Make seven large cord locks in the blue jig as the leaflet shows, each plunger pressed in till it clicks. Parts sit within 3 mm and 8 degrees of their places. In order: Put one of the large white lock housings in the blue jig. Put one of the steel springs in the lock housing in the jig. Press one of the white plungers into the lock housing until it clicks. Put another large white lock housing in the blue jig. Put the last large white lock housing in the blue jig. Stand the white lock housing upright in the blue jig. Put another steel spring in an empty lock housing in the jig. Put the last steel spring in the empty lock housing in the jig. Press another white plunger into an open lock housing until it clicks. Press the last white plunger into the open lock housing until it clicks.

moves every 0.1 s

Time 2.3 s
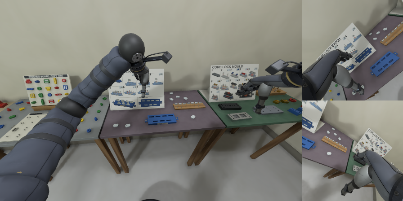C539 R600567326500600500508500600096t515488623i521606624m504606625r487607622l472604602e626512226 L493567350500600500492500400096t515512623i521394624m504394625r487393622l472396602e427567314 E505539

hold
R500498500 L500498500
R500492500e500492500 L500492500e500492500
R500484500e500484500 L500485500e500485500
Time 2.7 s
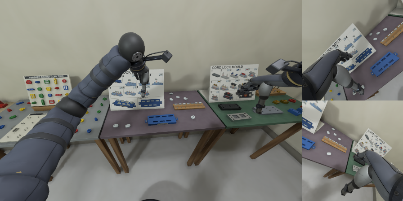C539 R600567326500600500508500600096t515488623i521606624m504606625r487607622l472604602e626511226 L493566350500600500492500400096t515512623i521394624m504394625r487393622l472396602e427566314 E505539

R500478500e500479500 L500478499e500479500
R499474499e499478500 L500474499e501476501
R499474499e499478499 L500474500e501476501
R500478500e500479500 L500478500e500479500
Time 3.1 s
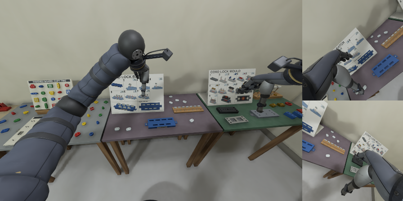C539 R599565326500600500508500600096t515488623i521606624m504606625r487607622l472604602e625512226 L493565350500600500492500400096t515512623i521394624m504394625r487393622l472396602e428567314 E505539

R500480500e501480500 L499480500e499480500
R500479500e500479500 L499479500e500479500
R500480500e500479500 L500480500e500480500
R500480500e500479500 L500480500e500480500
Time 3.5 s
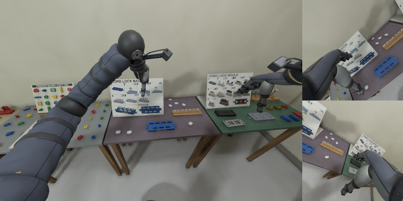C539 R600565326500600500508500600096t515488623i521606624m504606625r487607622l472604602e625512226 L493565350500600500492500400096t515512623i521394624m504394625r487393622l472396602e428567314 E505539

R500481500e500480500 L500480500e500480500
R500480500e500480500 L500480500e500480500
R500483500e501481500 L500483500e499482500
R500489500e501484501 L500489500e498487499
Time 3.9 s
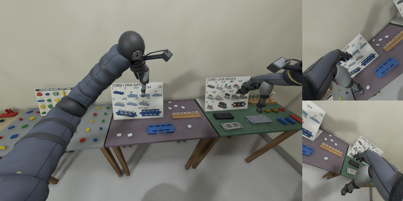C539 R600566326500600500508500600096t515488623i521606624m504606625r487607622l472604602e625512226 L493566350500600500492500400096t515512623i521394624m504394625r487393622l472396602e428567314 E505539

hold
hold
R500500500
hold
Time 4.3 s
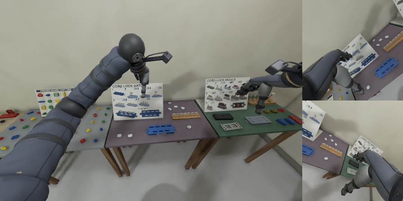C539 R600567326500600500508500600096t515488623i521606624m504606625r487607622l472604602e626512226 L493567350500600500492500400096t515512623i521394624m504394625r487393622l472396602e427567314 E505539

L500499499
B500500498
B500500492
B500500482
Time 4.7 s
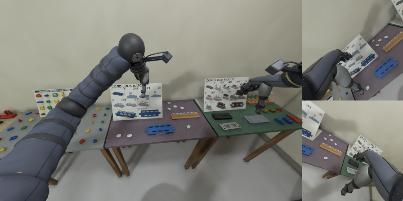C539 R600567326500600500508500600096t515488623i521606624m504606625r487607622l472604602e626511227 L493567350500600500492500400096t515512623i521394624m504394625r487393622l472396602e427567314 E505539

B500500470
R502500499 B500500459
L502499499 B500500450
R501499498 L502499499 B500500442
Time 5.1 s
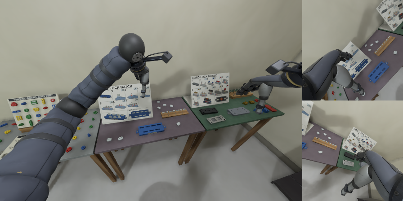C539 R600567326500600500508500600096t515488623i521606624m504606625r487607622l472604602e626512226 L493567350500600500492500400096t515512623i521394624m504394625r487393622l472396602e428567314 E505539

B500500435
R500500499 L501500500 B500500429
R501500499 B500500425
B500500422
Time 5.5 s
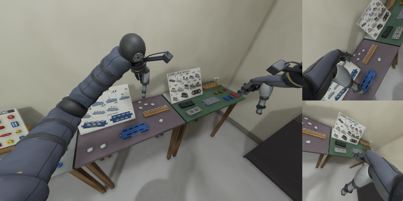C539 R600567325500600500508500600096t515488623i521606624m504606625r487607622l472604602e625512229 L494567350500600500492500400096t515512623i521394624m504394625r487393622l472396602e425567312 E505539

B500500420
B500500420
B500500421
B500500425
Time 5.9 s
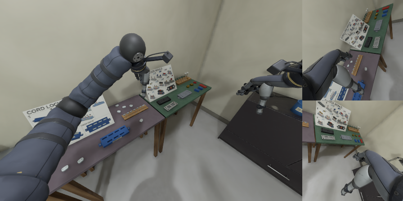C539 R600567325500600500508500600096t515488623i521606624m504606625r487607622l472604602e625512229 L494567350500600500492500400096t515512623i521394624m504394625r487393622l472396602e425567312 E505539

B500500429
B500500436
B500500443
B500500452
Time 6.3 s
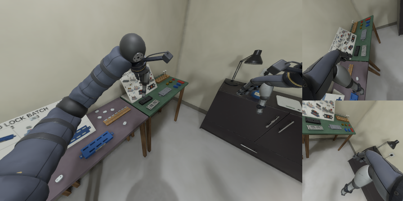C539 R600567325500600500508500600096t515488623i521606624m504606625r487607622l472604602e625512228 L493567350500600500492500400096t515512623i521394624m504394625r487393622l472396602e426567313 E505539

L498500500 B500500461
R498500501 B500500471
L498500500 B500500482
L498500500 B501500492
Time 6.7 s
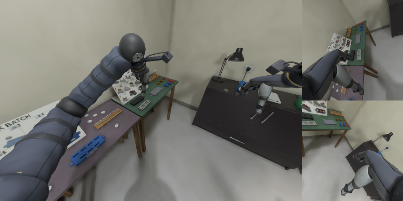C539 R600567325500600500508500600096t515488623i521606624m504606625r487607622l472604602e626512226 L493567350500600500492500400096t515512623i521394624m504394625r487393622l472396602e427567314 E505539

R498499501 B508500499
B520500501
B535500500
L500503506 B547500500
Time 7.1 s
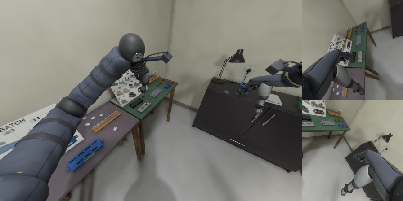C538 R600566326500600501508499600096t515488623i521606624m504606625r487607622l472604602e626512228 L493566350500600501492501400096t515512623i521394624m504394625r487393622l472396602e428567316 E505539

B555500500
B560500500
B560500499
B556500499
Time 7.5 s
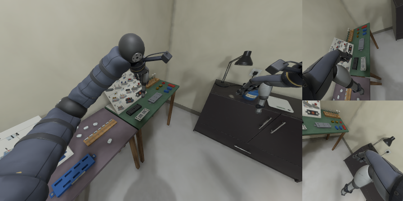C539 R599567326500600500508500600096t515488623i521606624m504606625r487607622l472604602e625511222 L493567350500600500492500400096t515512623i521394624m504394625r487393622l472396602e427567310 E505539

B548500499
B538500499
B524500500
hold
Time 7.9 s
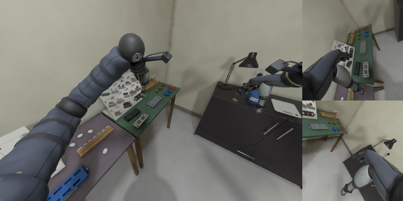C539 R599567325500600499508501600096t515488623i521606624m504606625r487607622l472604602e625511224 L493567349500600499492499400096t515512623i521394624m504394625r487393622l472396602e427566312 E505539

B501500504
B499500509
B500500516
B500500523
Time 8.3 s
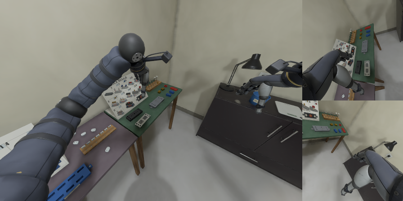C539 R599567326500600500508500600096t515488623i521606624m504606625r487607622l472604602e626512226 L493566350500600500492500400096t515512623i521394624m504394625r487393622l472396602e428567316 E505539

B500500529
R499500502 B500500534
L498499498 B500500540
B500500545
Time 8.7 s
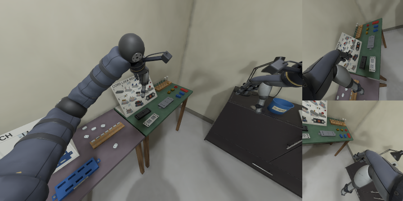C539 R599567326500600500508500600096t515488623i521606624m504606625r487607622l472604602e626511224 L493567350500600500492500400096t515512623i521394624m504394625r487393622l472396602e429567316 E505539

R499500500 B500500551
B500500556
B500500560
R498499500 B500500564
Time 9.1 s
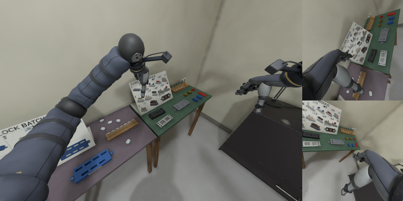C539 R599567326500600500508500600096t515488623i521606624m504606625r487607622l472604602e626511223 L493567350500600500492500400096t515512623i521394624m504394625r487393622l472396602e429567315 E505539

R498499499 L498499499 B500500569
B500500573
B500500576
B500500578
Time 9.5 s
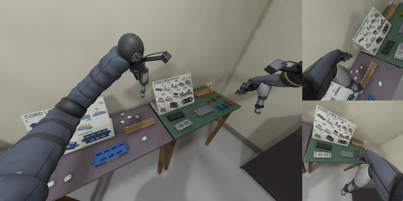C539 R599567326500600500508500600096t515488623i521606624m504606625r487607622l472604602e626511223 L492567350500600500492500400096t515512623i521394624m504394625r487393622l472396602e430567316 E505539

L500500499 B500500581
B500500583
B500500585
B500500586
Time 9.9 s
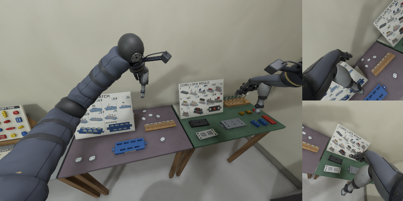C539 R599567326500600500508500600096t515488623i521606624m504606625r487607622l472604602e626511222 L492567350500600500492500400096t515512623i521394624m504394625r487393622l472396602e430567316 E505539

B500500586
B500500586
B500500586
B500500586
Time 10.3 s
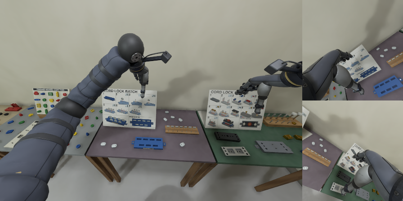C539 R599567326500600500508500600096t515488623i521606624m504606625r487607622l472604602e625511226 L492567350500600500492500400096t515512623i521394624m504394625r487393622l472396602e427567314 E505539

B500500585
B500500583
B500500581
B500500578
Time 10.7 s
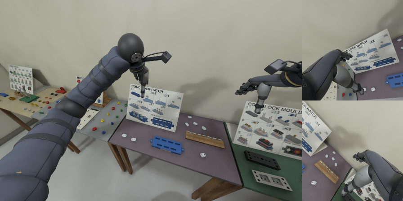C539 R599567326500600500508500600096t515488623i521606624m504606625r487607622l472604602e626511223 L492567350500600500492500400096t515512623i521394624m504394625r487393622l472396602e430567316 E505539

B500500575
B500500571
B500500568
B500500564
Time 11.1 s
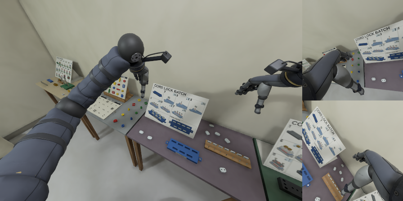C539 R599567326500600500508500600096t515488623i521606624m504606625r487607622l472604602e626511223 L492567350500600500492500400096t515512623i521394624m504394625r487393622l472396602e430567316 E505539

B500500559
B500500554
B500500549
R501500499 L501500500 B500500544
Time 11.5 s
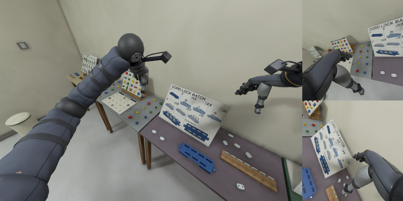C539 R599567326500600500508500600096t515488623i521606624m504606625r487607622l472604602e626511224 L492567350500600500492500400096t515512623i521394624m504394625r487393622l472396602e429567315 E505539

B500500538
B500500532
B500500526
L501499499 B500500520
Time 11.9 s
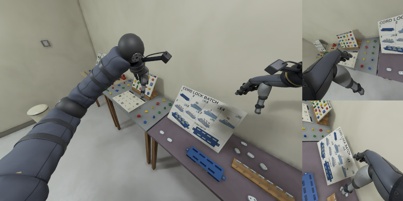C539 R599567326500600500508500600096t515488623i521606624m504606625r487607622l472604602e626511225 L493567350500600500492500400096t515512623i521394624m504394625r487393622l472396602e428567314 E505539

R501499499 B500500514
L502500500 B500500508
R501500499 L501500500
hold
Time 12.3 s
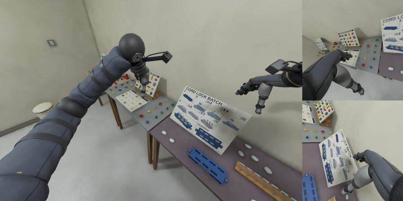C539 R599567326500600500508500600096t515488623i521606624m504606625r487607622l472604602e626511226 L493567350500600500492500400096t515512623i521394624m504394625r487393622l472396602e428567314 E505539

hold
hold
E499500
E485505
E458515
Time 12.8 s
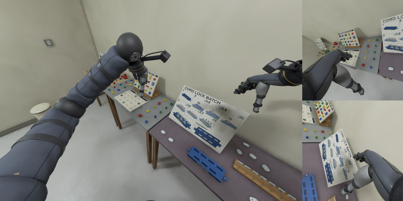C539 R596567329500600500505500600096t515488623i521606624m504606625r487607622l472604602e626511230 L489567350500600500495500400096t515512623i521394624m504394625r487393622l472396602e425566312 E503539

E423526
E392537
E372544
E368545
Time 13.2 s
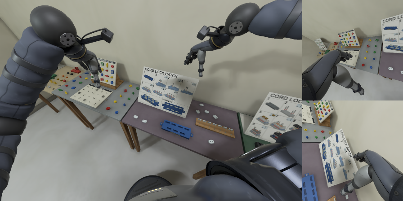C548 R541563361500600500461500592096t515488623i521606624m504606625r487607622l472604602e611507285 L436563333500600500539500408096t515512623i521394624m504394625r487393622l472396602e394563271 E477548

E378542
E404533
E439521
hold
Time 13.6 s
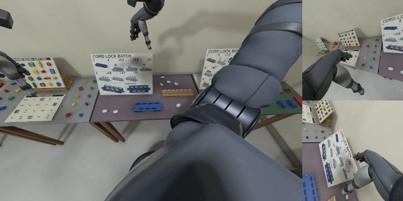C556 R486560368500600500429500570096t515488623i521606624m504606625r487607622l472604602e579504325 L399560302500600500572500430096t515512623i521394624m504394625r487393622l472396602e385559229 E454556

hold
hold
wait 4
Ri499500500m500495500r500499500
Ri497500500m500471496r500482501l500495503
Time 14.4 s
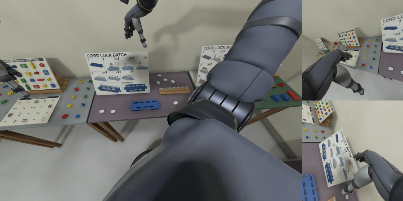C556 R483559368500600500427500568096t515488623i521606624m504605625r487606622l472604602e577504327 L398559299500600500573500432096t515512623i521394624m504394625r487393622l472396602e385559226 E453557

Ri495500500m501447477r501452490l503467506
Ri495500500m502448460r502438461l507440489
Rm502469456r502457449l507443460
Rm501490472r501483462l502471455
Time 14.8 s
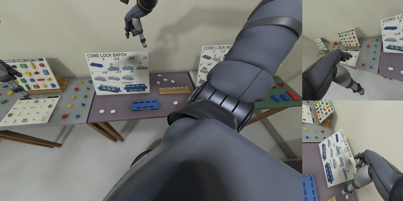C556 R483559368500600500427500568072t515488623i515605624m506546587r489542586l478544591e577504327 L398559299500600500573500432096t515512623i521394624m504394625r487393622l472396602e385559226 E453557

Rm500499489r501498481l500496471
Rm500500496l500502489
Rr500500495l501500496
Rr500500498
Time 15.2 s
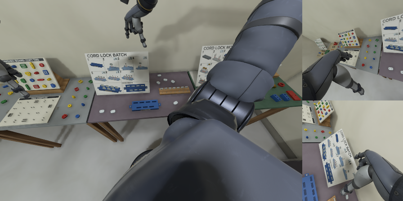C556 R483559368500600500427500568072t515488623i515605624m506544574r490540567l478539560e577504327 L398559299500600500573500432096t515512623i521394624m504394625r487393622l472396602e385559226 E453557

hold
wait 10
R505506502501500499500t500507502i500487502
R512515506502500498500t500512502i500483502
R524529511503499497500t500511501i500485501
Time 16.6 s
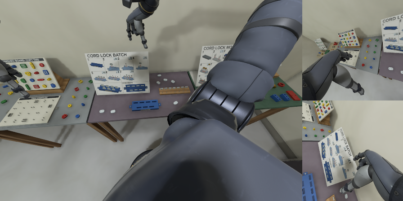C556 R485562369501600501427500568060t515494625i515594626m506544574r490540566l479539560e579506327 L398559299500600500573500432096t515512623i521394624m504394625r487393622l472396602e385559226 E453557

R535542516505498496500t500511500i500489500
R544554521507498494500t500509500i500489500e525528498
R549561523508498493500t500510500i500489500e520518493
R549563523508498493500t500510500i500496500e514511493
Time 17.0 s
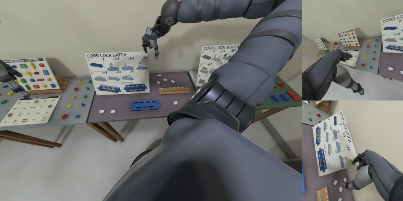C556 R503584378509599511425500566040t515507625i515579626m506544574r490540566l479539560e588517326 L398559299500600500573500432096t515512623i521394624m504394625r487393622l472396602e385559226 E453557

R549563523508498492500t500509500i500496500
R551564524508498492500t500509500i500497500 L499500499
R552564525508498493500t500505499i501489498r500500499l500500499
R553564525509499493500t500500499i500499500r500501500 L501500501
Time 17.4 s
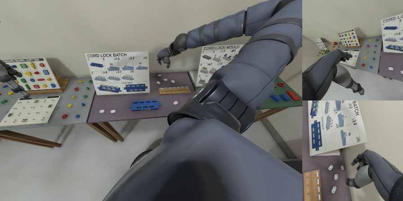C556 R525611389518596522423500564026t515518625i515573625m506544574r490540566l479539560e592523326 L398559299500600500573500432096t515512623i521394624m504394625r487393622l472396602e385559226 E453557

R551564523509499493500t500505499i500495499
R543564520507498494500t500501500i499504501
R534563516506499495500
R521557510504499497500
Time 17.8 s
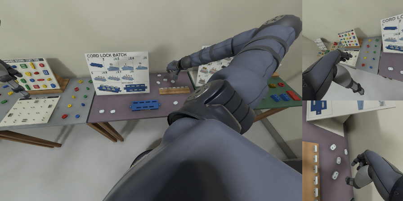C556 R544639398526591532422500562025t515519624i515574626m506544574r490541566l478539559e594539329 L398559299500600500573500432096t515512623i521394624m504394625r487393622l472396602e385559226 E453557

R509548506i500501500 L499500499
R503533503501500499500
R501520501
R500508500
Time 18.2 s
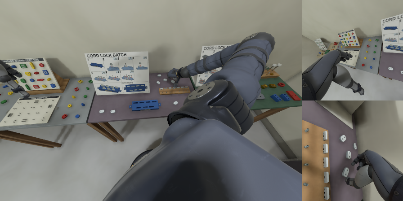C556 R546654400527590534421500561025t515519624i515575626m506544574r490541566l478539559e591550333 L397559299500600500573500432096t515512623i521394624m504394625r487393622l472396602e385559226 E453557

R500502499
hold
hold
R501500500503501497500
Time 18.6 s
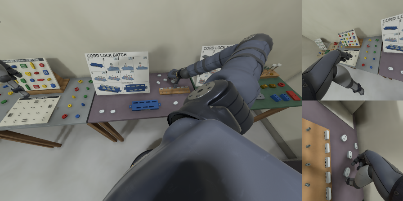C556 R546655400527590534421500561025t515519624i515575626m506544574r490541566l478539559e591550333 L397559299500600500573500432096t515512623i521394624m504394625r487393622l472396602e385559226 E453557

R500501499507501494500
R499502498514500490500 L500500500
R499503498519501485500
R498506497521501483500
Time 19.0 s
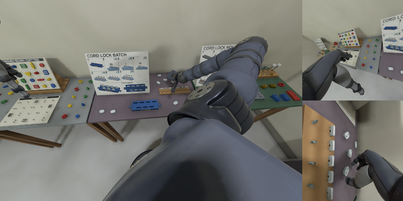C556 R547655400537581546422500562025t515519624i515575626m506544574r490541566l478539559e589554335 L398559299500600500573500432096t515512623i521394624m504394625r487393622l472396602e385559226 E453557

R499509497521501483500
R499511498516501487500
R499512499510501492500
R500509500505500496500
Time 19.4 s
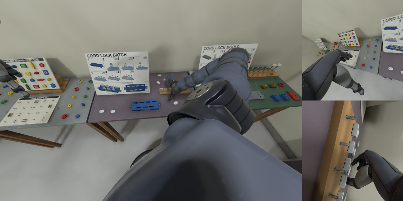C556 R547659399553556564423500564025t515519624i515575626m506544574r490541566l478539559e584565337 L398559299500600500573500432096t515512623i521394624m504394625r487393622l472396602e385559226 E453557

R500505500t500504500i500495500
Rt500505500i500494500
R500501499i500494500
Rt500504500i500494500
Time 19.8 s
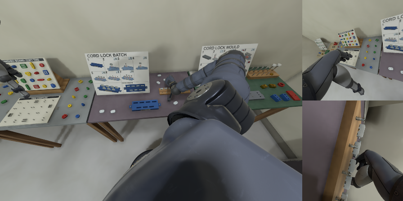C556 R547660400553554565423500563019t515523624i515570626m506544574r490541566l478539559e584567337 L398559299500600500573500432096t515512623i521394624m504394625r487393622l472396602e385559226 E453557

R500501500t500504500i500494499
Rt500501500i500495499
R501501500t501502500i501495499m500500499r500500499
Rm500500498r500500497l500501498
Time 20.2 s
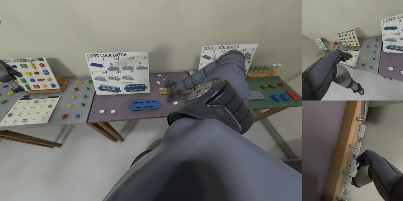C556 R547660400553554565422500563018t514523624i515568626m506544574r490541566l478539559e584567337 L398559299500600500573500432096t515512623i521394624m504394625r487393622l472396602e385559226 E453557

R501500500t502504499i501495499m500500497
R501496500r500500497l501500498
R501490500
R500480500
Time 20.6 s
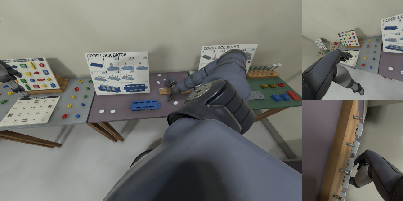C556 R547658399553554565422500563017t515523624i515568625m506544571r490541563l479539557e584565337 L398559299500600500573500432096t515512623i521394624m504394625r487393622l472396602e385559226 E453557

R498473499
R493473495498498502500
R485479490495496504500
R475487482491493507500t499504499m500500499l500501499
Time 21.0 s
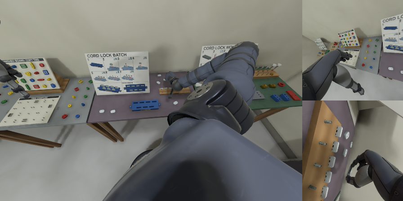C556 R544648397550558565421500561017t515523624i515568625m506544571r490541562l479539557e588557336 L398559299500600500573500432096t515512623i521394624m504394625r487393622l472396602e385559226 E453557

R466493474487490509500
R458496468483486510500
R452497465480485511500
R450497463479485511500
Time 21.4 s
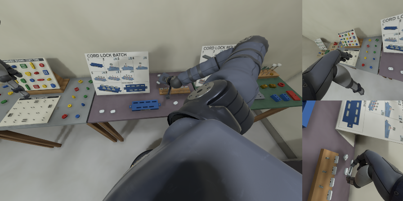C556 R526647384529578556411501545017t514523624i515568625m506544570r490541562l479540556e590552334 L398559299500600500573500432096t515512623i521394624m504394625r487393622l472396602e385559226 E453557

R450498463479484509500
R452499465479485508500
R452499467479485507500
R454499469479486505500
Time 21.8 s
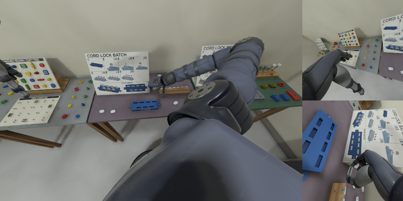C556 R504647368509594533403501524017t514523624i515568625m506544570r490541562l479540556e588555336 L398559299500600500573500432096t515512623i521394624m504394625r487393622l472396602e385559226 E453557

R455499471480487504500
R455499470480487503500 L500500500
R453500468479486502500e470523516
R454500469479487501500e465522517
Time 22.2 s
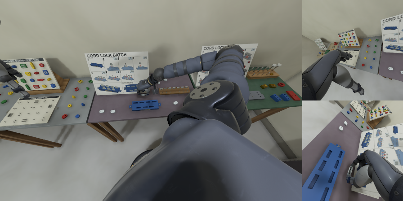C556 R484647354501600505400501504017t514523624i515568625m506544570r490541562l479540556e579564341 L398559299500600500573500432096t515512623i521394624m504394625r487393622l472396602e385559226 E453557

R461500474483489501500
R473502480487492500500
R486506488493495500500
R495508495497498500500
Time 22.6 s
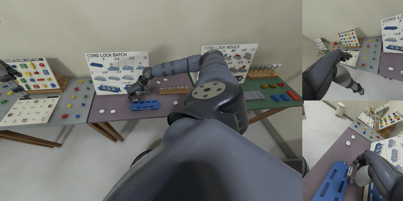C556 R472648344501599486400500491017t514523624i515568625m506544570r490541562l479540556e568571345 L398559299500600500573500432096t515512623i521394624m504394625r487393622l472396602e385559226 E453557

R499507498
R500504500
R500502500
hold
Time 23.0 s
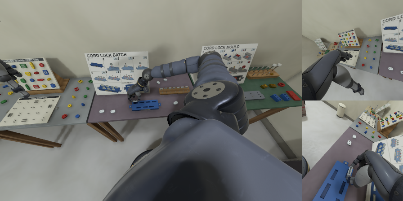C556 R471650344502599485400500491017t514523624i515568625m506544570r490541562l479540556e567573345 L398559299500600500573500432096t515512623i521394624m504394625r487393622l472396602e385559226 E453557

hold
R501503500t501504500
R501507499
R501508498
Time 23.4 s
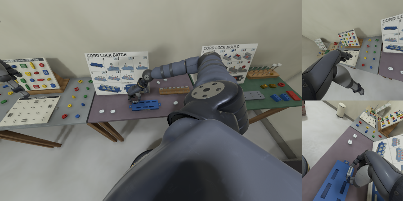C556 R472652344501599485400500491018t515523624i515567625m506544570r490541562l479540556e567573345 L398559299500600500573500432096t515512623i521394624m504394625r487393622l472396602e385559226 E453557

R501507498499500500500
R500505498498500500500
R500503499496500500500
R500502502490500499500
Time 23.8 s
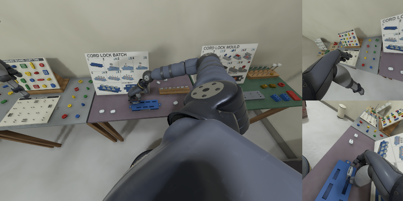C556 R472654343502598482400500491017t515523624i515567625m506544570r490541562l479540556e566575345 L398559299500600500573500432096t515512623i521394624m504394625r487393622l472396602e385559226 E453557

R500502504485500499500
R499502505482500499500
R500503506481500498500
R499503506482500498500
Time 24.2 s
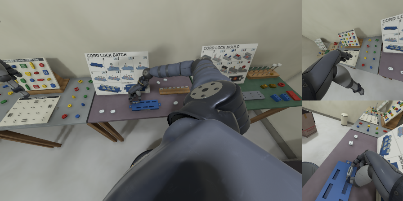C556 R472655344504591458400500491017t515523624i515567625m506544570r490541562l479540556e561580345 L398559299500600500573500432096t515512623i521394624m504394625r487393622l472396602e385559226 E453557

R499502505485500499500
R500501503492500499500
hold
R500500500500500500500
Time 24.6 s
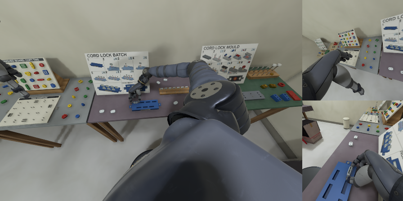C556 R472655345505584446400500491017t515523624i515567625m506544570r490541562l479540556e557583345 L398559299500600500573500432096t515512623i521394624m504394625r487393622l472396602e385559226 E453557

hold
hold
Rt500503500i500497500
Rt500501500i500499500
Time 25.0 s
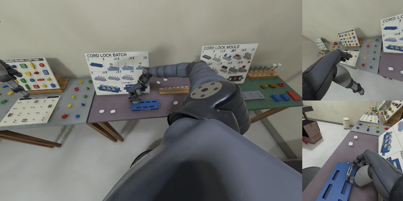C556 R471655345505584446400500491018t515523625i515568626m506544570r490541562l479540556e557583345 L398559299500600500573500432096t515512623i521394624m504394625r487393622l472396602e385559226 E453557

Rt500499500i500501500
Rt500498500i500502500
Rt500497500i500503500
hold
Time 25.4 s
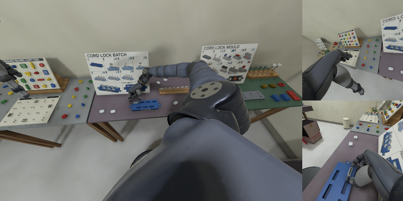C556 R471655345505584446400500491021t515521625i515570626m506544570r490541562l479540556e557583345 L398559299500600500573500432096t515512623i521394624m504394625r487393622l472396602e385559226 E453557

Rt500498500
Rt500498500
hold
Rt500499500
hold
R500500502
R500499504
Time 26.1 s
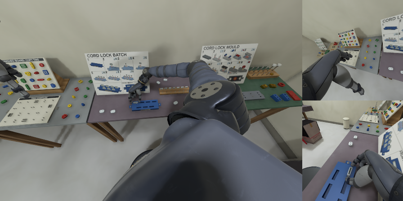C556 R472655346505584446400500491023t515519625i515571626m506544570r490541562l479540556e557583345 L398559299500600500573500432096t515512623i521394624m504394625r487393622l472396602e385559226 E453557

R499498506
R499497506t500502500i500501500m500500502r500500502l500500501
R500494504l500500502
R500491501m500500502r500500502
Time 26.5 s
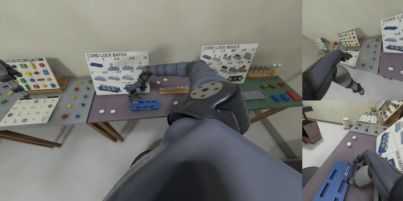C556 R471653348505584446400500491022t515521625i515572626m506544571r490541564l478540557e557583345 L398559299500600500573500432096t515512623i521394624m504394625r487393622l472396602e385559226 E453557

R500485498m500500502r500500502l500500502
R500481495m500500502
R501483494m500500502e508488502
R501489494r500500501l500499501
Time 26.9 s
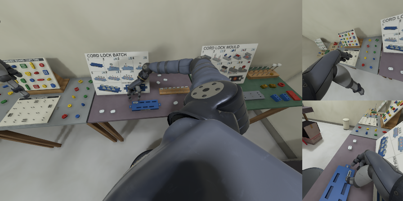C556 R472646346505584446400500491022t515521625i515572626m506544574r490541565l478540559e559579346 L398559299500600500573500432096t515512623i521394624m504394625r487393622l472396602e385559226 E453557

R500494496
hold
Rl501500500
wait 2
Rt499497501i499505501
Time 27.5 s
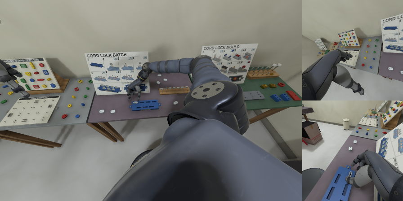C556 R471645345505584446400500491022t515521625i515572626m506544574r490541566l479539559e560578346 L398559299500600500573500432096t515512623i521394624m504394625r487393622l472396602e385559226 E453557

Rt499487501i499516501
Rt500475500i500523500
Rt500472498i500526497
Rt501479497i501518497
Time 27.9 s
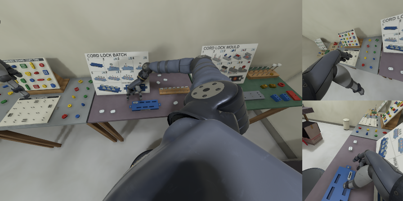C556 R472645345505584446400500491057t515498625i515597626m506544574r490541566l479539559e560578346 L398559299500600500573500432096t515512623i521394624m504394625r487393622l472396602e385559226 E453557

Rt500490498
hold
hold
R506500503502498500500t500504501i500496501
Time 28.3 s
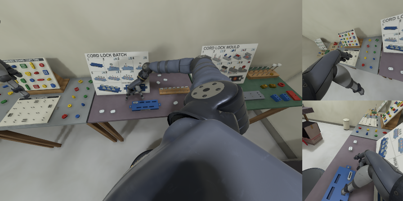C556 R472645346505584446400500491070t515488623i515604624m506544574r490541566l479539559e560578346 L398559299500600500573500432096t515512623i521394624m504394625r487393622l472396602e385559226 E453557

R515499507505496501500t500511501i500488501
R529499512509493503500t500515500i500488500
R542499517513489504500t500513497
R553498522516485506500t500510492i500491488
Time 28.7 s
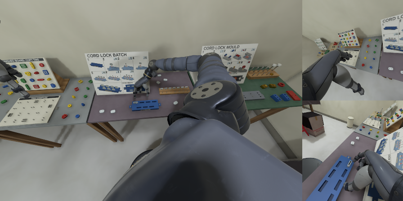C556 R486645352507592461403498478047t515505623i515590625m506544574r490541566l479539559e567574345 L398559299500600500573500432096t515512623i521394624m504394625r487393622l472396602e385559226 E453557

R559499524518483508500t501512484i501488482
R562500525518482509500t501509486i501490485
R560501525517482510500t501511490i501491492
R552507522514484510500t501511496i501490498
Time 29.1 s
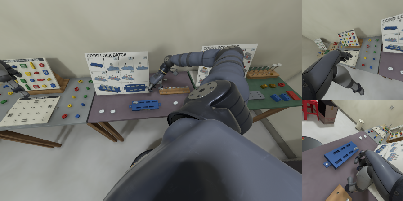C556 R511646364500599487412493452026t517518607i517574608m506544574r490541566l479539559e581564340 L398559299500600500573500432096t515512623i521394624m504394625r487393622l472396602e385559226 E453557

R542514518511487508500t500510499i501488500
R527520512507492505500t500509500i501489501 L499500500
R514522506504496503500t500506500i500495500
R505518501t501504500i501497500 L500500500
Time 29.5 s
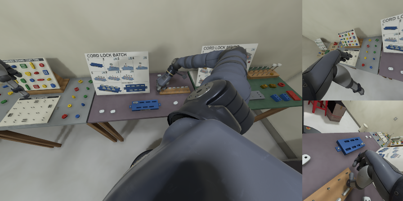C556 R521654369493600495418492443009t517529607i518563608m506544574r490541566l479539559e583564338 L397559299500600500573500432096t515512623i521394624m504394625r487393622l472396602e385559226 E453557

R502511500t500499500i500498499
R500506500t500495499i501497499m500500498r500500498l500500499
Rt500502500i500499500m500500501r500499500l500499500
Rt500501499i500499499m500500501
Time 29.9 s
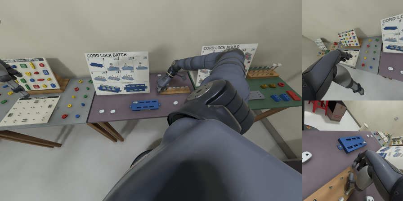C556 R522657369493600495418492443009t517528607i518561608m506544574r490540566l479539559e582566338 L398559299500600500573500432096t515512623i521394624m504394625r487393622l472396602e385559226 E453557

R500499500i500499500m500500499r500500499l500500499
Rt500502500i500500501m500500501r500501500l500500501
Rt500501500i500499500m500500499r500501499l500501500
Rt501502500i500501500m500500501r500500501l500500501
R500499500
Rt500501500
R499499500
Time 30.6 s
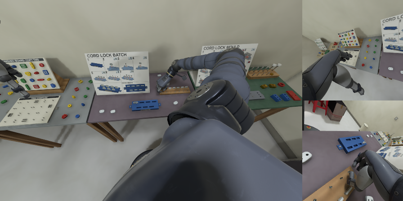C556 R522656369494600495418492443006t518532606i518562608m506543574r490540566l478539560e583565338 L398559299500600500573500432096t515512623i521394624m504394625r487393622l472396602e385559226 E453557

L499500499
hold
R500501499
R500503500500499500500
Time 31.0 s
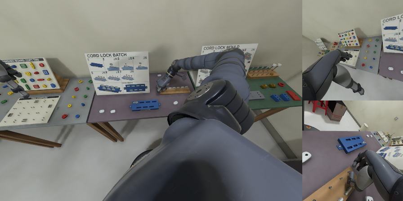C556 R521656369493600495418492443006t517532606i518562608m506543574r490540566l478539560e583565338 L397559299500600500573500432096t515512623i521394624m504394625r487393622l472396602e385559226 E453557

R500507500e496502502
R501510500 L501500501
R501510500
R500508499 L500500500
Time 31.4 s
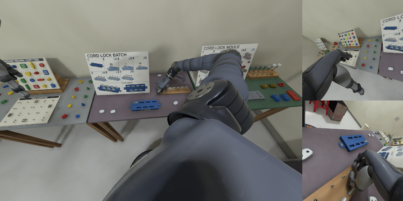C556 R522660369493600495419492442006t517532606i518562608m506543574r490540566l478539560e581567339 L398559299500600500573500432096t515512623i521394624m504394625r487393622l472396602e385559226 E453557

R500504500t500505500i500495500
hold
Ri500495500
Ri501495500
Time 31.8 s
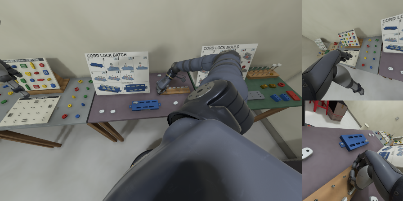C556 R522661369494600495419492442000t517536606i518557608m506543574r490540566l478539560e581568339 L398559299500600500573500432096t515512623i521394624m504394625r487393622l472396602e385559226 E453557

Ri501495500
Rt500501501i501495500
Rt500500501i500499500
Rt500500499i500499499m500500499r500500499l501500499
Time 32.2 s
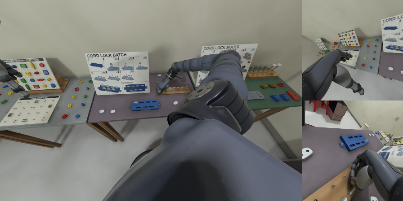C556 R522661369494600495419492442000t517537607i519553608m506543574r490540566l478539560e581568339 L398559299500600500573500432096t515512623i521394624m504394625r487393622l472396602e385559226 E453557

R500501500m500500497r500500498l501501498
Rt500502499i500497499r500500497
R500497499m500500497l500500498
R500492499m500500498r500501498l500500498
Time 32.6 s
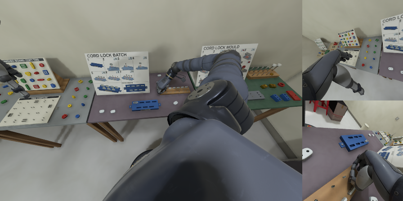C556 R522660369494600495419492442000t517537606i519552608m507544571r490540563l479540557e581568339 L398559299500600500573500432096t515512623i521394624m504394625r487393622l472396602e385559226 E453557

R500485500m500500498
R500477500r500501499
R495476497500502500500
R486481494500504500500
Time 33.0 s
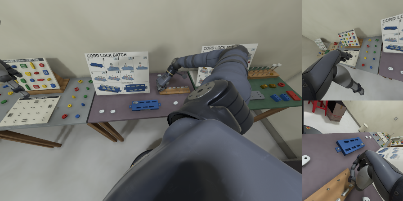C556 R520652368494600496418492444000t517537606i519552608m507544569r490541562l479540556e584562338 L398559299500600500573500432096t515512623i521394624m504394625r487393622l472396602e385559226 E453557

R474489488500508500500
R460495481500511500500
R450498476500515500500
R443499473500517500500
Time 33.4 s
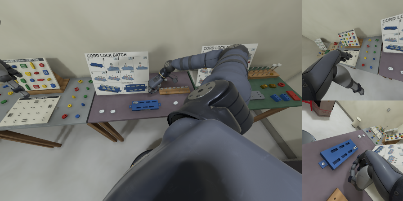C556 R502650360494600497409493460000t517537606i519552608m507544569r490541562l479540556e584562338 L398559299500600500573500432096t515512623i521394624m504394625r487393622l472396602e385559226 E453557

R443500472500518500500
R445499473500517501500
R449499475500515501500e480512510
R456499478500513501500e480512509
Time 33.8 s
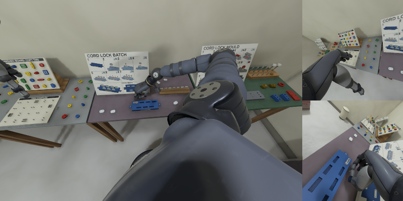C556 R479649349493600499402493482000t517537606i519552608m507544569r490541562l479540556e577568342 L398559299500600500573500432096t515512623i521394624m504394625r487393622l472396602e385559226 E453557

R465501483500511501500e481512507
R478506489500507500500
R489508495500504500500
R497508498
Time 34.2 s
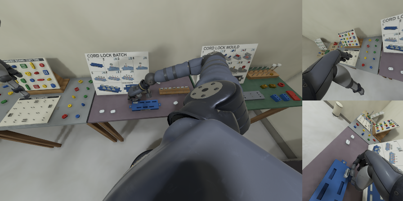C556 R471652345492600499401492491000t517537606i519552608m507544569r490541562l479540556e571573344 L398560299500600500573500432096t515512623i521394624m504394625r487393622l472396602e385559226 E453557

R500506500
hold
hold
hold
R500501500
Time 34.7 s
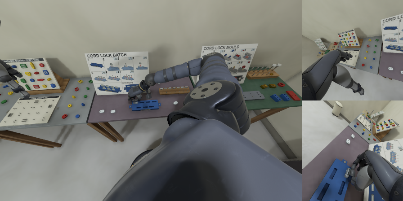C556 R471653345492600499401492491000t517537606i519552608m507544569r490541562l479540556e570573344 L398560299500600500573500432096t515512623i521394624m504394625r487393622l472396602e385559226 E453557

R500502500
R501504500
R501505500
R500506499
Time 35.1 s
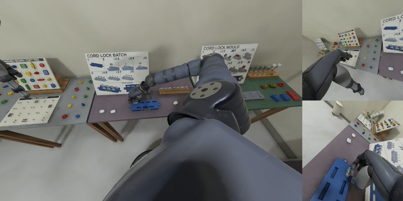C556 R471655345492600499401492491000t517537606i519552608m507544569r490541562l479540556e570574344 L398559299500600500573500432096t515512623i521394624m504394625r487393622l472396602e385559226 E453557

R500506499
R500504500
R500502501
hold
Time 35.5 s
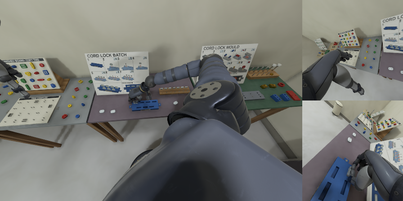C556 R471657345492600499401492491000t517537606i519552608m507544569r490541562l479540556e569575344 L398559299500600500573500432096t515512623i521394624m504394625r487393622l472396602e385559226 E453557

hold
hold
Ri500499499
Rt500500499i500499500
Rt500498500i500502500
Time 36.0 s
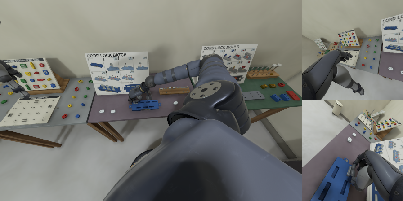C556 R471657345492600499401492491000t517537606i519552608m507544569r490541562l479540556e569575344 L398559299500600500573500432096t515512623i521394624m504394625r487393622l472396602e385559226 E453557

hold
Rt500498500i500502500
Rt500499500i499502500
Rt500502500i499503500m500500502r500500502l500500502
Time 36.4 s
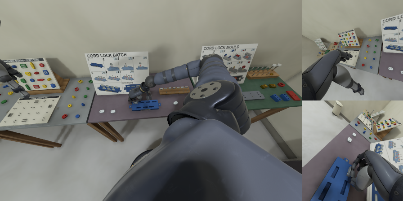C556 R471657345492600499401492491000t517535606i519554608m507544569r490541562l479540556e569575344 L398559299500600500573500432096t515512623i521394624m504394625r487393622l472396602e385559226 E453557

Rm500499503
R500497500t500496500i499507499m500499503r500499503
R500491500m500500502l500500502
R500482500i499505500m500501502
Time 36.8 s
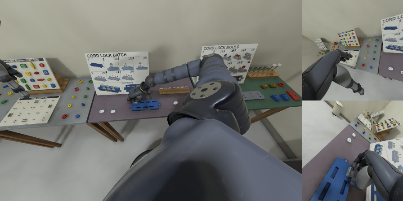C556 R471655345492600499401492491004t517533606i518561607m507543572r491540565l479540558e570574343 L398560299500600500573500432096t515512623i521394624m504394625r487393622l472396602e385559226 E453557

R501473500r499500501
R505470502500504500500
R511471506500510500500l500499500
R521479513500518500500
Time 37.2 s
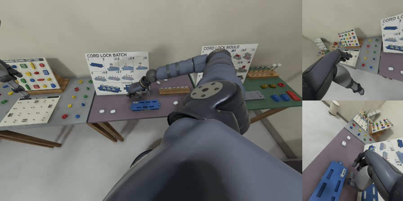C556 R473643346492600500400492498007t517531606i518563608m507544574r490540566l478539559e575568343 L398560299500600500573500432096t515512623i521394624m504394625r487393622l472396602e385559226 E453557

R532490520500527500500
R539497524500533500500
R540499526500536500500
R541499527500537500500
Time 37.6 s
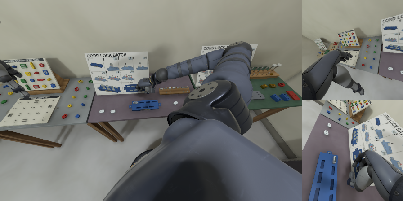C556 R489640356493600504410492542007t517531606i518563608m507544574r490540566l478539559e585558337 L398559299500600500573500432096t515512623i521394624m504394625r487393622l472396602e385559226 E453557

R543500529500540500500
R546501531500542500500
R547504532500542500500
R546509531500541500500
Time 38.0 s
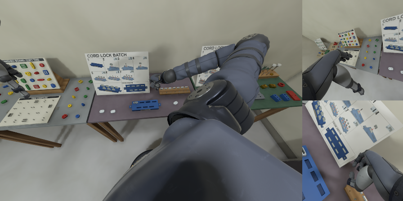C556 R508641369496600507449492586007t517531606i518563608m507544574r490540566l478539559e590551334 L398559299500600500573500432096t515512623i521394624m504394625r487393622l472396602e385559226 E453557

R540518526500536500500
R531525520500528499500
R519529512500518499500
R510527507500509499500
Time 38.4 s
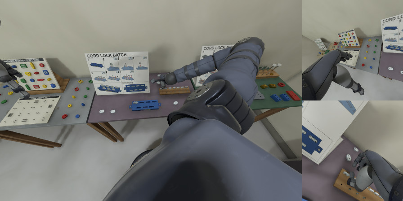C556 R521648378499600508486492599007t517531606i518563608m507544574r490540566l478539559e588555335 L398559299500600500573500432096t515512623i521394624m504394625r487393622l472396602e385559226 E453557

R504520502500504500500
R501511500500501500500
R500505499
hold
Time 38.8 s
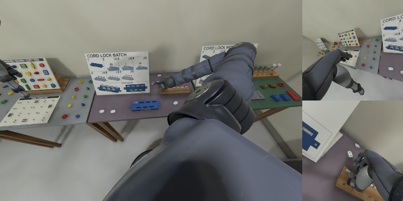C556 R523656379499600508491492599007t517531606i518563608m507544574r490540566l478539559e587559336 L398559299500600500573500432096t515512623i521394624m504394625r487393622l472396602e385559226 E453557

hold
R500500500
R500501500
R500504500
R500507500
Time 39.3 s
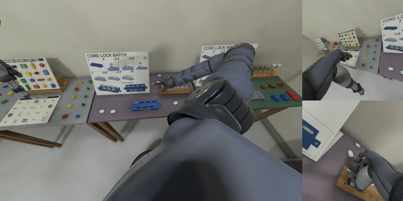C556 R523657379499600508491492599007t517531606i518563608m507544574r490540566l478539559e587560336 L398559299500600500573500432096t515512623i521394624m504394625r487393622l472396602e385559226 E453557

R500509500
R500508500
R500505500t501504500i501496500
R500502500i501495500
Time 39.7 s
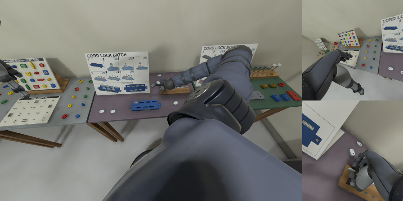C556 R523660379499600508491492599005t517533606i518561608m507544574r490540566l478539559e586562337 L398559299500600500573500432096t515512623i521394624m504394625r487393622l472396602e385559226 E453557

Ri501495500
Rt500502500i500495500
Rt500502500i500495500
Ri501495500
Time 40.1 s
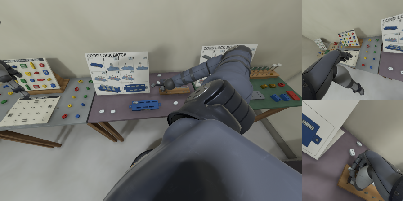C556 R523660379499600508491492599000t518536606i519555608m507544574r490540566l478539559e586562337 L398559299500600500573500432096t515512623i521394624m504394625r487393622l472396602e385559226 E453557

Rt500502500i501495499
Rt500499500i500499499
Rt500502498i500498498m500500499r500500499
Rt501504497i501496497m500500497r500500497l501501497
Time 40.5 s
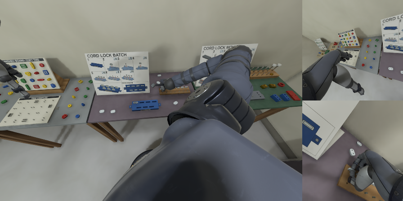C556 R523660379499600508491492599000t518536606i519553607m507544573r490540565l478539559e586562337 L398559299500600500573500432096t515512623i521394624m504394625r487393622l472396602e385559226 E453557

Rt501506497i501495497
Rm500500497r500500497
R500499500i501494498m500500497r500500497l501501498
R500495500t500506497i501494497m500500497l501500498
R500488499m500500497r500500497l500500498
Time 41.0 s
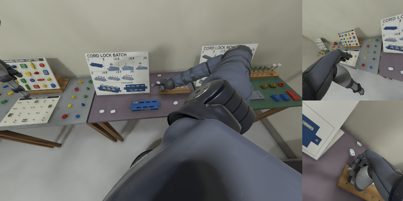C556 R523659379499600508491492599000t518537606i520552608m507544569r490540561l479540555e586561337 L398560299500600500573500432096t515512623i521394624m504394625r487393622l472396602e385559226 E453557

R499480499t501507497m500500497r500501497l500500498
R498475498
R491480493m500500497r500501497l500501498
R480487487
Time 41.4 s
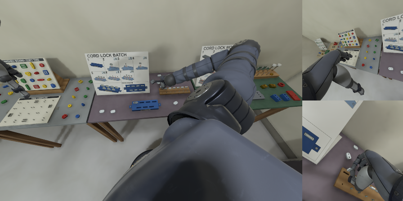C556 R521651378499600508491492599000t517537606i519552608m507544565r490541558l478540553e588557336 L398559299500600500573500432096t515512623i521394624m504394625r487393622l472396602e385559226 E453557

R466495477
R455499470m500501498r500501499l500501499
R447500464e473549507
R443500461e465554506
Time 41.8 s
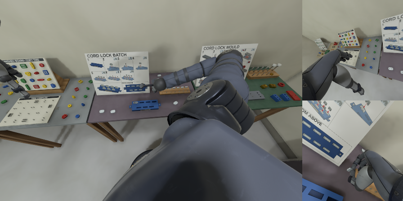C556 R503649366499600508491492599000t518537606i519552608m507545563r490542556l478542551e580570339 L398559299500600500573500432096t515512623i521394624m504394625r487393622l472396602e385559226 E453557

R443501460e456554504
R443500462e450549502
R451500467e453541499
R461501474e460531497
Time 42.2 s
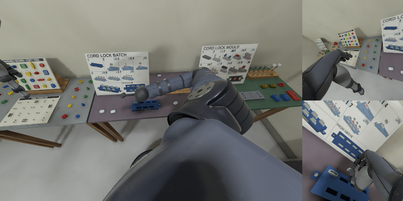C556 R480649350499600508491492599000t518537606i519552608m507545562r490542556l478542551e561591340 L398560299500600500573500432096t515512623i521394624m504394625r487393622l472396602e385559226 E453557

R476504483e473520496
R487507490e485511497
R496507496
R499506499
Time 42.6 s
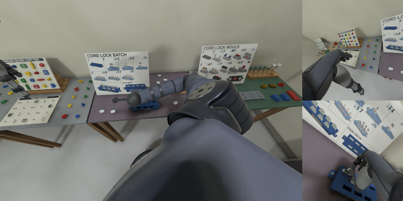C556 R473651345499600508491492599000t518537606i519552608m507545562r490542556l478542551e553597338 L398559299500600500573500432096t515512623i521394624m504394625r487393622l472396602e385559226 E453557

hold
hold
R500500500
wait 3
R500500500500501500500
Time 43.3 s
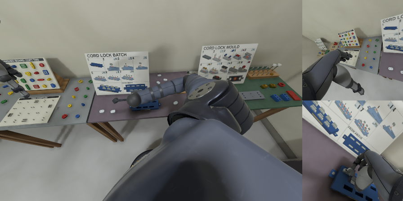C556 R473652345499600508491492599000t518537606i519552608m507545562r490542556l478542551e553597338 L398559299500600500573500432096t515512623i521394624m504394625r487393622l472396602e385559226 E453557

R500501501500503500500
R500503501500504500500
R500504501500505500500
R500505501501504500500
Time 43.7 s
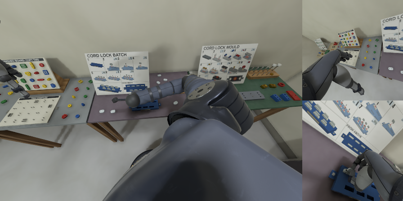C556 R473654345500600508498492600000t518537606i519552608m507545562r490542556l478542551e552598337 L398559299500600500573500432096t515512623i521394624m504394625r487393622l472396602e385559226 E453557

R500505501
R500506500
R500506500
R500506500
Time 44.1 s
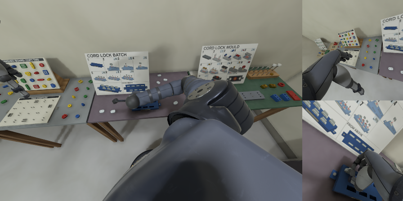C556 R473656345500600508498492600000t518537606i519552608m507545562r490542556l478542551e551600337 L398559299500600500573500432096t515512623i521394624m504394625r487393622l472396602e385559226 E453557

R500504500
R500503500
hold
R500502500
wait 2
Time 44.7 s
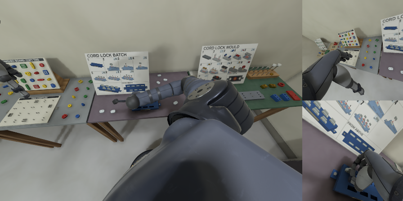C556 R473657345500600509498491600000t518537606i519553608m507545562r490542556l478542551e551600336 L398559299500600500573500432096t515512623i521394624m504394625r487393622l472396602e385559226 E453557

R500500500
hold
hold
hold
Rt501505498i501495497r500501499
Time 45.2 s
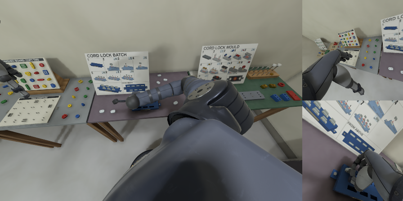C556 R473657345500600508498492600000t518537606i519553608m507545562r490542556l478542551e551600336 L398559299500600500573500432096t515512623i521394624m504394625r487393622l472396602e385559226 E453557

Rt500502499i500498499r500501500
Rt500499500i500501500r500499500
Rt500498500i500502500r500499500
Rt500496501i499504500
Rt500495501i499504500
Rt500495501i499507500m500499505r500499504l500500502
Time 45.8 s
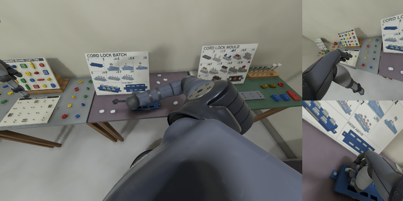C556 R473657345500600508498492600003t517533606i519556608m507545562r490542556l478542551e551600336 L398559299500600500573500432096t515512623i521394624m504394625r487393622l472396602e385559226 E453557

Rt500495501m500498507r500499503l501498505
Rm500498508r500499507l500499503
R500498500t500501500m499500506l501498505
R500494500t500503500m499501505r500499503
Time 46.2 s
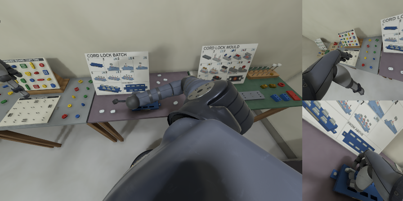C556 R473657345500600508498492600008t517529607i518562608m507543571r490540563l478540556e551600336 L398559299500600500573500432096t515512623i521394624m504394625r487393622l472396602e385559226 E453557

R500487498m500500502r500500502
R500481495t500502500m500500502r500500502l500500502
R500482494
R501488495
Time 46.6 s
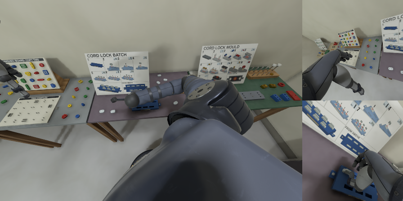C556 R473650344500600508498492600006t517532607i518562608m506543574r490540565l479539559e551599337 L398559299500600500573500432096t515512623i521394624m504394625r487393622l472396602e385559226 E453557

R501494497r500500501
R500498499
hold
hold
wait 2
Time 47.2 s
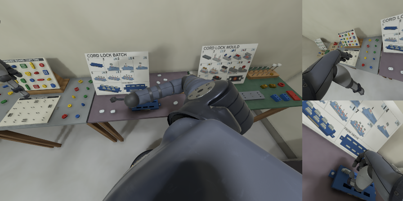C556 R473649343500600508498492600005t517532607i518562608m506543574r490540566l479539559e551599337 L398559299500600500573500432096t515512623i521394624m504394625r487393622l472396602e385559226 E453557

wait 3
Ri500501502
Rt500493508i498508510
Rt501482516i497524517
Rt501467517i497533514
Rt501466509i500533504
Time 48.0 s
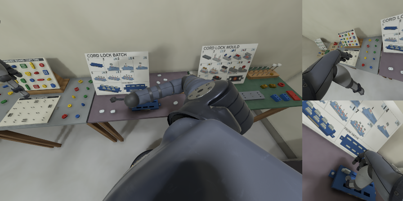C556 R473649343500600508498492600036t518514623i514587626m506543574r490540566l479539559e551599337 L398559299500600500573500432096t515512623i521394624m504394625r487393622l472396602e385559226 E453557

Rt498474500i501519498
Rt497487497
hold
hold
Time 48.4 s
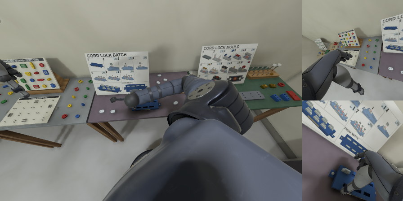C556 R473649343500600508498492600071t516488623i515605624m506543574r490540566l479539559e551599337 L398559299500600500573500432096t515512623i521394624m504394625r487393622l472396602e385559226 E453557

hold
hold
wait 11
R511498505499498501500t500514502i500486502
R525497512499496503500t500518502i500482502
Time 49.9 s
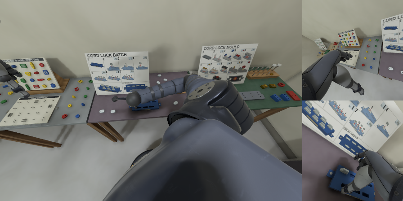C556 R476648344499600508496492600060t516495624i515597625m506543574r490540566l479539559e554598338 L398559299500600500573500432096t515512623i521394624m504394625r487393622l472396602e385559226 E453557

R545496522499493505500i500485501
R561496529498490507500t500511500i500489500
R565496534498488509500t499511500i499489500
R560498537497486509500t499513500i499489500
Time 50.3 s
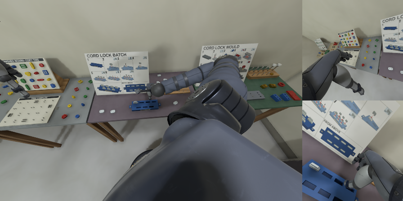C556 R499647357487599504482493598035t515511625i515580626m506543574r490540566l479539559e581572337 L397559299500600500573500432096t515512623i521394624m504394625r487393622l472396602e384559226 E453557

R554499540496485510500t500503500i500498500
R547499543495483510500t500498500i500498500
R541499543494483510500t500502500i500497500
R532500538494485509500t500503500
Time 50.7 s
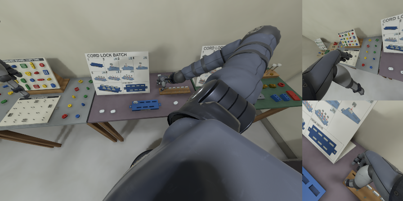C556 R518647375474596492460496591030t515515625i515576626m506543574r490540566l479539559e591545333 L398559299500600500573500432096t515512623i521394624m504394625r487393622l472396602e385559226 E453557

R523501533495487508500t500504500
R516501531495487507500t500503499i500496499
R506500535494485507500i500499500
R496500539493483508500
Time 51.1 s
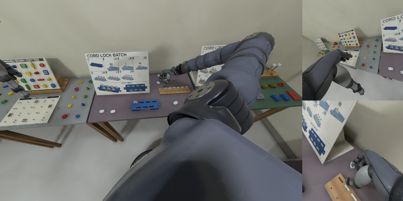C556 R523647389467592478441498581025t515519624i515574625m506543574r490540566l479539559e591549333 L398559299500600500573500432096t515512623i521394624m504394625r487393622l472396602e385559226 E453557

R487504534493484507500i500501500
R483508527494488505500
R486513516496493503500
R492515508498496502500
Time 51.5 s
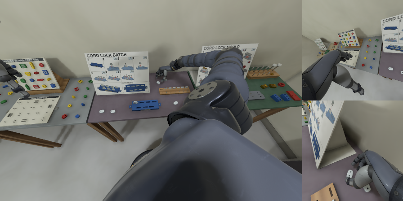C556 R517651398465587465429500571025t515519624i515575625m506543574r490540566l479539559e581565339 L398559299500600500573500432096t515512623i521394624m504394625r487393622l472396602e385559226 E453557

R497513503
R500509501
R501505500
hold
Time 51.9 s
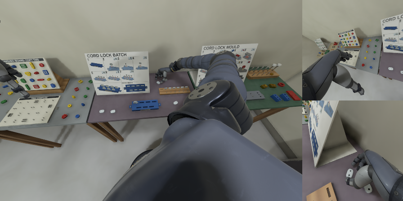C556 R517654399465587465429500570025t515519624i515575625m506543574r490540566l479539559e578570340 L398559299500600500573500432096t515512623i521394624m504394625r487393622l472396602e385559226 E453557

hold
hold
R500502499
R499505500500499500500
R499509500
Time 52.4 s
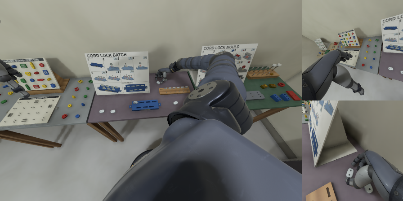C556 R517656399465587464428500570025t515519624i515575625m506543574r490540566l479539559e577570341 L398559299500600500573500432096t515512623i521394624m504394625r487393622l472396602e385559226 E453557

R500511500
R500509500
R500506500t500503500i500496500
R500503500t500504500i500495500
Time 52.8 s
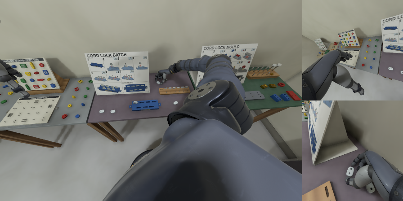C556 R517659399465587464428500570024t516519624i515573625m506543574r490540566l479539559e575573341 L398559299500600500573500432096t515512623i521394624m504394625r487393622l472396602e385559226 E453557

hold
Rt499504500i500495500
Ri500495500
Rt499503500i500495500
Rt499504500i500494500
Rt499503500i500496499m500500499r500500499l500500499
R500501500t500502500m500500498r500501498l500500498
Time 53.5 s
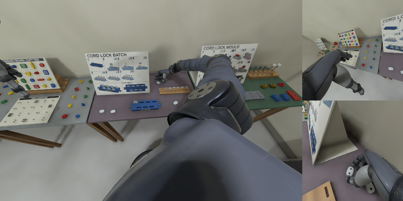C556 R517659399465587464428499570017t516523624i515568626m506543574r490540566l479539559e575573341 L398559299500600500573500432096t515512623i521394624m504394625r487393622l472396602e385559226 E453557

R500496500m500500497r500500497
R500489499r500500498l501500498
R501479500
R501473499501499499500t500503499i500498499m500500498r500501499
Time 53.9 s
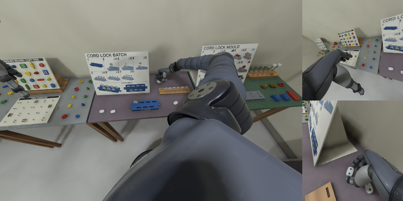C556 R517655399465587464428500570018t516522625i515567625m506543571r490540563l479539557e578570340 L398559299500600500573500432096t515512623i521394624m504394625r487393622l472396602e385559226 E453557

R502475500504495496500
R504482500508491493500
R508490499514486489500
R511496498520482486500
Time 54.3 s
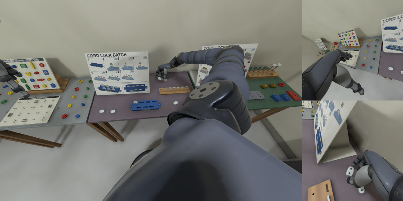C556 R519647399479594472420500560018t516523624i515568625m506543570r491541563l479539557e582563340 L398559299500600500573500432096t515512623i521394624m504394625r487393622l472396602e385559226 E453557

R513498498525478485500
R513499496528476486500
R509499492531476488500
R503501487532476490500
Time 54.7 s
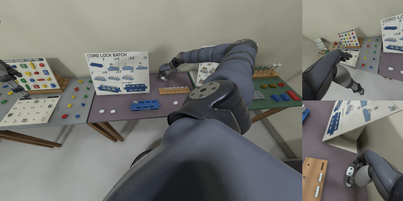C556 R525647399502599510404499529018t516523624i515568625m506543570r491541563l479539557e587555336 L398559299500600500573500432096t515512623i521394624m504394625r487393622l472396602e385559226 E453557

R493501476531477493500
R486502469528479496500
R488500475518487499500
R493499487507495500500
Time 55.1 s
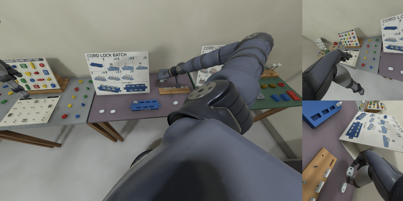C556 R521647390501588548400500501018t516523624i515568625m506543570r491541563l479539557e591549333 L398559299500600500573500432096t515512623i521394624m504394625r487393622l472396602e385559226 E453557

R494500493502498500500
R493501494501499500500
R493500493501499500500
R495500493502499500500
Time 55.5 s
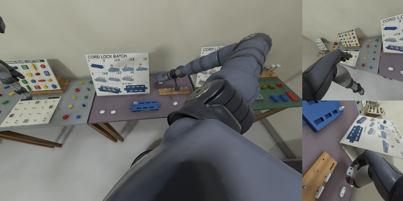C556 R519649387498587550400499498018t516523624i515568625m506543570r491541563l479539557e590551334 L398562299500600500573500432096t515512623i521394624m504394625r487393622l472396602e385561225 E453557

R496501492
R496499494502500499500
R496500494502499499500
R496500493502499499500
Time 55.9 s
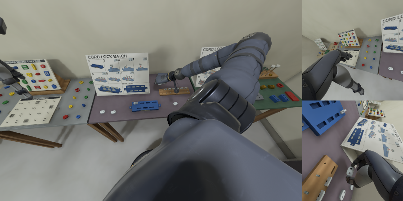C556 R518649385498585552400499496018t516523624i515568625m506543570r491541563l479539557e590550334 L398562299500600500573500432096t515512623i521394624m504394625r487393622l472396602e385561225 E453557

R496499494502499500500e491491506 Le500500501
R496500494502499500500
R493498491501498500500
R492496492502498500500
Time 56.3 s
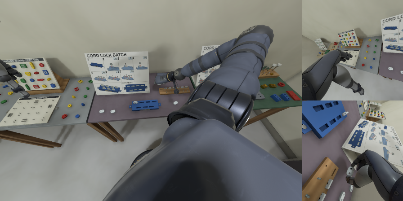C556 R516647382497584554400500495018t516523624i515568625m506543570r491541563l479539557e588545336 L398559299500600500573500432096t515512623i521394624m504394625r487393622l472396602e385559225 E453557

R495500493
R496500493501499500500
R497501493502498501500
R497500494
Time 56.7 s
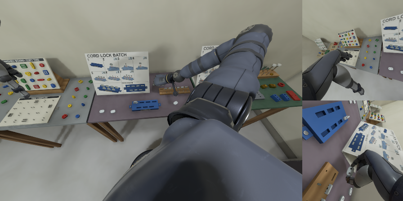C556 R514647379496583556400500493018t516523624i515568625m506543570r491541563l479539557e587545336 L398559299500600500573500432096t515512623i521394624m504394625r487393622l472396602e385559226 E453557

R490500487501499500500
R478500474502499500500
R471501463
R471500462
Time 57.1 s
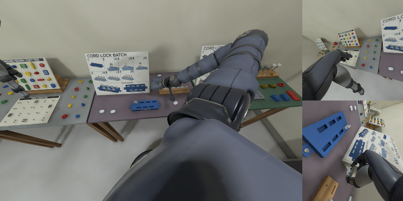C556 R506647369495581558400499492018t516523624i515568625m506543570r491541563l479539557e588550336 L398560299500600500573500432096t515512623i521394624m504394625r487393622l472396602e385559225 E453557

R472500466
R471500467
R469500466
R467500465
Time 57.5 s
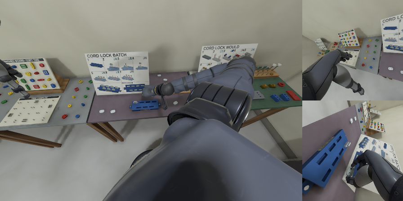C556 R493647354495581558400500492018t516523624i515568625m506543570r491541563l479539557e591571330 L397559299500600500573500432096t515512623i521394624m504394625r487393622l472396602e384559225 E453557

R468501466500499500500
R477505476
R488508487
R496508495
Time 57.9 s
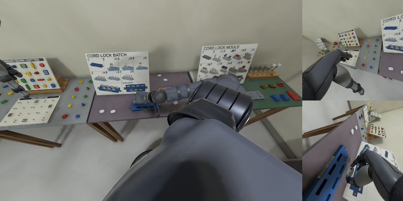C556 R483649344495581558400500491018t516523624i515568625m506543570r491541563l479539557e587588325 L398560299500600500573500432096t515512623i521394624m504394625r487393622l472396602e385559226 E453557

R499506499
R500504500
hold
hold
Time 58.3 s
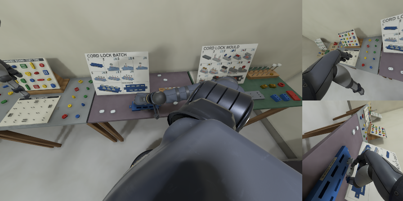C556 R483651343494581558400500491018t516523624i515568625m506543570r491541563l479539557e586589324 L398560299500600500573500432096t515512623i521394624m504394625r487393622l472396602e385559226 E453557

hold
R501503500
R501507501500500499500
R501508501
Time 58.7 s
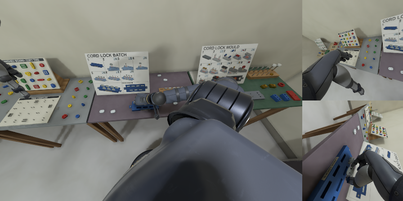C556 R483653344495581558400500491018t516523624i515568625m506543570r491541563l479539557e586590324 L398560299500600500573500432096t515512623i521394624m504394625r487393622l472396602e385559226 E453557

R500507502501500500500
R500505502502500500500
R500504501505500500500
R500503499510500501500
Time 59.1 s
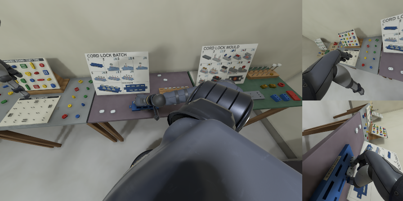C556 R483655344495578563400501491018t515523624i515568625m506543570r491541563l479539557e586592322 L398560299500600500573500432096t515512623i521394624m504394625r487393622l472396602e385559225 E453557

R501503497515500502500
R501503495518500502500
R501504494519500502500
R500505495518501501500
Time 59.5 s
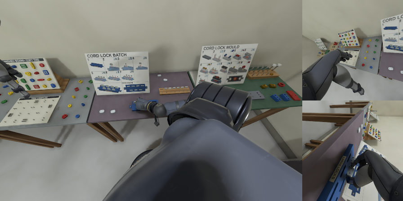C556 R484656343493559580400500491018t515523624i515568625m506543570r491541563l479539557e588601311 L398559299500600500573500432096t515512623i521394624m504394625r487393622l472396602e385559226 E453557

R500504496515501501500e499517477
R500502497509500501500e499509488
hold
hold
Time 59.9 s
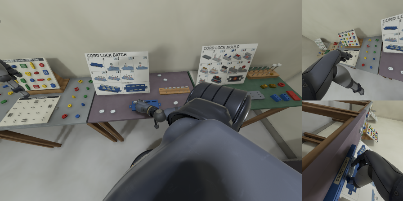C556 R484656343493550586400500492018t515523624i515568625m506543570r491541563l479539557e587606305 L398559299500600500573500432096t515512623i521394624m504394625r487393622l472396602e385559226 E453557

hold
Rt500502500
R501500500t500501500i500499500
Rt500499500i500501500
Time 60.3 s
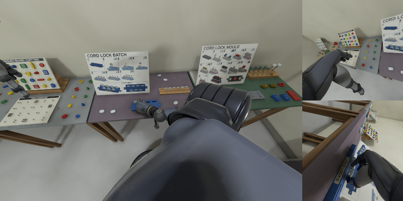C556 R484656343493550586400500491018t515523624i515568625m506543570r491541563l479539557e588606305 L398559299500600500573500432096t515512623i521394624m504394625r487393622l472396602e385559226 E453557

Rt500499500i500502500
R501499498
R501499496
R500498494
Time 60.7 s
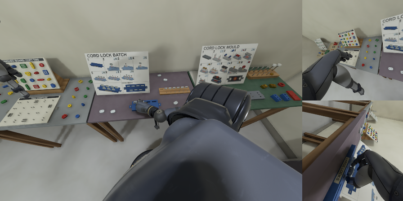C556 R484656342493550586400500491020t515522624i515570625m506543570r491541563l479539557e588605304 L398559299500600500573500432096t515512623i521394624m504394625r487393622l472396602e385559226 E453557

R500497493
R500494495i500501500m500500502r500500501l500500501
R500490498t500497500i500504500r500500502l500500502
R501484500m500500502
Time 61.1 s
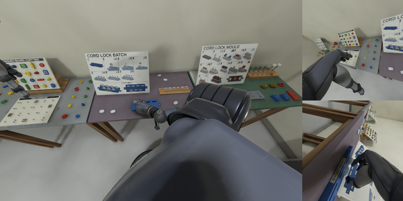C556 R484652340493550586400500492022t515520624i515572625m506543571r491541564l479539558e588605304 L398559299500600500573500432096t515512623i521394624m504394625r487393622l472396602e385559226 E453557

R501481500499501500500i500503500m500500502r499500502l500500502
R504485500496506500500m500500503
R509491502492513500500
R515495503486523501500
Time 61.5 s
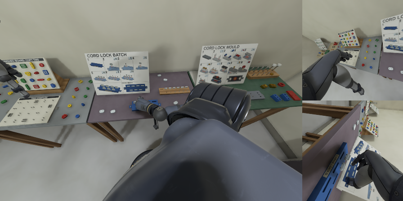C556 R487647340504557582400500505025t515519624i515574625m506543574r490541565l479539559e589604306 L398559299500600500573500432096t515512623i521394624m504394625r487393622l472396602e385559226 E453557

R521496504482531503500
R526497505479536506500
R529498506478539509500e490517481
R531498506478540512500
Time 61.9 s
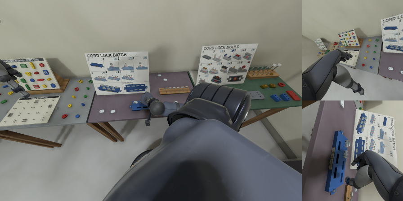C556 R500647341532581549417499556025t515519624i515574625m506543574r490541565l479539559e585611298 L398559299500600500573500432096t515512623i521394624m504394625r487393622l472396602e385559226 E453557

R532498507480540515500
R534498506484541518500
R535498506487541521500
R536499505490541523500
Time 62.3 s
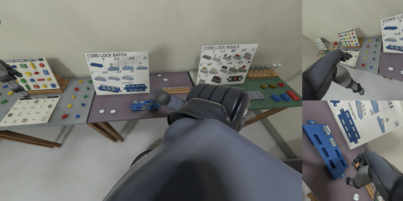C556 R514647343523597510463500593025t515519624i515574625m506543574r490541565l479539559e584616285 L398559299500600500573500432096t515512623i521394624m504394625r487393622l472396602e385559225 E453557

R536499505493541523500
R537500504497540524500
R537500503501540524500
R537500501505541523500e498494450
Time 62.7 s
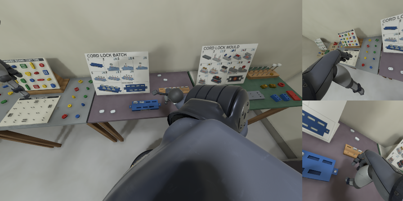C556 R528647344488599502522501597025t515519624i515574625m506543574r490541565l479539559e581618262 L398559299500600500573500432096t515512623i521394624m504394625r487393622l472396602e385559225 E453557

R536501499509541522500e514482462
R536501499512540521500e516478465
R533502499514538519500e508482467
R527504499514533515500e502487474
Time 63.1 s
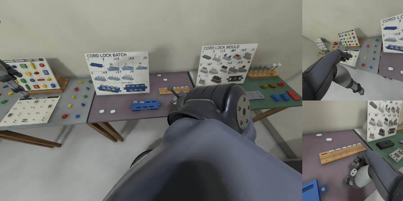C556 R542647344469589532572500570025t515519624i515574625m506543574r490541565l479539559e586610246 L397559299500600500573500432096t515512623i521394624m504394625r487393622l472396602e384559226 E453557

R520508498513527511500e500492483
R513513499509518507500e501496493
R507517500505509503500e503498500
R503515500502504501500e505498505
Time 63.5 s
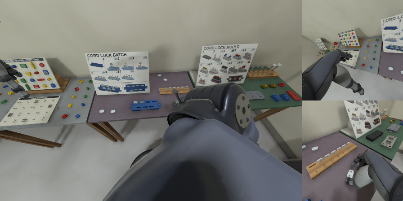C556 R547652345471582549586500552025t515519624i515574625m506543574r490541565l479539559e587608242 L398559299500600500573500432096t515512623i521394624m504394625r487393622l472396602e385559226 E453557

R501510500e505498506
R500505500e503499504
hold
hold
hold
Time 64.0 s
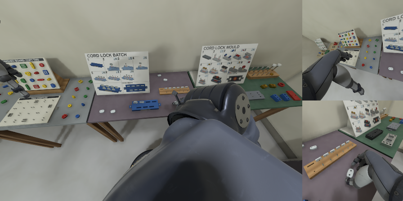C556 R547654345471582549586500551025t515519624i515574625m506543574r490541565l479539559e588607244 L398559299500600500573500432096t515512623i521394624m504394625r487393622l472396602e385559226 E453557

R501502501e503499504
R501505501e506498507
R501509501500501500500e506498508
R501511500e504499507
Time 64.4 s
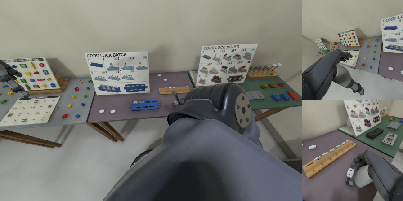C556 R548656345471582550586500551025t515519624i515574625m506543574r490541565l479539559e590607246 L398559299500600500573500432096t515512623i521394624m504394625r487393622l472396602e385559226 E453557

R500509500
R500506500t500504500i500497500
R500503500t500505500i500496500
hold
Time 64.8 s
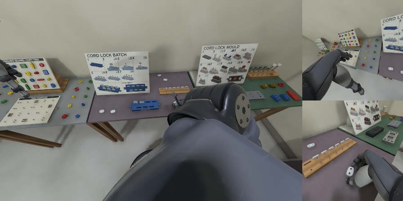C556 R548659345471582550586500550022t516521624i515572625m506543574r490541565l479539559e590607247 L398559299500600500573500432096t515512623i521394624m504394625r487393622l472396602e385559226 E453557

Rt499504500i500496500
Rt499504500i500496500
hold
Rt499500500i499500500
Rt499503499i500498499m500500498r500500499l500500499
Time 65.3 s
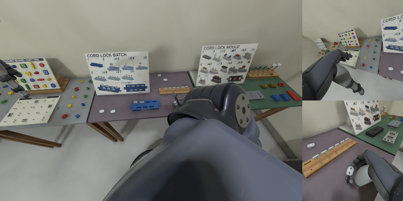C556 R548659345471582550586500550018t516524625i515570625m506543574r490541565l479539559e590607247 L398559299500600500573500432096t515512623i521394624m504394625r487393622l472396602e385559226 E453557

R500500500r500500498l500500498
R500496500t499504499i501497499m500500497r500500497
R500489500i500497500l501500498
R500480500
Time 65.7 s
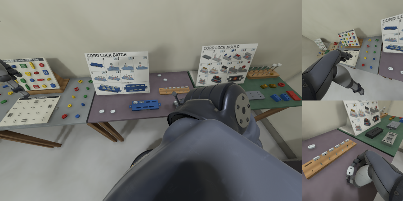C556 R548656345471582550586500550017t515525624i515570625m506543571r490541563l479539557e590607247 L398559299500600500573500432096t515512623i521394624m504394625r487393622l472396602e385559226 E453557

R499474500499499500500m500501498e509493505
R494476501498494499500e514490513
R487482502496488497500
R476490502493479494500
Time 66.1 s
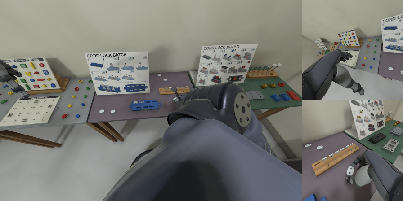C556 R544647345468585542579500561017t515525624i515570625m506544569r490541563l479539557e595603252 L398559299500600500573500432096t515512623i521394624m504394625r487393622l472396602e385559226 E453557

R466496503491471491500e522487547
R458499503490464488500e521484564
R453498504490460486500e514484575
R450498503492459485500e504485580
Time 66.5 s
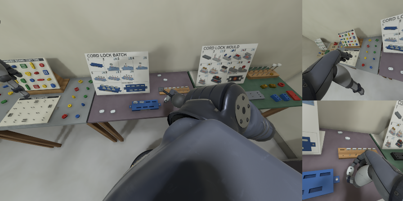C556 R525647345471595512537499593017t515525624i515570625m506544569r490541563l479539557e603597277 L398559299500600500573500432096t515512623i521394624m504394625r487393622l472396602e384559226 E453557

R449499502495459484500e493485581
R449499501498458483500
R450499501500458483500
R455499500503459483500t501502500r500500499l500500499
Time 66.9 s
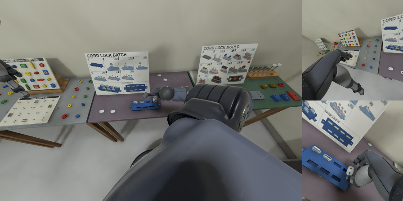C556 R505647345494600499476500597017t515525624i515570625m506544569r490541562l479539557e596592309 L398559299500600500573500432096t515512623i521394624m504394625r487393622l472396602e385559225 E453557

R461499499506459484500
R471499498509459485500
R481499497510458487500
R491500497512458489500
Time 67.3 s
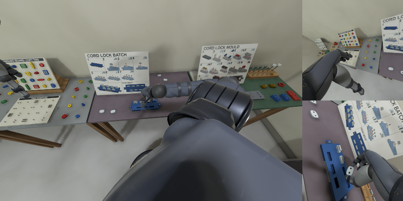C556 R495647345513598515424500565017t516524624i515569625m507544569r490540562l479539556e588589324 L398559299500600500573500432096t515512623i521394624m504394625r487393622l472396602e385559226 E453557

R497501497514459491500
R499501496515460493500
R500501496515461496500
R501502497513466498500
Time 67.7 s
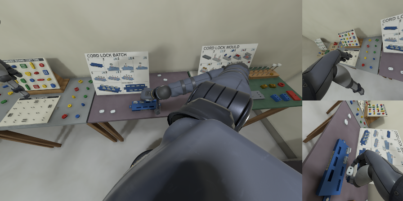C556 R495647345506590543401500512017t516524624i515569625m507544569r490540562l479539556e590575329 L398559299500600500573500432096t515512623i521394624m504394625r487393622l472396602e385559226 E453557

R502503498511474499500
R501506499507484500500
R501508499503492501500
R500508500
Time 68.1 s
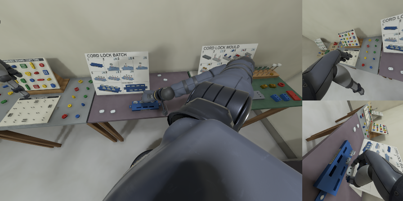C556 R495649345496586551400500492017t516524624i515569625m507544569r490540562l479539556e591569330 L398559299500600500573500432096t515512623i521394624m504394625r487393622l472396602e385559226 E453557

R500506500
R499503500500500500500
hold
hold
hold
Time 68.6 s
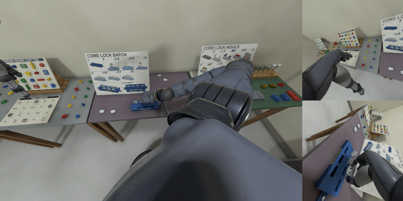C556 R494650345496586551400500491017t516524624i515569625m507544569r490540562l479539556e591571330 L398559299500600500573500432096t515512623i521394624m504394625r487393622l472396602e385559226 E453557

R501503501
R502507501
R501508502
R500507502
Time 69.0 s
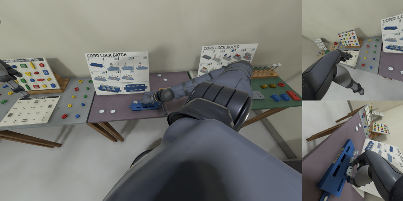C556 R495653345496586551400500491017t516524624i515569625m507544569r490540562l479539556e591573329 L398559299500600500573500432096t515512623i521394624m504394625r487393622l472396602e385559226 E453557

R500505502502500500500
R500503501505500501500
R500503499510500501500
R501503497515500501500
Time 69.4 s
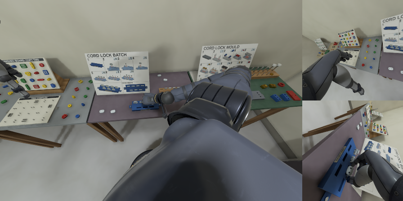C556 R495655346495580560400500491017t516524624i515569625m507544569r490540562l479539556e592577326 L398559299500600500573500432096t515512623i521394624m504394625r487393622l472396602e385559225 E453557

R501503494518500502500e506526478
R501503494519500502500
R500504495518500501500
R500504495515500501500
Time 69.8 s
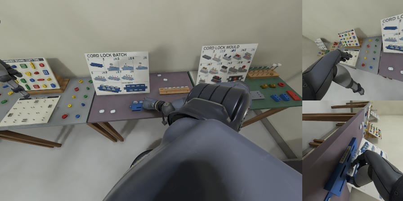C556 R495655344493562579400500491017t516524624i515569625m507544569r490540562l479539556e594588316 L398559299500600500573500432096t515512623i521394624m504394625r487393622l472396602e385559226 E453557

R500503497509500501500
R500501499
hold
hold
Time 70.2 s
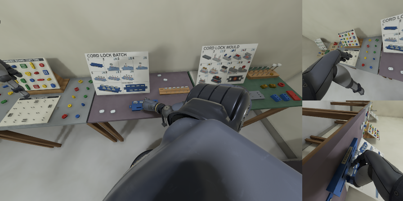C556 R495656344493557582400500491017t516524624i515569625m507544569r490540562l479539556e595592312 L398559299500600500573500432096t515512623i521394624m504394625r487393622l472396602e385559226 E453557

R501500500t500502500i500498500
Rt501500500i500500501
Rt500498500i500501500
Rt500497500i500502500
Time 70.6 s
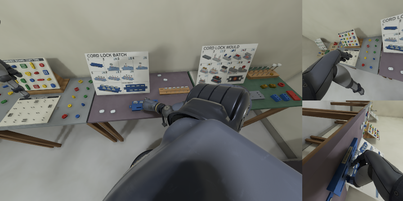C556 R495656344493557582400500491019t516523624i515570626m507544569r490540562l479539556e595592312 L398559299500600500573500432096t515512623i521394624m504394625r487393622l472396602e385559226 E453557

R501500498
R501499496
R500498494m500500501r500500501l500500501
R500497493m500500502r500500502l500500502
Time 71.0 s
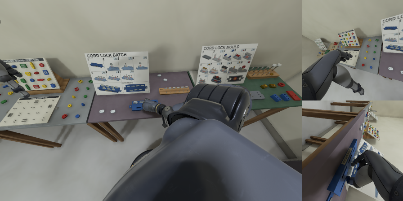C556 R496655342493557582400500491021t515522624i515572626m507544570r490540562l478539556e595592312 L398559299500600500573500432096t515512623i521394624m504394625r487393622l472396602e385559226 E453557

R500494495m500499503
R500490498t500497500i500503500m500499503r500500502l500500502
R500484500m500500502r500500502
R502481502499500500500m500500502r500500502
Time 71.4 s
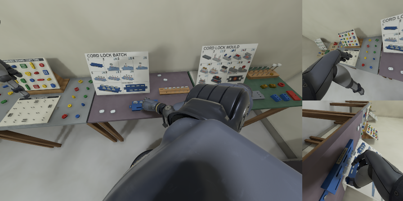C556 R496650341492558581400500491025t515519624i515575626m507543573r490540565l478539559e596589313 L398559299500600500573500432096t515512623i521394624m504394625r487393622l472396602e385559226 E453557

R506485510496501499500l501500501
R511492520492502499500r500500501
R517496533486503499500
R523498543482504499500
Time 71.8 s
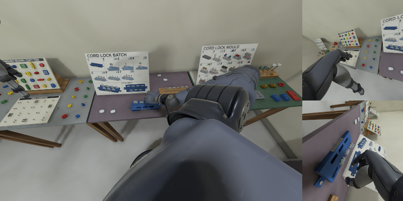C556 R502647352496569572400500494025t515519624i515575626m507543574r490540566l479539559e596574323 L398559299500600500573500432096t515512623i521394624m504394625r487393622l472396602e385559226 E453557

R522498545482504499500e470415549
R519498541483504500500e461423541
R519496540484504500500
R523497543482505500500
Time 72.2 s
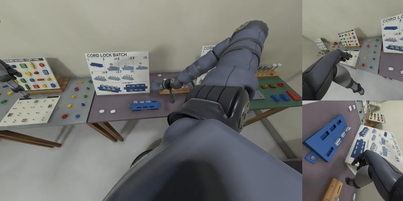C556 R510647367499584555400500499025t515519624i515575626m507543574r490540566l479539559e584543339 L398559299500600500573500432096t515512623i521394624m504394625r487393622l472396602e385559225 E453557

R529498553479506500500
R532498557477506500500
R529499552478505501500
R525499547480504502500
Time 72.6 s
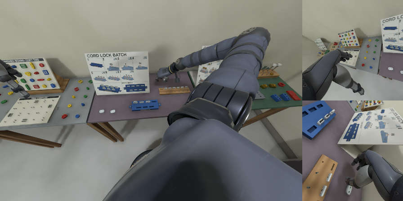C556 R522646391501597523400499507025t515519624i515575626m507543574r490540566l479539559e587547336 L398559299500600500573500432096t515512623i521394624m504394625r487393622l472396602e384559225 E453557

R525501544482504501500e503567492
R526505541484504500500e486570498
R516511530488503501500e475557504
R508519515492502500500
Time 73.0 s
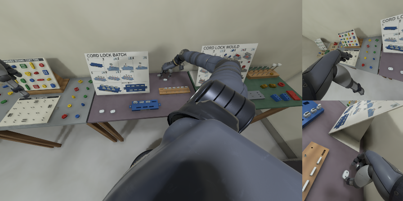C556 R531650405499600501401499513025t515519624i515575626m507543574r490540566l479539559e583574335 L398559299500600500573500432096t515512623i521394624m504394625r487393622l472396602e384559225 E453557

R503516506
R501510502
R500505500500500500500
R500502499
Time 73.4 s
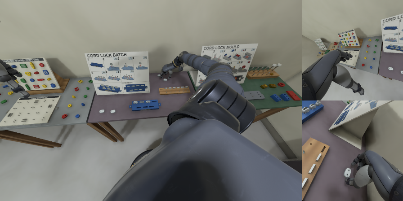C556 R531654406500600500401500513025t515519624i515575626m507543574r490540566l479539559e579580336 L398559299500600500573500432096t515512623i521394624m504394625r487393622l472396602e385559226 E453557

hold
hold
R500502501
R501504500
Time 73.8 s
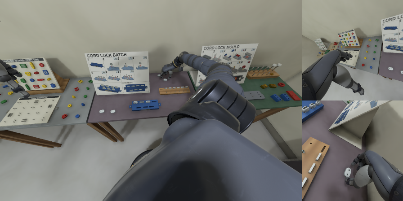C556 R532655406500600500401500513025t515519624i515575626m507543574r490540566l479539559e579580336 L398559299500600500573500432096t515512623i521394624m504394625r487393622l472396602e385559226 E453557

R500508500501499499500
R500511500
R499510500500500500500
R500506500t499504500i500494500
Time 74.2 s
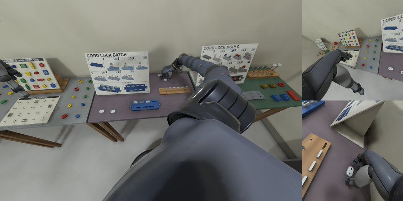C556 R531659406500600500401500513025t515519624i515575626m507543574r490540566l479539559e577583336 L398559299500600500573500432096t515512623i521394624m504394625r487393622l472396602e385559225 E453557

R500503500t499505500i500493500
Rt500505500
Rt500505500i500492499
Rt500504500i500492500
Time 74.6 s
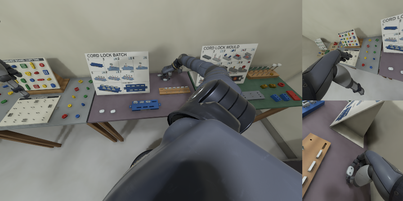C556 R531659406500600500401500513017t515524625i514569626m507543574r490540566l479539559e576583336 L398559299500600500573500432096t515512623i521394624m504394625r487393622l472396602e385559226 E453557

Rt500501499i500496499
Rt500503499i501495499m500500498r500500498l500500499
Rr500500497l500500498
Rt501505499i501495499m500500497
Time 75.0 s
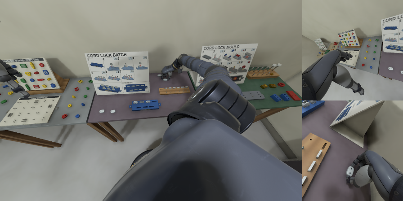C556 R531659406500600501401500513017t515523624i515568626m507543573r490540564l479539558e576583336 L398559299500600500573500432096t515512623i521394624m504394625r487393622l472396602e385559226 E453557

Rr500501498l500500498
R501501499
R501497499
R501491499
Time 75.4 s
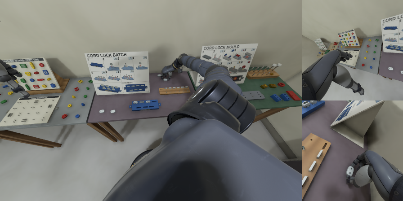C556 R532658406500600500401500513017t515524624i515568626m507543571r490541562l478539557e577583336 L398559299500600500573500432096t515512623i521394624m504394625r487393622l472396602e385559225 E453557

R500483500t500504500m500501499r500500499
R500478498
R501481491500501500500
R501488481500502500500
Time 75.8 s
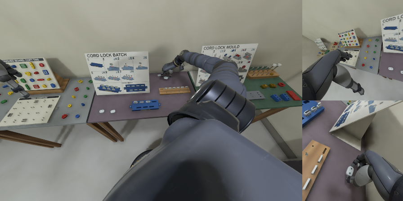C556 R532650403501600501401500514018t515523625i515568626m507544570r490541562l478539556e582576335 L398559299500600500573500432096t515512623i521394624m504394625r487393622l472396602e385559226 E453557

R501494470500502500500e525460493
R501497462500502501500e517442501
R500500458500502501500
R501501458499503500500e495440507 Le500500500
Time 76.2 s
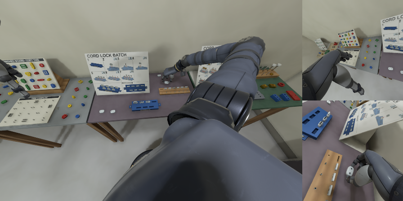C556 R532650387500600501401500517018t515523625i515568626m507544570r490541562l478539556e589554335 L398559299500600500573500432096t515512623i521394624m504394625r487393622l472396602e384559226 E453557

R502501457499504500500e495454502
R503499457500504501500
R504499450499504501500
R504500445499504500500
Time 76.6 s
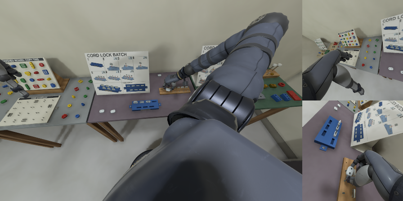C556 R533649367500600500403500523018t515523625i515568626m507544570r490541562l478539556e589537334 L398559299500600500573500432096t515512623i521394624m504394625r487393622l472396602e385558226 E453557

R503500449499504500500
R503500456500503500500
R503500460500503500500
R502503462499503500500
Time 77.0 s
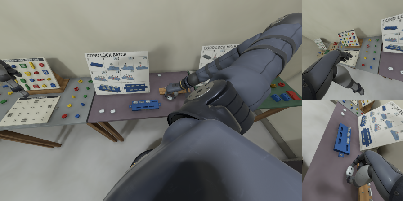C556 R534649348500600501404500528018t515523625i515568626m507544570r490541562l478539556e597535325 L398559299500600500573500432096t515512623i521394624m504394625r487393622l472396602e385558226 E453557

R502505465499502500500
R501509471
R500513482500501500500
R500515492
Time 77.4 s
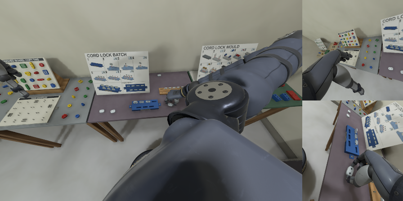C556 R535653338500600500405500530018t515523625i515568626m507544570r490541562l478539556e604542318 L398559299500600500573500432096t515512623i521394624m504394625r487393622l472396602e385558226 E453557

R500514497
R500511499
R500508500
R500506500
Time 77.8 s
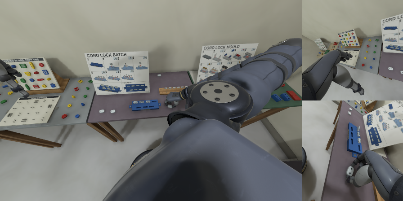C556 R535658338500600500405500530018t515523625i515568626m507544570r490541562l478539556e605547317 L398559299500600500573500432096t515512623i521394624m504394625r487393622l472396602e385558226 E453557

R500504500
R500502500
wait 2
Rt500503500i500498500
Rt500501500i500499500
Rt500499500i500501500
Rt500497500i500503500
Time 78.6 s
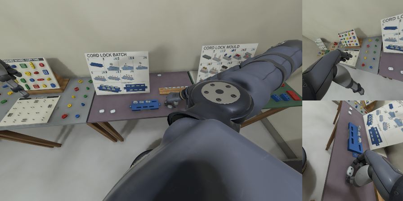C556 R535659338500600500405500530019t515522625i515568626m507544570r490541562l478539556e605548318 L398559299500600500573500432096t515512623i521394624m504394625r487393622l472396602e385558226 E453557

Rt500496500i500504500
Rt500493500i500508500m500500501r500500501l500500501
Ri500509500m500500502r500500502l500500502
Rt500495500i500508500
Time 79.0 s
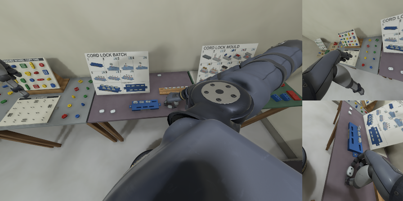C556 R535659338500600500405500530028t515517625i515576625m507544571r490541563l478539558e605548318 L398559299500600500573500432096t515512623i521394624m504394625r487393622l472396602e385558226 E453557

Rt500497499m500500503r500500502
Rr500500502l501500501
Rt501500500l501500501
Rt500502500r500499501
R500498500t500503500i500500499r500499501
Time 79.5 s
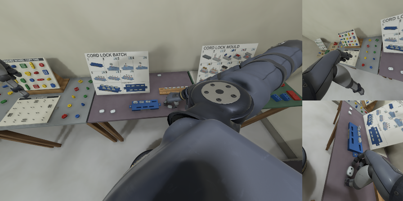C556 R535659338500600500404500530031t515515624i515578625m507544574r490541565l479539559e605548317 L398559299500600500573500432096t515512623i521394624m504394625r487393622l472396602e385558226 E453557

R500494500
R500487500i500499500
R500478500t500502500i500497500m500499499r500500498l500500499
R500475500498500501500t500500501i500500501m499500501r500501500l500500501
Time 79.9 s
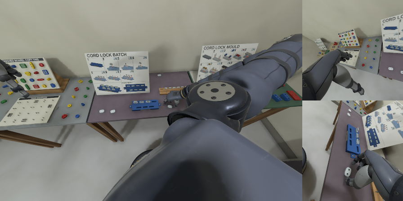C556 R535653338500600500405500530028t515518624i515577625m507544574r490540566l479539559e604542317 L398559299500600500573500432096t515512623i521394624m504394625r487393622l472396602e385558226 E453557

R500479501495500502500t500503500i500497500m499500499r500500499l500500499
R501486502491500502500t500501500i500498500m500500501r500500501l500500501
R501494503488500503500t500503500i500496500m500500499r499500500l500500499
R500499503486500505500t500499500i500499500m500500501r500500501l500500501e482491520
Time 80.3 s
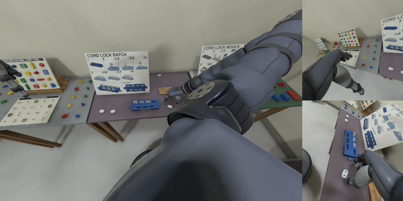C556 R535647338497599488405500530024t515519624i515574625m506544574r490540566l479539559e597531324 L398559299500600500573500432096t515512623i521394624m504394625r487393622l472396602e385558226 E453557

R500501504483500506500t500499500
R502502504478500507500i500501500
R502504504476500507500
R502507504479500506500
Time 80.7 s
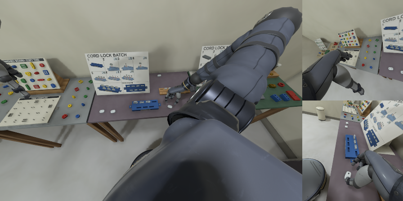C556 R535648339487591460404500530026t515519624i515575625m506544574r490540566l478539560e591535332 L398560299500600500573500432096t515512623i521394624m504394625r487393622l472396602e385559226 E453557

R502510503484500505500
R501515501490500503500
R500516500
R500512499499500500500
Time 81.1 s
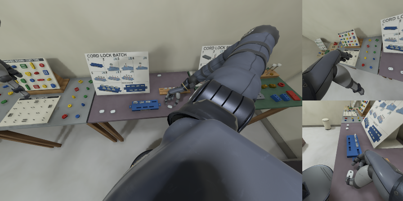C556 R535653339483582445404500530026t515519624i515575625m506544574r490540566l478539560e590545334 L398560299500600500573500432096t515512623i521394624m504394625r487393622l472396602e384559225 E453557

R500507500
R500503500
hold
hold
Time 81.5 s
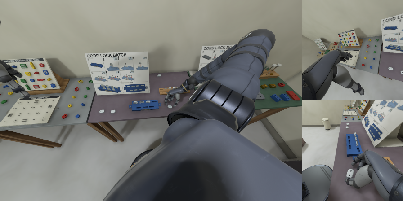C556 R535655339483582445404500530026t515519624i515575625m506544574r490540566l478539560e590547334 L398560299500600500573500432096t515512623i521394624m504394625r487393622l472396602e385559225 E453557

R500502500
R499505499500499500500
R499508499
R500510500
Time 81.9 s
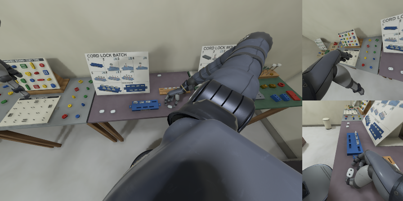C556 R535657339483582445404500529026t515519624i515575625m506544574r490540566l478539560e590549334 L398560299500600500573500432096t515512623i521394624m504394625r487393622l472396602e385559225 E453557

R500509500
R500506500t500504500i500496500
Rt500505500
Ri500496500
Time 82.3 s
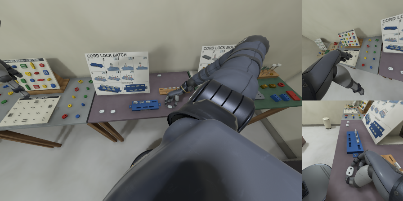C556 R535659339484582445404500529022t516521624i515572625m506544574r490540566l478539560e590552334 L398560299500600500573500432096t515512623i521394624m504394625r487393622l472396602e385559226 E453557

Rt499505500i500496500
Rt499504500i500496500
Rt499504500i500495500
Rt499501500i499500500
Rt499503499i500497499m500500499r500500499l501500499
Rm500500497r500500497l501500498
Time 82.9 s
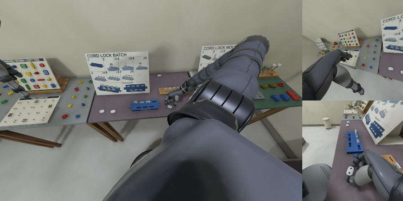C556 R535659339483582445404500529018t516524625i515569625m506544574r490540566l479539559e590552334 L398560299500600500573500432096t515512623i521394624m504394625r487393622l472396602e385559226 E453557

R500496500t499505499i500496499l500500497
R500489500m500500497r500500497
R500480500
R499474499501499500500
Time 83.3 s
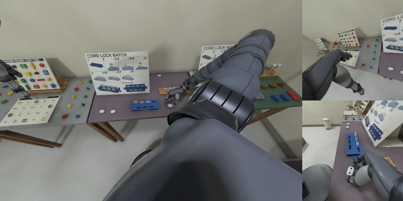C556 R535655339484582445404500529017t515525624i515569625m506544570r490540563l478539557e590548334 L398560299500600500573500432096t515512623i521394624m504394625r487393622l472396602e385559225 E453557

R495475500505498499500
R491481501509497498500
R484489502516495496500
R478496502522492495500
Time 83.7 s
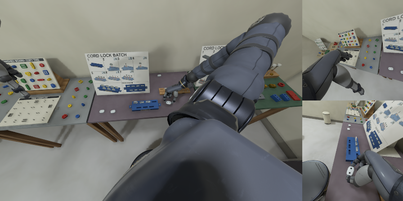C556 R530647340491591460403500523017t515525624i515569625m506544570r490540562l478539557e590537333 L398560299500600500573500432096t515512623i521394624m504394625r487393622l472396602e385559225 E453557

R474498502527491494500
R472498502530490495500
R472499502532490496500
R472500502532490497500
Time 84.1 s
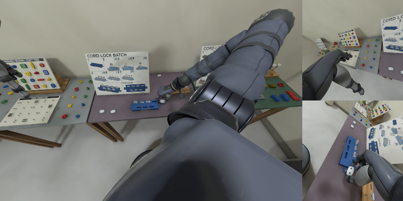C556 R519647343500600503400500508017t515525624i515569625m506544570r490540562l478539557e590535333 L398560299500600500573500432096t515512623i521394624m504394625r487393622l472396602e385559226 E453557

R472500503532490499500
R474501503530490500500
R477501503526492501500
R482502502521494501500
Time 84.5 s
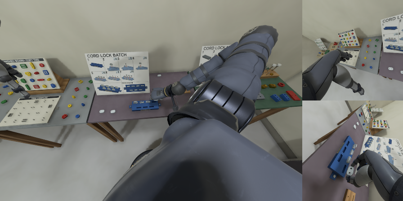C556 R508647345497590543400500494017t515525624i515569625m506544570r490540562l478539557e590545334 L398560299500600500573500432096t515512623i521394624m504394625r487393622l472396602e385559225 E453557

R489506501513496501500
R495509500506498500500t501504500r500501499l501501499
R498508500503499500500
R499506500
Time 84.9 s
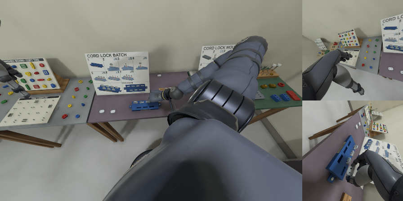C556 R506650346495586551400500491017t516525625i515569625m506544570r490541562l479540556e590553334 L398560299500600500573500432096t515512623i521394624m504394625r487393622l472396602e385559225 E453557

hold
R501501500
hold
hold
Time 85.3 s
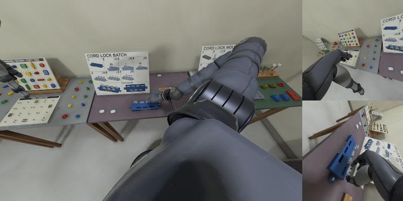C556 R506651346495586551400500491017t516525625i515569625m506544570r490541561l479540556e590554334 L398560299500600500573500432096t515512623i521394624m504394625r487393622l472396602e385559226 E453557

R501504500
R501508500
R501508501499500500500
R500507501
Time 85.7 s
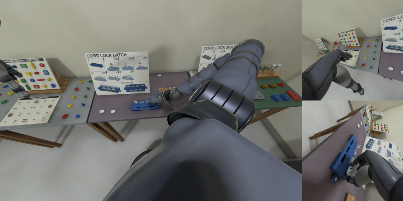C556 R506653346495586551400500491017t516525625i515569625m506544570r490541561l479540556e590555334 L398560299500600500573500432096t515512623i521394624m504394625r487393622l472396602e385559225 E453557

R500505502502500500500
R500504501505500500500
R500503499510500501500
R500503496515500501500
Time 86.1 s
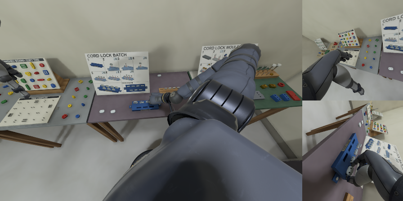C556 R506655347495580560400500491017t516525625i515569625m506544570r490541561l479540556e590559334 L398560299500600500573500432096t515512623i521394624m504394625r487393622l472396602e385559226 E453557

R500503495518500502500
R500504494519500502500
R501504495517500501500
R501504495515500501500
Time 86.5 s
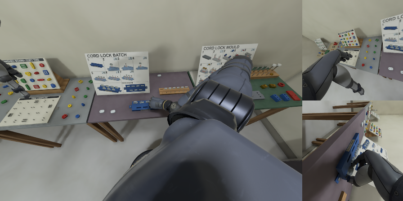C556 R506656345493562578400500491017t516525625i515569625m506544570r490541561l479540556e590569332 L398560299500600500573500432096t515512623i521394624m504394625r487393622l472396602e385559225 E453557

R500503497509500501500
hold
hold
R501500500t501503499i500497500
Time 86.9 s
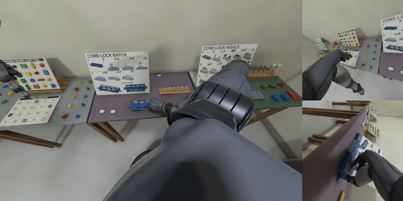C556 R506656345493558581400500491017t515525625i515569625m506544570r490541561l479540556e590573331 L398560299500600500573500432096t515512623i521394624m504394625r487393622l472396602e385559226 E453557

Rt500501500i500499500
R501500500t500499500i500501500
R501500499t500497500i500502499
R501500498t500497500i500503500
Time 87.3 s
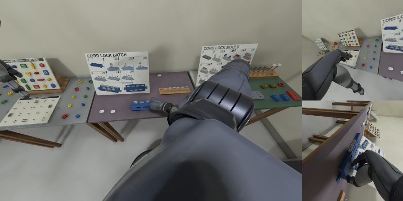C556 R507656345493558581400500491020t515523625i515571625m506544570r490541561l479540556e590572331 L398560299500600500573500432096t515512623i521394624m504394625r487393622l472396602e385559225 E453557

R500499496
R500498494t500497500i500501500m500500501r500500501l500500501
R500497493t500499500i500499500m500500502r500500502l500500502
R500494495r500499503
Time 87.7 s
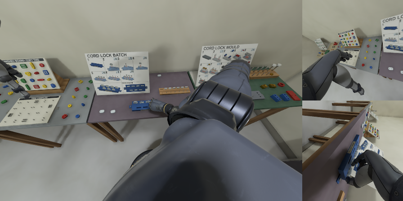C556 R507655342493558581400500491023t514520625i515572625m506544571r490541563l479540557e590573330 L398560299500600500573500432096t515512623i521394624m504394625r487393622l472396602e385559225 E453557

R500489498t500498499i500502500m500500502r500500502l500500502
R500483500m500500502r500500502
R498481500499502500500m500500502l500499501
R488485499496506500500
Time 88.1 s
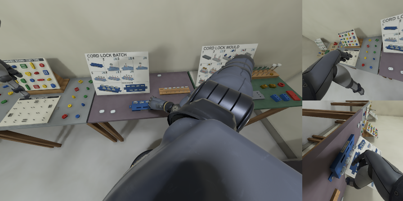C556 R507649342493558581400500492025t514519624i515574625m506543573r491541565l479540559e590568331 L398560299500600500573500432096t515512623i521394624m504394625r487393622l472396602e385559225 E453557

R476491498492512500500l500499501
R459495496485520501500
R445497493479527503500
R436498492476531506500
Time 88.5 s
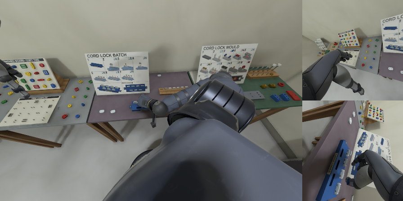C556 R488647339516577562403499526026t514518624i515575625m506543574r491541565l479539559e581587330 L398559299500600500573500432096t515512623i521394624m504394625r487393622l472396602e384559225 E453557

R434498491476532508500
R441498491479528509500
R454499493484523509500
R472502496490515507500
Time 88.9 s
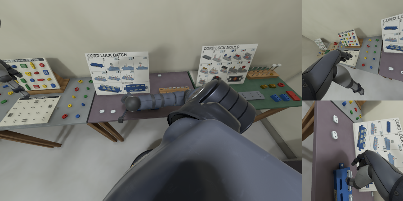C556 R466647335523593530421500561026t514518624i515575625m506543574r491541565l479539559e555612324 L398560299500600500573500432096t515512623i521394624m504394625r487393622l472396602e385559226 E453557

R486505498495508504500
R495507499
R498506500
hold
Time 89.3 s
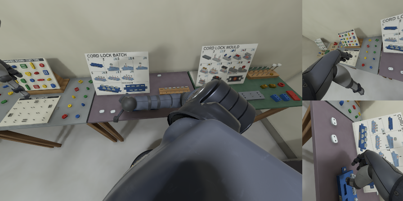C556 R463650335522594526423500564026t514518624i515575625m506543574r491541565l479539559e550615322 L398560299500600500573500432096t515512623i521394624m504394625r487393622l472396602e385559225 E453557

hold
hold
hold
R497497499497496503500
R492494499493492505500
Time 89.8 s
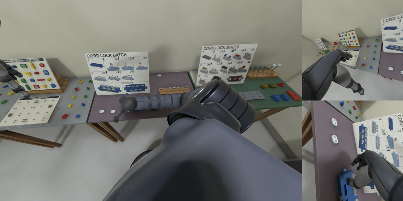C556 R463650334520595525422500562026t514518624i515575625m506543574r491541565l479539559e551615322 L398560299500600500573500432096t515512623i521394624m504394625r487393622l472396602e385559225 E453557

R485493499487484508500
R477493498480477511500
R471495498475473511500e503492509
R468497499472471511500e486508496
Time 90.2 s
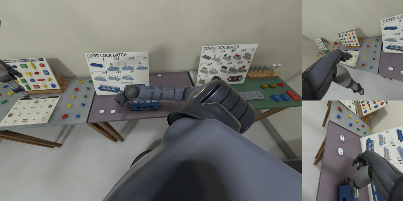C556 R453647333504600503407503536026t514518624i515575625m506543574r491541565l479539559e553610327 L398559299500600500573500432096t515512623i521394624m504394625r487393622l472396602e384559225 E453557

R466500499470470508500e466516491
R465500499469470505500e448509499
R465501498471472503500
R469504498475476500500
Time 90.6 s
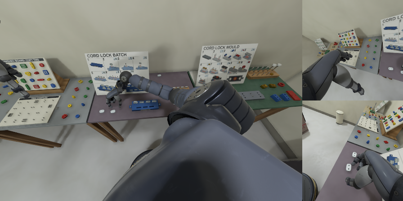C556 R439647331504592460400501492026t514518624i515575625m506543574r491541565l479539559e534613326 L398559299500600500573500432096t515512623i521394624m504394625r487393622l472396602e385559226 E453557

R476508497481481498500
R486513497489488498500
R494516499495494499500
R499514500
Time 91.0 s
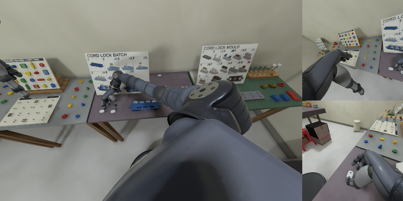C556 R432652329516582445404500472026t514518624i515575625m506543574r491541565l479539559e515609327 L398559299500600500573500432096t515512623i521394624m504394625r487393622l472396602e385559226 E453557

R500509500
hold
R500501500
R500500500500500500500
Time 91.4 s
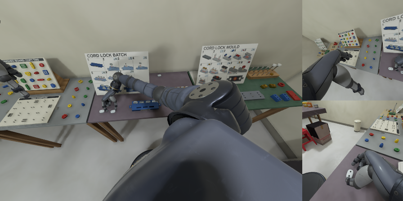C556 R432654329516582445404500472026t514518624i515575625m506543574r491541565l479539559e515609326 L398559299500600500573500432096t515512623i521394624m504394625r487393622l472396602e385559226 E453557

hold
hold
R501502500
R502505500
R502509500
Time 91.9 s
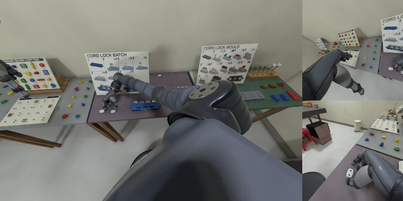C556 R432656329516582445404500472026t514518624i515575625m506543574r491541565l479539559e515609326 L398559299500600500573500432096t515512623i521394624m504394625r487393622l472396602e385559226 E453557

R501511499500499500500
R500510499
R500506500t501503500i500496500
Rt501504500
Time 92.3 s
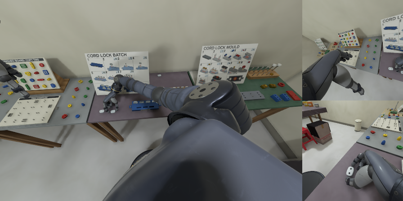C556 R432659329517582445404500471024t515519624i515573625m506543574r491541565l479539559e513610325 L398559299500600500573500432096t515512623i521394624m504394625r487393622l472396602e385559226 E453557

R500501500i500496500
R500501500t500504500i500496500
Ri500496500
Rt499503500i500495500
Rt499503500i500495500
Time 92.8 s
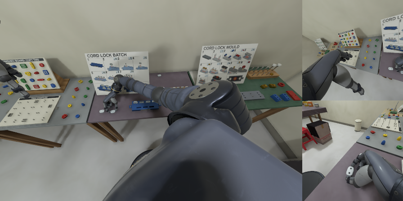C556 R432659329517582445404500471018t516523624i515569626m506543574r491541565l479539559e513610325 L398559299500600500573500432096t515512623i521394624m504394625r487393622l472396602e385559226 E453557

Rt499500500i500499500
Rt500502500i500497499m500500499r500500499l500500499
R501496500m500500497r499500498l500501498
R501490500t500504500i500496499r499500497
R500480500m500500497l501500498
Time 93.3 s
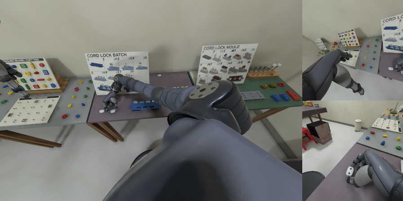C556 R432658329517582445404500471018t516523624i515568625m506544572r490541564l478540558e514609326 L398559299500600500573500432096t515512623i521394624m504394625r487393622l472396602e385559226 E453557

R501474500
R507475500504501501500
R514482500509502502500
R525490500516503504500
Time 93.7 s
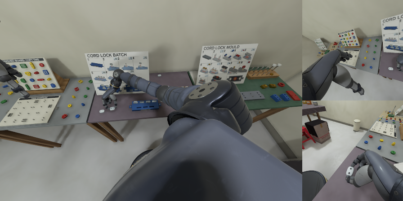C556 R435648329515586451404501472017t516523625i515568625m506544570r490540562l479539557e521610328 L398559299500600500573500432096t515512623i521394624m504394625r487393622l472396602e385559226 E453557

R534495500522504506500
R541498500527505507500
R544498499529505507500
R545499498530505507500
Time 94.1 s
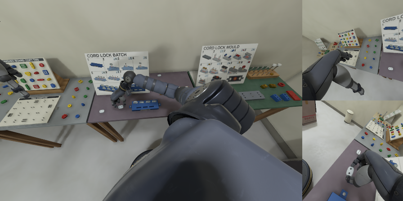C556 R451647331504599486402501480017t516523625i515568625m506544570r490540562l479539557e548611327 L398559299500600500573500432096t515512623i521394624m504394625r487393622l472396602e385559225 E453557

R544499498531505506500
R543500498531505505500
R542501498530505504500
R536501499526504503500
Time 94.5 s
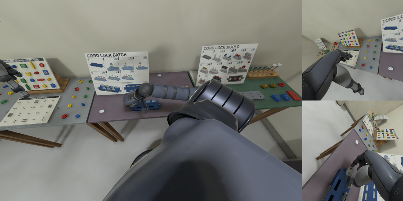C556 R470647332496595531401500488017t516523625i515568625m506544570r490540562l479539557e574606320 L398559299500600500573500432096t515512623i521394624m504394625r487393622l472396602e385559226 E453557

R527502500520503502500
R517506501513502501500
R509509501507501500500
R503509500
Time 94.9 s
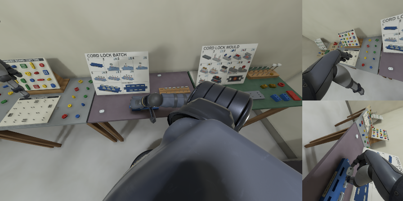C556 R478649333495586550400500491017t516523625i515568625m506544570r490540562l479539557e584604312 L398559299500600500573500432096t515512623i521394624m504394625r487393622l472396602e385559226 E453557

R501507500
hold
hold
hold
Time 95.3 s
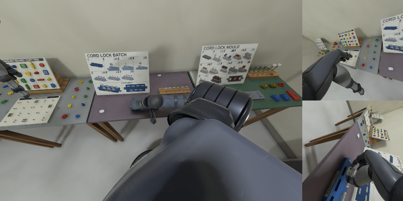C556 R478650333495586551400500491017t516523625i515568625m506544570r490540562l479539557e584605311 L398559299500600500573500432096t515512623i521394624m504394625r487393622l472396602e385559226 E453557

R500504500501501500500
R501508500
R501509500
R501507502
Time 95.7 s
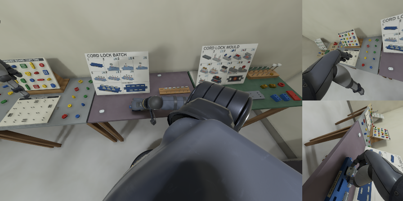C556 R479653333496586552400500491017t516523625i515568625m506544570r490540562l479539557e584606309 L398559299500600500573500432096t515512623i521394624m504394625r487393622l472396602e385559226 E453557

R500505502502500500500
R500504502505500501500
R500503499510500501500
R500503496515500501500
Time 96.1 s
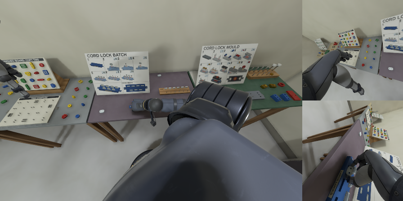C556 R479655334495581558400500491017t516524625i515568625m506544570r490540562l479539557e584608305 L398559299500600500573500432096t515512623i521394624m504394625r487393622l472396602e385559225 E453557

R500503494518500501500
R501504494519500502500
R501505495517500502500
R501504495515500501500
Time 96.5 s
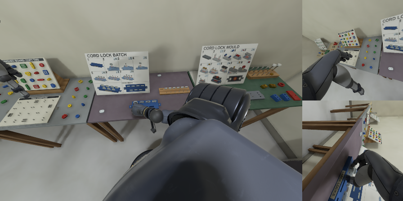C556 R479656332493564577400500491017t515524625i515568625m506544570r490540562l479539557e585614290 L398559299500600500573500432096t515512623i521394624m504394625r487393622l472396602e385559226 E453557

R500503497509500500500
hold
hold
hold
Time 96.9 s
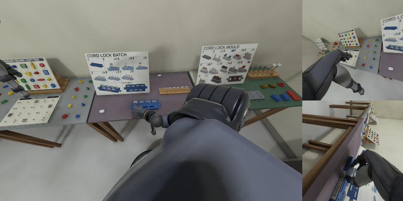C556 R479656332493557582400500491017t514524625i515568625m506544570r490540562l479539557e584616285 L398559299500600500573500432096t515512623i521394624m504394625r487393622l472396602e385559226 E453557

Rt501502500i500498500
Rt501500500i500499500
Rt500498500i500502500
Rt500497500i500503500
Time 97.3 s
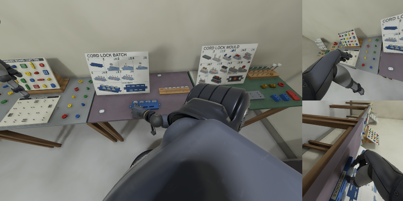C556 R479656332493557582400500491018t514523625i515568625m506544570r490540562l479539557e584616285 L398559299500600500573500432096t515512623i521394624m504394625r487393622l472396602e385559226 E453557

hold
hold
R500500500i500502500
hold
Ri500502500
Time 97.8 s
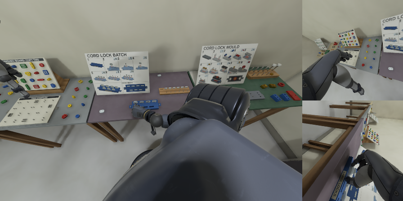C556 R479656332493557582400500491022t514521625i515572625m506544570r490540562l479539557e584616285 L398559299500600500573500432096t515512623i521394624m504394625r487393622l472396602e385559226 E453557

hold
R500500499i501502500
R500500497i501501500
R500499495
R501498493
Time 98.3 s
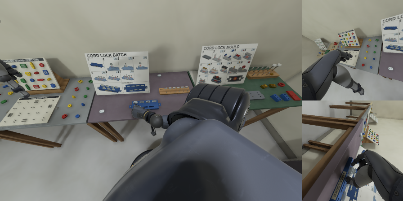C556 R479656330493557582400500491023t514520625i516573625m506544570r490540562l479539557e584616284 L398559299500600500573500432096t515512623i521394624m504394625r487393622l472396602e385559226 E453557

R501495494
R500492496m500500502r500500502l500500501
R500488499t501498500i500502500m500500503l500500502
R500482500m500500504r500500502
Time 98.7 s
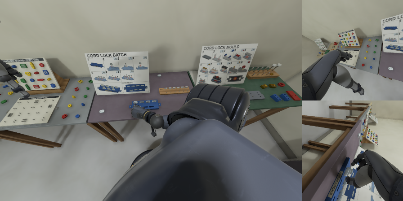C556 R479652329493557582400500491024t515520625i516574625m506543572r490540564l478539558e585615284 L398559299500600500573500432096t515512623i521394624m504394625r487393622l472396602e385559226 E453557

R496481501498500500500r500500502l500500502
R491487501494500500500
R482493502488500499500
R472496503481500498500
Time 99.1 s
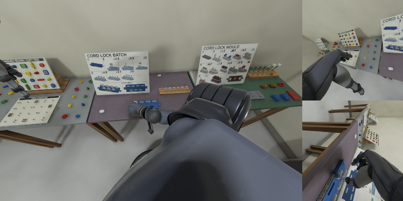C556 R473647329494567574400500491025t515519625i516575625m506543574r490540566l478539560e581616291 L398559299500600500573500432096t515512623i521394624m504394625r487393622l472396602e384559226 E453557

R463497503475499498500i499500500
R457498503471498498500
R454498504469498497500
R453497504468498497500
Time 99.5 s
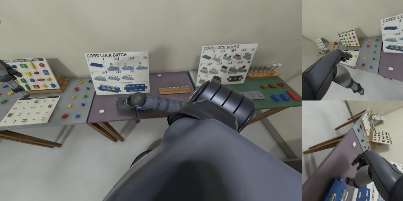C556 R455647329496592540401501489026t515519625i515575625m506543574r490540566l478539560e561621308 L398559299500600500573500432096t515512623i521394624m504394625r487393622l472396602e385559226 E453557

R453497504468499497500e440502523
R453498504468499497500e439500517
R453499504468499497500e439496514
R454500505469499497500
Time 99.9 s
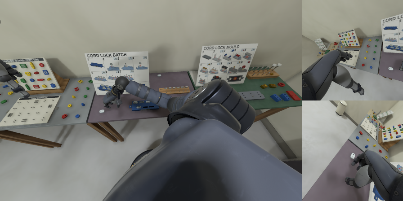C556 R435647329501600494401501487026t515519625i515575625m506543574r490540566l478539560e535620316 L398559299500600500573500432096t515512623i521394624m504394625r487393622l472396602e385559226 E453557

R454500505470499497500
R456501504471498496500
R460503503473499496500
R467506503478500497500
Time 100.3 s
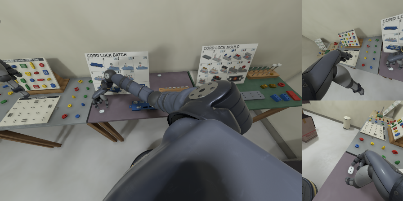C556 R417647329508588453401501485026t515519625i515575625m506543574r490540566l478539560e509612320 L398559299500600500573500432096t515512623i521394624m504394625r487393622l472396602e385559226 E453557

R477511502484500498500
R488516501491500499500
R495517500
R499513500
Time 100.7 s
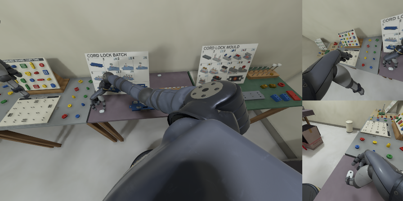C556 R412653329509582443401500484026t515519625i515575625m506543574r490540566l478539560e496605320 L398559299500600500573500432096t515512623i521394624m504394625r487393622l472396602e385559226 E453557

R500508500
R501504501500500500500
hold
hold
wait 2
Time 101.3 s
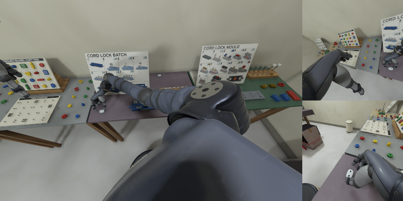C556 R412654330509582443401500484026t515519625i515575625m506543574r490540566l478539560e496605320 L398559299500600500573500432096t515512623i521394624m504394625r487393622l472396602e385559226 E453557

R501502499
R501505499
R501509499
R500511499
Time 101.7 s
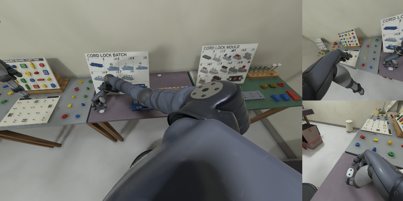C556 R413657329509582443401500484026t515519625i515575625m506543574r490540566l478539560e496605319 L398559299500600500573500432096t515512623i521394624m504394625r487393622l472396602e385559226 E453557

R500509500
R500506500t500505500i500496500
R500503500t500506500i500495500
Ri500495500
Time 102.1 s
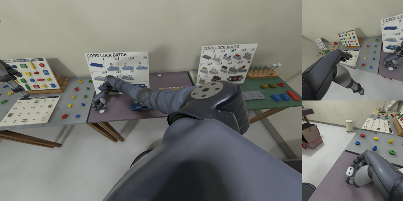C556 R412659329509582443401500484020t516522625i515572625m506543574r490540566l478539560e494605319 L398559299500600500573500432096t515512623i521394624m504394625r487393622l472396602e385559226 E453557

Rt499506499i500495500
Rt499505499i500495500
Rt499502500i500498500
Rt499503499i500497499m500500499r500500499l501500499
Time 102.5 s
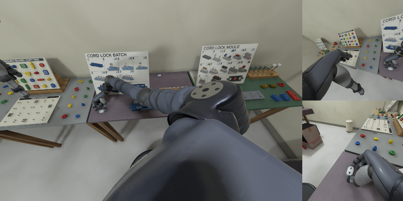C556 R412659329509582443401500484017t516525625i515570626m506543574r490540566l478539560e495605319 L398559299500600500573500432096t515512623i521394624m504394625r487393622l472396602e385559226 E453557

Rm500500498r500500498l501500498
R501501499m500500497r500500497l501500497
R501496499m500500497
R501489500
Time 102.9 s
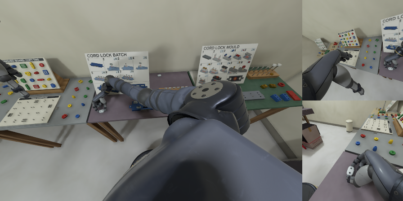C556 R413659329509582443401500484017t515525624i515570625m506544571r490540563l479539557e495605319 L398559299500600500573500432096t515512623i521394624m504394625r487393622l472396602e385559226 E453557

R501478500
R503472500501500500500
R512476501505500501500t501502500r500501499
R524484500510501501500
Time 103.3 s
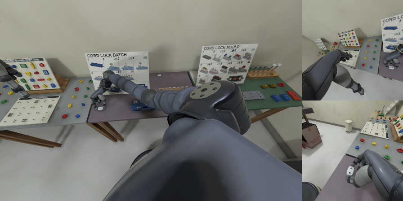C556 R416648330508585448401500485017t515524624i515570625m506544570r490541562l479539557e501608320 L398559299500600500573500432096t515512623i521394624m504394625r487393622l472396602e385559226 E453557

R539492501516501502500
R549496500519501503500
R557498500523501503500
R562498500526501504500
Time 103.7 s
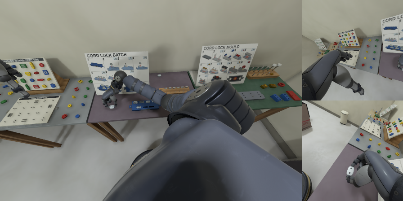C556 R438647331503597477401500487017t516524624i515569625m506544570r490541562l479539556e526618319 L398559299500600500573500432096t515512623i521394624m504394625r487393622l472396602e385559225 E453557

R567499499528501504500
R570500499529501503500
R569500499529501503500e584490478
R568500500528501503500
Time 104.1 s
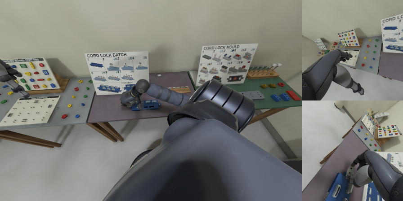C556 R467647332497598520401500489017t516524624i515569625m506544570r490541562l479539556e563617312 L398559299500600500573500432096t515512623i521394624m504394625r487393622l472396602e385559225 E453557

R563501500526502502500e577471472
R554501500524501502500
R541503500518500501500
R525507501511500500500
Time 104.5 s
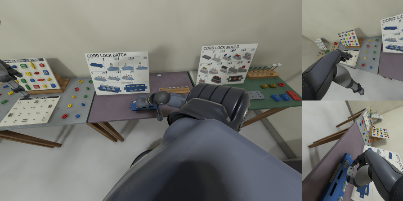C556 R488647334495588548400500490017t516524624i515569625m506544570r490541562l479539556e590606300 L398559299500600500573500432096t515512623i521394624m504394625r487393622l472396602e384559226 E453557

R512510501506501500500
R505509501
R501506501
R500503500
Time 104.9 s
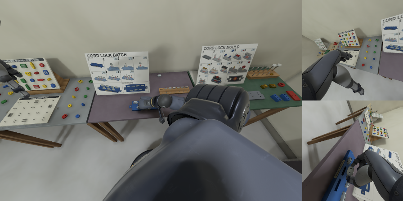C556 R490650334495586551400500491017t516524624i515569625m506544570r490541562l479539556e593605295 L398559299500600500573500432096t515512623i521394624m504394625r487393622l472396602e385559226 E453557

hold
hold
R501504500
R501507500
R501508500
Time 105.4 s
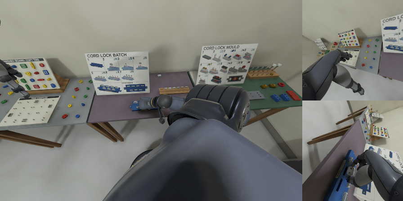C556 R490652334495586551400500491017t516524624i515569625m506544570r490541562l479539556e593605295 L398559299500600500573500432096t515512623i521394624m504394625r487393622l472396602e385559226 E453557

R500507501
R500505502502500500500
R500504502505500500500
R500504499510500501500
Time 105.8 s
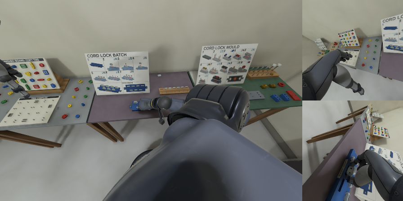C556 R490655335495584554400500491017t516524624i515569625m506544570r490541562l479539556e593606293 L398559299500600500573500432096t515512623i521394624m504394625r487393622l472396602e385559225 E453557

R500503496515500501500
R501503494518500501500
R501504494519500502500
R501505494518500502500
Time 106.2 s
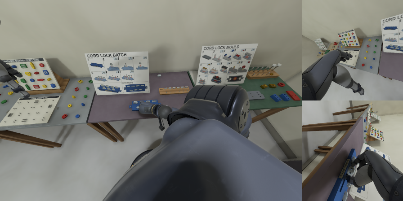C556 R490655334494568573400500491017t515524624i515569625m506544570r490541562l479539556e591611275 L398559299500600500573500432096t515512623i521394624m504394625r487393622l472396602e385559226 E453557

R500504495515500501500
R500503497509500500500
hold
Rt502503500
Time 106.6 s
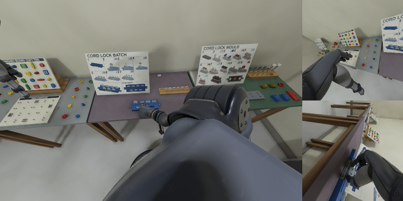C556 R490656333493557582400501491016t515525624i515569625m506543570r490541562l479539556e588613264 L398559299500600500573500432096t515512623i521394624m504394625r487393622l472396602e385559226 E453557

hold
Rt501502500
R501500500t501500500i500499500
R501500501t500499500i500501500
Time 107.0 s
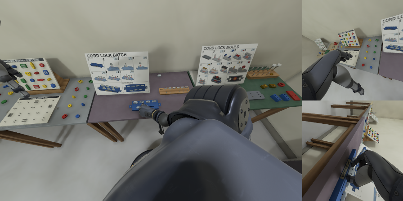C556 R490656333493557582400501491016t515525624i515569625m506543570r490541562l479539556e588613263 L398559299500600500573500432096t515512623i521394624m504394625r487393622l472396602e385559226 E453557

R501500501t500497500i500502500
Ri500502500
R501500498
R501499496
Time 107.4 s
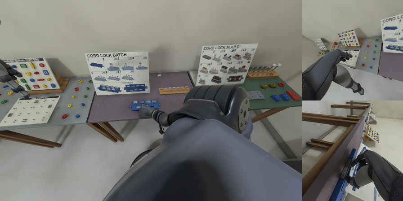C556 R491656333493557582400501491019t515523624i515571625m506543570r490541562l479539556e589613263 L398559299500600500573500432096t515512623i521394624m504394625r487393622l472396602e385559225 E453557

R500498493t500499500m500500501r500500501l500500501
R500497493m500500502r500500502l500500502
R500494495i500501500
R500490498t500497500i500503500m500500502r500500502l500500502
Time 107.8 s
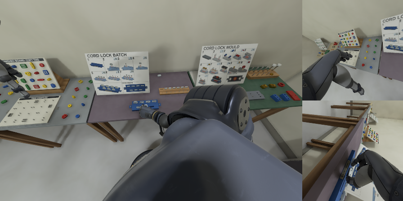C556 R491655330493557582400500491020t515522624i515571625m506543572r490541564l479539558e589612261 L398559299500600500573500432096t515512623i521394624m504394625r487393622l472396602e385559226 E453557

R500485500i500503500m500500502
R501481502m500500502r500500502
R507485510496503498500r500499501
R513491521492507495500
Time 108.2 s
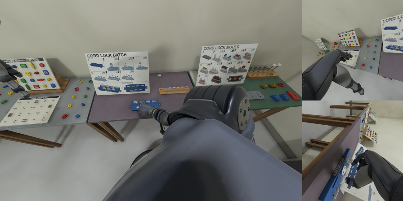C556 R491649330494558581400501492024t515519624i515574625m506543574r490541565l478539559e592611266 L398559299500600500573500432096t515512623i521394624m504394625r487393622l472396602e385559226 E453557

R523495538486512491500
R532498554480516487500
R537498565477517485500e496486578
R539498571476515484500e492479577
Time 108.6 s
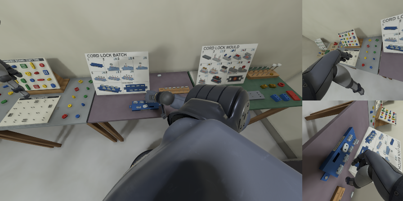C556 R503648348518574565402516509025t515519624i515574625m506543574r490540566l478539559e592607292 L398559299500600500573500432096t515512623i521394624m504394625r487393622l472396602e385559226 E453557

R535498570479510487500e491474567
R529497567483505492500e490474554
R522497564487500498500e489478541
R516498562491496503500e488484532
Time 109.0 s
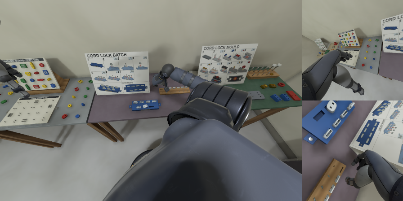C556 R519647381537585537407535512025t515519624i515574625m506543574r490540566l478539559e588597316 L398559299500600500573500432096t515512623i521394624m504394625r487393622l472396602e385559225 E453557

R510499558496492508500e487491523
R505500555499489512500e484498518
R501499553502486516500e479504515
R498501549504485518500
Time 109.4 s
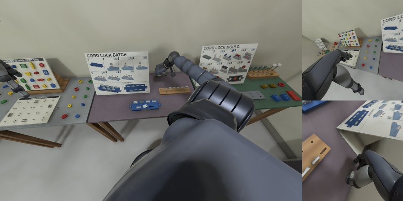C556 R521647405517591538402520496025t515519624i515574625m506543574r490540566l478539559e580595326 L398559299500600500573500432096t515512623i521394624m504394625r487393622l472396602e385559226 E453557

R497505540504487516500
R497509531503489513500
R498513519502493508500
R498516509502496504500
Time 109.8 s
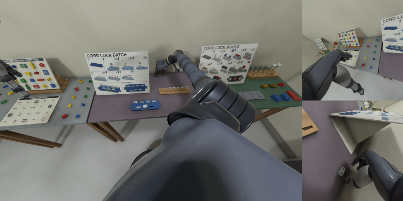C556 R519649419493591542402501481025t515519624i515574625m506543574r490540566l478539559e567598332 L398559299500600500573500432096t515512623i521394624m504394625r487393622l472396602e385559225 E453557

R499514502
R501509500
hold
R500502500
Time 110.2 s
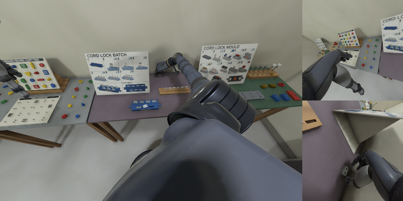C556 R519654420491590543402500479025t515519624i515574625m506543574r490540566l478539559e564599333 L398559299500600500573500432096t515512623i521394624m504394625r487393622l472396602e385559226 E453557

hold
R500500500
hold
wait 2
R501499500
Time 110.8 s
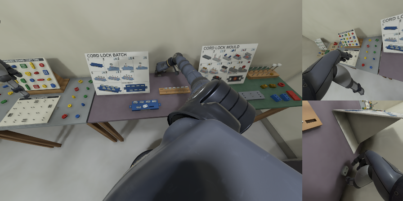C556 R519654420491590543402500479025t515519624i515574625m506543574r490540566l478539559e564599333 L398559299500600500573500432096t515512623i521394624m504394625r487393622l472396602e385559226 E453557

hold
hold
hold
R500501499502500500500
R500503498505500501500
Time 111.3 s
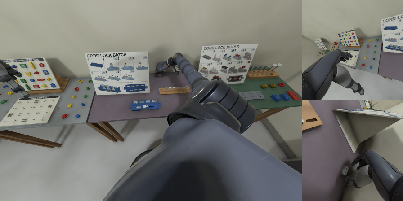C556 R519655420491589545402500479025t515519624i515574625m506543574r490540566l478539559e565599332 L398559299500600500573500432096t515512623i521394624m504394625r487393622l472396602e385559225 E453557

R500507497508500502500
R500509496510500502500
R501510497508500501500
R500509499505500501500
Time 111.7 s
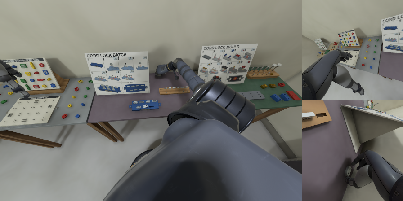C556 R519658419489583555402500479025t515519624i515574625m506543574r490540566l478539559e568603327 L398559299500600500573500432096t515512623i521394624m504394625r487393622l472396602e385559226 E453557

R500506500
R500504500t500505500i500497500
Ri500496500
Rt501505500i500496500
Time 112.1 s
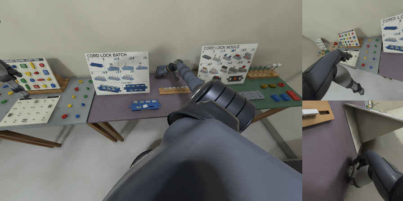C556 R519659419488582556402500479020t514523624i515572625m506543574r490540566l478539559e567604326 L398559299500600500573500432096t515512623i521394624m504394625r487393622l472396602e385559226 E453557

Rt501505500i500496500
Ri500496500
Rt501505500i500496500
Rt501503500i500498500
Rt501503499i501497499m500500498r500501498l500500499
R500501500t501505499i501495499m500500497l501500498
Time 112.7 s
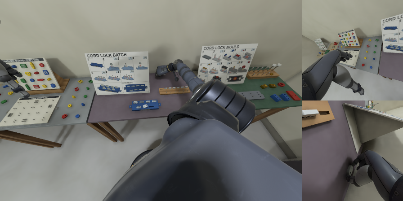C556 R519659419488582556402500479017t514525625i515571625m507543574r490540565l478539559e567604326 L398559299500600500573500432096t515512623i521394624m504394625r487393622l472396602e385559226 E453557

R500497500r500500497l501500497
R500492500m500500498r500500498
R500484500
R500479499
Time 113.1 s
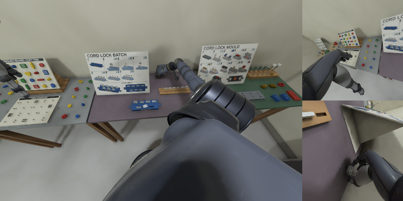C556 R519656419488582556402500479016t514526625i515570625m507543570r490541562l479539556e569604326 L398559299500600500573500432096t515512623i521394624m504394625r487393622l472396602e385559225 E453557

R501481495500503500500
R502487489500508500500
R504494479500515500500
R504498470500522500500
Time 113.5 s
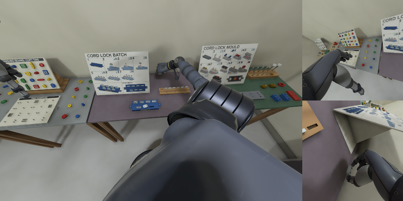C556 R520650414496582557400501491016t514526625i515570625m507543570r490541562l479539556e577603320 L398559299500600500573500432096t515512623i521394624m504394625r487393622l472396602e385559225 E453557

R504500463500526500500
R504499460500528501500e512520456
R505499458500530501500e493536447
R506499457501533500500
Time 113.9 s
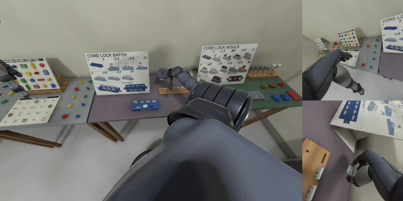C556 R522650400515582555403500526016t514526625i515570625m507543570r490541562l479539556e583612301 L398559299500600500573500432096t515512623i521394624m504394625r487393622l472396602e384559226 E453557

R507500456500536499500
R508500453500538499500
R508499451500538499500e451529447
R508500450499538499500e468516461
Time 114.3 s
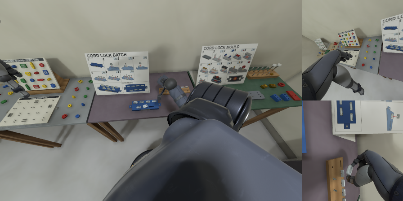C556 R528650377543582538434500575016t514526625i515570625m507543570r490541562l479539556e566627277 L398559299500600500573500432096t515512623i521394624m504394625r487393622l472396602e385559226 E453557

R508501453499537500500e486506479
R508502457499535500500e496502491
R506504464499529499500e499500498
R504508473499521499500e501499502
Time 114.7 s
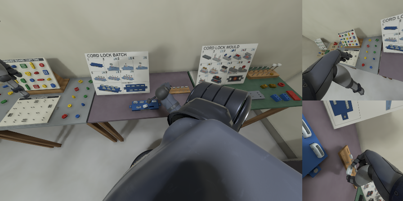C556 R532650358555582513478499598016t514526625i515570625m507543570r490541562l479539556e563628270 L398559299500600500573500432096t515512623i521394624m504394625r487393622l472396602e385559226 E453557

R502513482499514499500e504499504
R501516491499507499500e506498506
R501515497499503499500e504498503
R500512499
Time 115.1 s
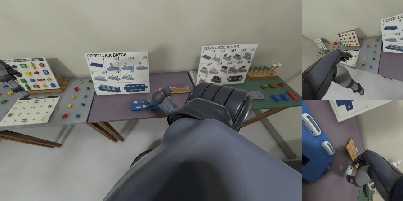C556 R533656353557582506491499600016t514526625i515570625m507543570r490541562l479539556e565627271 L398559299500600500573500432096t515512623i521394624m504394625r487393622l472396602e385559226 E453557

R499509500
R499507500
R500505500
R500504500
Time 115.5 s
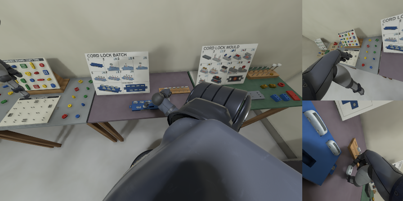C556 R533659353557582505491500600016t514526625i515570625m507543570r490541562l479539556e565627271 L398559299500600500573500432096t515512623i521394624m504394625r487393622l472396602e385559226 E453557

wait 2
Rt501504499i500496499m500500499
Rt500501500i500498500
Rt500499500i500501500m500500501
Rt500498500i500502500m500500501
Rt500497500i500503500
Rt500496500i500504500
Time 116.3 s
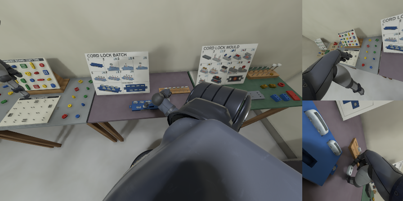C556 R533659353557582505491500600020t514523625i515572625m507543571r490541562l479539556e565628270 L398559299500600500573500432096t515512623i521394624m504394625r487393622l472396602e385559226 E453557

Rt501493500i501506500m500500501r500500501l500500501
Rt501495500i500506500m500500502r500500502l500500502
Ri500505500m500500503
Rt501499500i500504500r500500502l500500502
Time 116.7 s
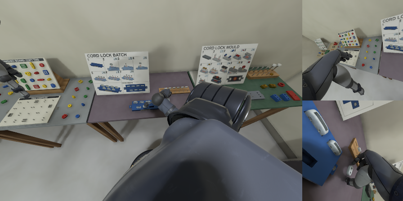C556 R533659353557582505491500600028t514518624i515578625m507543573r490540564l479539558e565628270 L398559299500600500573500432096t515512623i521394624m504394625r487393622l472396602e385559226 E453557

Rr500500502
hold
Rt501500500
R500496500t501503500i500497500m500500499r500500499l500500499
R500490500t501504500m500500498r500500498l500500498
R500481500i500497500m500500497r500500497
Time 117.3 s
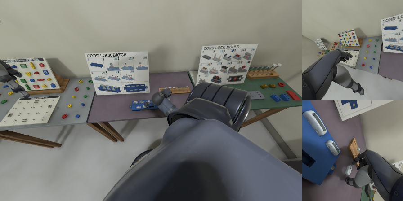C556 R533658353557582505491500600025t515520624i515578625m507543573r490540565l478539558e565628271 L398559299500600500573500432096t515512623i521394624m504394625r487393622l472396602e385559226 E453557

R500473500500500501500t500499500m500500502r500500501l500500501
R501474500500500505500i500498500
R502481500499500509500i500498500
R504489500498500516500
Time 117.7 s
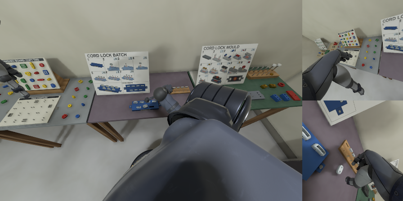C556 R533648353551586505491500600025t515519624i515576625m507543574r490540566l478539559e565627272 L398559299500600500573500432096t515512623i521394624m504394625r487393622l472396602e385559226 E453557

R505495500498500524500e512495486
R506498500498500529500e526488486
R507499500497500531500e529485483
R507499501497500533500e522486478
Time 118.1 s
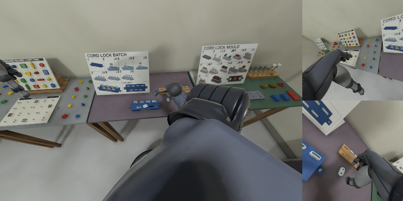C556 R534647353514599501491500600025t515519624i515575625m507543575r490540566l478539559e574623266 L398559299500600500573500432096t515512623i521394624m504394625r487393622l472396602e385559226 E453557

R506500501497500533500e527482478
R506501500497500533500e527479480
R506501500497500533500e519483481
R506504500498500529500
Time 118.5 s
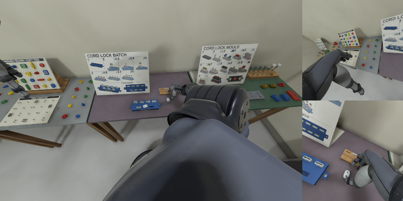C556 R534647353466594496491501600025t515519624i515575625m507543575r490540566l478539559e583616257 L398559299500600500573500432096t515512623i521394624m504394625r487393622l472396602e385559226 E453557

R505507500498500524500
R503512500499501516500e506494494
R501517500500501509500e510492498
R500516500e508494501
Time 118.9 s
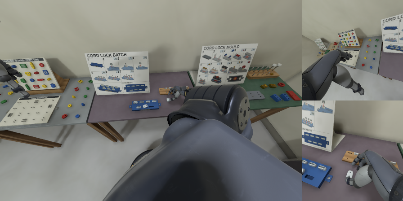C556 R535651353444583495491500600025t515519624i515575625m507543575r490540566l478539559e587612254 L398559299500600500573500432096t515512623i521394624m504394625r487393622l472396602e385559226 E453557

R500512499e502498501
R500506499e499500500
Re499501500
hold
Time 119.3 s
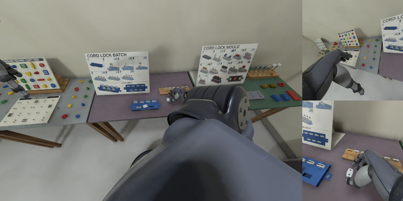C556 R535654353443582495491500600025t515519624i515575625m507543575r490540566l478539559e588612254 L398559299500600500573500432096t515512623i521394624m504394625r487393622l472396602e385559226 E453557

hold
R499502501499499501500
R498505502
R498508502500499500500
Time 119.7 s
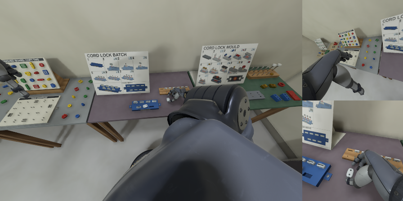C556 R535655353442582494490500600025t515519624i515575625m507543575r490540566l478539559e588612255 L398559299500600500573500432096t515512623i521394624m504394625r487393622l472396602e385559226 E453557

R499511502500499500500
R500510501
R500507500t500504500i500497500
Rt500505500i500496500
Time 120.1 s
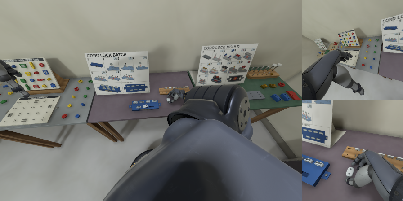C556 R535659354442582494489500599024t515519624i515574625m507543575r490540566l478539559e587613256 L398559299500600500573500432096t515512623i521394624m504394625r487393622l472396602e385559226 E453557

Ri500496500
Rt499505500i500496500
Rt499505500i500496500
Rt499505500i500496500
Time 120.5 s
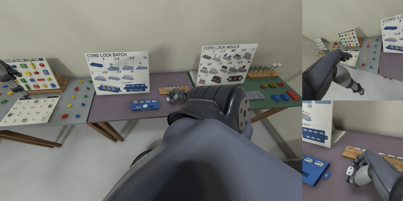C556 R535659354442582494489500599018t516524625i515570625m507543575r490540566l478539559e587613256 L398559299500600500573500432096t515512623i521394624m504394625r487393622l472396602e385559226 E453557

Rt499501500i500499500
Rt499503499i500497499m500500498r500500499l501500499
Rm500500497r500500498l501500498
R500496500t499505499i500495499r500500497
R500490500m500500497l500500498
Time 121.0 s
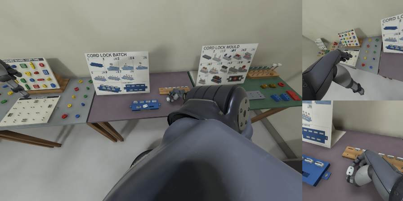C556 R535658354443582494489500599016t515525625i515570625m507543572r490540563l479539557e587613256 L398559299500600500573500432096t515512623i521394624m504394625r487393622l472396602e385559226 E453557

R500480500
R499474499500499499500
R496476498501495496500
R491482496501489493500
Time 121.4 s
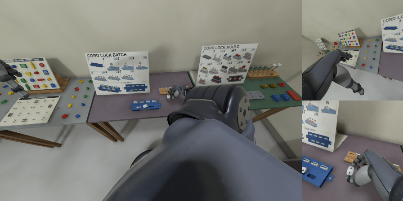C556 R533648353446584492485500599016t515525625i515570625m507543570r490540563l479539556e590610257 L398559299500600500573500432096t515512623i521394624m504394625r487393622l472396602e385559226 E453557

R484489493503481487500
R478495491506475482500
R473498488509469479500
R470498485513466478500
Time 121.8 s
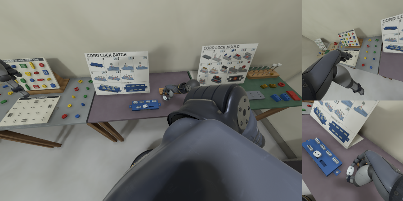C556 R525647348476596486447500585016t515525625i515570625m507543570r490540563l479539556e597606269 L398559299500600500573500432096t515512623i521394624m504394625r487393622l472396602e385559226 E453557

R470498483516465479500
R470499482519464481500
R471500481521464484500
R472500481523465487500
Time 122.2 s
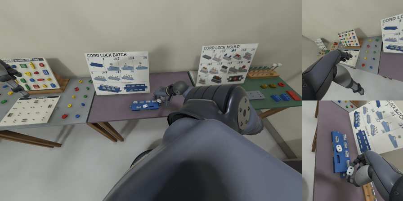C556 R513647341505599511411500546016t515525625i515570625m507543570r490540563l479539556e600601283 L398559299500600500573500432096t515512623i521394624m504394625r487393622l472396602e385559226 E453557

R473500481525465490500
R475500482524466494500
R480502485520471497500
R485503489516478499500
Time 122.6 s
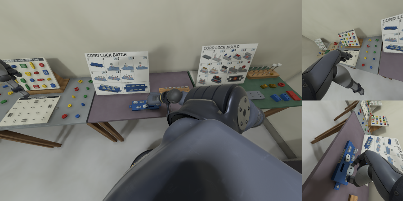C556 R503647336501589545400501501016t515525625i515570625m507543570r490540563l479539556e601597290 L398559299500600500573500432096t515512623i521394624m504394625r487393622l472396602e385559226 E453557

R491506493510486501500
R496509496505493501500
R499509498502497500500
R499505500
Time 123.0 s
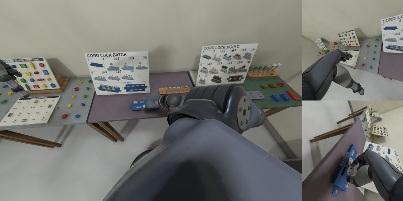C556 R501650335496585552400501491016t515525625i515570625m507543570r490540563l479539556e602596290 L398559299500600500573500432096t515512623i521394624m504394625r487393622l472396602e385559226 E453557

R500502500
R500501500t501504499r500501499
hold
hold
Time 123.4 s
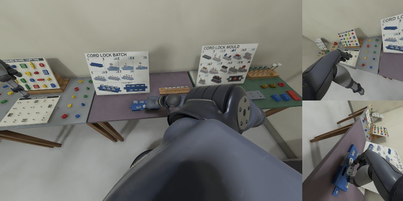C556 R501650335496586552400500491016t516525624i515570625m507543570r490541562l479539556e602597290 L398559299500600500573500432096t515512623i521394624m504394625r487393622l472396602e385559226 E453557

R501504501499500501500
R502507501
R501508501
R500507502
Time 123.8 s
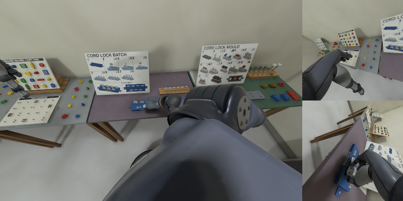C556 R502653335495586551400499491016t516525624i515570625m507543570r490541562l479539556e602596290 L398559299500600500573500432096t515512623i521394624m504394625r487393622l472396602e385559226 E453557

R500505502502500500500
R500504501505500500500
R500503499510500501500
R500503496515501501500
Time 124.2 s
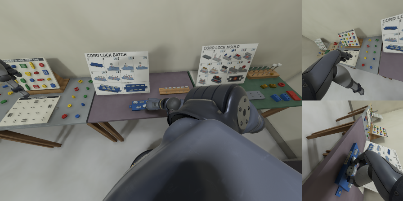C556 R502654336494582557400500491016t516525624i515570625m507543570r490541562l479539556e601599285 L398559299500600500573500432096t515512623i521394624m504394625r487393622l472396602e385559225 E453557

R501503494518500501500
R500503494519500502500
R500504495517500502500
R500504496515500501500
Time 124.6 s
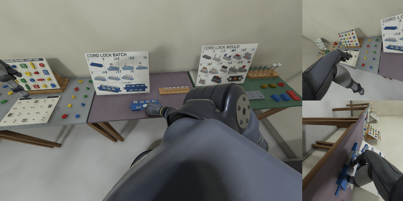C556 R502655334493562578400500491016t516525624i515570625m507543570r490541562l479539556e597605264 L398559299500600500573500432096t515512623i521394624m504394625r487393622l472396602e385559226 E453557

R501503497509500501500
hold
hold
hold
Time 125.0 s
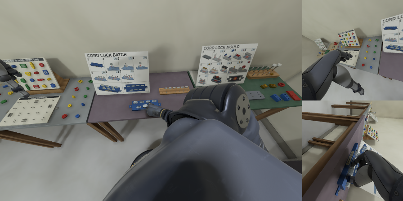C556 R502656334492558581400499491016t515525624i515570625m507543570r490541562l479539556e594606257 L398559299500600500573500432096t515512623i521394624m504394625r487393622l472396602e385559226 E453557

R500500500
Rt501503500i500497500
Rt500501500i500499500
R501500500t500499500i500501500
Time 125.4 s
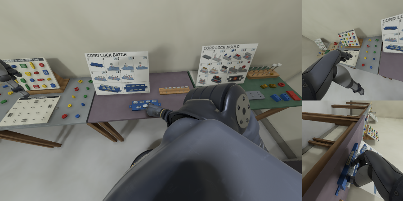C556 R502656334492558581400499491017t515525624i515570626m507543570r490541562l479539556e594606257 L398559299500600500573500432096t515512623i521394624m504394625r487393622l472396602e385559226 E453557

Rt500498500i500502500
Rt500498500
R500500498
R501499496
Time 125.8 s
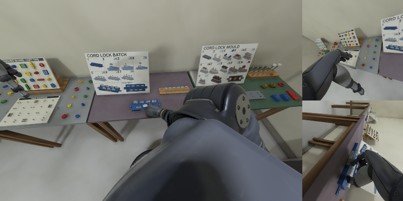C556 R502656333492558581400499491019t514523624i515572625m507543570r490541562l479539556e594606257 L398559299500600500573500432096t515512623i521394624m504394625r487393622l472396602e385559226 E453557

R501498494
R501497493t500498500m500500501r500500501l500500501
R500494495m500500502r500500502l500500502
R500490498
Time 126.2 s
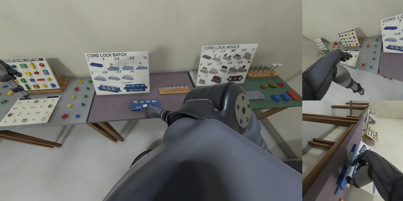C556 R502654331492558581400499491021t514522624i515572625m507543571r490541563l479539558e595605254 L398559299500600500573500432096t515512623i521394624m504394625r487393622l472396602e385559226 E453557

R500485500m499500502r500500502l500500502
R500482500t501500500m499500502
R499485501496500499500m500500502r500499502
R497490502491499499500
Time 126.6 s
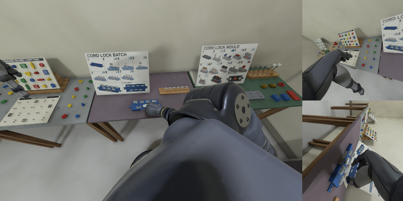C556 R502647331493561579400500491021t515522624i515573626m506543573r491540565l478539559e598603258 L398559299500600500573500432096t515512623i521394624m504394625r487393622l472396602e385559226 E453557

R495494505484498499500e511494547
R493497506478498498500e509491563
R491497507474497497500
R491498508471497496500
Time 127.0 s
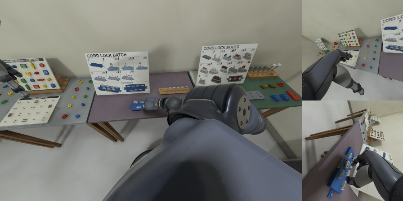C556 R499647332492581559401499488021t515522624i515573626m507543574r491540566l478539559e601599283 L398559299500600500573500432096t515512623i521394624m504394625r487393622l472396602e385559226 E453557

R491498508469497495500
R490498508468497495500e487469574
R490498508468497495500e481471563
R490499509468498495500e477483548
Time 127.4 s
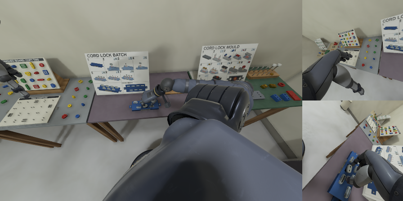C556 R495647335499599511401501483021t515521624i515573626m507543574r491540566l478539559e596587315 L398559299500600500573500432096t515512623i521394624m504394625r487393622l472396602e385559225 E453557

R490499510469498495500e473500533
R490500509469497495500e469517521
R489500507469497495500
R489501507471497495500
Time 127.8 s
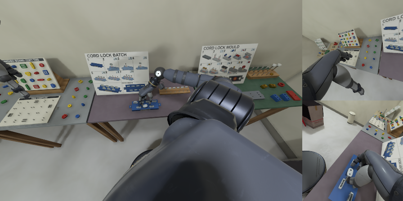C556 R491647337508594466402500479021t515521624i515573626m507543574r491540566l478539559e583591326 L398559299500600500573500432096t515512623i521394624m504394625r487393622l472396602e385559226 E453557

R491502506476498495500
R493503504481498496500
R496505502488499497500
R498508500494499499500
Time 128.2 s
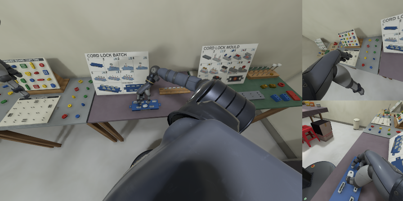C556 R489648338513582445403500476021t515521624i515573626m507543574r491540566l478539559e571599329 L398559299500600500573500432096t515512623i521394624m504394625r487393622l472396602e385559225 E453557

R499508499
R500506500
hold
R500501500
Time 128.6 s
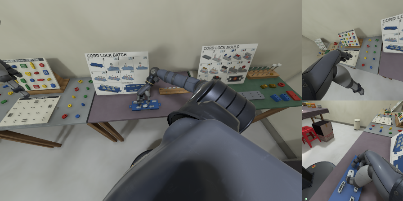C556 R489650338514582444403500476021t515521624i515573626m507543574r491540566l478539559e569600329 L398559299500600500573500432096t515512623i521394624m504394625r487393622l472396602e385559226 E453557

hold
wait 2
R501502501500498499500
R501505502500497499500
R501509501500497500500
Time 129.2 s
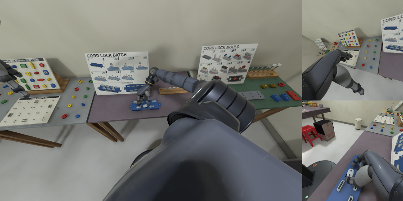C556 R489652338516582445404500473021t515522624i515573626m507543574r491540566l478539559e568601329 L398559299500600500573500432096t515512623i521394624m504394625r487393622l472396602e385559226 E453557

R501511501500498500500
R501509501
R500506500t500504500i500495500
Rt500505500i500494500
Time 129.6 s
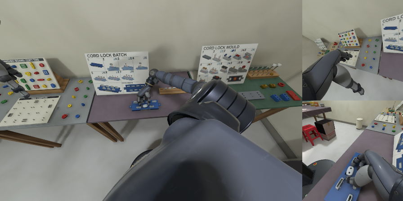C556 R489655338516582445404500472019t516523625i515570626m507543574r491540566l478539559e566602329 L398559299500600500573500432096t515512623i521394624m504394625r487393622l472396602e385559226 E453557

R500502500i500495500
Rt499501500i500498500
R501502500t500503499i501496499m500500499r500500499l501500499
Rm500500498r500500498l501500498
Rt499505499i500494499m500500497r500500497
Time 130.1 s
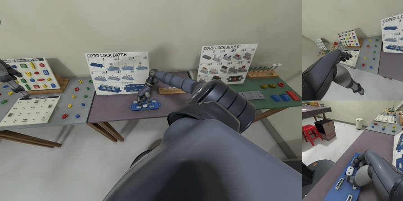C556 R489655339516582445404500472017t516524624i516569626m507543572r491540564l479539558e566602329 L398559299500600500573500432096t515512623i521394624m504394625r487393622l472396602e385559226 E453557

Ri500495499l500501498
hold
R501497500
R501492500m500500499r499501499
R500484500
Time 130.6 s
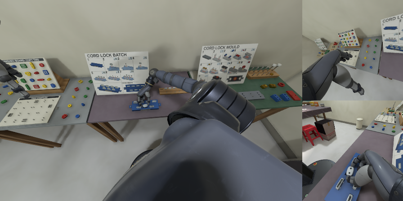C556 R490654338516582445404500472017t515524624i515568626m507543571r491540563l479540556e566602329 L398559299500600500573500432096t515512623i521394624m504394625r487393622l472396602e385559226 E453557

R500479499501500500500
R500483499505500501500
R501490497509501502500t501504499
R501496496516503504500
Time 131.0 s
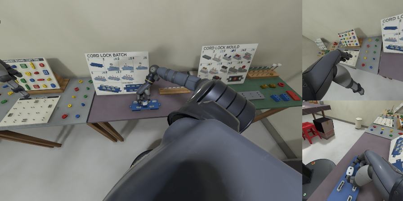C556 R490647338515586451404501472017t515524624i515568626m507543570r490541562l479540556e571598330 L398559299500600500573500432096t515512623i521394624m504394625r487393622l472396602e385559226 E453557

R502498494522505506500
R502498492527505507500
R502498491530506507500
R501499490530506507500
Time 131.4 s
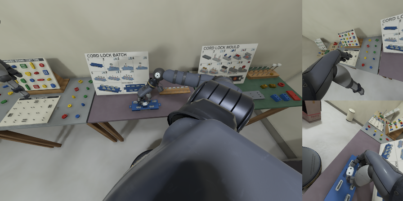C556 R490647337504599486402501480017t515524624i515568625m507543570r490541562l479540556e585589326 L398559299500600500573500432096t515512623i521394624m504394625r487393622l472396602e385559226 E453557

R500500490530505506500
R499500491530504505500e517509475
R500500492529504505500e513527461
R501501494526504504500e509532456
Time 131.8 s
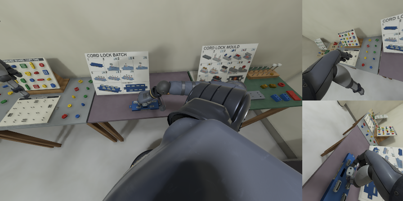C556 R490647334496596529401500487017t515524624i515568625m507543570r490541562l479540556e593591315 L398559299500600500573500432096t515512623i521394624m504394625r487393622l472396602e385559225 E453557

R501502496522504502500
R501506498515503501500
R500509499508501500500
R500509499
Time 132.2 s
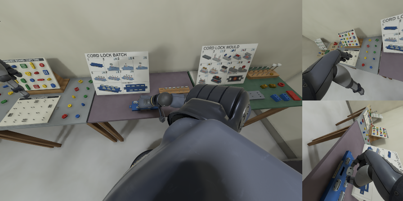C556 R490649334495586550400500491017t515524624i515568625m507543570r490541562l479540556e594601302 L398559299500600500573500432096t515512623i521394624m504394625r487393622l472396602e385559226 E453557

R500507500501500500500
R501504501501500500500
hold
R500500500t502504499
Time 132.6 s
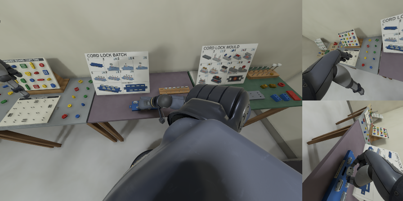C556 R490650334495586551400500491017t515524624i515568625m507543570r490541562l479540556e594601300 L398559299500600500573500432096t515512623i521394624m504394625r487393622l472396602e385559226 E453557

hold
hold
hold
R500504500t499504500
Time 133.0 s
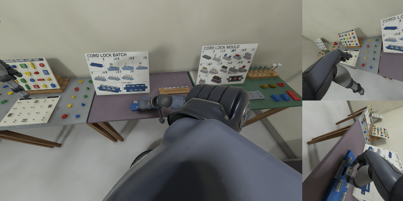C556 R490650334495586551400500491017t517524624i515568625m507543570r490541562l479540556e594602300 L398559299500600500573500432096t515512623i521394624m504394625r487393622l472396602e385559226 E453557

R501507500
R501508501
R500507502
R499505502502500500500
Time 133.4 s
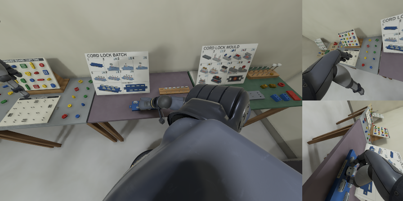C556 R490654334495586551400500491017t516524625i515568625m507543570r490541562l479540556e594602299 L398559299500600500573500432096t515512623i521394624m504394625r487393622l472396602e385559226 E453557

R500503501504500500500
R500503499510500501500
R501503496515500502500
R501504494518500502500
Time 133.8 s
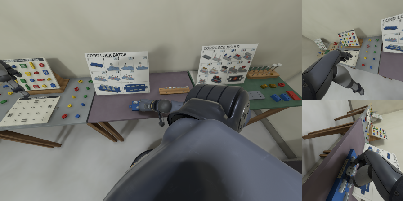C556 R490655334494578562400500491017t516524625i515568625m507543570r490541562l479540556e594606291 L398559299500600500573500432096t515512623i521394624m504394625r487393622l472396602e385559225 E453557

R501504494519500501500
R501504495518500501500
R500504495515500501500
R500503497509500501500
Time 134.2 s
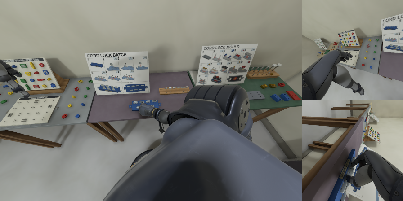C556 R490656333493560580400500491016t515524625i515568625m507543570r490541562l479540556e591612271 L398559299500600500573500432096t515512623i521394624m504394625r487393622l472396602e385559226 E453557

hold
hold
hold
hold
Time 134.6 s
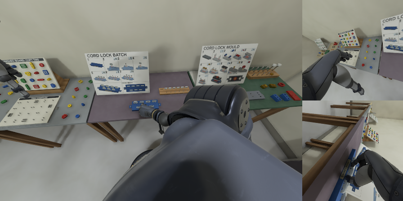C556 R490656333493557582400500491017t515524625i515568625m507543570r490541562l479540556e590612268 L398559299500600500573500432096t515512623i521394624m504394625r487393622l472396602e385559226 E453557

hold
R500501500
hold
hold
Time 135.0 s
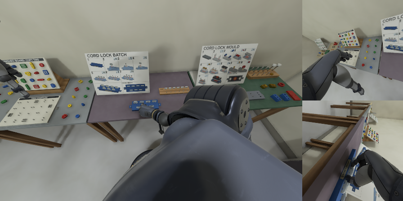C556 R490656333493557582400500491017t515524625i515568625m507543570r490541562l479540556e590612268 L398559299500600500573500432096t515512623i521394624m504394625r487393622l472396602e385559226 E453557

Ri500497499
Rt501501500i500499500
Rt500499500i500501500
Rt500497500i500502500
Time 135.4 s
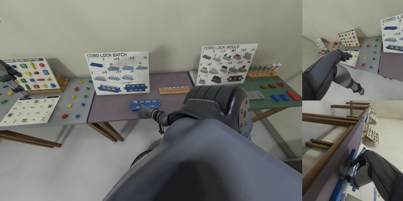C556 R490656333493557582400500491017t515524625i515569625m507543570r490541562l479540556e590612268 L398559299500600500573500432096t515512623i521394624m504394625r487393622l472396602e385559226 E453557

Rt500496500i500503500
hold
Ri500504500
Rt500495500i500505500
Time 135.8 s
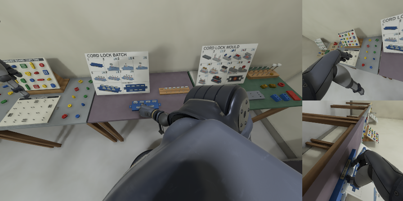C556 R490656333493557582400500491017t515524624i515569625m507543570r490541562l479540556e590612268 L398559299500600500573500432096t515512623i521394624m504394625r487393622l472396602e385559226 E453557

hold
Rt500494501i500506501
Rt500493501
Ri499507501
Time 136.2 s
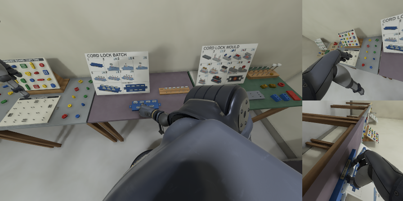C556 R490656333493557582400500491018t515523624i516569625m507543570r490541562l479540556e590612268 L398559299500600500573500432096t515512623i521394624m504394625r487393622l472396602e385559226 E453557

Rt500492501
R500500499i499508501
R500500497t500491501
R501499495
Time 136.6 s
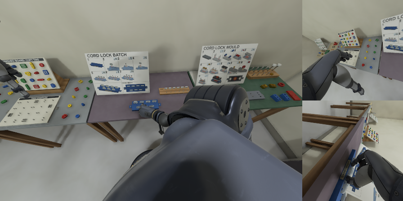C556 R490656332493557582400500491021t515521624i515571625m507543570r490541562l479540556e590612267 L398559299500600500573500432096t515512623i521394624m504394625r487393622l472396602e385559226 E453557

R501497494i500507501
R500495496t500494500
R500491498t500499500i500499500
R500485497t500505499i500495499m500500502r500500502l500500501
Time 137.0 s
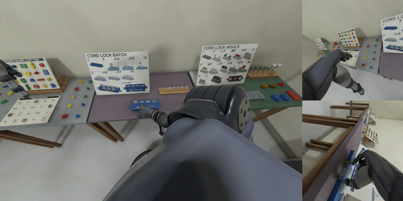C556 R490653330493557582400500491031t515514625i515578626m507543570r490541562l479540556e591611266 L398559299500600500573500432096t515512623i521394624m504394625r487393622l472396602e385559226 E453557

R501481495t500506499m500500503l500499502
R500483494t500505500m500500504r500500502l500499503
R500489494i500499500r500500502
R500495497i500499500
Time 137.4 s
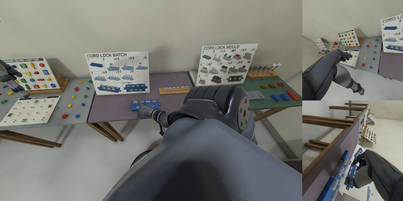C556 R490647328493557582400500491023t515520625i515573625m507543574r490541565l478539559e593610266 L398559299500600500573500432096t515512623i521394624m504394625r487393622l472396602e385559226 E453557

R500498499t500501500
hold
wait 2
Rt500496500i500505501
Rt500486502i500516502
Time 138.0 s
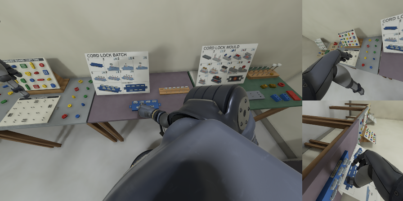C556 R490646328493557582400500491023t515521625i515574626m507543574r490541566l478539559e593610266 L398559299500600500573500432096t515512623i521394624m504394625r487393622l472396602e385559226 E453557

Rt500475500i500524500
Rt500473498i500525497
Rt500480497i500517497
hold
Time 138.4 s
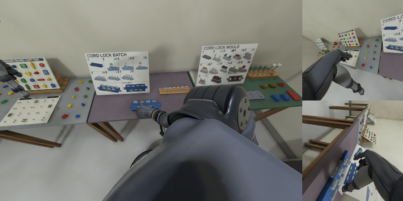C556 R490646328493557582400500491066t515492624i515602624m507543574r490541566l478539559e593610266 L398559299500600500573500432096t515512623i521394624m504394625r487393622l472396602e385559226 E453557

hold
hold
R504500504497503500500t500504501i500491502
R509499510494507500500t500511502i500484500
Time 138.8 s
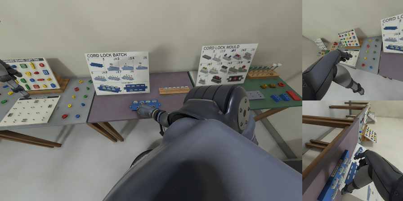C556 R492646329495560580400500494066t515490624i515600625m507543574r490541566l478539559e593610267 L398559299500600500573500432096t515512623i521394624m504394625r487393622l472396602e385559226 E453557

R517498520488512501500t500514501i500485497
R524498530482518502500t500512498i500489491
R532498539477524504500t500509493i501488483
R538498545474528508500t500510487i501489487
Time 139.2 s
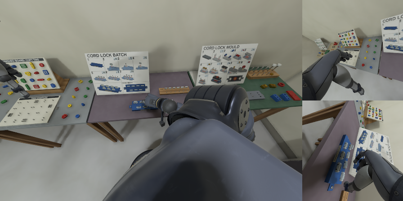C556 R504646342512580559403497524039t515507620i516579612m507543574r490541566l478539559e594609275 L398559299500600500573500432096t515512623i521394624m504394625r487393622l472396602e385559226 E453557

R542497548474530511500t501511485i502490492
R543497548475530514500t501512488i501490498
R542499546477530517500t501512494i501488500
R541502543480529518500t501510498i501490500
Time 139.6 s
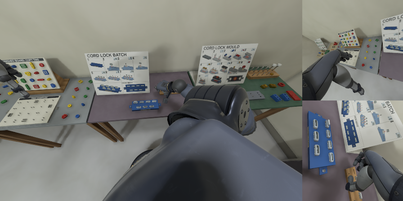C556 R522647361509597520424494565018t517522607i517566608m507543574r490541566l478539559e597605284 L398559299500600500573500432096t515512623i521394624m504394625r487393622l472396602e385559225 E453557

R534507536486524516500t501510499i501495500
R526513527491518513500i501497500
R515518515495511508500t500506500i500499500
R507520507498505503500t499496500i500497499m499500499l501500499
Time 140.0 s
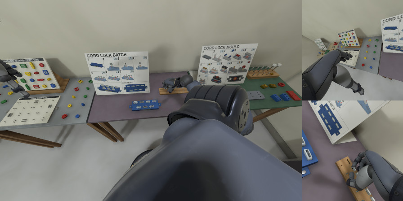C556 R531653370496600507442492581007t517531606i518562608m507543574r490541566l478539559e595606284 L398559299500600500573500432096t515512623i521394624m504394625r487393622l472396602e385559226 E453557

R502515502t500499500i500499500m499500500l501500500
R501510500500500500500t500498500i500499500
R500505499t501502499m500500499r500500499l500500499
Rt501503500m500501501r500500501l500500501
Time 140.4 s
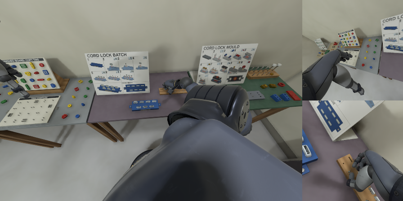C556 R531657371496600506443492582008t517529606i518561608m506543573r490541565l479539559e594607283 L398559299500600500573500432096t515512623i521394624m504394625r487393622l472396602e385559226 E453557

Rt500502499i500499499m500500499r500500499l500500499
Rt500502500i500501500m500500501r500500501l500500501
Rt500502500
R500502500
R500504500
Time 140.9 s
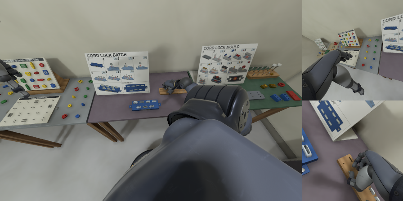C556 R531657371496600506443492582005t518532606i518562608m506543574r490541566l478539560e594607283 L398559299500600500573500432096t515512623i521394624m504394625r487393622l472396602e385559226 E453557

R500507499
R500510499
R500509500
R500506500t500503500i500496500
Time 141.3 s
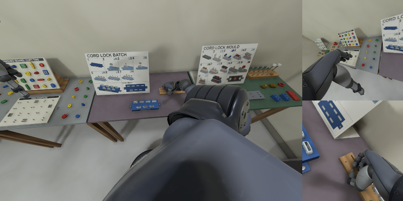C556 R531661370496600506443492582005t518532606i518562608m506543574r490541566l478539560e593608283 L398559299500600500573500432096t515512623i521394624m504394625r487393622l472396602e385559226 E453557

Rt500504500i500495500
Ri500495500
Ri501495500
Rt500502500i501495500
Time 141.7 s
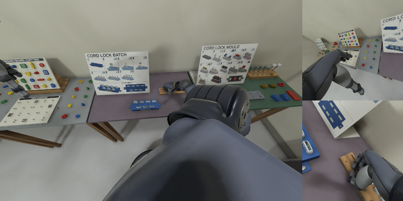C556 R531661370496600506443492582000t518536606i519556608m506543574r490541566l478539560e593609283 L398559299500600500573500432096t515512623i521394624m504394625r487393622l472396602e385559226 E453557

Ri501495500
Rt500502501i500496500
Rt500499500i500499499
R500500500t500500499i500499499m500500498r500500498l501500498
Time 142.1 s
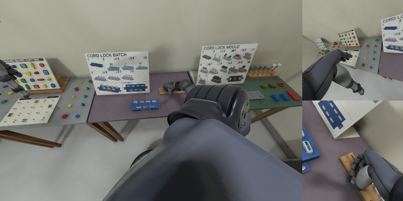C556 R531661370496600506443492582000t517537606i519553608m506543574r490541566l478539560e593609283 L398559299500600500573500432096t515512623i521394624m504394625r487393622l472396602e385559226 E453557

R500496500m500500497r500500497
R500490500t500502499i500497499l501500497
R499481500m500500497r500500497
R498475499l500501498
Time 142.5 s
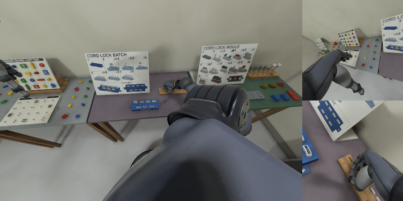C556 R531655370496600507443492582000t517537606i519552608m506543570r490540562l479539557e594608283 L398559299500600500573500432096t515512623i521394624m504394625r487393622l472396602e385559226 E453557

R492477496500498500500
R483485491500494500500
R469493485500490500500i500499499
R457497479500487500500
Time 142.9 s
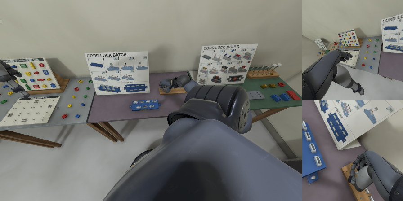C556 R521650365495600506434492575000t517537606i519552608m506543569r490541562l479540556e595606286 L398559299500600500573500432096t515512623i521394624m504394625r487393622l472396602e385559226 E453557

R448499474500484500500e487509515
R443500472499482500500e484510519
R442500471499482501500e481510522
R444499472500482501500e478510523
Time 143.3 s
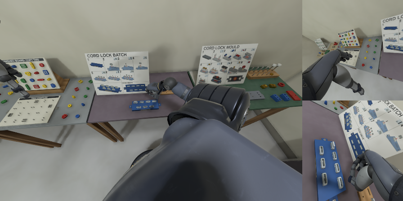C556 R497650353494600504417492556000t517537606i519552608m506543569r490541562l479540556e588610294 L398559299500600500573500432096t515512623i521394624m504394625r487393622l472396602e385559226 E453557

R453500476500485500500
R463501482500488500500
R477505489500493501500
R488508494500496501500
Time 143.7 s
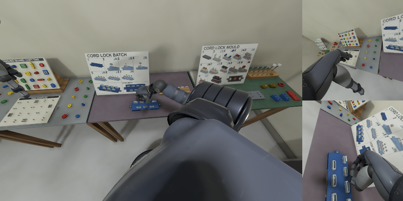C556 R484650347494600504410493543000t517537606i519552608m506543569r490541562l479540556e580614300 L398559299500600500573500432096t515512623i521394624m504394625r487393622l472396602e385559226 E453557

R496508497
R499506499
hold
R500501500
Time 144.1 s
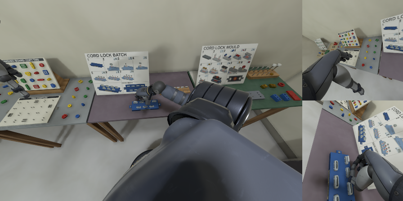C556 R483653346493600504409492542000t517537606i519552608m506543569r490541562l479540556e579615300 L398559299500600500573500432096t515512623i521394624m504394625r487393622l472396602e385559226 E453557

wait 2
R500501500
R500502500499500500500
R500504499
R500505499
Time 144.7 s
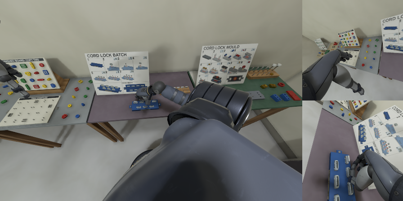C556 R483654346493600503409492542000t517537606i519552608m506543569r490541562l479540556e579615300 L398559299500600500573500432096t515512623i521394624m504394625r487393622l472396602e385559226 E453557

R500506500
R500506500
R500504500
R500503500
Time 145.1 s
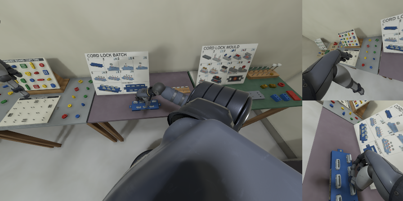C556 R483656346493600503409493542000t517537606i519552608m506543569r490541562l479540556e579615299 L398559299500600500573500432096t515512623i521394624m504394625r487393622l472396602e385559226 E453557

hold
hold
hold
Rt500501500i500499500
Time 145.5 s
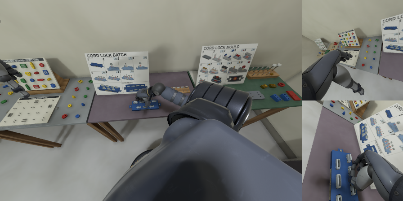C556 R483657346493600503409492542000t517537606i519552608m506543569r490541562l479540556e579615299 L398559299500600500573500432096t515512623i521394624m504394625r487393622l472396602e385559226 E453557

Rt500499500i500499500
Rt500498500i500502500
hold
hold
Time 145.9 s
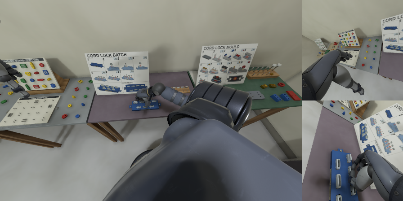C556 R483657346493600503409492542000t517535606i519553608m506543569r490541562l479540556e579615299 L398559299500600500573500432096t515512623i521394624m504394625r487393622l472396602e385559226 E453557

Ri499503500m500500501r500500501l500500501
Rt500502500m500500502r500500502l500500502
hold
R500497500i500501500m500500502r500500502l500500502
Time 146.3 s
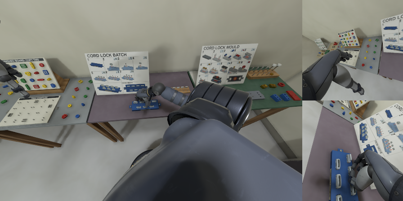C556 R483657346493600503409492542000t517536606i519556608m506543571r490541563l478540557e579615299 L398559299500600500573500432096t515512623i521394624m504394625r487393622l472396602e385559226 E453557

R500493500i500501500m500500502r500500502
R500489500t500495501i499505500m500500502r500500502
R501485500m500500502l500499501
R507487502500497500500
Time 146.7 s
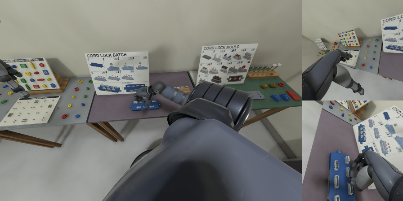C556 R483652346493600503409492542003t517533606i518560608m506543573r490540565l478540559e579614300 L398559299500600500573500432096t515512623i521394624m504394625r487393622l472396602e385559226 E453557

R516493507500492500500l501499501
R530498513500484500500e528467518
R544500519500476500500e534454522
R554500524499471500500e530453521
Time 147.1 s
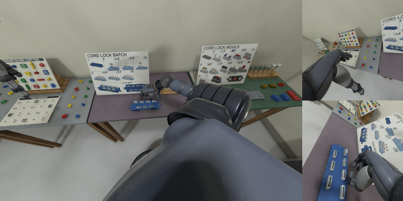C556 R492651350493600502404493526005t517532607i518561608m506543574r490540566l479539560e591601307 L398559299500600500573500432096t515512623i521394624m504394625r487393622l472396602e385559226 E453557

R558500527500469500500e518465516
R558499527500468500500e507479513
R560499527500467500500e499485517
R559500526499467500500
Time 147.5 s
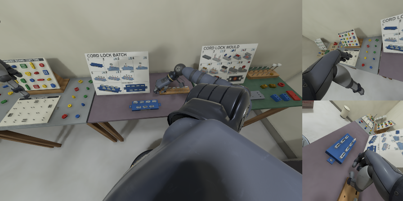C556 R517651361493600499402493480005t517532607i518561608m506543574r490540566l479539560e595590313 L398559299500600500573500432096t515512623i521394624m504394625r487393622l472396602e385559226 E453557

R551502523499472500500
R539506517499479500500
R524511510500486499500
R512514504500493499500
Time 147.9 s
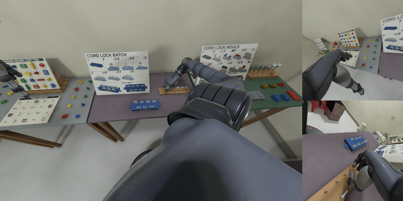C556 R536652370492600496416491446005t517532607i518561608m506543574r490540566l479539560e591587321 L398559299500600500573500432096t515512623i521394624m504394625r487393622l472396602e385559225 E453557

R505512500500497499500
R502509499
R500504500
hold
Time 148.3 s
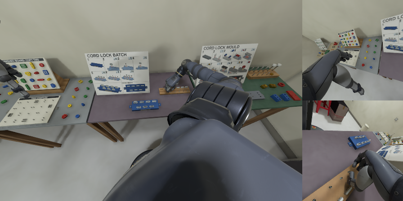C556 R538657370493600496419492443005t517532607i518561608m506543574r490540566l479539560e589589321 L398559299500600500573500432096t515512623i521394624m504394625r487393622l472396602e385559226 E453557

hold
R500502499
R501504499
R501508499499500499500
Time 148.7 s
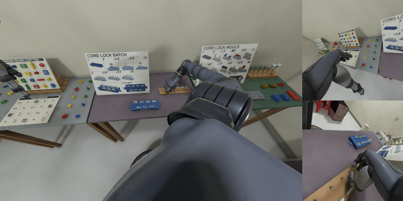C556 R539658370494600496418492443005t517532607i518561608m506543574r490540566l479539560e589589321 L398559299500600500573500432096t515512623i521394624m504394625r487393622l472396602e385559226 E453557

R500510500
R500509500
R500506500t500504500i500496500
Rt500505500i500495500
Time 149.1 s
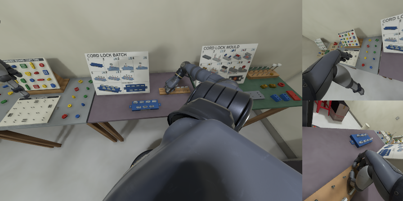C556 R539661370494600495418492443002t517534606i518559608m506543574r490540566l479539560e588591322 L398559299500600500573500432096t515512623i521394624m504394625r487393622l472396602e385559226 E453557

Ri501495500
Ri500495500
Rt500501500i500495500
Rt500501500i500495500
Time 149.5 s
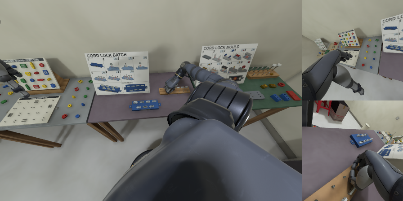C556 R539661370494600495418492443000t517537606i519554608m506543574r490540566l479539560e587591322 L398559299500600500573500432096t515512623i521394624m504394625r487393622l472396602e385559226 E453557

Rt500498499i500499499
Rt500499499m500501498r500500498l500500498
Rt500502499i500498499m500500497r500500497
Rm500500497l500500497
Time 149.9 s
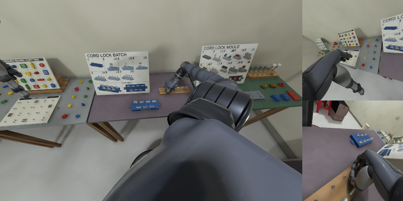C556 R538661370494600495418492443000t517537605i519553608m506543572r490540564l479539558e587591322 L398559299500600500573500432096t515512623i521394624m504394625r487393622l472396602e385559226 E453557

Rm500500497r500501498l500501498
R500496500r500501498
R500490500l500501499
R500481500i501498499
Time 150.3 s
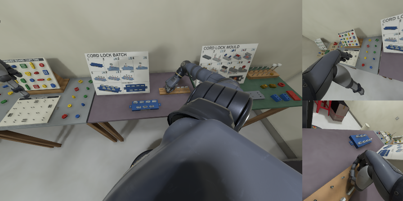C556 R538658370494600495418492443000t517537606i519552608m507544569r490541562l478540556e588590322 L398559299500600500573500432096t515512623i521394624m504394625r487393622l472396602e385559225 E453557

R499476499500501500500
R493478496500503500500e510487498
R485484492500505500500
R473491486500509500500
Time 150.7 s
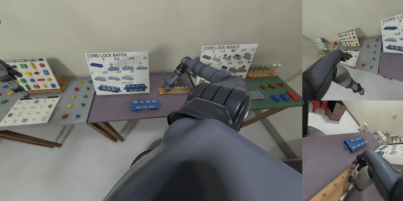C556 R534650368494600496415493447000t517537606i520552608m506544569r490541561l478540556e592586321 L398559299500600500573500432096t515512623i521394624m504394625r487393622l472396602e385559226 E453557

R461497479500513501500
R452499474500516501500
R446499471500518501500
R444499470500519500500e499508494
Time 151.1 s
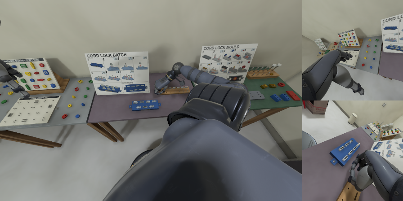C556 R516650359493600497406493466000t517537606i520552608m506544569r490541561l478540556e594590315 L398559299500600500573500432096t515512623i521394624m504394625r487393622l472396602e385559226 E453557

R446500471500518501500
R454500477501515501500
R465501482501512501500
R479505489500507501500
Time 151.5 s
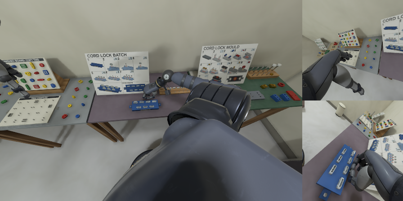C556 R495650348493600499401493489000t517537606i520552608m506544569r490541561l478540556e591594315 L398559299500600500573500432096t515512623i521394624m504394625r487393622l472396602e385559226 E453557

R490508494500503501500
R496508498
R499506499500501500500
R500503500
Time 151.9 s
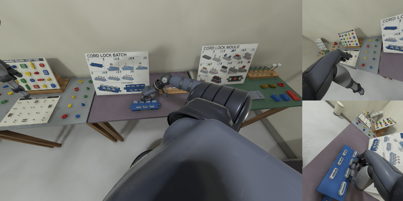C556 R494653347492600499401492491000t517537606i520552608m506544569r490541561l478540556e590596314 L398559299500600500573500432096t515512623i521394624m504394625r487393622l472396602e385559225 E453557

hold
Rt501502499
hold
hold
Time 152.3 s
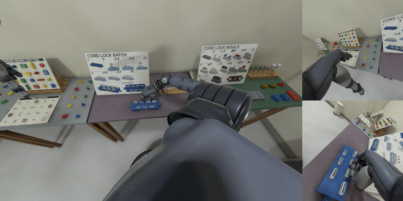C556 R494653347492600499401492491000t518537606i520552608m506544569r490541561l478540556e590596314 L398559299500600500573500432096t515512623i521394624m504394625r487393622l472396602e385559226 E453557

R501501500
R501502500
R500504500
R500505500500499500500
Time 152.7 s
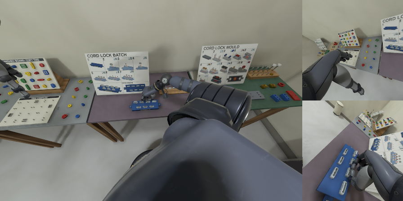C556 R494655347492600499401492491000t518537606i520552608m506544569r490541561l478540556e589597314 L398559299500600500573500432096t515512623i521394624m504394625r487393622l472396602e385559226 E453557

R500506500
R500506500
R500504500
R500502500
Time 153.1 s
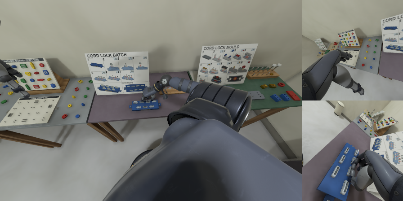C556 R494657347492600499401492490000t518537606i520552608m506544569r490541561l478540556e589598314 L398559299500600500573500432096t515512623i521394624m504394625r487393622l472396602e385559225 E453557

hold
hold
hold
Rt501501500i500499500
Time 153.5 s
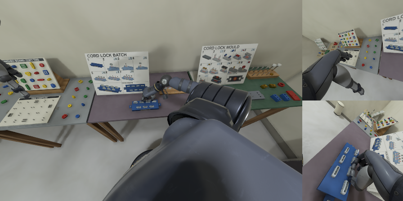C556 R494657347492600499401492490000t518537606i520552608m506544569r490541561l478540556e589598314 L398559299500600500573500432096t515512623i521394624m504394625r487393622l472396602e385559225 E453557

R500500500t500501500i500499500
Rt500498500i500502500
hold
hold
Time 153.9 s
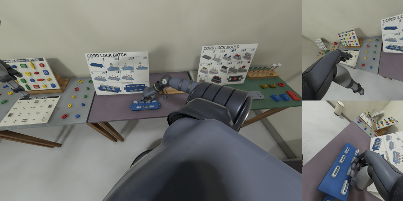C556 R494657347492600499401492490000t518535606i520554608m506544569r490541561l478540556e589598314 L398559299500600500573500432096t515512623i521394624m504394625r487393622l472396602e385559226 E453557

Ri500501500
Rt500502500i499503500m500500502r500500502l500500502
Rm500500504r500499503
R500497500r500499503
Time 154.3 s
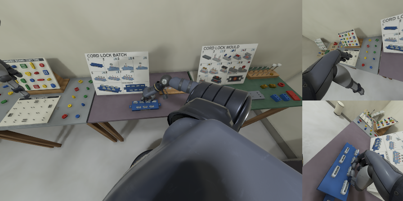C556 R494657347492600499401492491000t518537606i519557608m506544572r490541564l478540557e589598314 L398559299500600500573500432096t515512623i521394624m504394625r487393622l472396602e385559226 E453557

R500493500r500500502l500500501
R500489500t500496501i499505500m500500501r500500502
R501486500m500500501
R506487502500499500500l501499501
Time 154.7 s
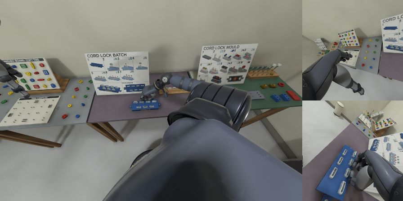C556 R494652347492600499401492490004t518534607i518561608m506544574r490540566l478540558e590596315 L398559299500600500573500432096t515512623i521394624m504394625r487393622l472396602e385559225 E453557

R515492507500496500500t500498500
R528497513500492500500
R542500519500488500500l500500501
R552501524500485500500
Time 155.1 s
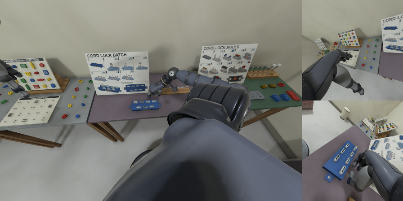C556 R508651353492600498403492477005t518532607i518562608m506544574r490540566l479539559e594590314 L398559299500600500573500432096t515512623i521394624m504394625r487393622l472396602e385559225 E453557

R559500527500484500500
R561500529500483500500
R562500529500482499500
R556501526500484499500
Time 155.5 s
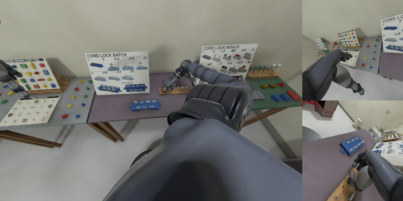C556 R534650366492600497412492454005t518532607i518562608m506544574r490540566l479539560e596586316 L398559299500600500573500432096t515512623i521394624m504394625r487393622l472396602e385559226 E453557

R547503522500486499500
R534508515499490499500
R520512509500494499500
R509514504500497498500
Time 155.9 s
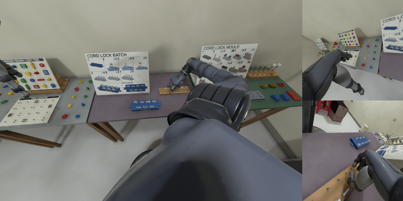C556 R547654371492600496418491443005t518532607i518562608m506544574r490540566l479539560e593585320 L398559299500600500573500432096t515512623i521394624m504394625r487393622l472396602e385559225 E453557

R503511501
R501507500
hold
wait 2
R500501500
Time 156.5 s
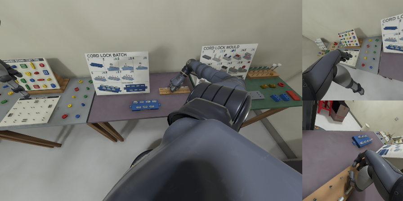C556 R547657371494600495418492443005t518532607i518562608m506544574r490540566l479539560e591587321 L398559299500600500573500432096t515512623i521394624m504394625r487393622l472396602e385559225 E453557

R501504499
R501508499
R501510499
R500508500
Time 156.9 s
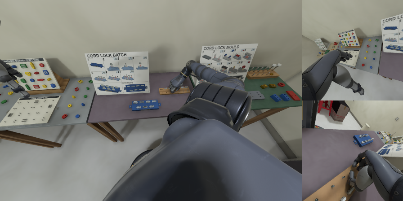C556 R548660371494600495418492443005t518532607i518562608m506544574r490540566l479539560e591588321 L398559299500600500573500432096t515512623i521394624m504394625r487393622l472396602e385559226 E453557

R500505500t500504500i501495500
R500503500t500505500
Ri501495500
Ri500495500
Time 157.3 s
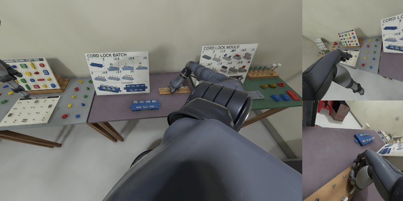C556 R548661371494600496418492443000t518536606i519558608m506544574r490540566l479539560e590589321 L398559299500600500573500432096t515512623i521394624m504394625r487393622l472396602e385559226 E453557

Ri500495500
Rt500501500i500495499
Rt500498500i500499499
R501501500t500500499i500498498m500500499r500500498l500500499
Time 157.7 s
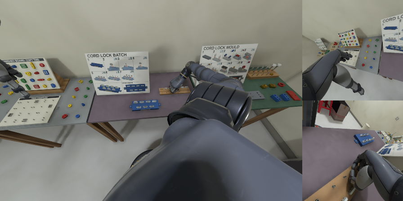C556 R547661371494600496418492443000t517537606i519554608m507544574r490540566l479539560e590589321 L398560299500600500573500432096t515512623i521394624m504394625r487393622l472396602e385559226 E453557

R501500500m500500497r500500497l500500498
R500495500t500501499i500497499l500500497
R500488500i500498500m500500497r500500497
R499479499r500501498l501500498e510485499
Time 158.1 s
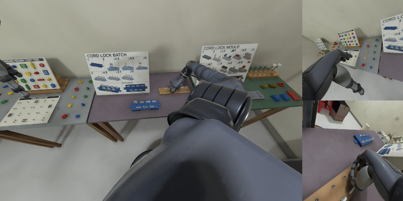C556 R548659371494600496418492443000t517537606i519553608m507544571r490540563l478539557e591588321 L398559299500600500573500432096t515512623i521394624m504394625r487393622l472396602e385559225 E453557

R497473498500501500500m500500498
R489478494500504501500
R478487488500508501500
R463494479500513500500
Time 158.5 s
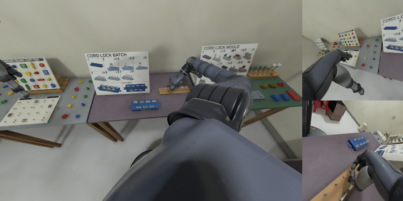C556 R543650368493600496415492448000t517537605i519553608m507544569r490541562l479540556e596584318 L398559299500600500573500432096t515512623i521394624m504394625r487393622l472396602e385559226 E453557

R450497473500518500500
R442499468500521500500e507509482
R440499467500522500500e504506488
R446500470500519501500e501506493
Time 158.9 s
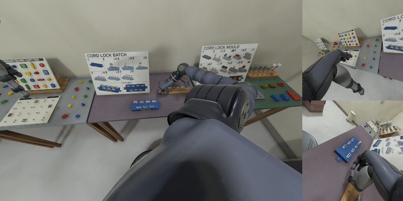C556 R520649356494600498404494474000t517537605i519553608m507544569r490541562l479540556e598587312 L398559299500600500573500432096t515512623i521394624m504394625r487393622l472396602e385559226 E453557

R456501476500516502500
R471504484500511501500
R484508491500506501500
R493509496
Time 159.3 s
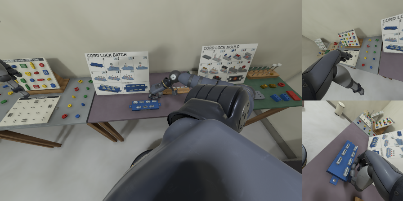C556 R506651348493600499401493491000t517537605i519553608m507544569r490541562l479540556e597589311 L398559299500600500573500432096t515512623i521394624m504394625r487393622l472396602e385559226 E453557

R498507499
hold
hold
hold
R500501500
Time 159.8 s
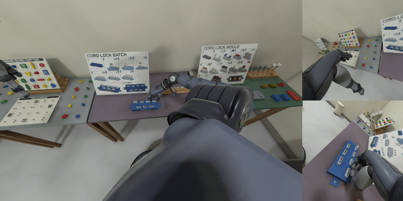C556 R505653348492600499401492491000t517537605i519553608m507544569r490541562l479540556e597590310 L398559299500600500573500432096t515512623i521394624m504394625r487393622l472396602e385559226 E453557

R500503499
R500504499
R500505499
R500506499
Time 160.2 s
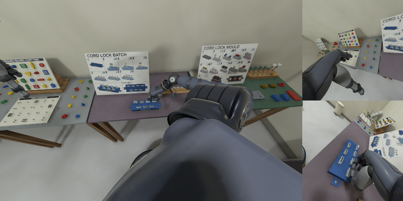C556 R505655348492600499401492491000t517537605i519553608m507544569r490541562l479540556e597591310 L398559299500600500573500432096t515512623i521394624m504394625r487393622l472396602e385559226 E453557

R500506500
R500505500
R500503500
hold
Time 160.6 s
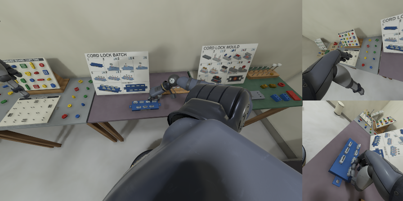C556 R505657348492600499401492491000t517537605i519553608m507544569r490541562l479540556e596592310 L398559299500600500573500432096t515512623i521394624m504394625r487393622l472396602e385559226 E453557

hold
Rt501501500
Rt500501500
Rt500499500i500501500
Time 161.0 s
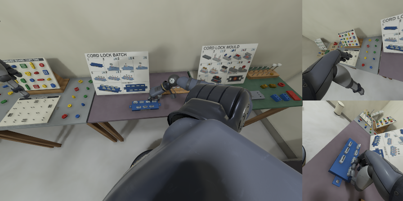C556 R505657348492600499401492491000t518536606i519553608m507544569r490541562l479540556e596592310 L398559299500600500573500432096t515512623i521394624m504394625r487393622l472396602e385559226 E453557

hold
Rt500499500i500501500
R500496500
R500491500t500496500i499504500
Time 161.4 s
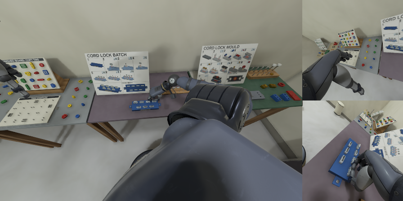C556 R505656348492600499401492491000t517535606i519554608m507544569r490541562l479540556e596592310 L398559299500600500573500432096t515512623i521394624m504394625r487393622l472396602e385559226 E453557

R501486500t500494502i499508500m500500502r500500502l500500502
R502484500500502499500t500496501
R505488502500508499500t500501500m500500502
R510495504500515500500t500502499m500500502r500500502l500500502
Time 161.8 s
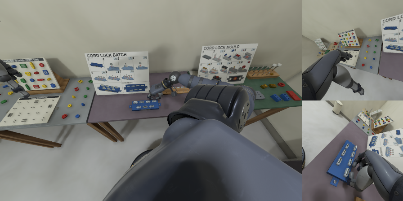C556 R507650348493600500400493496006t517531607i518561608m507544571r490541564l479539558e598589309 L398559299500600500573500432096t515512623i521394624m504394625r487393622l472396602e385559226 E453557

R518499507500525500500m499500502
R524500510500534500500m499500502
R528500512500540500500m500500502r500499501e506520450
R529500513501542500500e496531444
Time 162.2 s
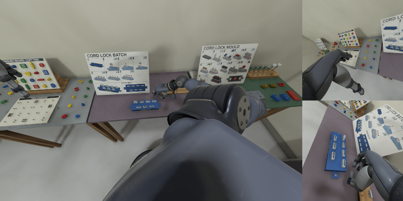C556 R516650352493600503409492541005t517533606i518562608m506543573r491541565l479539559e603593293 L398559299500600500573500432096t515512623i521394624m504394625r487393622l472396602e385559226 E453557

R530500513501543500500m500500501e485538444
R529500513500544500500
R529500514500544499500
R529500514500544499500
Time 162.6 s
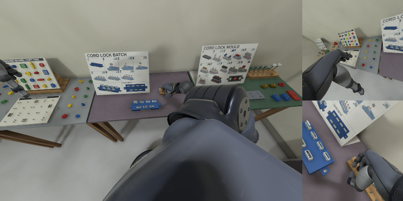C556 R529650358496600507452492587005t517533606i518562608m506543574r491540566l479539559e593609272 L398559299500600500573500432096t515512623i521394624m504394625r487393622l472396602e385559226 E453557

R529501514500544499500
R529500514500544499500
R529500513500544499500
R529500513500544499500e464519512
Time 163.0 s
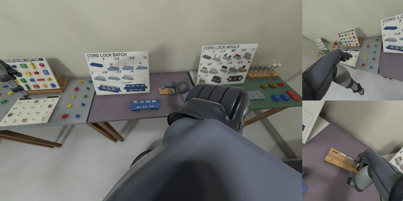C556 R542650364500600508515492599005t517533606i518562608m506543574r491540566l479539559e574623266 L398559299500600500573500432096t515512623i521394624m504394625r487393622l472396602e385559226 E453557

R528501514500544499500e470514522
R528501515500542499500e466514527
R524502512499537499500e466512526
R519504510499530499500e474507524
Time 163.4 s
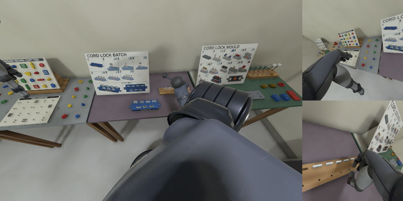C556 R554651369505600506568492573005t517533606i518562608m506543574r491540566l479539559e560629275 L398559299500600500573500432096t515512623i521394624m504394625r487393622l472396602e385559225 E453557

R512509507500520499500e490502517
R506513504500511500500e504498510
R502512502e506498504
R500509500500501500500e502499500
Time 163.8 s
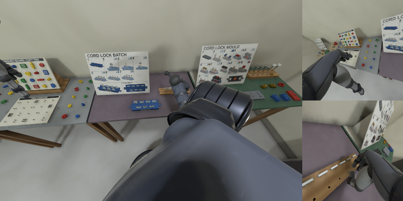C556 R558655371506600505582492557005t517533606i518562608m506543574r491540566l479539559e559629280 L398559299500600500573500432096t515512623i521394624m504394625r487393622l472396602e385559226 E453557

R499505500
hold
R500500500
hold
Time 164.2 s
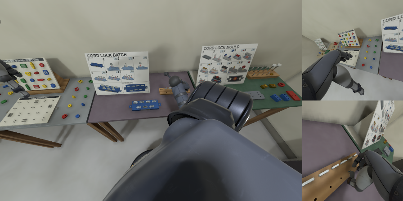C556 R558657372506600505582492557005t517533606i518562608m506543574r491540566l479539559e559629280 L398559299500600500573500432096t515512623i521394624m504394625r487393622l472396602e385559226 E453557

hold
R500501500
R500504500
R499508500
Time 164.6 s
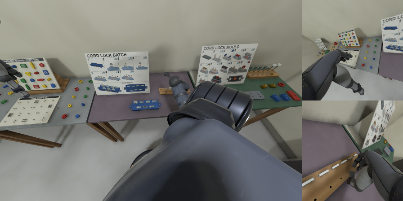C556 R558657372506600505582492557005t517533606i518562608m506543574r491540566l479539559e559629280 L398559299500600500573500432096t515512623i521394624m504394625r487393622l472396602e385559226 E453557

R499510500499500500500
R500508500
R500505500t500504501i500495500
R500503500
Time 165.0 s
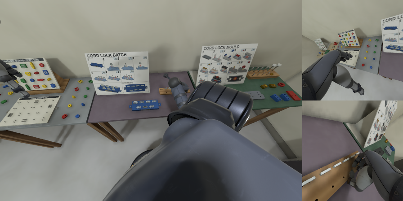C556 R558661372506600504582493557005t517533606i518562608m506543574r491540566l479539559e559629279 L398559299500600500573500432096t515512623i521394624m504394625r487393622l472396602e385559225 E453557

Rt500504500i501495500
Ri501494500
hold
Rt500501500i500495499
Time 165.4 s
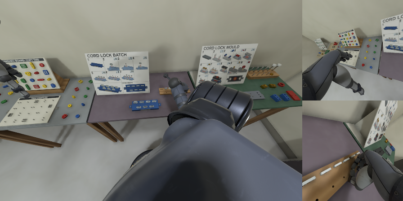C556 R558661372506600504582493557000t517537606i519555608m506543574r491540566l479539559e559629279 L398559299500600500573500432096t515512623i521394624m504394625r487393622l472396602e385559226 E453557

Rt500498500i500499499
Rt500500499i500498499m500500498r499500499l500500499
R499500499m500500497r499500497l500500498
R500495500t500501499i500497499m500500497r500500497l500500497
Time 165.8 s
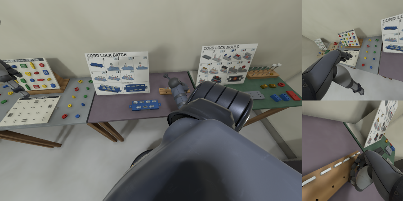C556 R558661372506600504582493557000t517536606i519553608m506543572r490540565l479540558e559629279 L398559299500600500573500432096t515512623i521394624m504394625r487393622l472396602e385559226 E453557

R500489500m500500497
R500480500r500501498
R499475499500499499500t500502500
R492478497500494499500
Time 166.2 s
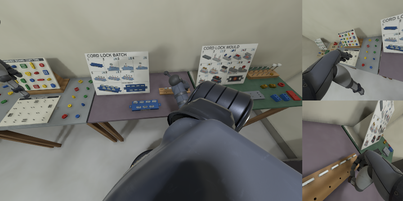C556 R558654371507600504581492558000t517536606i519552608m506543570r490541562l478539556e559629281 L398559299500600500573500432096t515512623i521394624m504394625r487393622l472396602e385559226 E453557

R484485493500488500500t501502500l501500499
R472492487500479500500t501502499e515497484
R461497482500470500500e521494478
R453500478500464500500e524492477
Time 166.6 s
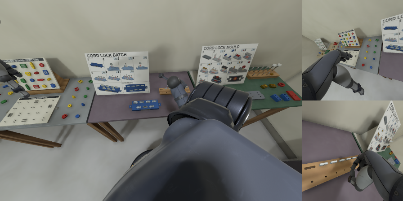C556 R546649367506600506561492579000t518537606i519552608m506543569r490541561l479540556e564628275 L398559299500600500573500432096t515512623i521394624m504394625r487393622l472396602e385559225 E453557

R449500475500460501500e526490480
R446500475500459501500e527487487
R446500475500459501500e527485497
R446500475500458501500
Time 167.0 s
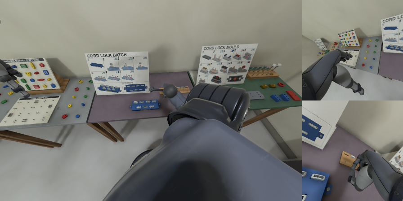C556 R526649357502600508514492599000t518537606i519552608m506543569r490541561l479540556e575623270 L398559299500600500573500432096t515512623i521394624m504394625r487393622l472396602e385559226 E453557

R446500475499458501500
R445500475499458501500
R446500476500458501500
R447500477500459501500
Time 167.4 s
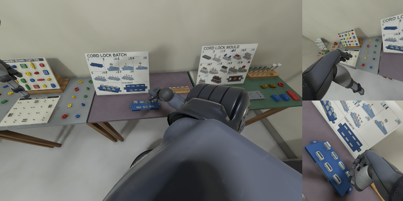C556 R500649345497600507447492584000t518537606i519552608m506543569r490541561l479540556e583617281 L398559299500600500573500432096t515512623i521394624m504394625r487393622l472396602e385559226 E453557

R449500478499461501500
R456501481499466501500
R466502485499474501500
R478505491500483501500
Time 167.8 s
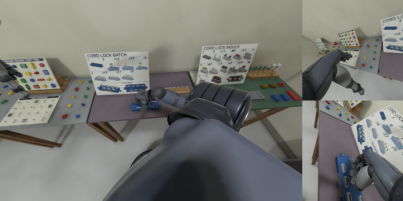C556 R482650336494600504413493549000t518537606i519552608m506543569r490541561l479540556e581614299 L398559299500600500573500432096t515512623i521394624m504394625r487393622l472396602e385559225 E453557

R489507496500491501500
R496508499
R499506500
hold
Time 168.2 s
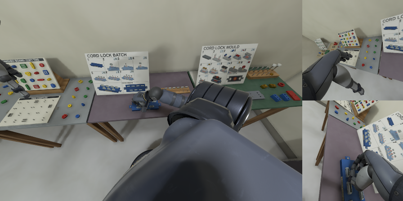C556 R478653335493600504410492542000t518537606i519552608m506543569r490541561l479540556e580614301 L398559299500600500573500432096t515512623i521394624m504394625r487393622l472396602e385559226 E453557

R500501500
hold
hold
R500501500
R499502500
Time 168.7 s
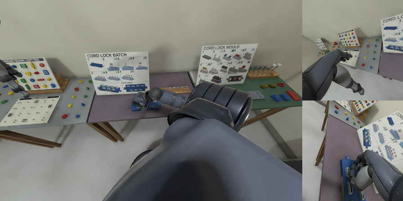C556 R478653335493600503410492542000t518537606i519552608m506543569r490541561l479540556e580614301 L398559299500600500573500432096t515512623i521394624m504394625r487393622l472396602e385559226 E453557

R499504500500499500500
R499505500
R500506500
R500506499
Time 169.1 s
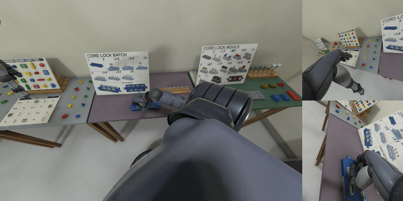C556 R478656335493600503409492541000t518537606i519552608m506543569r490541561l479540556e580614301 L398559299500600500573500432096t515512623i521394624m504394625r487393622l472396602e385559225 E453557

R500505499
R500503500
hold
hold
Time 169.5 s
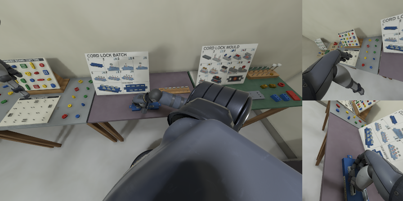C556 R478657335493600503409492541000t518537606i519552608m506543569r490541561l479540556e580614300 L398559299500600500573500432096t515512623i521394624m504394625r487393622l472396602e385559226 E453557

hold
Rt500501500i500499500
Rt500500499i500499500
Rt500498500i500502500
hold
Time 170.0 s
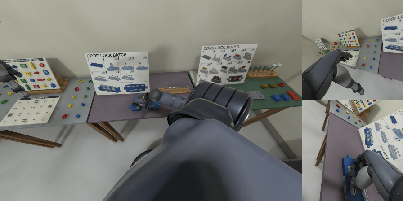C556 R478657335493600503409492542000t518536606i519553608m506543569r490541561l479540556e580614300 L398559299500600500573500432096t515512623i521394624m504394625r487393622l472396602e385559226 E453557

hold
Ri500501500
Rt500502500i499503500m500500502r500500502l500500502
hold
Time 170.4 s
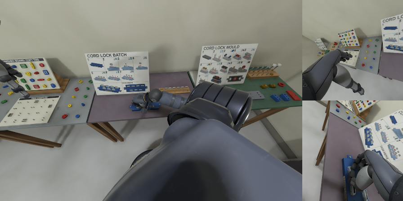C556 R478657335493600503409492542000t518535606i519555608m506543570r490541562l479539556e580614300 L398559299500600500573500432096t515512623i521394624m504394625r487393622l472396602e385559226 E453557

R500498500m500500502r500499503
R500494500m500500502r500500502l500500502
R500489500t500496501i500505500m500500502r500500502
R501485500m500500502
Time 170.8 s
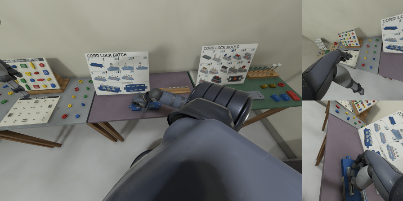C556 R478654335493600503409492542000t518536606i518558608m506543573r490540565l478539559e580614301 L398559299500600500573500432096t515512623i521394624m504394625r487393622l472396602e385559226 E453557

R505486502500503500500r500500501
R512492505500509500500t500498500
R524497509500517500500i499500500
R537499515500526500500
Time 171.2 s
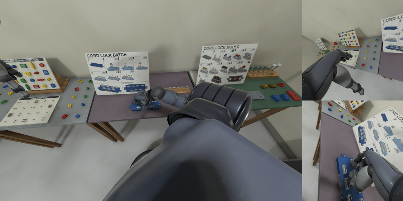C556 R484651338494600504416492553005t518532607i518562608m506543574r490540566l478539559e583613297 L398559299500600500573500432096t515512623i521394624m504394625r487393622l472396602e385559225 E453557

R549500520500533500500l500500501
R557500523500538500500
R560500524500541500500
R560501525500542499500
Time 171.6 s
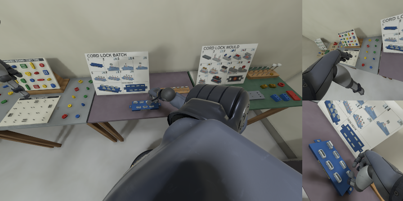C556 R506650347495600507455492589005t518532607i518562608m506543574r490540566l478539560e586616277 L398559299500600500573500432096t515512623i521394624m504394625r487393622l472396602e384559226 E453557

R560501525500542499500
R560500526500542499500
R560500526500542499500e476515491
R561501526500542499500e476514502
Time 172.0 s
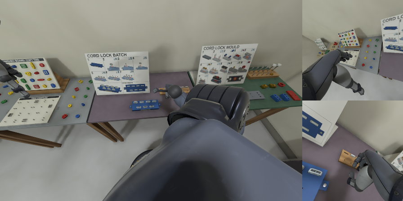C556 R532650358500600507515493599005t518532607i518562608m506543574r490540566l478539560e577621268 L398559299500600500573500432096t515512623i521394624m504394625r487393622l472396602e385559226 E453557

R560500525500542499500e475514512
R559500525500541498500e475513521
R552501523500537499500e478510525
R543503519500531499500e483506525
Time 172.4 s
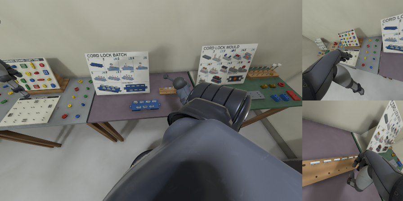C556 R557651368504600506567493574005t518532607i518562608m506543574r490540566l478539560e568626274 L398559299500600500573500432096t515512623i521394624m504394625r487393622l472396602e385559226 E453557

R531507513500522499500
R518512508500512499500
R507513504500506499500
R502510502
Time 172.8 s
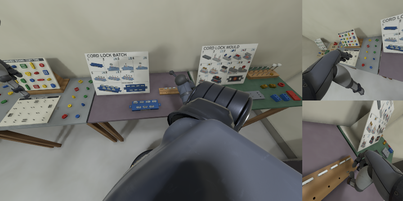C556 R566655372506600504582493557005t518532607i518562608m506543574r490540566l478539560e564628279 L398559299500600500573500432096t515512623i521394624m504394625r487393622l472396602e385559225 E453557

R500506500
R500503500
hold
hold
hold
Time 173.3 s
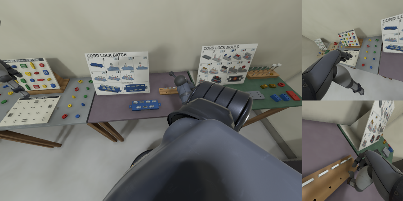C556 R567657372506600504582492557005t518532607i518562608m506543574r490540566l478539560e563628279 L398559299500600500573500432096t515512623i521394624m504394625r487393622l472396602e385559226 E453557

R499502500
R499504500
R499507499500499500500
R499510499
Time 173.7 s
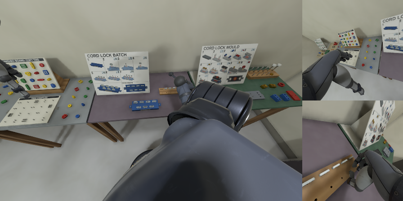C556 R566658372507600504581492557005t518532607i518562608m506543574r490540566l478539560e563628279 L398559299500600500573500432096t515512623i521394624m504394625r487393622l472396602e385559225 E453557

R500509499
R500505500t500504500i501496500
R500502500t500505500i501495500
Ri501495500
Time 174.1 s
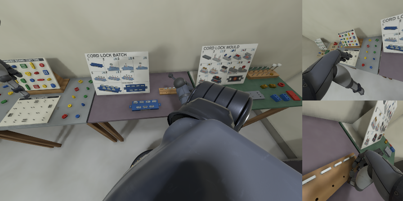C556 R566661372507600504581492558001t518535606i519559608m506543574r490540566l478539560e563628278 L398559299500600500573500432096t515512623i521394624m504394625r487393622l472396602e385559226 E453557

Ri500495500
Rt500501500i500495500
Rt500501500i500495500
Rt500498499i500499499
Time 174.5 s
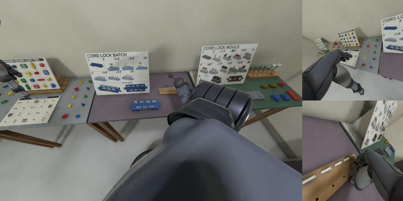C556 R566661372507600504581492558000t518537607i519554609m506543574r490540566l478539560e563628278 L398559299500600500573500432096t515512623i521394624m504394625r487393622l472396602e385559226 E453557

Rt500500499i500499499m500500499r500500499l501500499
R500500500m500500498r500500497l501500498
R500495500t500502499i500497499m500500497l501500497
R500489500m500500497r500500497
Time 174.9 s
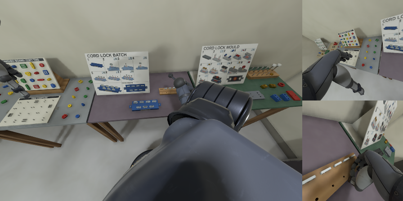C556 R566660372507600504581492558000t518536606i519553608m506543572r490540564l479539558e563628278 L398559299500600500573500432096t515512623i521394624m504394625r487393622l472396602e385559225 E453557

R500481500l500500498
R498475500500499500500m500500498
R492478497500494500500r500501499e508498501
R485485492500488500500e511497492
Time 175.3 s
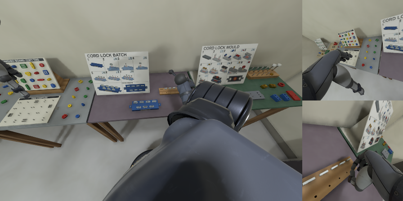C556 R565651372506600505579492561000t517536606i519552608m507543569r490541562l479540556e564627279 L398559299500600500573500432096t515512623i521394624m504394625r487393622l472396602e385559225 E453557

R474493486500479500500e514496482
R463497482500470500500e518493475
R454499478500464500500e523489473
R450500476500461501500e526485477
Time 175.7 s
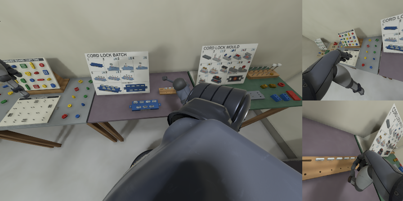C556 R550649365505600507549492587000t517536606i519552608m507543569r490541561l479539556e572624270 L398559299500600500573500432096t515512623i521394624m504394625r487393622l472396602e385559226 E453557

R448501475500459501500e529483484
R448500475500458501500e530481494
R448500475500458501500e530480504
R448500476500459501500e528480516
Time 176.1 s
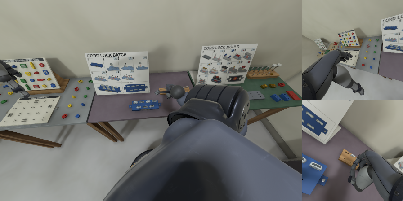C556 R527649354500600508490492599000t517537606i519552608m507543569r490541561l479539556e584617267 L398559299500600500573500432096t515512623i521394624m504394625r487393622l472396602e385559226 E453557

R448500476500459501500
R448500476499458501500
R448500476499458501500
R450500477500460501500
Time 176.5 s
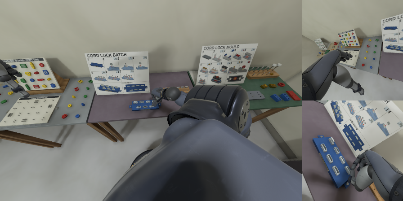C556 R505649343496600506435493575000t517537606i519552608m507543569r490541561l479539556e593609282 L398559299500600500573500432096t515512623i521394624m504394625r487393622l472396602e385559226 E453557

R458500481500467501500
R467501486500474500500
R479505492500483501500
R490508496499491501500
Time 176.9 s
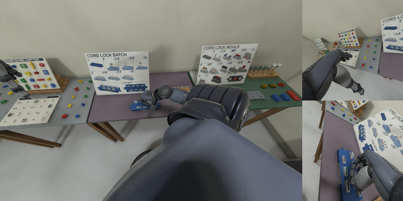C556 R491650337494600504412493546000t517537606i519552608m507543569r490541561l479539556e592605299 L398559299500600500573500432096t515512623i521394624m504394625r487393622l472396602e385559225 E453557

R497508499
R499506500
hold
hold
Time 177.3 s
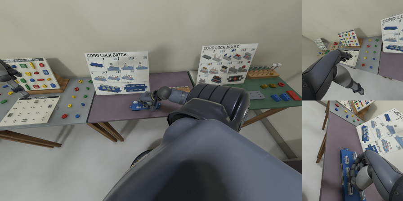C556 R490653336493600503410492542000t517537606i519552608m507543569r490541561l479539556e591605300 L398559299500600500573500432096t515512623i521394624m504394625r487393622l472396602e385559226 E453557

hold
R500501501
R500502501501500500500
R500504500
R500506500
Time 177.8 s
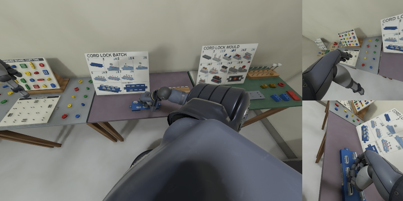C556 R490654336493600504410492542000t517537606i519552608m507543569r490541561l479539556e591605299 L398559299500600500573500432096t515512623i521394624m504394625r487393622l472396602e385559226 E453557

R500506500
R499506500
hold
R500503500
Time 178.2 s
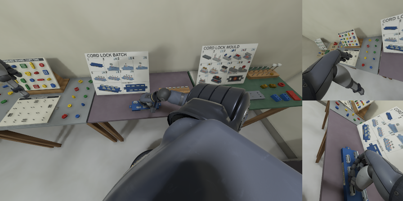C556 R489656336493600504410492542000t517537606i519552608m507543569r490541561l479539556e590606299 L398559299500600500573500432096t515512623i521394624m504394625r487393622l472396602e385559226 E453557

hold
hold
hold
Rt500501500i500499500
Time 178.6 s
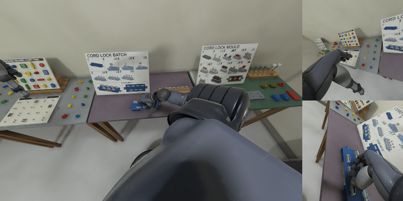C556 R489657336493600504410492542000t517537606i519552608m507543569r490541561l479539556e590606299 L398559299500600500573500432096t515512623i521394624m504394625r487393622l472396602e385559226 E453557

Rt500500499i500499500
Rt500498500i500502500
hold
R500497500
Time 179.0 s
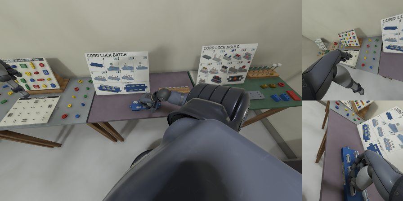C556 R489657336493600504410492542000t517535606i519553608m507543569r490541561l479539556e590606299 L398559299500600500573500432096t515512623i521394624m504394625r487393622l472396602e385559226 E453557

R500494500i499503500m500500501r500500501l500500501
R500489500t500496501i499508500m500500502r500500502l500500502
R501485499t500498501m500499503
R505486501500503500500m500500502r500500502l500500502
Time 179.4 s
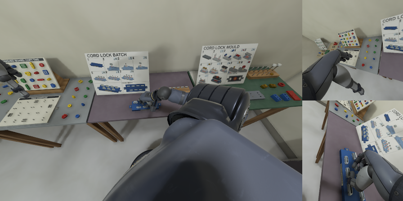C556 R490652336493600504410492542004t517532606i518560608m507543571r490541563l478539558e591605300 L398559299500600500573500432096t515512623i521394624m504394625r487393622l472396602e385559226 E453557

R512492505500508500500m500500502r500500502
R523497510500517500500m500501502
R536500515500526500500r500499501l501500501
R547500519500533500500m500500502r500499501
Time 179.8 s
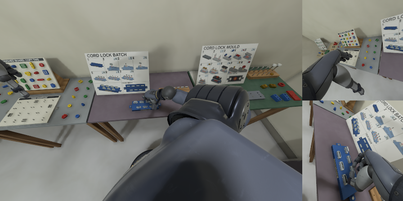C556 R499650341494600505422492562005t517533607i518562608m507543573r490541565l479539559e594606290 L398559299500600500573500432096t515512623i521394624m504394625r487393622l472396602e385559225 E453557

R554500523500538500500
R558500524500541499500
R559501525500542499500
R558501525500542499500
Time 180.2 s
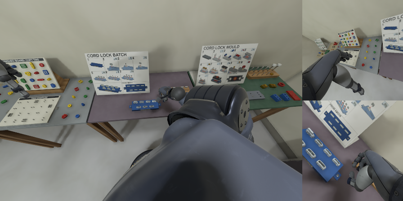C556 R523650351497600507469492595005t517533607i518562608m507543575r490540566l479539559e591612269 L398559299500600500573500432096t515512623i521394624m504394625r487393622l472396602e385559226 E453557

R558501525500542499500
R558500526500542499500
R558500526500542499500
R557500526500542499500e473517516
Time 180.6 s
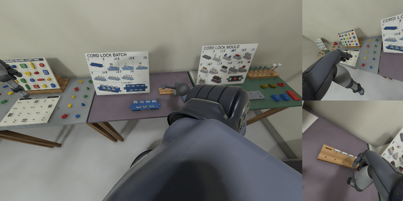C556 R548650362502600507530493595005t517533607i518562608m507543575r490540566l479539559e579620265 L398559299500600500573500432096t515512623i521394624m504394625r487393622l472396602e385559226 E453557

R557500525500541499500e477514526
R551501523500537499500e480511529
R542504519500530499500
R529507514500522499500
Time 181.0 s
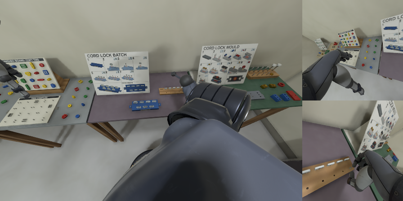C556 R570651371505600505574493567005t517533607i518562608m507543575r490540566l479539559e570625276 L398559299500600500573500432096t515512623i521394624m504394625r487393622l472396602e385559225 E453557

R516512508500513499500
R507513504500506499500
R502510501
R500506500
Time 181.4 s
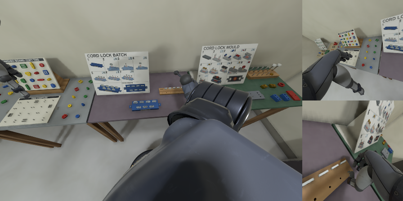C556 R575656373506600504582493557005t517533607i518562608m507543575r490540566l479539559e567626279 L398559299500600500573500432096t515512623i521394624m504394625r487393622l472396602e385559226 E453557

hold
hold
hold
R500501500
R500504500501500500500
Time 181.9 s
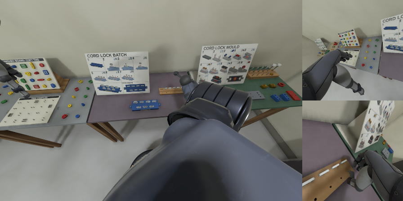C556 R575657373507600504582492557005t517533607i518562608m507543575r490540566l479539559e567626279 L398559299500600500573500432096t515512623i521394624m504394625r487393622l472396602e385559226 E453557

R500508500
R500510500
R500508500
R500505500t500504500i500496500
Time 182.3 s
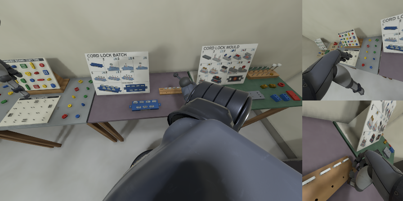C556 R575660373507600505582492557005t517533607i518562608m507543575r490540566l479539559e566627277 L398559299500600500573500432096t515512623i521394624m504394625r487393622l472396602e385559226 E453557

R500503500t500505500i500495500
R500501500i500495500
Ri501495500
Ri501495500
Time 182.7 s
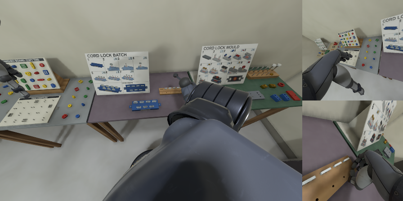C556 R575661373507600505582492557000t517537606i518556608m507543575r490540566l479539559e566627277 L398559299500600500573500432096t515512623i521394624m504394625r487393622l472396602e385559226 E453557

Ri501495500
Rt500498499i500499499
Rt501499499i500499499m500500498r500500499l500500499
R500500500t501500499m500500497r500500498l500500498
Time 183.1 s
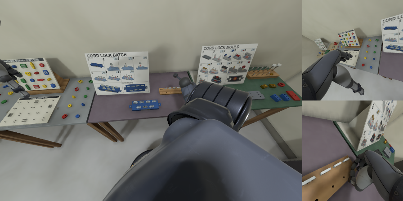C556 R575661373507600505582492557000t517536606i519554608m507543574r490540566l479539559e566627277 L398559299500600500573500432096t515512623i521394624m504394625r487393622l472396602e385559226 E453557

R500495500t500502499i500498499r500500497l500500497
R500489500m500500497
R500480500r500501498e506498504
R499475499500499500500t500502500m500501498e508497505
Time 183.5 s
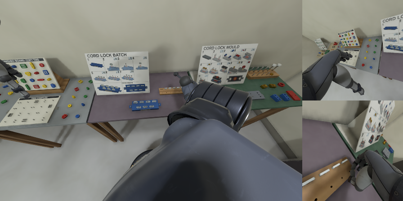C556 R575656373507600505582492557000t517537605i519553608m507543570r490540563l479539557e567626278 L398559299500600500573500432096t515512623i521394624m504394625r487393622l472396602e385559226 E453557

R493478496500494500500l500500499
R485485493500488500500
R474493487500479500500
R464498482500470500500
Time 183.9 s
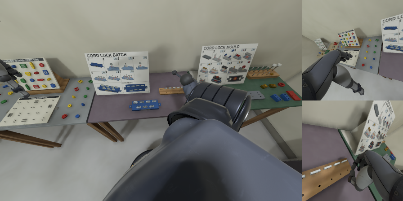C556 R568649370506600506570491571000t517537606i519553608m507544569r491541562l479539556e571625274 L398559299500600500573500432096t515512623i521394624m504394625r487393622l472396602e385559225 E453557

R456500478499464500500e524486470
R452499476499460501500e529481474
R450500476500459501500e531478480
R450500476500458501500
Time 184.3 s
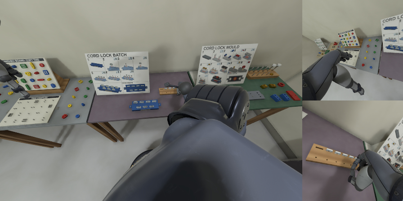C556 R548650361502600508521492597000t517537606i519553608m507544569r491541562l479539556e582618264 L398559299500600500573500432096t515512623i521394624m504394625r487393622l472396602e385559226 E453557

R450500476500458501500
R450500476500458501500
R449500476500459501500
R449500476500459501500
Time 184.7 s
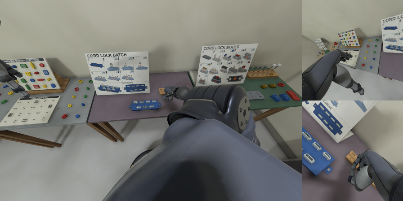C556 R527649350498600508461492592000t517537606i519553608m507544569r491541562l479539556e595608268 L398559299500600500573500432096t515512623i521394624m504394625r487393622l472396602e385559226 E453557

R450500476500459501500
R453500477499460500500
R460501481499466500500
R468502486500473501500
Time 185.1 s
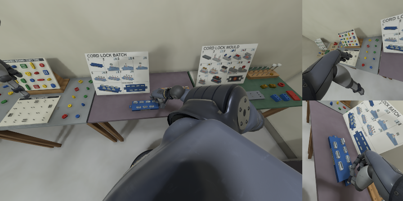C556 R507650340495600505418493557000t517537606i519553608m507544569r491541562l479539556e601598289 L398559299500600500573500432096t515512623i521394624m504394625r487393622l472396602e385559225 E453557

R480505492500483501500
R490508496500492501500
R496508499499497501500
R499506500
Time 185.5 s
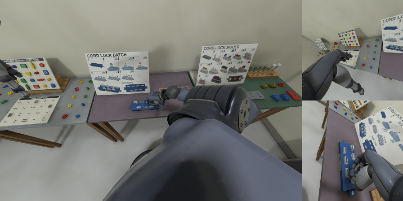C556 R501652338493600503410492542000t517537606i519553608m507544569r491541562l479539556e600596297 L398559299500600500573500432096t515512623i521394624m504394625r487393622l472396602e385559226 E453557

hold
hold
hold
hold
R501501500
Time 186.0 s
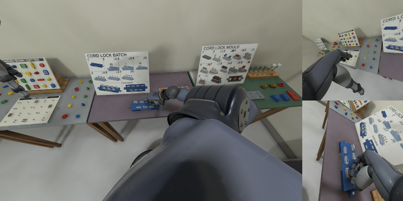C556 R501653338493600503410492542000t517537606i519553608m507544569r491541562l479539556e600596297 L398559299500600500573500432096t515512623i521394624m504394625r487393622l472396602e385559226 E453557

R501502500
R500504499
R500505499501500500500
R500506500
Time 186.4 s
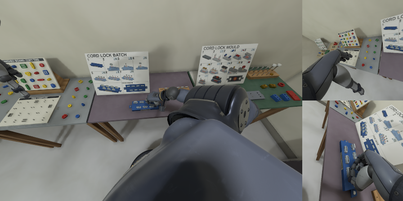C556 R501655337493600504410492542000t517537606i519553608m507544569r491541562l479539556e600597296 L398559299500600500573500432096t515512623i521394624m504394625r487393622l472396602e385559225 E453557

R500506500
R500504500
R500502500
hold
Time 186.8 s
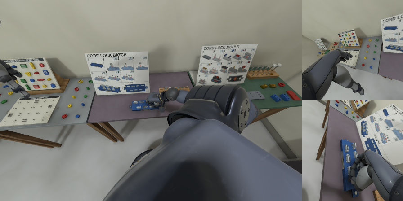C556 R501657337493600504410492542000t517537606i519553608m507544569r491541562l479539556e599597296 L398559299500600500573500432096t515512623i521394624m504394625r487393622l472396602e385559225 E453557

hold
hold
Ri500499500
Rt500500499i500499500
Rt500498500i500502500
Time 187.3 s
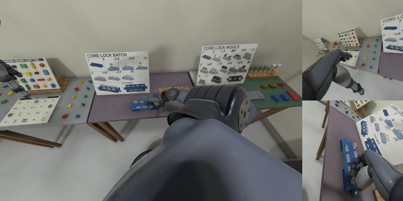C556 R501657337493600504410492542000t517537606i519553608m507544569r491541562l479539556e599597296 L398559299500600500573500432096t515512623i521394624m504394625r487393622l472396602e385559226 E453557

hold
R500498500
R500495499t500501500i499502500m500500501r500500501l500500501
R500490499t500495501i499508500m500500502r500500502l500500502
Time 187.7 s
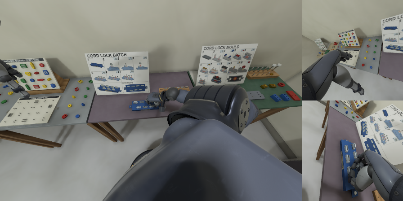C556 R501656337493600504410492542000t517535606i519555608m507544570r491541562l479539556e599597296 L398559299500600500573500432096t515512623i521394624m504394625r487393622l472396602e385559225 E453557

R500485500t500496501
R503486504500502500500t500496500m499500502r500500502l500500502
R507492510500507500500t500499500m499500502r499500502
R514497520499515500500l500500502
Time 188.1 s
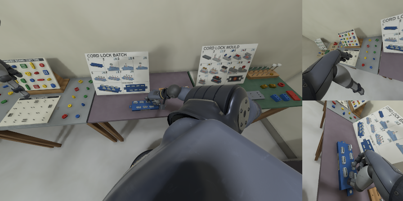C556 R503651339493600504412492546007t517531606i518563608m506544572r490541565l478539558e601596295 L398559299500600500573500432096t515512623i521394624m504394625r487393622l472396602e385559225 E453557

R523499532499523500500m500500502r500499501
R530500542500529500500
R534500549501534499500
R536500552500537499500
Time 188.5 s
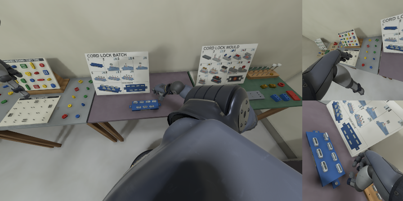C556 R514650356495600506437492578007t517531607i518563608m506544574r490540566l478539560e597604287 L398559299500600500573500432096t515512623i521394624m504394625r487393622l472396602e385559226 E453557

R537500552500538500500
R533502547501534500500
R526503538501527499500e478518509
R518506527500519499500
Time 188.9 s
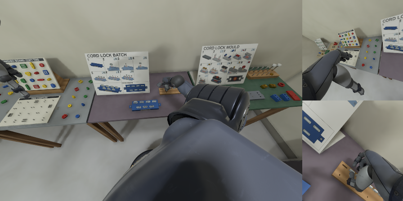C556 R528651376498600507481492598007t517531607i518563608m506544574r490540566l478539560e587613287 L398559299500600500573500432096t515512623i521394624m504394625r487393622l472396602e385559225 E453557

R510511515500511499500
R504512506501505499500
R501509502
R500505500
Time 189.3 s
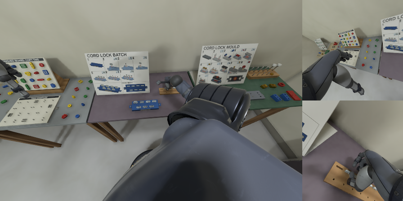C556 R531655380500600508491492599007t517531607i518563608m506544574r490540566l478539560e583616288 L398559299500600500573500432096t515512623i521394624m504394625r487393622l472396602e385559226 E453557

R500502500
hold
hold
hold
R500501499
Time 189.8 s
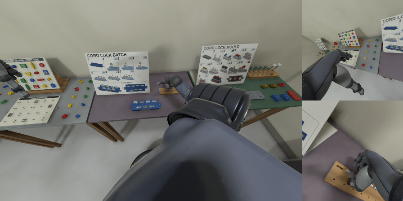C556 R531656380500600508491492599007t517531607i518563608m506544574r490540566l478539560e583616288 L398559299500600500573500432096t515512623i521394624m504394625r487393622l472396602e385559226 E453557

R500504499
R500507499
R500509499
R501508499
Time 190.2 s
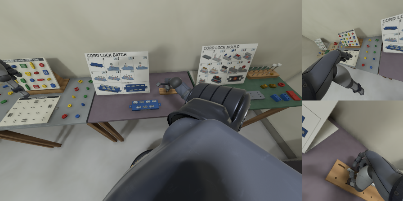C556 R531659380500600508491492599007t517531607i518563608m506544574r490540566l478539560e582617287 L398559299500600500573500432096t515512623i521394624m504394625r487393622l472396602e385559226 E453557

R501505500t500504500i500496500
Rt500505500i500495500
Ri500495500
R500500500i500495500
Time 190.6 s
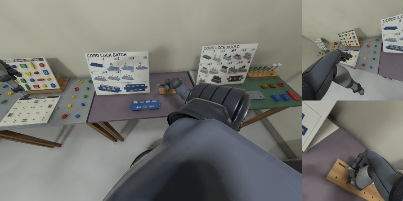C556 R531660380500600508491492599000t517536607i518558608m506544574r490540566l478539560e582617287 L398559299500600500573500432096t515512623i521394624m504394625r487393622l472396602e385559226 E453557

Ri501495500
Rt500501500i501495500
Rt500502500i501495500
Rt500499499i500499499
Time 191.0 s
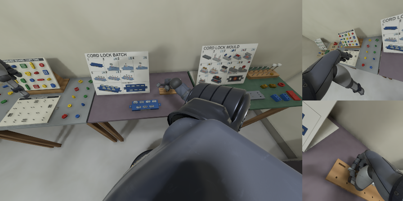C556 R531660380500600508491492599000t517536607i519554609m506544574r490540566l478539560e582617287 L398559299500600500573500432096t515512623i521394624m504394625r487393622l472396602e385559226 E453557

Rt501501498i500498498m500500499l501500499
Rt501504497i501496497m500500497r500500497l501500497
Rt501506497i501495497
Rm500500497r500500497l501500497
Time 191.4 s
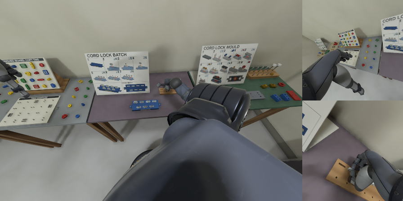C556 R531660380500600508491492599000t518537606i520553607m506544572r490540563l479539557e582617287 L398559299500600500573500432096t515512623i521394624m504394625r487393622l472396602e385559226 E453557

R500499500t501506497i501494497m500500497r500500497l501500498
R500495500m500500497l500500498
R499488500m500500497r500500497l500500498
R499480499m500500497r500500497l500500498
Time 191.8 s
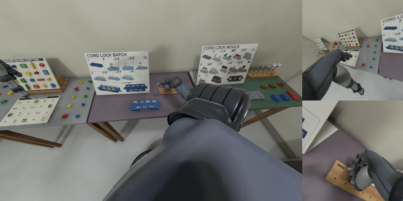C556 R531657380500600508491492599000t518537606i520552608m506544567r491540560l479540554e582617287 L398559299500600500573500432096t515512623i521394624m504394625r487393622l472396602e385559226 E453557

R498476498
R492480494m500500497r500501498l500501498
R482487488
R469494478e488508498
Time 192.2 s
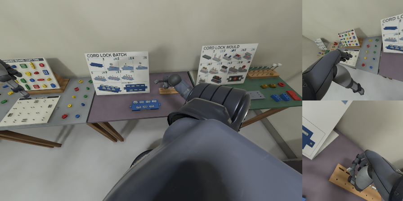C556 R526649376500600508491492599000t518537606i520552608m506544564r491540557l479540552e582617288 L398559299500600500573500432096t515512623i521394624m504394625r487393622l472396602e385559226 E453557

R458498469m500501498r499501499l500501499e481513495
R449500464e473518493
R445500461e467520492
R445500460r500502499l500501499e463519492
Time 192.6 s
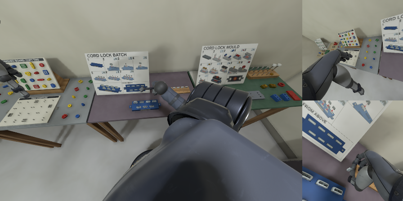C556 R504649360500600508491492599000t518537606i520552608m506545563r490541557l478541551e571624285 L398559299500600500573500432096t515512623i521394624m504394625r487393622l472396602e385559226 E453557

R447500461e462517491
R454500467e465513492
R463501474e472509493
R477505483
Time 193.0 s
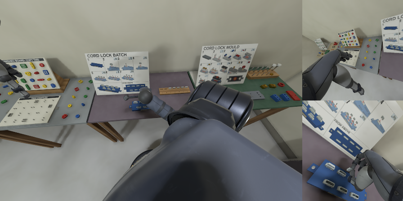C556 R486650347500600508491492599000t518537606i520552608m506545563r490543556l478542551e557630282 L398559299500600500573500432096t515512623i521394624m504394625r487393622l472396602e385559226 E453557

R488508491
R496508497
R499506500
hold
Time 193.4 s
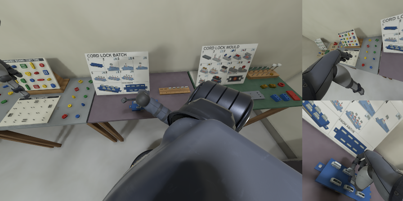C556 R484652346500600508491492599000t518537606i520552608m506545563r490543556l478542551e555630280 L398559299500600500573500432096t515512623i521394624m504394625r487393622l472396602e385559225 E453557

hold
hold
R501500500500501500500
R501501500500503500500
R500503500500506500500
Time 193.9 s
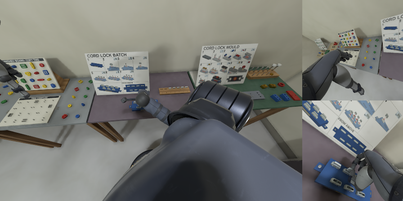C556 R484653346500600508494492600000t518537606i520552608m506545563r490543556l478542551e554630280 L398559299500600500573500432096t515512623i521394624m504394625r487393622l472396602e385559226 E453557

R499504500499508501500e494502501
R500505500500507500500e497501504
R501506501500503500500
R501506500500501500500
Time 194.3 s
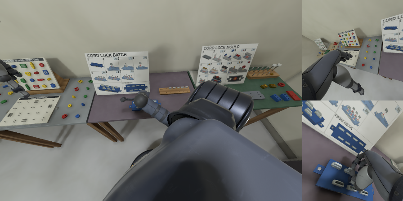C556 R484655346500600508502492600000t518537606i520552608m506545563r490543556l478542551e553631280 L398559299500600500573500432096t515512623i521394624m504394625r487393622l472396602e385559226 E453557

R500506500
R500506500
R500504500
R500503500
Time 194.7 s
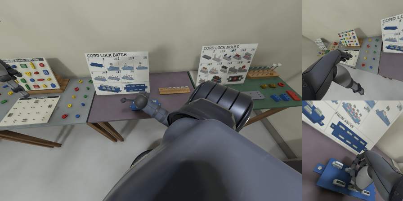C556 R484657346500600508502492600000t518537606i520552608m506545563r490543556l478542551e553631280 L398559299500600500573500432096t515512623i521394624m504394625r487393622l472396602e385559226 E453557

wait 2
Rt501505498i500495497
Rt500502499i500498499
Rt500499500i500501500
Rt500498500i500502500
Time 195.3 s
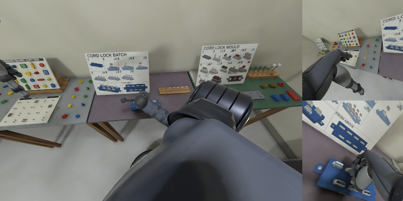C556 R484657346500600508502492600000t518536605i520553607m506545563r490543556l478542551e553631280 L398559299500600500573500432096t515512623i521394624m504394625r487393622l472396602e385559226 E453557

Rt500497500i500503500
Rt500495502i500504501
Rt500494502i499509501m500499504r500500503l500498503
Rt501494502i499507501m500498507r500499504l500499503
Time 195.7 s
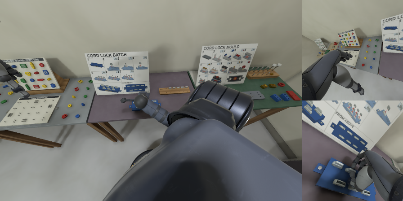C556 R484657346500600508502492600004t517533605i520558608m506545563r490543557l478542551e553631280 L398559299500600500573500432096t515512623i521394624m504394625r487393622l472396602e385559226 E453557

Rt501494502i499504500m500499508r500498507l500499503
R500498500i499500500m500500506l501498504
R500493500t500502500i499501500m500500505r500499506l501499504
R500487500r500499503l500500503
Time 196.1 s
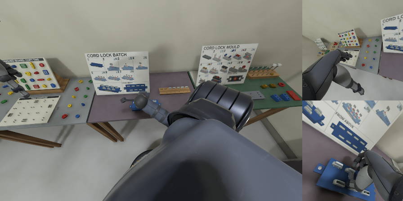C556 R484656346500600508502492600010t518528607i518562608m506543572r490541564l479539556e553631280 L398559299500600500573500432096t515512623i521394624m504394625r487393622l472396602e385559226 E453557

R501482500r500500502l500500502
R506485503l500500502
R512491508500499500500
R524497515l501500501
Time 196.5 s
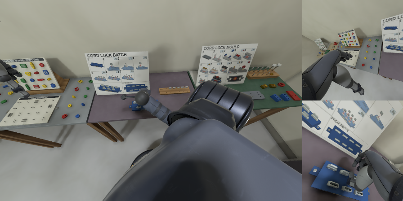C556 R487650348500600508502492600007t518531607i518563608m506543574r490540566l478540559e554630281 L398559299500600500573500432096t515512623i521394624m504394625r487393622l472396602e385559226 E453557

R537499522500498500500e533489508
R547500528500497500500e542485509
R553500532500497500500e544481508
R555500534500497500500e543479506
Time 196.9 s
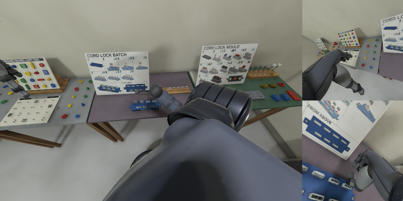C556 R505650359500600507498493600007t518531607i518563608m506543574r490540566l479540559e570625285 L398559299500600500573500432096t515512623i521394624m504394625r487393622l472396602e385559226 E453557

R555500534500497500500e541476505
R554499533501497500500
R553499532501497500500
R545501528
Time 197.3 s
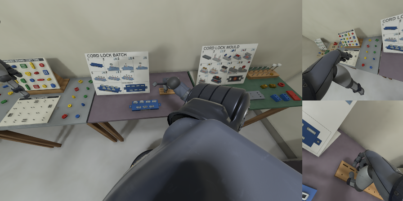C556 R529650373499600508493492599007t518531607i518563608m506543574r490540566l479540559e586614286 L398559299500600500573500432096t515512623i521394624m504394625r487393622l472396602e385559226 E453557

R535504522500498500500
R523508514
R512512507
R504512502
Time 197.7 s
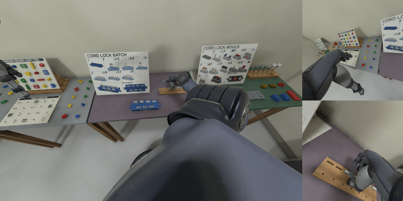C556 R540653380499600507491493599007t518531607i518563608m506543574r490540566l479540559e590611287 L398559299500600500573500432096t515512623i521394624m504394625r487393622l472396602e385559225 E453557

R501509500
R500504500
hold
hold
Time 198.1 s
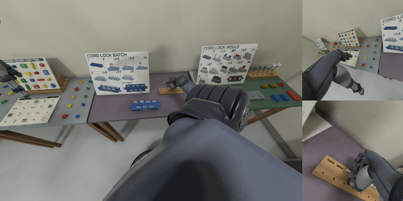C556 R540656381499600507491492599007t518531607i518563608m506543574r490540566l479540559e589611287 L398559299500600500573500432096t515512623i521394624m504394625r487393622l472396602e385559225 E453557

R500502500
R500504500
R500507500
R499509499501500500500
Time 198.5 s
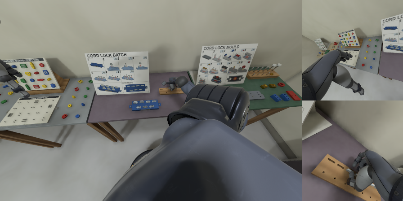C556 R540658381499600508491492599007t518531607i518563608m506543574r490540566l479540559e589612286 L398559299500600500573500432096t515512623i521394624m504394625r487393622l472396602e385559226 E453557

R499508499
R500505500t499504500i500495500
R500503500t499505500
R500501500t500504500i501494500
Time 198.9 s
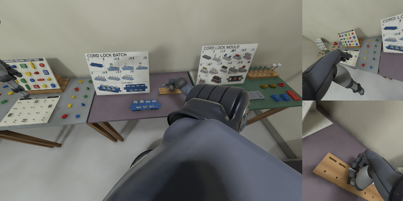C556 R540660380499600508491492599002t517535607i518559608m506543574r490540566l479540559e588613285 L398559299500600500573500432096t515512623i521394624m504394625r487393622l472396602e385559226 E453557

Rt500502500i501494500
Ri501494500
Rt500502500i500494499
Rt500502500
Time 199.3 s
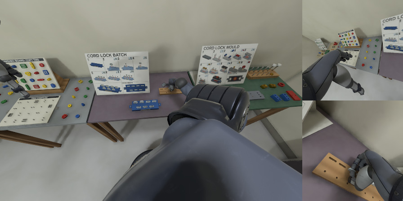C556 R540660381499600508491492599000t517536607i519553609m506543574r490540566l479540559e588613286 L398559299500600500573500432096t515512623i521394624m504394625r487393622l472396602e385559226 E453557

Rt500500499i500498499
Rt501503497i501496497m500500498r500500498l500500499
Rt501505496i501494496m500500497r500500497l500500497
Rm500500497
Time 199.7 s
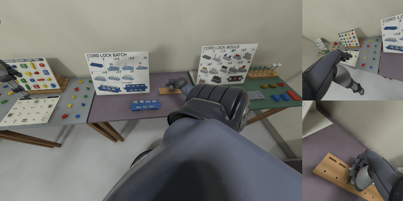C556 R540660381499600508491492599000t518536606i519552608m506543572r490540564l479540557e588613285 L398559299500600500573500432096t515512623i521394624m504394625r487393622l472396602e385559225 E453557

Rt500506497i501494497m500500497r500500497l501500497
R500499500m500500497r500500497
R500495499m500500497l500501498
R500489499m500500497r500500497l500500498
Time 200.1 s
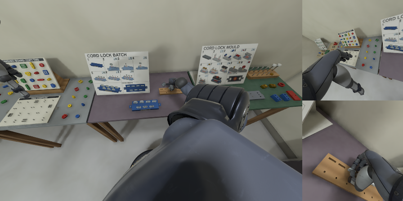C556 R540659380499600508491492599000t517536606i519552608m507543568r490540561l479540555e588613285 L398559299500600500573500432096t515512623i521394624m504394625r487393622l472396602e385559225 E453557

R500481499
R498476499i501494496m500500497r500501497l500501498e508492507
R493480495
R484487488
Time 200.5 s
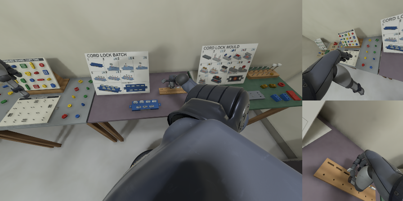C556 R538650379499600509491491599000t517536606i519552608m507543565r490541558l479541552e590610287 L398559299500600500573500432096t515512623i521394624m504394625r487393622l472396602e385559226 E453557

R471494478t501506497m500501498r499501498l500501498
R461497470
R453499464
R448500461
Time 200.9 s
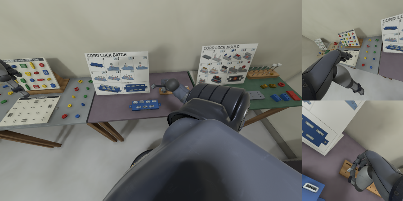C556 R520649365499600509491491599000t517536606i519552608m507544563r490542556l478542551e584616284 L398559299500600500573500432096t515512623i521394624m504394625r487393622l472396602e385559226 E453557

R447500460e470520495
R449500461e469518495
R457501467
R466502474
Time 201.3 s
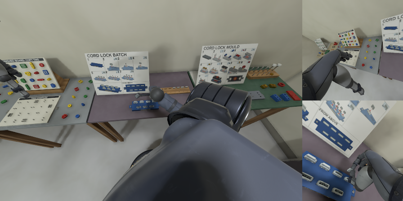C556 R500649350499600509492491599000t517536606i519552608m507544563r490542556l478542551e571625281 L398559299500600500573500432096t515512623i521394624m504394625r487393622l472396602e385559226 E453557

R479504484
R489507492499499500500
R496507497
R500506499499500500500
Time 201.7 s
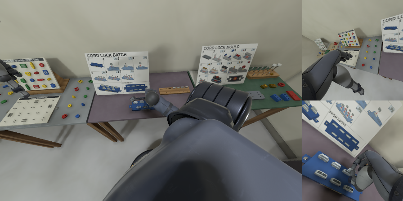C556 R496652347499600508491492599000t517536606i519552608m507544563r490542556l478542551e566627279 L398559299500600500573500432096t515512623i521394624m504394625r487393622l472396602e385559226 E453557

hold
R500501500
hold
hold
R500500501500502500500
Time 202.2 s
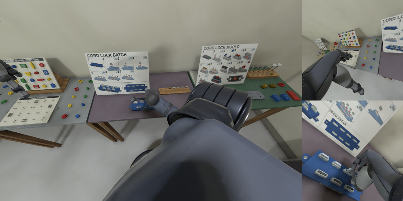C556 R496652347500600507491493599000t517536606i519552608m507544563r490542556l478542551e566627279 L398559299500600500573500432096t515512623i521394624m504394625r487393622l472396602e385559226 E453557

R500501501501505500500
R499503501501506500500
R499505500500504500500
R500506500500503500500
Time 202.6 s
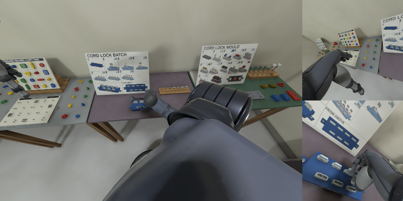C556 R496654347500600508498492600000t517536606i519552608m507544563r490542556l478542551e563628277 L398559299500600500573500432096t515512623i521394624m504394625r487393622l472396602e385559226 E453557

R500506501
R500506500500501500500
R500506500
R500505500
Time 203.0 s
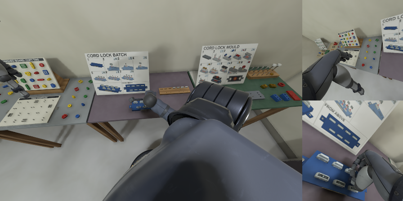C556 R495657347500600508500492600000t517536606i519552608m507544563r490542556l478542551e562628276 L398559299500600500573500432096t515512623i521394624m504394625r487393622l472396602e385559226 E453557

R500504500
hold
hold
hold
Rt501506498i501494497m500501500r500501500
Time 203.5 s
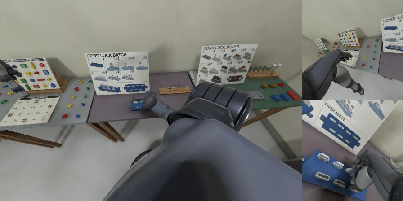C556 R495657348500600508500492600000t517536606i519552608m507544563r490542556l478542551e562628276 L398559299500600500573500432096t515512623i521394624m504394625r487393622l472396602e385559226 E453557

Rt501503499i501497499
Rt500499500i500501500m500499500r500499500
Rt500498500i500502500m500499500r500499500
Rt500496500i499503500
Rt500495502i499504500
Rt500494502i498509500m500500504r500500503l500499501
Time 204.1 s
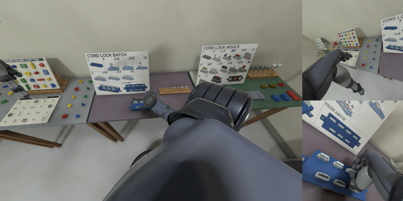C556 R495657347500600508500492600002t517533605i519556607m507544563r490541556l478542551e563628276 L398559299500600500573500432096t515512623i521394624m504394625r487393622l472396602e385559226 E453557

Rt500494502i499507500m500500506r500499504l501498505
Rt501495501m500499508r500501505l500498504
R500498500t501496501m500500506r500499506l500500504
R500492500t501501500i500501500m500500505r500499506l500499505
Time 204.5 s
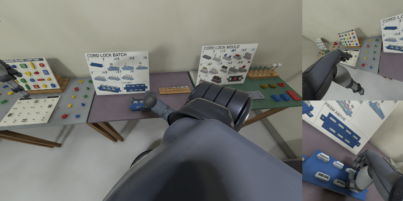C556 R495656347500600508500492600010t518527606i518562608m507543572r490541563l478540556e563628276 L398559299500600500573500432096t515512623i521394624m504394625r487393622l472396602e385559225 E453557

R501486500i500499500r500499504l501499504e501499506
R502482501t500501500i500501500r500500502l501499503
R508485505t499501500i500499500
R517493511t500502500i500501500
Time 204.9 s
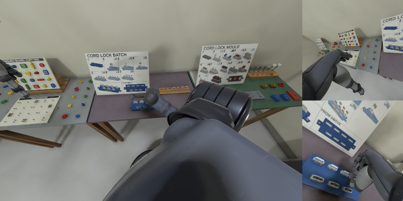C556 R498650349500600508500492600009t518529607i518562608m507544574r490540566l479539559e563628279 L398559299500600500573500432096t515512623i521394624m504394625r487393622l472396602e385559226 E453557

R531498520500498500500t500502500
R545500529
R554500534500498500500e543476508
R559500537500497500500e544473508
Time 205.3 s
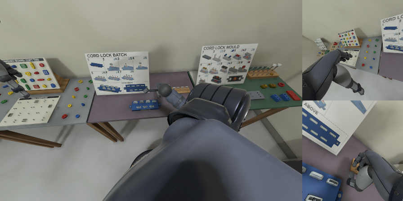C556 R517651361500600508497492600007t518531607i518563608m507544574r490540566l479539560e577621281 L398559299500600500573500432096t515512623i521394624m504394625r487393622l472396602e385559226 E453557

R560499538500497500500e540472507
R559499538500497500500
R553500534
R545502528501498500500
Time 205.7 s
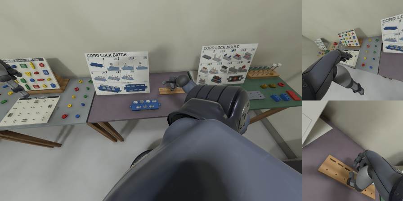C556 R541650377500600507493493599007t518531607i518563608m507544574r490540566l479539560e592610284 L398559299500600500573500432096t515512623i521394624m504394625r487393622l472396602e385559226 E453557

R531507519
R517512511
R507512504500500500500
R502509501
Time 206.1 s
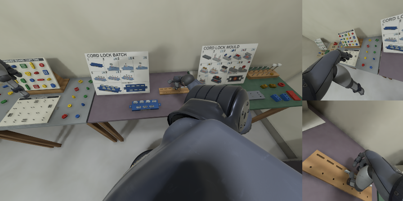C556 R548655381499600508491492599007t518531607i518563608m507544574r490540566l479539560e594607285 L398559299500600500573500432096t515512623i521394624m504394625r487393622l472396602e385559226 E453557

R500506500
hold
hold
hold
R500502499
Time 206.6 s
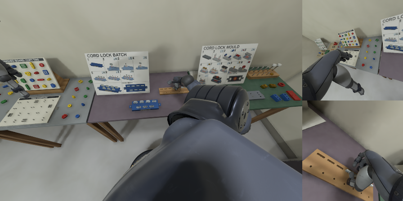C556 R548656381499600508491492599007t518531607i518563608m507544574r490540566l479539560e594607285 L398559299500600500573500432096t515512623i521394624m504394625r487393622l472396602e385559226 E453557

R500504499
R500507500
R500509500
R500508500
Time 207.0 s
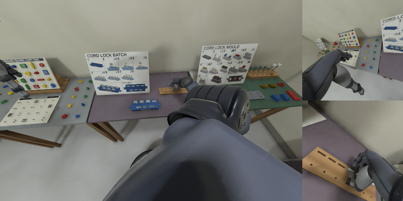C556 R548659381499600508492492599007t518531607i518563608m507544574r490540566l479539560e593608284 L398559299500600500573500432096t515512623i521394624m504394625r487393622l472396602e385559226 E453557

R500505500t500504500i501496500
Ri501495500
Ri500495500
Rt500503500i500495500
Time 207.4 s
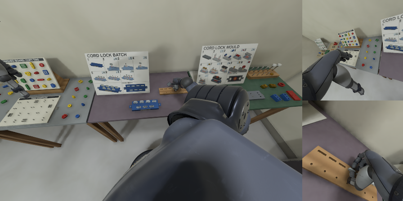C556 R548660381499600508491492599001t518535607i518558608m507544574r490540566l479539560e593609284 L398559299500600500573500432096t515512623i521394624m504394625r487393622l472396602e385559226 E453557

Ri500495500
Rt500502500i501495500
Rt500502500i501495500
Rt500499499i500499499
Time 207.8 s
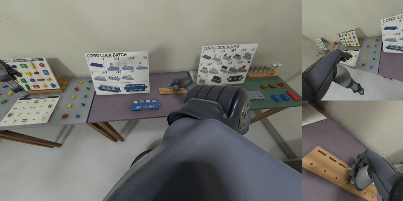C556 R548660381499600508492492599000t518536607i519553609m507544574r490540566l479539560e593609284 L398559299500600500573500432096t515512623i521394624m504394625r487393622l472396602e385559226 E453557

Rt500502498i500498498m500500499r500500499l500500499
Rt501505496i501496496m500500497r500500497l500500497
Rt501506497i501495497l501500497
Rt501506497i501494497m500500497r500500497
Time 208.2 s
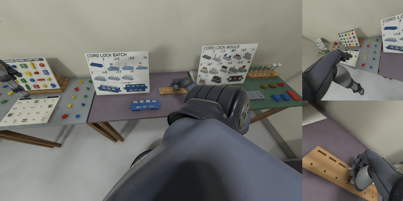C556 R548660381499600508491492599000t518537606i519553607m507544571r490540563l479539557e593609284 L398559299500600500573500432096t515512623i521394624m504394625r487393622l472396602e385559226 E453557

Rm500500497r500500497l501501497
R500495499m500500497
R500489499m500500497r500500497l500500498
R500482500m500500497r500500497l500500498
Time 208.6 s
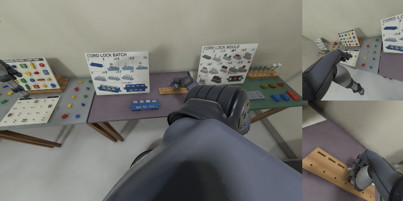C556 R548657381499600508491492599000t518537606i519553607m507544567r490540560l479540554e593608284 L398559299500600500573500432096t515512623i521394624m504394625r487393622l472396602e385559226 E453557

R499477499e508490505
R494479494m500500497r500501497l500501498
R486485489
R474493479
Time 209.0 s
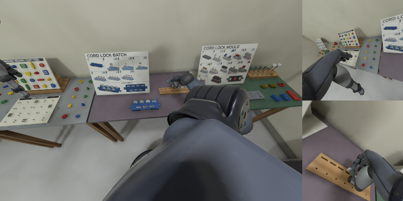C556 R544649378499600508492492599000t518537606i519553607m507544564r490541557l479540552e595606285 L398559299500600500573500432096t515512623i521394624m504394625r487393622l472396602e384559226 E453557

R463498471m500501498r499501499l500501499
R455500464
R450500461
R449500460r500502499e476520492
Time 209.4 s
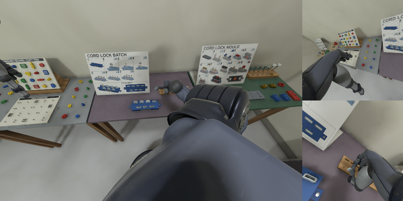C556 R524649362499600508492492599000t518537606i519553607m507545563r490541556l478541551e587614280 L398559299500600500573500432096t515512623i521394624m504394625r487393622l472396602e385559226 E453557

R452500461
R459500467
R468501475
R480505484
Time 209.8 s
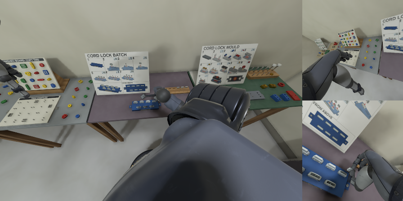C556 R509649349499600508492492599000t518537606i519553607m507545563r490543556l478541551e577622276 L398559299500600500573500432096t515512623i521394624m504394625r487393622l472396602e385559226 E453557

R491508492
R497508497
R499505500
R500502500
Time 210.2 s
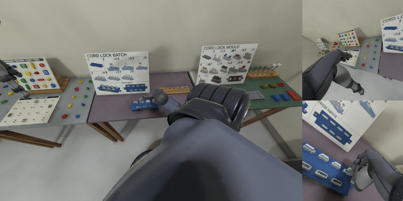C556 R507652348499600508491492599000t518537606i519553607m507545563r490543556l478541551e575623275 L398559299500600500573500432096t515512623i521394624m504394625r487393622l472396602e385559226 E453557

R500501500
hold
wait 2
R501501500500502500500
R500502501500503500500
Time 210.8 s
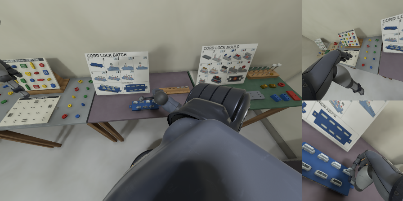C556 R507653348499600508493492599000t518537606i519553607m507545563r490543556l478541551e575623274 L398559299500600500573500432096t515512623i521394624m504394625r487393622l472396602e385559226 E453557

R500503501500504500500
R500504501500505500500
R500505500
R500506500
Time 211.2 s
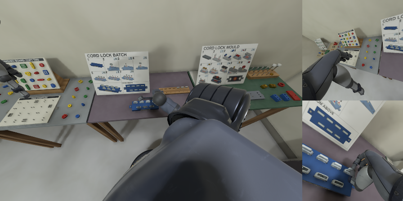C556 R507654348500600508498492600000t518537606i519553607m507545563r490543556l478541551e572624273 L398559299500600500573500432096t515512623i521394624m504394625r487393622l472396602e385559226 E453557

R500507500e502499501
R500506500
R500505499
R500504499500501500500
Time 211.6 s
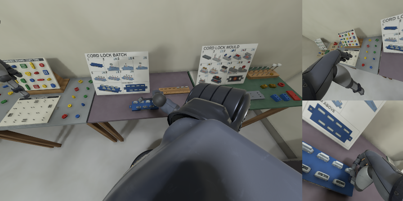C556 R507657348500600508498492600000t518537606i519553607m507545563r490543556l478541551e573624273 L398559299500600500573500432096t515512623i521394624m504394625r487393622l472396602e385559226 E453557

hold
hold
R500502500
R500500500
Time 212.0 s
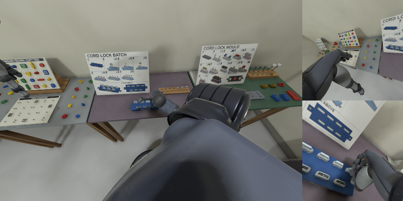C556 R507657348500600508499492600000t518537605i519553607m507545563r490543556l478541551e573624273 L398559299500600500573500432096t515512623i521394624m504394625r487393622l472396602e385559226 E453557

hold
hold
hold
Rt501505498
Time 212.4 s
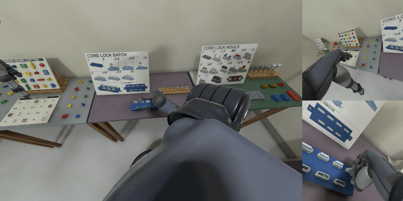C556 R507657348500600508499492600000t518537606i519553607m507545563r490543556l478541551e573624273 L398559299500600500573500432096t515512623i521394624m504394625r487393622l472396602e385559226 E453557

Rt500503499i500497499
Rt500499500i500501500
Rt500498500i500502500
Rt500497500i500503500
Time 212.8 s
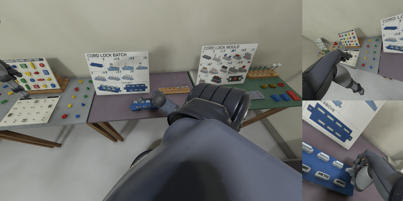C556 R507657348500600508499492600000t518535605i519554607m507545563r490543556l478541551e573624273 L398559299500600500573500432096t515512623i521394624m504394625r487393622l472396602e385559226 E453557

Rt500496502i499504500
Rt500495501i499507500m500499503r500498502l500499501
Rt500495501m500499506r500499504l500499503
Rt500495501r500497505l501497504
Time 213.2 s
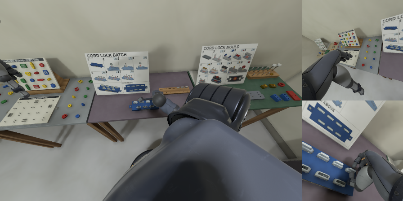C556 R507657348500600508499492600007t518530606i518561607m507544567r490541559l478540553e573624273 L398559299500600500573500432096t515512623i521394624m504394625r487393622l472396602e385559226 E453557

R500498500t500499500m499500506r500499506l501499505
R500494500t500501500i500501500m499500507r500498505l501499505
R500488501t500502500l500500503
R501483501i500501500m500500502r500500502l500500502
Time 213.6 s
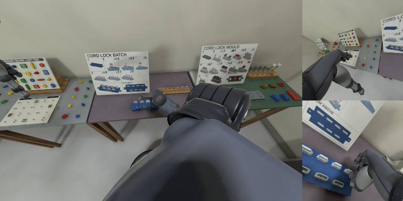C556 R507654348500600508499492600008t518530607i518562608m506543574r490539564l479539558e572624273 L398559299500600500573500432096t515512623i521394624m504394625r487393622l472396602e385559226 E453557

R507485504t500501500m500500501
R515491510500499500500r500501501l500500501
R528497519500498500500
R540500527500498500500r500500501
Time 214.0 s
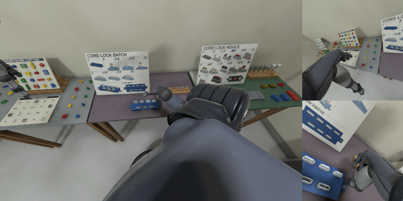C556 R516650354500600508497492600007t518531607i518563608m506543574r490540565l478539559e577622276 L398559299500600500573500432096t515512623i521394624m504394625r487393622l472396602e385559226 E453557

R550500533500498500500e535476509
R555500537500498500500e536472510
R557500539500498500500e533471509
R557499539501498500500
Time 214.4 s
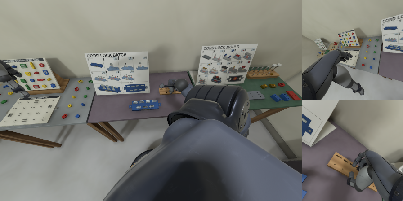C556 R539651370499600507494493600007t518531607i518563608m506543574r490540566l478539559e591611280 L398559299500600500573500432096t515512623i521394624m504394625r487393622l472396602e385559225 E453557

R552500535501498500500
R543502528501498500500
R530506520
R517511511
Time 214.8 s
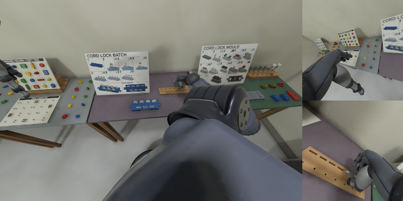C556 R555652381499600508492492599007t518531607i518563608m506543574r490540566l478539559e598603283 L398559299500600500573500432096t515512623i521394624m504394625r487393622l472396602e384559225 E453557

R508512505500500499500
R503510501
R500506500
hold
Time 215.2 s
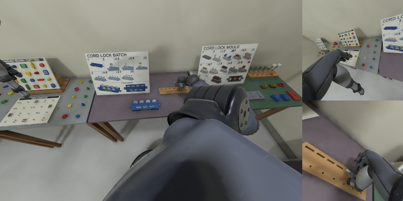C556 R557656382500600508491492599007t518531607i518563608m506543574r490540566l478539559e598603284 L398559299500600500573500432096t515512623i521394624m504394625r487393622l472396602e385559225 E453557

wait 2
R500501499
R500504499500500501500
R500507500
R499509500
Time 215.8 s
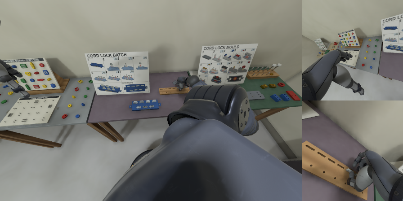C556 R557658382499600508492492599007t518531607i518563608m506543574r490540566l478539559e598604283 L398559299500600500573500432096t515512623i521394624m504394625r487393622l472396602e385559226 E453557

R500508500
R500505500t500504500i500496500
R500502500t500505500i500495500
hold
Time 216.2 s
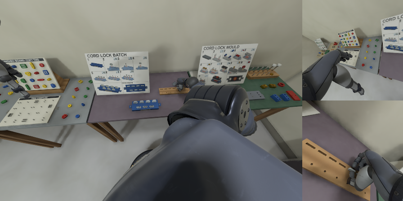C556 R557660382499600508492492599003t518534607i518560608m506543574r490540566l478539559e597605283 L398559299500600500573500432096t515512623i521394624m504394625r487393622l472396602e385559225 E453557

Ri501495500
Rt500501500i501495500
Rt500501500i501495500
Rt500502500i500495500
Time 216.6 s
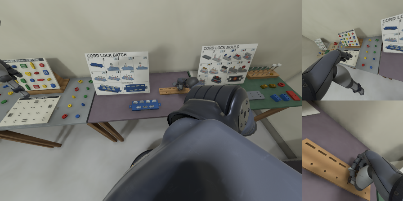C556 R557660382499600508492492599000t518536607i519555608m506543574r490540566l478539559e597605283 L398559299500600500573500432096t515512623i521394624m504394625r487393622l472396602e385559225 E453557

Rt500498500i500499500
Rt500501498i500498498m500500499r500500499
R500500500500499500500t501504497i501496497m500500497r500500497l501501498
Rt501507496i501495496
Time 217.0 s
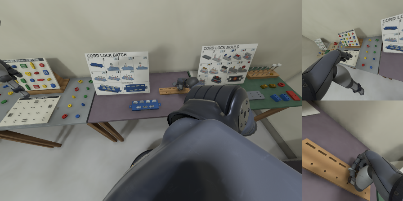C556 R557660382499600508491492599000t518536606i519553608m506543574r490540566l478539559e597605283 L398559299500600500573500432096t515512623i521394624m504394625r487393622l472396602e385559226 E453557

Ri501495497m500500497r500500497l501501497
R500499500i501494497m500500497r500500497
R500494500m500500497r500500497l500500498
R500488500m500500497r500500497l500500498
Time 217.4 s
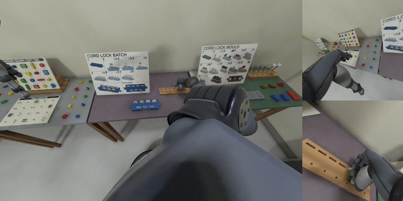C556 R557659382499600508491492599000t518537606i519553607m506543569r490540561l479540556e597604283 L398559299500600500573500432096t515512623i521394624m504394625r487393622l472396602e385559225 E453557

R499481499m500500497r500500497l500500498
R498476498
R490480494m500500497r500501498l500501498
R480487488e499502499
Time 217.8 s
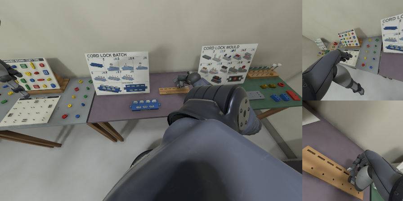C556 R556651381499600508491492599000t518537606i519553607m506544567r490540559l479540554e599602283 L398559299500600500573500432096t515512623i521394624m504394625r487393622l472396602e385559225 E453557

R465494479e492511496
R453498472m500501498r500501499l500501498e485518494
R445500467e479523495
R442500464e474525496
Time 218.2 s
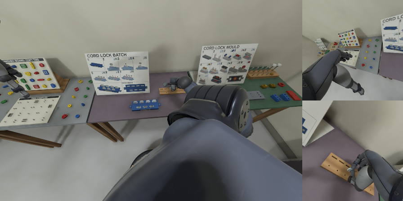C556 R536649370499600508491492599000t518537606i519553607m506544563r490541557l478542551e593609281 L398559299500600500573500432096t515512623i521394624m504394625r487393622l472396602e385559226 E453557

R441500464m500501499r499501499e470527498
R440500464e465527500
R440501464e461526500
R440500464e457525499
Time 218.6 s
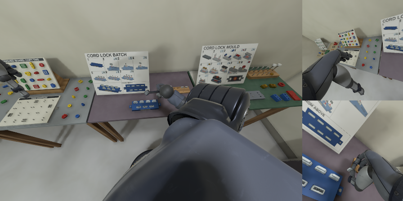C556 R511649354499600508491492599000t518537606i519553607m506545563r490542556l478542551e579620280 L398559299500600500573500432096t515512623i521394624m504394625r487393622l472396602e385559226 E453557

R441500464500500500500e453524497
R443500465e451521495
R450500470e456515495
R460501476499500500500e465510496
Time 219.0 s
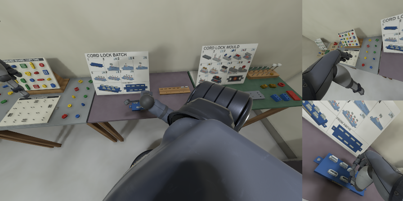C556 R487649340499600509491491599000t518537606i519553607m506545562r490542556l478542551e559629278 L398559299500600500573500432096t515512623i521394624m504394625r487393622l472396602e385559226 E453557

R474505484e480505500
R487508491e494501503
R496507497
R499505500
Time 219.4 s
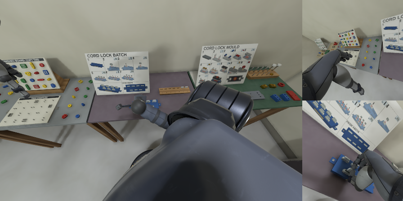C556 R479652335499600508491492599000t518537606i519553607m506545562r490542556l478542551e554631278 L398559299500600500573500432096t515512623i521394624m504394625r487393622l472396602e385559226 E453557

R500503500
hold
hold
hold
hold
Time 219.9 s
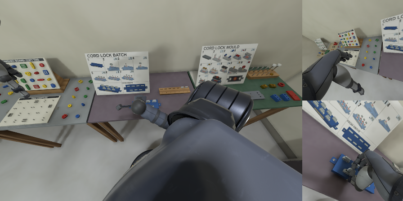C556 R479652335499600508491492599000t518537606i519553607m506545562r490542556l478542551e554631278 L398559299500600500573500432096t515512623i521394624m504394625r487393622l472396602e385559226 E453557

R501501500500502500500
R500502501500504500500
R500504501500506500500e495501501
R500505501500507500500e496501504
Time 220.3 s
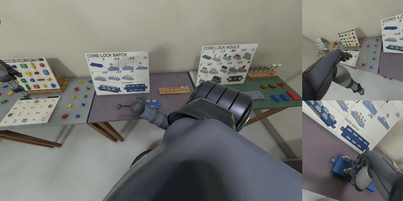C556 R480654335500600508498492600000t518537606i519553607m506545562r490542556l478542551e553631278 L398559299500600500573500432096t515512623i521394624m504394625r487393622l472396602e385559226 E453557

R500505501e500500506
R500505500e503499506
R501506500e504499505
R500506500500501500500e502499502
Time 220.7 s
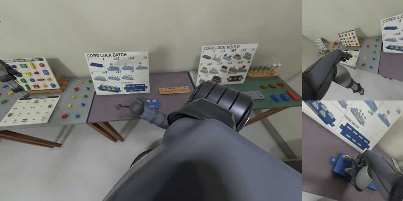C556 R480656335500600508500492600000t518537606i519553607m506545562r490542556l478542551e553631280 L398559299500600500573500432096t515512623i521394624m504394625r487393622l472396602e385559226 E453557

R500505500
R500504500
hold
hold
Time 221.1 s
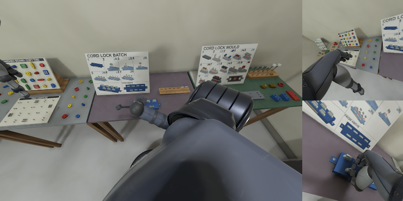C556 R479657336500600508501492600000t518536605i519553607m506545562r490542556l478542551e554631280 L398559299500600500573500432096t515512623i521394624m504394625r487393622l472396602e385559226 E453557

R500500500
hold
hold
hold
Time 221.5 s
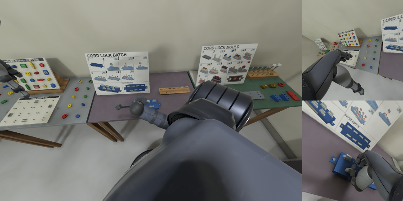C556 R479657335500600508501492600000t518536605i519552607m506545562r490542556l478542551e553631280 L398559299500600500573500432096t515512623i521394624m504394625r487393622l472396602e385559226 E453557

Rt500506498r500501499
Rt500503499i500497498r500501500
Rt500499500i500501500r500499500
Rt500498500i500502500r500499500
Rt500496501i499503500
Rt500496501i499504500
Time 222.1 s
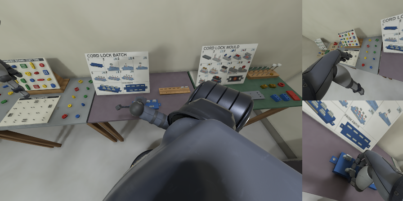C556 R479657335500600508501492600001t517534606i519555607m506545562r490542556l478542551e553631280 L398559299500600500573500432096t515512623i521394624m504394625r487393622l472396602e385559226 E453557

Rt500495502i499507500m500499503r500499502l500499502
Rt500495501m500498507r500499506l500499503
Rm500498507r500499505l501498506
R500499500m500499507l500499504
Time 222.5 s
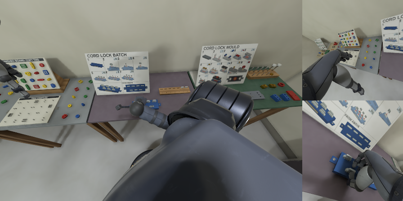C556 R479657335500600508501492600008t517529607i518561607m506543569r490540561l478540555e553631280 L398559299500600500573500432096t515512623i521394624m504394625r487393622l472396602e385559226 E453557

R500495500t501501500i500501501m500500506r500500505l501499506
R500489500t500502500m500501503
R501483500t500502500i500501500m500501502
R506485503
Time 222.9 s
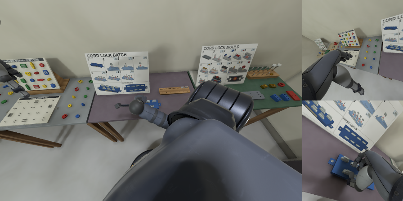C556 R480652335500600508501492600008t517530607i518563608m506544574r490540566l479539560e553631281 L398559299500600500573500432096t515512623i521394624m504394625r487393622l472396602e385559226 E453557

R513491507500499500500
R525496514
R538499521500499500500e537488507
R549500527500498500500e548482507
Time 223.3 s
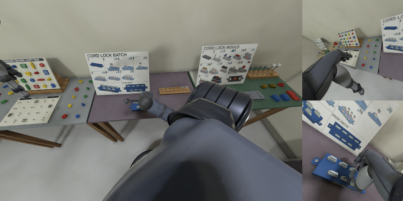C556 R493650343500600508499492600008t517531607i518563608m506544574r490540566l479539560e562628283 L398559299500600500573500432096t515512623i521394624m504394625r487393622l472396602e385559226 E453557

R555500530e552476505
R558500531500498500500
R559499532
R559499532501498500500
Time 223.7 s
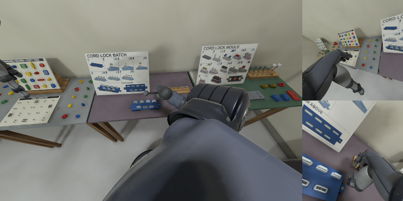C556 R517650356499600507497493600008t517531607i518563608m506544574r490540566l479539560e584616284 L398560299500600500573500432096t515512623i521394624m504394625r487393622l472396602e385559225 E453557

R558500532
R558500532500499499500e534467499
R559500532500498499500e530467501
R558500532e526469500
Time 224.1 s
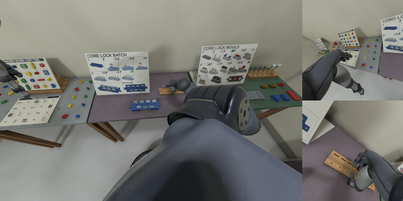C556 R542651370500600507493493600008t517531607i518563608m506544574r490540566l479539560e599602283 L398560299500600500573500432096t515512623i521394624m504394625r487393622l472396602e385559225 E453557

R557500531501499500500
R551500528501499500500
R542502523500499500500
R528507515500499500500
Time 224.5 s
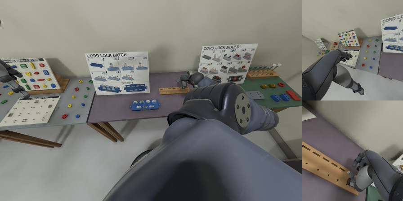C556 R562651381499600507492493599008t517531607i518563608m506544574r490540566l479539560e606592285 L398560299500600500573500432096t515512623i521394624m504394625r487393622l472396602e385559225 E453557

R515512508
R507513503
R502509501
R500505500
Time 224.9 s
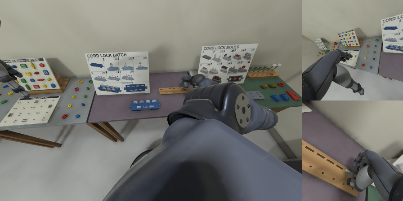C556 R565656383499600508491492599008t517531607i518563608m506544574r490540566l479539560e606592286 L398560299500600500573500432096t515512623i521394624m504394625r487393622l472396602e385559225 E453557

hold
hold
R500500499
R500502499
R500504499
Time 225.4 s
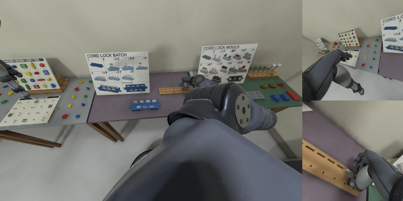C556 R565657383499600508491492599008t517531607i518563608m506544574r490540566l479539560e605592286 L398560299500600500573500432096t515512623i521394624m504394625r487393622l472396602e385559226 E453557

R500507500
R500509500
R500508500
R500505500t500504500i500496500
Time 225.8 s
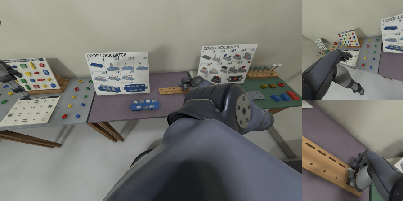C556 R565660383499600508491492599007t517531607i518563608m506544574r490540566l479539560e604594286 L398560299500600500573500432096t515512623i521394624m504394625r487393622l472396602e385559225 E453557

R500502500t500505500i500495500
Ri500495500
Ri501495500
Rt500501500i501495500
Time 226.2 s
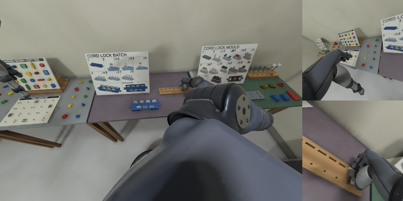C556 R565660383499600508491492599000t517536607i519556608m506544574r490540566l479539560e604594286 L398560299500600500573500432096t515512623i521394624m504394625r487393622l472396602e385559225 E453557

Rt500502500i501495500
Ri500495500
Rt500499499i500499499
Rt500501498i500498498m500500499l500500499
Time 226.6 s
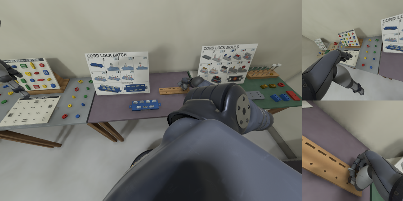C556 R565660383499600508491492599000t517535607i519553608m507544574r490540566l479539560e604594286 L398560299500600500573500432096t515512623i521394624m504394625r487393622l472396602e385559226 E453557

Rt501505497i501496497m500500497r500500497l500500497
Rt501506497i501495497l501500497
Rm500500497r500500497
Rt501506497i501494497m500500497r500500497l501501497
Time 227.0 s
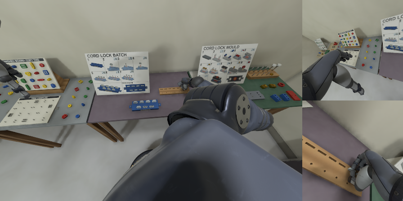C556 R565660383499600508491492599000t518537606i519553607m507544571r490540563l479539557e604594286 L398560299500600500573500432096t515512623i521394624m504394625r487393622l472396602e385559225 E453557

R499495499m500500497
R499489499m500500497r500500497l500500498
R500481500m500500497r500501497l500500498e507488501
R498475499
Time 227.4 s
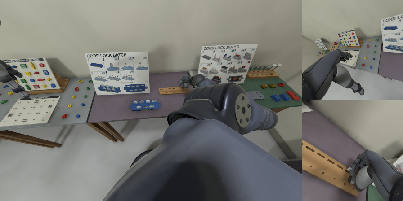C556 R565655383499600508492492599000t518536606i519552608m507544567r490541559l479540554e606592286 L398560299500600500573500432096t515512623i521394624m504394625r487393622l472396602e385559225 E453557

R491479494m500500497r500501497l500501498
R481487488
R468494480
R456498473m500501498r500501499l500501499
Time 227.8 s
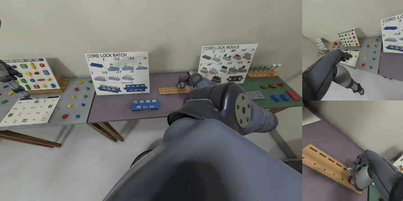C556 R555650376499600508492492599000t518536606i519552608m507544564r490541557l478541552e605593283 L398560299500600500573500432096t515512623i521394624m504394625r487393622l472396602e385559225 E453557

R447500467e486523494
R443500464e483524497
R442500464e479527499
R442500464e474530502
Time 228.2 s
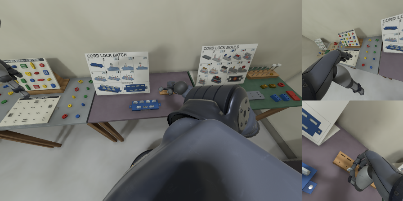C556 R531650361499600508492492599000t518536606i519552608m507545563r490542556l478542551e598604282 L398560299500600500573500432096t515512623i521394624m504394625r487393622l472396602e385559226 E453557

R442500464e469531503
R442500464e464532503
R442500464
R444500465
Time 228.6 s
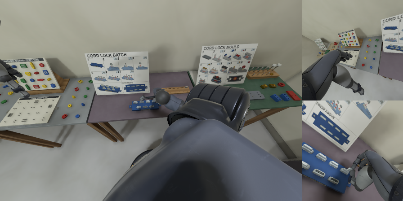C556 R506649345499600508492492599000t518536606i519552608m507545563r490542556l478542551e582618282 L398559299500600500573500432096t515512623i521394624m504394625r487393622l472396602e385559226 E453557

R452500470
R462501476
R476504484e480510498
R487507492
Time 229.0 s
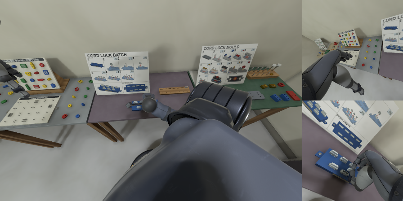C556 R492650336500600508492492599000t518536606i519552608m507545563r490542556l478542551e568626281 L398559299500600500573500432096t515512623i521394624m504394625r487393622l472396602e385559226 E453557

R496508497
R499506500
hold
R500501500
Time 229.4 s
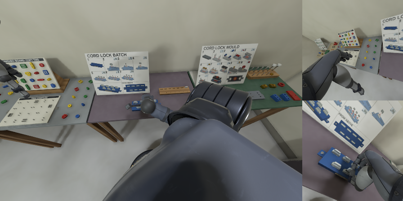C556 R491652336499600508492492599000t518536606i519552608m507545563r490542556l478542551e567626280 L398559299500600500573500432096t515512623i521394624m504394625r487393622l472396602e385559226 E453557

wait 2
R500500500500501500500
R500501500500503500500
R500503500500505500500
R500505500500506500500
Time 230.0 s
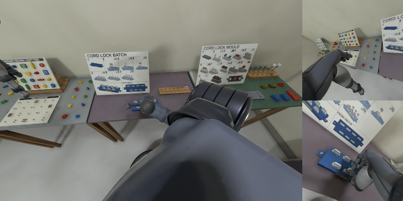C556 R491653336500600508496492600000t518536606i519552608m507545563r490542556l478542551e566627279 L398559299500600500573500432096t515512623i521394624m504394625r487393622l472396602e385559226 E453557

R500505500500506500500
R500505500
R501506500
R501506500
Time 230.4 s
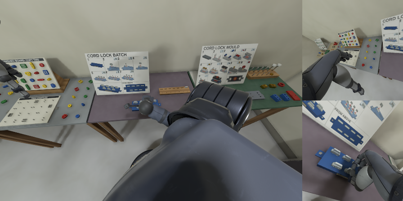C556 R491656336500600508501492600000t518536606i519552608m507545563r490542556l478542551e564628277 L398559299500600500573500432096t515512623i521394624m504394625r487393622l472396602e385559226 E453557

R500506500
R500505500
hold
R500503500
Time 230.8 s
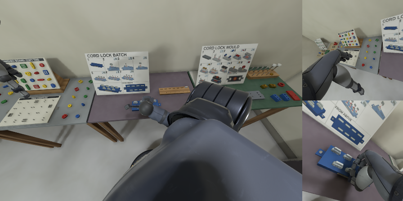C556 R491657336500600508501492600000t518536606i519552607m507545563r490542556l478542551e564628277 L398559299500600500573500432096t515512623i521394624m504394625r487393622l472396602e385559226 E453557

hold
hold
R500500500
hold
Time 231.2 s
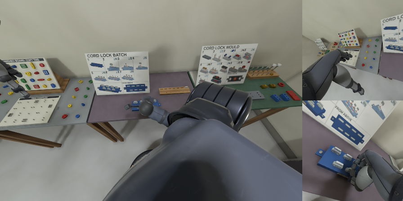C556 R491657336500600508501492600000t518537605i519552607m507545563r490542556l478542551e564628277 L398559299500600500573500432096t515512623i521394624m504394625r487393622l472396602e385559226 E453557

hold
hold
Rt500505498r499501499
Rt500503499i501497498
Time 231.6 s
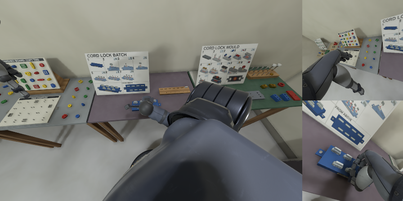C556 R491657336500600508501492600000t518537606i519552607m507545563r490542556l478542551e564628277 L398559299500600500573500432096t515512623i521394624m504394625r487393622l472396602e385559226 E453557

Rt500499500i500500499r500499500
Rt500498500i500502500r501499500
Rt500497500i499503500
Rt500496501i499504500
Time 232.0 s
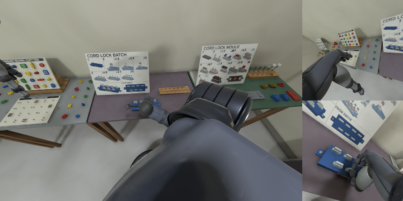C556 R491657336500600508501492600000t517535605i519554607m507545563r491542556l478542551e564628277 L398559299500600500573500432096t515512623i521394624m504394625r487393622l472396602e385559226 E453557

Rt500495501i499507500m500499503r500499502l500499502
Rt500495501m500499506r499499506l501498503
Rt500495501r499499505l500498506
R500498500t500500501m499500506
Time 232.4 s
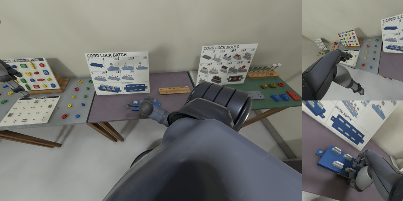C556 R491657336500600508501492600008t517529606i518561607m507544568r490541561l479540555e564628277 L398559299500600500573500432096t515512623i521394624m504394625r487393622l472396602e385559226 E453557

R500495500t500502500i500502500m499500506r500500505l500499504
R500489500
R501484500r500499503l501500502
R505485503r500500501
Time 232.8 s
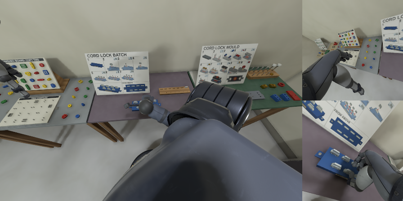C556 R491653336500600508501492600007t517531606i518563607m506544574r490540565l478539559e563628278 L398559299500600500573500432096t515512623i521394624m504394625r487393622l472396602e385559226 E453557

R512491507r500500501
R524496513500499500500
R536499520e535484506
R547500526500499500500
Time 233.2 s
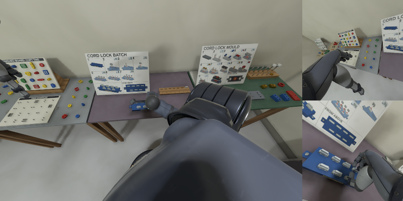C556 R501650342500600508500492600007t517531606i518563607m506544574r490540566l479539560e572624280 L398559299500600500573500432096t515512623i521394624m504394625r487393622l472396602e385559226 E453557

R554500530500498500500
R556499532
R557499533501498500500e542465500
R557500533501498500500e538464499
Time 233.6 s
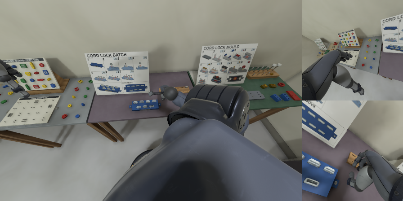C556 R524650355500600507497493600007t517531606i518563607m506544574r490540566l479539560e591611280 L398559299500600500573500432096t515512623i521394624m504394625r487393622l472396602e385559226 E453557

R557500532500498500500
R558500532
R558500533501499499500
R557499532501498499500
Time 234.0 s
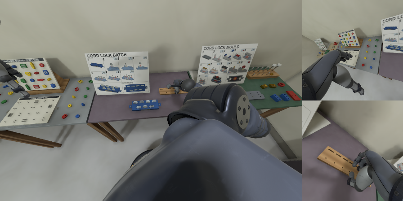C556 R549651369499600507494493600007t517531606i518563607m506544574r490540566l479539560e603597280 L398559299500600500573500432096t515512623i521394624m504394625r487393622l472396602e385559226 E453557

R555499531501498500500e512480503
R549501528e504493502
R540503522500499500500e499502502
R526507514
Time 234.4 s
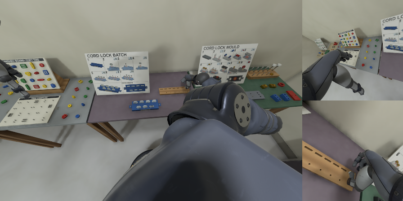C556 R570651381499600507492493599007t517531606i518563607m506544574r490540566l479539560e606592281 L398559299500600500573500432096t515512623i521394624m504394625r487393622l472396602e384559225 E453557

R514511508
R506512503
R502510500
R500506499
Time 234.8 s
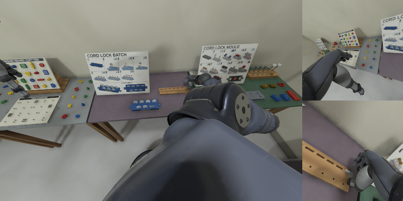C556 R574655384499600507492493599007t517531606i518563607m506544574r490540566l479539560e606593282 L398559299500600500573500432096t515512623i521394624m504394625r487393622l472396602e385559225 E453557

hold
hold
hold
R500502500
R500504500
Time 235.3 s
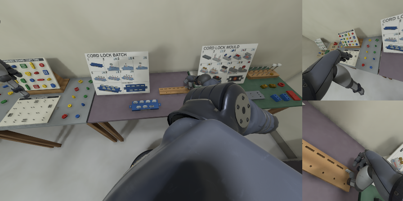C556 R574656383499600508492492599007t517531606i518563607m506544574r490540566l479539560e605593282 L398559299500600500573500432096t515512623i521394624m504394625r487393622l472396602e385559226 E453557

R500507500501499500500
R499509500
R500508500
R500505500t500504500i500496500
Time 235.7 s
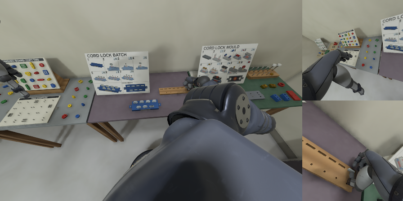C556 R574659384499600508491492599007t517531606i518563607m506544574r490540566l479539560e604595282 L398559299500600500573500432096t515512623i521394624m504394625r487393622l472396602e385559226 E453557

Rt500505500
Ri500495500
Ri500495500
R500500500t500501500i500495500
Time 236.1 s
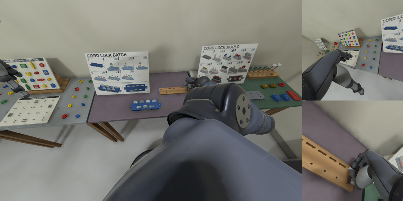C556 R574660384499600508491492599000t517536607i518558608m506544574r490540566l479539560e604595282 L398559299500600500573500432096t515512623i521394624m504394625r487393622l472396602e385559226 E453557

Rt500501500i500495500
Rt500502500i501495500
Rt500503500i501495500
Rt500499499i500499499
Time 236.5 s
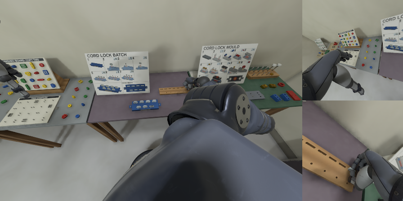C556 R574660384499600508491492599000t517537607i519554609m506544574r490540566l479539560e604595282 L398559299500600500573500432096t515512623i521394624m504394625r487393622l472396602e385559226 E453557

Rt500502497i500497497m500500499r500500498l500500499
R500499500t501505496i501495496m500500497r500500497l500500497
R500495500t501506497l501500497
R500489500t501506498i501495498m500500497r500500497
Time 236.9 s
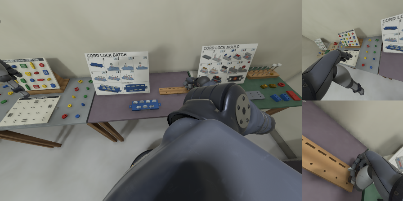C556 R574659384499600508491492599000t517537605i519553607m506544571r490540564l479539557e604595282 L398559299500600500573500432096t515512623i521394624m504394625r487393622l472396602e385559225 E453557

R500481500m500500497r500500497l501501498
R498476499t501506497i501494497m500500497l501500498
R492479494t501507497m500500497r500500497l500500498
R483486488m500500497l500500498
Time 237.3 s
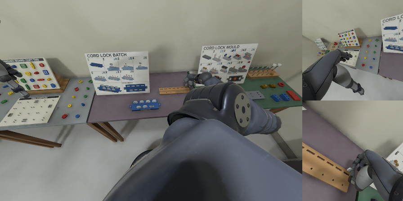C556 R572651383499600508491491599000t517537606i519553608m506544568r490540561l479539555e606592281 L398559299500600500573500432096t515512623i521394624m504394625r487393622l472396602e385559226 E453557

R470494480
R458498473m500500497r500501497l500501498
R450500468e487520487
R445500465499500500500e484522489
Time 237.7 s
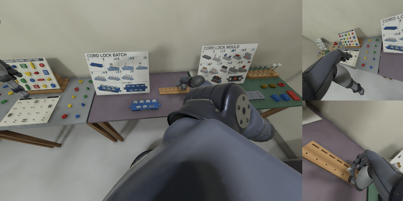C556 R556649372499600509491491599000t517537606i519553608m506544564r490541557l479540552e602599276 L398559299500600500573500432096t515512623i521394624m504394625r487393622l472396602e385559226 E453557

R443500463m500501498r500501499l500501499e480525491
R443500463e477527492
R443500463e473527493
R443500463r499501499e470527495
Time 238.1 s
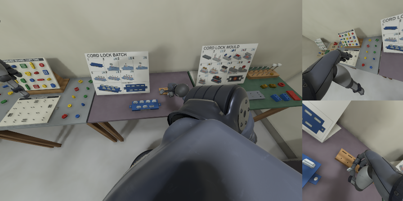C556 R531649356499600508491492599000t517537606i519553608m506545562r490542557l478541551e592610272 L398559299500600500573500432096t515512623i521394624m504394625r487393622l472396602e385559226 E453557

R444500464e466527495
R446500465e463527495
R454501470e466522495
R464502477e472516496
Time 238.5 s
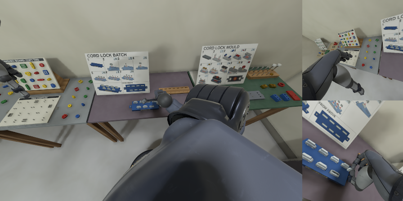C556 R509649341499600508491492599000t517537606i519553608m506545562r490542556l478541551e578621269 L398559299500600500573500432096t515512623i521394624m504394625r487393622l472396602e385559226 E453557

R478504486e482509496
R489507492e491504497
R496508497e498501498
R499506499
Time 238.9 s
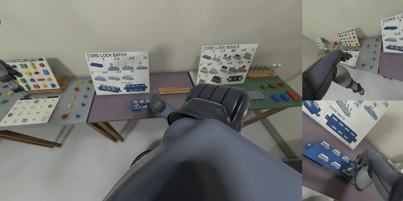C556 R502652337499600508491492599000t517537606i519553608m506545562r490542556l478541551e573624268 L398559299500600500573500432096t515512623i521394624m504394625r487393622l472396602e385559226 E453557

hold
hold
hold
R500501500500502500500
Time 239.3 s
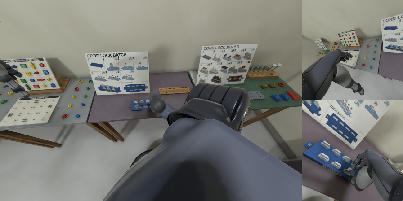C556 R502652337499600508491492599000t517537606i519553608m506545562r490542556l478541551e573624267 L398559299500600500573500432096t515512623i521394624m504394625r487393622l472396602e385559226 E453557

R500501501500504500500
R499502501500505500500
R499504500500505500500
R500506500500504499500
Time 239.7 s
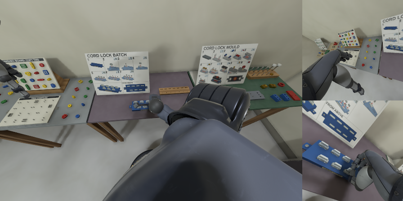C556 R502654337500600508498492600000t517537606i519553608m506545562r490542556l478541551e570625266 L398559299500600500573500432096t515512623i521394624m504394625r487393622l472396602e385559226 E453557

R500506500
R500506500500501500500
R500506500
R500505500
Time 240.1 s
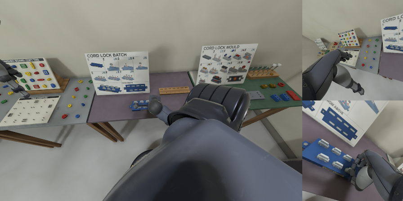C556 R502656337500600508500492600000t517537606i519553608m506545562r490542556l478541551e569626265 L398559299500600500573500432096t515512623i521394624m504394625r487393622l472396602e385559226 E453557

R500504500
R500504499
hold
R500503500t503506497r500501500
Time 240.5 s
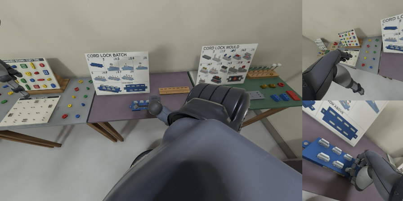C556 R502657337500600508500492600000t517537606i519553608m506545562r490542556l478541551e569625265 L398559299500600500573500432096t515512623i521394624m504394625r487393622l472396602e385559226 E453557

hold
hold
R500500500500500500500
hold
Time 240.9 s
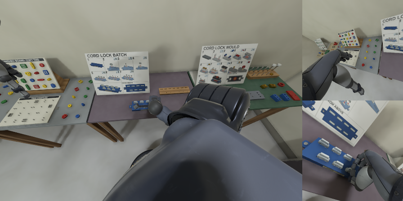C556 R502657337500600508500492600000t518537606i520553608m506545562r490543556l478541551e569625264 L398559299500600500573500432096t515512623i521394624m504394625r487393622l472396602e385559226 E453557

hold
hold
Rt502505498i501495498
Rt500502499i500498499
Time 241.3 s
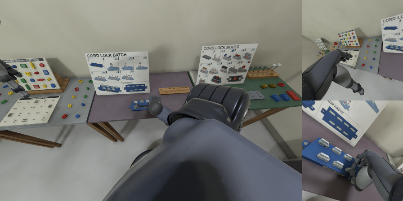C556 R502657337500600508500492600000t518537606i520553608m506545562r490543556l478541551e569625264 L398559299500600500573500432096t515512623i521394624m504394625r487393622l472396602e385559226 E453557

Rt500499500i500501500
Rt500498500i500502500
Rt500496500i500504500
Rt500495500i499504500
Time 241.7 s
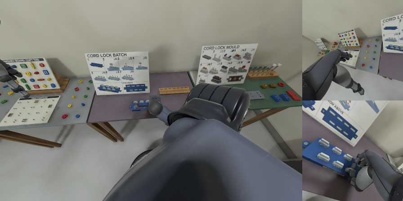C556 R502657337500600508500492600001t518534605i520556608m506545562r490543556l478541551e569625264 L398559299500600500573500432096t515512623i521394624m504394625r487393622l472396602e385559226 E453557

Rt500494501i499507500m500499505r500498504l500499503
Ri499505500m500499506r500499503
Rt500496501i499505500m500500506r500497504l501497504
R500496500t499490501i498511500m500500506r500499505l501499504
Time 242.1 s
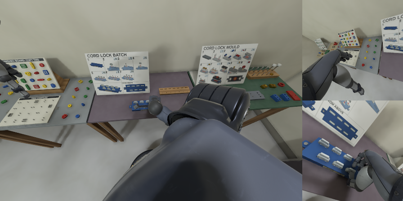C556 R502657337500600508500492600009t517529606i518562608m506544568r490541560l478540554e569625264 L398559299500600500573500432096t515512623i521394624m504394625r487393622l472396602e385559226 E453557

R500489500t498485504i497518502m500500505l501499504
R500479500t497484512i497523514m500499504r500501503
R499469501t498479516i498524517r500500502l500500502
R492464503498500500500t502474512i500524511m500500501r500500502
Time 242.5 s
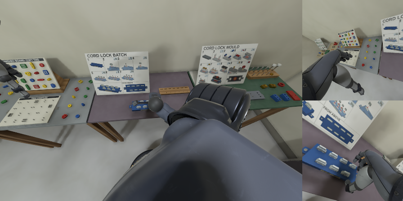C556 R502649337500600508500492600041t515510619i514589622m506543573r490541564l479539559e567626266 L398559299500600500573500432096t515512623i521394624m504394625r487393622l472396602e385559226 E453557

R484464504497500500500t501479504i501516502m500500501
R476470506496500500500i501509499e461512533
R472479508495500500500t498496499i500503499e462508539
R478491507496500499500t499498500e474503529
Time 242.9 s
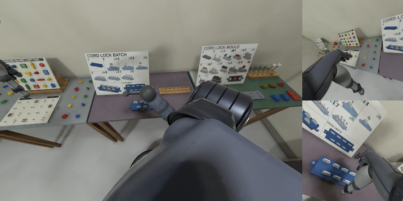C556 R492635340500600502500498600071t515488623i515606624m506543574r490540566l478539559e553631279 L398559299500600500573500432096t515512623i521394624m504394625r487393622l472396602e385559226 E453557

R488501504497500499500e488500512
R495505501e497500501
R499504499500500501500e501501498
R500503499
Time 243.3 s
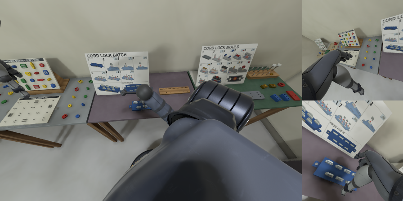C556 R490637340500600500500500600072t515488623i515606624m506543574r490540566l478539559e549631282 L398559299500600500573500432096t515512623i521394624m504394625r487393622l472396602e385559226 E453557

hold
R500500501
hold
hold
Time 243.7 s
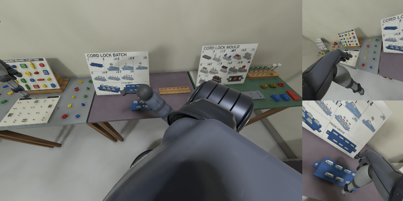C556 R490637340500600500500500600072t515488623i515606624m506543574r490540566l478539559e550631282 L398559299500600500573500432096t515512623i521394624m504394625r487393622l472396602e385559226 E453557

hold
hold
hold
hold
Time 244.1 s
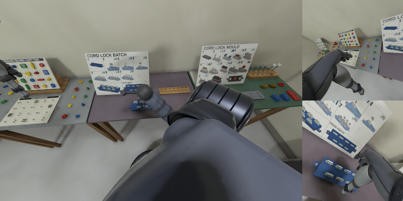C556 R490637340500600500500500600072t515488623i515606624m506543574r490540566l478539559e550631282 L398559299500600500573500432096t515512623i521394624m504394625r487393622l472396602e385559226 E453557

hold
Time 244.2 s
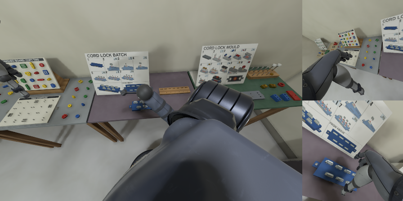C556 R490637340500600500500500600072t515488623i515606624m506543574r490540566l478539559e550631282 L398559299500600500573500432096t515512623i521394624m504394625r487393622l472396602e385559226 E453557

hold
hold
hold
hold
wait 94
done
